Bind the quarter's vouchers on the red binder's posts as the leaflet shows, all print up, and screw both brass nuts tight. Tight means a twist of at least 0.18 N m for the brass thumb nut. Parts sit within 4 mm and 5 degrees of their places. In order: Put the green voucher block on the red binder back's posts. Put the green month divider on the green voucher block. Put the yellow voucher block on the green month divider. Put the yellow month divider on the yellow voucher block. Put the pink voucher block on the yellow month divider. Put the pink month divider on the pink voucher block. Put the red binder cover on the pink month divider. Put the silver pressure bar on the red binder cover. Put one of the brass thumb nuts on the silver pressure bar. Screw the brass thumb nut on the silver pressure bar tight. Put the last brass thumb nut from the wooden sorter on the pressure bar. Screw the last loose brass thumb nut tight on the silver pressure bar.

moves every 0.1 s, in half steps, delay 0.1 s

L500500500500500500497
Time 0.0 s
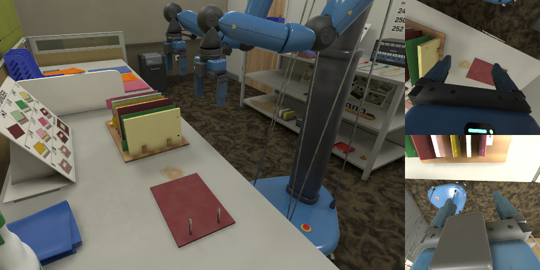C529 R476571520500600500437500578094e552538527 L509571435500600500563500422094e588522441

R504500499 L500500494498504501500
R507504496500502500500 L500500485492508500494
R514508492 L498502473485514500500
R519510488500504500500 L498504463479522500492
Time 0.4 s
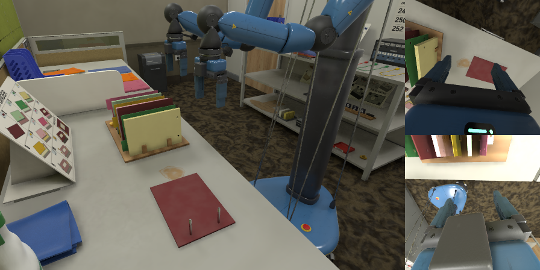C529 R477572519500600500438500579094e552538527 L509572433500600496559497419088e588522441

R523514485500506500500 L498502457477526500500
R526516482500506500500 L498500457475526499497
R532518482500506500500 L497498455474526497500
R536520481500508500500 L498496457474528495497
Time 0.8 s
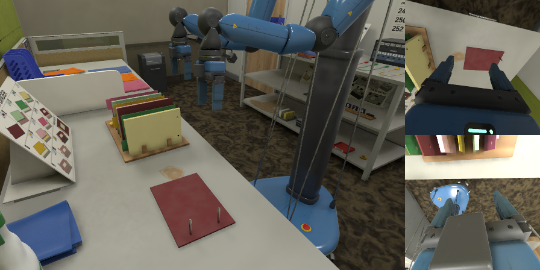C529 R482574516500600500441500581094e557539527 L508572425498598481545484412082e589523441

R538520481500510500500 L498492457473526493500
R540520480500508500500 L498490459475526493496
R541520482500508500500 L499488461474526491500
R541520484500510500500 L499488461474526491497
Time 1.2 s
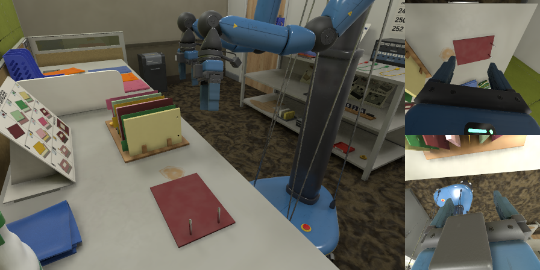C529 R490579512500600501446499584094e566540527 L508571415497593463525465410075e589523442

R542518486498510499500 L498486463474524489500
R544516485498508499500 L498482465475524486497
R544516487500508500500 L496480466475524486500
R545516489500510500500 L499480467475524486497
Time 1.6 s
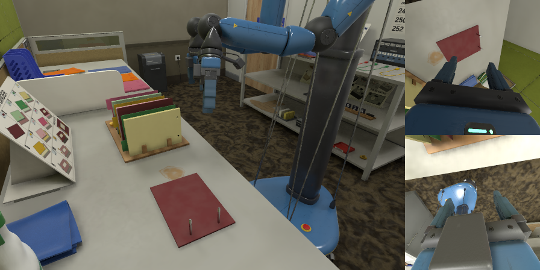C529 R500584508500600500453500588094e574541529 L507567406496583444501444417069e589523442

R545516491500510500500 L499478469475522485500
R545514491500508500500 L497476470475522485497
R546512493500510500500 L498474471475522485500
R546512495500510500500 L498474471474520483497
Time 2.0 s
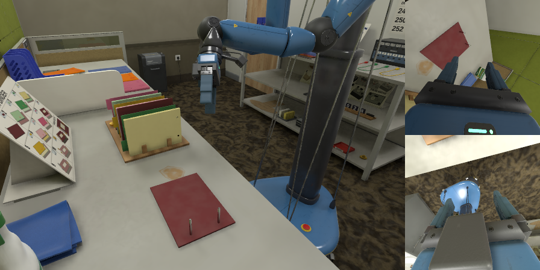C529 R510587506500600500459499591094e583541532 L507562399494572430480431431063e590524443

R546512495500510500500 L497472474475520480500
R547510497498510499500 L495472476475520480497
R543508498498508499500 L496470478475518480500
R539508499500508500500 L498470480475516478497
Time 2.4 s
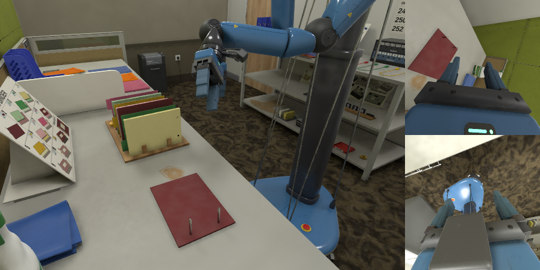C529 R521589505500600500467500594094e592539536 L506556393492558419460424449057e591524443

R534506501500508500500 L497468482475516478500
R528504502500506500500 L496468485475516478497
R521502502500504500500 L496468485475516478500
R515500500 L494468487476516476497
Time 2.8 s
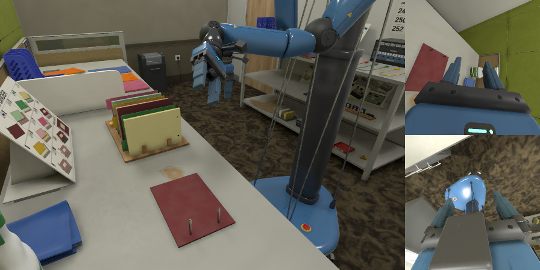C529 R527591505500600500472500596094e598538540 L505549389490543411441425470051e591524444

R508500500500502500500 L495468489476514476500
L495466491474512476497
L496466493474512476500
L494466495476510474496
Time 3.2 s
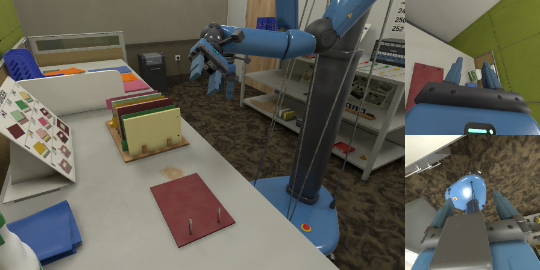C529 R529591505500600500473500596094e600537542 L504542387487528405426434491045e591525444

L493466496476510474500
L493464498474510474497
L494466500474508474500
L492466502474508474497
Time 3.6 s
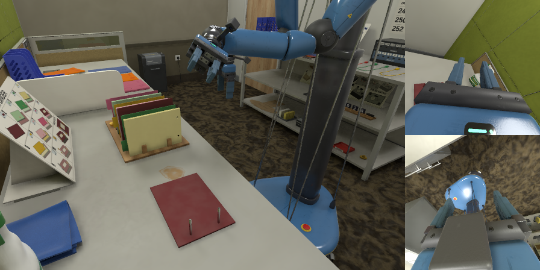C529 R529591505500600500473500596094e600537542 L502534386484512402414450508038e592525444

L492466502476506474500
L493466504476506474497
L492466507474504474500
L494468508474504474497
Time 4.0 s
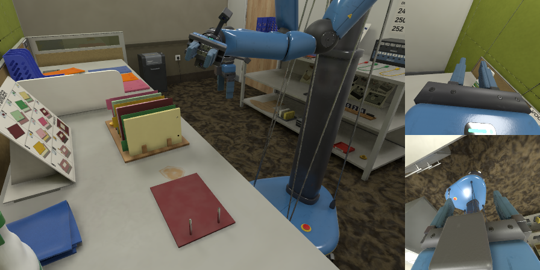C529 R529591505500600500473500596094e600537542 L500527387480497402406471520032e592525445

L493468510474504474500
L493468510476502476497
L493474510480500481500
L494482508485500486500
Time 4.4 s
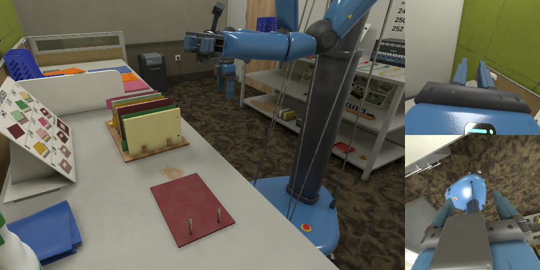C529 R529591505500600500473500596094e600537542 L499520389476483404403493525026e593525445

L497490505491502492500
hold
R502500499
hold
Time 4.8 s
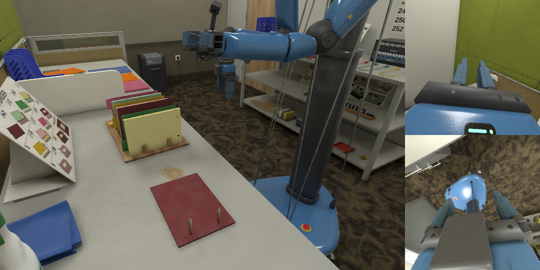C529 R529591505500600500473500596094e600537542 L498518390475479405403500526026e593526445

hold
B500500497
B499501489
B499502478
L501498502 B498502466
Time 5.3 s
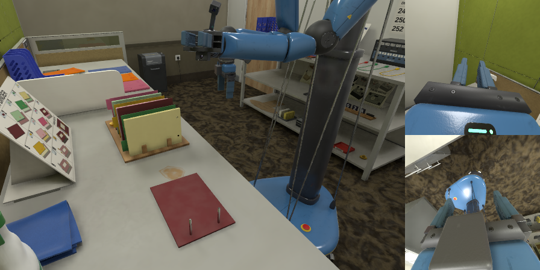C529 R529591506500600500474500597094e601537542 L497518392473479406404500527026e592526446

B498503456
B497504448
B497505439
B497505433
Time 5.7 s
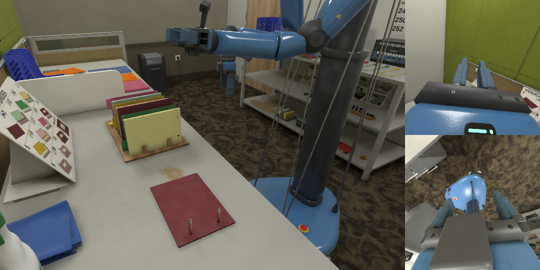C529 R532591518500600500487500599094e608537544 L485518409461479410408500540026e587526450

B497505428
B496505425
B496506423
B496506423
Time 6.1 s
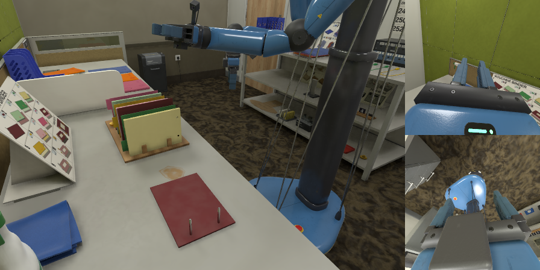C529 R541591537500600500509500600094e621537546 L471518440443479421419500558026e580526459

B497506425
B497505428
B497505434
B497504440
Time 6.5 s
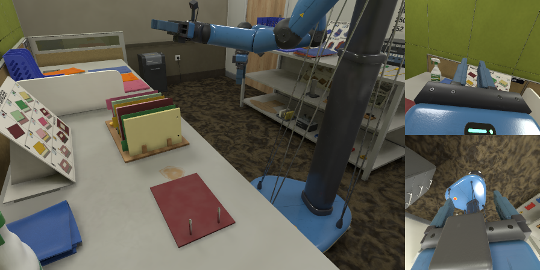C529 R553591552500600500529500596094e634537545 L465518472428479434432500574026e574526469

B497504448
B498503457
B498502467
B499501478
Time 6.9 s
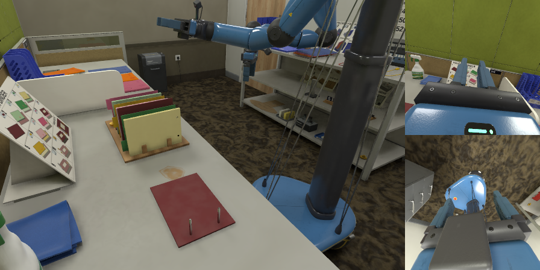C529 R567591564500600500546500589094e643537542 L465518502417479449448500585026e572526477

B499501490
hold
hold
hold
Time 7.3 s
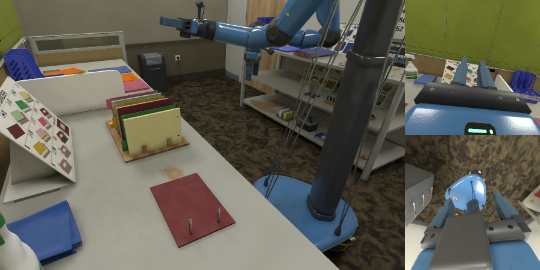C529 R570591567500600500550500587094e646537541 L466518509415479452451500587026e572526479

hold
hold
hold
R500504500 L500504500
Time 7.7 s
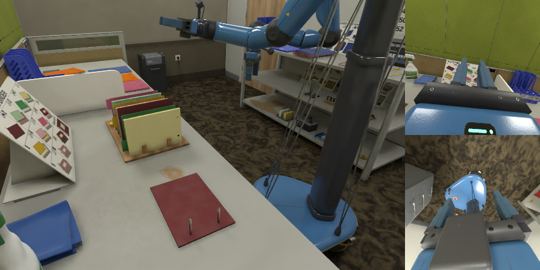C529 R570591566500600500550500587094e646537541 L466518508415479452451500587026e572526479

R500512500e500512500 L500512500e500512500
R500520500e500524500 L500520500e500524500
R500526500e500530500 L500526500e500530500
R500532500e500534500 L500532500e500534500
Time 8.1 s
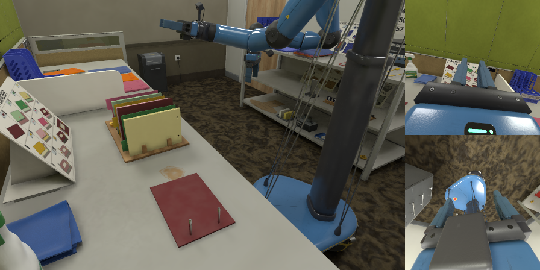C529 R570594566500600500550500587094e646540541 L466521508415479452451500587026e572528479

R500538500e500538500 L500538500e500538500
R500544500e500540500 L500544500e500540500
R500552500e500540500 L500552500e500540500
R500546500e500540500 L500546500e500540500
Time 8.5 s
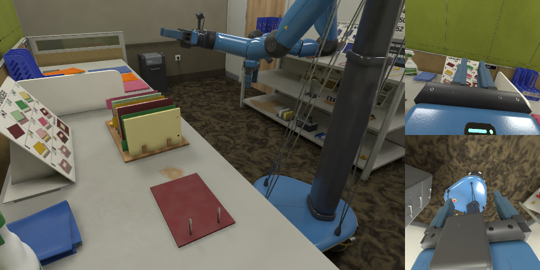C529 R570602567500600500550500587094e646548541 L466530508415479452451500587026e572536479

R500540500e500540500 L500540500e500540500
R502538499e500540500 L500538500e500540500
R502540499e500540500 L502540499e500542500
R500540500e500540500 L502540499e500540500
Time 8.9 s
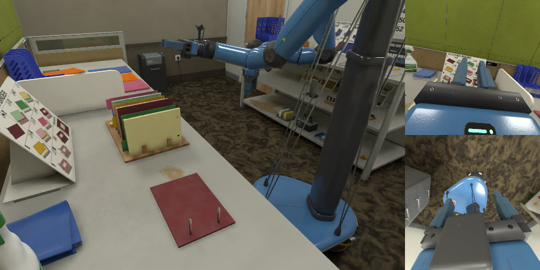C529 R570612567500600500550500587094e646557541 L466540508415479452451500587026e571545479

R500538500e500540500 L500538500e500540500
R500540500e500540500 L500540500e500540500
R500540500e500540500 L500540500e500540500
R500538500e500540500 L500538500e500540500
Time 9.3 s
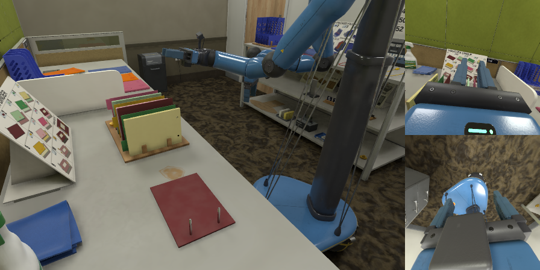C529 R570621567500600500550500587094e646566541 L466548508415479452451500587026e572554479

R500538500e500540500 L500538500e500540500
R500540500e500540500 L500540500e500540500
R500538500e500540500 L500538500e500540500
R500538500e500540500 L500536500e500540500
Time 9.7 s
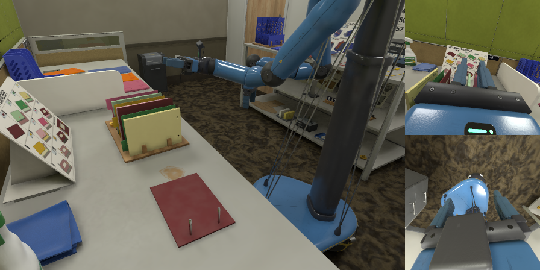C529 R570630567500600500550500587094e646574541 L466557508415479452451500587026e572563479

R500540500e500540500 L500540500e500540500
R500540500e500540500 L500542500e500540500
R500538500e500540500 L500538500e500540500
R499540498e500540500 L500538500e500540500
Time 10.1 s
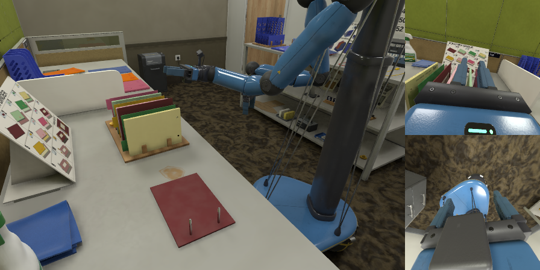C529 R570638567500600500550500587094e646583541 L466565508415479452451500587026e571572479

R499540498e500540500 L502538499e500540500
R500540500e500540500 L502540499e500540500
R500538500e500540500 L500540500e500540500
R502538499e500540500 L500540500e500540500
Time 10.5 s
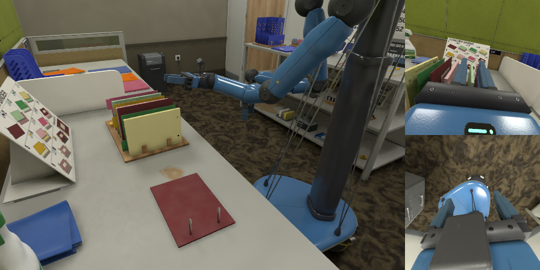C529 R570648566500600500550500587094e646592541 L466575508415479452451500587026e572581479

R502538499e500540500 L499538498e500540500
R500538500e500540500 L499538498e500540500
R500540500e500540500 L500540500e500540500
R500540500e500540500 L500540500e500540500
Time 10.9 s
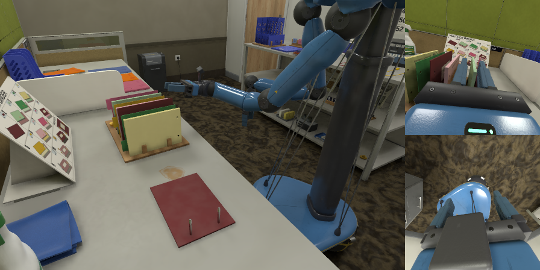C529 R570657566500600500550500587094e646601541 L466584508415479452451500587026e572590479

R500540500e500540500 L500538500e500540500
R500538500e500540500 L500538500e500540500
R500538500e500540500 L500540500e500540500
R500538500e500540500 L500538500e500540500
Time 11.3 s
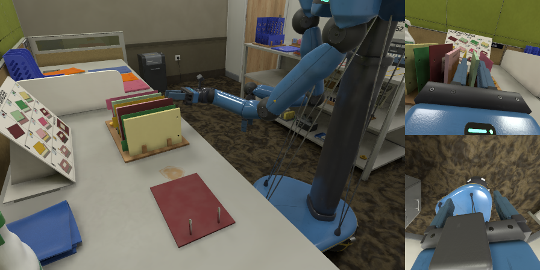C529 R570666566500600500550500587094e646610541 L466593508415479452451500587026e571599479

R500534500e500540500 L500534500e500540500
R500528500e500540500 L502528499e502542499
R500522500e500532500 L502520499e502532499
R500514500e500518500 L500514500e500518500
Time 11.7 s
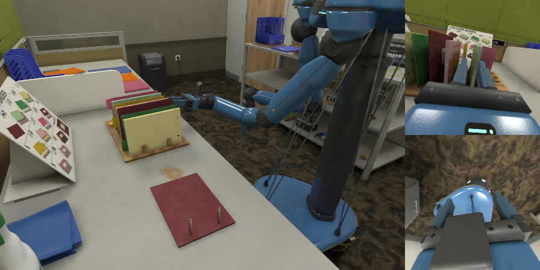C529 R570673566500600500550500587094e646619541 L466600508415479452451500587026e572608479

hold
hold
hold
hold
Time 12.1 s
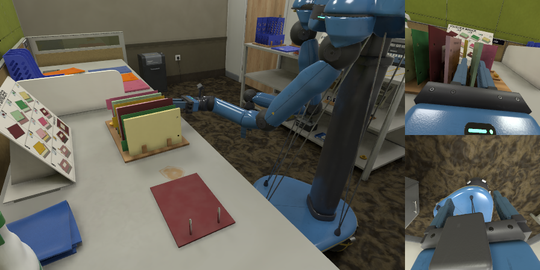C529 R570675566500600500550500587094e646621541 L466602508415479452451500587026e572610479

L490506507
L474512512500502500500
L460510497
L449506482500502500500
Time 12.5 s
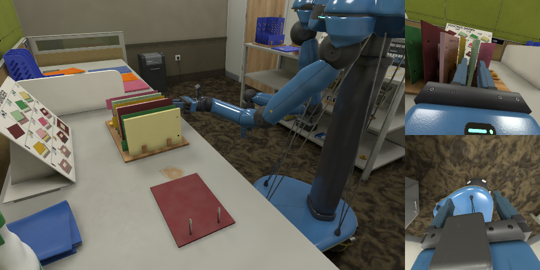C529 R570675566500600500550500587094e646621541 L462604510414479453452500588026e569608481

L447502474
L450500473500502500500
L460500478
L471500486
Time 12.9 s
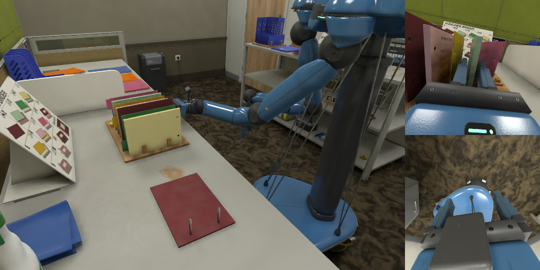C529 R570675566500600500550500587094e645621541 L452604505414479453452500588026e562604481

L485500492
L495500497
hold
L502500499499500498474
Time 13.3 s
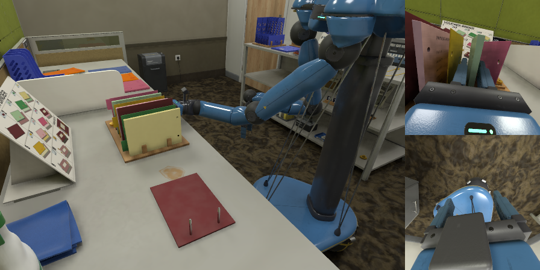C529 R570675566500600500550500587094e646621541 L448604502414479454453500588026e560602480

hold
hold
hold
hold
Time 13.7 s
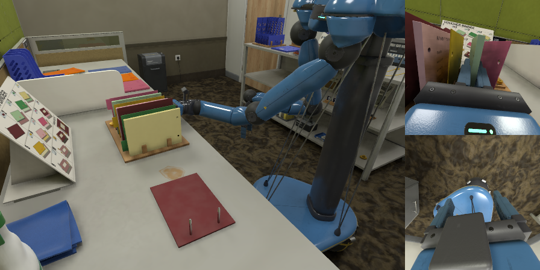C529 R570675566500600500550500587094e645621541 L448604502414480454453500588015e560603480

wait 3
L498478501
L498452501
L500422500
L502404499
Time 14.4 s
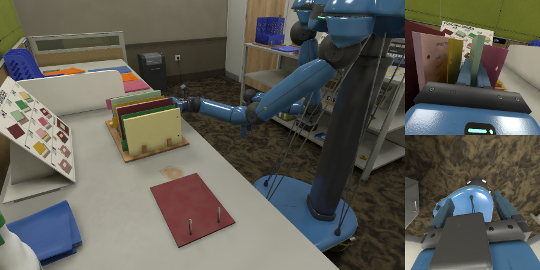C529 R570675566500600500550500587094e645621541 L448601502414480453452501588015e560603480

L502396499
L504394499499500504500
L510394499501502504500
L521396500504506505500
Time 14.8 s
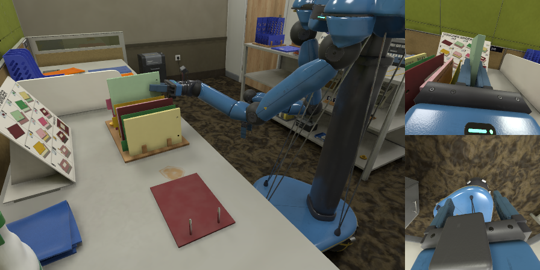C529 R570675566500600500550500587094e646621541 L448578502414480454453500588015e560603480

L543408498509514510500
L562424492512518513500
L570450482515520516500
L566474470520522519500
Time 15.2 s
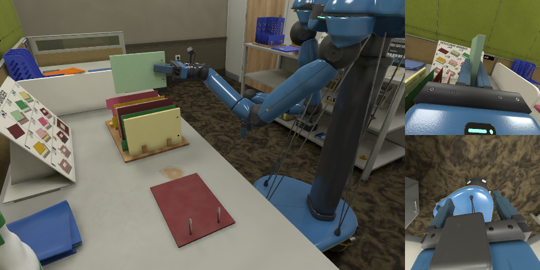C529 R570675566500600500550500587094e645621541 L457558502410479461462492592015e564606479

L561492459522522519500
L552502449522522519500
L545506441523520520500
L542506436523518522500
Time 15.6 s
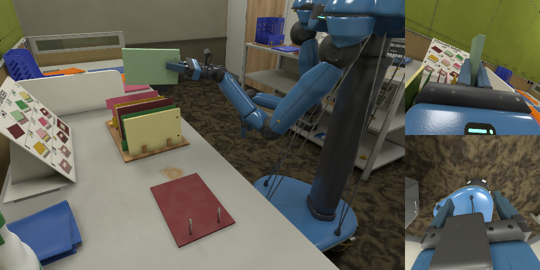C529 R570675566500600500550500587094e645621541 L469555495408474472478475594015e576616468

L536504429523520520500
L532504424523520520500
L527502421523520520500
L524502420521520521500
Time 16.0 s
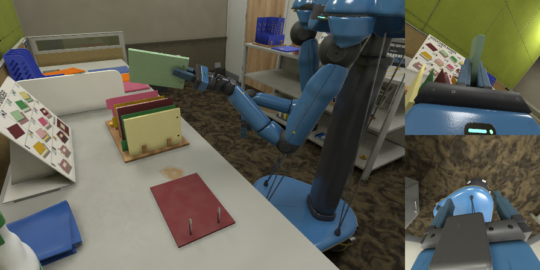C529 R570675566500600500550500587094e645621541 L478557478409463482501455589015e589623454

L521502417520522519500
L517502416522522517500
L515504414521524515500
L511508416518526513500
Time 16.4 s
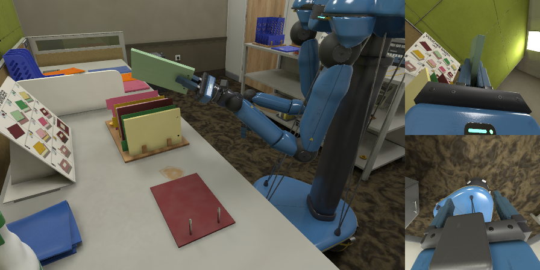C529 R570675566500600500550500587094e645621541 L483558460413452491523443579015e601625445

L508512414517528510500
L504516415516530506500
L502522416516530499500
L500526415515530496500
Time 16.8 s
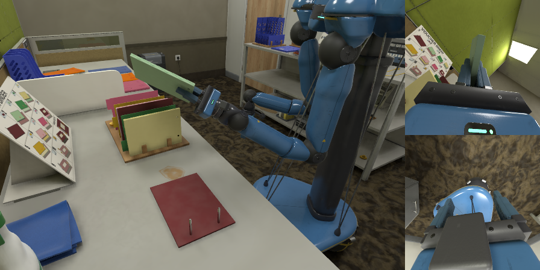C529 R570675566500600500550500587094e646621541 L484561443415447502541436565015e607625443

L499532417514532492500
L499534419514530490500
L500538421511528486500
L502540422510528483500
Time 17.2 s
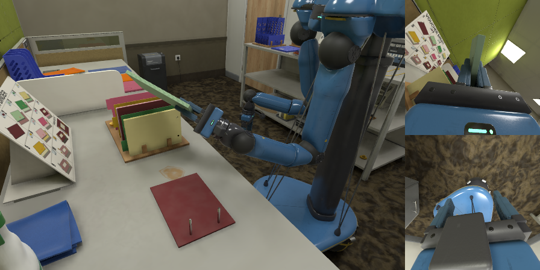C529 R570675566500600500550500587094e645621541 L484568425415451518552428546015e603625441

L507540423511528480500
L507540425510526478500
L510540428510524478500
L513538432508524477500
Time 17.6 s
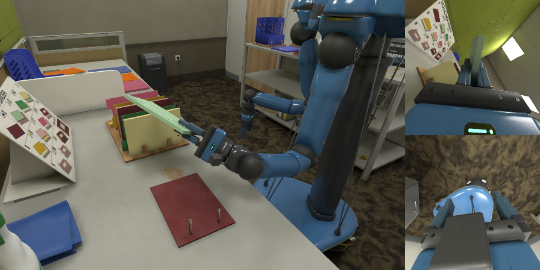C529 R570675566500600500550500587094e646621541 L485578407414461534549418529015e595624433

L514536433507524475500
L516534435507522475500
L517532439507522475500
L519530442507524475500
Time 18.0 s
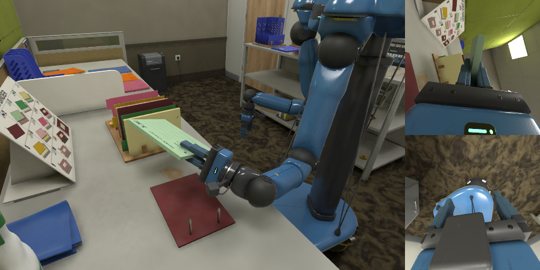C529 R570675566500600500550500587094e646621541 L489588390417477551534407515015e588620420

L518528447507524475500
L515528450507522475500
L509530454505524476500
L507536458503524476500
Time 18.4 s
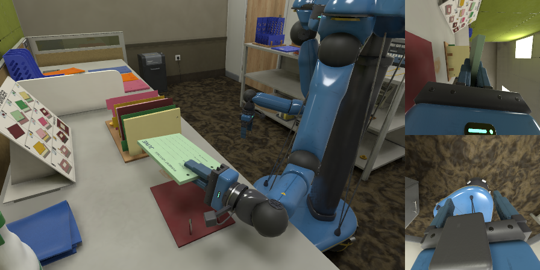C529 R570675566500600500550500587094e646621541 L493595378424490565517402505015e582613405

L499552469504522478500
L494564479506520484500
L495558491504512491500
L498542499
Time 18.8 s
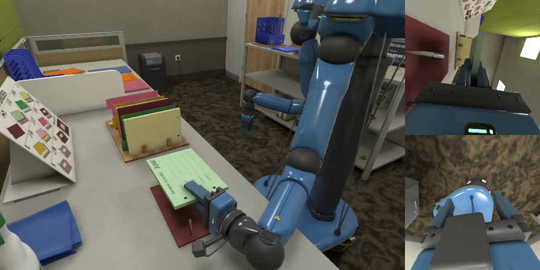C529 R570675566500600500550500587094e646621541 L493606371437499577502400500015e574602392

L501522502500500500500
hold
L500498500
hold
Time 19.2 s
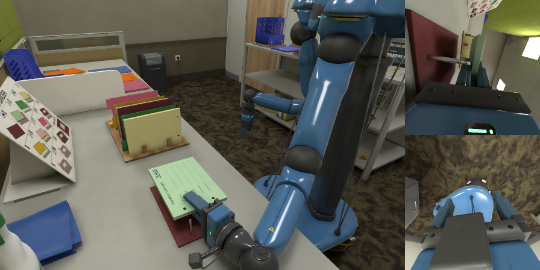C529 R570675566500600500550500587094e646621541 L493612371438500578500400500015e573601391

hold
L499498502502502499500 B499501500
L496498507 B498503500
L493498512 B496505500
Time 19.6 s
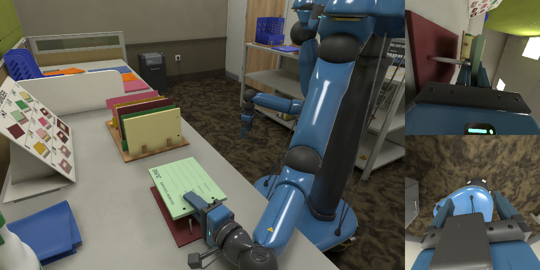C529 R570675566500600500550500587094e646621541 L493612371439500579500400500015e573600390

L492498515 B494507500
L489498518502500501500 B493509500
L487498520 B492510500
L486498523 B491511500
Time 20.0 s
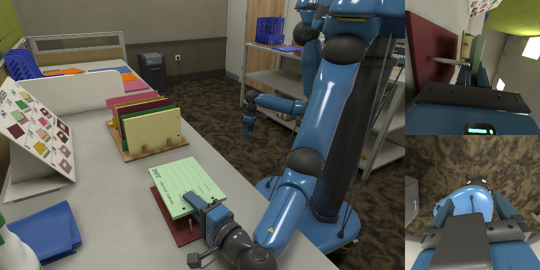C529 R572675562500600500550500587094e648621538 L492612371439500579500400500015e574602389

L486498525 B491511500
L486496525 B491511500
L486498525 B491511500
L488498522 B491510499
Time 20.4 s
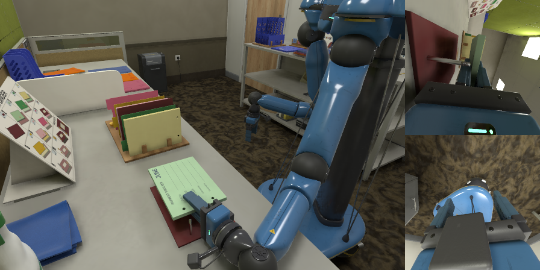C529 R576675557500600500550500587094e651621533 L493612371439500579500400500015e577604387

L489498518 B493509500
L490496515 B494507500
L493498512 B496505500
L496500509 B497503500
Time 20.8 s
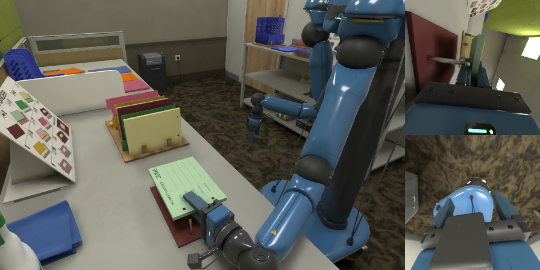C529 R578675553500600500550500587094e654621528 L493612370439500579500400500015e579605386

hold
hold
hold
L508498491500500500500
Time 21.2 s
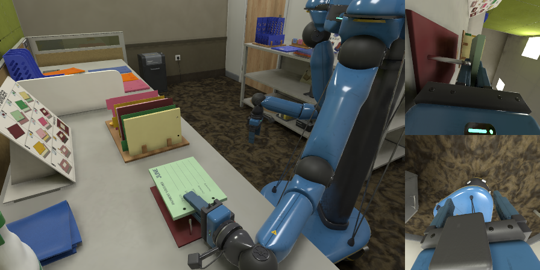C529 R579675553500600500550500587094e654621527 L493613371439500579500400500015e580606385

L513498482498498501500
L516498477
L513498482500500500500
L509500487
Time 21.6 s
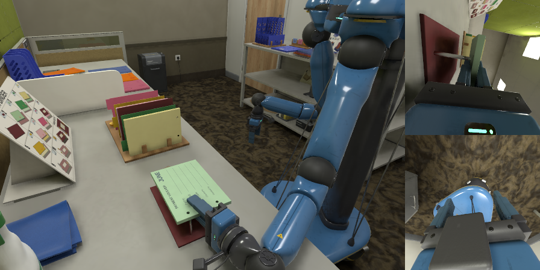C529 R579675553500600500550500587094e654621527 L496613367438501578500400501015e581605384

L505500494
L501500498
L500502500
L500506500
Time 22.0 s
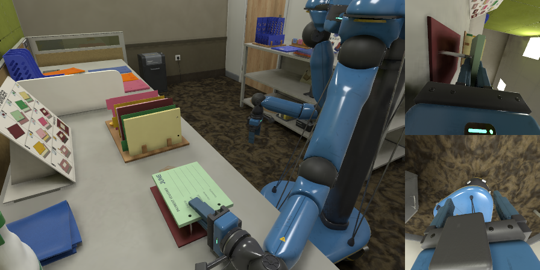C529 R579675553500600500550500587094e654621527 L496613365438501579500400501015e581605383

L501508502
L501506502
L500506500
hold
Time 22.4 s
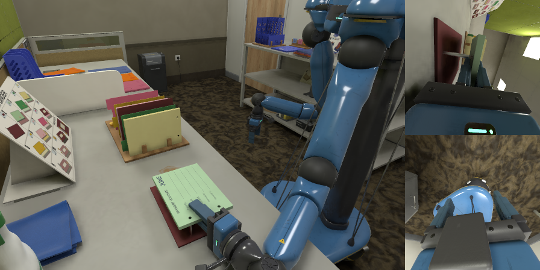C529 R579675553500600500550500587094e654621527 L496615366438501579500400501015e581604383

L502500499
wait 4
L501496502
hold
hold
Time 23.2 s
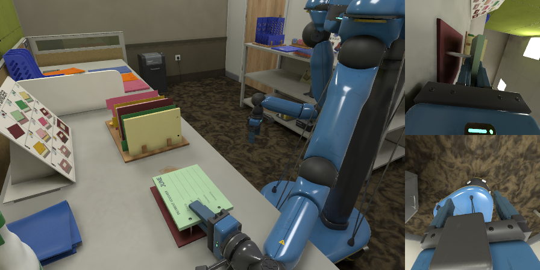C529 R579675553500600500550500587094e654621527 L496616365438501579500400501015e581604382

hold
L500502500500500500500
L500506500498500499500
L502508499495500497500
L502508499493500496500
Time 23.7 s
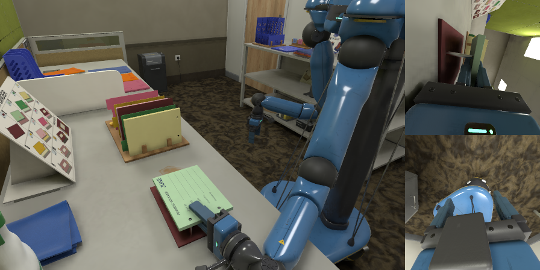C529 R579675553500600500550500587094e654621527 L496616365438503579499400503015e581604382

L502508499493500496500
L500506500493500496500
L500506500493500496500
L500506500493500496500
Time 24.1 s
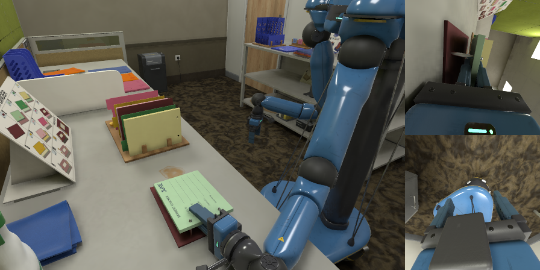C529 R579675553500600500550500587094e654621527 L497618365438509578496400508015e581605383

L500504500493500498500
L500502500495500497520
hold
hold
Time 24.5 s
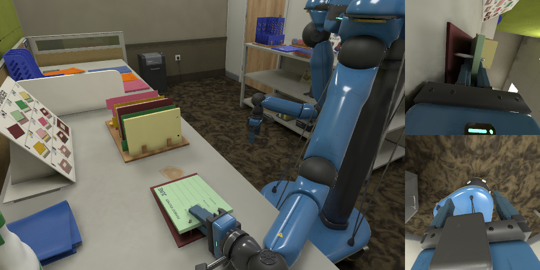C529 R579675553500600500550500587094e654621527 L496620365439516577493401515015e581605383

hold
hold
hold
L502500499498500501500
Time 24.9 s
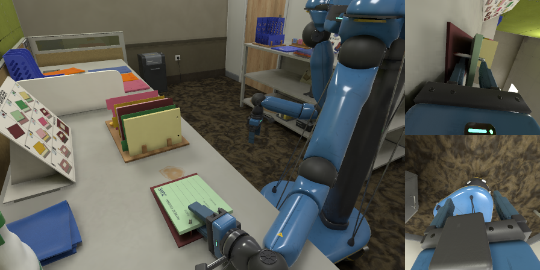C529 R579675553500600500550500587094e654621527 L496620365439516577492401515035e581605383

L506502492491500496500
L510502483485500492500
L513500473485500492500
L517500466488500493500
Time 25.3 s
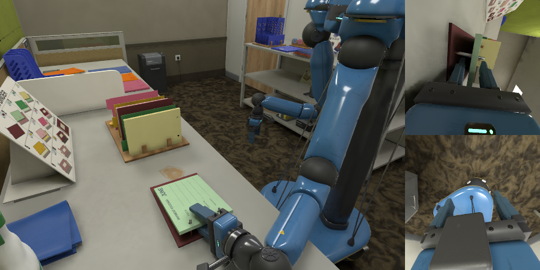C529 R579675553500600500550500587094e654621527 L498620363439523576490403521035e581605383

L520500461
L520500461
L518498463
L516498468
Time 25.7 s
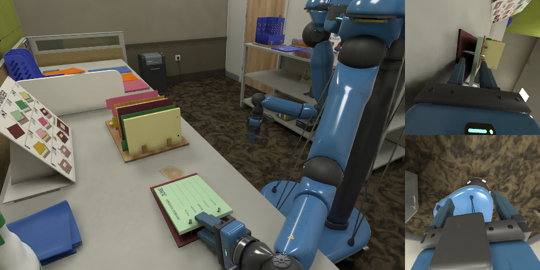C529 R579675553500600500550500587094e654621527 L501620356440529575487404526035e581601378

L508498483
L503500495
hold
hold
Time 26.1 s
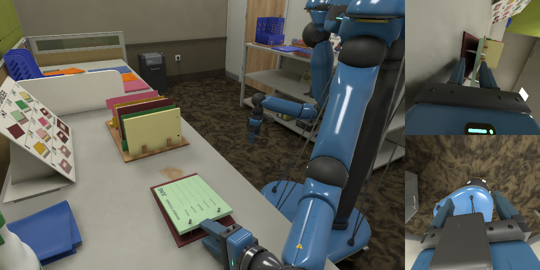C529 R579675553500600500550500587094e654621527 L504620351440529575487404526035e581599374

L496498507
L494498514
L492500517
L492500515500500500490
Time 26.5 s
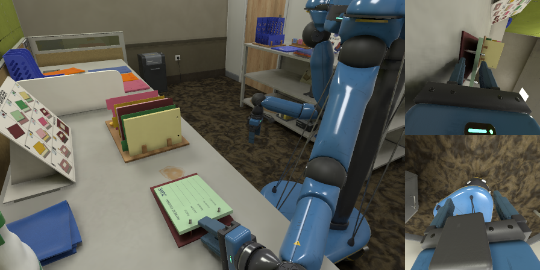C529 R579675553500600500550500587094e654621527 L503620353440529575487404526035e581600376

L495502510
L499504502
L500504500
L500504500
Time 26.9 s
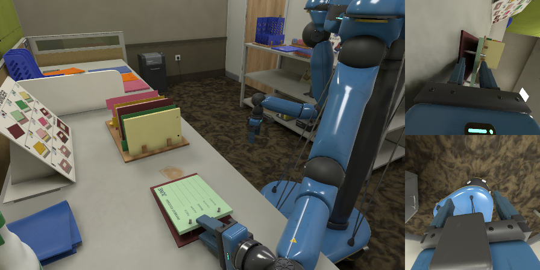C529 R579675553500600500550500587094e654621527 L502621354440529575487404526032e581601377

hold
hold
L503498495
L507498490
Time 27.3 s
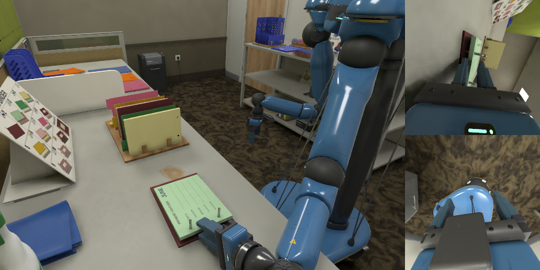C529 R579675553500600500550500587094e654621527 L502621354440529575487404526025e581601377

L510498483
L511498480
L506498486
hold
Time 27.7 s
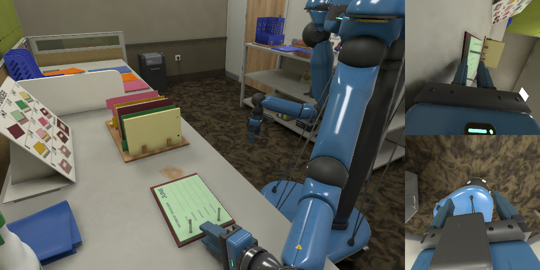C529 R579675553500600500550500587094e654621527 L504621351440529575487404526025e581599375

hold
hold
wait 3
L500502500
hold
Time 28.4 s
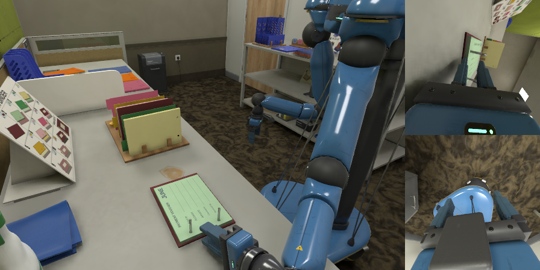C529 R579675553500600500550500587094e654621527 L504621350440529575487404526025e581598374

hold
hold
L502480491499498502500
L500460485495496504500
L487448485491490511500
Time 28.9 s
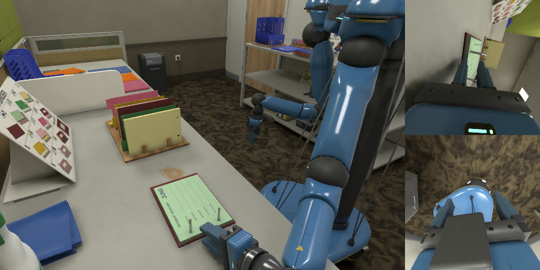C529 R579675553500600500550500587094e654621527 L504620350440529574487404526025e582598374

L471446492485484519500
L458454506482482524500
L453464518483484526500
L453468524483484528500
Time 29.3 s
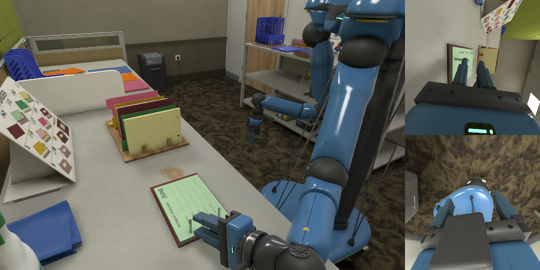C529 R579675553500600500550500587094e654621527 L499610348431529566494406534025e583602377

L455470532481484528496
L458472541482484530500
L458472550484484530500
L462472555486486529506
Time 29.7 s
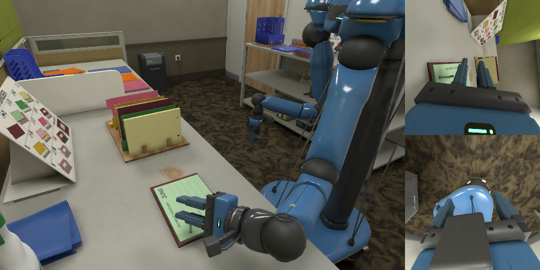C529 R579675553500600500550500587094e654621527 L488602355417520552510413549025e584609387

L465472560484486530500
L472472567484486532500
L478470573484486532500
L484470580486486531500
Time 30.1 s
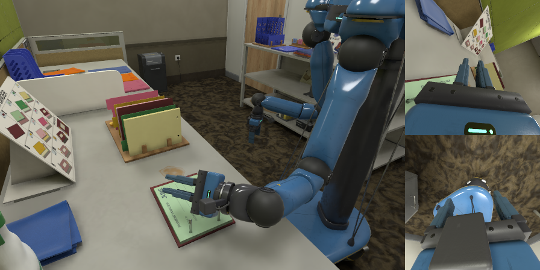C529 R579675553500600500550500587094e654621527 L480596369409505541523424561021e587616400

L487470585486486531500
L495470589484484530500
L502470593484484530500
L510470599486484529500
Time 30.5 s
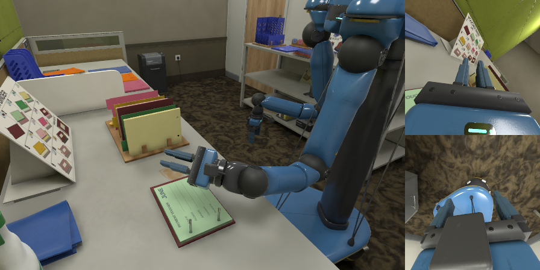C529 R579675553500600500550500587094e654621527 L477589387405488530531438572021e595622414

L517474599487482527500
L524478597486480523500
L529480598483478522500
L532486597483478520500
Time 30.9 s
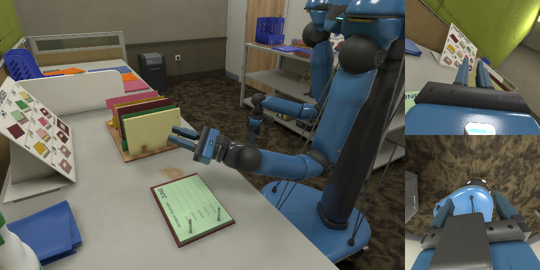C529 R579675553500600500550500587094e654621527 L481584409406472519531453583021e607625425

L536492596484476515500
L535502592482474509500
L534508588481472506500
L528514581479470500500
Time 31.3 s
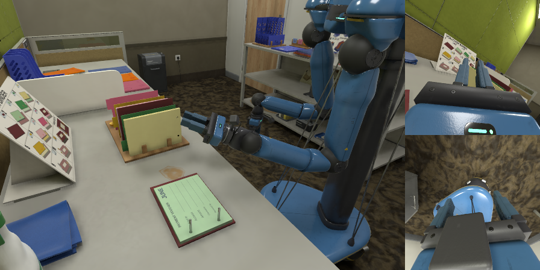C529 R579675553500600500550500587094e654621527 L489582430407464506518469593021e620625429

L521520577480470495500
L510530576481472491500
L503532574480472489500
L495532574482470487500
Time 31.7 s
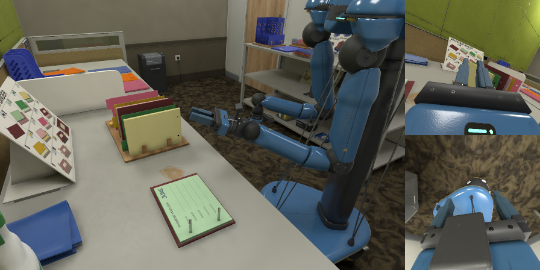C529 R579675553500600500550500587094e654621527 L493587448407466490496483598021e621625427

L489532576483470486500
L482528580487470485500
L477526580494468485500
L466530570499468488500
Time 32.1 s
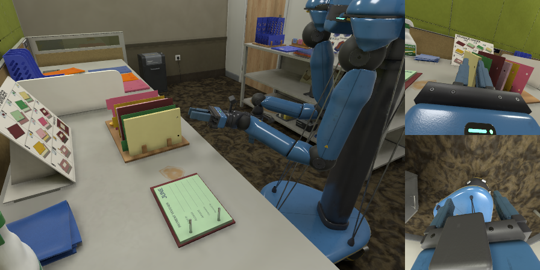C529 R579675553500600500550500587094e654621527 L492594463407472475475496597021e608625434

L461534557500472492500
L467534530501482496500
L477532507501492498500
L488520495
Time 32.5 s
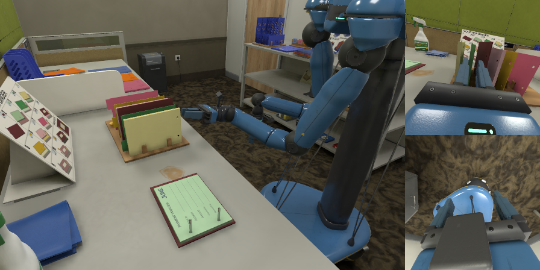C529 R579675553500600500550500587094e654621527 L484602478414478454453500588021e593620450

hold
hold
hold
L483500490
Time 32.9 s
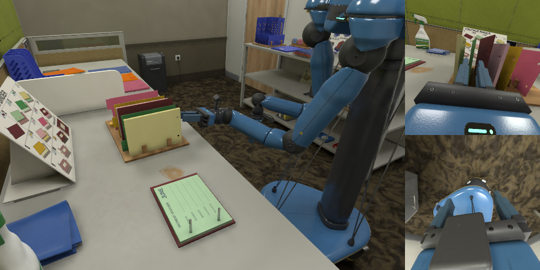C529 R579675553500600500550500587094e654621527 L483604477414479453452500588021e592619451

L463500480
L457498475
L463498480
L480500489
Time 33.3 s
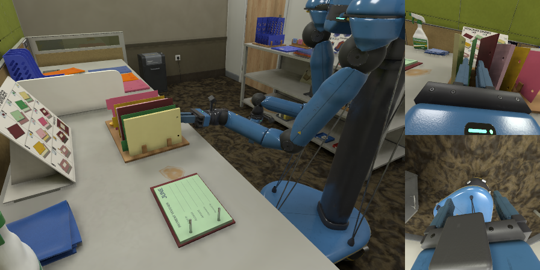C529 R579675553500600500550500587094e654621527 L477604474414479453452500588021e589618451

hold
L500498500
L500498500500502500480
hold
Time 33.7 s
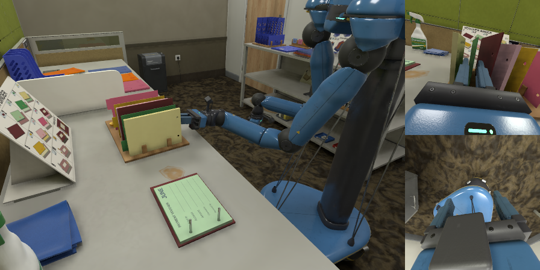C529 R579675553500600500550500587094e654621527 L474604472414479453452500588021e587618451

hold
hold
hold
L500500500
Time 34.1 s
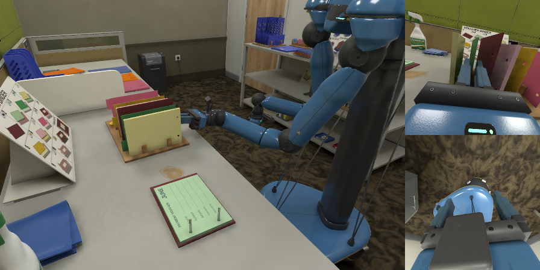C529 R579675553500600500550500587094e654621527 L474604472414479454453500588008e588618450

hold
hold
L500478500
L500454500
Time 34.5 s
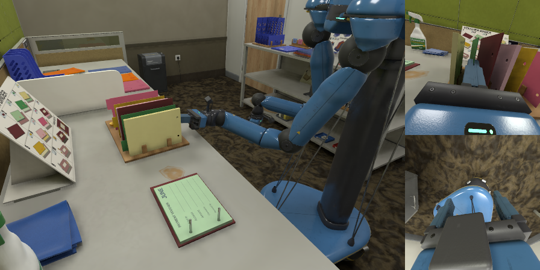C529 R579675553500600500550500587094e654621527 L474604472414479454453501588001e588618450

L500426500
L500406500
L500396500
L499394496501502504500
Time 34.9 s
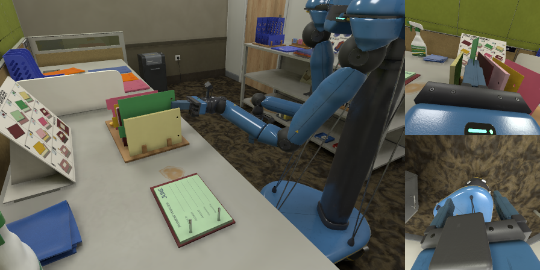C529 R579675553500600500550500587094e654621527 L473586472414479454453500588001e586617451

L488400481505508511500
L474412462509514516500
L465432444512518521500
L460452435514520525500
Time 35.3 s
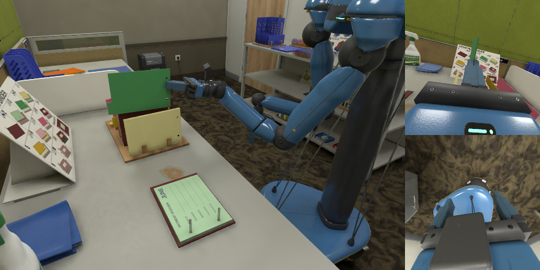C529 R579675553500600500550500587094e654621527 L469566466412474459460492591001e582616452

L461468430514522527500
L462478428516524525500
L465488423516526520500
L466494420516528518500
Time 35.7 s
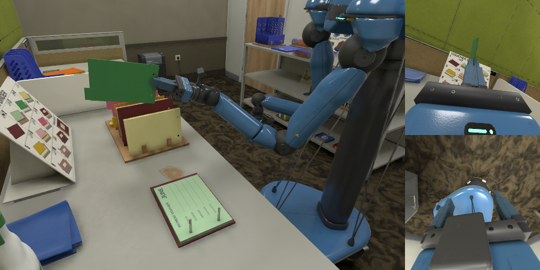C529 R579675553500600500550500587094e654621527 L462559453412463469476477594001e579616444

L470500419515528516500
L474504418517530514500
L480510418517532510500
L485514421516530506500
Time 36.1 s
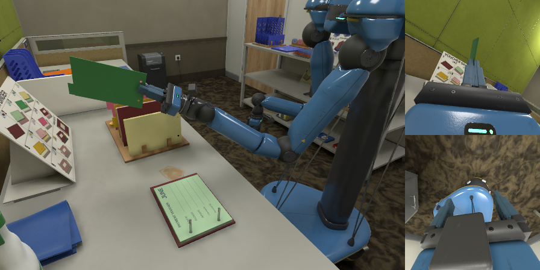C529 R579675553500600500550500587094e654621527 L454559432412455486505462592001e579617434

L491514434516526504500
L494512445513522500500
L497514449512520499500
L502518441513524496500
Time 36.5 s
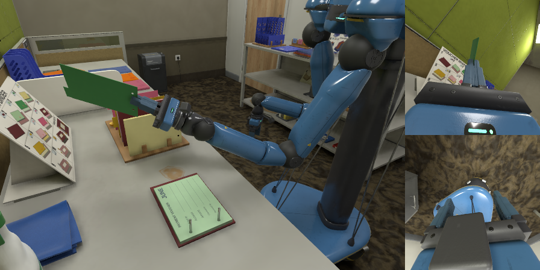C529 R579675553500600500550500587094e654621527 L452563418411454498523452585001e579617426

L504522434517528493500
L509524431519530492500
L514526433518530491500
L517528439518530489500
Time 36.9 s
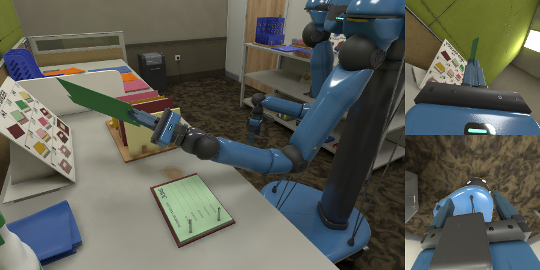C529 R579675553500600500550500587094e654621527 L453568404410458512537440571001e579617419

L521528442517530487500
L525528443516528485500
L528530446518528482500
L532530451518528482500
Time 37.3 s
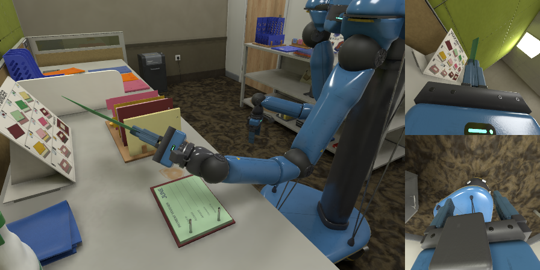C529 R579675553500600500550500587094e654621527 L458575391410466527544428553001e580616411

L534530453515526481500
L537530456515524479500
L540530459515526479500
L543532462515526479500
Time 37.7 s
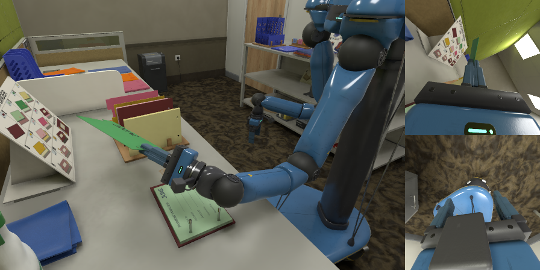C529 R579675553500600500550500587094e654621527 L466582381413475542541415535001e580614404

L544532464514524477500
L547532468514524475500
L549532469512524476500
L552534470511524474500
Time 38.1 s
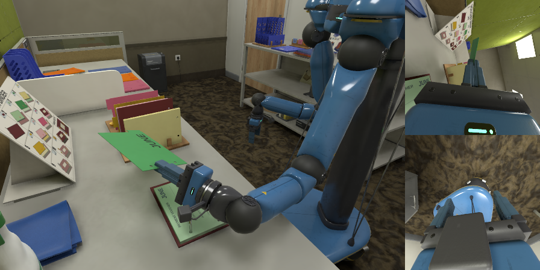C529 R579675553500600500550500587094e654621527 L477589373418485556530406518001e581612396

L554536472511524474500
L555540474511524474500
L555544475509524474500
L552556479508524477500
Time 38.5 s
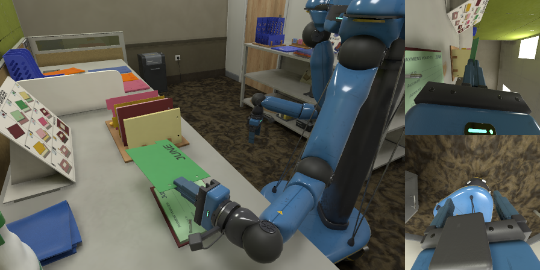C529 R579675553500600500550500587094e654621527 L489598367428495569512401506001e582608389

L545566483507522481500
L530560489505514488500
L513546496502506493500
L504526501
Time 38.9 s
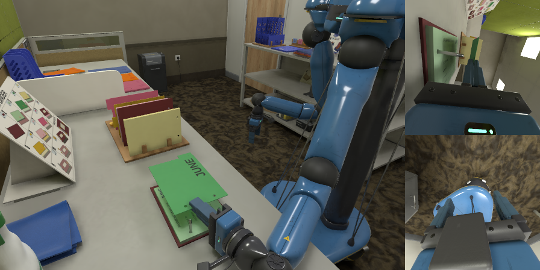C529 R579675553500600500550500587094e654621527 L497611363437500578501400500001e581604382

hold
L500500500500500500500
hold
hold
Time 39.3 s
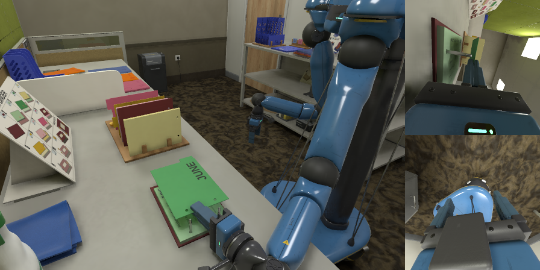C529 R579675553500600500550500587094e654621527 L497613364438500578500400500001e581604382

L504500491
L509502481
L510502476
L508500479
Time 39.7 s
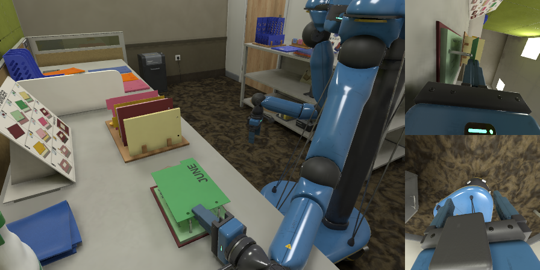C529 R579675553500600500550500587094e654621527 L499613361438500578500400500001e581603380

L507500488
L502502493
L501502498
L500504500
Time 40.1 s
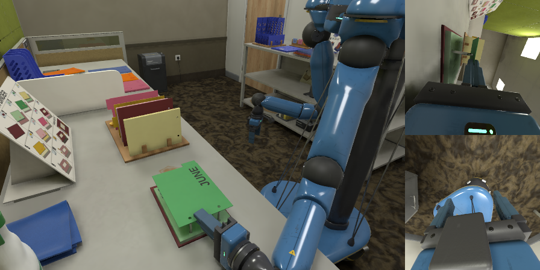C529 R579675553500600500550500587094e654621527 L499614358438500578500400500001e581601377

L500506500
L500506500
L500508500
L500506500
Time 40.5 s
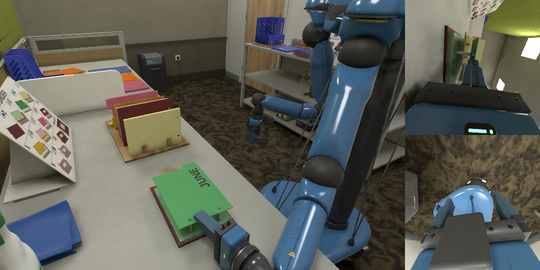C529 R579675553500600500550500587094e654621527 L500615358438500578500400500001e580600377

L500502500
hold
hold
L500504500496500499500
L502508501493500496500
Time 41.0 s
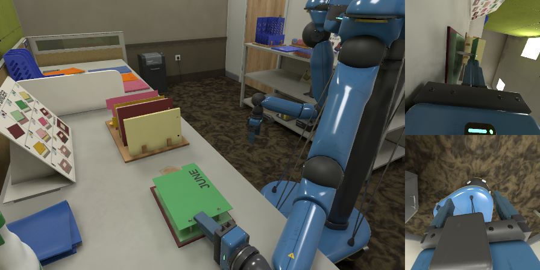C529 R579675553500600500550500587094e654621527 L499616358438501578500400501001e580600377

L502508501490500495500
L500508500490500495500
L500506500490500495500
L500506500491500496527
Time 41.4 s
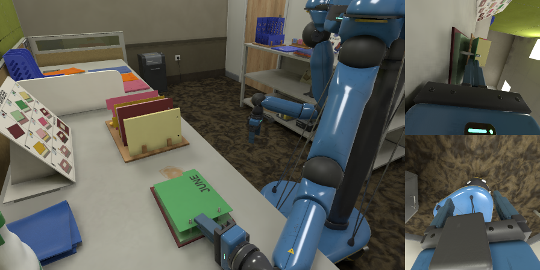C529 R579675553500600500550500587094e654621527 L500618358438509578496400508001e581601377

hold
hold
hold
hold
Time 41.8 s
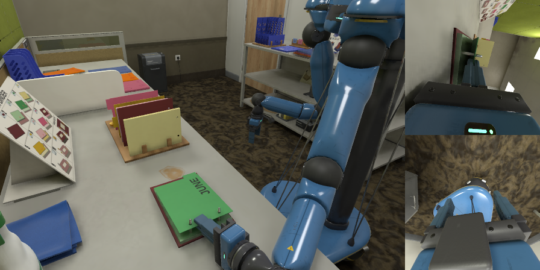C529 R579675553500600500550500587094e654621527 L500619358438512578495401511009e581601378

hold
L501500498
L509498481
L518492463
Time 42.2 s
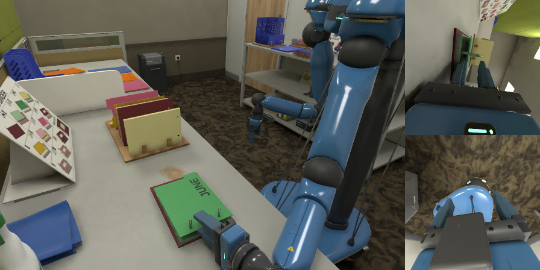C529 R579675553500600500550500587094e654621527 L500619358438512578495401511028e581601378

L516470456496496501500
L505446459492494507500
L481440478486488515500
L459446504481482520500
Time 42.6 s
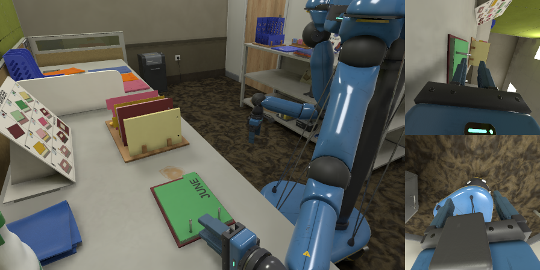C529 R579675552500600500550500587094e654621527 L502611348435513575498401516028e582597373

L450456523480480523500
L447462532481482526503
L449468540481482528500
L451470546483480528500
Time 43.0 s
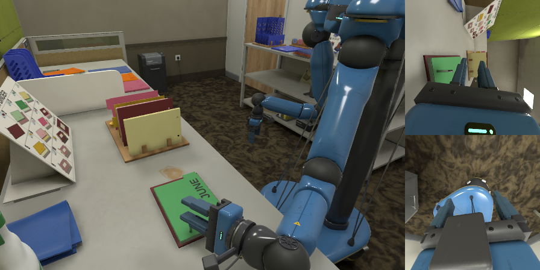C529 R579675553500600500550500587094e654621527 L491601354423511563512406532028e582604380

L453472553483482528500
L455472561484482530503
L461472566484482530495
L466472570486482529500
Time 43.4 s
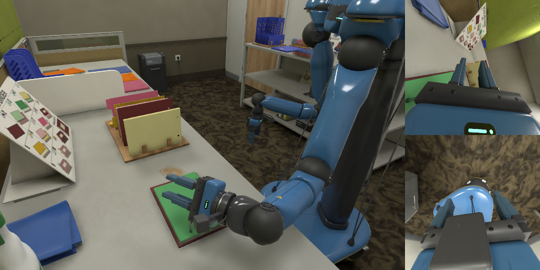C529 R579675553500600500550500587094e654621527 L480595366414501550526415546031e584611392

L472472575486480529500
L477472580486480529500
L485474584485480527500
L492474586485478527500
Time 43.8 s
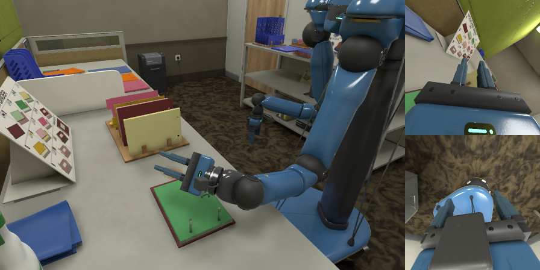C529 R579675553500600500550500587094e654621527 L475589383408486538536428560026e588618406

L499476590487476527500
L506478592486476525500
L512480592486474523500
L519484592485472519500
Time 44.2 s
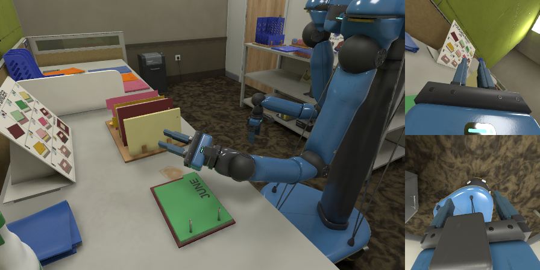C529 R579675553500600500550500587094e654621527 L475584403407472523535443574026e598623420

L526492590484470515500
L531496585485470513500
L532504580483468507500
L532510574482468503500
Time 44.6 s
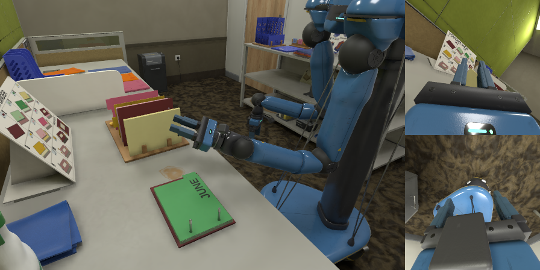C529 R579675553500600500550500587094e654621527 L481583423407464505522456587026e611625428

L530514568483468499500
L527518565482470495500
L522524562481470491500
L520528561480470489500
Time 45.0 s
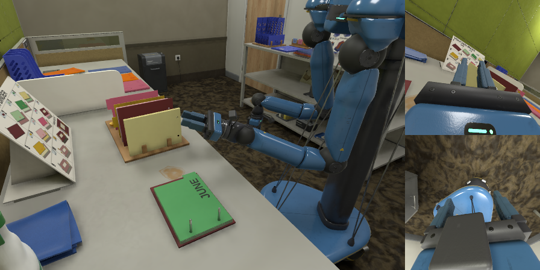C529 R579675553500600500550500587094e654621527 L487587438407465488499469595026e618625428

L516530562482472487500
L512532563481472485500
L507530567480472483500
L504530570482472482500
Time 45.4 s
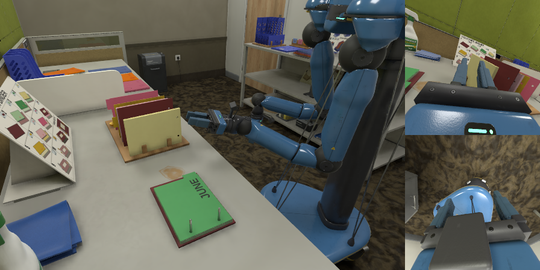C529 R579675553500600500550500587094e654621527 L491593450408471473478483596026e614625430

L496530572485472484500
L489530570488474487500
L484532546493482492500
L483532520498490494500
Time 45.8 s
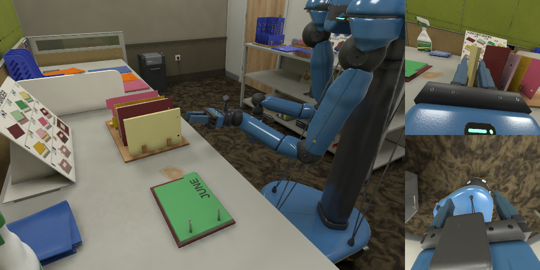C529 R579675553500600500550500587094e654621527 L490600467413478456455499589026e602624440

L489520505499496498500
hold
hold
hold
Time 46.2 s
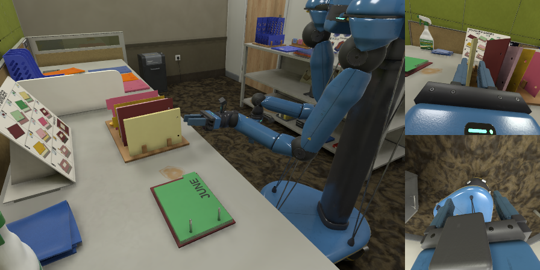C529 R579675553500600500550500587094e654621527 L488604469414479453452500588026e599622444

L482500489
L460498476
L443498469
L438500466
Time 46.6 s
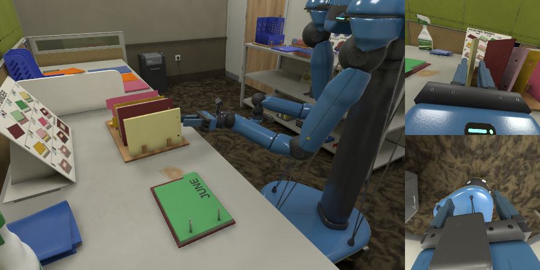C529 R579675553500600500550500587094e654621527 L482604465414479454452500588026e597622444

L446500472
L460500478
L480500487
hold
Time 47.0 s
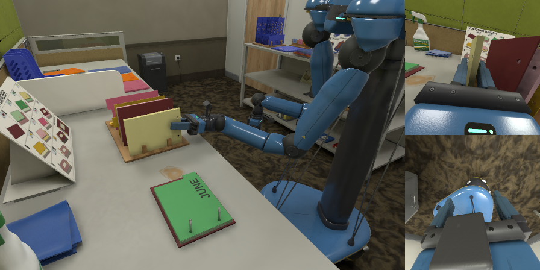C529 R579675553500600500550500587094e654621527 L471604459414479453452500588026e590620445

hold
L500498500500500500474
hold
L500500500
hold
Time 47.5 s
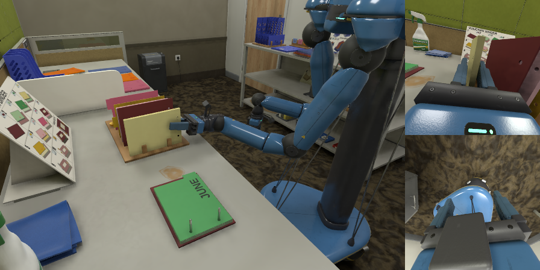C529 R579675553500600500550500587094e654621527 L471604459414479454452500588022e590620445

hold
hold
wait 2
L501478502
L501454502
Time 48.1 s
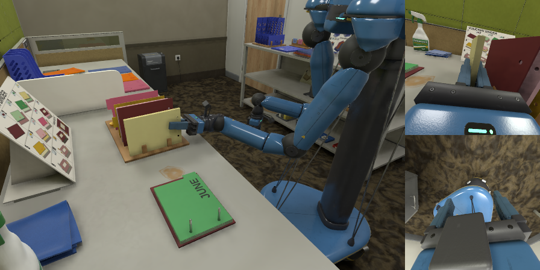C529 R579675553500600500550500587094e654621527 L471604459414479454452500588015e590620445

L502424499501502502500
L501410498502506506500
L499428490508514512500
L500458477511522518500
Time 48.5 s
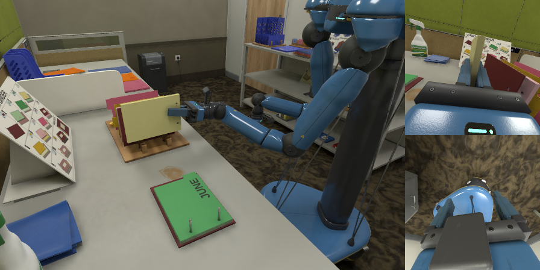C529 R579675553500600500550500587094e654621527 L471590459413480455454499589015e589620445

L501474466514526521500
L501478460516528520500
L502480456518528518500
L505482453518526518500
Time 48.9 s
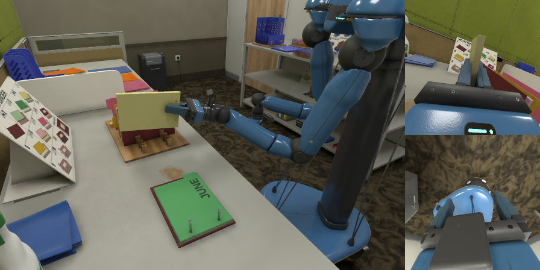C529 R579675553500600500550500587094e654621527 L471583453409472470474484595015e594622439

L508482448518526518500
L508484443519526515500
L511486438520528513500
L513486436520528511500
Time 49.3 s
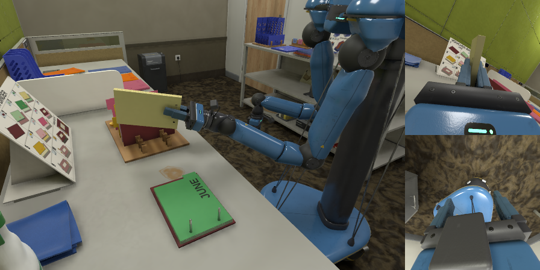C529 R579675553500600500550500587094e654621527 L472579440408463487500466594015e600624433

L514490433519528509500
L517490430521528506500
L519492430522528504500
L519494430521528500500
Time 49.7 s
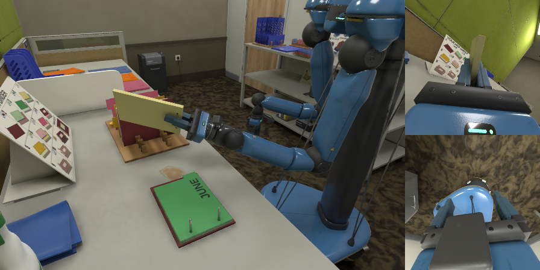C529 R579675553500600500550500587094e654621527 L475578425408460502523452585015e605625429

L519500430522528496500
L519506430523528493500
L518508432522528491500
L516510435520528490500
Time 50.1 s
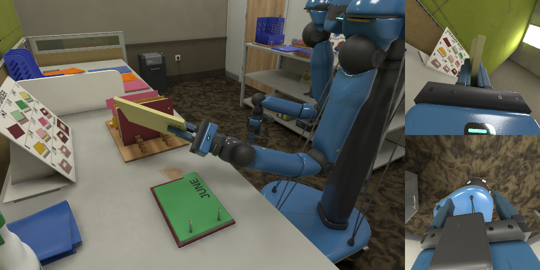C529 R579675553500600500550500587094e654621527 L480580409409463517538438569015e606625426

L517514439519526488500
L518518441521524486500
L517518443520524484500
L517518445520526482500
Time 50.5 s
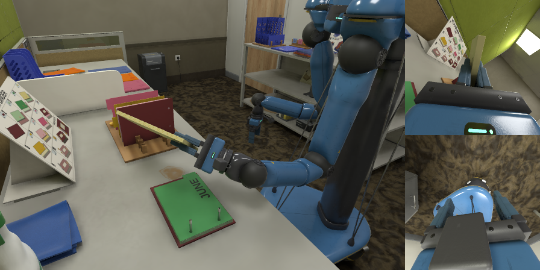C529 R579675553500600500550500587094e654621527 L483583397410468529543426553015e602624420

L516518449517524480500
L517520451517524478500
L517520458517524478500
L515518460517522478500
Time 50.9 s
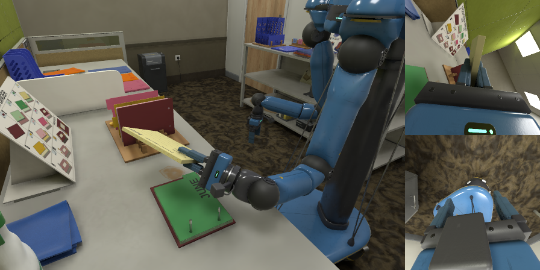C529 R579675553500600500550500587094e654621527 L487588384413479545537413531015e596621412

L516520462514522477500
L515520466514524475500
L514520469514524475500
L513522473514524477500
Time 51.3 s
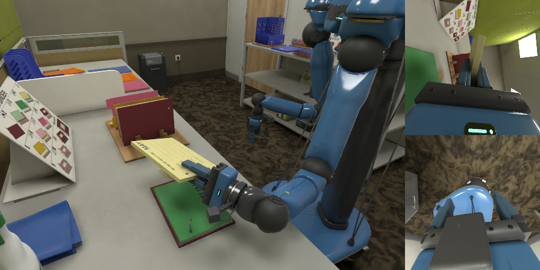C529 R579675553500600500550500587094e654621527 L490593377419488557526405518015e591617402

L512526476512524478500
L509532481512524476500
L506546486510522476500
L504560491509520481500
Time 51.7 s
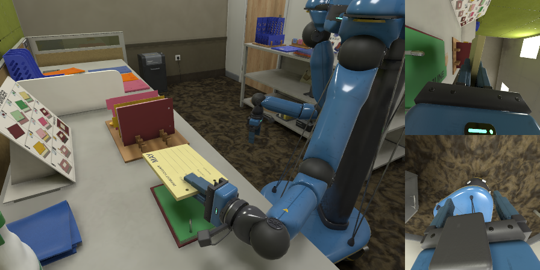C529 R579675553500600500550500587094e654621527 L493600371431498572508400504015e585611391

L503556495507514490500
L499542498503506495500
L500522500
hold
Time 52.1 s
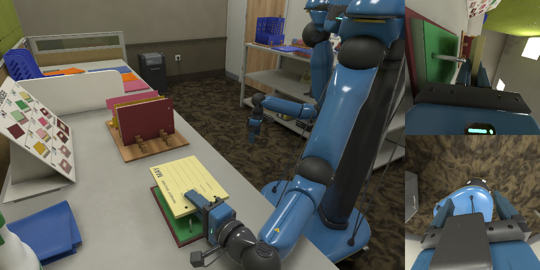C529 R579675553500600500550500587094e654621527 L493612370438500578500400500015e581607386

hold
hold
L505500490
L509502481
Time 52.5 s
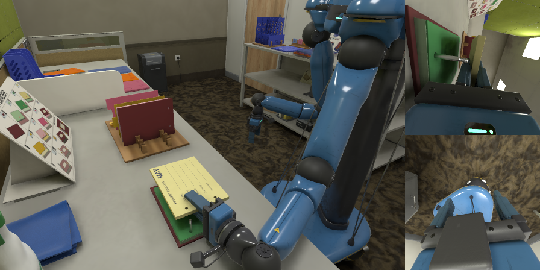C529 R579675553500600500550500587094e654621527 L494612370438501578500400501015e581607386

L510500478
L510500483
L507502488502500499500
L503502495
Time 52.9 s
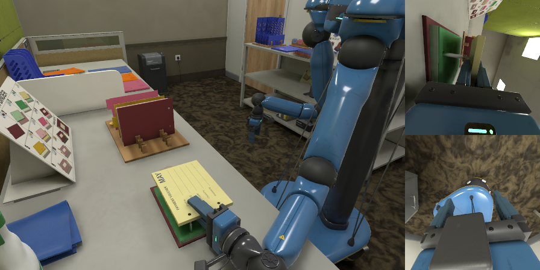C529 R579675553500600500550500587094e654621527 L496613366437500578500400501015e581605384

L501502498
L500502500
L500504500
L501508502
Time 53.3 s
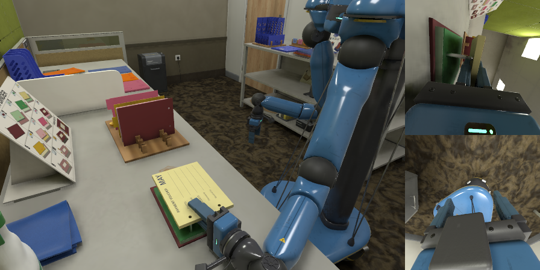C529 R579675553500600500550500587094e654621527 L496614365438500578500400500015e581605383

L501508502
L500506500
L500502500
hold
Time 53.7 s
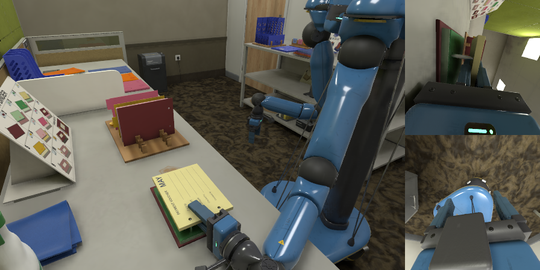C529 R579675553500600500550500587094e654621527 L496615365438500578500400500015e581604383

hold
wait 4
L502500501498500499500
L502504501495500497500
L502508499495500497500
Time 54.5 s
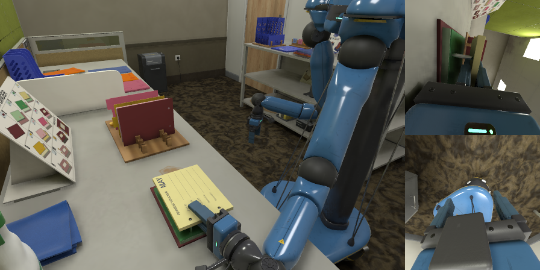C529 R579675553500600500550500587094e654621527 L496616365438503578499400502015e581605383

L502508499493500498500
L500506500491500496500
L500506500490500495515
L500504500495500497508
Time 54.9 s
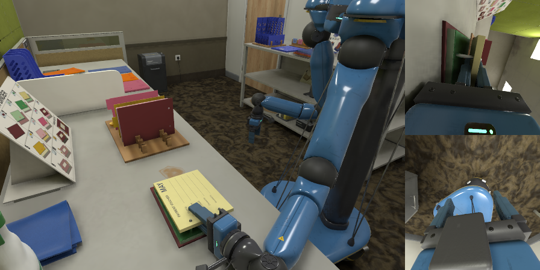C529 R579675553500600500550500587094e654621527 L496618365438510578496401509015e581605383

hold
hold
L502500499500500500500
L504500493493500496500
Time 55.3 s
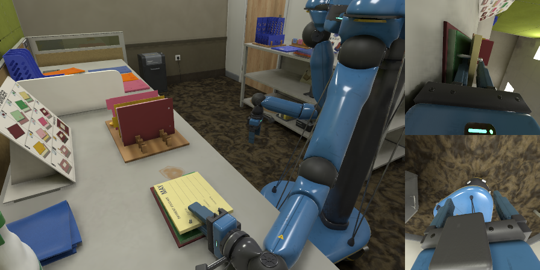C529 R579675553500600500550500587094e654621527 L496619365438511578495401510023e581605383

L510500483488500493500
L518498463486500494500
L528494446486500494500
L533482434
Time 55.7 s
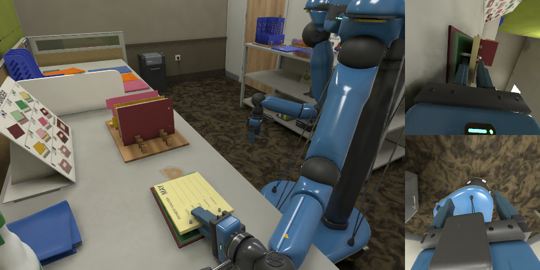C529 R579675553500600500550500587094e654621527 L499619360438521576491402519023e581604381

L527466436496498501500
L494448466491490511500
L459438504485484519503
L440446536484482523500
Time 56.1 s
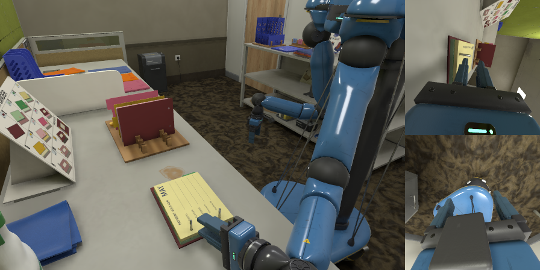C529 R579675552500600500550500587094e654621527 L501610349434523571494403525023e582599374

L434460553485482527500
L437468562486484531500
L441472567486484531495
L445470575488484531500
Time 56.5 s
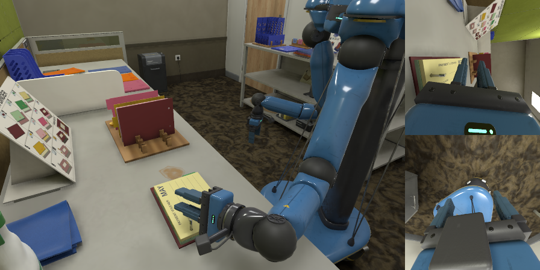C529 R579675553500600500550500587094e654621527 L487601361421515560510408537026e582607385

L451468581489486532500
L458468585487486533500
L465466587487486533500
L471464592489486532500
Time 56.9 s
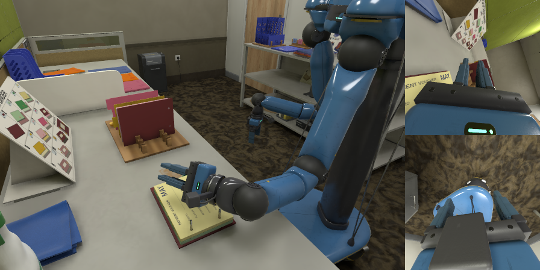C529 R579675553500600500550500587094e654621527 L477595377414503551525415547021e584614399

L478466594489486532500
L484464596488484531500
L491464598488484531500
L500464598488484531500
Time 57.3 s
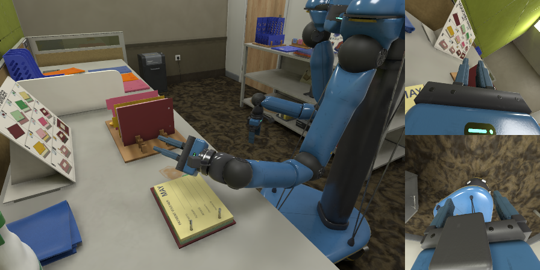C529 R579675553500600500550500587094e654621527 L471586400410484540539429559021e590620413

L506464598488482529500
L512466599487480527500
L516470597485478527500
L520472596484476523500
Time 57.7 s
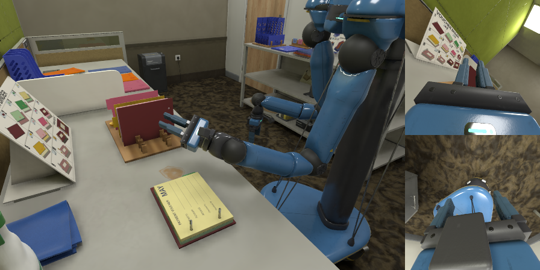C529 R579675553500600500550500587094e654621527 L473579422410468529543445572021e598623423

L523476593485474519500
L525484593486472515500
L525488586485472513500
L520492567486476508500
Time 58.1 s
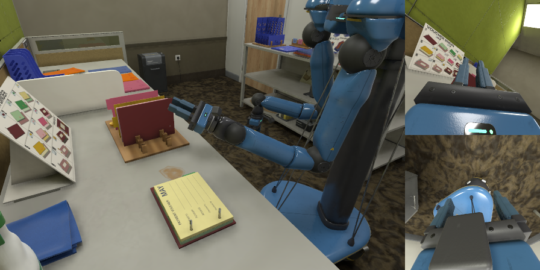C529 R579675553500600500550500587094e654621527 L478575443410459515533460586021e606625429

L514498548490482503500
L510500541491484498500
L508502541489484499500
L510508555487480498500
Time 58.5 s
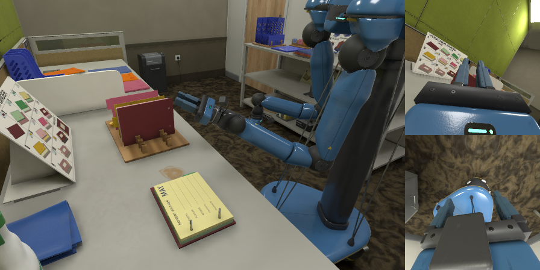C529 R579675553500600500550500587094e654621527 L481574453410458506522467592021e608625431

L510514570484474494500
L507520579483470490500
L503524580482470487500
L499528582483472484500
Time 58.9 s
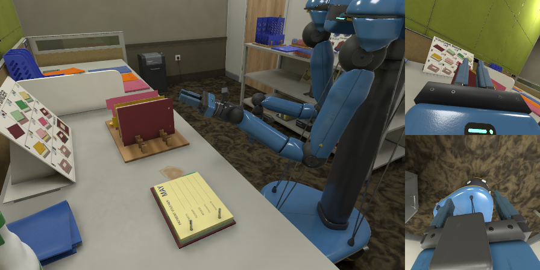C529 R579675553500600500550500587094e654621527 L483578470408462491499479598021e604624435

L495528583485472484500
L489528584487470483500
L483530584488470481500
L476534580491470482500
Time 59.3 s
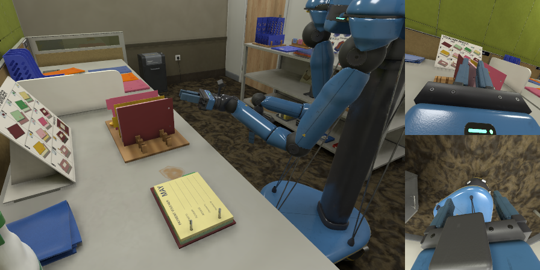C529 R579675553500600500550500587094e654621527 L482584486407471476478491597021e594621448

L468540574494470485500
L462550555497476490500
L457562531498482494500
L464562511499490496500
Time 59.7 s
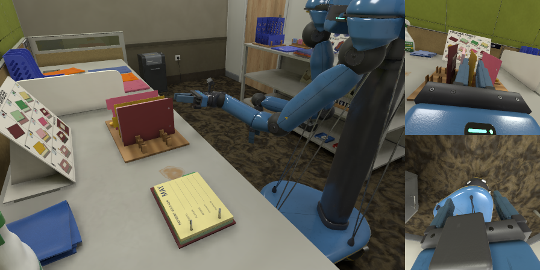C529 R579675553500600500550500587094e654621527 L474595503413478457456500590021e581609467

L475550499501496498500
L486532496
L495512497
hold
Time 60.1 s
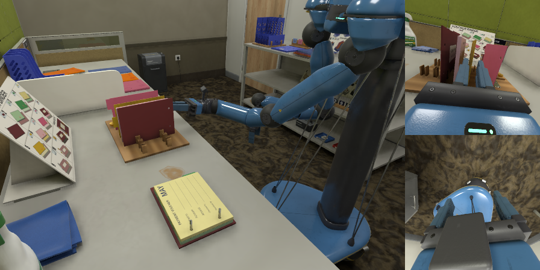C529 R579675553500600500550500587094e654621527 L470603503414479453452500588021e574602473

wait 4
L500500500
hold
hold
L496500499
L478500490
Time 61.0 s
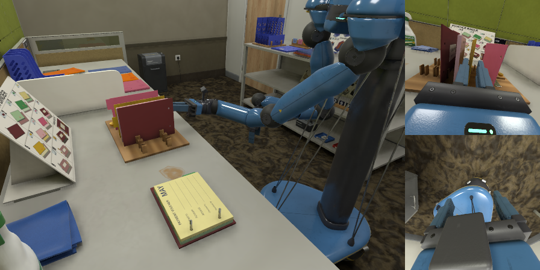C529 R579675553500600500550500587094e654621527 L469604503414480454453500588021e574602473

L463500480
L458500477
L460498478
L478500488
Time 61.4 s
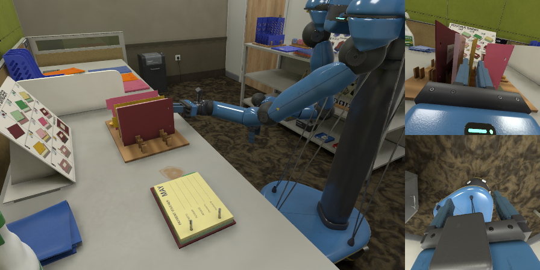C529 R579675553500600500550500587094e654621527 L463604499414479453452500588021e570600473

L493498496
L500500500
L500500500500500500480
hold
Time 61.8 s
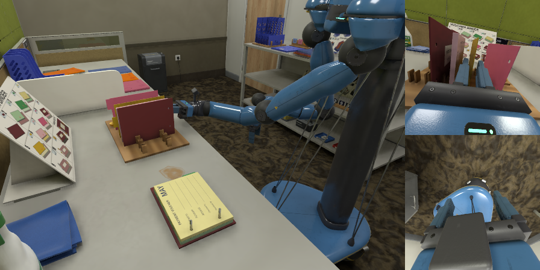C529 R579675553500600500550500587094e654621527 L460604498414479453452500588021e568598472

hold
hold
hold
hold
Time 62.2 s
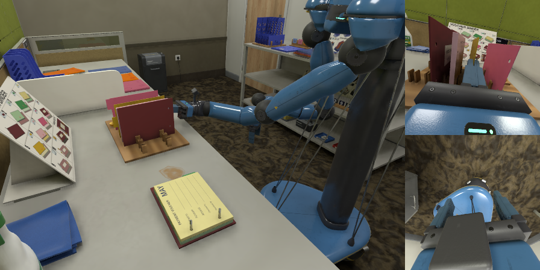C529 R579675553500600500550500587094e654621527 L460604498414480453452500588001e568598473

hold
hold
L502478499
L502452499
L501426502
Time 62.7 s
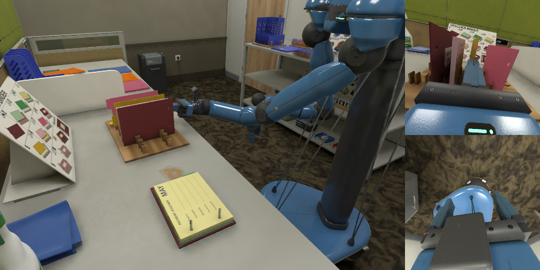C529 R579675553500600500550500587094e654621527 L460601498414480453452500588001e568599472

L500406500
L500396500
L499392496499502502500
L490394486502508508500
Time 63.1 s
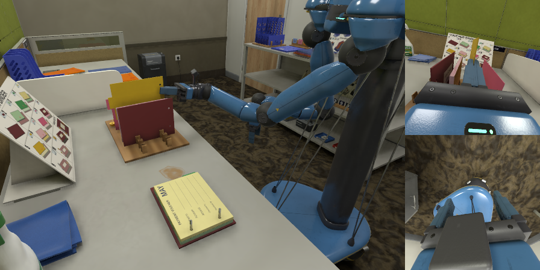C529 R579675553500600500550500587094e654621527 L459580498414480454453500588001e569600471

L479402473508514512500
L469420457509522516500
L463442446510526520500
L461462437512528521500
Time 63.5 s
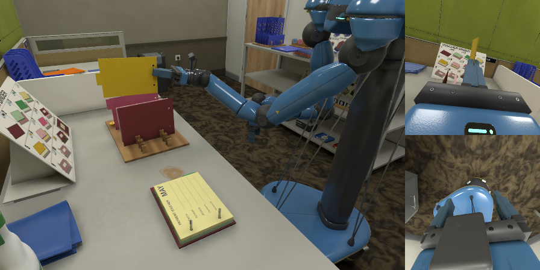C529 R579675553500600500550500587094e654621527 L454561491411474464465491593001e567601467

L461474432514528521500
L464484427514530521500
L467492424514530519500
L472498419515530514500
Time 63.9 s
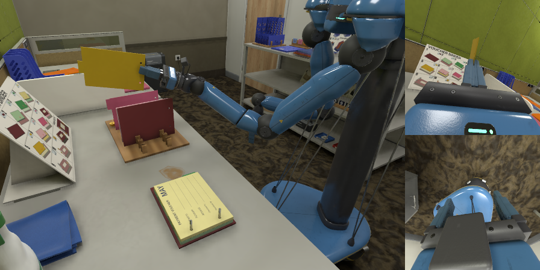C529 R579675553500600500550500587094e654621527 L446556475409463481489477597001e566606455

L476504417514532513500
L482510416515532508500
L487514414516532504500
L492516417515532502500
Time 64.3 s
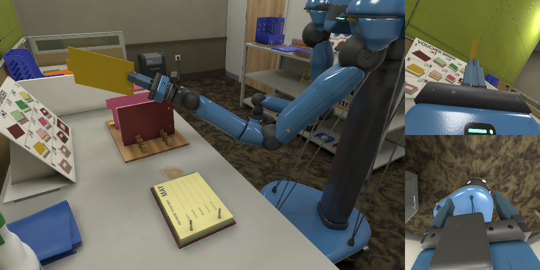C529 R579675553500600500550500587094e654621527 L440557457410457498514465593001e566610442

L497518420515530502500
L504522420516530497500
L509526418515530494500
L513528417516530491500
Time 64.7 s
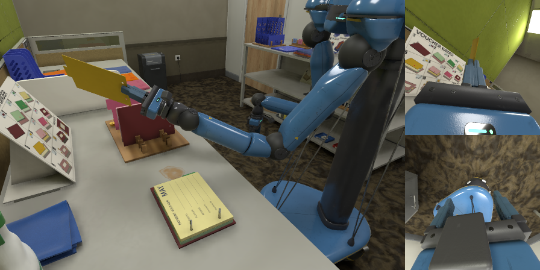C529 R579675553500600500550500587094e654621527 L440562439411457515535455582001e568612431

L520530417518530489500
L524530420517530487500
L529532421516528485500
L532532424518528482500
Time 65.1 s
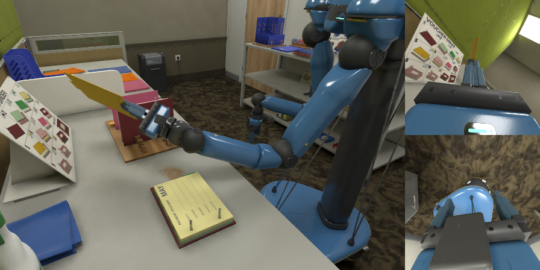C529 R579675553500600500550500587094e654621527 L445569421412463530547441566001e571613420

L536532425518528482500
L541532427517526480500
L544534431517524478500
L549534432516524477500
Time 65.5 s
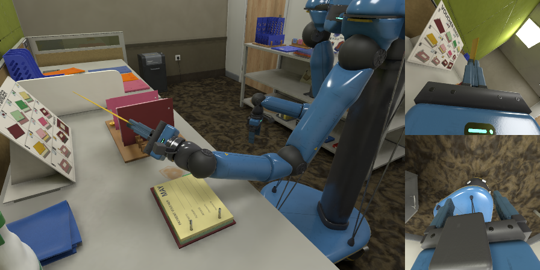C529 R579675553500600500550500587094e654621527 L452576406414470542549428549001e574613411

L552532435514524477500
L554534436514522477500
L557534438515522475500
L558534441515522473500
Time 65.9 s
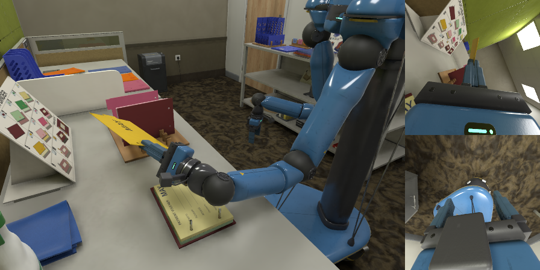C529 R579675553500600500550500587094e654621527 L465585389419481555541413529001e577612403

L561534445513520473500
L563534446513520473500
L565536445512520471500
L568540447512520471500
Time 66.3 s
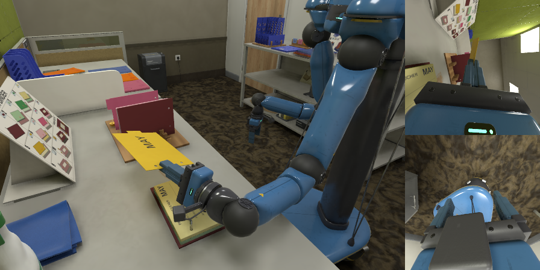C529 R579675553500600500550500587094e654621527 L479592377426490566525404514001e579610394

L568544449512520471500
L561554453511518474500
L553566460510516478500
L536564473506512486500
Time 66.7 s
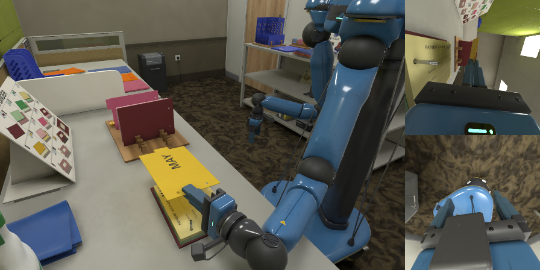C529 R579675553500600500550500587094e654621527 L492602367434498575507400504001e581606385

L518550489502506493500
L504528499
L500510500
hold
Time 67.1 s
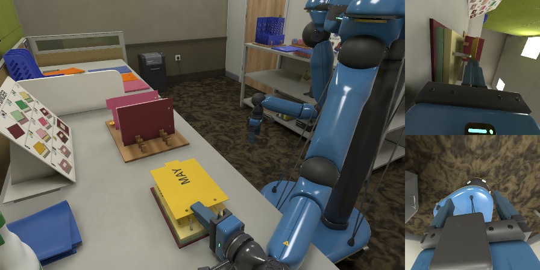C529 R579675553500600500550500587094e654621527 L497613363438500578501400500001e581604381

L500500500
hold
L502500493502500499500
L508502483
L512502478
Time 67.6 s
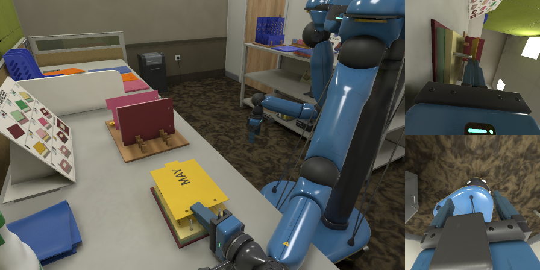C529 R579675553500600500550500587094e654621527 L497613363438500578500400500001e581603381

L512500478
L508502485
L504502491
L501502496
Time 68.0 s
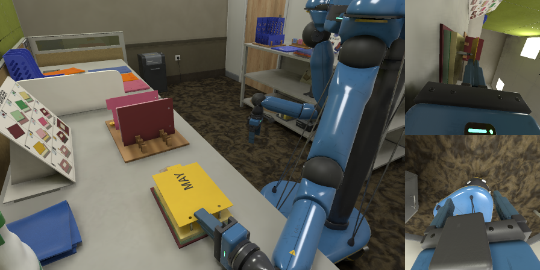C529 R579675553500600500550500587094e654621527 L500614358438500578500400500001e581601377

L500504500
L501506502
L500506500
L500506500
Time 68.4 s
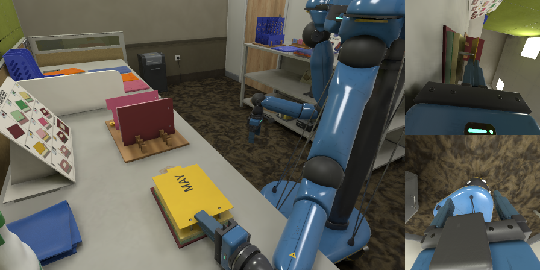C529 R579675553500600500550500587094e654621527 L500615358438500578500400500001e580600377

L500506500
L500504500
L500502500
hold
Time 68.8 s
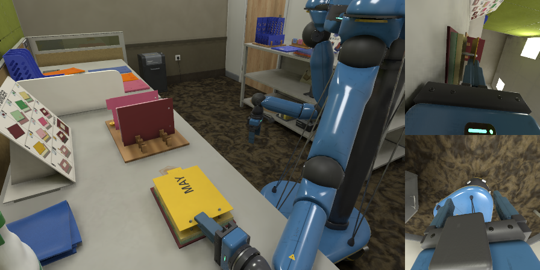C529 R579675553500600500550500587094e654621527 L500616358438500578500400500001e580600376

hold
L502500499495500497500
L502504499492500494500
L502506499490500495500
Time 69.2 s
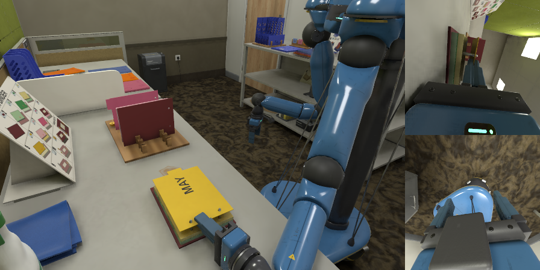C529 R579675553500600500550500587094e654621527 L500616358438501578499400501001e580600376

L501506502491500496500
L500506500493500496500
L500506500495500497514
L500502500496500499509
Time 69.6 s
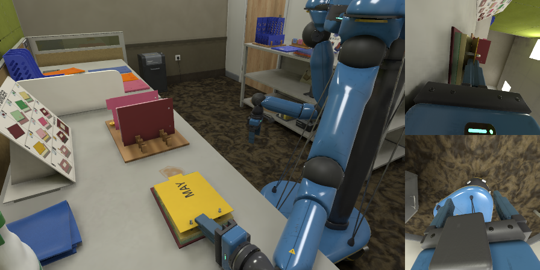C529 R579675553500600500550500587094e654621527 L500618358438509578496400508001e581601377

L500502500498500499500
hold
hold
hold
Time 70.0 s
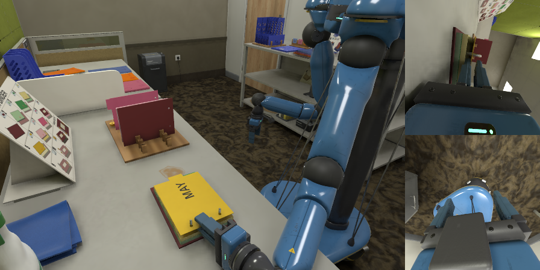C529 R579675553500600500550500587094e654621527 L500618358438510578495401509013e581601377

L501498498
L510498483
L517492464
L516468456497498503500
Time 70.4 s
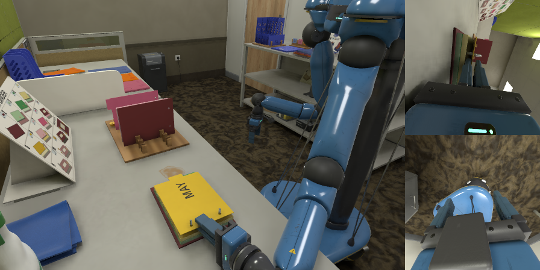C529 R579675553500600500550500587094e654621527 L501618356438511578495401510010e581600376

L509446458492494507500
L484440480485488513500
L462444505481482520500
L452454527480480523500
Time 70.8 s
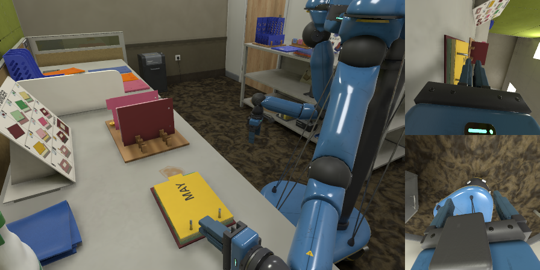C529 R579675552500600500550500587094e654621527 L501609348434512574500401516010e582598373

L447462540481480526516
L448468551483482528500
L450470558483482528500
L455470565484482530500
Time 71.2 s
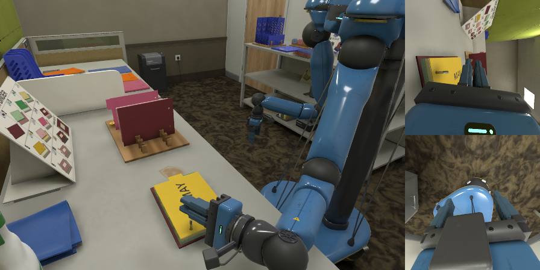C529 R579675553500600500550500587094e654621527 L490600356422509562514406532012e583606384

L457470573486484531500
L462470582486484531500
L467470587486484529500
L475470593486482529500
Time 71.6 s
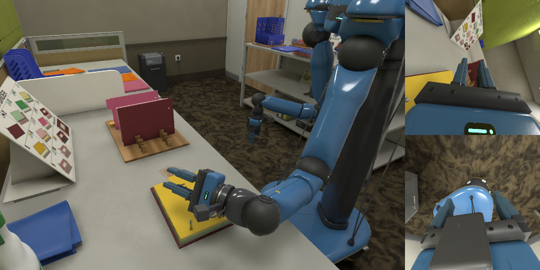C529 R579675553500600500550500587094e654621527 L482594370415499552528415544026e585614398

L482470595488482531500
L489470599488482531500
L494470602488482529500
L501474602489480526500
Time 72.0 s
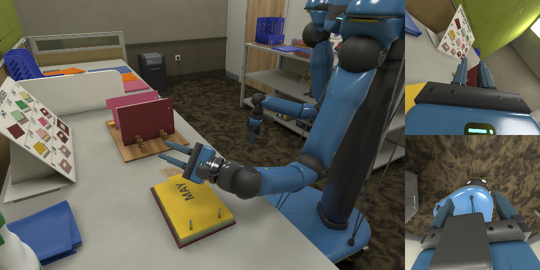C529 R579675553500600500550500587094e654621527 L476587393410482540540429559026e592621413

L508476600488478524500
L515478600488478522500
L519482601487476520500
L520490598486472517500
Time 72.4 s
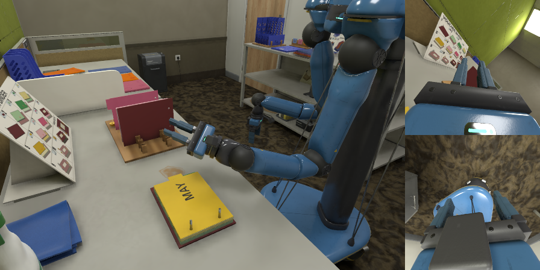C529 R579675553500600500550500587094e654621527 L478581416409468527541443571026e603624424

L521496594485472513500
L518502574487476506500
L513504552490480503500
L511504545490484503500
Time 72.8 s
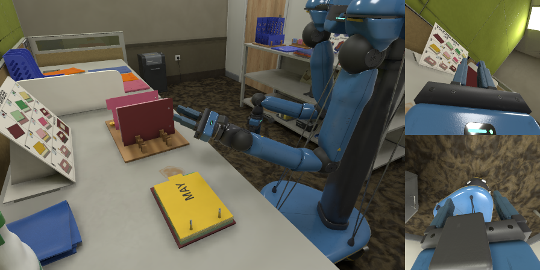C529 R579675553500600500550500587094e654621527 L482580435408462512530455584026e612625429

L510506547490482501500
L509514560484476496500
L507522573481472493500
L504528576481470491500
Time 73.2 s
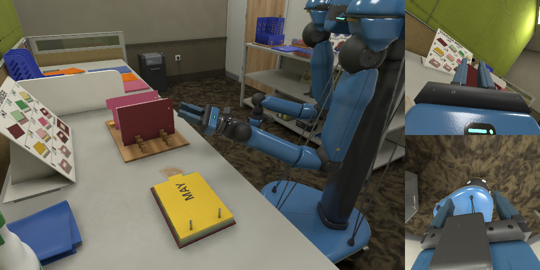C529 R579675553500600500550500587094e654621527 L484582447407463501516463592026e614625429

L499528575480470489500
L497530576480472487500
L494528579482472487500
L491524584483472484500
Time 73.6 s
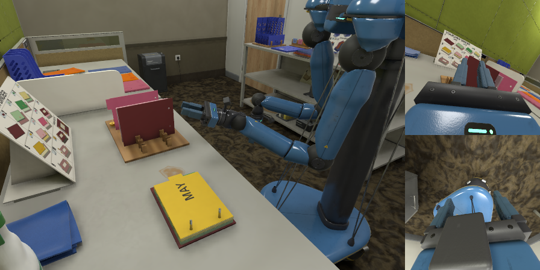C529 R579675553500600500550500587094e654621527 L485589464406469485492477597026e607625434

L488522587483472484500
L484520588485470484500
L477520586487470485500
L468530574490472488500
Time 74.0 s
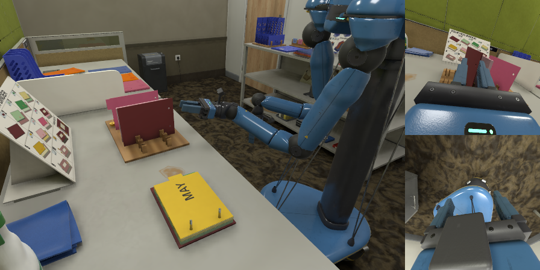C529 R579675553500600500550500587094e654621527 L482594483408477467468492595026e594620449

L461538553492478494500
L467540524497488497500
L480534502499496498500
L493518496
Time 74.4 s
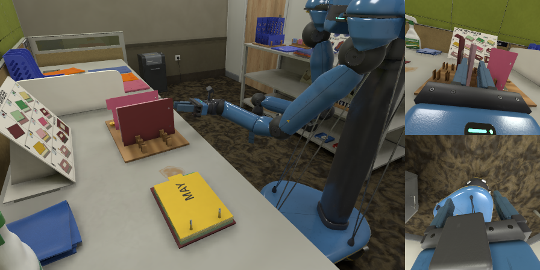C529 R579675553500600500550500587094e654621528 L475601495414479454453500588026e581611465

hold
hold
hold
L478502490
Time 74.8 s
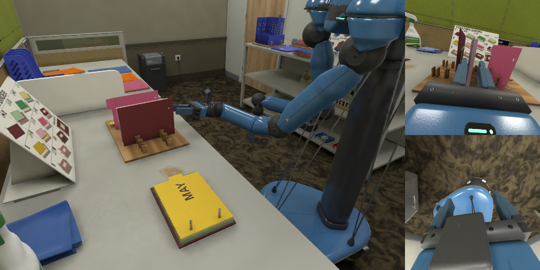C529 R579675553500600500550500587094e654621527 L474604494414479453452500588026e580610465

L458500479
L445498468
L438502466
L445500470
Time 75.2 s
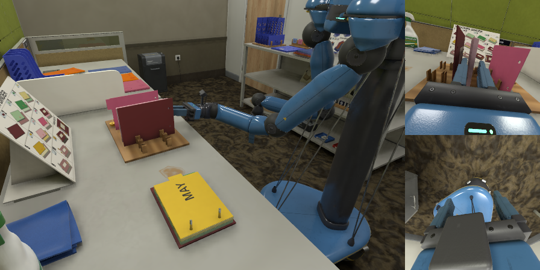C529 R579675553500600500550500587094e654621527 L466604490414479453452500588026e576608465

L460500478
L478500488
hold
hold
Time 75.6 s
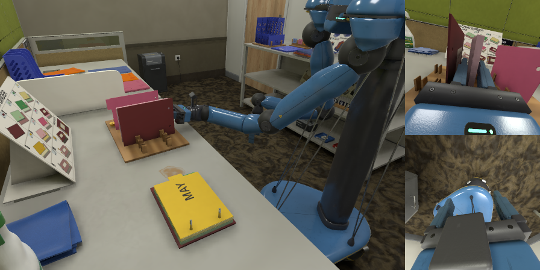C529 R579675553500600500550500587094e654621527 L457604485414479453452500588026e570605464

L502498501500500500474
hold
hold
hold
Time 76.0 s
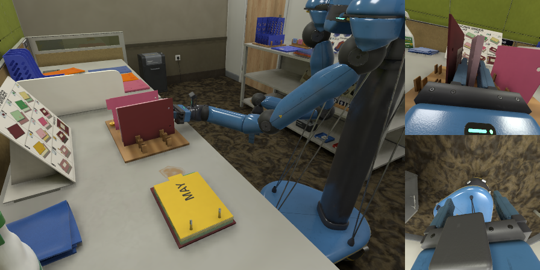C529 R579675553500600500550500587094e654621527 L457604485414479454452500588026e570605464

hold
hold
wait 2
L500478500
L500454500
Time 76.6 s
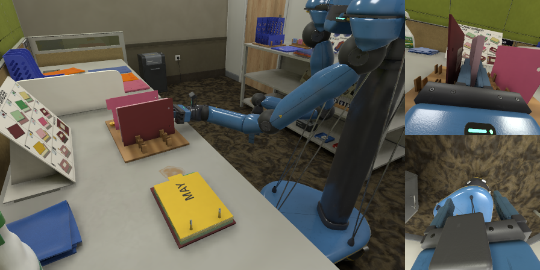C529 R579675553500600500550500587094e654621527 L457604485414479453452500588015e570605464

L500424500
L500404500
L502392499
L504392501
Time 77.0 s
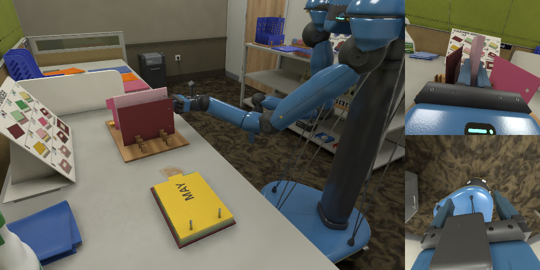C529 R579675553500600500550500587094e654621527 L457592485414480453452500588015e571605464

L511392501501504502500
L519394501504508505500
L537408499507514510500
L555426496512520513500
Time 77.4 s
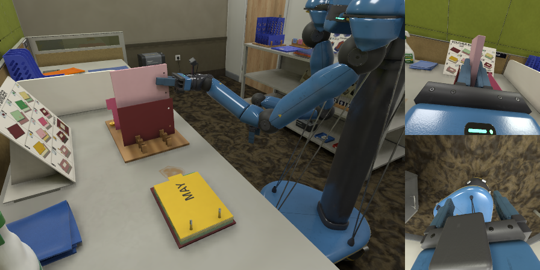C529 R579675553500600500550500587094e654621527 L459566486412480456455498589015e570604465

L558456485515524516500
L553480474518524520500
L543500462520522519500
L537508454522522519500
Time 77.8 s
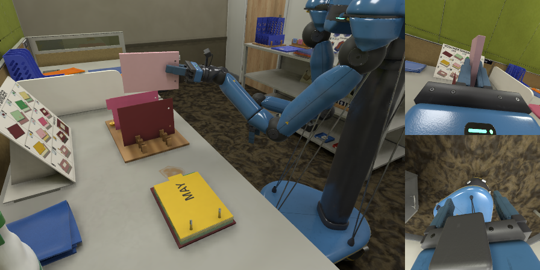C529 R579675553500600500550500587094e654621527 L471556483408475469473483595015e578612458

L530510445521522521500
L524510441521522521500
L520510434523522520500
L517508428522522519500
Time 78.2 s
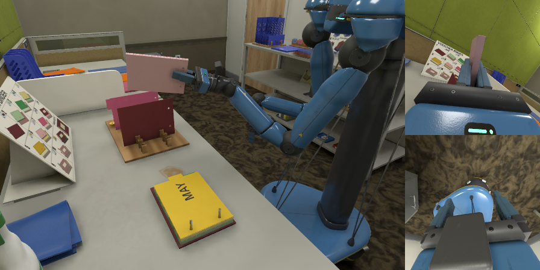C529 R579675553500600500550500587094e654621527 L478558471408466481493465594015e589620446

L514508425522522517500
L513506423522524517500
L510506420520524517500
L507508417519526515500
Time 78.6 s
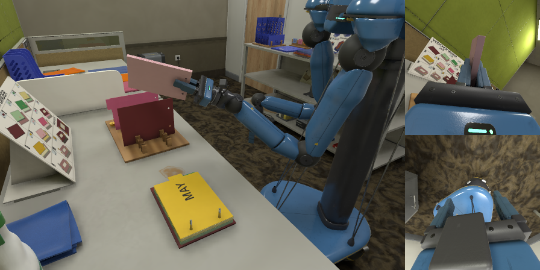C529 R579675553500600500550500587094e654621527 L481560455410457492516450585015e599624435

L504512420517528510500
L502512422516526506500
L502508435514522504500
L502506449511518501500
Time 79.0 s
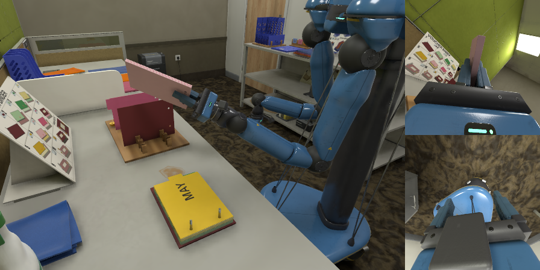C529 R579675553500600500550500587094e654621527 L482564437413450504537442572015e606625430

L502508456508516498500
L500510456508516498500
L500516444509522495500
L500524429512528492500
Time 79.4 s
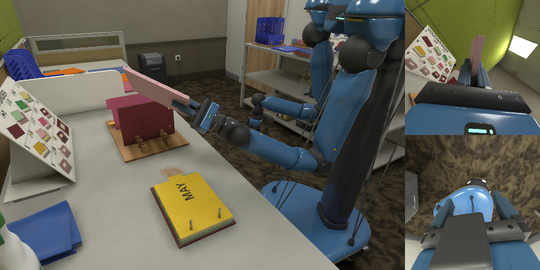C529 R579675553500600500550500587094e654621527 L482567427414451513546437563015e606625428

L502532420513530488500
L504534422512530484500
L505536426511528480500
L506536429511526480500
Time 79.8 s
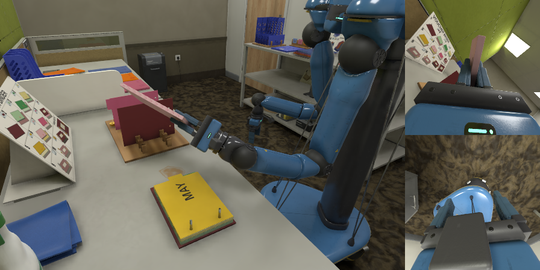C529 R579675553500600500550500587094e654621527 L482574410414458530552427546015e602624423

L509536433510524478500
L513536436510524476500
L515534437512522476500
L516532441511522474500
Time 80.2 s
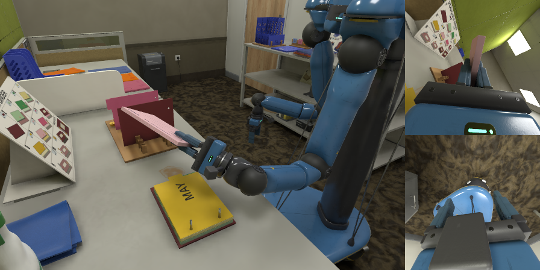C529 R579675553500600500550500587094e654621527 L484583395415470544545416530015e596622414

L517532445511522474500
L518532449509522474500
L519530453509522474500
L519528457511522474500
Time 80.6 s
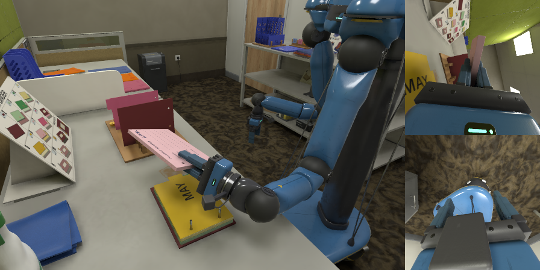C529 R579675553500600500550500587094e654621527 L488590382420483557531406516015e591618404

L516528462511522474500
L515530466509522472500
L511538474509522474500
L508548483510522478500
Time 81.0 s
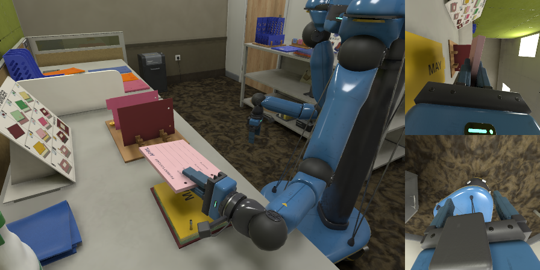C529 R579675553500600500550500587094e654621527 L492597374429495570512401506015e585612393

L504548491506514486500
L501540498502506493500
L501524502501502498500
L501508502
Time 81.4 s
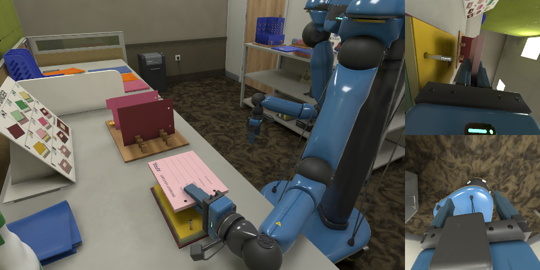C529 R579675552500600500550500587094e654621527 L493607371437500577501400500015e581608387

L500500500502500499500
hold
hold
L505500490500502500500
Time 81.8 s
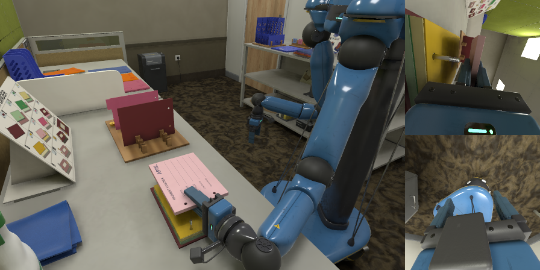C529 R579675553500600500550500587094e654621527 L493609371437500578500400500015e581607387

L512504478
L513508473500500500500
L512512476
L510512483
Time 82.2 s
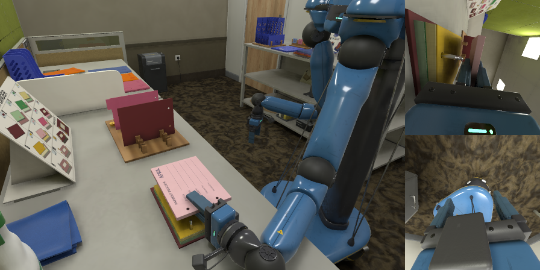C529 R579675553500600500550500587094e654621527 L495610367438501578500400501015e581605384

L505508490
L501506498
L500504500
L501506502
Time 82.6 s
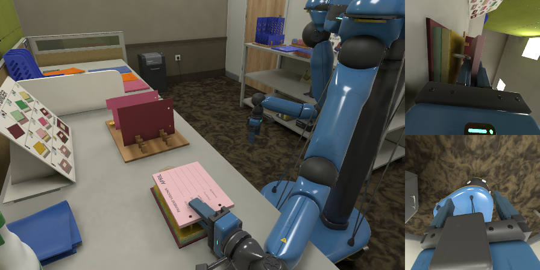C529 R579675553500600500550500587094e654621527 L496613365438501578500400501015e581604382

L500506500
L500508500
L500508500
hold
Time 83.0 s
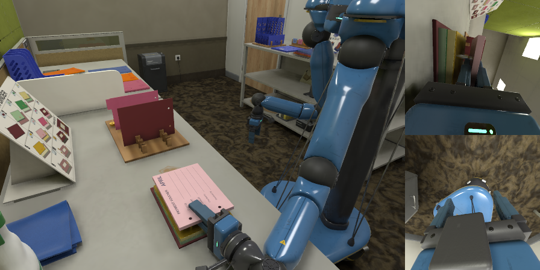C529 R579675553500600500550500587094e654621527 L496615365438501578500400501015e580604382

L501500502
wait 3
L502498499
hold
L502496499
L502496499
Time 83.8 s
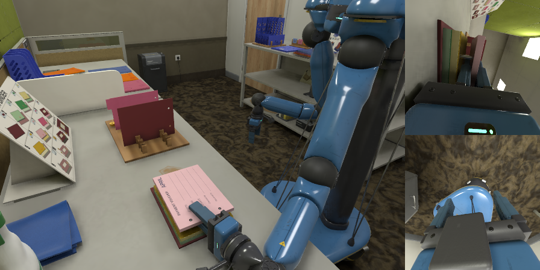C529 R579675553500600500550500587094e654621527 L496616365438501578500400501015e581604382

hold
hold
L500498500498500499500
L500500500494500495515
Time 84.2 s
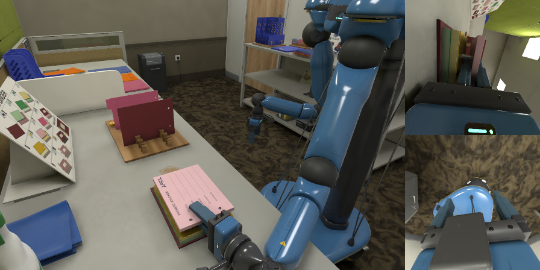C529 R579675553500600500550500587094e654621527 L496616365438501578500400501015e581604382

L501500502497500497505
L502498501500500500500
hold
L500498500
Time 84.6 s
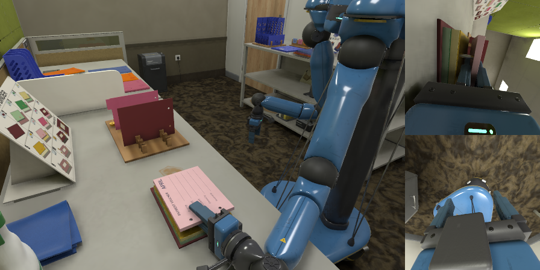C529 R579675553500600500550500587094e654621527 L497616365438505578498400504020e581604382

hold
L501500498
L506498486
L515498473
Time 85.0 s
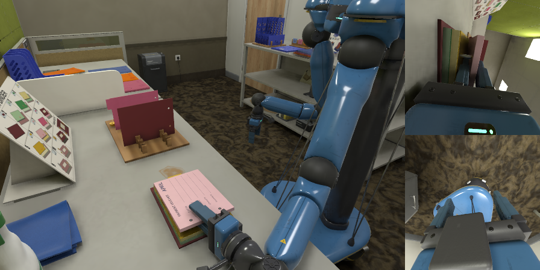C529 R579675553500600500550500587094e654621527 L497616364438504578498400503020e581604382

L523498458
L527498448
L524498453
L517498466
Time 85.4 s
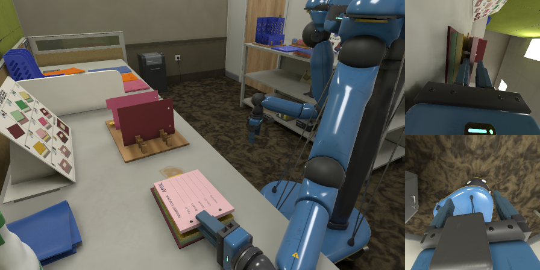C529 R579675553500600500550500587094e654621527 L501616355438504578498400503020e581600376

L509498481
hold
hold
hold
hold
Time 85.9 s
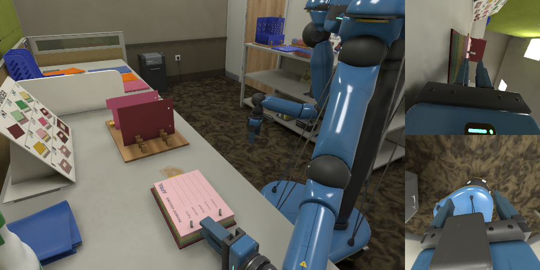C529 R579675553500600500550500587094e654621527 L503615351438504578498400503020e581596372

hold
L499502502
hold
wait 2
L502480493
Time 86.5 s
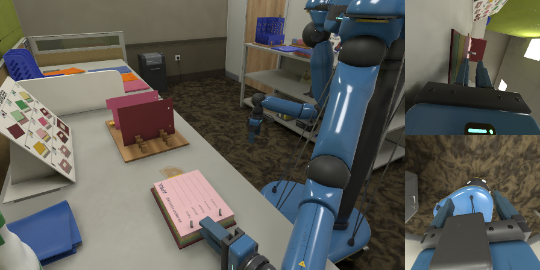C529 R579675553500600500550500587094e654621527 L503616352438504578498400503020e581596372

L502460487497498503500
L491444490490490509500
L476438503487484514500
L461444522485480519500
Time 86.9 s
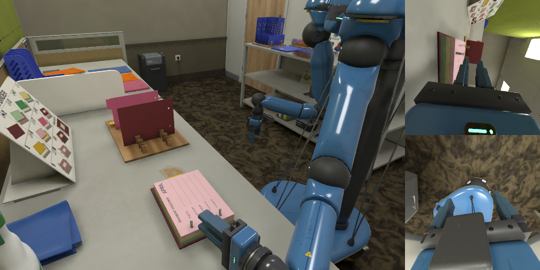C529 R579675553500600500550500587094e654621527 L501607350434505575502400508020e582598373

L451458537484478523500
L448468549485480525500
L448470559485482527500
L453470566484482530500
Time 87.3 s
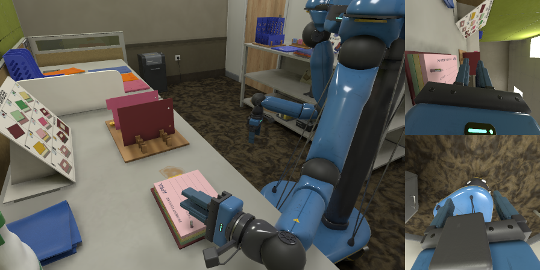C529 R579675553500600500550500587094e654621527 L491598359423501563517404522020e583606384

L454470572484482530500
L458470577486482529500
L462468582486482529500
L467468587486482529500
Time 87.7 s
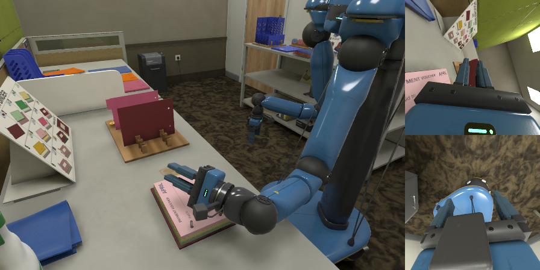C529 R579675553500600500550500587094e654621527 L482592373416492554531412535020e585614397

L473468591485484527500
L479466594485484527500
L484466596485482527500
L489466599485482527500
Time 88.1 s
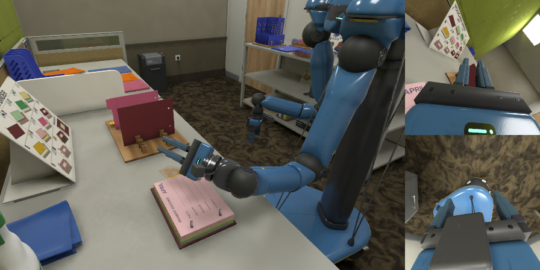C529 R579675553500600500550500587094e654621527 L475584395413478543544427551020e590619410

L495466597487482527500
L501468598486482525500
L506470598486482523500
L510472597485480521500
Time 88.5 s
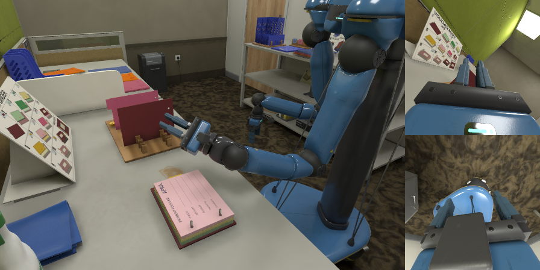C529 R579675553500600500550500587094e654621527 L474577417413465534549442566020e596623421

L512474599485478519500
L517476599486476517500
L518480597486476515500
L517486595484476511500
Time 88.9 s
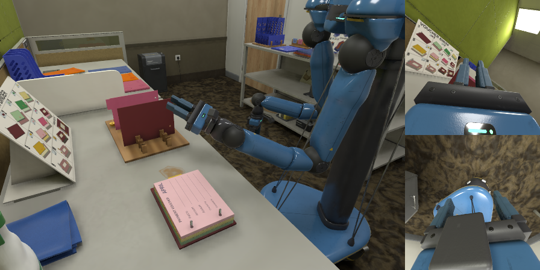C529 R579675553500600500550500587094e654621527 L477571439413457523543457580020e603624428

L517490593483474507500
L516494583485474504500
L513502573485476500500
L508508571487478498500
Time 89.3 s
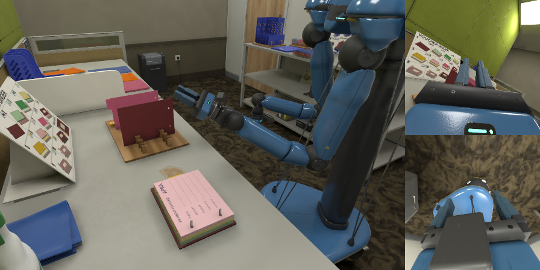C529 R579675553500600500550500587094e654621527 L481570459412454511527469591020e605625431

L504514578486476494500
L502520585483472490500
L499524588482470489500
L494528585483470486500
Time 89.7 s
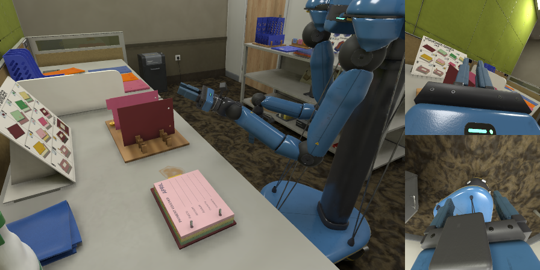C529 R579675553500600500550500587094e654621527 L482573476408460498507480598020e601624437

L488532581487472483500
L485536577489472482500
L481538576489470482500
L475540572491470484500
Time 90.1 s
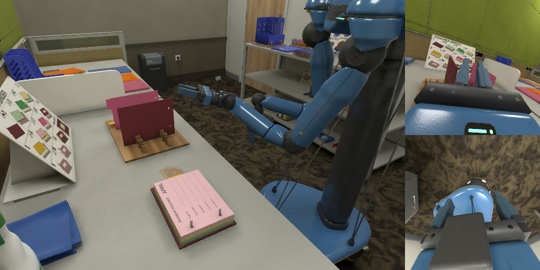C529 R579675553500600500550500587094e654621527 L479581494407470480483491598020e592619451

L469542565494470485500
L467544558496472485500
L470548540497478488500
L474552524498484494500
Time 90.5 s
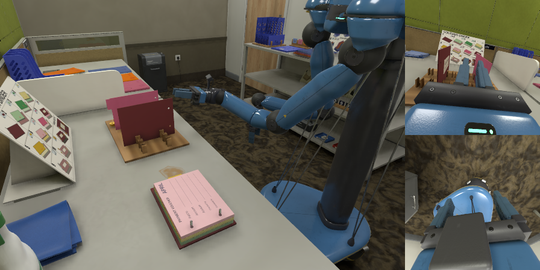C529 R579675553500600500550500587094e654621527 L473590508411478461461498592020e580607469

L475554516499486496500
L482550509
L488544503499496498500
L494530500
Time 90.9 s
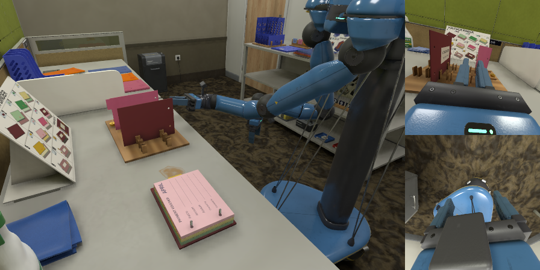C529 R579675553500600500550500587094e654621527 L469602511414479454453500588020e571595480

hold
hold
hold
L503500497 B501499500
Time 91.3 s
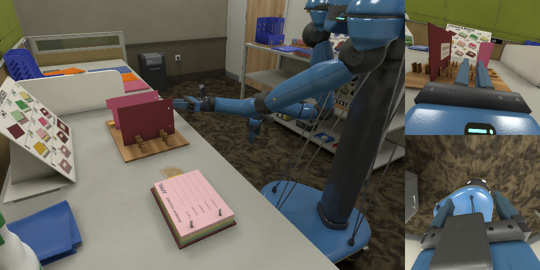C529 R579675553500600500550500587094e654621527 L468604511414479453452500588020e569592482

L505500494 B502498500
L507500490 B504495500
L510500485 B505493500
L511502482 B507491500
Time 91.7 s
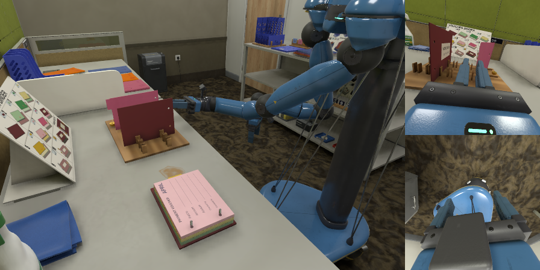C529 R578675554500600500550500587094e654621529 L468604511414479453452500588020e570595481

L513500480 B508490500
L516498477 B509490500
L516500477 B509489500
L515500475 B509489500
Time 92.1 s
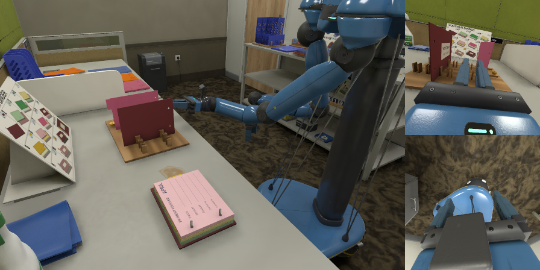C529 R575675559500600500550500587094e651621533 L468604511414479454453500588020e572602480

L516500477 B509489500
L515500479 B508490500
L511498480 B507492500
L510498485 B506494500
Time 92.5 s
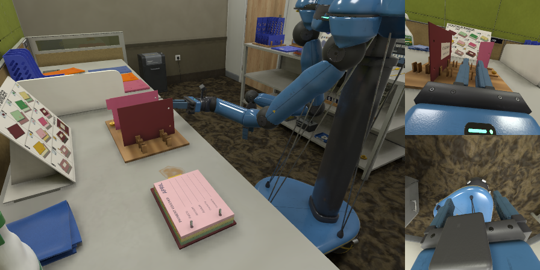C529 R571675564500600500550500587094e647621538 L468604511414479454453500588020e573608480

L509498487 B504495500
B502497500
hold
hold
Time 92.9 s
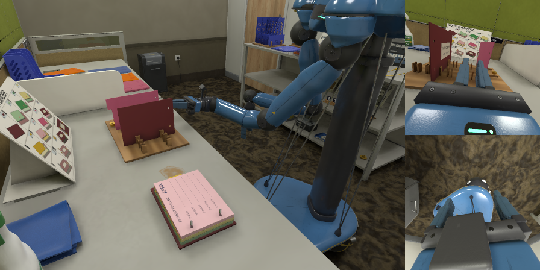C529 R570675566500600500550500587094e646621541 L468604511414479454453500588020e573610480

hold
L480500504
L457500510
L439498514
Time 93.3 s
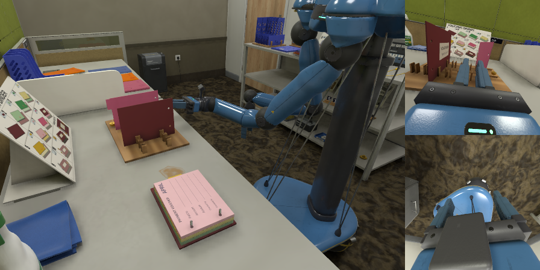C529 R570675566500600500550500587094e646621541 L467604511414479454452500588020e571609481

L429500514
L426498505
L430500496
L442500486
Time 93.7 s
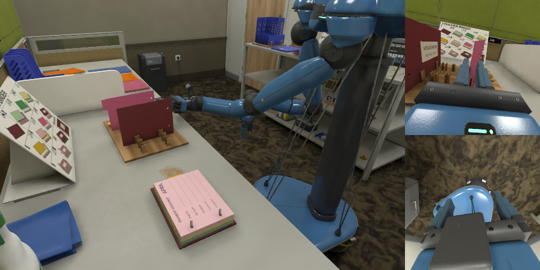C529 R570675566500600500550500587094e646621541 L450604513414479453452500588019e559596488

L457500481
L478502488
hold
hold
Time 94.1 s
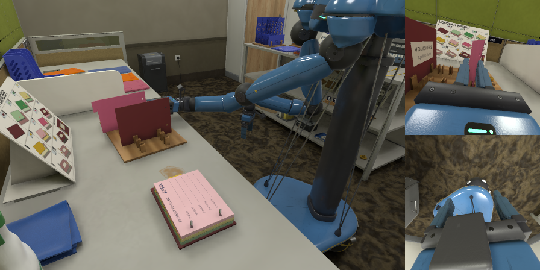C529 R570675566500600500550500587094e646621541 L443604511414479453452500588019e550586490

L498500501500500500481
hold
hold
hold
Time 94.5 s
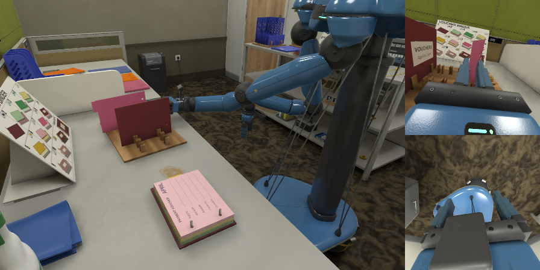C529 R570675566500600500550500587094e646621541 L443604511414479453452500588019e550585491

hold
hold
hold
hold
L501500498 B501499500
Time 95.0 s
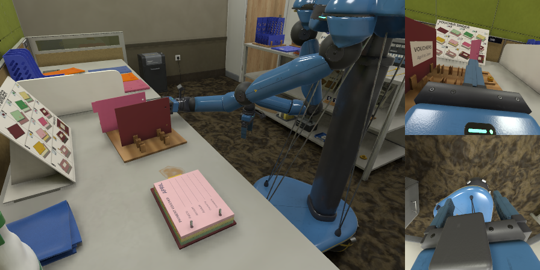C529 R570675566500600500550500587094e646621541 L442604511414479453452500588000e549585491

L505500494 B502498500
L507502490 B504496500
L511502486 B506494500
L511500482 B508492500
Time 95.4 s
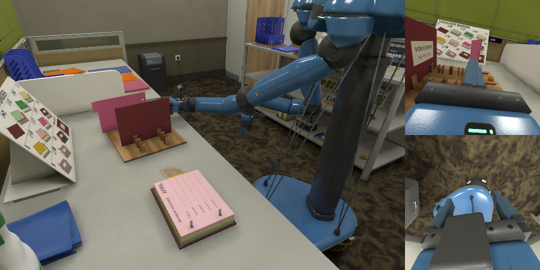C529 R569675567500600500550500587094e645621542 L443604510414479453452500588000e551589490

L515500479 B508490500
L517500478 B509489499
L517498480 B509490499
L515498481 B509491500
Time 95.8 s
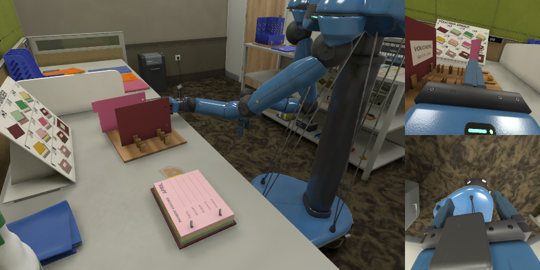C529 R566675572500600500550500587094e642621546 L442604511414479454453500588000e553599489

L513500480 B508492500
L512498484 B507493500
L509500489 B505495500
B503497500
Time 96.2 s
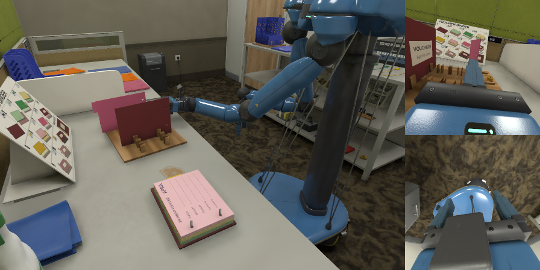C529 R563675576500600500550500587094e639621550 L442604511414479454453500588000e554604489

hold
hold
L501498498
hold
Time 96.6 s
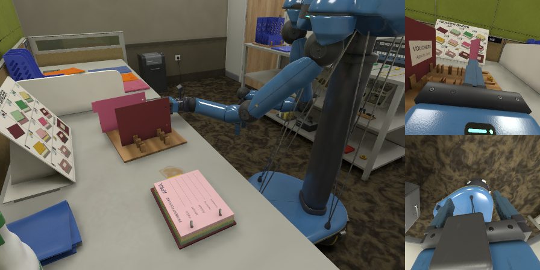C529 R563675576500600500550500587094e638621551 L442604511414479454453500588000e554605489

hold
hold
L505500503
L510500507500500500520
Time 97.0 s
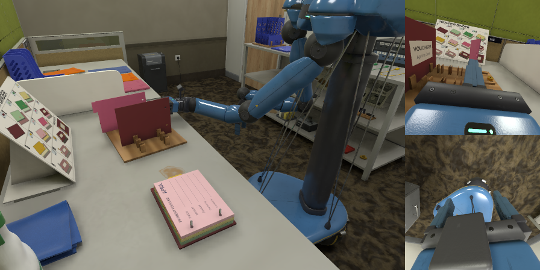C529 R563675576500600500550500587094e638621551 L442604511414479454453500588000e555605489

L512500511500496500500
L508498512500492500500
L500498513500492500500
L495500510500492500500
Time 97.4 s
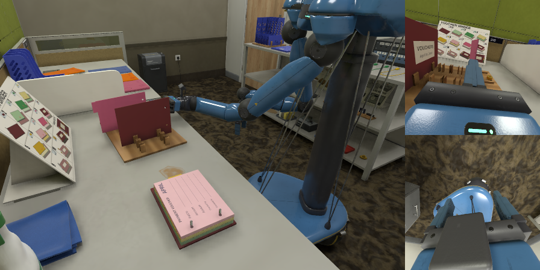C529 R563675576500600500550500587094e638621551 L444604513416479451449500586005e554603491

hold
L499500502
hold
hold
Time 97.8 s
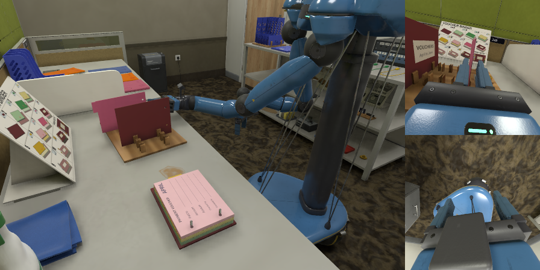C529 R563675576500600500550500587094e638621551 L443604515417479448447500585020e551600494

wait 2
L486498494
L471498488
L466498485
L470500484
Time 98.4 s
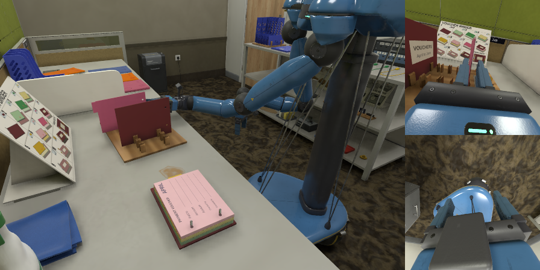C529 R563675576500600500550500587094e638621551 L440604513417479448447500585020e549597494

L483500490
hold
hold
L502498499500500500480
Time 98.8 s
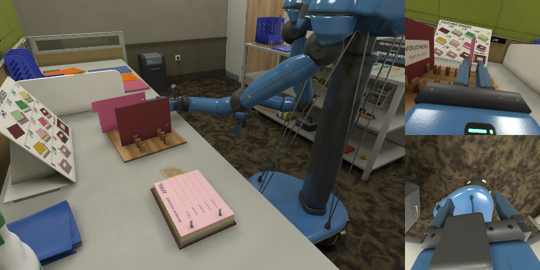C529 R563675576500600500550500587094e638621551 L436604511417479448447500585020e546595494

hold
hold
hold
hold
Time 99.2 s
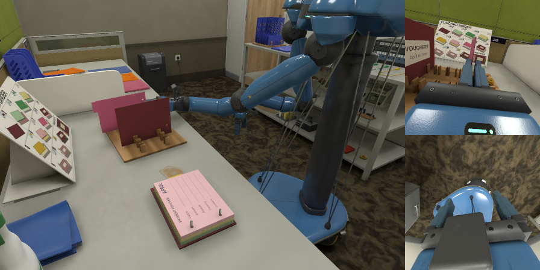C529 R563675576500600500550500587094e638621551 L436604511417479448447500585002e546595494

hold
hold
hold
L499478502
L499454502
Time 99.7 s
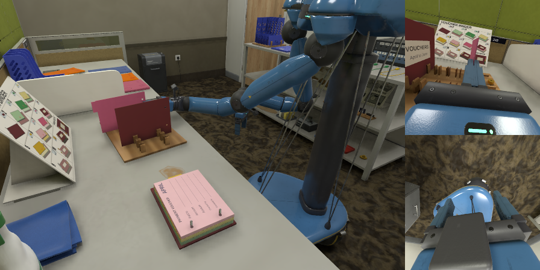C529 R563675576500600500550500587094e638621551 L436604511417479448447500585001e546595494

L501426502
L500408500502500501500
L494396493506504505500
L485396484509508510500
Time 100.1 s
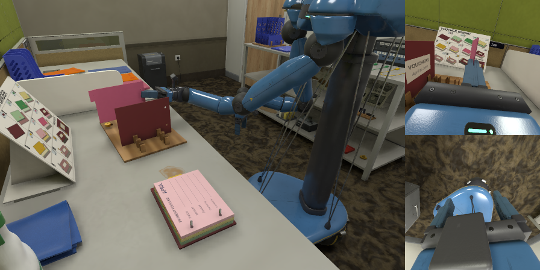C529 R563675576500600500550500587094e638621551 L436592511417479448447500585001e548597493

L479400471513512515500
L474402462516516520500
L473412450517518524500
L475418443518520526500
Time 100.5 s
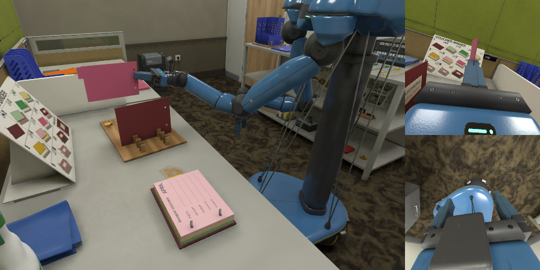C529 R563675576500600500550500587094e638621551 L432567506415476453455486588001e546598489

L475428436516520527500
L478434431516522527500
L481442428514522525500
L486450423513524523500
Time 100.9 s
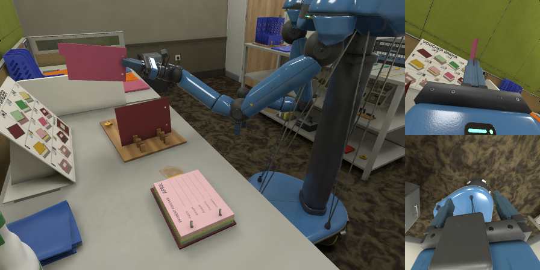C529 R563675576500600500550500587094e638621551 L426551492414465463474467591001e543600481

L490458417513526523500
L494464414512528521500
L497476411512528519500
L502482408509530518500
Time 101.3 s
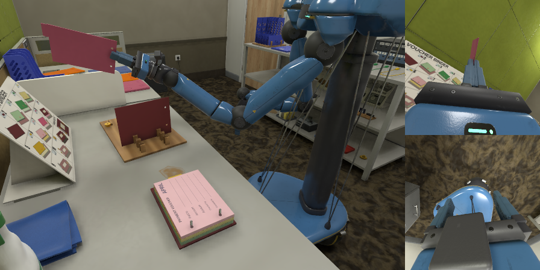C529 R563675576500600500550500587094e638621551 L423542476415455474496456590001e542603469

L509494404510532512500
L513502409509532508500
L513506432506524507500
L510504457503516503500
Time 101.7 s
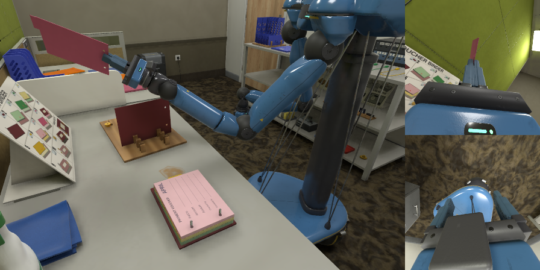C529 R563675576500600500550500587094e638621551 L424540454416447492524450583001e545607455

L508506471502512501500
L508506471504510499500
L509506468504510499500
L511508466504512499500
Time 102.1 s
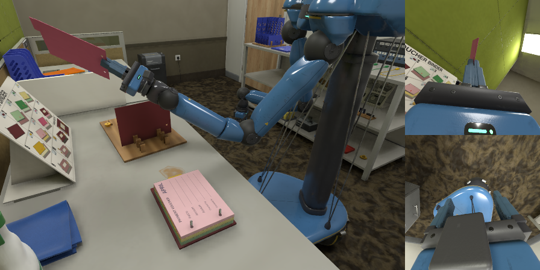C529 R563675576500600500550500587094e638621551 L426541445416445500534448578001e547609450

L520520448505520496500
L531532426508528493500
L538540416509532489500
L542546417511532486500
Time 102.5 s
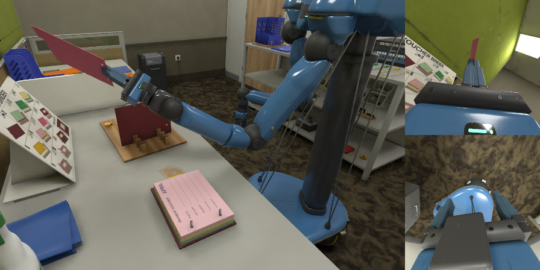C529 R563675576500600500550500587094e638621551 L431546434415448510544443570001e551611442

L546550424512530484500
L548552428511530482500
L551554431511528480500
L554554434510526478500
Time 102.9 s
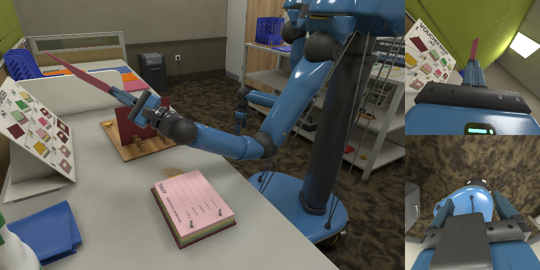C529 R563675576500600500550500587094e638621551 L439556418414455525550434555001e558613433

L556554436512526478500
L559554437514524477500
L562554440514524475500
L564554442511522474500
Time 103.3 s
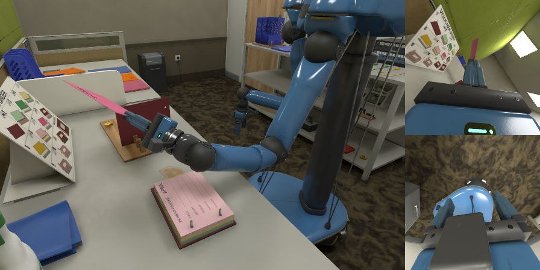C529 R563675576500600500550500587094e638621551 L453570402414468540547419536001e564613425

L566552441511522474500
L567552443513522473500
L569552442512520471500
L571550442511520472500
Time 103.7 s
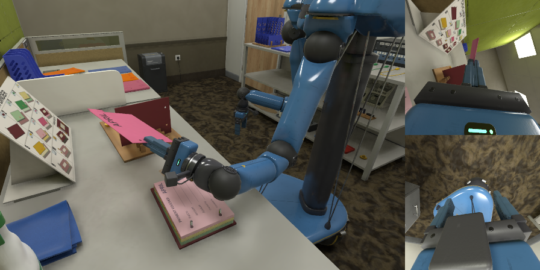C529 R563675576500600500550500587094e638621551 L468582389417481553534408521001e568612416

L572548441511520472500
L572548439511518474500
L569550438511518474500
L565554437510516476500
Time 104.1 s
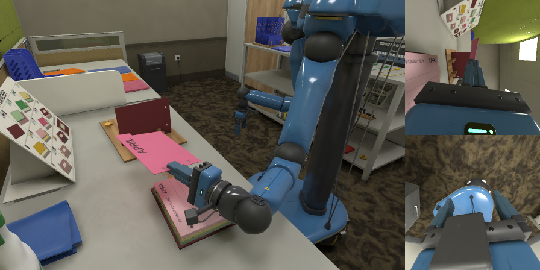C529 R563675576500600500550500587094e638621551 L482592377422492562518402510001e571607406

L552562443507514481500
L540566451506512486500
L525558470504508493500
L511546488
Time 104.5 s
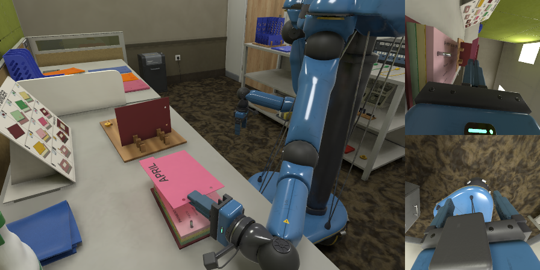C529 R563675576500600500550500587094e638621551 L496607363430499571502400501001e571597393

L501526498499500498500
hold
hold
hold
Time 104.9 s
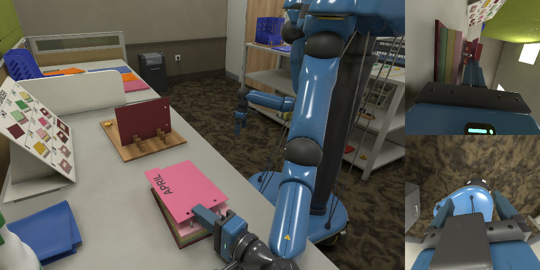C529 R563675576500600500550500587094e638621551 L498613361431500572500400500001e571593389

hold
L499500502
L497500505 B499501500
L496498507 B498503500
L494498508 B496504500
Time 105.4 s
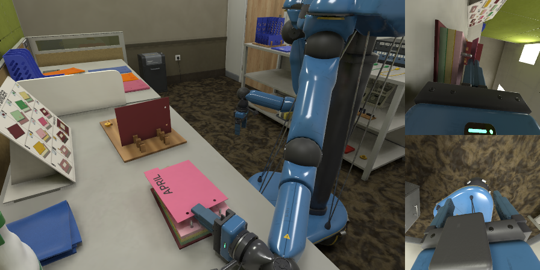C529 R563675576500600500550500587094e638621551 L498613361431500572500400500001e571593390

L493500510 B495505500
L492500515 B494506500
L489498518 B493508500
L487500520 B492509500
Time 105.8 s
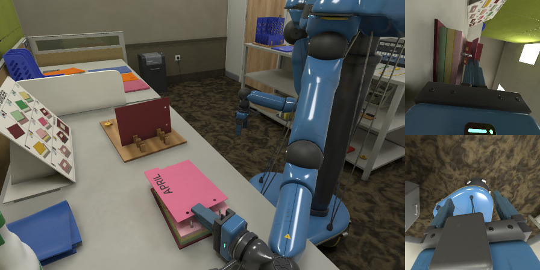C529 R565675574500600500550500587094e640621549 L498613362431500572500400500001e572596390

L485500521 B491510500
L484500523 B491510500
L485498525 B490511500
L483498526 B490511500
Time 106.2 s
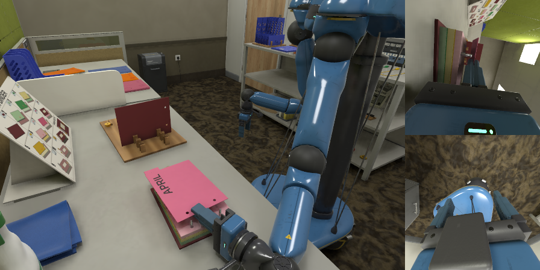C529 R568675569500600500550500587094e643621544 L498613362431500572500400500001e575600389

L483500526 B489511499
L483500526 B489511499
L483498528 B489512500
L483498528 B490512500
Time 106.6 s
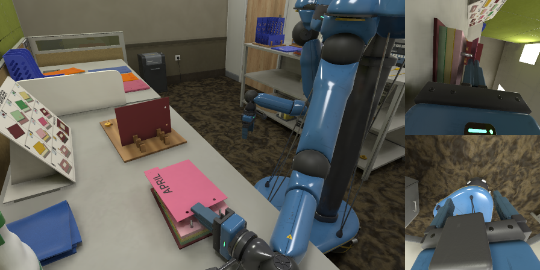C529 R572675564500600500550500586094e648621538 L498613362431500572500400500001e578603388

L485500525 B490511500
L484500523 B490510500
L486498523 B491510500
L487498520 B492509500
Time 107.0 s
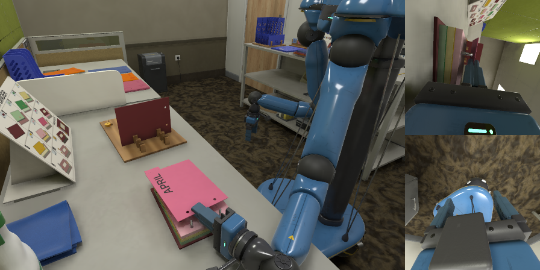C529 R575675559500600500550500587094e651621533 L498613362431500572500400500001e582606387

L489500518 B493508500
L488500516 B494507500
L491498513 B495506500
L495498510 B496504500
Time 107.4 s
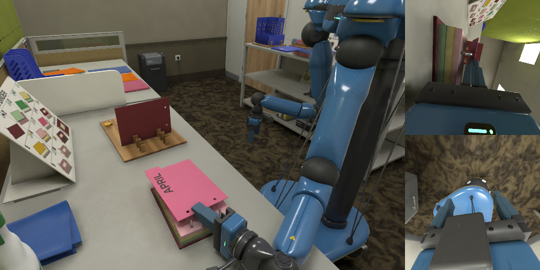C529 R579675554500600500550500586094e654621529 L498613363431500572500400500001e584607386

L496500507 B497503500
L497500505
hold
hold
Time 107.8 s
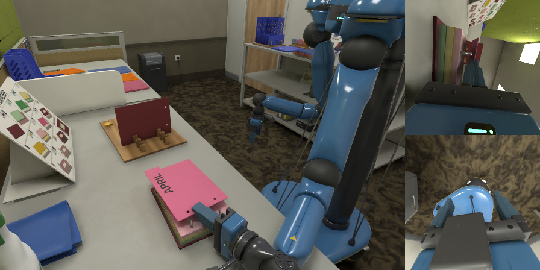C529 R580675553500600500550500587094e655621527 L498613362431500572500400500001e585608385

L504502491500510500500
L508502479500518500500
L511500474500512500500
L510500478500504500500
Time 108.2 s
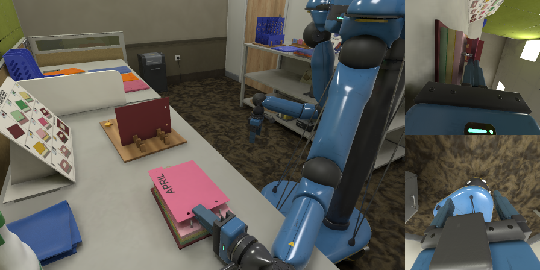C529 R580675553500600500550500587094e655621527 L499613360436500577500400500001e582603380

L506500486
L504500493
L501504498
L500506500
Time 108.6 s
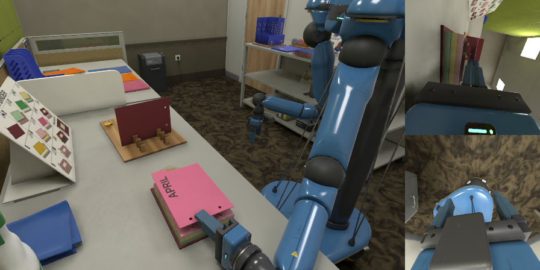C529 R580675553500600500550500587094e655621527 L500614357437500578500400500001e581600376

L500506500
L500506500
L500506500
L500506500
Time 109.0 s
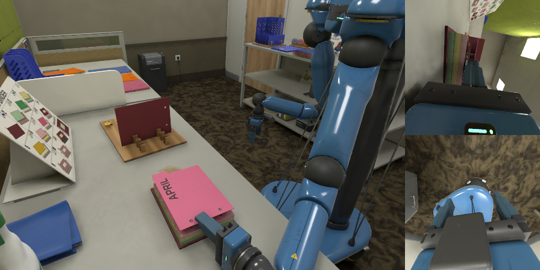C529 R580675553500600500550500587094e655621527 L500615357437500578500400500001e581599376

hold
L500500500
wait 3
L500498500499500498500
L502496499498500499514
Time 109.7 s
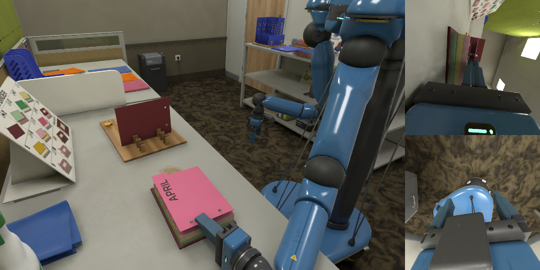C529 R580675553500600500550500587094e655621527 L500616357437500578500400500001e581599376

L502496499498500499509
hold
L500500500
hold
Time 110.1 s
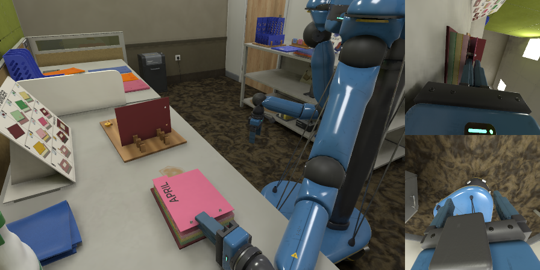C529 R580675553500600500550500587094e655621527 L500616357437502578499400502007e581600376

L505502490
L510502478
L514502471
L515502473
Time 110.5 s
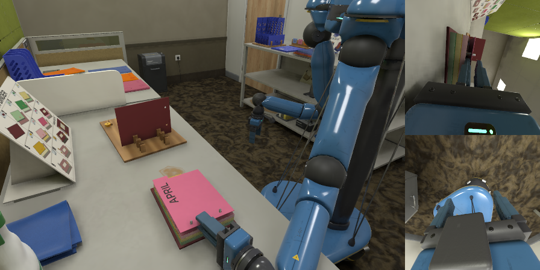C529 R580675553500600500550500586094e655621527 L501616355437502578499400501010e581598374

L508500485
L503498495
L500498500
hold
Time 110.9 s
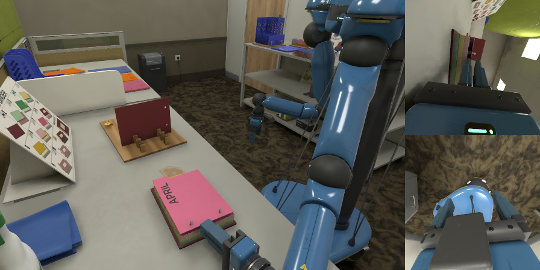C529 R580675553500600500550500587094e655621527 L503616351437502578499400501010e581595371

hold
L500496500
L501494502
L497496505
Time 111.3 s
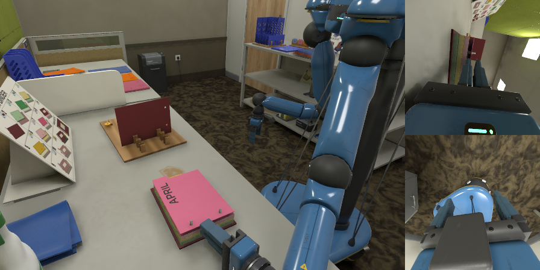C529 R580675553500600500550500587094e655621527 L503615351437502578499400502010e581595371

L495498506
L495498506
L500500506
L502500506
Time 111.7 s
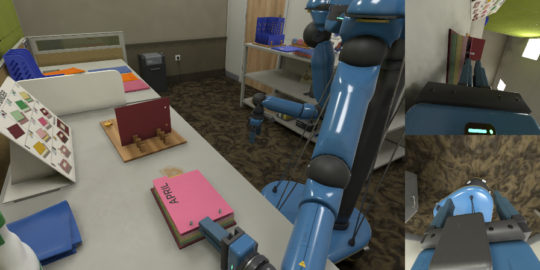C529 R580675553500600500550500587094e655621527 L502615352437502578499400502010e581596372

L501500504
L501498502
hold
hold
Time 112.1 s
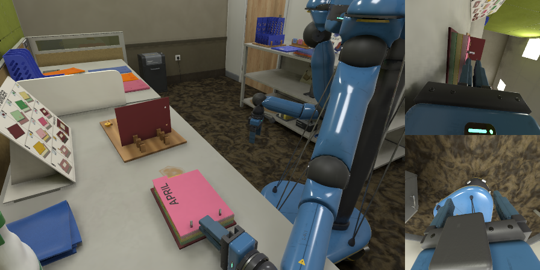C529 R580675553500600500550500587094e655621527 L503615353437502578499400502010e581597373

hold
L505484490
L505466480499498502500
L489448484490490509500
L470438498484484515500
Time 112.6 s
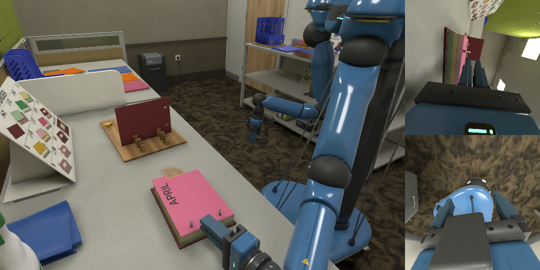C529 R580675553500600500550500587094e655621527 L503613351437502578499400502010e582597372

L456444519483480520500
L445458533483478522500
L442468544483478526500
L444472550483478528510
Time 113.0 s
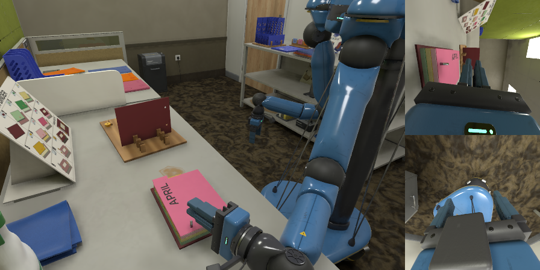C529 R580675553500600500550500586094e655621527 L494600354426502567512402516010e583603380

L446472557485478527500
L448472565485478527500
L452474572485478527500
L457474575485478527500
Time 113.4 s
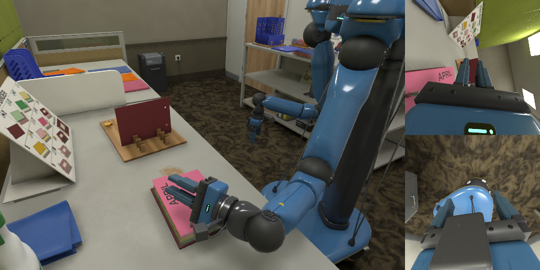C529 R580675553500600500550500587094e655621527 L483594364417495556526408529020e584611393

L462474578485478525500
L468474582486476525500
L473474587487476527500
L481474591486476525500
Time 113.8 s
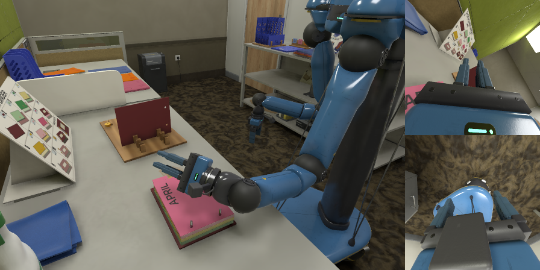C529 R580675553500600500550500587094e655621527 L473588384410482541537420547020e587618407

L486476594486474523500
L492480594485472521500
L498484592485472519500
L504486593484470515500
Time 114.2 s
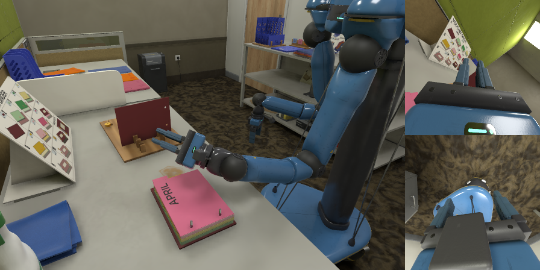C529 R580675553500600500550500587094e655621527 L470583404408470525539433563020e595622420

L509492593485468513500
L512498590484468509500
L513506586483468505500
L514508583482468501500
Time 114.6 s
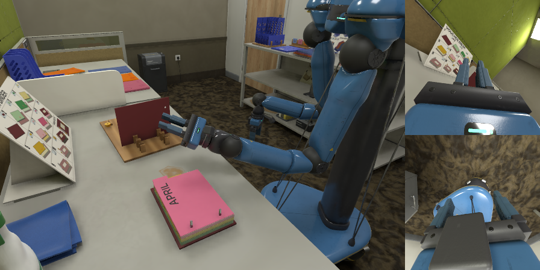C529 R580675553500600500550500587094e655621527 L471581425407463507528446579020e602624428

L513514582480470497500
L513520580481470493500
L510524578481470491500
L508524577480470489500
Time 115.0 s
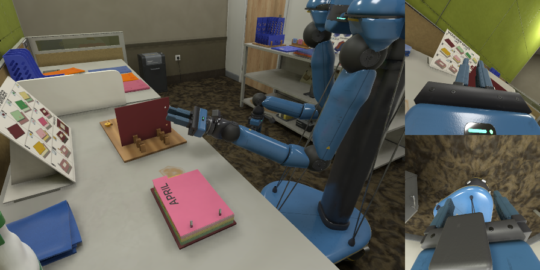C529 R580675553500600500550500587094e655621527 L474585443407465490506458591020e605625432

L508524577480470487500
L506524577479472485500
L505524580481474485500
L505522582481472485500
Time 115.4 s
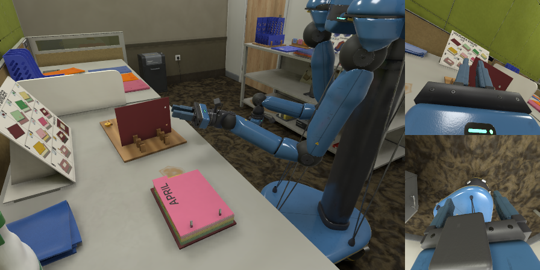C529 R580675553500600500550500587094e655621527 L476590461408471474482474595020e599623438

L504520584481472485500
L502520585482472482500
L496524580485472484500
L492530571488474487500
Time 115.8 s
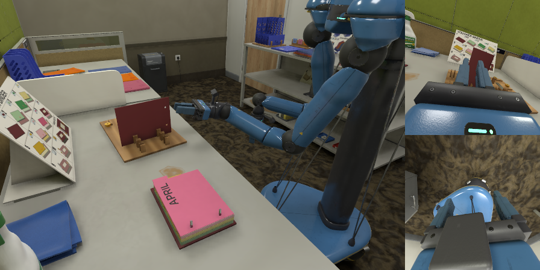C529 R580675553500600500550500587094e655621527 L477594477411476461462489592020e589618452

L490534545491484492500
L490534515497492497500
L494524502
hold
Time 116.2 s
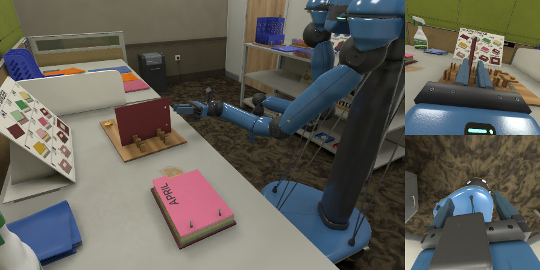C529 R580675553500600500550500587094e655621527 L476601490417479449448500585020e581611464

hold
hold
L482500489
L464500475
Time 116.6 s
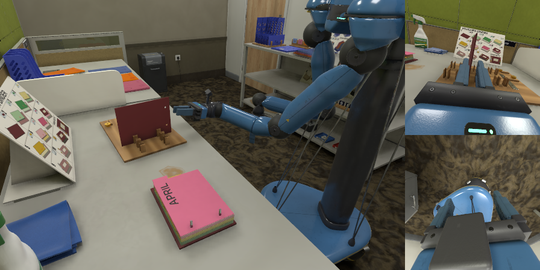C529 R580675553500600500550500586094e655621527 L475603490417479448447500585020e581610464

L459500473
L464500477
L480500487
hold
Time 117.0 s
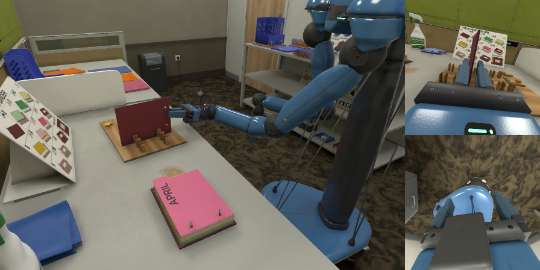C529 R580675553500600500550500587094e655621527 L467604484417479448447500585020e576608463

L500498500
L500498500500500500480
hold
hold
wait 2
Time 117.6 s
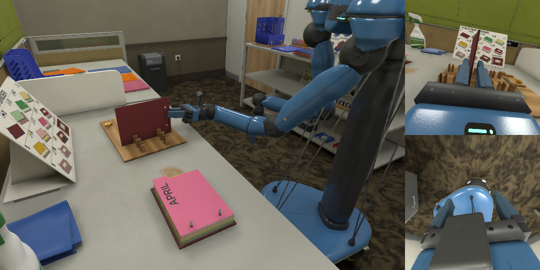C529 R580675553500600500550500587094e655621527 L466603484417479448447500585020e576608463

hold
hold
hold
L500480500
L500456500
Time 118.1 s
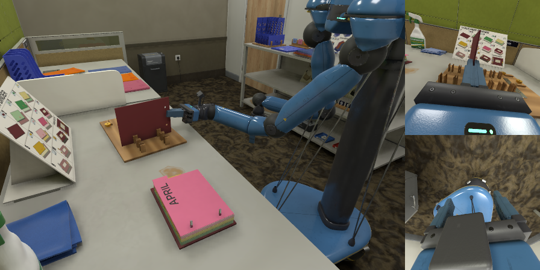C529 R580675553500600500550500587094e655621527 L466603484417479448447500585003e576608463

L500428500
L499414496501504502500
L494424481507512508500
L486448460511522516500
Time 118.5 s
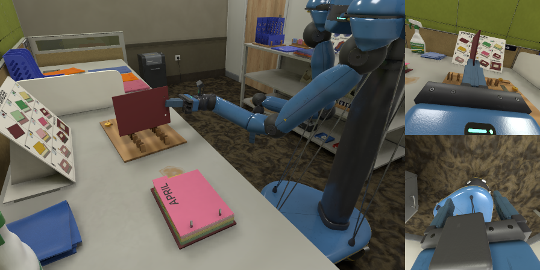C529 R580675553500600500550500586094e655621527 L466590484416480449448499585003e576609463

L482468447514526519500
L485478440514526519500
L486484437516526518500
L487484435516526518500
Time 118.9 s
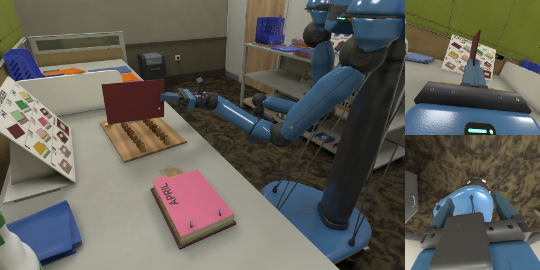C529 R580675553500600500550500587094e655621527 L463581473411474462465485593003e580614453

L489484432516526518500
L490484430517528516500
L493484427517528514500
L496484424516528512500
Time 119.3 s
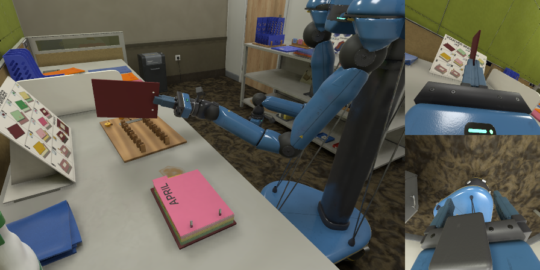C529 R580675553500600500550500586094e655621527 L460578459408467478488470595003e585619442

L498486423518530511500
L502488422517530510500
L505492424516530506500
L509490422516530504500
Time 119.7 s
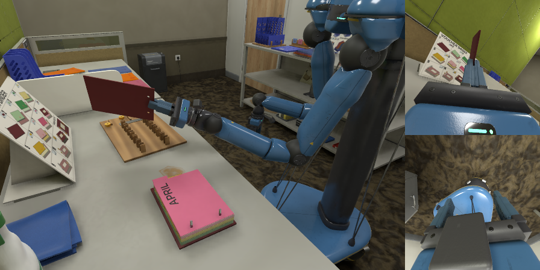C529 R580675553500600500550500587094e655621527 L459575444408461493510459590003e589621433

L510494422517530501500
L513498423516530497500
L515504425517530493500
L518508426517528493500
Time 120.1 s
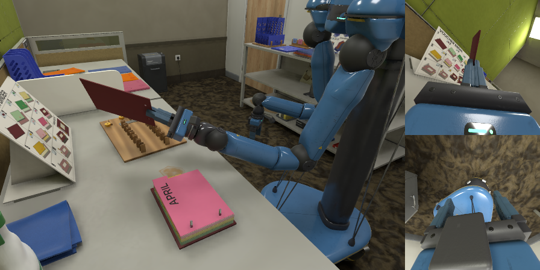C529 R580675553500600500550500587094e655621527 L461575424409461512533447578003e591622426

L520512427516528489500
L523514429517528487500
L524518433516528485500
L525520434516526483500
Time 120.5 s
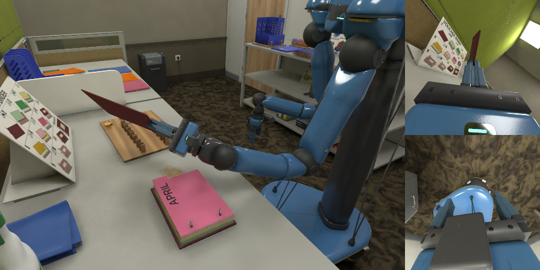C529 R580675553500600500550500587094e655621527 L465577410410465526543436564003e590621419

L527524436515524481500
L530524437515524479500
L533524440515524479500
L535526442514522477500
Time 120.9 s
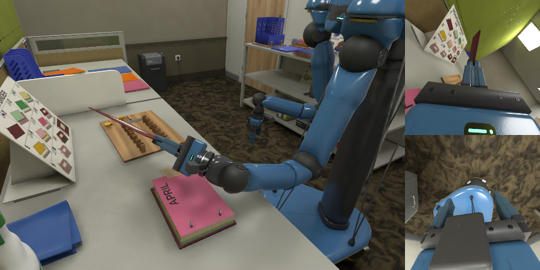C529 R580675553500600500550500587094e655621527 L472583394413476542543422544003e588619411

L536528446516522477500
L537526448516522477500
L537526449514520475500
L540528451514520475500
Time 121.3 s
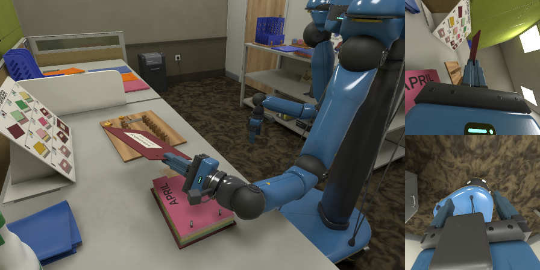C529 R580675553500600500550500587094e655621527 L480589381418485555535410528003e586616401

L541530455514520475500
L541530457514520475500
L543532460515520473500
L541538463515520475500
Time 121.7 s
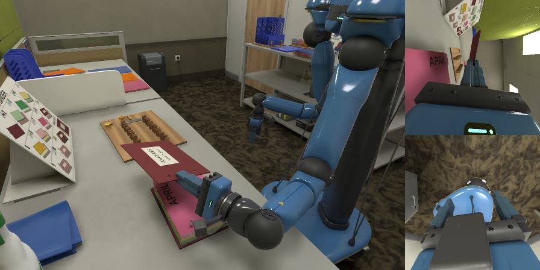C529 R580675553500600500550500587094e655621527 L489596371425494566520403514003e585611392

L538550466514520477500
L532560474511518480500
L521554486507512488500
L509540495505504494500
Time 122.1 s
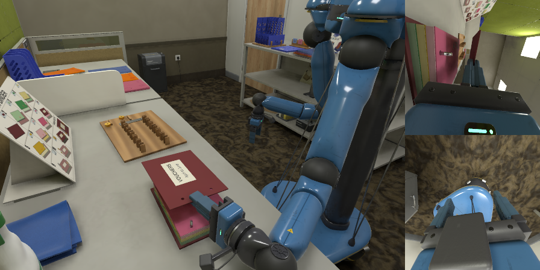C529 R580675553500600500550500587094e655621527 L497607364436499577503400502003e583605383

L502520499
L500506500500500500500
hold
hold
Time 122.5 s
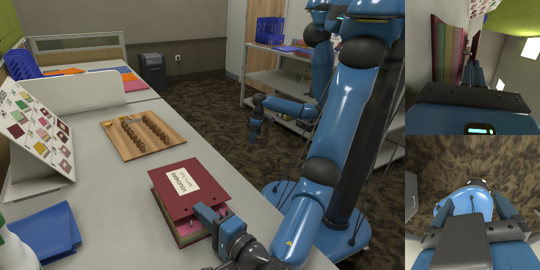C529 R580675553500600500550500587094e655621527 L499613363437500578500400500003e582604381

L507500488
L514500475
L514500471
L511500474
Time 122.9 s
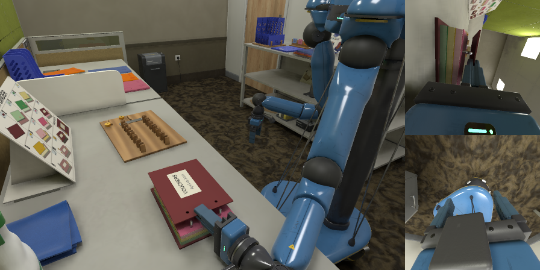C529 R580675553500600500550500587094e655621527 L500613360438500578500400500003e582603379

L508502483
L504502493
L501502498
L502502499
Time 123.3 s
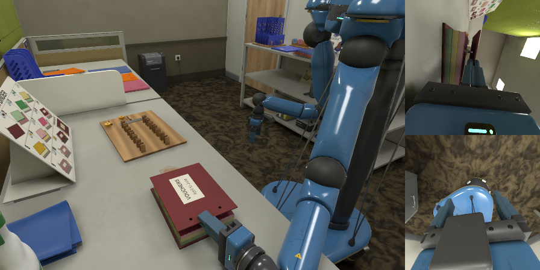C529 R580675553500600500550500587094e655621527 L502614356438500578500400500003e582600376

L500504500
L500506500502500499500
L501504502
L501504502
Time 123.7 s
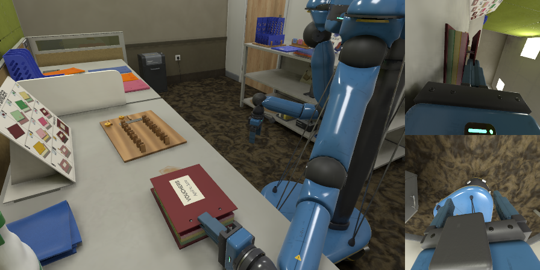C529 R580675553500600500550500587094e655621527 L502615356438500578500400500003e582600376

hold
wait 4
L502498499
hold
hold
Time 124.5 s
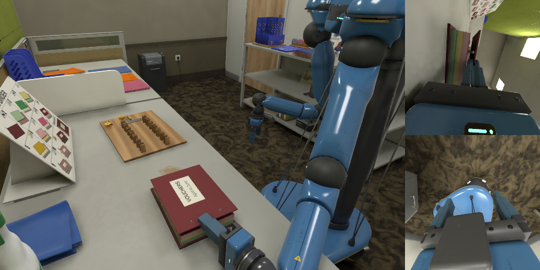C529 R580675553500600500550500587094e655621527 L502616356438500578500400500003e582600376

L500498500
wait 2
L500496500498500499500
L500496500495500497514
L501498502498500499509
hold
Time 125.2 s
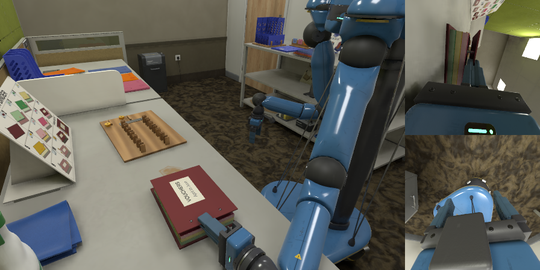C529 R580675553500600500550500587094e655621527 L502615356437502578499400501003e582600376

L500498500
hold
hold
L501500498
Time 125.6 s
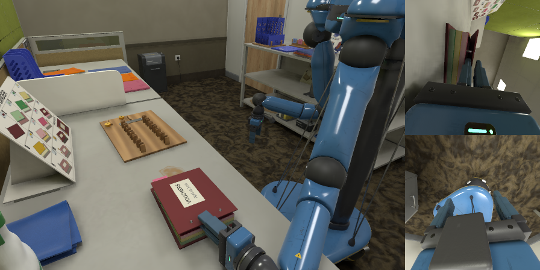C529 R580675553500600500550500587094e655621527 L502615356437502578499400502012e582600376

L507498490
L513498480
L513500473
L511500474
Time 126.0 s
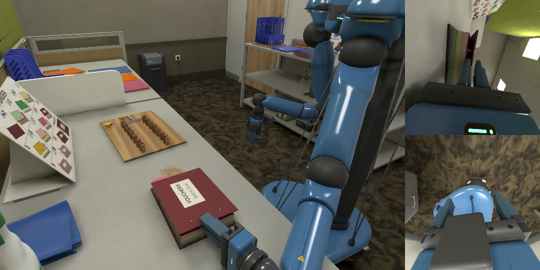C529 R580675553500600500550500586094e655621527 L503615354438502578499400502012e582599374

L506498486
L503498497
hold
L500500500
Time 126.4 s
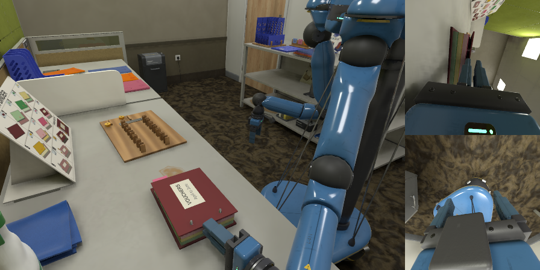C529 R580675553500600500550500587094e655621527 L505615350438502578499400502012e582596371

hold
hold
L500496500
L501494502
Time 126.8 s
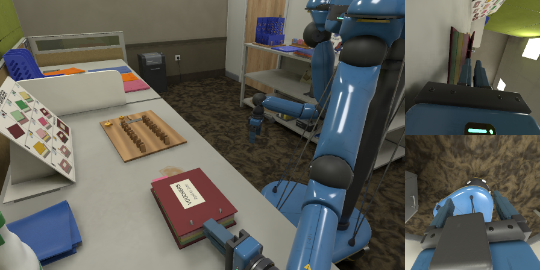C529 R580675553500600500550500587094e655621527 L505615350438502578499400502012e582596371

L499494504
L498498507
L497500505
L497500503
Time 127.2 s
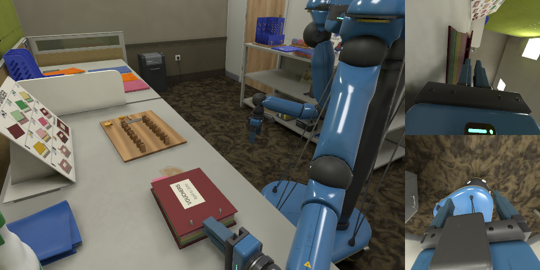C529 R580675553500600500550500587094e655621527 L505614351438502578499400502012e582597372

L497498503
L499498504
hold
hold
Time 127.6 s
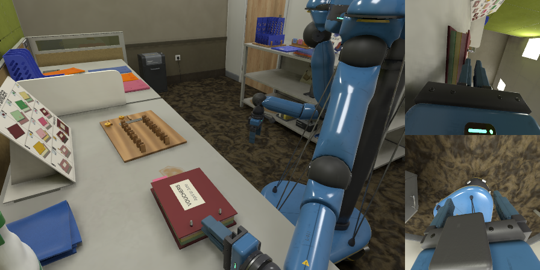C529 R580675553500600500550500587094e655621527 L504614352438502578499400502012e582597373

hold
L502488493
L507476488
L505468490
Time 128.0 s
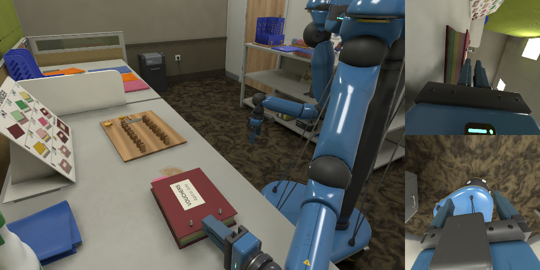C529 R580675553500600500550500587094e655621527 L504612351438502578499400502012e582597373

L501468498
L500478500
hold
hold
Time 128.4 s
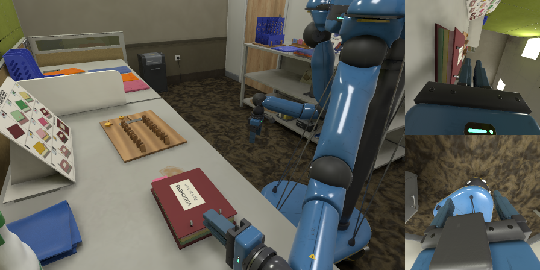C529 R580675553500600500550500587094e655621527 L505607350438502578499400502012e583597373

hold
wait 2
R500494500 L500494500
R500484500e500484500 L500484500e499482498
R500472500e500470500 L500472500e499468498
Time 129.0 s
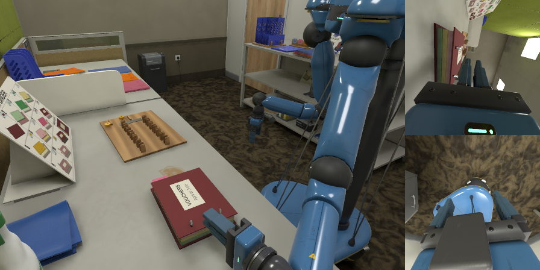C529 R580674553500600500550500586094e655621527 L505606350438502578499400502012e583597372

R500464500e500460500 L500462500e499460498
R500456500e500460500 L501456502e500460500
R500448500e500458500 L501448502e500460500
R500450500e500458500 L500450500e500458500
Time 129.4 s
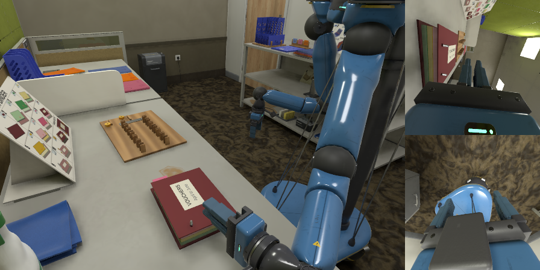C529 R580665553500600500550500587094e655613527 L505597350438502578499400502012e582589372

R500456500e500458500 L502456499e499458498
R500458500e500458500 L502458499e499458498
R500458500e500458500 L500458500e499458498
R500458500e500458500 L500458500e499458498
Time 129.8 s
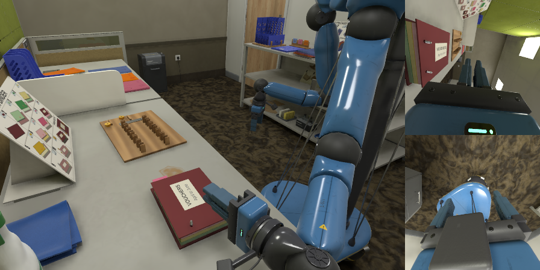C529 R580655553500600500550500587094e655604527 L505587350438502578499400502012e583580373

R500458500e500460500 L500458500e500458500
R500458500e500460500 L500458500e500460500
R501460502e500460500 L500460500e500460500
R501462502e500460500 L501460502e500458500
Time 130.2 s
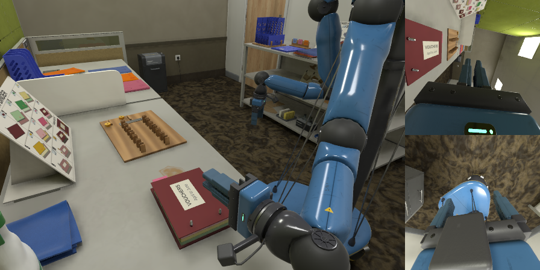C529 R580646553500600500550500587094e655595527 L505578350438502578499400502012e583571373

R500458500e500458500 L501458502e500458500
R500458500e500458500 L500458500e499456498
R500460500e500458500 L500460500e499456498
R500458500e500458500 L500458500e499456498
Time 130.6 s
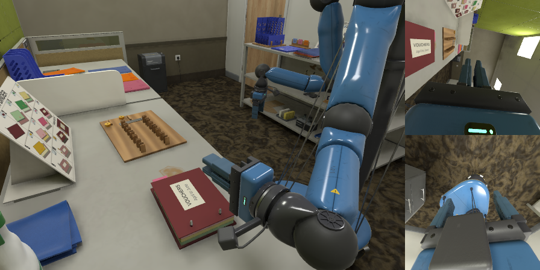C529 R580638553500600500550500587094e655586527 L505570350438502578499400502012e583562373

R500456500e500458500 L500456500e500458500
R500458500e500458500 L500458500e500458500
R500466500e500458500 L500466500e499458498
R500478500e502464499 L500476500e499462498
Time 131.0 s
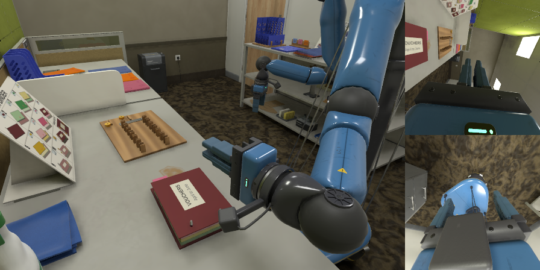C529 R580628553500600500550500587094e655576527 L505561350438502578499400502012e583552373

R500488500 L500488500
hold
R500498500 L500498500
hold
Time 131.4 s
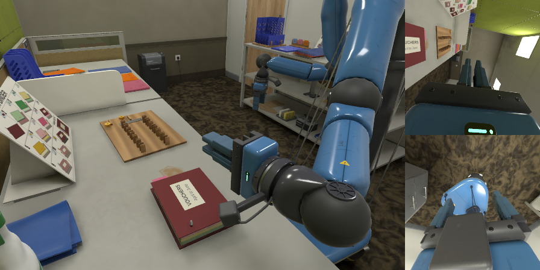C529 R580625553500600500550500587094e655572527 L505558350438502578499400502012e582548372

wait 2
B503499499
B507496496
B513493494
B518490491
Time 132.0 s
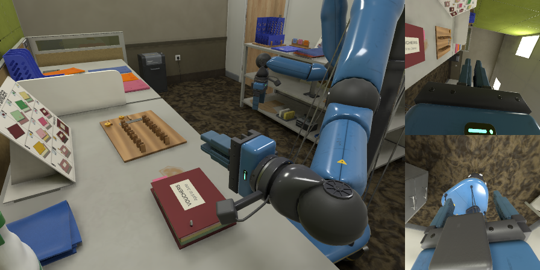C529 R579625554500600501551500586094e654572528 L503557351438502578499400502012e581548374

B522488489
B526486487
B530484485
B533482484
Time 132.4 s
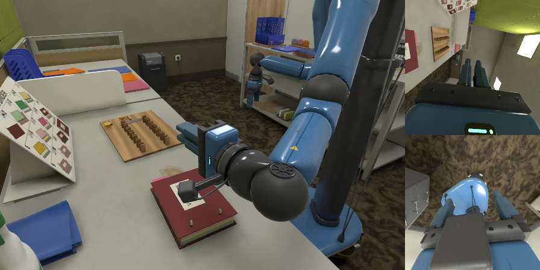C529 R572625562500600500553500585094e647572534 L490558363440502580499400502012e569548382

B535480482
B538479481
B540478480
B541477480
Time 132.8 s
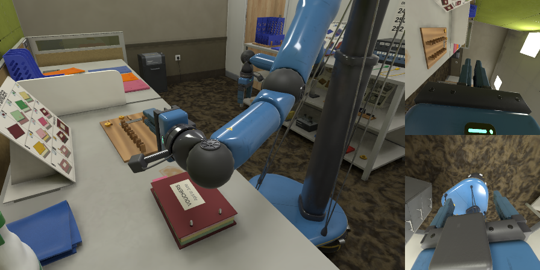C529 R563625577500600500558500581094e636572544 L470558382445502583499400502012e549548397

B541476479
B541477479
B541477479
B540478480
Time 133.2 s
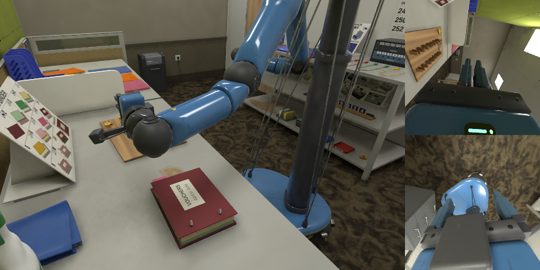C529 R552625594500600500563500578094e623572558 L447558406450502587499400502012e527548416

B538479481
B535481482
B533482483
B530483485
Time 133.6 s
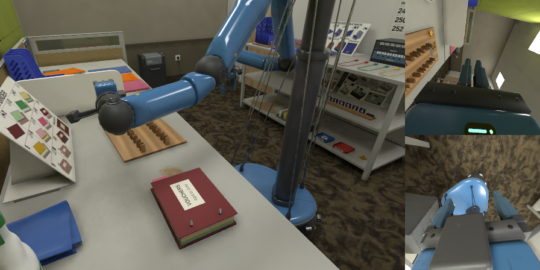C529 R544625611500600500568500574094e612572570 L427558429456502590499400502012e508548434

B526486487
B521488489
B517491492
B512493494
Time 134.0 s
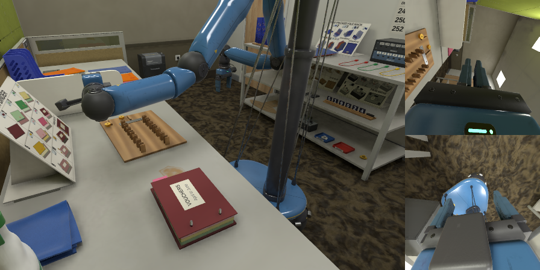C529 R539626623500600500571500571094e605572579 L414558447460502591499400502012e496548448

B508496496
hold
hold
hold
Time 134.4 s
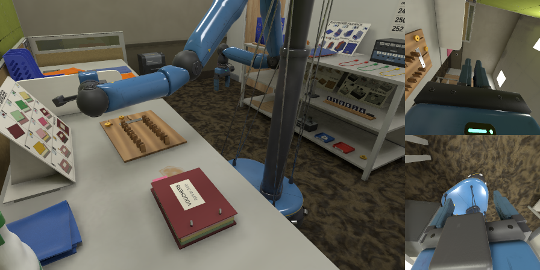C529 R537625627500600500571500570094e603572582 L411558452461502592499400502012e492548452

hold
hold
hold
L490512515503496497500
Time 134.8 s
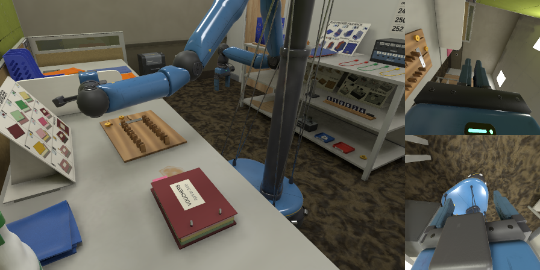C529 R537625627500600500571500570094e603572582 L411557451461502592499400502012e492548452

L480524531508490493500
L468538549516484489500
L457546560519478488500
L455550565521474488500
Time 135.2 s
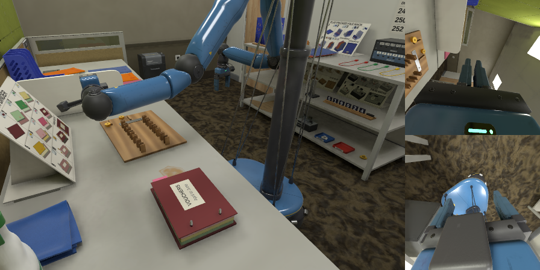C529 R537625627500600500571500570094e603572582 L408561456456500590496400497012e493552457

L454548563523472485500
L459546560523472485500
L464542554521472488500
L468538549521470488500
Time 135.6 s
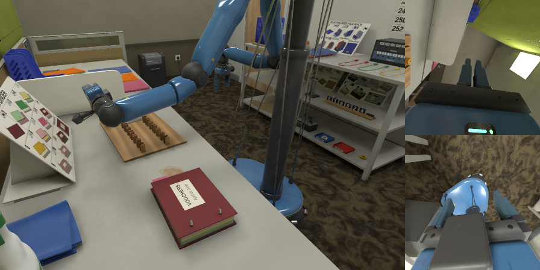C529 R537625627500600500571500570094e603572582 L397573472437490577487404477012e498561470

L471536544521470488500
L476532538519470488500
L480528531519470488500
L483524526519468488500
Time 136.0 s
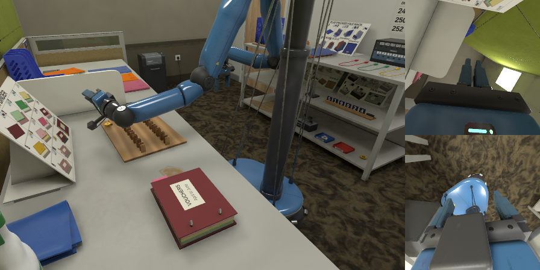C529 R537625627500600500571500570094e603572582 L391581481423487562485409461012e506568481

L485520521519468488500
L490516515519470488500
L491512511519470488500
L493510506519468488500
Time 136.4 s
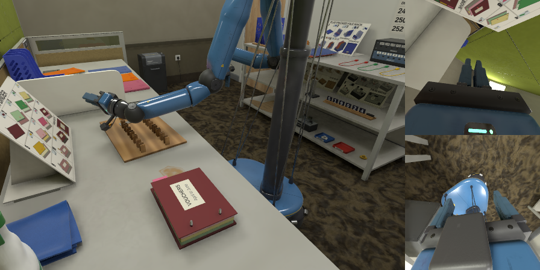C529 R537625627500600500571500570094e603572582 L387586486408487538488419443012e514572489

L497510503519470488500
L498508501519470488500
L497504497519470486500
L499506496518472484500
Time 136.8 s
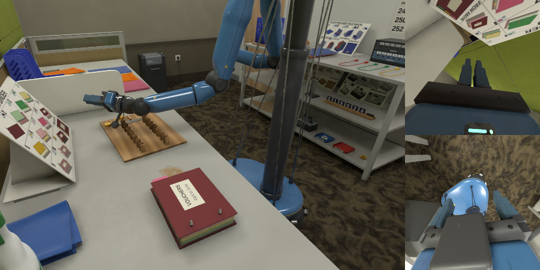C529 R537625627500600500571500570094e603572582 L386588487402491517494427431012e520574494

L499504496520474484500
L501506496522474483500
L501506498522476483521
L501510502524478481500
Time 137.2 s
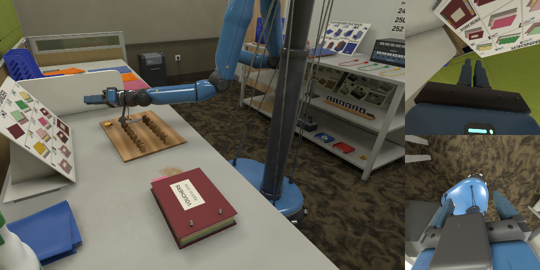C529 R537625627500600500571500570094e603572582 L386590486400504493503441419012e523574496

L501512504523480479500
L502512506523482479500
L503514510524482476500
L504516513524484476500
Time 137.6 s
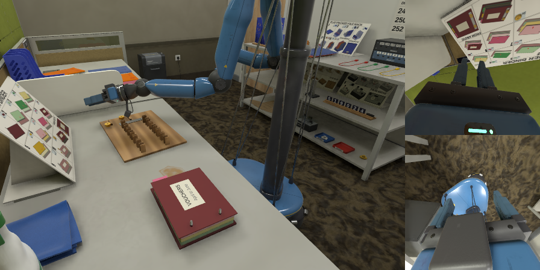C529 R537625627500600500571500570094e603572582 L386592487404519481508453412026e522574498

L505518517524486476500
L506520521524486476500
L508520521524488474500
L511520522526488474500
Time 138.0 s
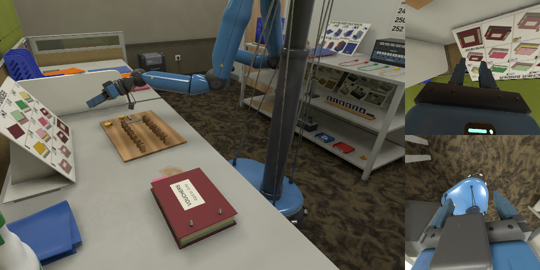C529 R537625627500600500571500570094e603572582 L387596490412540476512469406033e518573499

L513520523526488474500
L516524527524488474500
L516522527523488472500
L520522525523490470500
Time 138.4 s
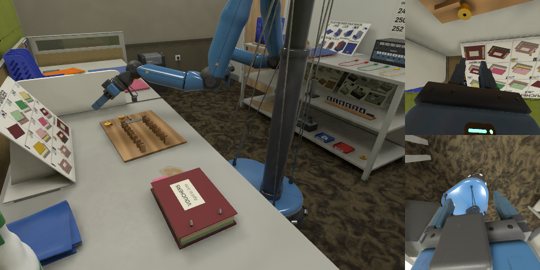C529 R537625627500600500571500570094e603572582 L390601496426563478517486402033e513572500

L522520525521490473500
L526522526521488471500
L528520525521486471500
L530520523519486472500
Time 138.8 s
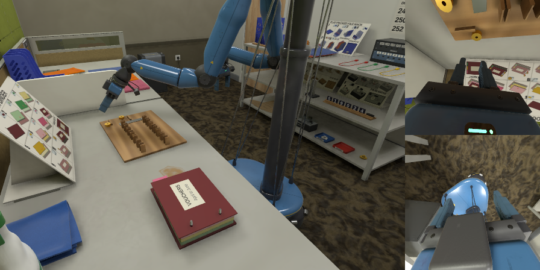C529 R537625627500600500571500570094e603572582 L394606501441579484522497403033e507570502

L531520520518486470500
L535518519518486468500
L538516516516484468500
L541516513514484469500
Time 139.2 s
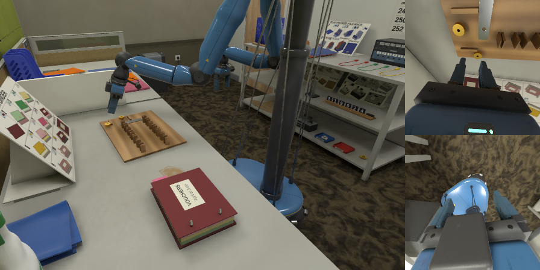C529 R537625627500600500571500570094e603572582 L402610507465593492535505406033e502567502

L541516513512484469500
L543516510510484470500
L540514507508484471500
L532514503506488477500
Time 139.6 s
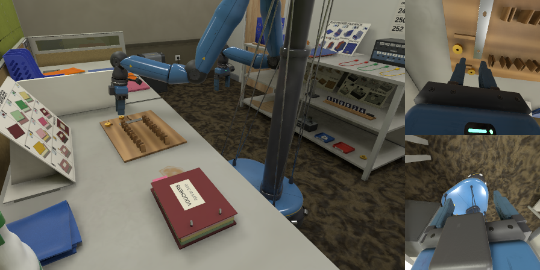C529 R537625627500600500571500570094e603572582 L411614510488599497547504412033e498565502

L521512502504492484500
L511508501
L502502501499498498500
hold
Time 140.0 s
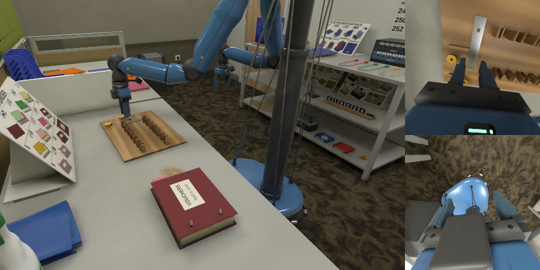C529 R537625627500600500571500570094e603572582 L416617510500600500553500415033e496564502

hold
L520498511
L540498522
L545500526
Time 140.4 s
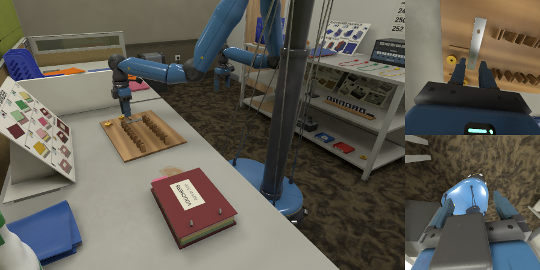C529 R537625627500600500571500570094e603572582 L418617511500600500554499416033e497565502

L538500522
L522502512
L507502504
hold
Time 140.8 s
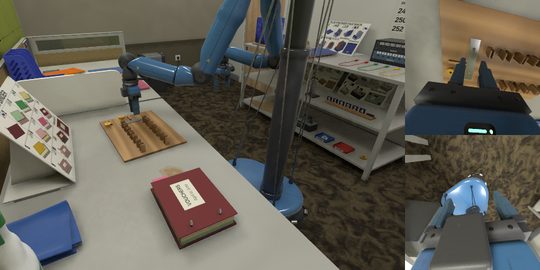C529 R537625627500600500571500570094e603572582 L426617516500600499554499416033e504568503

hold
L500510500
L500522500
L502530499
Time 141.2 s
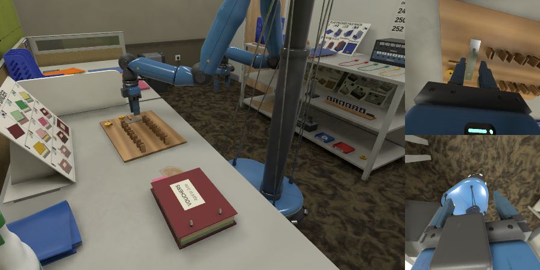C529 R537625627500600500571500570094e603572582 L426618516500600500554499416033e504568503

L500534500502500501500
L500532500
L500524500
L500512500
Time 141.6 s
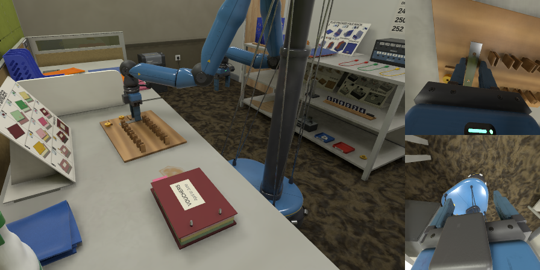C529 R537625627500600500571500570094e603572582 L426625516500600501554500416033e505569503

hold
hold
L502500499500500500468
hold
hold
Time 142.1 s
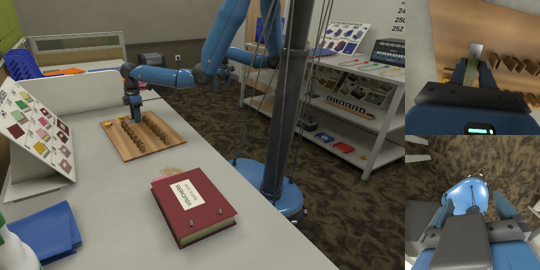C529 R537625627500600500571500570094e603572582 L426627516500600501554500416033e505569503

hold
hold
hold
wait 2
L500478500
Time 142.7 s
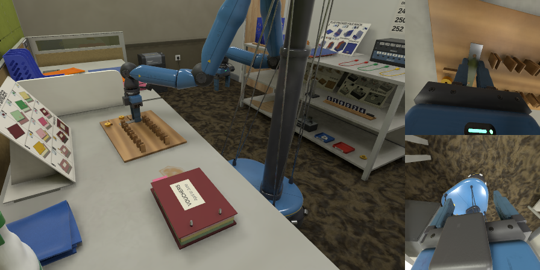C529 R537625627500600500571500570094e603572582 L426627516500600501554500416023e505569503

L499456498
L504434486
L512424469500502500500
L522448439
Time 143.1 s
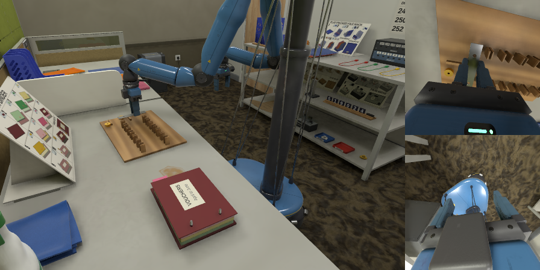C529 R537625627500600500571500570094e603572582 L427616514500600501553501415023e505569503

L532480411
L537496399498502499500
L539500399498502499500
L538500401
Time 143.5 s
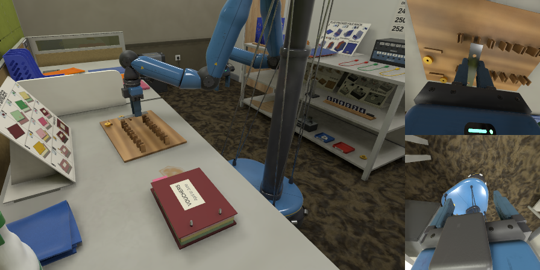C529 R537625627500600500571500570094e603572582 L434611495500600500552500415023e510571497

L540500401500502500500
L540500401
L540500401498502501500
L542500402498502499500
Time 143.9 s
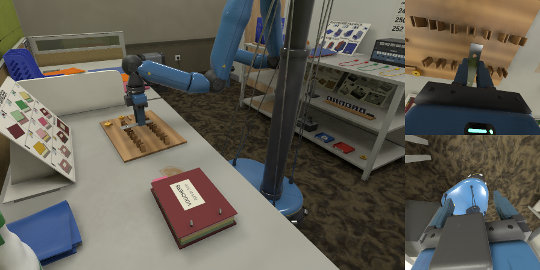C529 R537625627500600500571500570094e603572582 L442611473500600501551501414023e517573492

L542500402498502499500
L544498402
L545498404498502501500
L545500404
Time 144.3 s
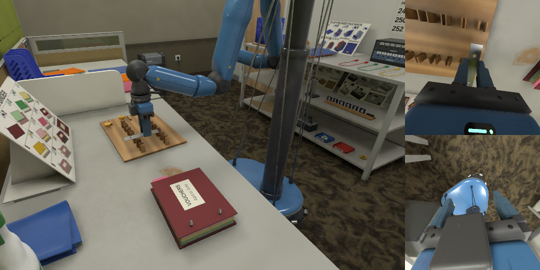C529 R537625627500600500571500570094e603572582 L452611451500600501550501413023e520573488

L547500403499502498500
L549498404
L550498406498502501500
L550500406498502501500
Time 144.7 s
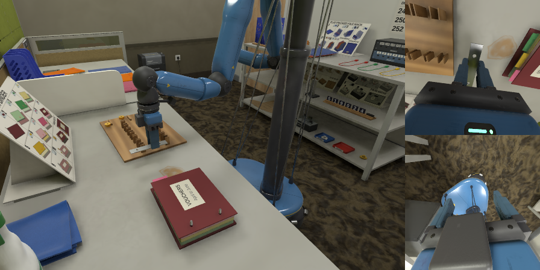C529 R537625627500600500571500570094e603572582 L462611430500600501549501413023e520572482

L552500406
L554498407498502499500
L557498408
L557498410500502500500
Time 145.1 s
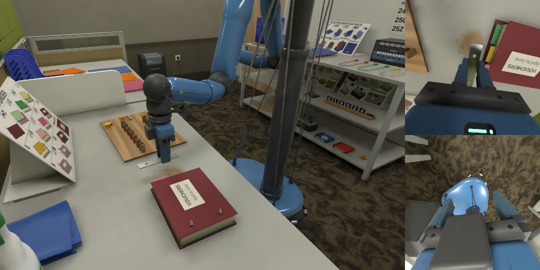C529 R537625627500600500571500570094e603572582 L473611412500600500548500412023e521570473

L560498412500502500500
L562498413
L563500415498502501500
L563498415
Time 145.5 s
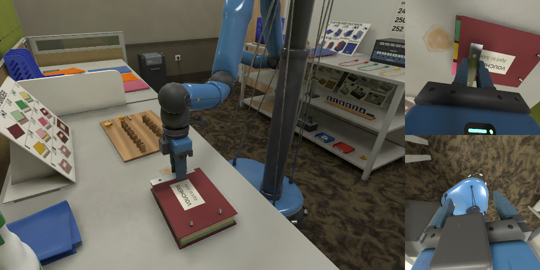C529 R537625627500600500571500570094e603572582 L487611390500600501546501411023e522567462

L561498416498502499500
L559498418
L555500424
L542504444500502500500
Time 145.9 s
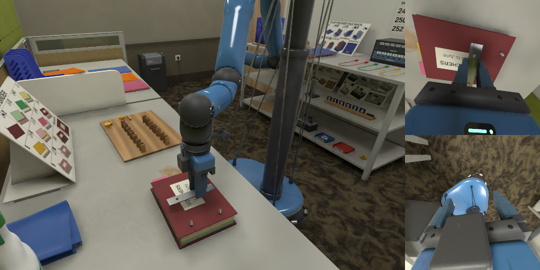C529 R537625627500600500571500570094e603572582 L501611372500600500545500411023e524560450

L527508465
L512506484
hold
hold
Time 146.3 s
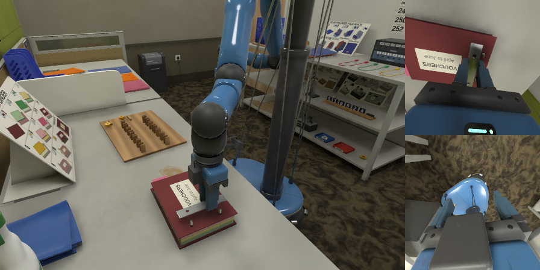C529 R537625627500600500571500570094e603572582 L506613365500600500544500410023e526556442

hold
L500498500
L502500493
L508500483
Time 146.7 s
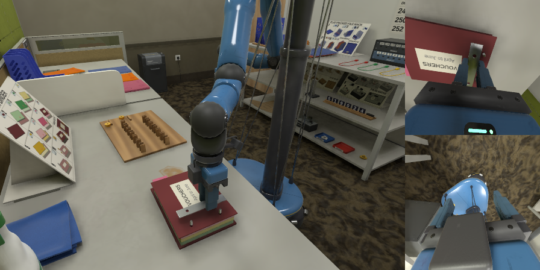C529 R537625627500600500571500570094e603572582 L506613365500600500544500410023e526556442

L510500478
L510502478
L508506485
L504508493
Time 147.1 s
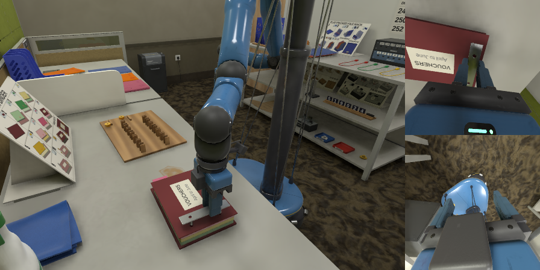C529 R537625627500600500571500570094e603572582 L508613361500600501544500410023e526553439

L501510498
L500510500
L500508500
hold
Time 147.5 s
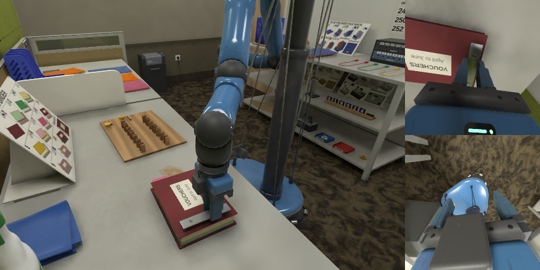C529 R537625627500600500571500570094e603572582 L508616360500600500544500410023e526552438

hold
hold
L500502500
L500506500
L500508500
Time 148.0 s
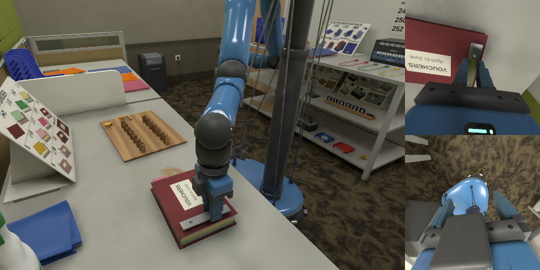C529 R537625627500600500571500570094e603572582 L508617360500600500544500410023e526552437

L500508500
L500506500
hold
L500502500
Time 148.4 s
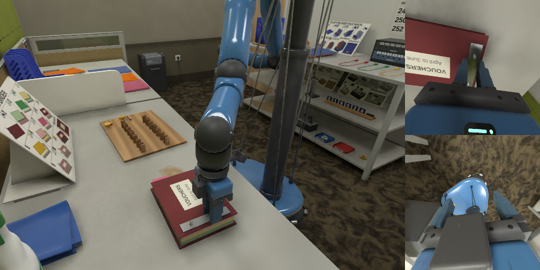C529 R537625627500600500571500570094e603572582 L508618360500600500544500410023e526552437

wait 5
L501502502
hold
hold
L500502500500500500514
L500502500500500500511
hold
hold
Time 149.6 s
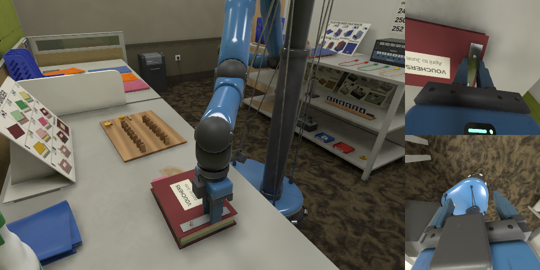C529 R537625627500600500571500570094e603572582 L508619360500600500544500410023e526552437

hold
hold
L499490502
L495472506
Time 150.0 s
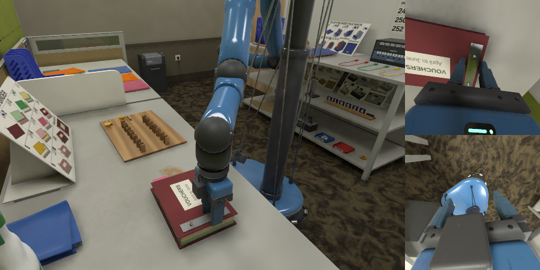C529 R537625627500600500571500570094e603572582 L508619360500600500544500410034e526552437

L483462520500496500500
L463466546500494500500
L447478568500492500500
L438490579500490500500
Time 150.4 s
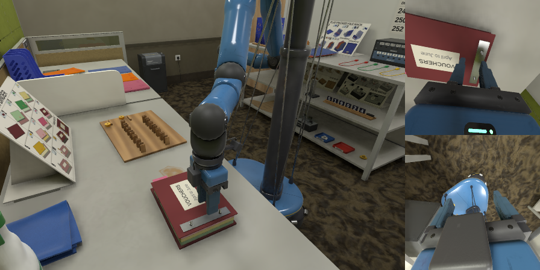C529 R537625627500600500571500570094e603572582 L504612365500600500547500411034e525556442

L435498584500490500500
L435502584502490499500
L434502582502490499500
L434500582501490502500
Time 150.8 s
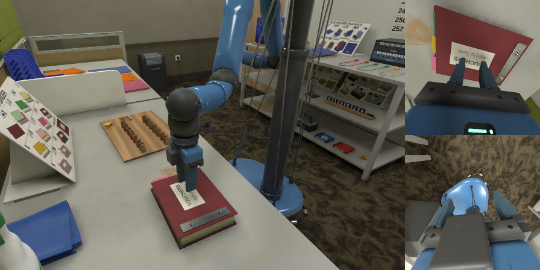C529 R537625627500600500571500570094e603572582 L490611383500600500553499415034e521563456

L436500581501490502500
L434500582502490499500
L434500582502488499500
L436500581501488502500
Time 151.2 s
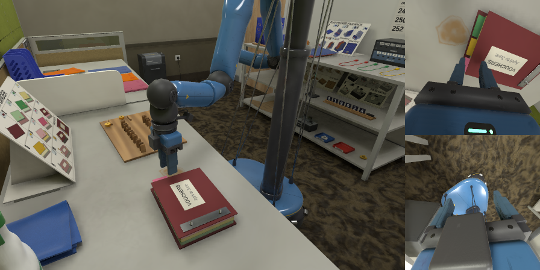C529 R537625627500600500571500570094e603572582 L476611401501600500560499420034e519568466

L436500581501488502500
L436500581502488499500
L436500581502488499500
L434500582501488502500
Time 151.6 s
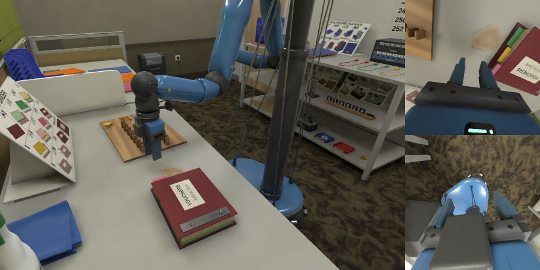C529 R537625627500600500571500570094e603572582 L463611417500600500566499425034e516570474

L434500582501488502500
L436500581500488500500
L436500579502488499500
L436500579502488501500
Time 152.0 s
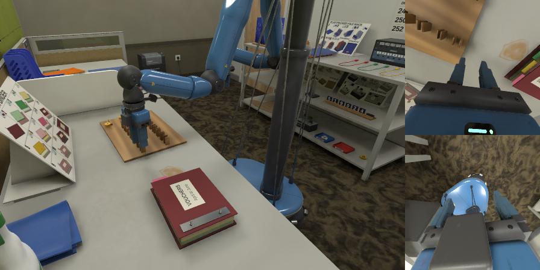C529 R537625627500600500571500570094e603572582 L449611435500600499573499432034e512570480

L436498579501488502500
L436500581501490502500
L436500581501490502500
L434498582500488500500
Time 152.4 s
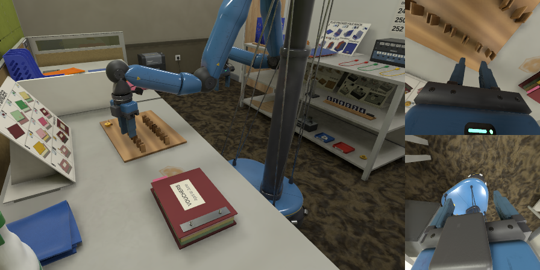C529 R537625627500600500571500570094e603572582 L433611455500600500580500439034e506568484

L436498581502488499500
L436498581502490501500
L436500581501490502500
L434500582500490500500
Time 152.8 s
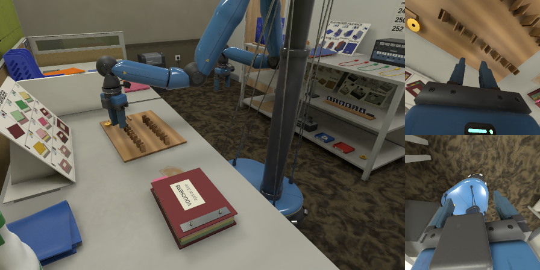C529 R537625627500600500571500570094e603572582 L419611473501600500585500447034e496564489

L434498580500490500500
L436498579501490502500
L442508573501490502500
L451524562501492502500
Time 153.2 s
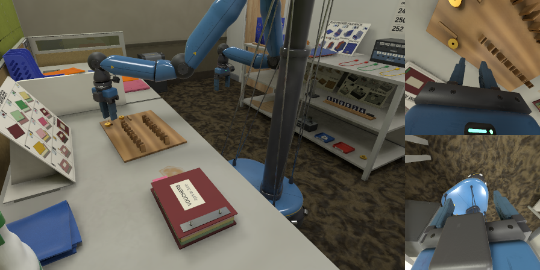C529 R537625627500600500571500570094e603572582 L404611491501600500589499454034e484557495

L467536543501494502500
L485540519
L498530501502498501500
L501514498
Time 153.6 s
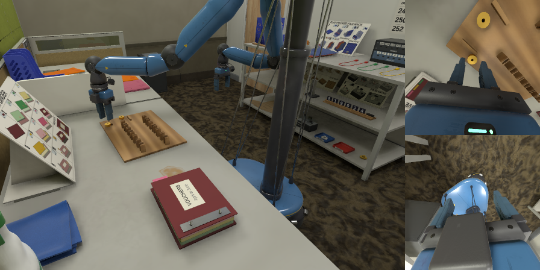C529 R537625627500600500571500570094e603572582 L397617501500600499591499458034e476550499

hold
hold
hold
L500512500
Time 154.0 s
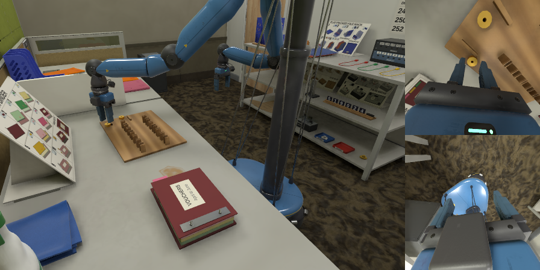C529 R537625627500600500571500570094e603572582 L397620501500600500591500458034e476550499

L500522500498500501500
L500524500
L500522500
hold
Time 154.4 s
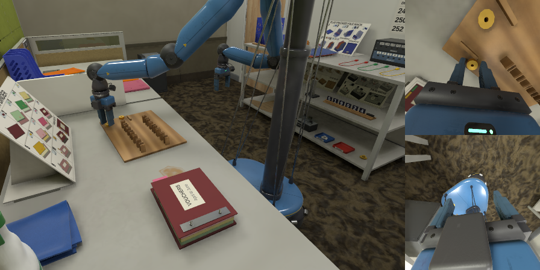C529 R537625627500600500571500570094e603572582 L397624501500600500591500458034e475549499

L500502500
hold
L502500499500500500466
hold
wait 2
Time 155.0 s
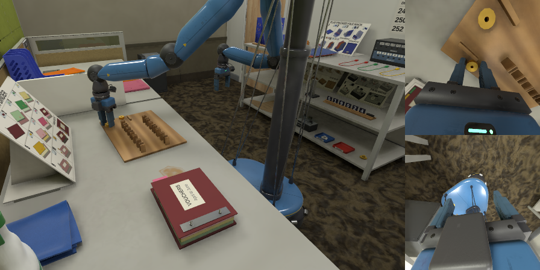C529 R537625627500600500571500570094e603572582 L397626501500600500591500458034e475549499

hold
hold
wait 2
L500480500500498500500
L499456498500494500500
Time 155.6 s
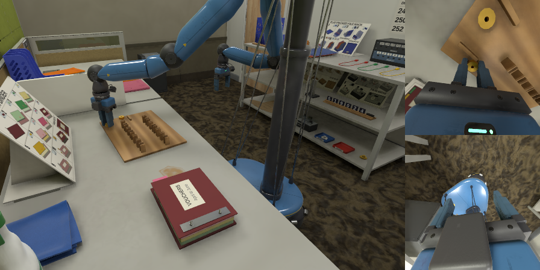C529 R537625627500600500571500570094e603572582 L397625501500600500591500459025e475549499

L506436492500484500500
L518430482499472498500
L534450461499466498500
L550478444502464499500
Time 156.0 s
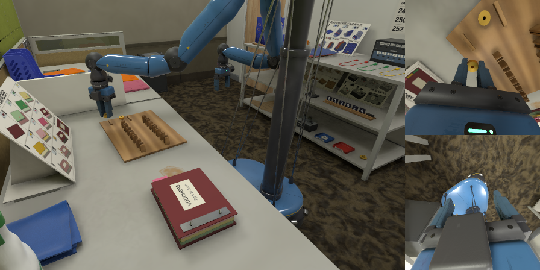C529 R537625627500600500571500570094e603572582 L399613499500600499595500470025e479552498

L556496436502464499500
L556500436499464498500
L555500438499464498500
L554500443500464500500
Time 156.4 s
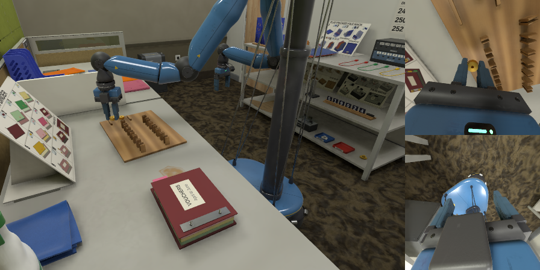C529 R537625627500600500571500570094e603572582 L411610484500600500600500500025e489560493

L550500444500464500500
L550500444499464498500
L550500444499464498500
L548500444498464501500
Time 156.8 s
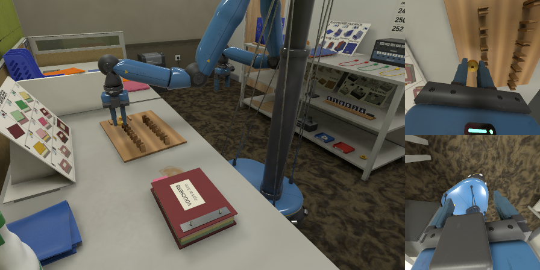C529 R537625627500600500571500570094e603572582 L423610471500600500596500528025e498565489

L547500447498464501500
L547500447499464498500
L547500447499464498500
L545500447500464500500
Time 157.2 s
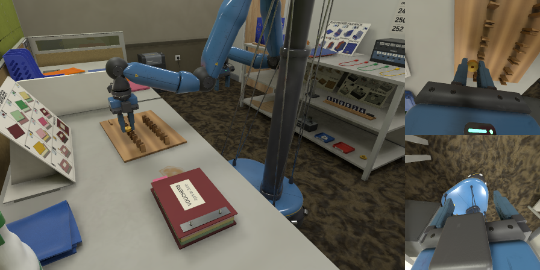C529 R537625627500600500571500570094e603572582 L433610459500600500585500553025e506569486

L546500449500464500500
L546500449500464500500
L546500449499464498500
L546498449499464498500
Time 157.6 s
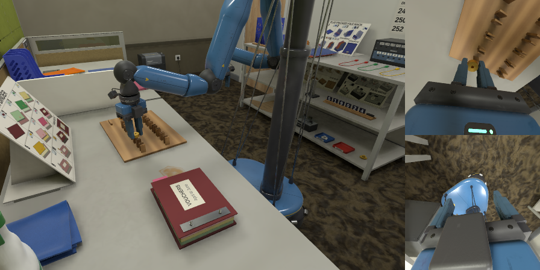C529 R537625627500600500571500570094e603572582 L442610449500600500569500572025e512570484

L544498450500466500500
L544500450500466500500
L546500449498464501500
L546500449498464499500
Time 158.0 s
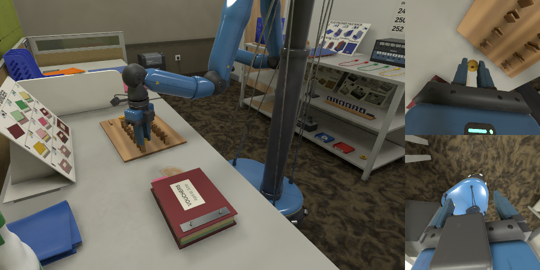C529 R537625627500600500571500570094e603572582 L452610438500600501547499588025e516571481

L546498449499464498500
L544498450500464500500
L543500448500464500500
L545500447500464500500
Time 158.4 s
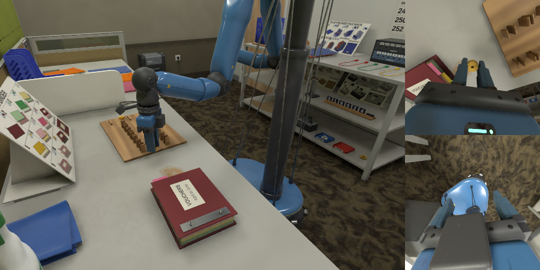C529 R537625627500600500571500570094e603572582 L463610425500600500517500599025e519571479

L545498447500464500500
L546498449499464498500
L546500449498466499500
L547500447498466501500
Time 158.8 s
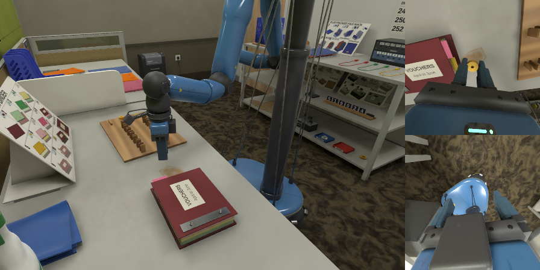C529 R537625627500600500571500570094e603572582 L473610414500600501489499599025e521571475

L549498446500464500500
L549498446500464500500
L548500444499464498500
L548500444499464498500
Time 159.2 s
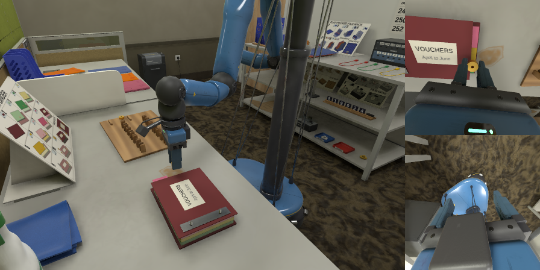C529 R537625627500600500571500570094e603572582 L484610402500600501463499593025e523570470

L548498444498464501500
L550498442498464501500
L552498441500464500500
L553498439500464500500
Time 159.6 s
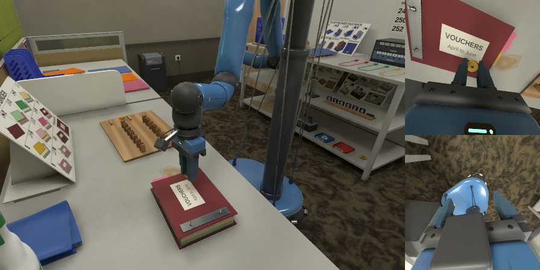C529 R537625627500600500571500570094e603572582 L495610389500600500438500579025e524567462

L557500438499464498500
L556500436499466498500
L556498436498466501500
L555498438498468501500
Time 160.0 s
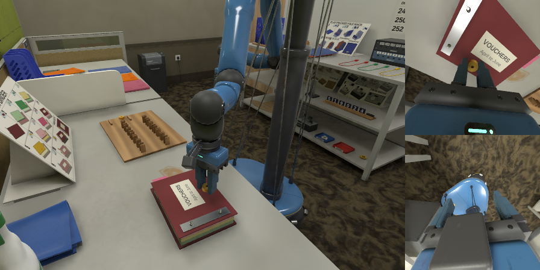C529 R537625627500600500571500570094e603572582 L507610375500600501419500559025e527563452

L542504452500478500500
L526510469499488498500
L511508486
hold
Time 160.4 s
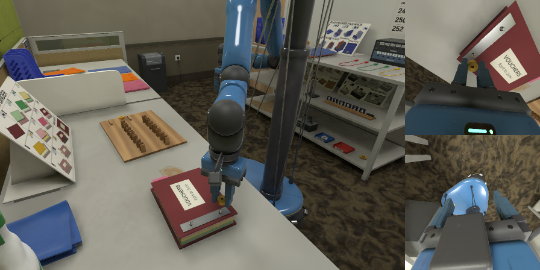C529 R537625627500600500571500570094e603572582 L515612365500600501411500546025e529558444

hold
L501498502
hold
L499500498
L496500495
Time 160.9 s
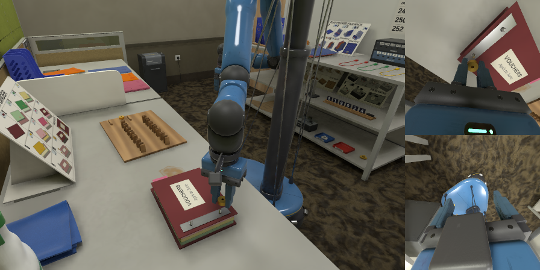C529 R537625627500600500571500570094e603572582 L515612365500600500412500547025e529557444

L495500491
L495502489
L495502489499500502500
L496504493
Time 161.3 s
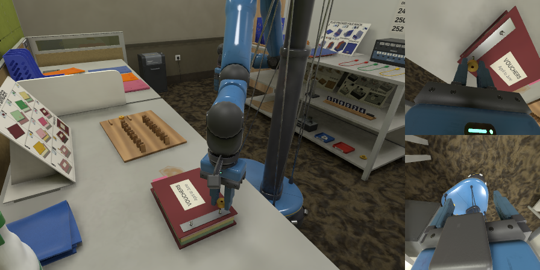C529 R537625627500600500571500570094e603572582 L514612364500600500412500547025e529556442

L496506495
L497508497
L500508500
L500508500
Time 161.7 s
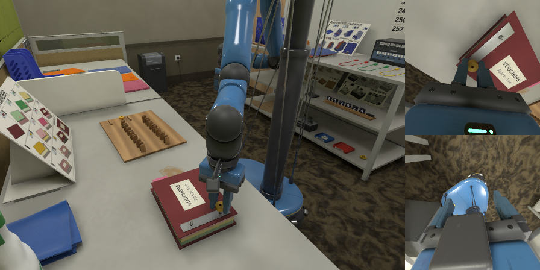C529 R537625627500600500571500570094e603572582 L513614362499600500412500547025e529555441

L500508500
L500508500
hold
hold
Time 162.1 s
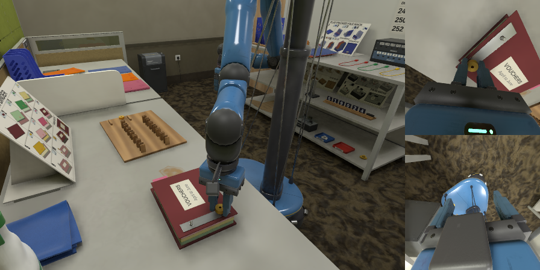C529 R537625627500600500571500570094e603572582 L513616362500600500412500547025e529555441

L500504500500546500500
L500504500500592500500
L500502500500606500500
L500502500500608500500
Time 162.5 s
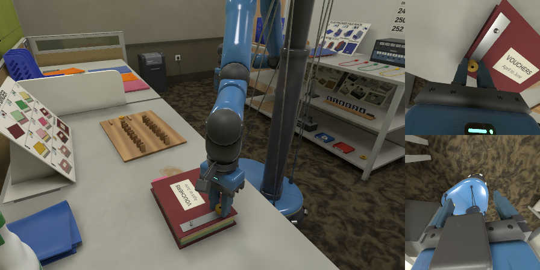C529 R537625627500600500571500570094e603572582 L513616362500600500432500573025e529555441

L500502500500610500500
L500502500498610501500
L500502500498610501500
L500502500500610500500
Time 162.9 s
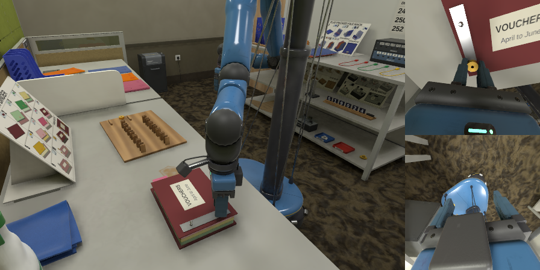C529 R537625627500600500571500570094e603572582 L513616362499600500508500600025e529555441

L500502500499608498500
L500502500498608501500
L500502500500610500500
L499502498500610500500
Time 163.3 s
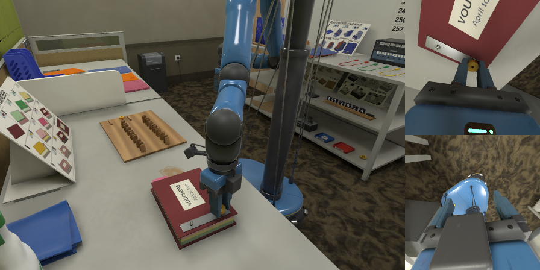C529 R537625627500600500571500570094e603572582 L513616363500600500579500562025e529555441

L499502498500608500500
L499502498498608501500
L499502498498610501500
L499502498500610500500
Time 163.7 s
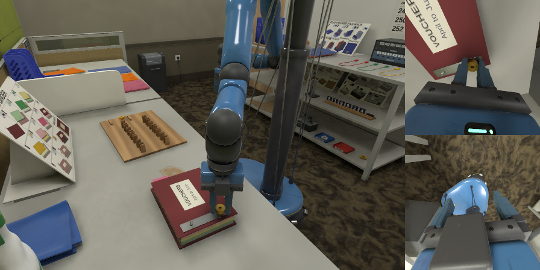C529 R537625627500600500571500570094e603572582 L513616363500600500600500494025e529555441

L499502498500608500500
L499502498498608501500
L499502498498608501500
L499502498500608500500
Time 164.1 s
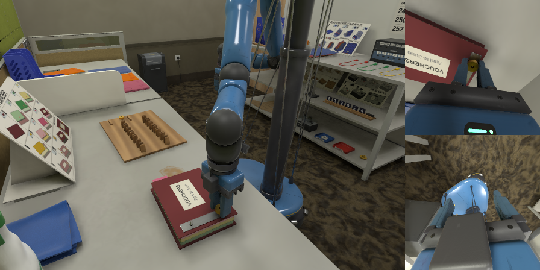C529 R537625627500600500571500570094e603572582 L514616362500600500554500416025e529555441

L499502498500608500500
L498502501498608501500
L498502501498608501500
L498502501500608500500
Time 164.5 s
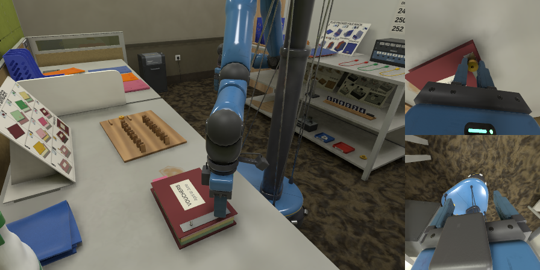C529 R537625627500600500571500570094e603572582 L514616362500600500475500403025e529555441

L500502500500608500500
L500502500498610501500
L500502500498610501500
L498502501500600500514
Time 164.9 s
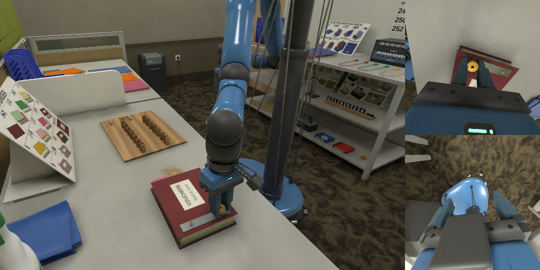C529 R537625627500600500571500570094e603572582 L514616362500600500417500444025e529555441

L500502500500562500507
hold
hold
L500500500500492500500
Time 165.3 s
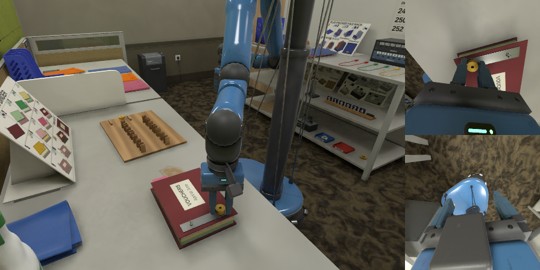C529 R537625627500600500571500570094e603572582 L513616362500600500400500500035e529555441

L500498500500456500500
L500498500500414500500
L500498500500396500500
L500498500500394500500
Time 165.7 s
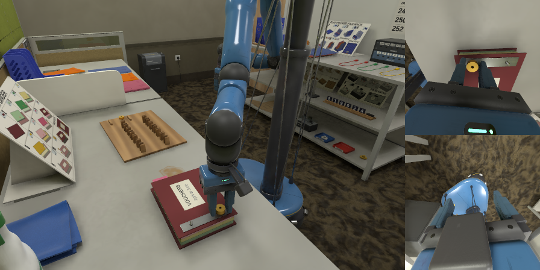C529 R537625627500600500571500570094e603572582 L513616362500600500406500466032e529555441

L500500500500394500500
L500500500500394500500
L500500500500394500500
L500498500500392500500
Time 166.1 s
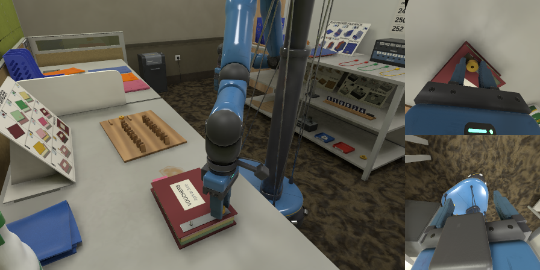C529 R537625627500600500571500570094e603572582 L513616362500600500460500408032e529555441

L500498500500394500500
L500500500500394500500
L500500500500394500500
L500498500501394502500
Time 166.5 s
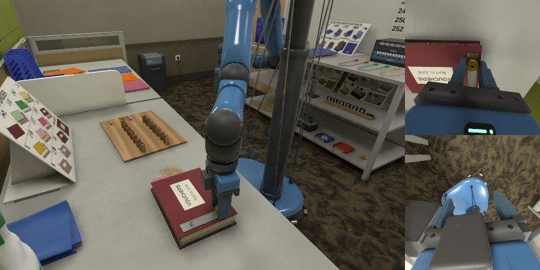C529 R537625627500600500571500570094e603572582 L513616362500600500529500404032e529555441

L500498500501392502500
L500500500500392500500
L500500500500394500500
L500500500500394500500
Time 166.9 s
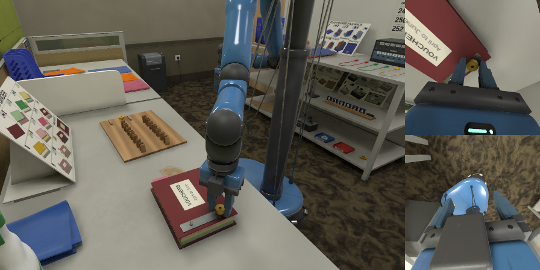C529 R537625627500600500571500570094e603572582 L513616362500600500590500457032e529555441

L500500500500394500500
L500498500501394502500
L500498500501394502500
L501500502500392500500
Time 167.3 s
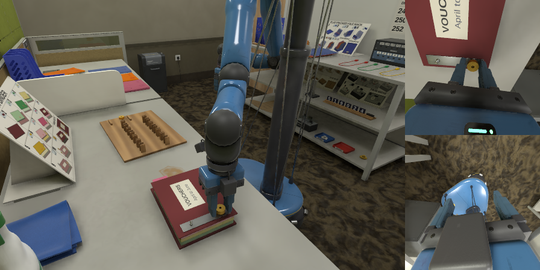C529 R537625627500600500571500570094e603572582 L513616362500600500589500545032e529555441

L500500500500392500500
L500498500500394500500
L500498500500394500500
L500500500500392500500
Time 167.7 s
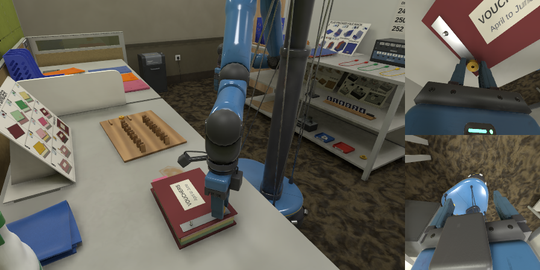C529 R537625627500600500571500570094e603572582 L513616362500600500529500596032e529555441

L500500500501394502500
L500498500501394502500
L500498500500394500500
L500500500500400500500
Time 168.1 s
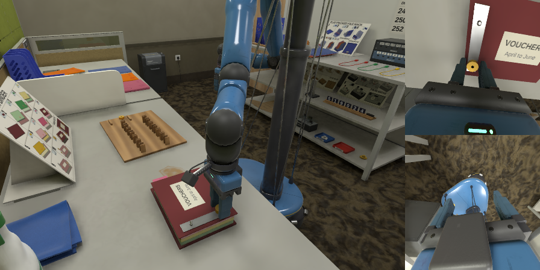C529 R537625627500600500571500570094e603572582 L513616362499600500459500591032e529555441

L500500500500438500500
hold
L500500500500498500500
L500500500500500500468
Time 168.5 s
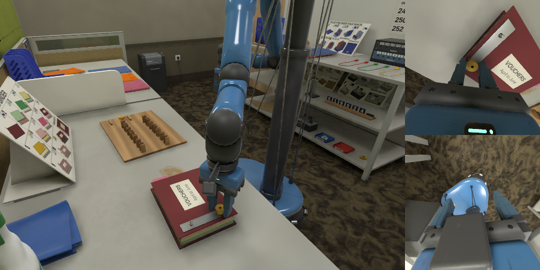C529 R537625627500600500571500570094e603572582 L513616362500600500416500553032e529555441

hold
hold
hold
hold
hold
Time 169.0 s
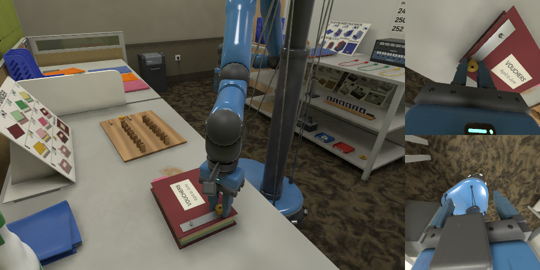C529 R537625627500600500571500570094e603572582 L513616362500600500415500553025e529555441

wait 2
L500498500500546500500
L500498500500590500500
L500498500500606500500
L500498500500606500500
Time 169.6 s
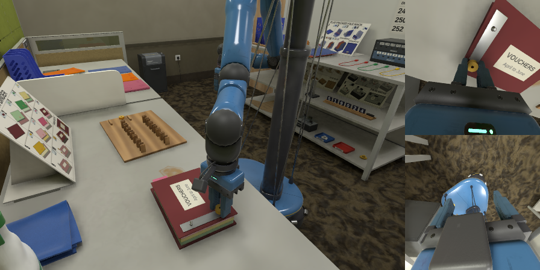C529 R537625627500600500571500570094e603572582 L513616362500600500431500572025e529555441

L500498500500606500500
L500498500500608500500
L500498500500608500500
L500498500498606501500
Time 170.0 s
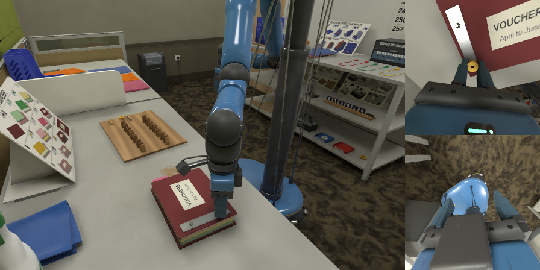C529 R537625627500600500571500570094e603572582 L513616362500600500515500599025e529555441

L500498500498606501500
L500498500500606500500
L500498500500606500500
L499498498500608500500
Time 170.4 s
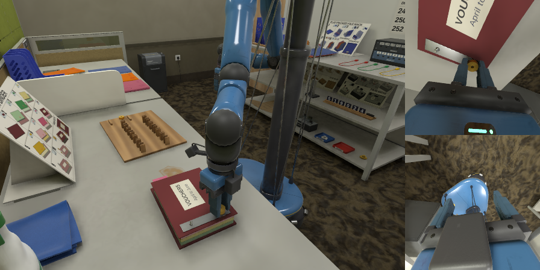C529 R537625627500600500571500570094e603572582 L513616363500600500582500557025e529555441

L499498498500608500500
L499498498498606501500
L500498500498606501500
L500498500500608500500
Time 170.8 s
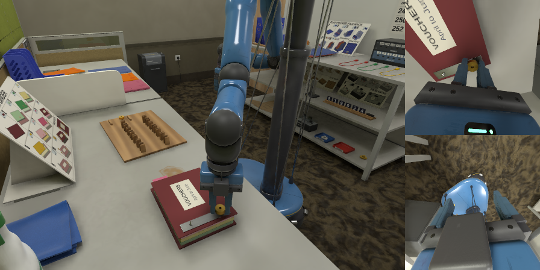C529 R537625627500600500571500570094e603572582 L513616363500600500599500489025e529555441

L500498500500608500500
L500498500500606500500
L500498500500606500500
L500498500500608500500
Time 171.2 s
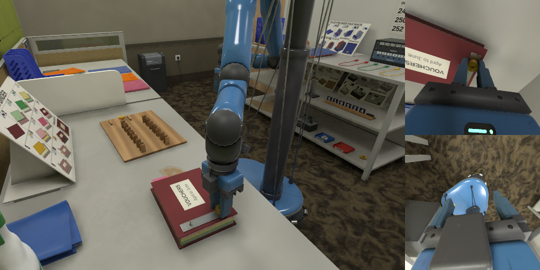C529 R537625627500600500571500570094e603572582 L514616362500600500552500414025e529555441

L500498500500608500500
L500498500500606500500
L498498501500606500500
L498498501500606500500
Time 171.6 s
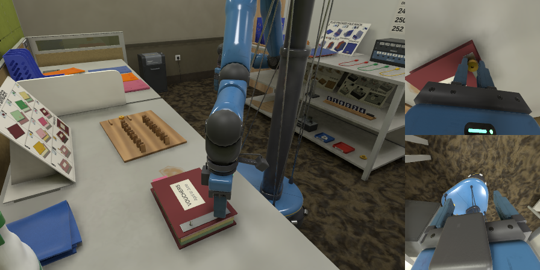C529 R537625627500600500571500570094e603572582 L514616362500600500473500404025e529555441

L500498500500606500500
L500498500500608500500
L500498500500608500500
L500498500500600500515
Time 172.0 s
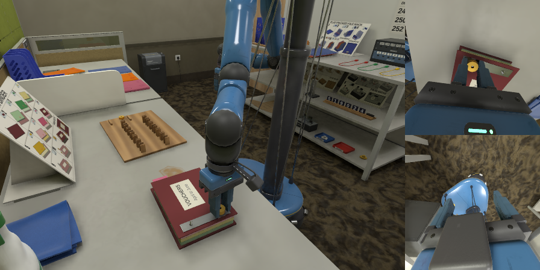C529 R537625627500600500571500570094e603572582 L513616362500600500411500454025e529555441

L501496502500562500507
hold
hold
L500500500500492500500
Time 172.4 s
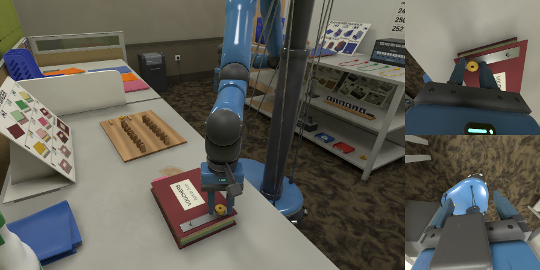C529 R537625627500600500571500570094e603572582 L513616362500600500400500500040e529555441

L500502500500454500500
L500500500500414500500
L500500500500396500500
L500500500500392500500
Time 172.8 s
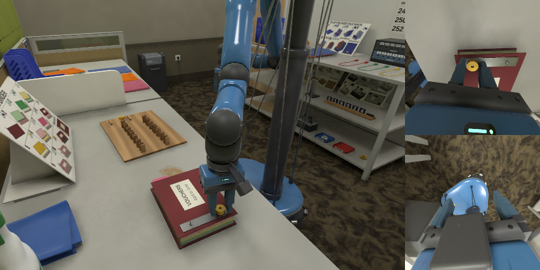C529 R537625627500600500571500570094e603572582 L513616362500600500406500466032e529555441

L500500500500392500500
L500498500500392500500
L500498500500392500500
L500500500500392500500
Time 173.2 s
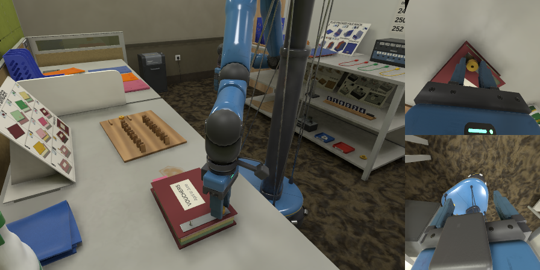C529 R537625627500600500571500570094e603572582 L513616362500600500461500408032e529555441

L500500500500392500500
L500500500500392500500
L501500502500392500500
L501500502500392500500
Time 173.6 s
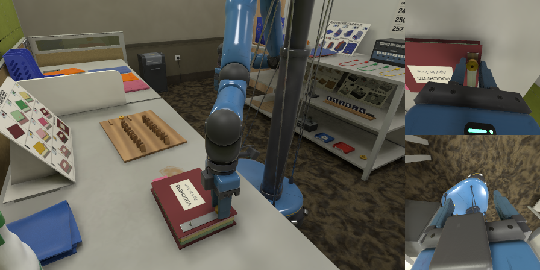C529 R537625627500600500571500570094e603572582 L513616362500600500541500409032e529555441

L500498500500392500500
L500498500501394502500
L500500500501394502500
L500500500500392500500
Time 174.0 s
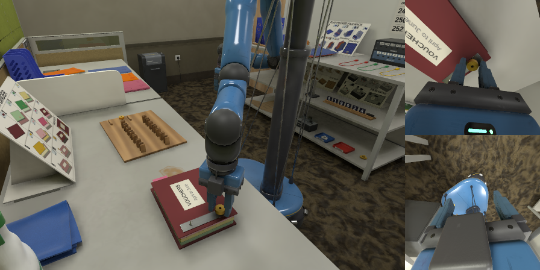C529 R537625627500600500571500570094e603572582 L513616362500600500591500458032e529555441

L500498500500392500500
L500498500500392500500
L500500500500392500500
L500500500500392500500
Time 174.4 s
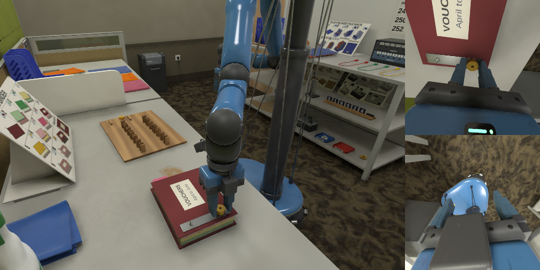C529 R537625627500600500571500570094e603572582 L513616362500600500588500548032e529555441

L500500500500392500500
L500500500500392500500
L500500500500392500500
L500498500500392500500
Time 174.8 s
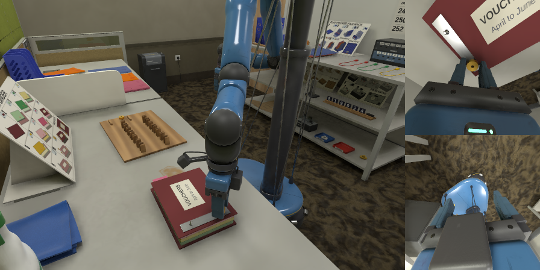C529 R537625627500600500571500570094e603572582 L513616362500600500525500597032e529555441

L500498500500394500500
L500500500500394500500
L500500500500392500500
L500500500498398501500
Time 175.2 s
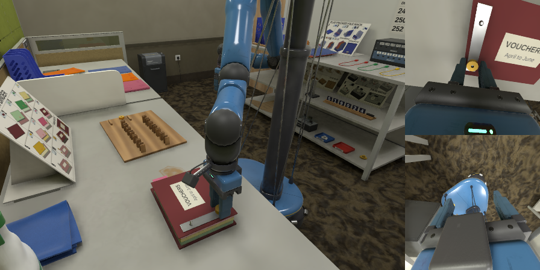C529 R537625627500600500571500570094e603572582 L513616362500600500446500584032e528555441

L500500500498438501500
L500500500500480500500
L500498500
L500498500500500500468
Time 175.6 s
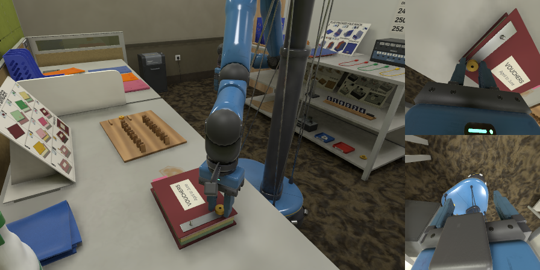C529 R537625627500600500571500570094e603572582 L513616362500600500413500549032e529555441

hold
hold
hold
hold
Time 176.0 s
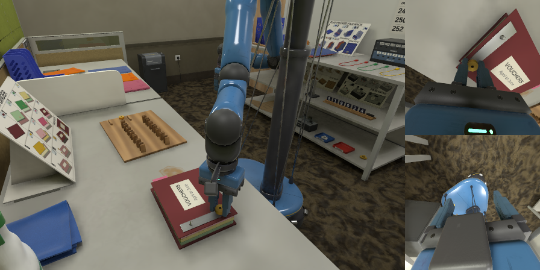C529 R537625627500600500571500570094e603572582 L513616362500600500413500549024e529555441

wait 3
L501500502500546500500
L501500502500592500500
L501500502500606500500
L500500500500608500500
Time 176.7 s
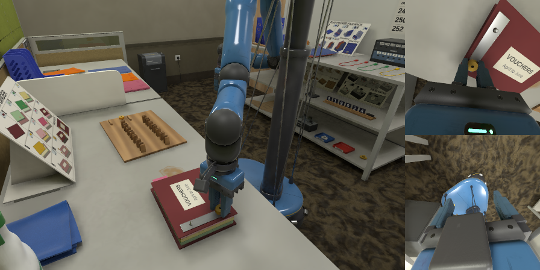C529 R537625627500600500571500570094e603572582 L513616362500600500434500575023e529555441

L500500500500608500500
L500500500500608500500
L500500500500608500500
L500500500500608500500
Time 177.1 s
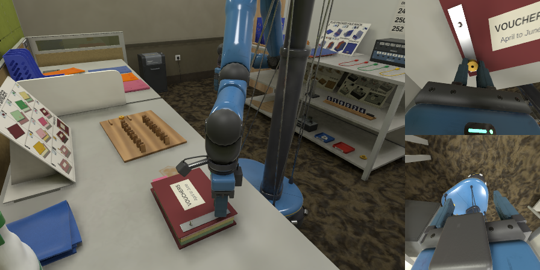C529 R537625627500600500571500570094e603572582 L513616362500600500500500600023e529555441

L502500499500608500500
L502500499500608500500
L500500500500608500500
L500500500498608501500
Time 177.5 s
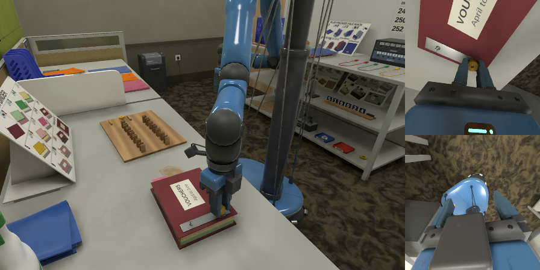C529 R537625627500600500571500570094e603572582 L513616362500600500580500560023e529555441

L500500500498608501500
L500500500500608500500
L500500500500608500500
L499500498500608500500
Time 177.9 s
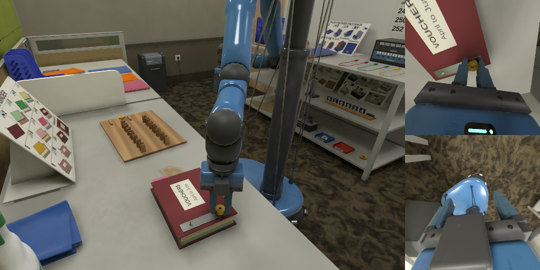C529 R537625627500600500571500570094e603572582 L513616363500600500598500482023e529555441

L499498498500608500500
L499498498500608500500
L500498500498608501500
L500498500498608501500
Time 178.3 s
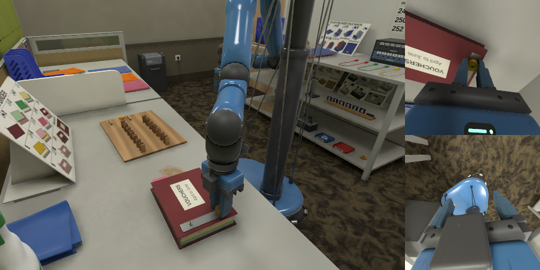C529 R537625627500600500571500570094e603572582 L514616362500600500562500421023e529555441

L500498500500608500500
L500498500500608500500
L500498500498608501500
L500498500498608501500
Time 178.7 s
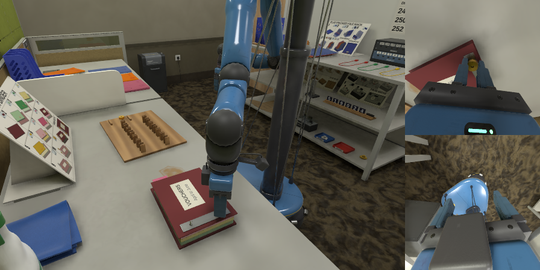C529 R537625627500600500571500570094e603572582 L514616362500600500474500403023e529555441

L498498501500608500500
L498498501500608500500
L500498500498608501500
L500498500498600501514
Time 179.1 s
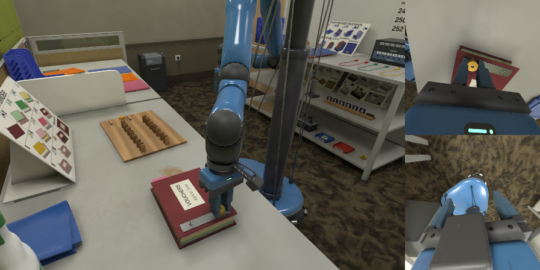C529 R537625627500600500571500570094e603572582 L513616362500600500417500445023e529555441

L500498500500562500509
L501498502500522500500
hold
hold
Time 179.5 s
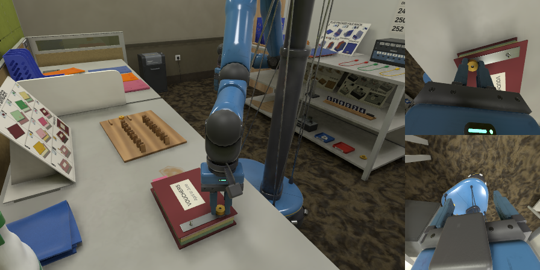C529 R537625627500600500571500570094e603572582 L513616362500600500400500500027e529555441

L500500500
L500500500500492500500
L500500500500456500500
L500500500500416500500
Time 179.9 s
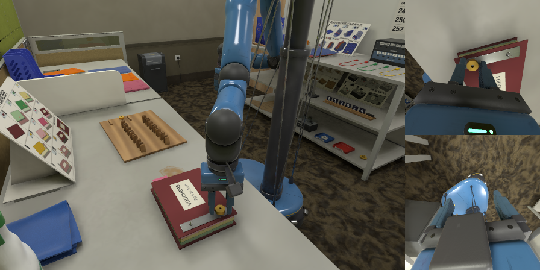C529 R537625627500600500571500570094e603572582 L513616362500600500400500498032e529555441

L500500500500400500500
L500500500500398500500
L500500500500396500500
L500500500500398500500
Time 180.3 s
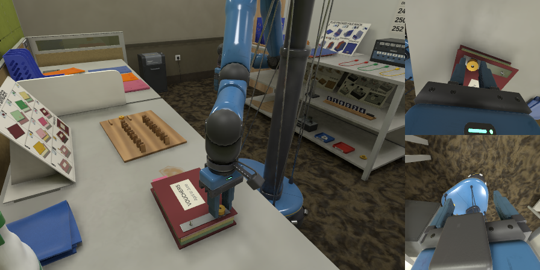C529 R537625627500600500571500570094e603572582 L513616362500600500425500434032e529555441

L500500500500398500500
L500498500500396500500
L500498500500396500500
L500500500500398500500
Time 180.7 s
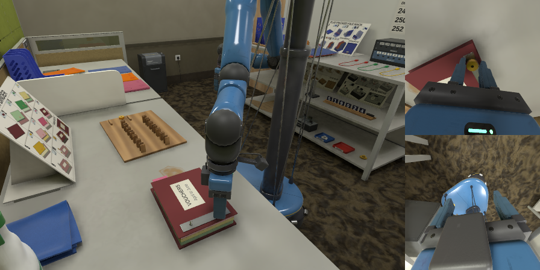C529 R537625627500600500571500570094e603572582 L513616362500600500484500401032e529555441

L500500500501398502500
L500500500501396502500
L500500500500396500500
L500500500500398500500
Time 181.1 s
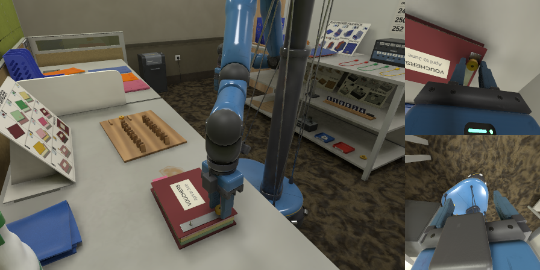C529 R537625627500600500571500570094e603572582 L513616362499600500567500426032e529555441

L500500500500398500500
L501500502502396499500
L500498500501396502500
L500498500500398500500
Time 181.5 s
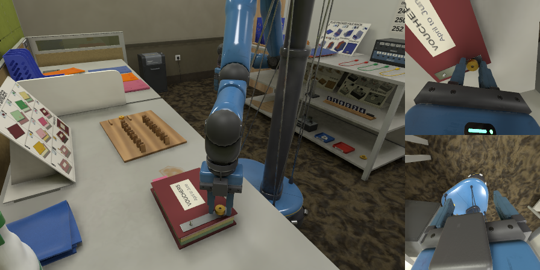C529 R537625627500600500571500570094e603572582 L513616362500600500600500495032e529555441

L500500500500398500500
L500500500500396500500
L500500500500396500500
L500500500500398500500
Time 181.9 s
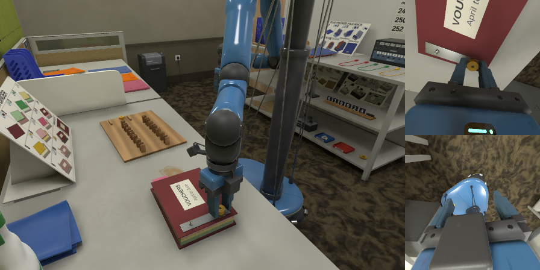C529 R537625627500600500571500570094e603572582 L513616362500600500574500567032e529555441

L500500500500398500500
L500500500500396500500
L500498500500396500500
L500500500500398500500
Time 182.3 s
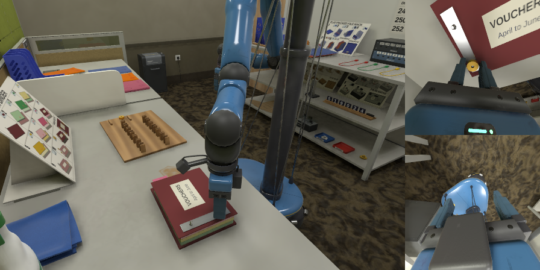C529 R537625627500600500571500570094e603572582 L513616362500600500504500600032e528555441

L500500500500398500500
L501500502500404500500
L501500502500440500500
L500500500498478501500
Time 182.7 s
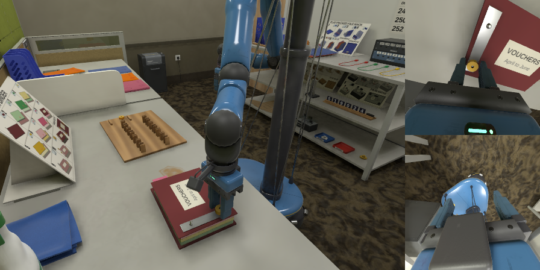C529 R537625627500600500571500570094e603572582 L513616362500600500434500575032e529555441

hold
L500498500500500500468
hold
hold
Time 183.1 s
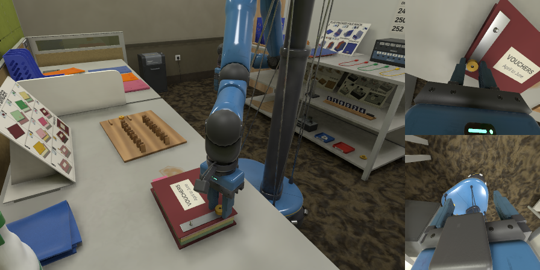C529 R537625627500600500571500570094e603572582 L513616362500600500427500568032e529555441

hold
L500500500
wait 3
L500500500500548500500
L500500500500594500500
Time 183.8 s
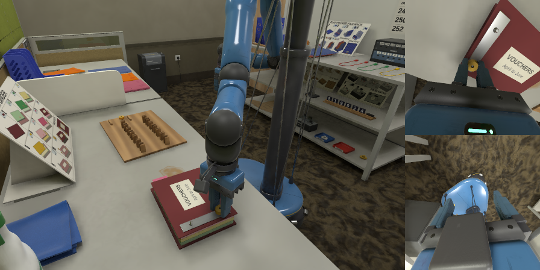C529 R537625627500600500571500570094e603572582 L513616362500600500427500568023e529555441

L500500500500608500500
L500500500500608500500
L500500500500610500500
L500500500500610500500
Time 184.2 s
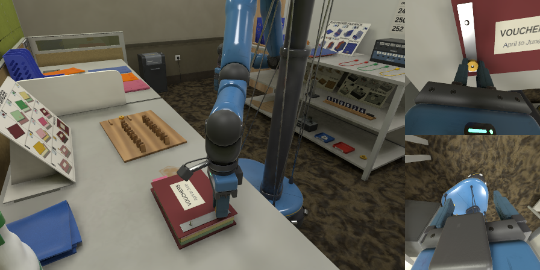C529 R537625627500600500571500570094e603572582 L513616362500600500495500600023e529555441

L500500500500610500500
L500500500500610500500
L500500500500610500500
L500500500500610500500
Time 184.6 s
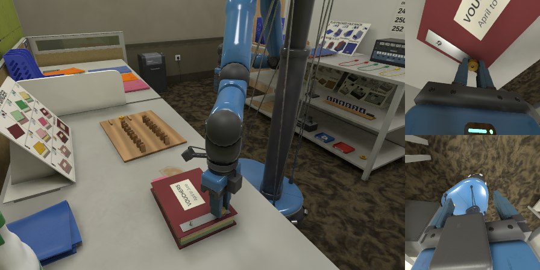C529 R537625627500600500571500570094e603572582 L513616362500600500571500571023e529555441

L500500500500610500500
L500500500498610501500
L500500500498608501500
L500500500500608500500
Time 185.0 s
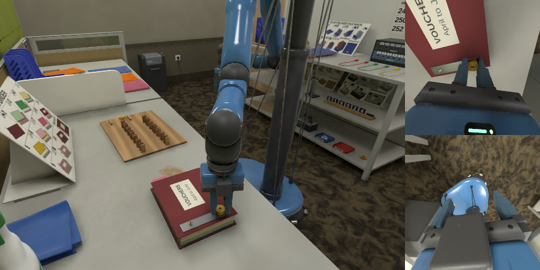C529 R537625627500600500571500570094e603572582 L513616362500600500600500494023e529555441

L500500500500610500500
L500500500500610500500
L500498500500610500500
L500498500500610500500
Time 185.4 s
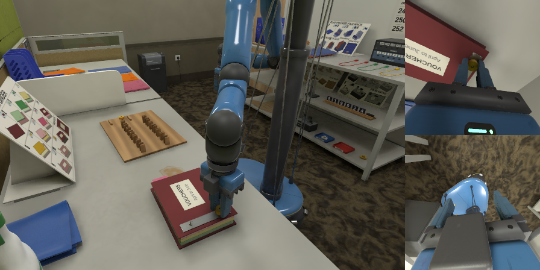C529 R537625627500600500571500570094e603572582 L513616362500600500563500422023e529555441

L500498500500608500500
L500498500500608500500
L500498500500610500500
L500498500498610501500
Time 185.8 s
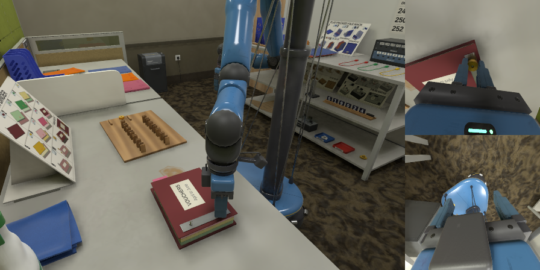C529 R537625627500600500571500570094e603572582 L513616362500600500485500401023e529555441

L500498500498610501500
L500498500500610500500
L500498500500610500500
L500498500498602501514
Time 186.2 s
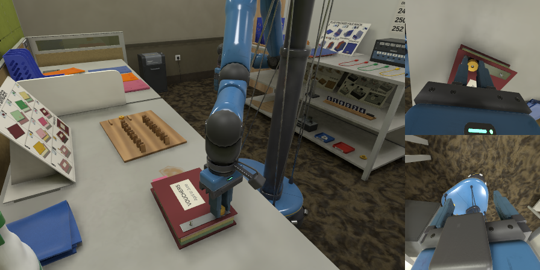C529 R537625627500600500571500570094e603572582 L513616362500600500416500445023e529555441

L500498500498562501509
L500498500500522500500
hold
hold
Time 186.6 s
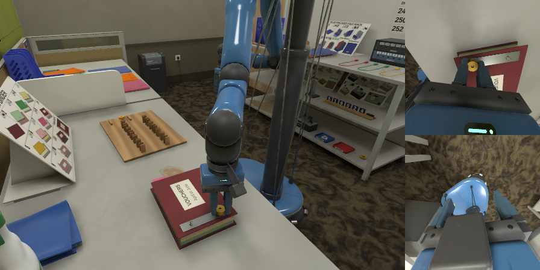C529 R537625627500600500571500570094e603572582 L513616362500600500400500492029e529555441

hold
L500500500500492500500
L500500500500456500500
L500500500500418500500
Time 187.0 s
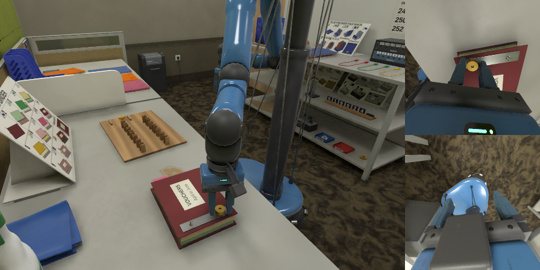C529 R537625627500600500571500570094e603572582 L513616362500600500401500489032e529555441

L501500502500400500500
L501500502500398500500
L500500500500398500500
L500500500500398500500
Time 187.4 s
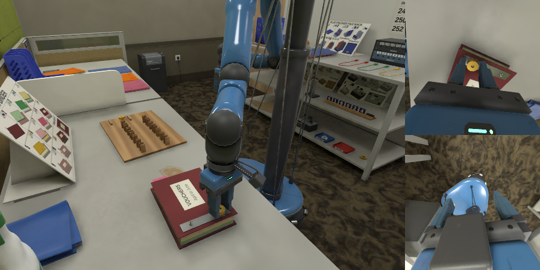C529 R537625627500600500571500570094e603572582 L513616362500600500424500435032e529555441

L500500500500398500500
L500500500500398500500
L500498500500398500500
L500498500501398502500
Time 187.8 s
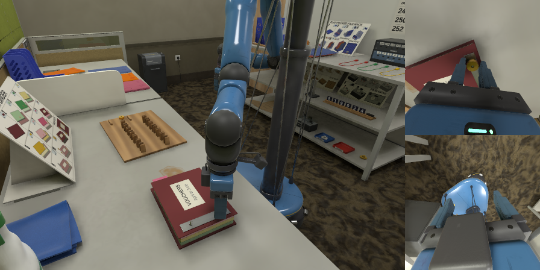C529 R537625627500600500571500570094e603572582 L513616362500600500491500400032e529555441

L500500500501398502500
L500500500500398500500
L500500500500398500500
L500500500500398500500
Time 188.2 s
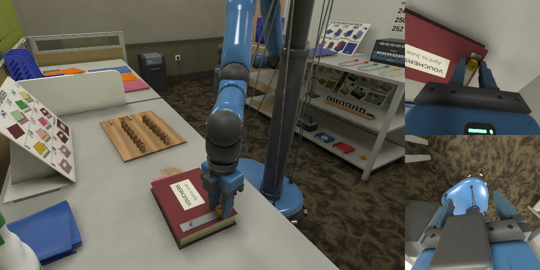C529 R537625627500600500571500570094e603572582 L513616362500600500571500430032e529555441

L500500500502398499500
L500500500501398502500
L500500500500398500500
L501500502500398500500
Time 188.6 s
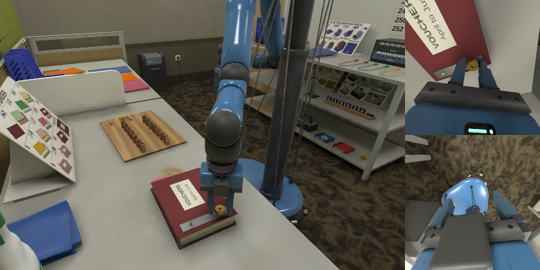C529 R537625627500600500571500570094e603572582 L513616362500600500600500500032e529555441

L500498500500398500500
L500500500500398500500
L500498500500398500500
L500500500501398502500
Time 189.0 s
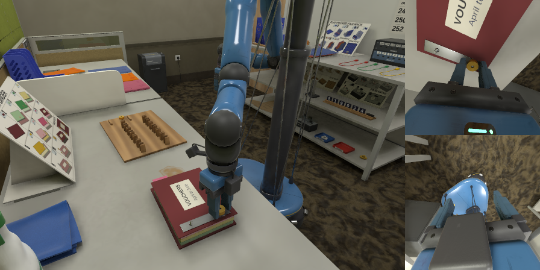C529 R537625627500600500571500570094e603572582 L513616362500600500571500570032e528555441

L500500500501398502500
L500500500500404500500
L500500500500442500500
L500500500500480500500
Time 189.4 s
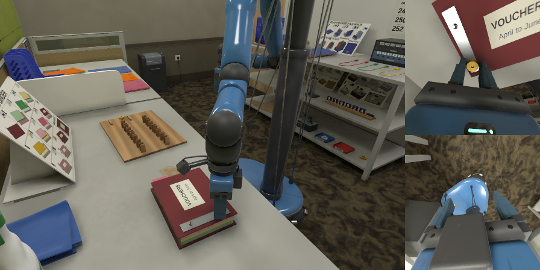C529 R537625627500600500571500570094e603572582 L513616362500600500502500600032e529555441

hold
L500498500500500500468
hold
hold
hold
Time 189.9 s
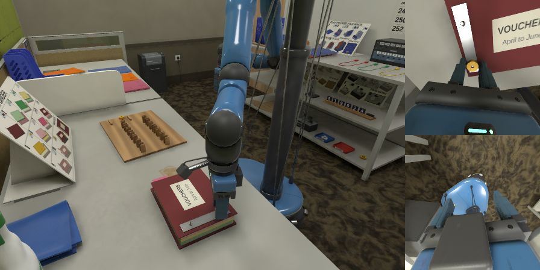C529 R537625627500600500571500570094e603572582 L513616362500600500493500600032e529555441

hold
hold
hold
hold
L500500500500544500500
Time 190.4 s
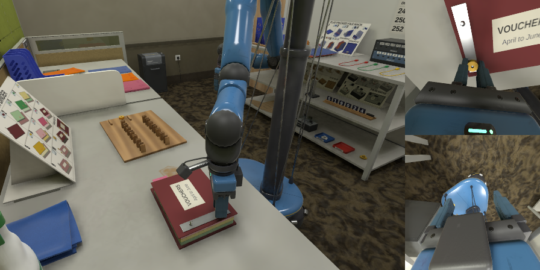C529 R537625627500600500571500570094e603572582 L513616362500600500493500600023e529555441

L500500500500588500500
L500500500500602500500
L500500500498602501500
L500500500498602501500
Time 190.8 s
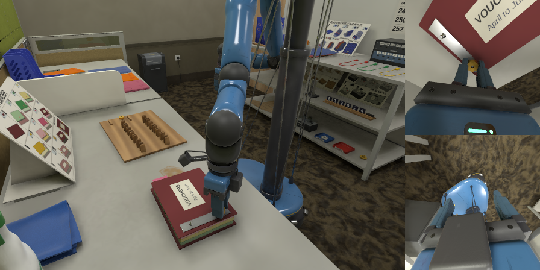C529 R537625627500600500571500570094e603572582 L513616362500600500553500585023e529555441

L500500500500602500500
L500500500500602500500
L500500500498602501500
L500500500498602501500
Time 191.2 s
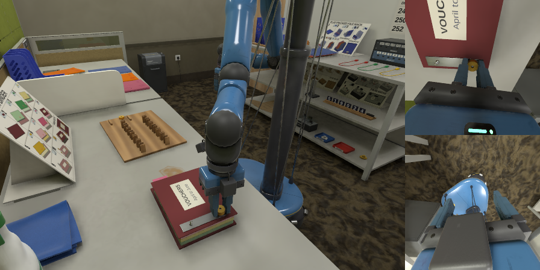C529 R537625627500600500571500570094e603572582 L513616362500600500597500523023e529555441

L500500500500602500500
L500500500500602500500
L500500500500604500500
L500500500500604500500
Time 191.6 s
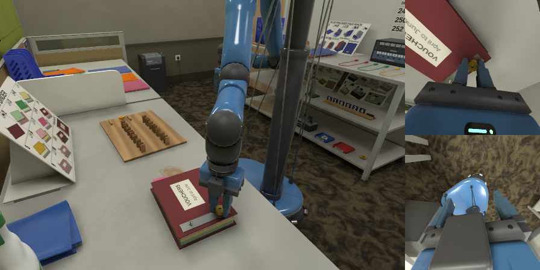C529 R537625627500600500571500570094e603572582 L513616362500600500590500457023e529555441

L500500500500602500500
L500500500500602500500
L500500500500604500500
L500500500498604501500
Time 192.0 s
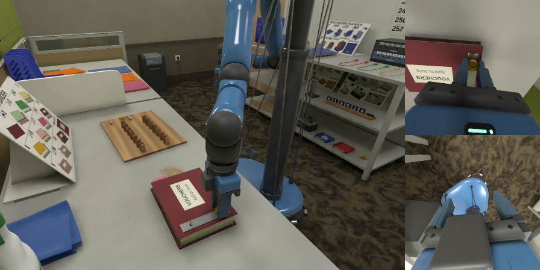C529 R537625627500600500571500570094e603572582 L513616362500600500534500406023e529555441

L500500500498604501500
L500500500500604500500
L500498500500604500500
L500498500500604500500
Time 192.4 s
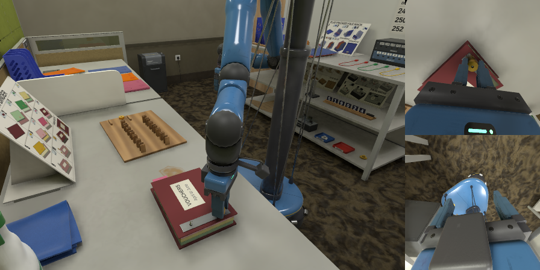C529 R537625627500600500571500570094e603572582 L513617362500600500449500414023e529555441

L500498500498602501500
L500498500498594501500
L500498500500582500500
L500498500500566500500
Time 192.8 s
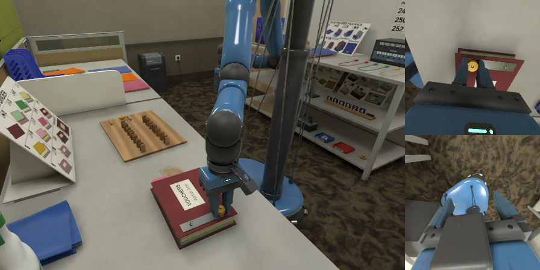C529 R537625627500600500571500570094e603572582 L513617362500600500405500469023e529555441

L500498500500550500500
L500498500500528500500
hold
hold
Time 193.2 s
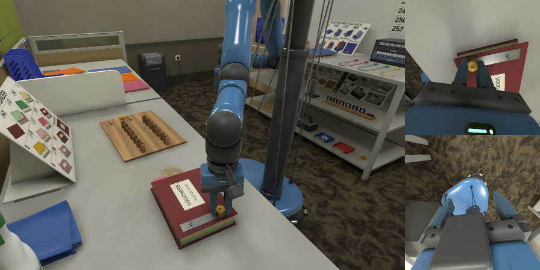C529 R537625627500600500571500570094e603572582 L513617362500600500400500497023e529555441

hold
hold
hold
L501496502
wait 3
L500496500500502500514
L500496500500502500509
hold
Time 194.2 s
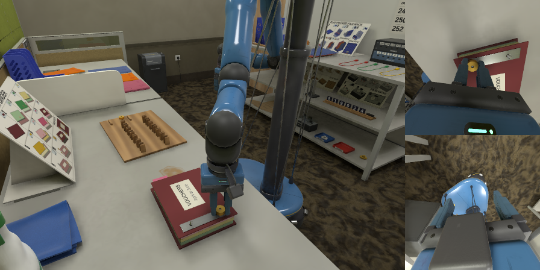C529 R537625627500600500571500570094e603572582 L513617362500600500400500498023e529555441

hold
hold
hold
hold
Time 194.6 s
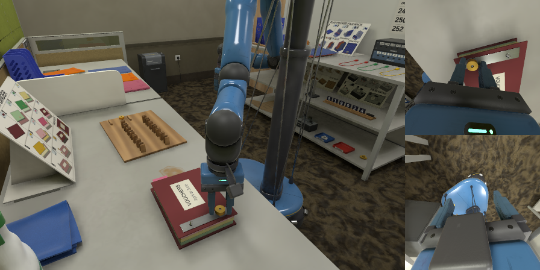C529 R537625627500600500571500570094e603572582 L513616362500600500400500498032e529555441

hold
hold
hold
L501502502
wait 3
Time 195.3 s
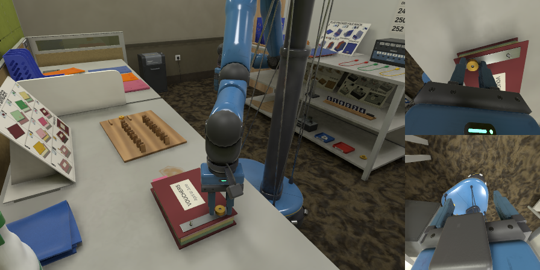C529 R537625627500600500571500570094e603572582 L513616362500600500400500499032e529555441

L500500500500454500500
L500500500500408500500
L500498500500392500500
L500498500500400500500
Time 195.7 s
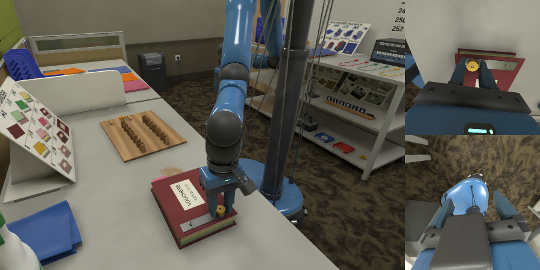C529 R537625627500600500571500570094e603572582 L513617362500600500410500456032e529555441

L500500500500438500500
L500500500500478500500
hold
L500498500500500500468
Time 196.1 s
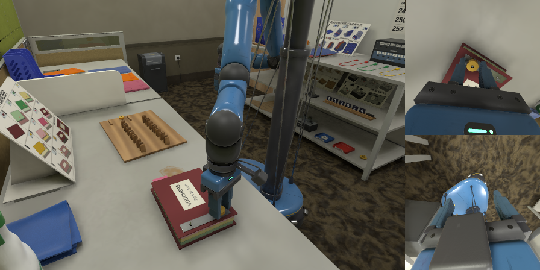C529 R537625627500600500571500570094e603572582 L513616362500600500434500425032e529555441

hold
hold
hold
hold
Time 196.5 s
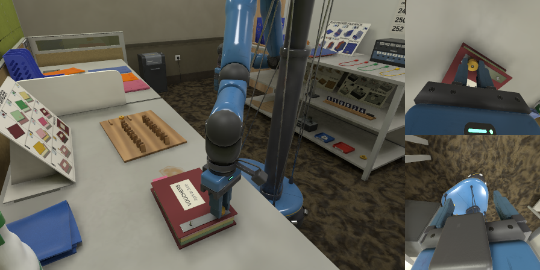C529 R537625627500600500571500570094e603572582 L513616362500600500434500425023e529555441

hold
L500500500500544500500
L500500500500580500500
L500500500500560500500
L500500500500524500500
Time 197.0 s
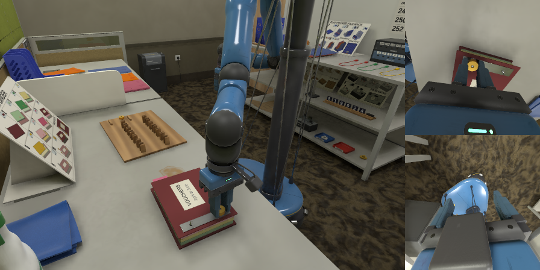C529 R537625627500600500571500570094e603572582 L513616362500600500413500452023e529555441

hold
hold
L500500500500502500514
L500500500500502500509
hold
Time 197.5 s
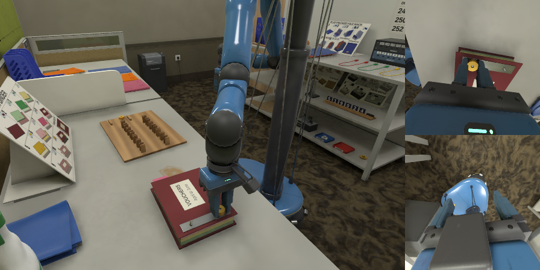C529 R537625627500600500571500570094e603572582 L513616362500600500411500455023e529555441

hold
hold
hold
L496480507
L487464518500496500500
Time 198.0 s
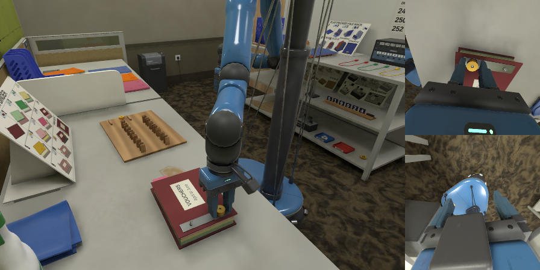C529 R537625627500600500571500570094e603572582 L513616362500600500410500456032e529555441

L467468543500488500505
L447482568500480500500
L436492581500474500500
L434498586500472500500
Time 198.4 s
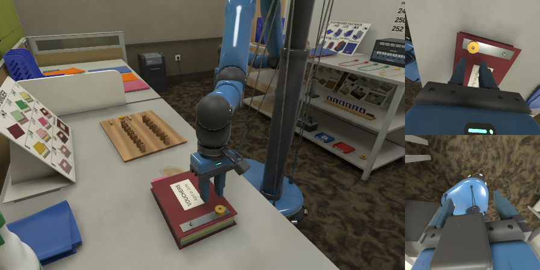C529 R537625627500600500571500570094e603572582 L506610371500600500414499449032e527560448

L434502588502470499497
L434502588502470499500
L434502586502470499500
L434502588502468501500
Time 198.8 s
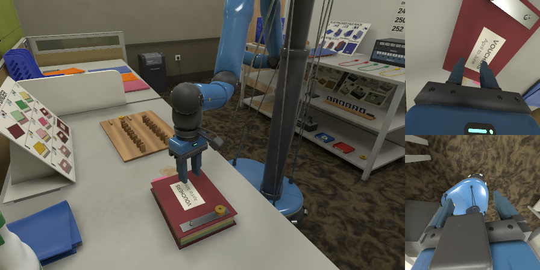C529 R537625627500600500571500570094e603572582 L492610390500600499428500431037e524567462

L436500587501466502500
L436500587500466500500
L436500587502466499500
L436500587502466501500
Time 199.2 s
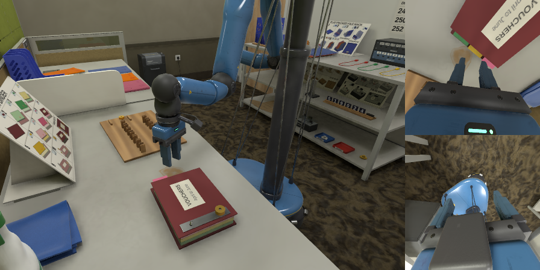C529 R537625627500600500571500570094e603572582 L478610410500600499447499415034e522571473

L436502587501466502500
L436500587501464502500
L438500589502464499500
L438500589502464499500
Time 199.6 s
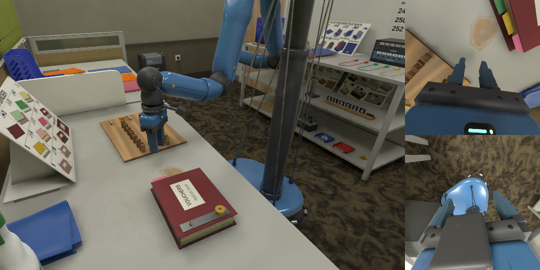C529 R537625627500600500571500570094e603572582 L464610429500600499472499404034e521572481

L438500589501464502500
L437500589501464502500
L439500591502466501500
L439500591502466501500
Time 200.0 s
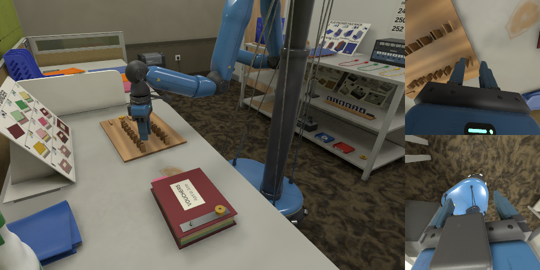C529 R537625627500600500571500570094e603572582 L450610449500600499499499400034e518572486

L439500591500464500500
L441500590500464500500
L442500592502466501500
L442500592502466501500
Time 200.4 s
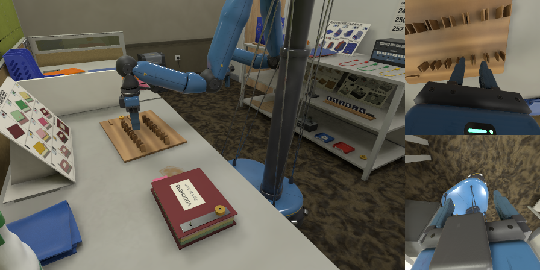C529 R537625627500600500571500570094e603572582 L437610469501600499526499403034e512571490

L443498592501468502500
L444498593501468502500
L444500593502468499500
L442500594502468499500
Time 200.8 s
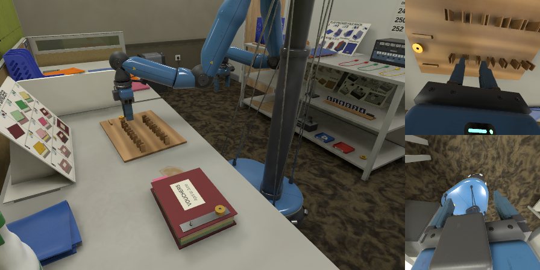C529 R537625627500600500571500570094e603572582 L426610487500600499546499411034e503568495

L443498592501470502500
L445500591501472502500
L451516581501474502500
L461530566501478502500
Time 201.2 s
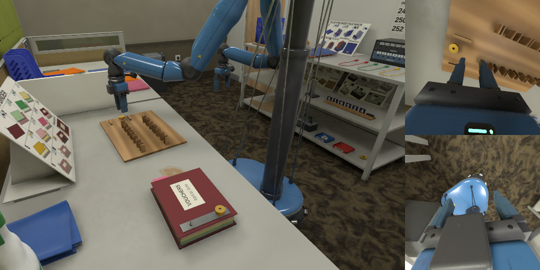C529 R537625627500600500571500570094e603572582 L413610511500600499568499427034e491562503

L477538536502484501500
L493538510502490501500
L499526498
L501508498
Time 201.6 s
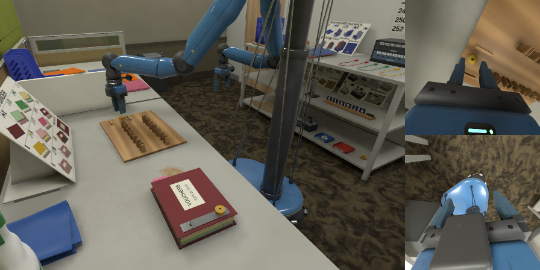C529 R537625627500600500571500570094e603572582 L407618520500600500577500436034e486558507

L501500498500500500500
hold
L500502500
L501512502
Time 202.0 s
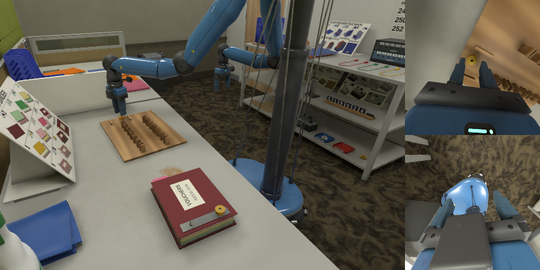C529 R537625627500600500571500570094e603572582 L407619519500600500577500436034e486558506

L501522504
L501526504
L501524502
L500514500
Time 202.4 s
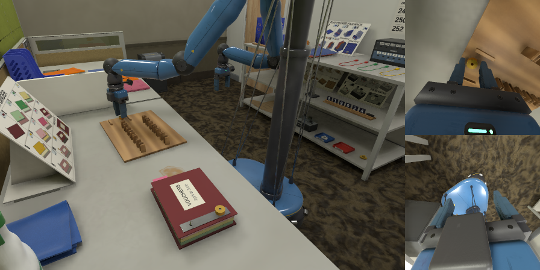C529 R537625627500600500571500570094e603572582 L407624520500600500577500436034e486558507

L500504500
hold
L500500500500500500466
hold
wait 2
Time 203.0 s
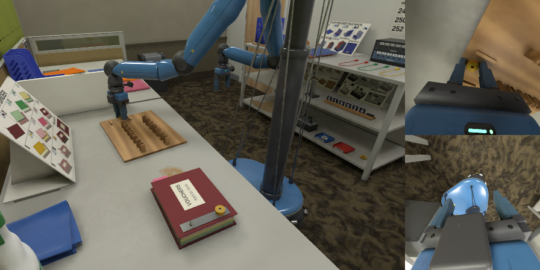C529 R537625627500600500571500570094e603572582 L407626520500600500577500436034e486557507

hold
hold
hold
hold
L500478500500498500500
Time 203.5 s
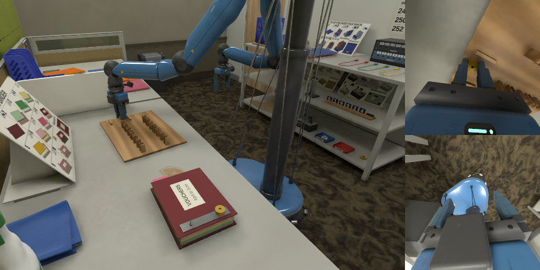C529 R537625627500600500571500570094e603572582 L407626520500600500577500436025e486557507

L501456498500494500500
L505438490500484500500
L513430480500472500500
L524448455499466498500
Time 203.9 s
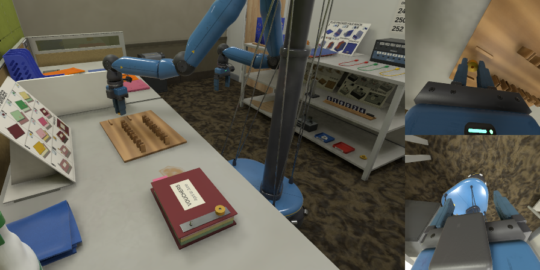C529 R537625627500600500571500570094e603572582 L408617519500600500581500441025e487558506

L537476433499464498500
L543494425499464498500
L541500427500464500500
L540500430500462500500
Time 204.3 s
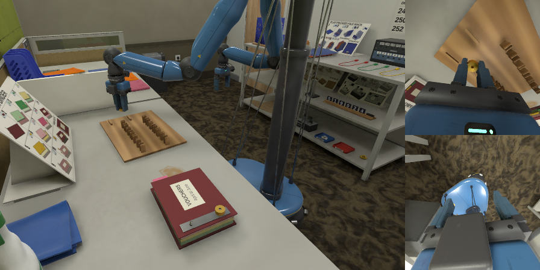C529 R537625627500600500571500570094e603572582 L415610507500600500594500465025e494563501

L538500431499462498500
L537500433499464498500
L537500433498464501500
L537500435498464501500
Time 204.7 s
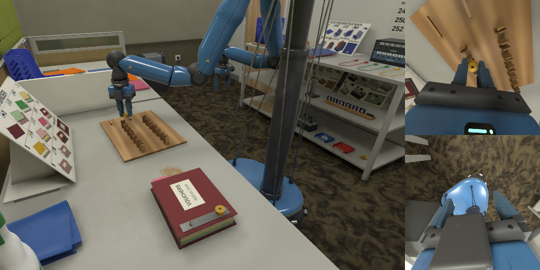C529 R537625627500600500571500570094e603572582 L422610493500600500599500489025e501567495

L536500437500464500500
L536498437500464500500
L536500437499464498500
L532500439499464498500
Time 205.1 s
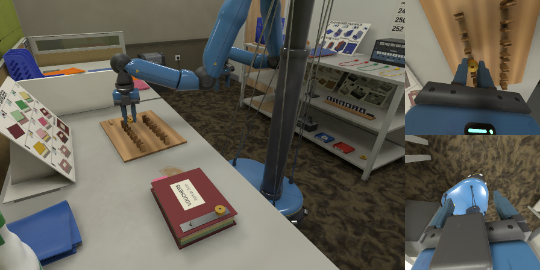C529 R537625627500600500571500570094e603572582 L431610477500600500598500521025e508570492

L533500440500466500500
L535498440498466501500
L535498440498464501500
L533500440500464500500
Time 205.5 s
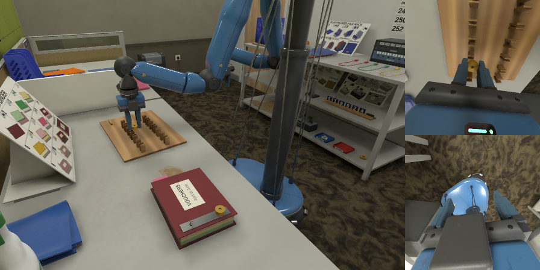C529 R537625627500600500571500570094e603572582 L438610463500600500589500546025e512571488

L533500440499464498500
L533498440499464498500
L533498442500464500500
L533500442498464501500
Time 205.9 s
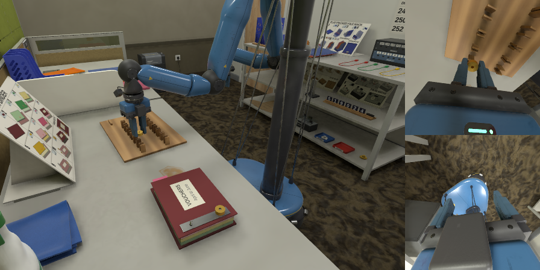C529 R537625627500600500571500570094e603572582 L446610450500600500572500569025e515571485

L533500440498464501500
L533498440500464500500
L531498441500464500500
L531500443499464498500
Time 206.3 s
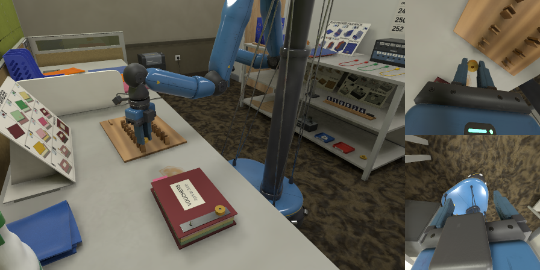C529 R537625627500600500571500570094e603572582 L453610437500600500550500586025e517571481

L533500442499464498500
L535500442498464501500
L535498440498464501500
L533498440500464500500
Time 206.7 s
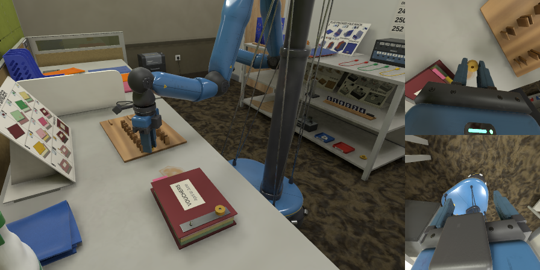C529 R537625627500600500571500570094e603572582 L460610424500600500525500597025e517571477

L533498440500464500500
L534500438499464498500
L534498438498464499500
L534498438498466501500
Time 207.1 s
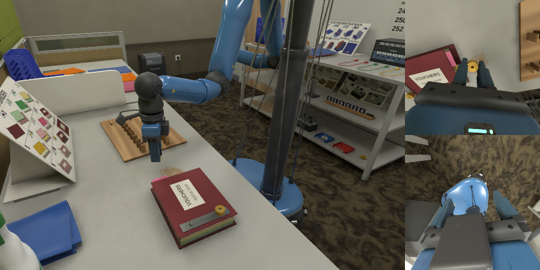C529 R537625627500600500571500570094e603572582 L468610410500600500497500600025e517569470

L536498437500464500500
L536500437500464500500
L535500435498464501500
L537498433500464500500
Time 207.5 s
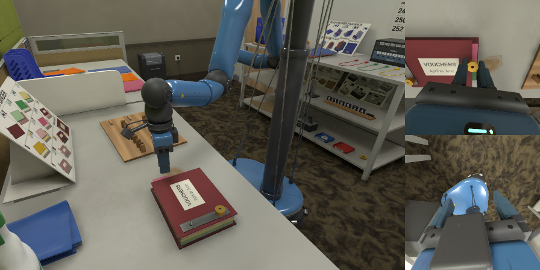C529 R537625627500600500571500570094e603572582 L476610397500600500469500595025e518566463

L537498433500464500500
L538498431498464499500
L540498430498464499500
L541498427500464500500
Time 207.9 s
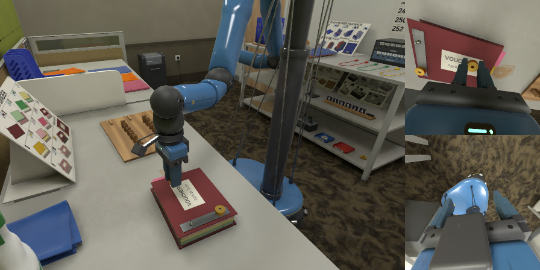C529 R537625627500600500571500570094e603572582 L484610381500600500444500583025e518561453

L541498426500466500500
L541498426498466501500
L539500428498468501500
L530504445498478501500
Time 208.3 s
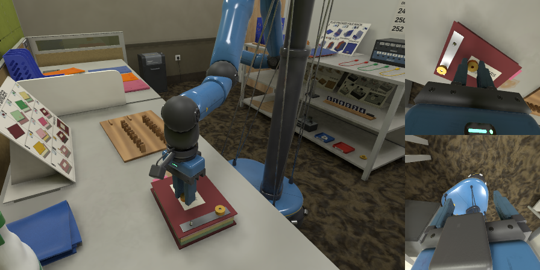C529 R537625627500600500571500570094e603572582 L493610365500600500424500565025e519552440

L519508465498488501500
L510506485499494498500
hold
hold
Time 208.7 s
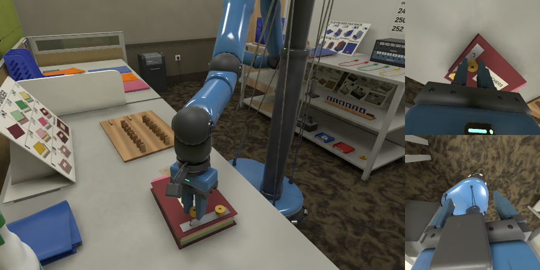C529 R537625627500600500571500570094e603572582 L498612356500600500417500555025e520546433

hold
L500500500
L499500498
L496500495
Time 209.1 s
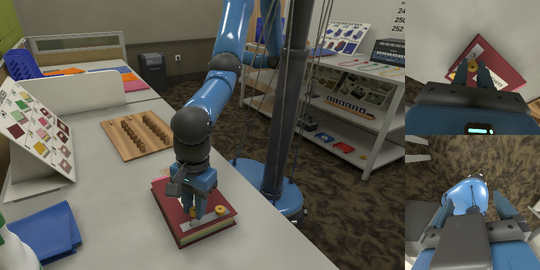C529 R537625627500600500571500570094e603572582 L498612356501600500417500555025e520546433

L493500492
L491502492501500502500
L493504492
L495502491
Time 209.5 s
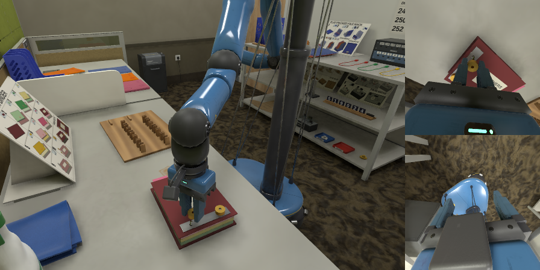C529 R537625627500600500571500570094e603572582 L497612355500600500417500555025e519543431

L496502493
L497506497
L498510499
L498510501
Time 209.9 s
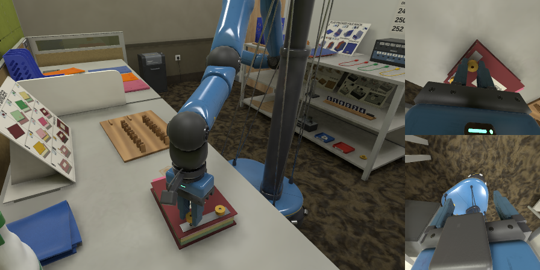C529 R537625627500600500571500570094e603572582 L495613353500600500417500555025e519540429

L500510500
L500510500
L500510500
hold
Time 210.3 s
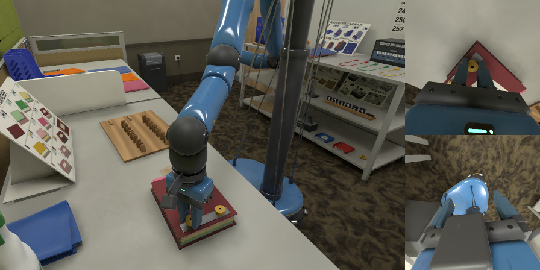C529 R537625627500600500571500570094e603572582 L495616353500600500417500555025e518539428

hold
hold
L500504500500546500500
L500504500500592500500
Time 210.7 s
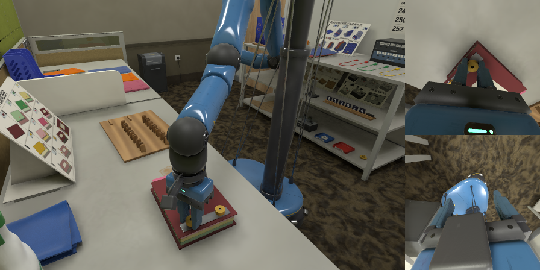C529 R537625627500600500571500570094e603572582 L495616353500600500417500555025e518539428

L500504500500608500500
L500504500500610500500
L500504500500610500500
L500504500500610500500
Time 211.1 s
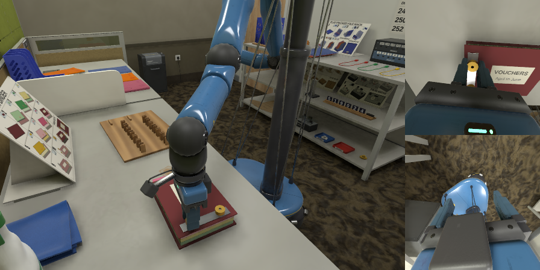C529 R537625627500600500571500570094e603572582 L495616353500600500477500597025e518539428

L500504500500610500500
L500504500500610500500
L499504498500610500500
L499504498500610500500
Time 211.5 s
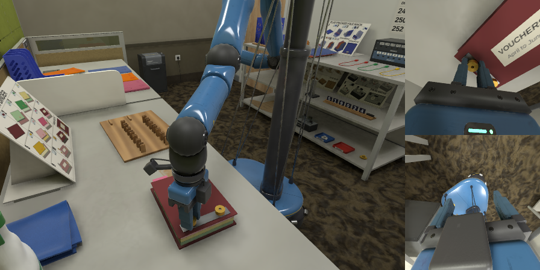C529 R537625627500600500571500570094e603572582 L495616354500600500547500588025e518539428

L499504498498610501500
L499504498500610500500
L499504498500610500500
L499504498501610502500
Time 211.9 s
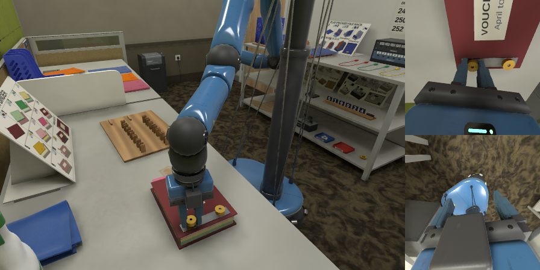C529 R537625627500600500571500570094e603572582 L495616354500600500597500525025e518539428

L499504498500610500500
L499504498498610501500
L499504498498610501500
L498504499500610500500
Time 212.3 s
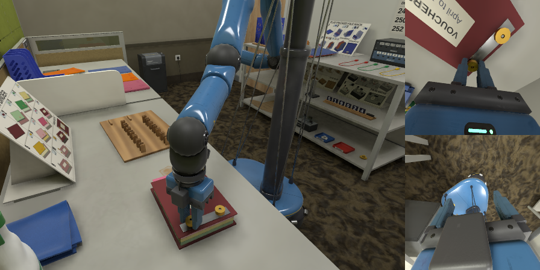C529 R537625627500600500571500570094e603572582 L496616354500600500577500437025e518539428

L498504499500610500500
L498504499500610500500
L498504499500610500500
L498504499498608501500
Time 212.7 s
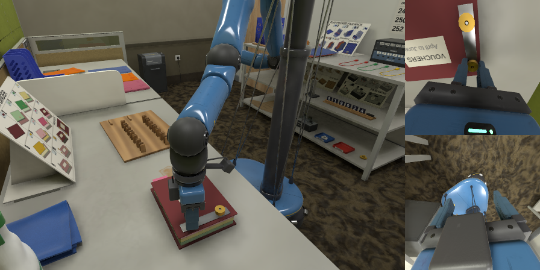C529 R537625627500600500571500570094e603572582 L496616353500600500516500401025e518539428

L498504499500610500500
L498502501500610500500
L498502501498610501500
L498502501500610500500
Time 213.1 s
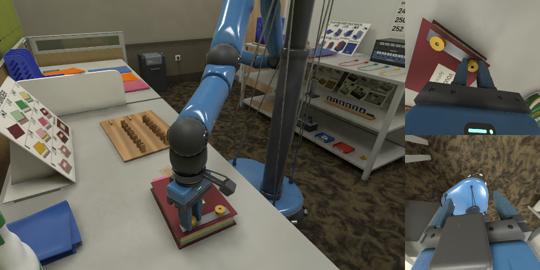C529 R537625627500600500571500570094e603572582 L496616353500600500431500428025e518539428

L498502501500610500500
L498502501501602502514
L498502501501564502507
L500502500500522500500
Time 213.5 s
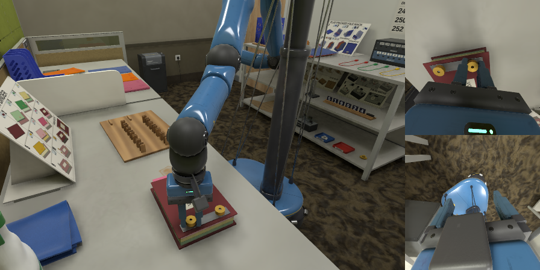C529 R537625627500600500571500570094e603572582 L495616353500600500400500501025e518539428

hold
hold
L500500500
L500500500500492500500
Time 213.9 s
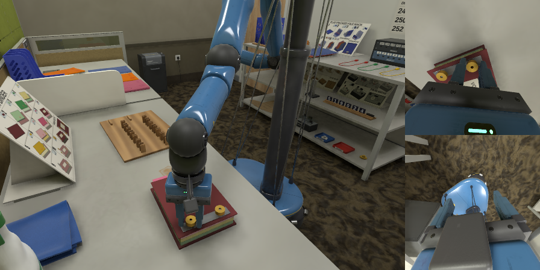C529 R537625627500600500571500570094e603572582 L495616353500600500401500511032e518539428

L500500500500454500500
L500498500500412500500
L500498500500394500500
L500500500500390500500
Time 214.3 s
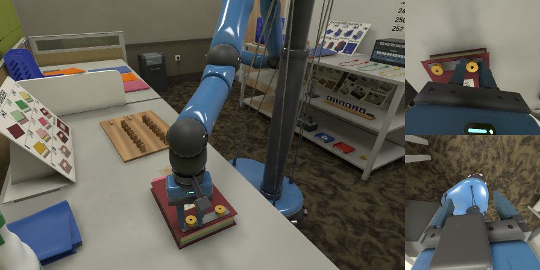C529 R537625627500600500571500570094e603572582 L495616353500600500403500476032e518539428

L500500500500390500500
L500498500500392500500
L500498500500392500500
L500500500500390500500
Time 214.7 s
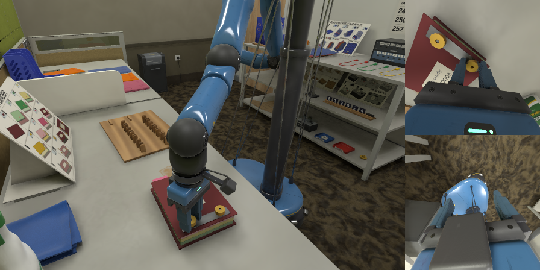C529 R537625627500600500571500570094e603572582 L495616353500600500452500412032e518539428

L500500500500390500500
L500498500500390500500
L501498502500390500500
L501500502500392500500
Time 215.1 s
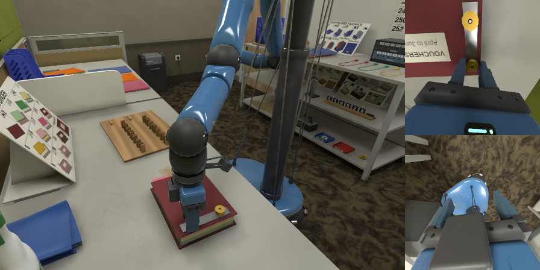C529 R537625627500600500571500570094e603572582 L495616353500600500534500406032e518539428

L500500500501390502500
L500500500501390502500
L500500500502392499500
L500500500502392499500
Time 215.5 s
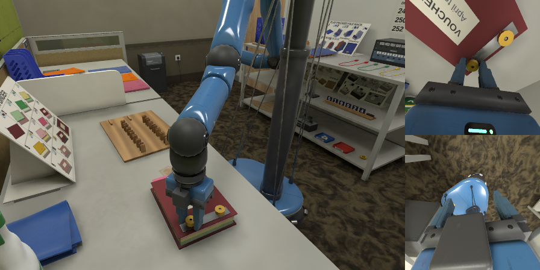C529 R537625627500600500571500570094e603572582 L495616353499600500593500462032e518540428

L500498500500390500500
L500498500500390500500
L500498500500390500500
L500498500500390500500
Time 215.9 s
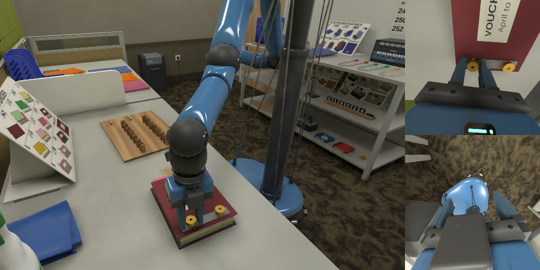C529 R537625627500600500571500570094e603572582 L495616353500600500594500533032e518539428

L500500500500392500500
L500500500500392500500
L500500500500390500500
L500500500500390500500
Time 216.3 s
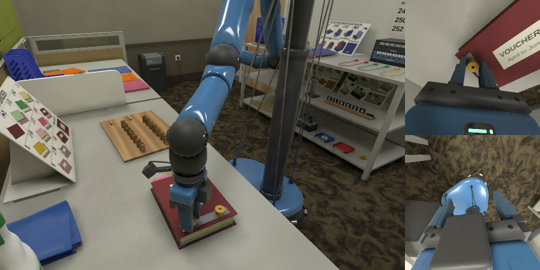C529 R537625627500600500571500570094e603572582 L495616353500600500529500596032e518539428

L500498500500392500500
L500498500500390500500
L501500502500390500500
L501500502500398500500
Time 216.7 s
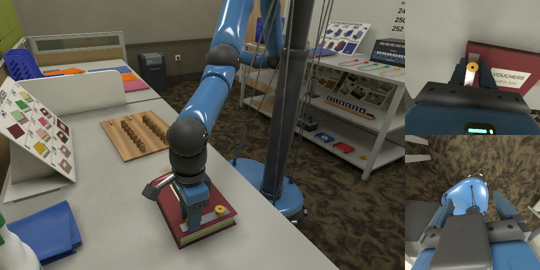C529 R537625627500600500571500570094e603572582 L495616353500600500448500585032e518539428

L500500500500438500500
L500500500500478500500
hold
L500498500500500500468
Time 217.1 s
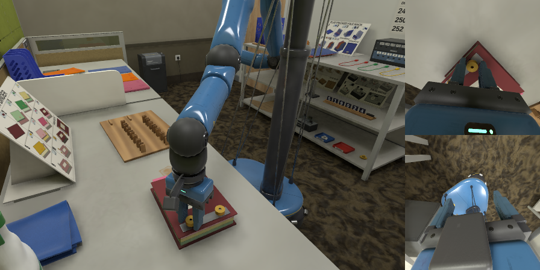C529 R537625627500600500571500570094e603572582 L495616353500600500414500551032e518539428

hold
hold
hold
hold
L500500500
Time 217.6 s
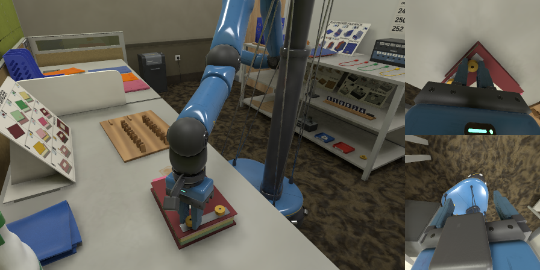C529 R537625627500600500571500570094e603572582 L495616353500600500414500550024e518539428

hold
hold
L500500500500548500500
L500500500500594500500
L500500500500608500500
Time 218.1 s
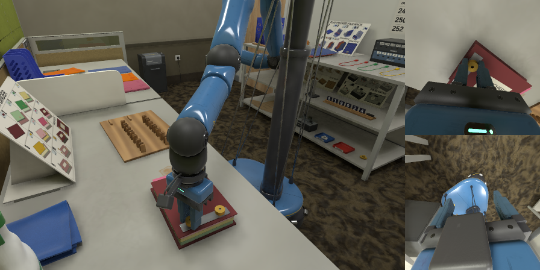C529 R537625627500600500571500570094e603572582 L495616353500600500429500570023e518539428

L500500500500608500500
L500500500500610500500
L500500500500610500500
L500500500498610501500
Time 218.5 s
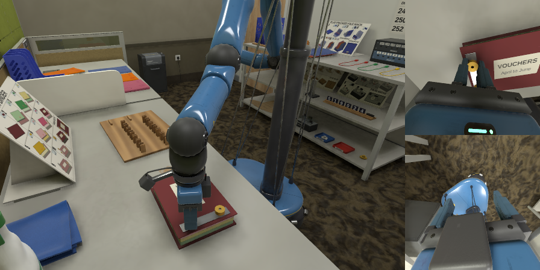C529 R537625627500600500571500570094e603572582 L495616353500600500504500600023e518539428

L500500500498610501500
L500500500500610500500
L501500498500608500500
L501500498500608500500
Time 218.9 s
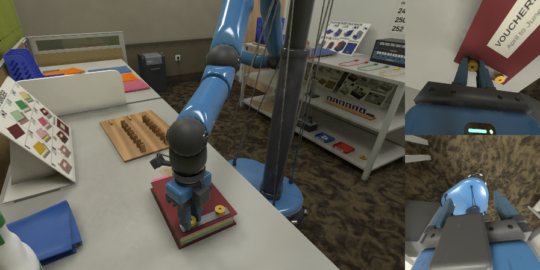C529 R537625627500600500571500570094e603572582 L495616354500600500577500564023e518539428

L499500498500610500500
L499500498500610500500
L499500498500610500500
L499500498500610500500
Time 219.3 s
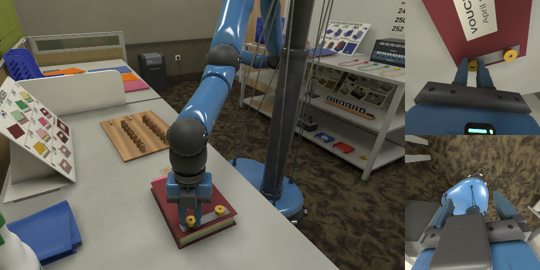C529 R537625627500600500571500570094e603572582 L495616354500600500600500496023e518539428

L499500498500608500500
L499498498500608500500
L499498498500610500500
L499498498500610500500
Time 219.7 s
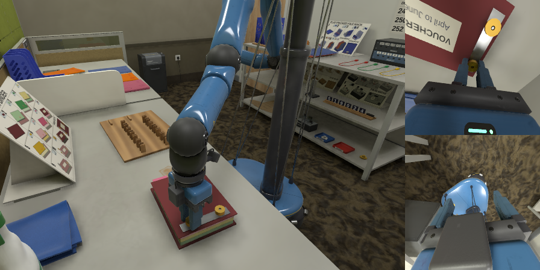C529 R537625627500600500571500570094e603572582 L495616354500600500556500417023e518539428

L499498498500610500500
L499498498500610500500
L499498498501610502500
L498498501500610500500
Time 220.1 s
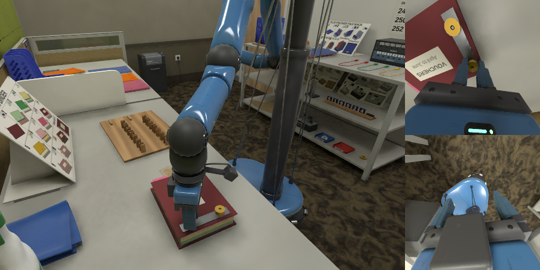C529 R537625627500600500571500570094e603572582 L495616353500600500486500401023e518539428

L498498501500608500500
L500498500500610500500
L500498500500610500500
L500498500500610500500
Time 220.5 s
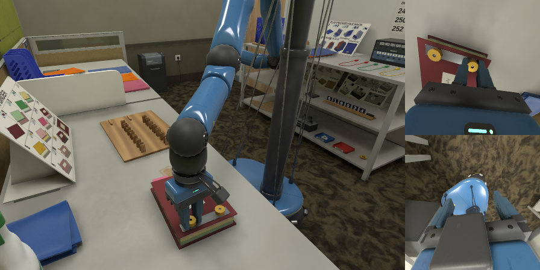C529 R537625627500600500571500570094e603572582 L495616353500600500412500453023e518539428

L500498500500602500514
L500498500500562500509
L500498500500522500500
hold
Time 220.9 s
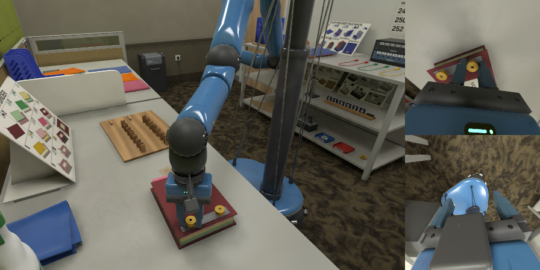C529 R537625627500600500571500570094e603572582 L495616353500600500400500509030e518539428

L501500502500492500500
L500500500500456500500
L500500500501416502500
L500500500500400500500
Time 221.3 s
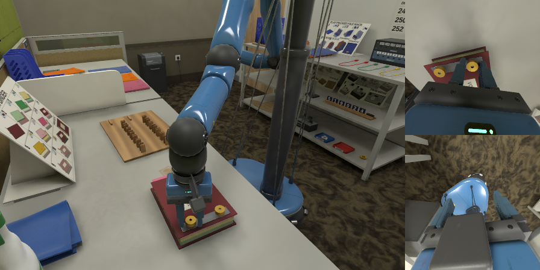C529 R537625627500600500571500570094e603572582 L495616353500600500401500488032e518539428

L501500502500398500500
L500498500500396500500
L500500500500396500500
L500500500500398500500
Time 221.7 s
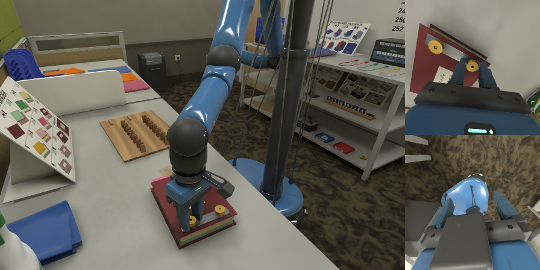C529 R537625627500600500571500570094e603572582 L495616353500600500439500421032e518539428

L501500502500398500500
L500500500500396500500
L500500500500396500500
L500498500501396502500
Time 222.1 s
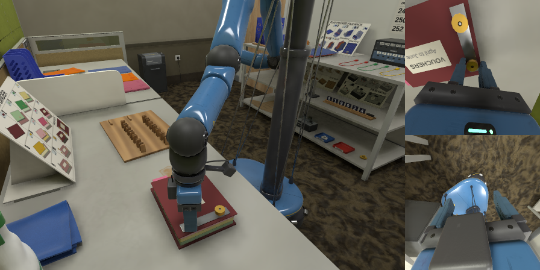C529 R537625627500600500571500570094e603572582 L495616353500600500513500401032e518540428

L500498500501398502500
L501500502502398499500
L501500502502396499500
L500500500500396500500
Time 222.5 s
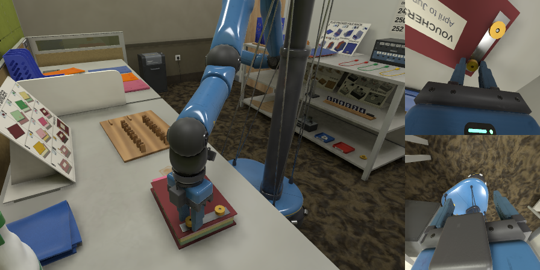C529 R537625627500600500571500570094e603572582 L495616353500600500579500439032e518539428

L500500500500398500500
L500498500500398500500
L500498500500396500500
L500500500500396500500
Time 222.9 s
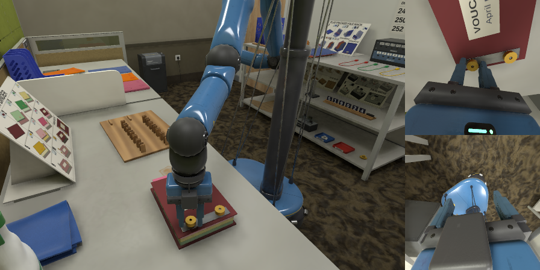C529 R537625627500600500571500570094e603572582 L495616353500600500599500514032e518539428

L500500500500398500500
L500498500500398500500
L500498500500396500500
L500500500500396500500
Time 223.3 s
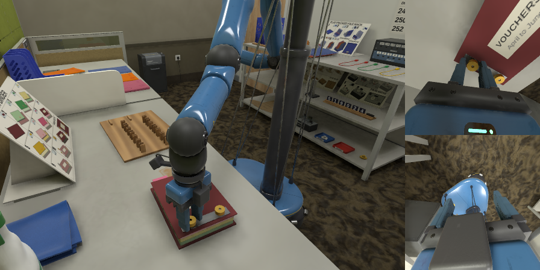C529 R537625627500600500571500570094e603572582 L495616353500600500560500580032e518539428

L500500500500398500500
L500500500500396500500
L500500500500396500500
L500498500500398500500
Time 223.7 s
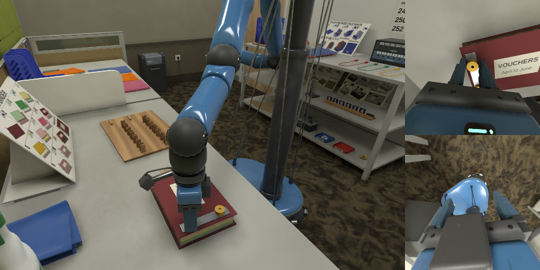C529 R537625627500600500571500570094e603572582 L495616353500600500485500599032e518539428

L500498500500404500500
L500500500500440500500
hold
hold
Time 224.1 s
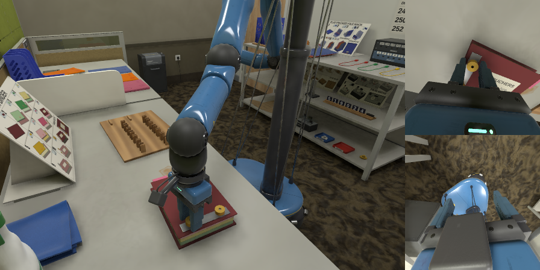C529 R537625627500600500571500570094e603572582 L495616353500600500435500576032e518539428

L500500500500500500468
hold
hold
hold
hold
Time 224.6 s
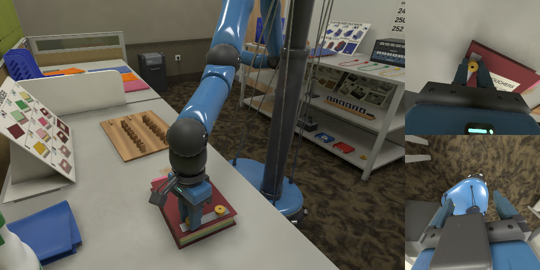C529 R537625627500600500571500570094e603572582 L495616353500600500435500576024e518539427

hold
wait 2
L500498500498546501500
L500498500498594501500
L500498500500608500500
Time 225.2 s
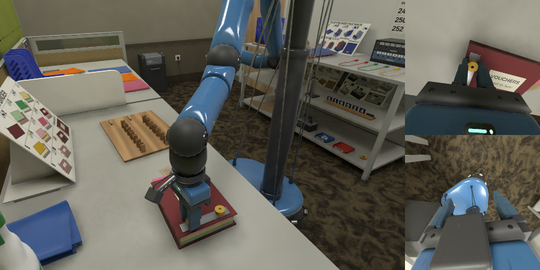C529 R537625627500600500571500570094e603572582 L495616353500600500455500589023e518539428

L502498499500608500500
L502498499500610500500
L502498499500610500500
L500498500498610501500
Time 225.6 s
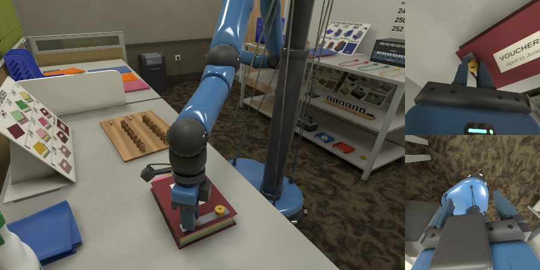C529 R537625627500600500571500570094e603572582 L495616354500600500536500593023e518539428

L500498500498610501500
L500498500500610500500
L499498498500610500500
L499498498500610500500
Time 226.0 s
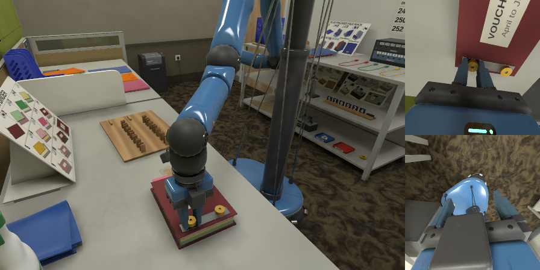C529 R537625627500600500571500570094e603572582 L495616354500600500589500545023e518539428

L499498498500610500500
L499498498500610500500
L499498498500610500500
L499498498500610500500
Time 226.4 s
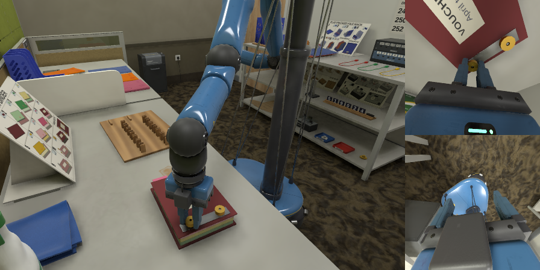C529 R537625627500600500571500570094e603572582 L495616354500600500589500454023e518539428

L499498498500610500500
L499498498500610500500
L499498498500608500500
L499498498500608500500
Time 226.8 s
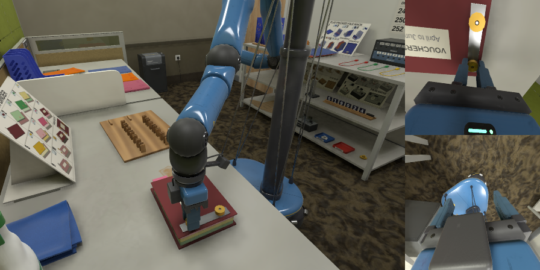C529 R537625627500600500571500570094e603572582 L495616353500600500526500403023e518539428

L500498500500610500500
L500498500500610500500
L498498501500610500500
L498498501500610500500
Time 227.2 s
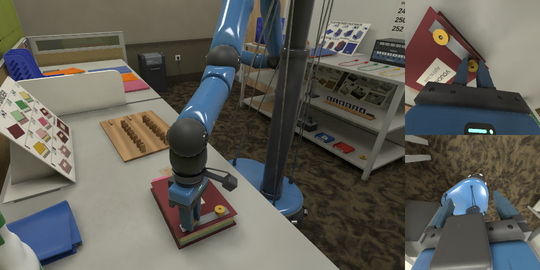C529 R537625627500600500571500570094e603572582 L495616353500600500445500416023e518539428

L500496500500610500500
L500496500500610500500
L500496500500602500515
L500496500500562500509
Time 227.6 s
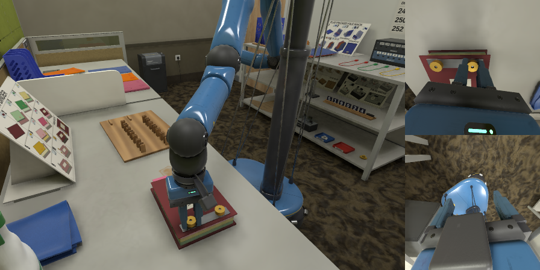C529 R537625627500600500571500570094e603572582 L495616353500600500401500484023e518539428

L500496500500520500500
hold
hold
hold
L501502502500494500500
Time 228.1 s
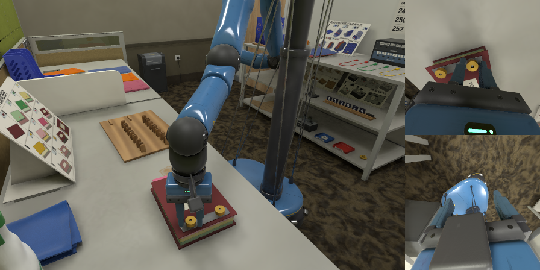C529 R537625627500600500571500570094e603572582 L495616353500600500400500502032e518539428

L501500502500456500500
L500500500500416500500
L500500500500400500500
L500500500500398500500
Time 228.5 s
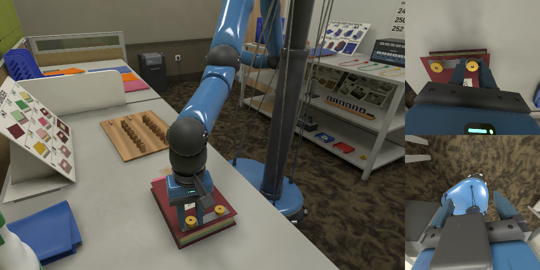C529 R537625627500600500571500570094e603572582 L495616353500600500405500469032e518539428

L500498500500398500500
L500498500501396502500
L500500500501396502500
L501500502500398500500
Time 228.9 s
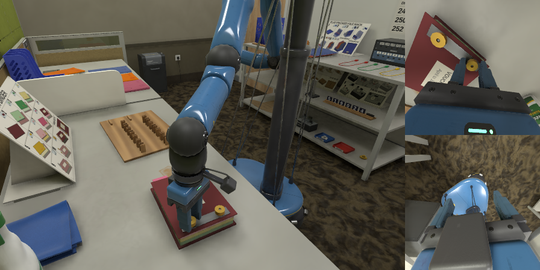C529 R537625627500600500571500570094e603572582 L495616353500600500454500411032e518539428

L500498500502398499500
L500500500502396499500
L500500500500396500500
L501500502500398500500
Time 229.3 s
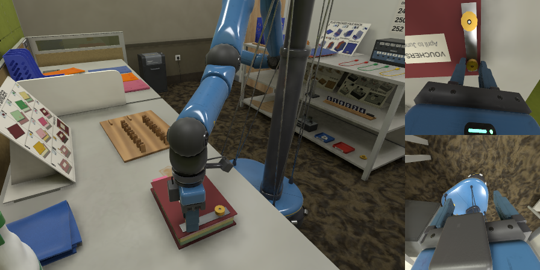C529 R537625627500600500571500570094e603572582 L495616353500600500531500405032e518539428

L500498500500398500500
L500498500500396500500
L500500500500396500500
L500500500500398500500
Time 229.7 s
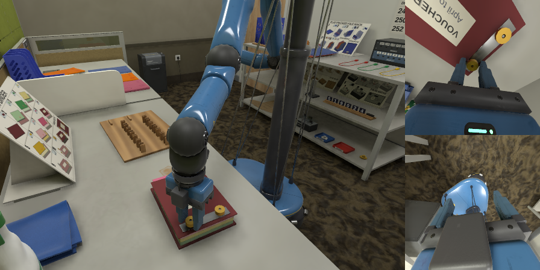C529 R537625627500600500571500570094e603572582 L495616353500600500589500455032e518539428

L500500500500398500500
L500500500500396500500
L500498500501396502500
L500498500501398502500
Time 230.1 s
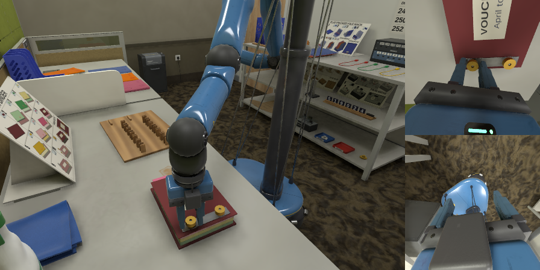C529 R537625627500600500571500570094e603572582 L495616353500600500595500532032e518539428

L500500500500396500500
L500500500500396500500
L500500500500398500500
L500500500500398500500
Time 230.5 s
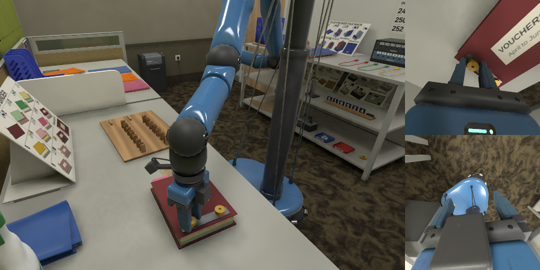C529 R537625627500600500571500570094e603572582 L495616353500600500544500590032e518539428

L500498500500396500500
L500498500500396500500
L501500502500396500500
L500500500500404500500
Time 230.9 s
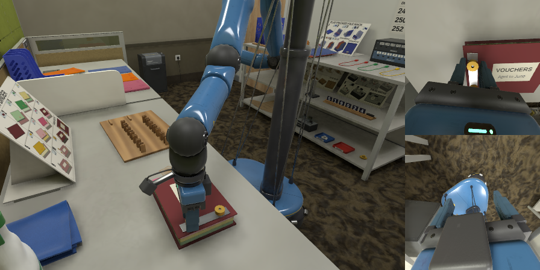C529 R537625627500600500571500570094e603572582 L495616353500600500477500597032e518539428

L500500500500442500500
L500498500500480500500
hold
L500500500500500500468
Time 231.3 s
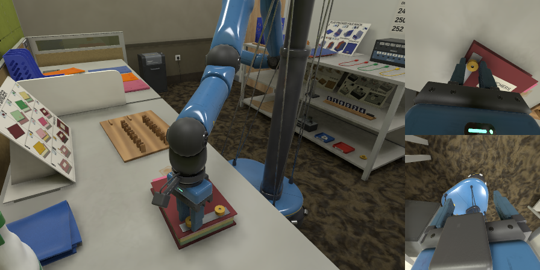C529 R537625627500600500571500570094e603572582 L495616353500600500429500570032e518539428

hold
hold
hold
hold
hold
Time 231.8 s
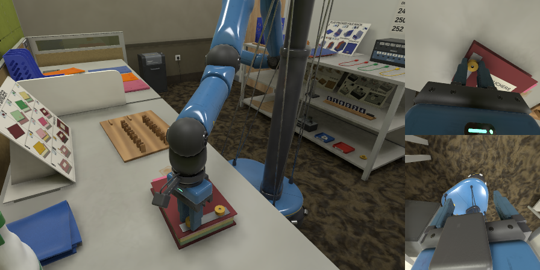C529 R537625627500600500571500570094e603572582 L495616353500600500429500570025e518539428

hold
hold
L500498500500546500500
L500498500500590500500
L500498500500604500500
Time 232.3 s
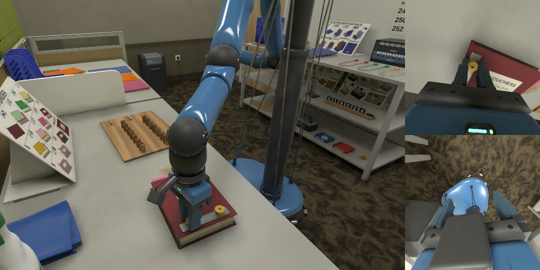C529 R537625627500600500571500570094e603572582 L495616353500600500447500585023e518539428

L502498499500604500500
L502498499500604500500
L502498499500604500500
L500498500500604500500
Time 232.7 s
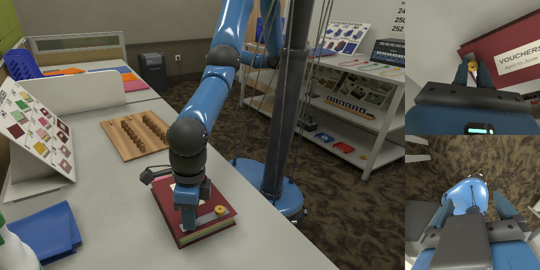C529 R537625627500600500571500570094e603572582 L495616353500600500524500597023e518539428

L500498500500606500500
L500498500500606500500
L502498499500606500500
L501498498500604500500
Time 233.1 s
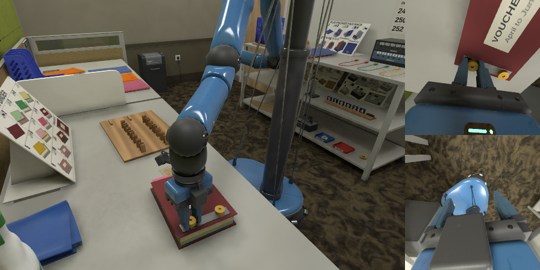C529 R537625627500600500571500570094e603572582 L495616354500600500586500550023e518539428

L499498498500604500500
L499498498500606500500
L499498498500606500500
L499498498500604500500
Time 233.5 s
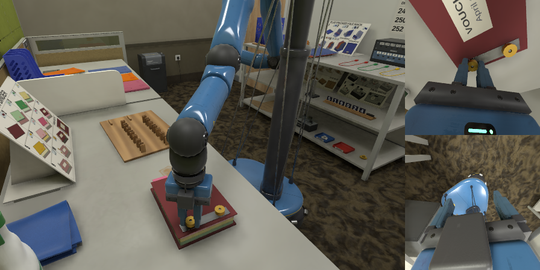C529 R537625627500600500571500570094e603572582 L495616354500600500596500473023e518539428

L499498498500604500500
L499498498500606500500
L499498498500606500500
L499498498500604500500
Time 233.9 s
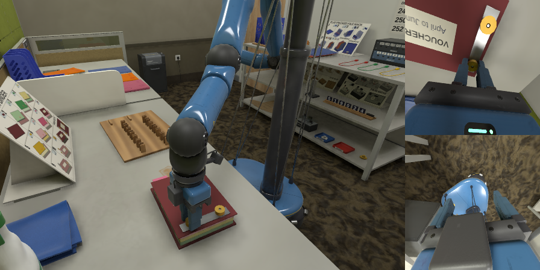C529 R537625627500600500571500570094e603572582 L495616353500600500547500412023e518539428

L500498500500604500500
L500498500500606500500
L500498500501604502500
L500498500501606502500
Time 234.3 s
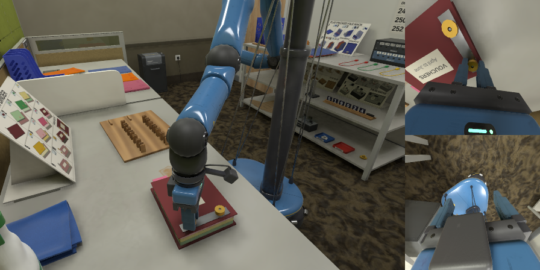C529 R537625627500600500571500570094e603572582 L495616353500600500470500405023e518539428

L500498500500604500500
L500498500498604501500
L500498500498606501500
L500498500500606500500
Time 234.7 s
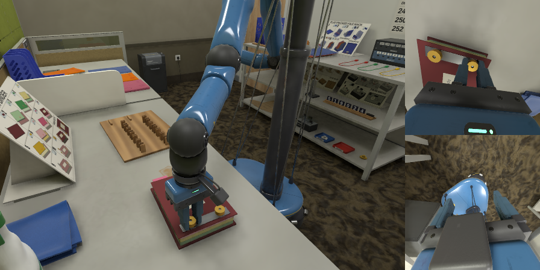C529 R537625627500600500571500570094e603572582 L495616353500600500411500455023e518539428

L500498500500598500514
L500498500500560500509
L500498500500520500500
hold
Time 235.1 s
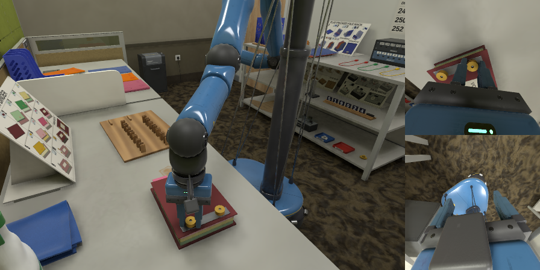C529 R537625627500600500571500570094e603572582 L495616353500600500401500511033e518539428

L501500502500492500500
L501500502500454500500
L500500500500412500500
L500500500500394500500
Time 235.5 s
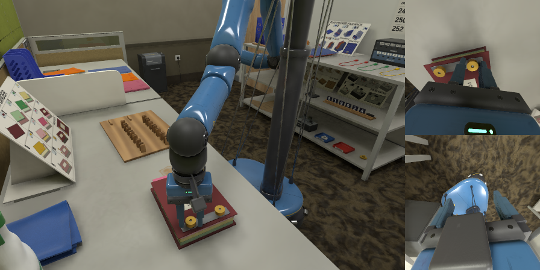C529 R537625627500600500571500570094e603572582 L495616353500600500401500487032e518539428

L500498500500390500500
L500498500500390500500
L500500500500390500500
L500500500500392500500
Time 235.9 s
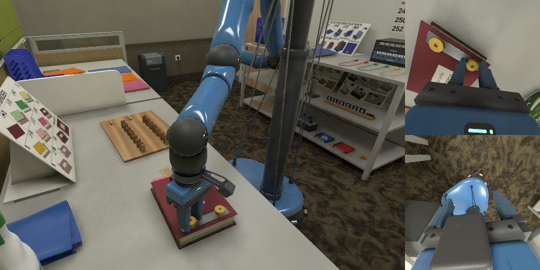C529 R537625627500600500571500570094e603572582 L495616353500600500443500418032e518539428

L500500500500390500500
L501500502500390500500
L501500502500392500500
L500500500501392502500
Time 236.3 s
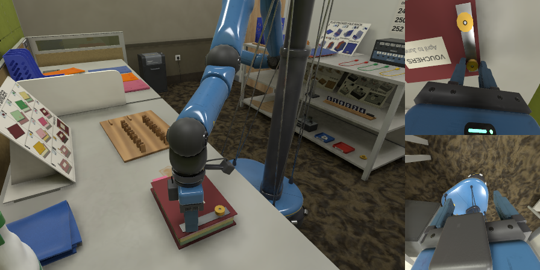C529 R537625627500600500571500570094e603572582 L495616353500600500513500401032e518539428

L500500500501390502500
L500498500500390500500
L500498500502390499500
L500500500502392499500
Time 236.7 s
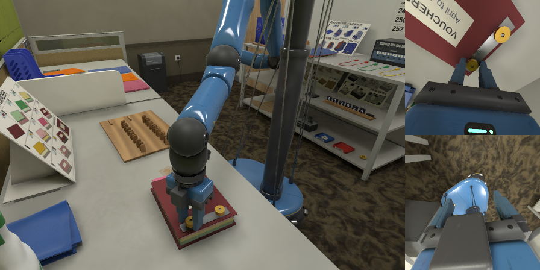C529 R537625627500600500571500570094e603572582 L495616353500600500588500452032e518540428

L500500500500392500500
L500500500500390500500
L500500500500390500500
L500498500500390500500
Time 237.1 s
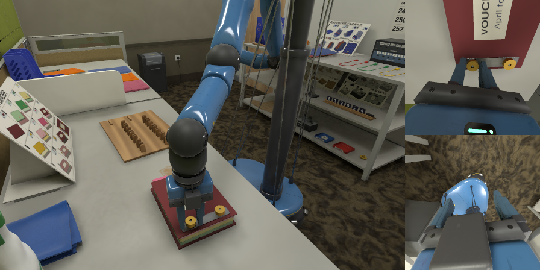C529 R537625627500600500571500570094e603572582 L495616353500600500594500533032e518539428

L500500500500390500500
L500500500500390500500
L500500500500390500500
L500500500500392500500
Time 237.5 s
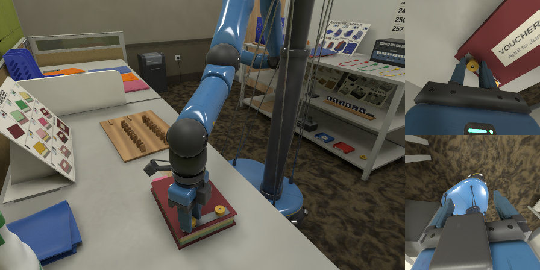C529 R537625627500600500571500570094e603572582 L495616353500600500538500592032e518539427

L500498500500392500500
L500498500500390500500
L500500500500398500500
L500500500500438500500
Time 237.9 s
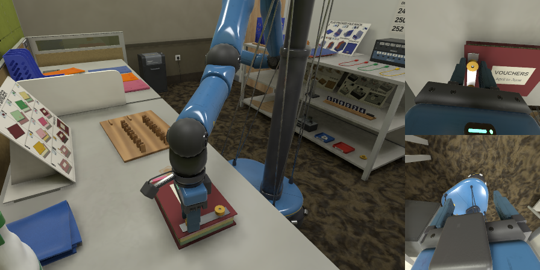C529 R537625627500600500571500570094e603572582 L495616353500600500458500591032e518539427

L500500500500478500500
hold
L500498500500502500468
L500498500
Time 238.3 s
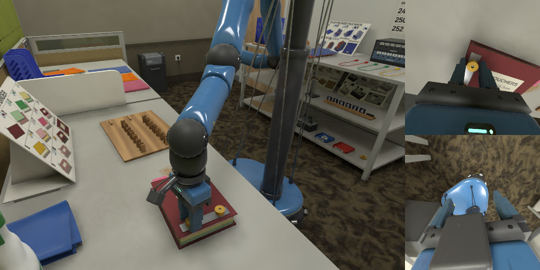C529 R537625627500600500571500570094e603572582 L495616353500600500442499581032e518539427

hold
hold
hold
hold
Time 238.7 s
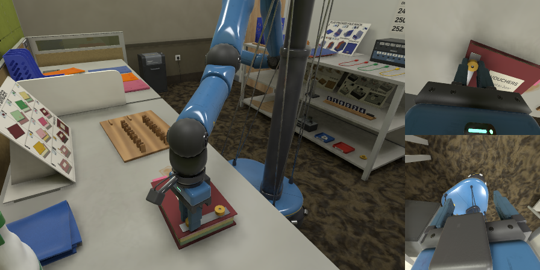C529 R537625627500600500571500570094e603572582 L495616353500600500443500582024e518539427

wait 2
L500500500498544501500
L500500500498588501500
L500500500500604500500
L500500500500606500500
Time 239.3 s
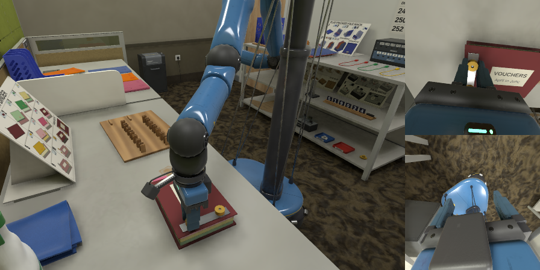C529 R537625627500600500571500570094e603572582 L495616353500600500472500596023e518539428

L500500500500604500500
L500500500500604500500
L500500500498606501500
L500500500498606501500
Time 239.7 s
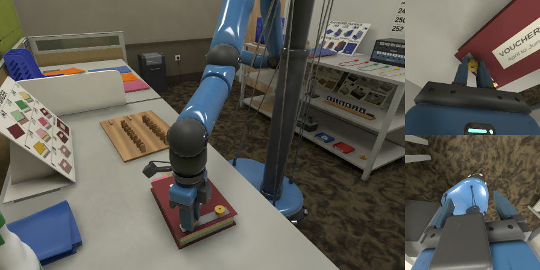C529 R537625627500600500571500570094e603572582 L495616353500600500550500587023e518539427

L500500500500604500500
L500500500500606500500
L500500500500606500500
L500498500500606500500
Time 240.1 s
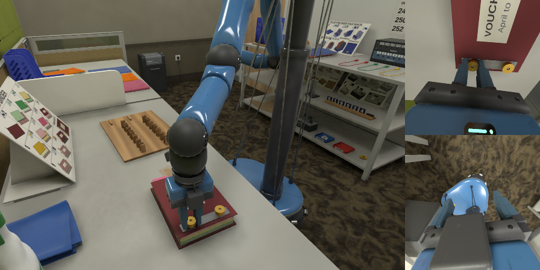C529 R537625627500600500571500570094e603572582 L495616354500600500597500524023e518539428

L500498500498606501500
L500498500498604501500
L500498500500604500500
L500498500500606500500
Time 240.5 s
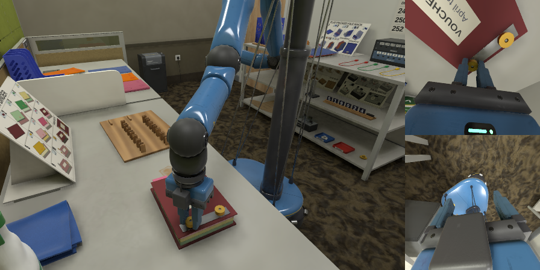C529 R537625627500600500571500570094e603572582 L495616353500600500585500447023e518540428

L500498500500606500500
L500498500500606500500
L500498500500606500500
L500498500500606500500
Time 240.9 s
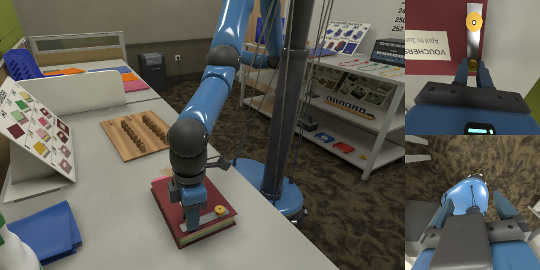C529 R537625627500600500571500570094e603572582 L495616353500600500520500402023e518539428

L500498500500606500500
L500498500500604500500
L500498500500596500500
L500498500500584500500
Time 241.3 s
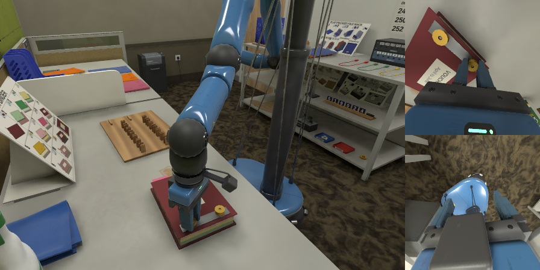C529 R537625627500600500571500570094e603572582 L495616353500600500445500417023e518539428

L500498500500566500500
L500498500498548501500
L500498500498526501500
L500498500500510500500
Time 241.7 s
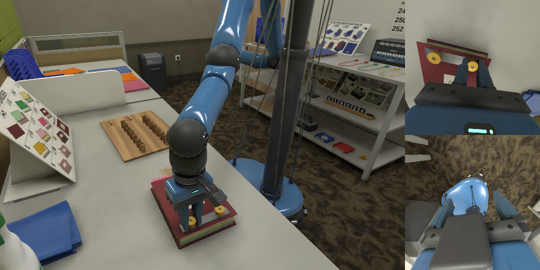C529 R537625627500600500571500570094e603572582 L495617353500600500411500454023e518539428

hold
hold
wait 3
L500496500
hold
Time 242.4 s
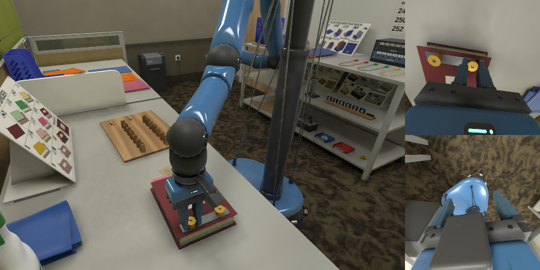C529 R537625627500600500571500570094e603572582 L495617353500600500410500457023e518539428

hold
L500496500500500500514
L500496500500500500509
hold
hold
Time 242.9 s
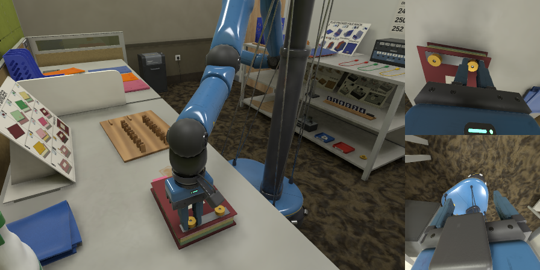C529 R537625627500600500571500570094e603572582 L495617353500600500410500457024e518539428

hold
hold
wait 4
L501500502
hold
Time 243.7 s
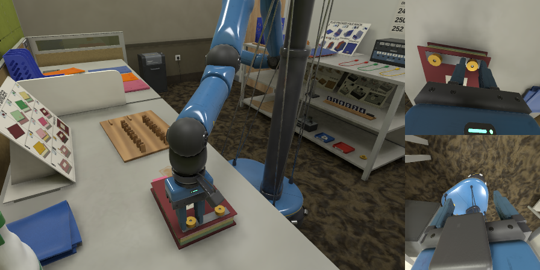C529 R537625627500600500571500570094e603572582 L495616353500600500410500457032e518539428

hold
L500500500
hold
L500500500500494500500
L500500500500456500500
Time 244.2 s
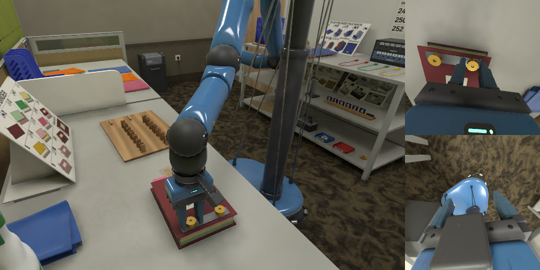C529 R537625627500600500571500570094e603572582 L495616353500600500410500457032e518539428

L500500500500414500500
L500500500500398500500
L500498500500402500500
L500498500500438500500
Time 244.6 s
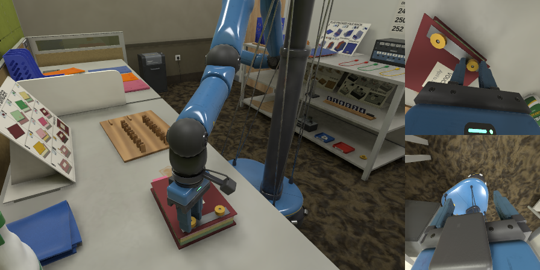C529 R537625627500600500571500570094e603572582 L495616353500600500452500412032e518539428

hold
hold
L500500500500500500468
hold
hold
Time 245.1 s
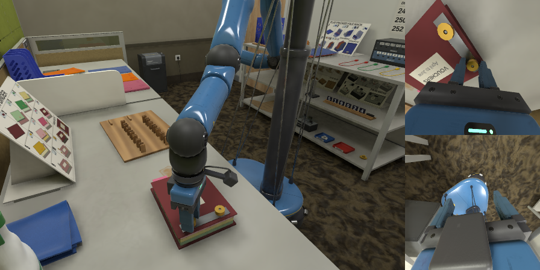C529 R537625627500600500571500570094e603572582 L495616353500600500469500405032e518539428

hold
hold
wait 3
L500498500500536500500
L500498500500574500500
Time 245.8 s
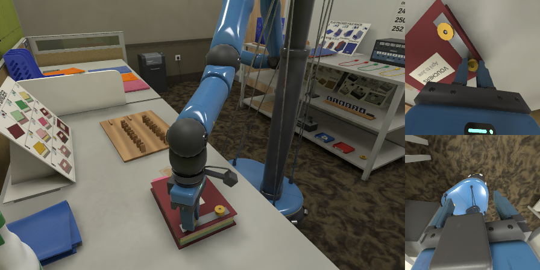C529 R537625627500600500571500570094e603572582 L495616353500600500469500405023e518539428

L500498500500588500500
L500498500500582500500
L500498500500552500500
hold
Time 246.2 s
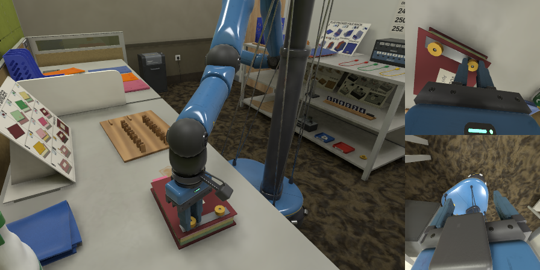C529 R537625627500600500571500570094e603572582 L495616353500600500427500432023e518539428

hold
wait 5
L500496500500502500515
L500496500500502500509
hold
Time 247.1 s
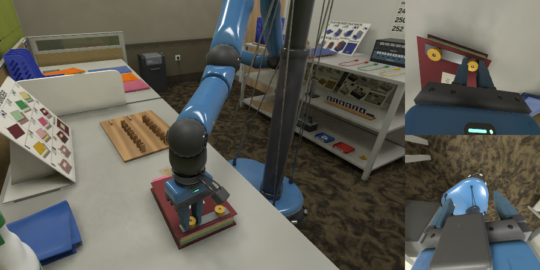C529 R537625627500600500571500570094e603572582 L495616353500600500418500443023e518539428

hold
hold
hold
hold
hold
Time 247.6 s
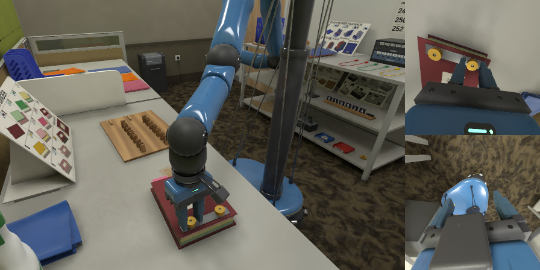C529 R537625627500600500571500570094e603572582 L495616353500600500417500444032e518539428

hold
hold
L500502500
hold
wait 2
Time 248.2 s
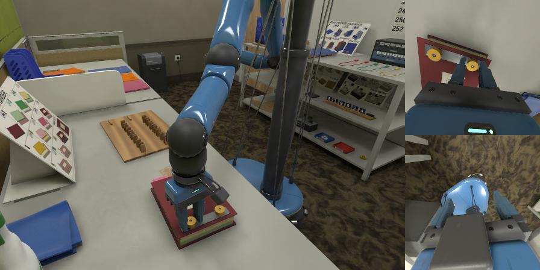C529 R537625627500600500571500570094e603572582 L495616353500600500417500444032e518539427

L501484502500500500505
L501466502500500500516
L502446499
L502432499500500500530
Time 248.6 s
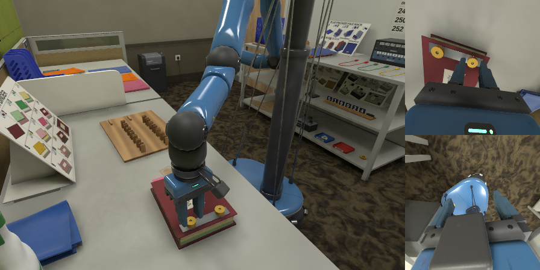C529 R537625627500600500571500570094e603572582 L495611353500600500417500444032e518540429

L500426500
L501430502501500502522
L500446500
L500466500
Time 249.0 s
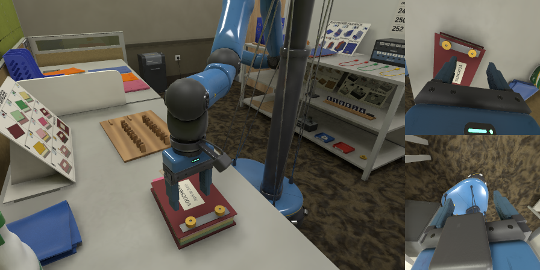C529 R537625627500600500571500570094e603572582 L495597353499600499417499444070e519542430

L500482500
hold
hold
hold
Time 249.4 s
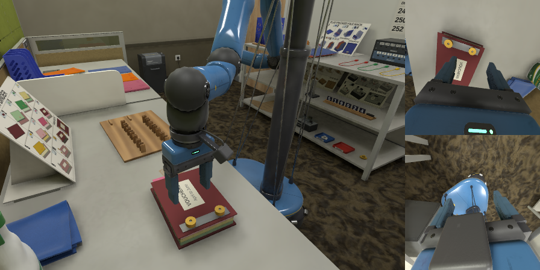C529 R537625627500600500571500570094e603572582 L495593353499600500417499444070e519542430

hold
hold
hold
hold
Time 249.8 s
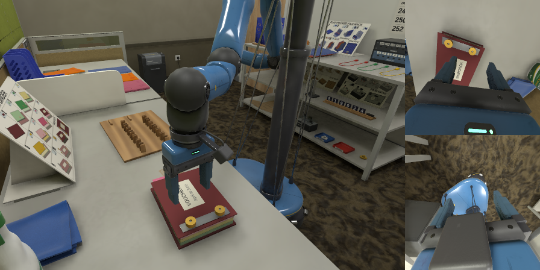C529 R537625627500600500571500570094e603572582 L495593353499600500417499444070e519542429

hold
hold
hold
hold
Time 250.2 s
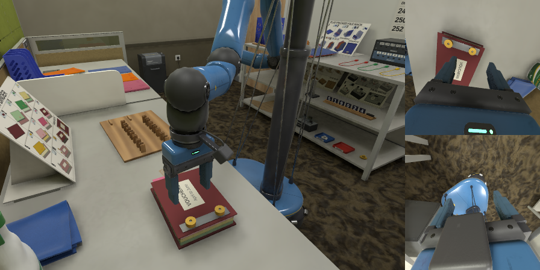C529 R537625627500600500571500570094e603572582 L495593353499600500417499444070e519542429

done
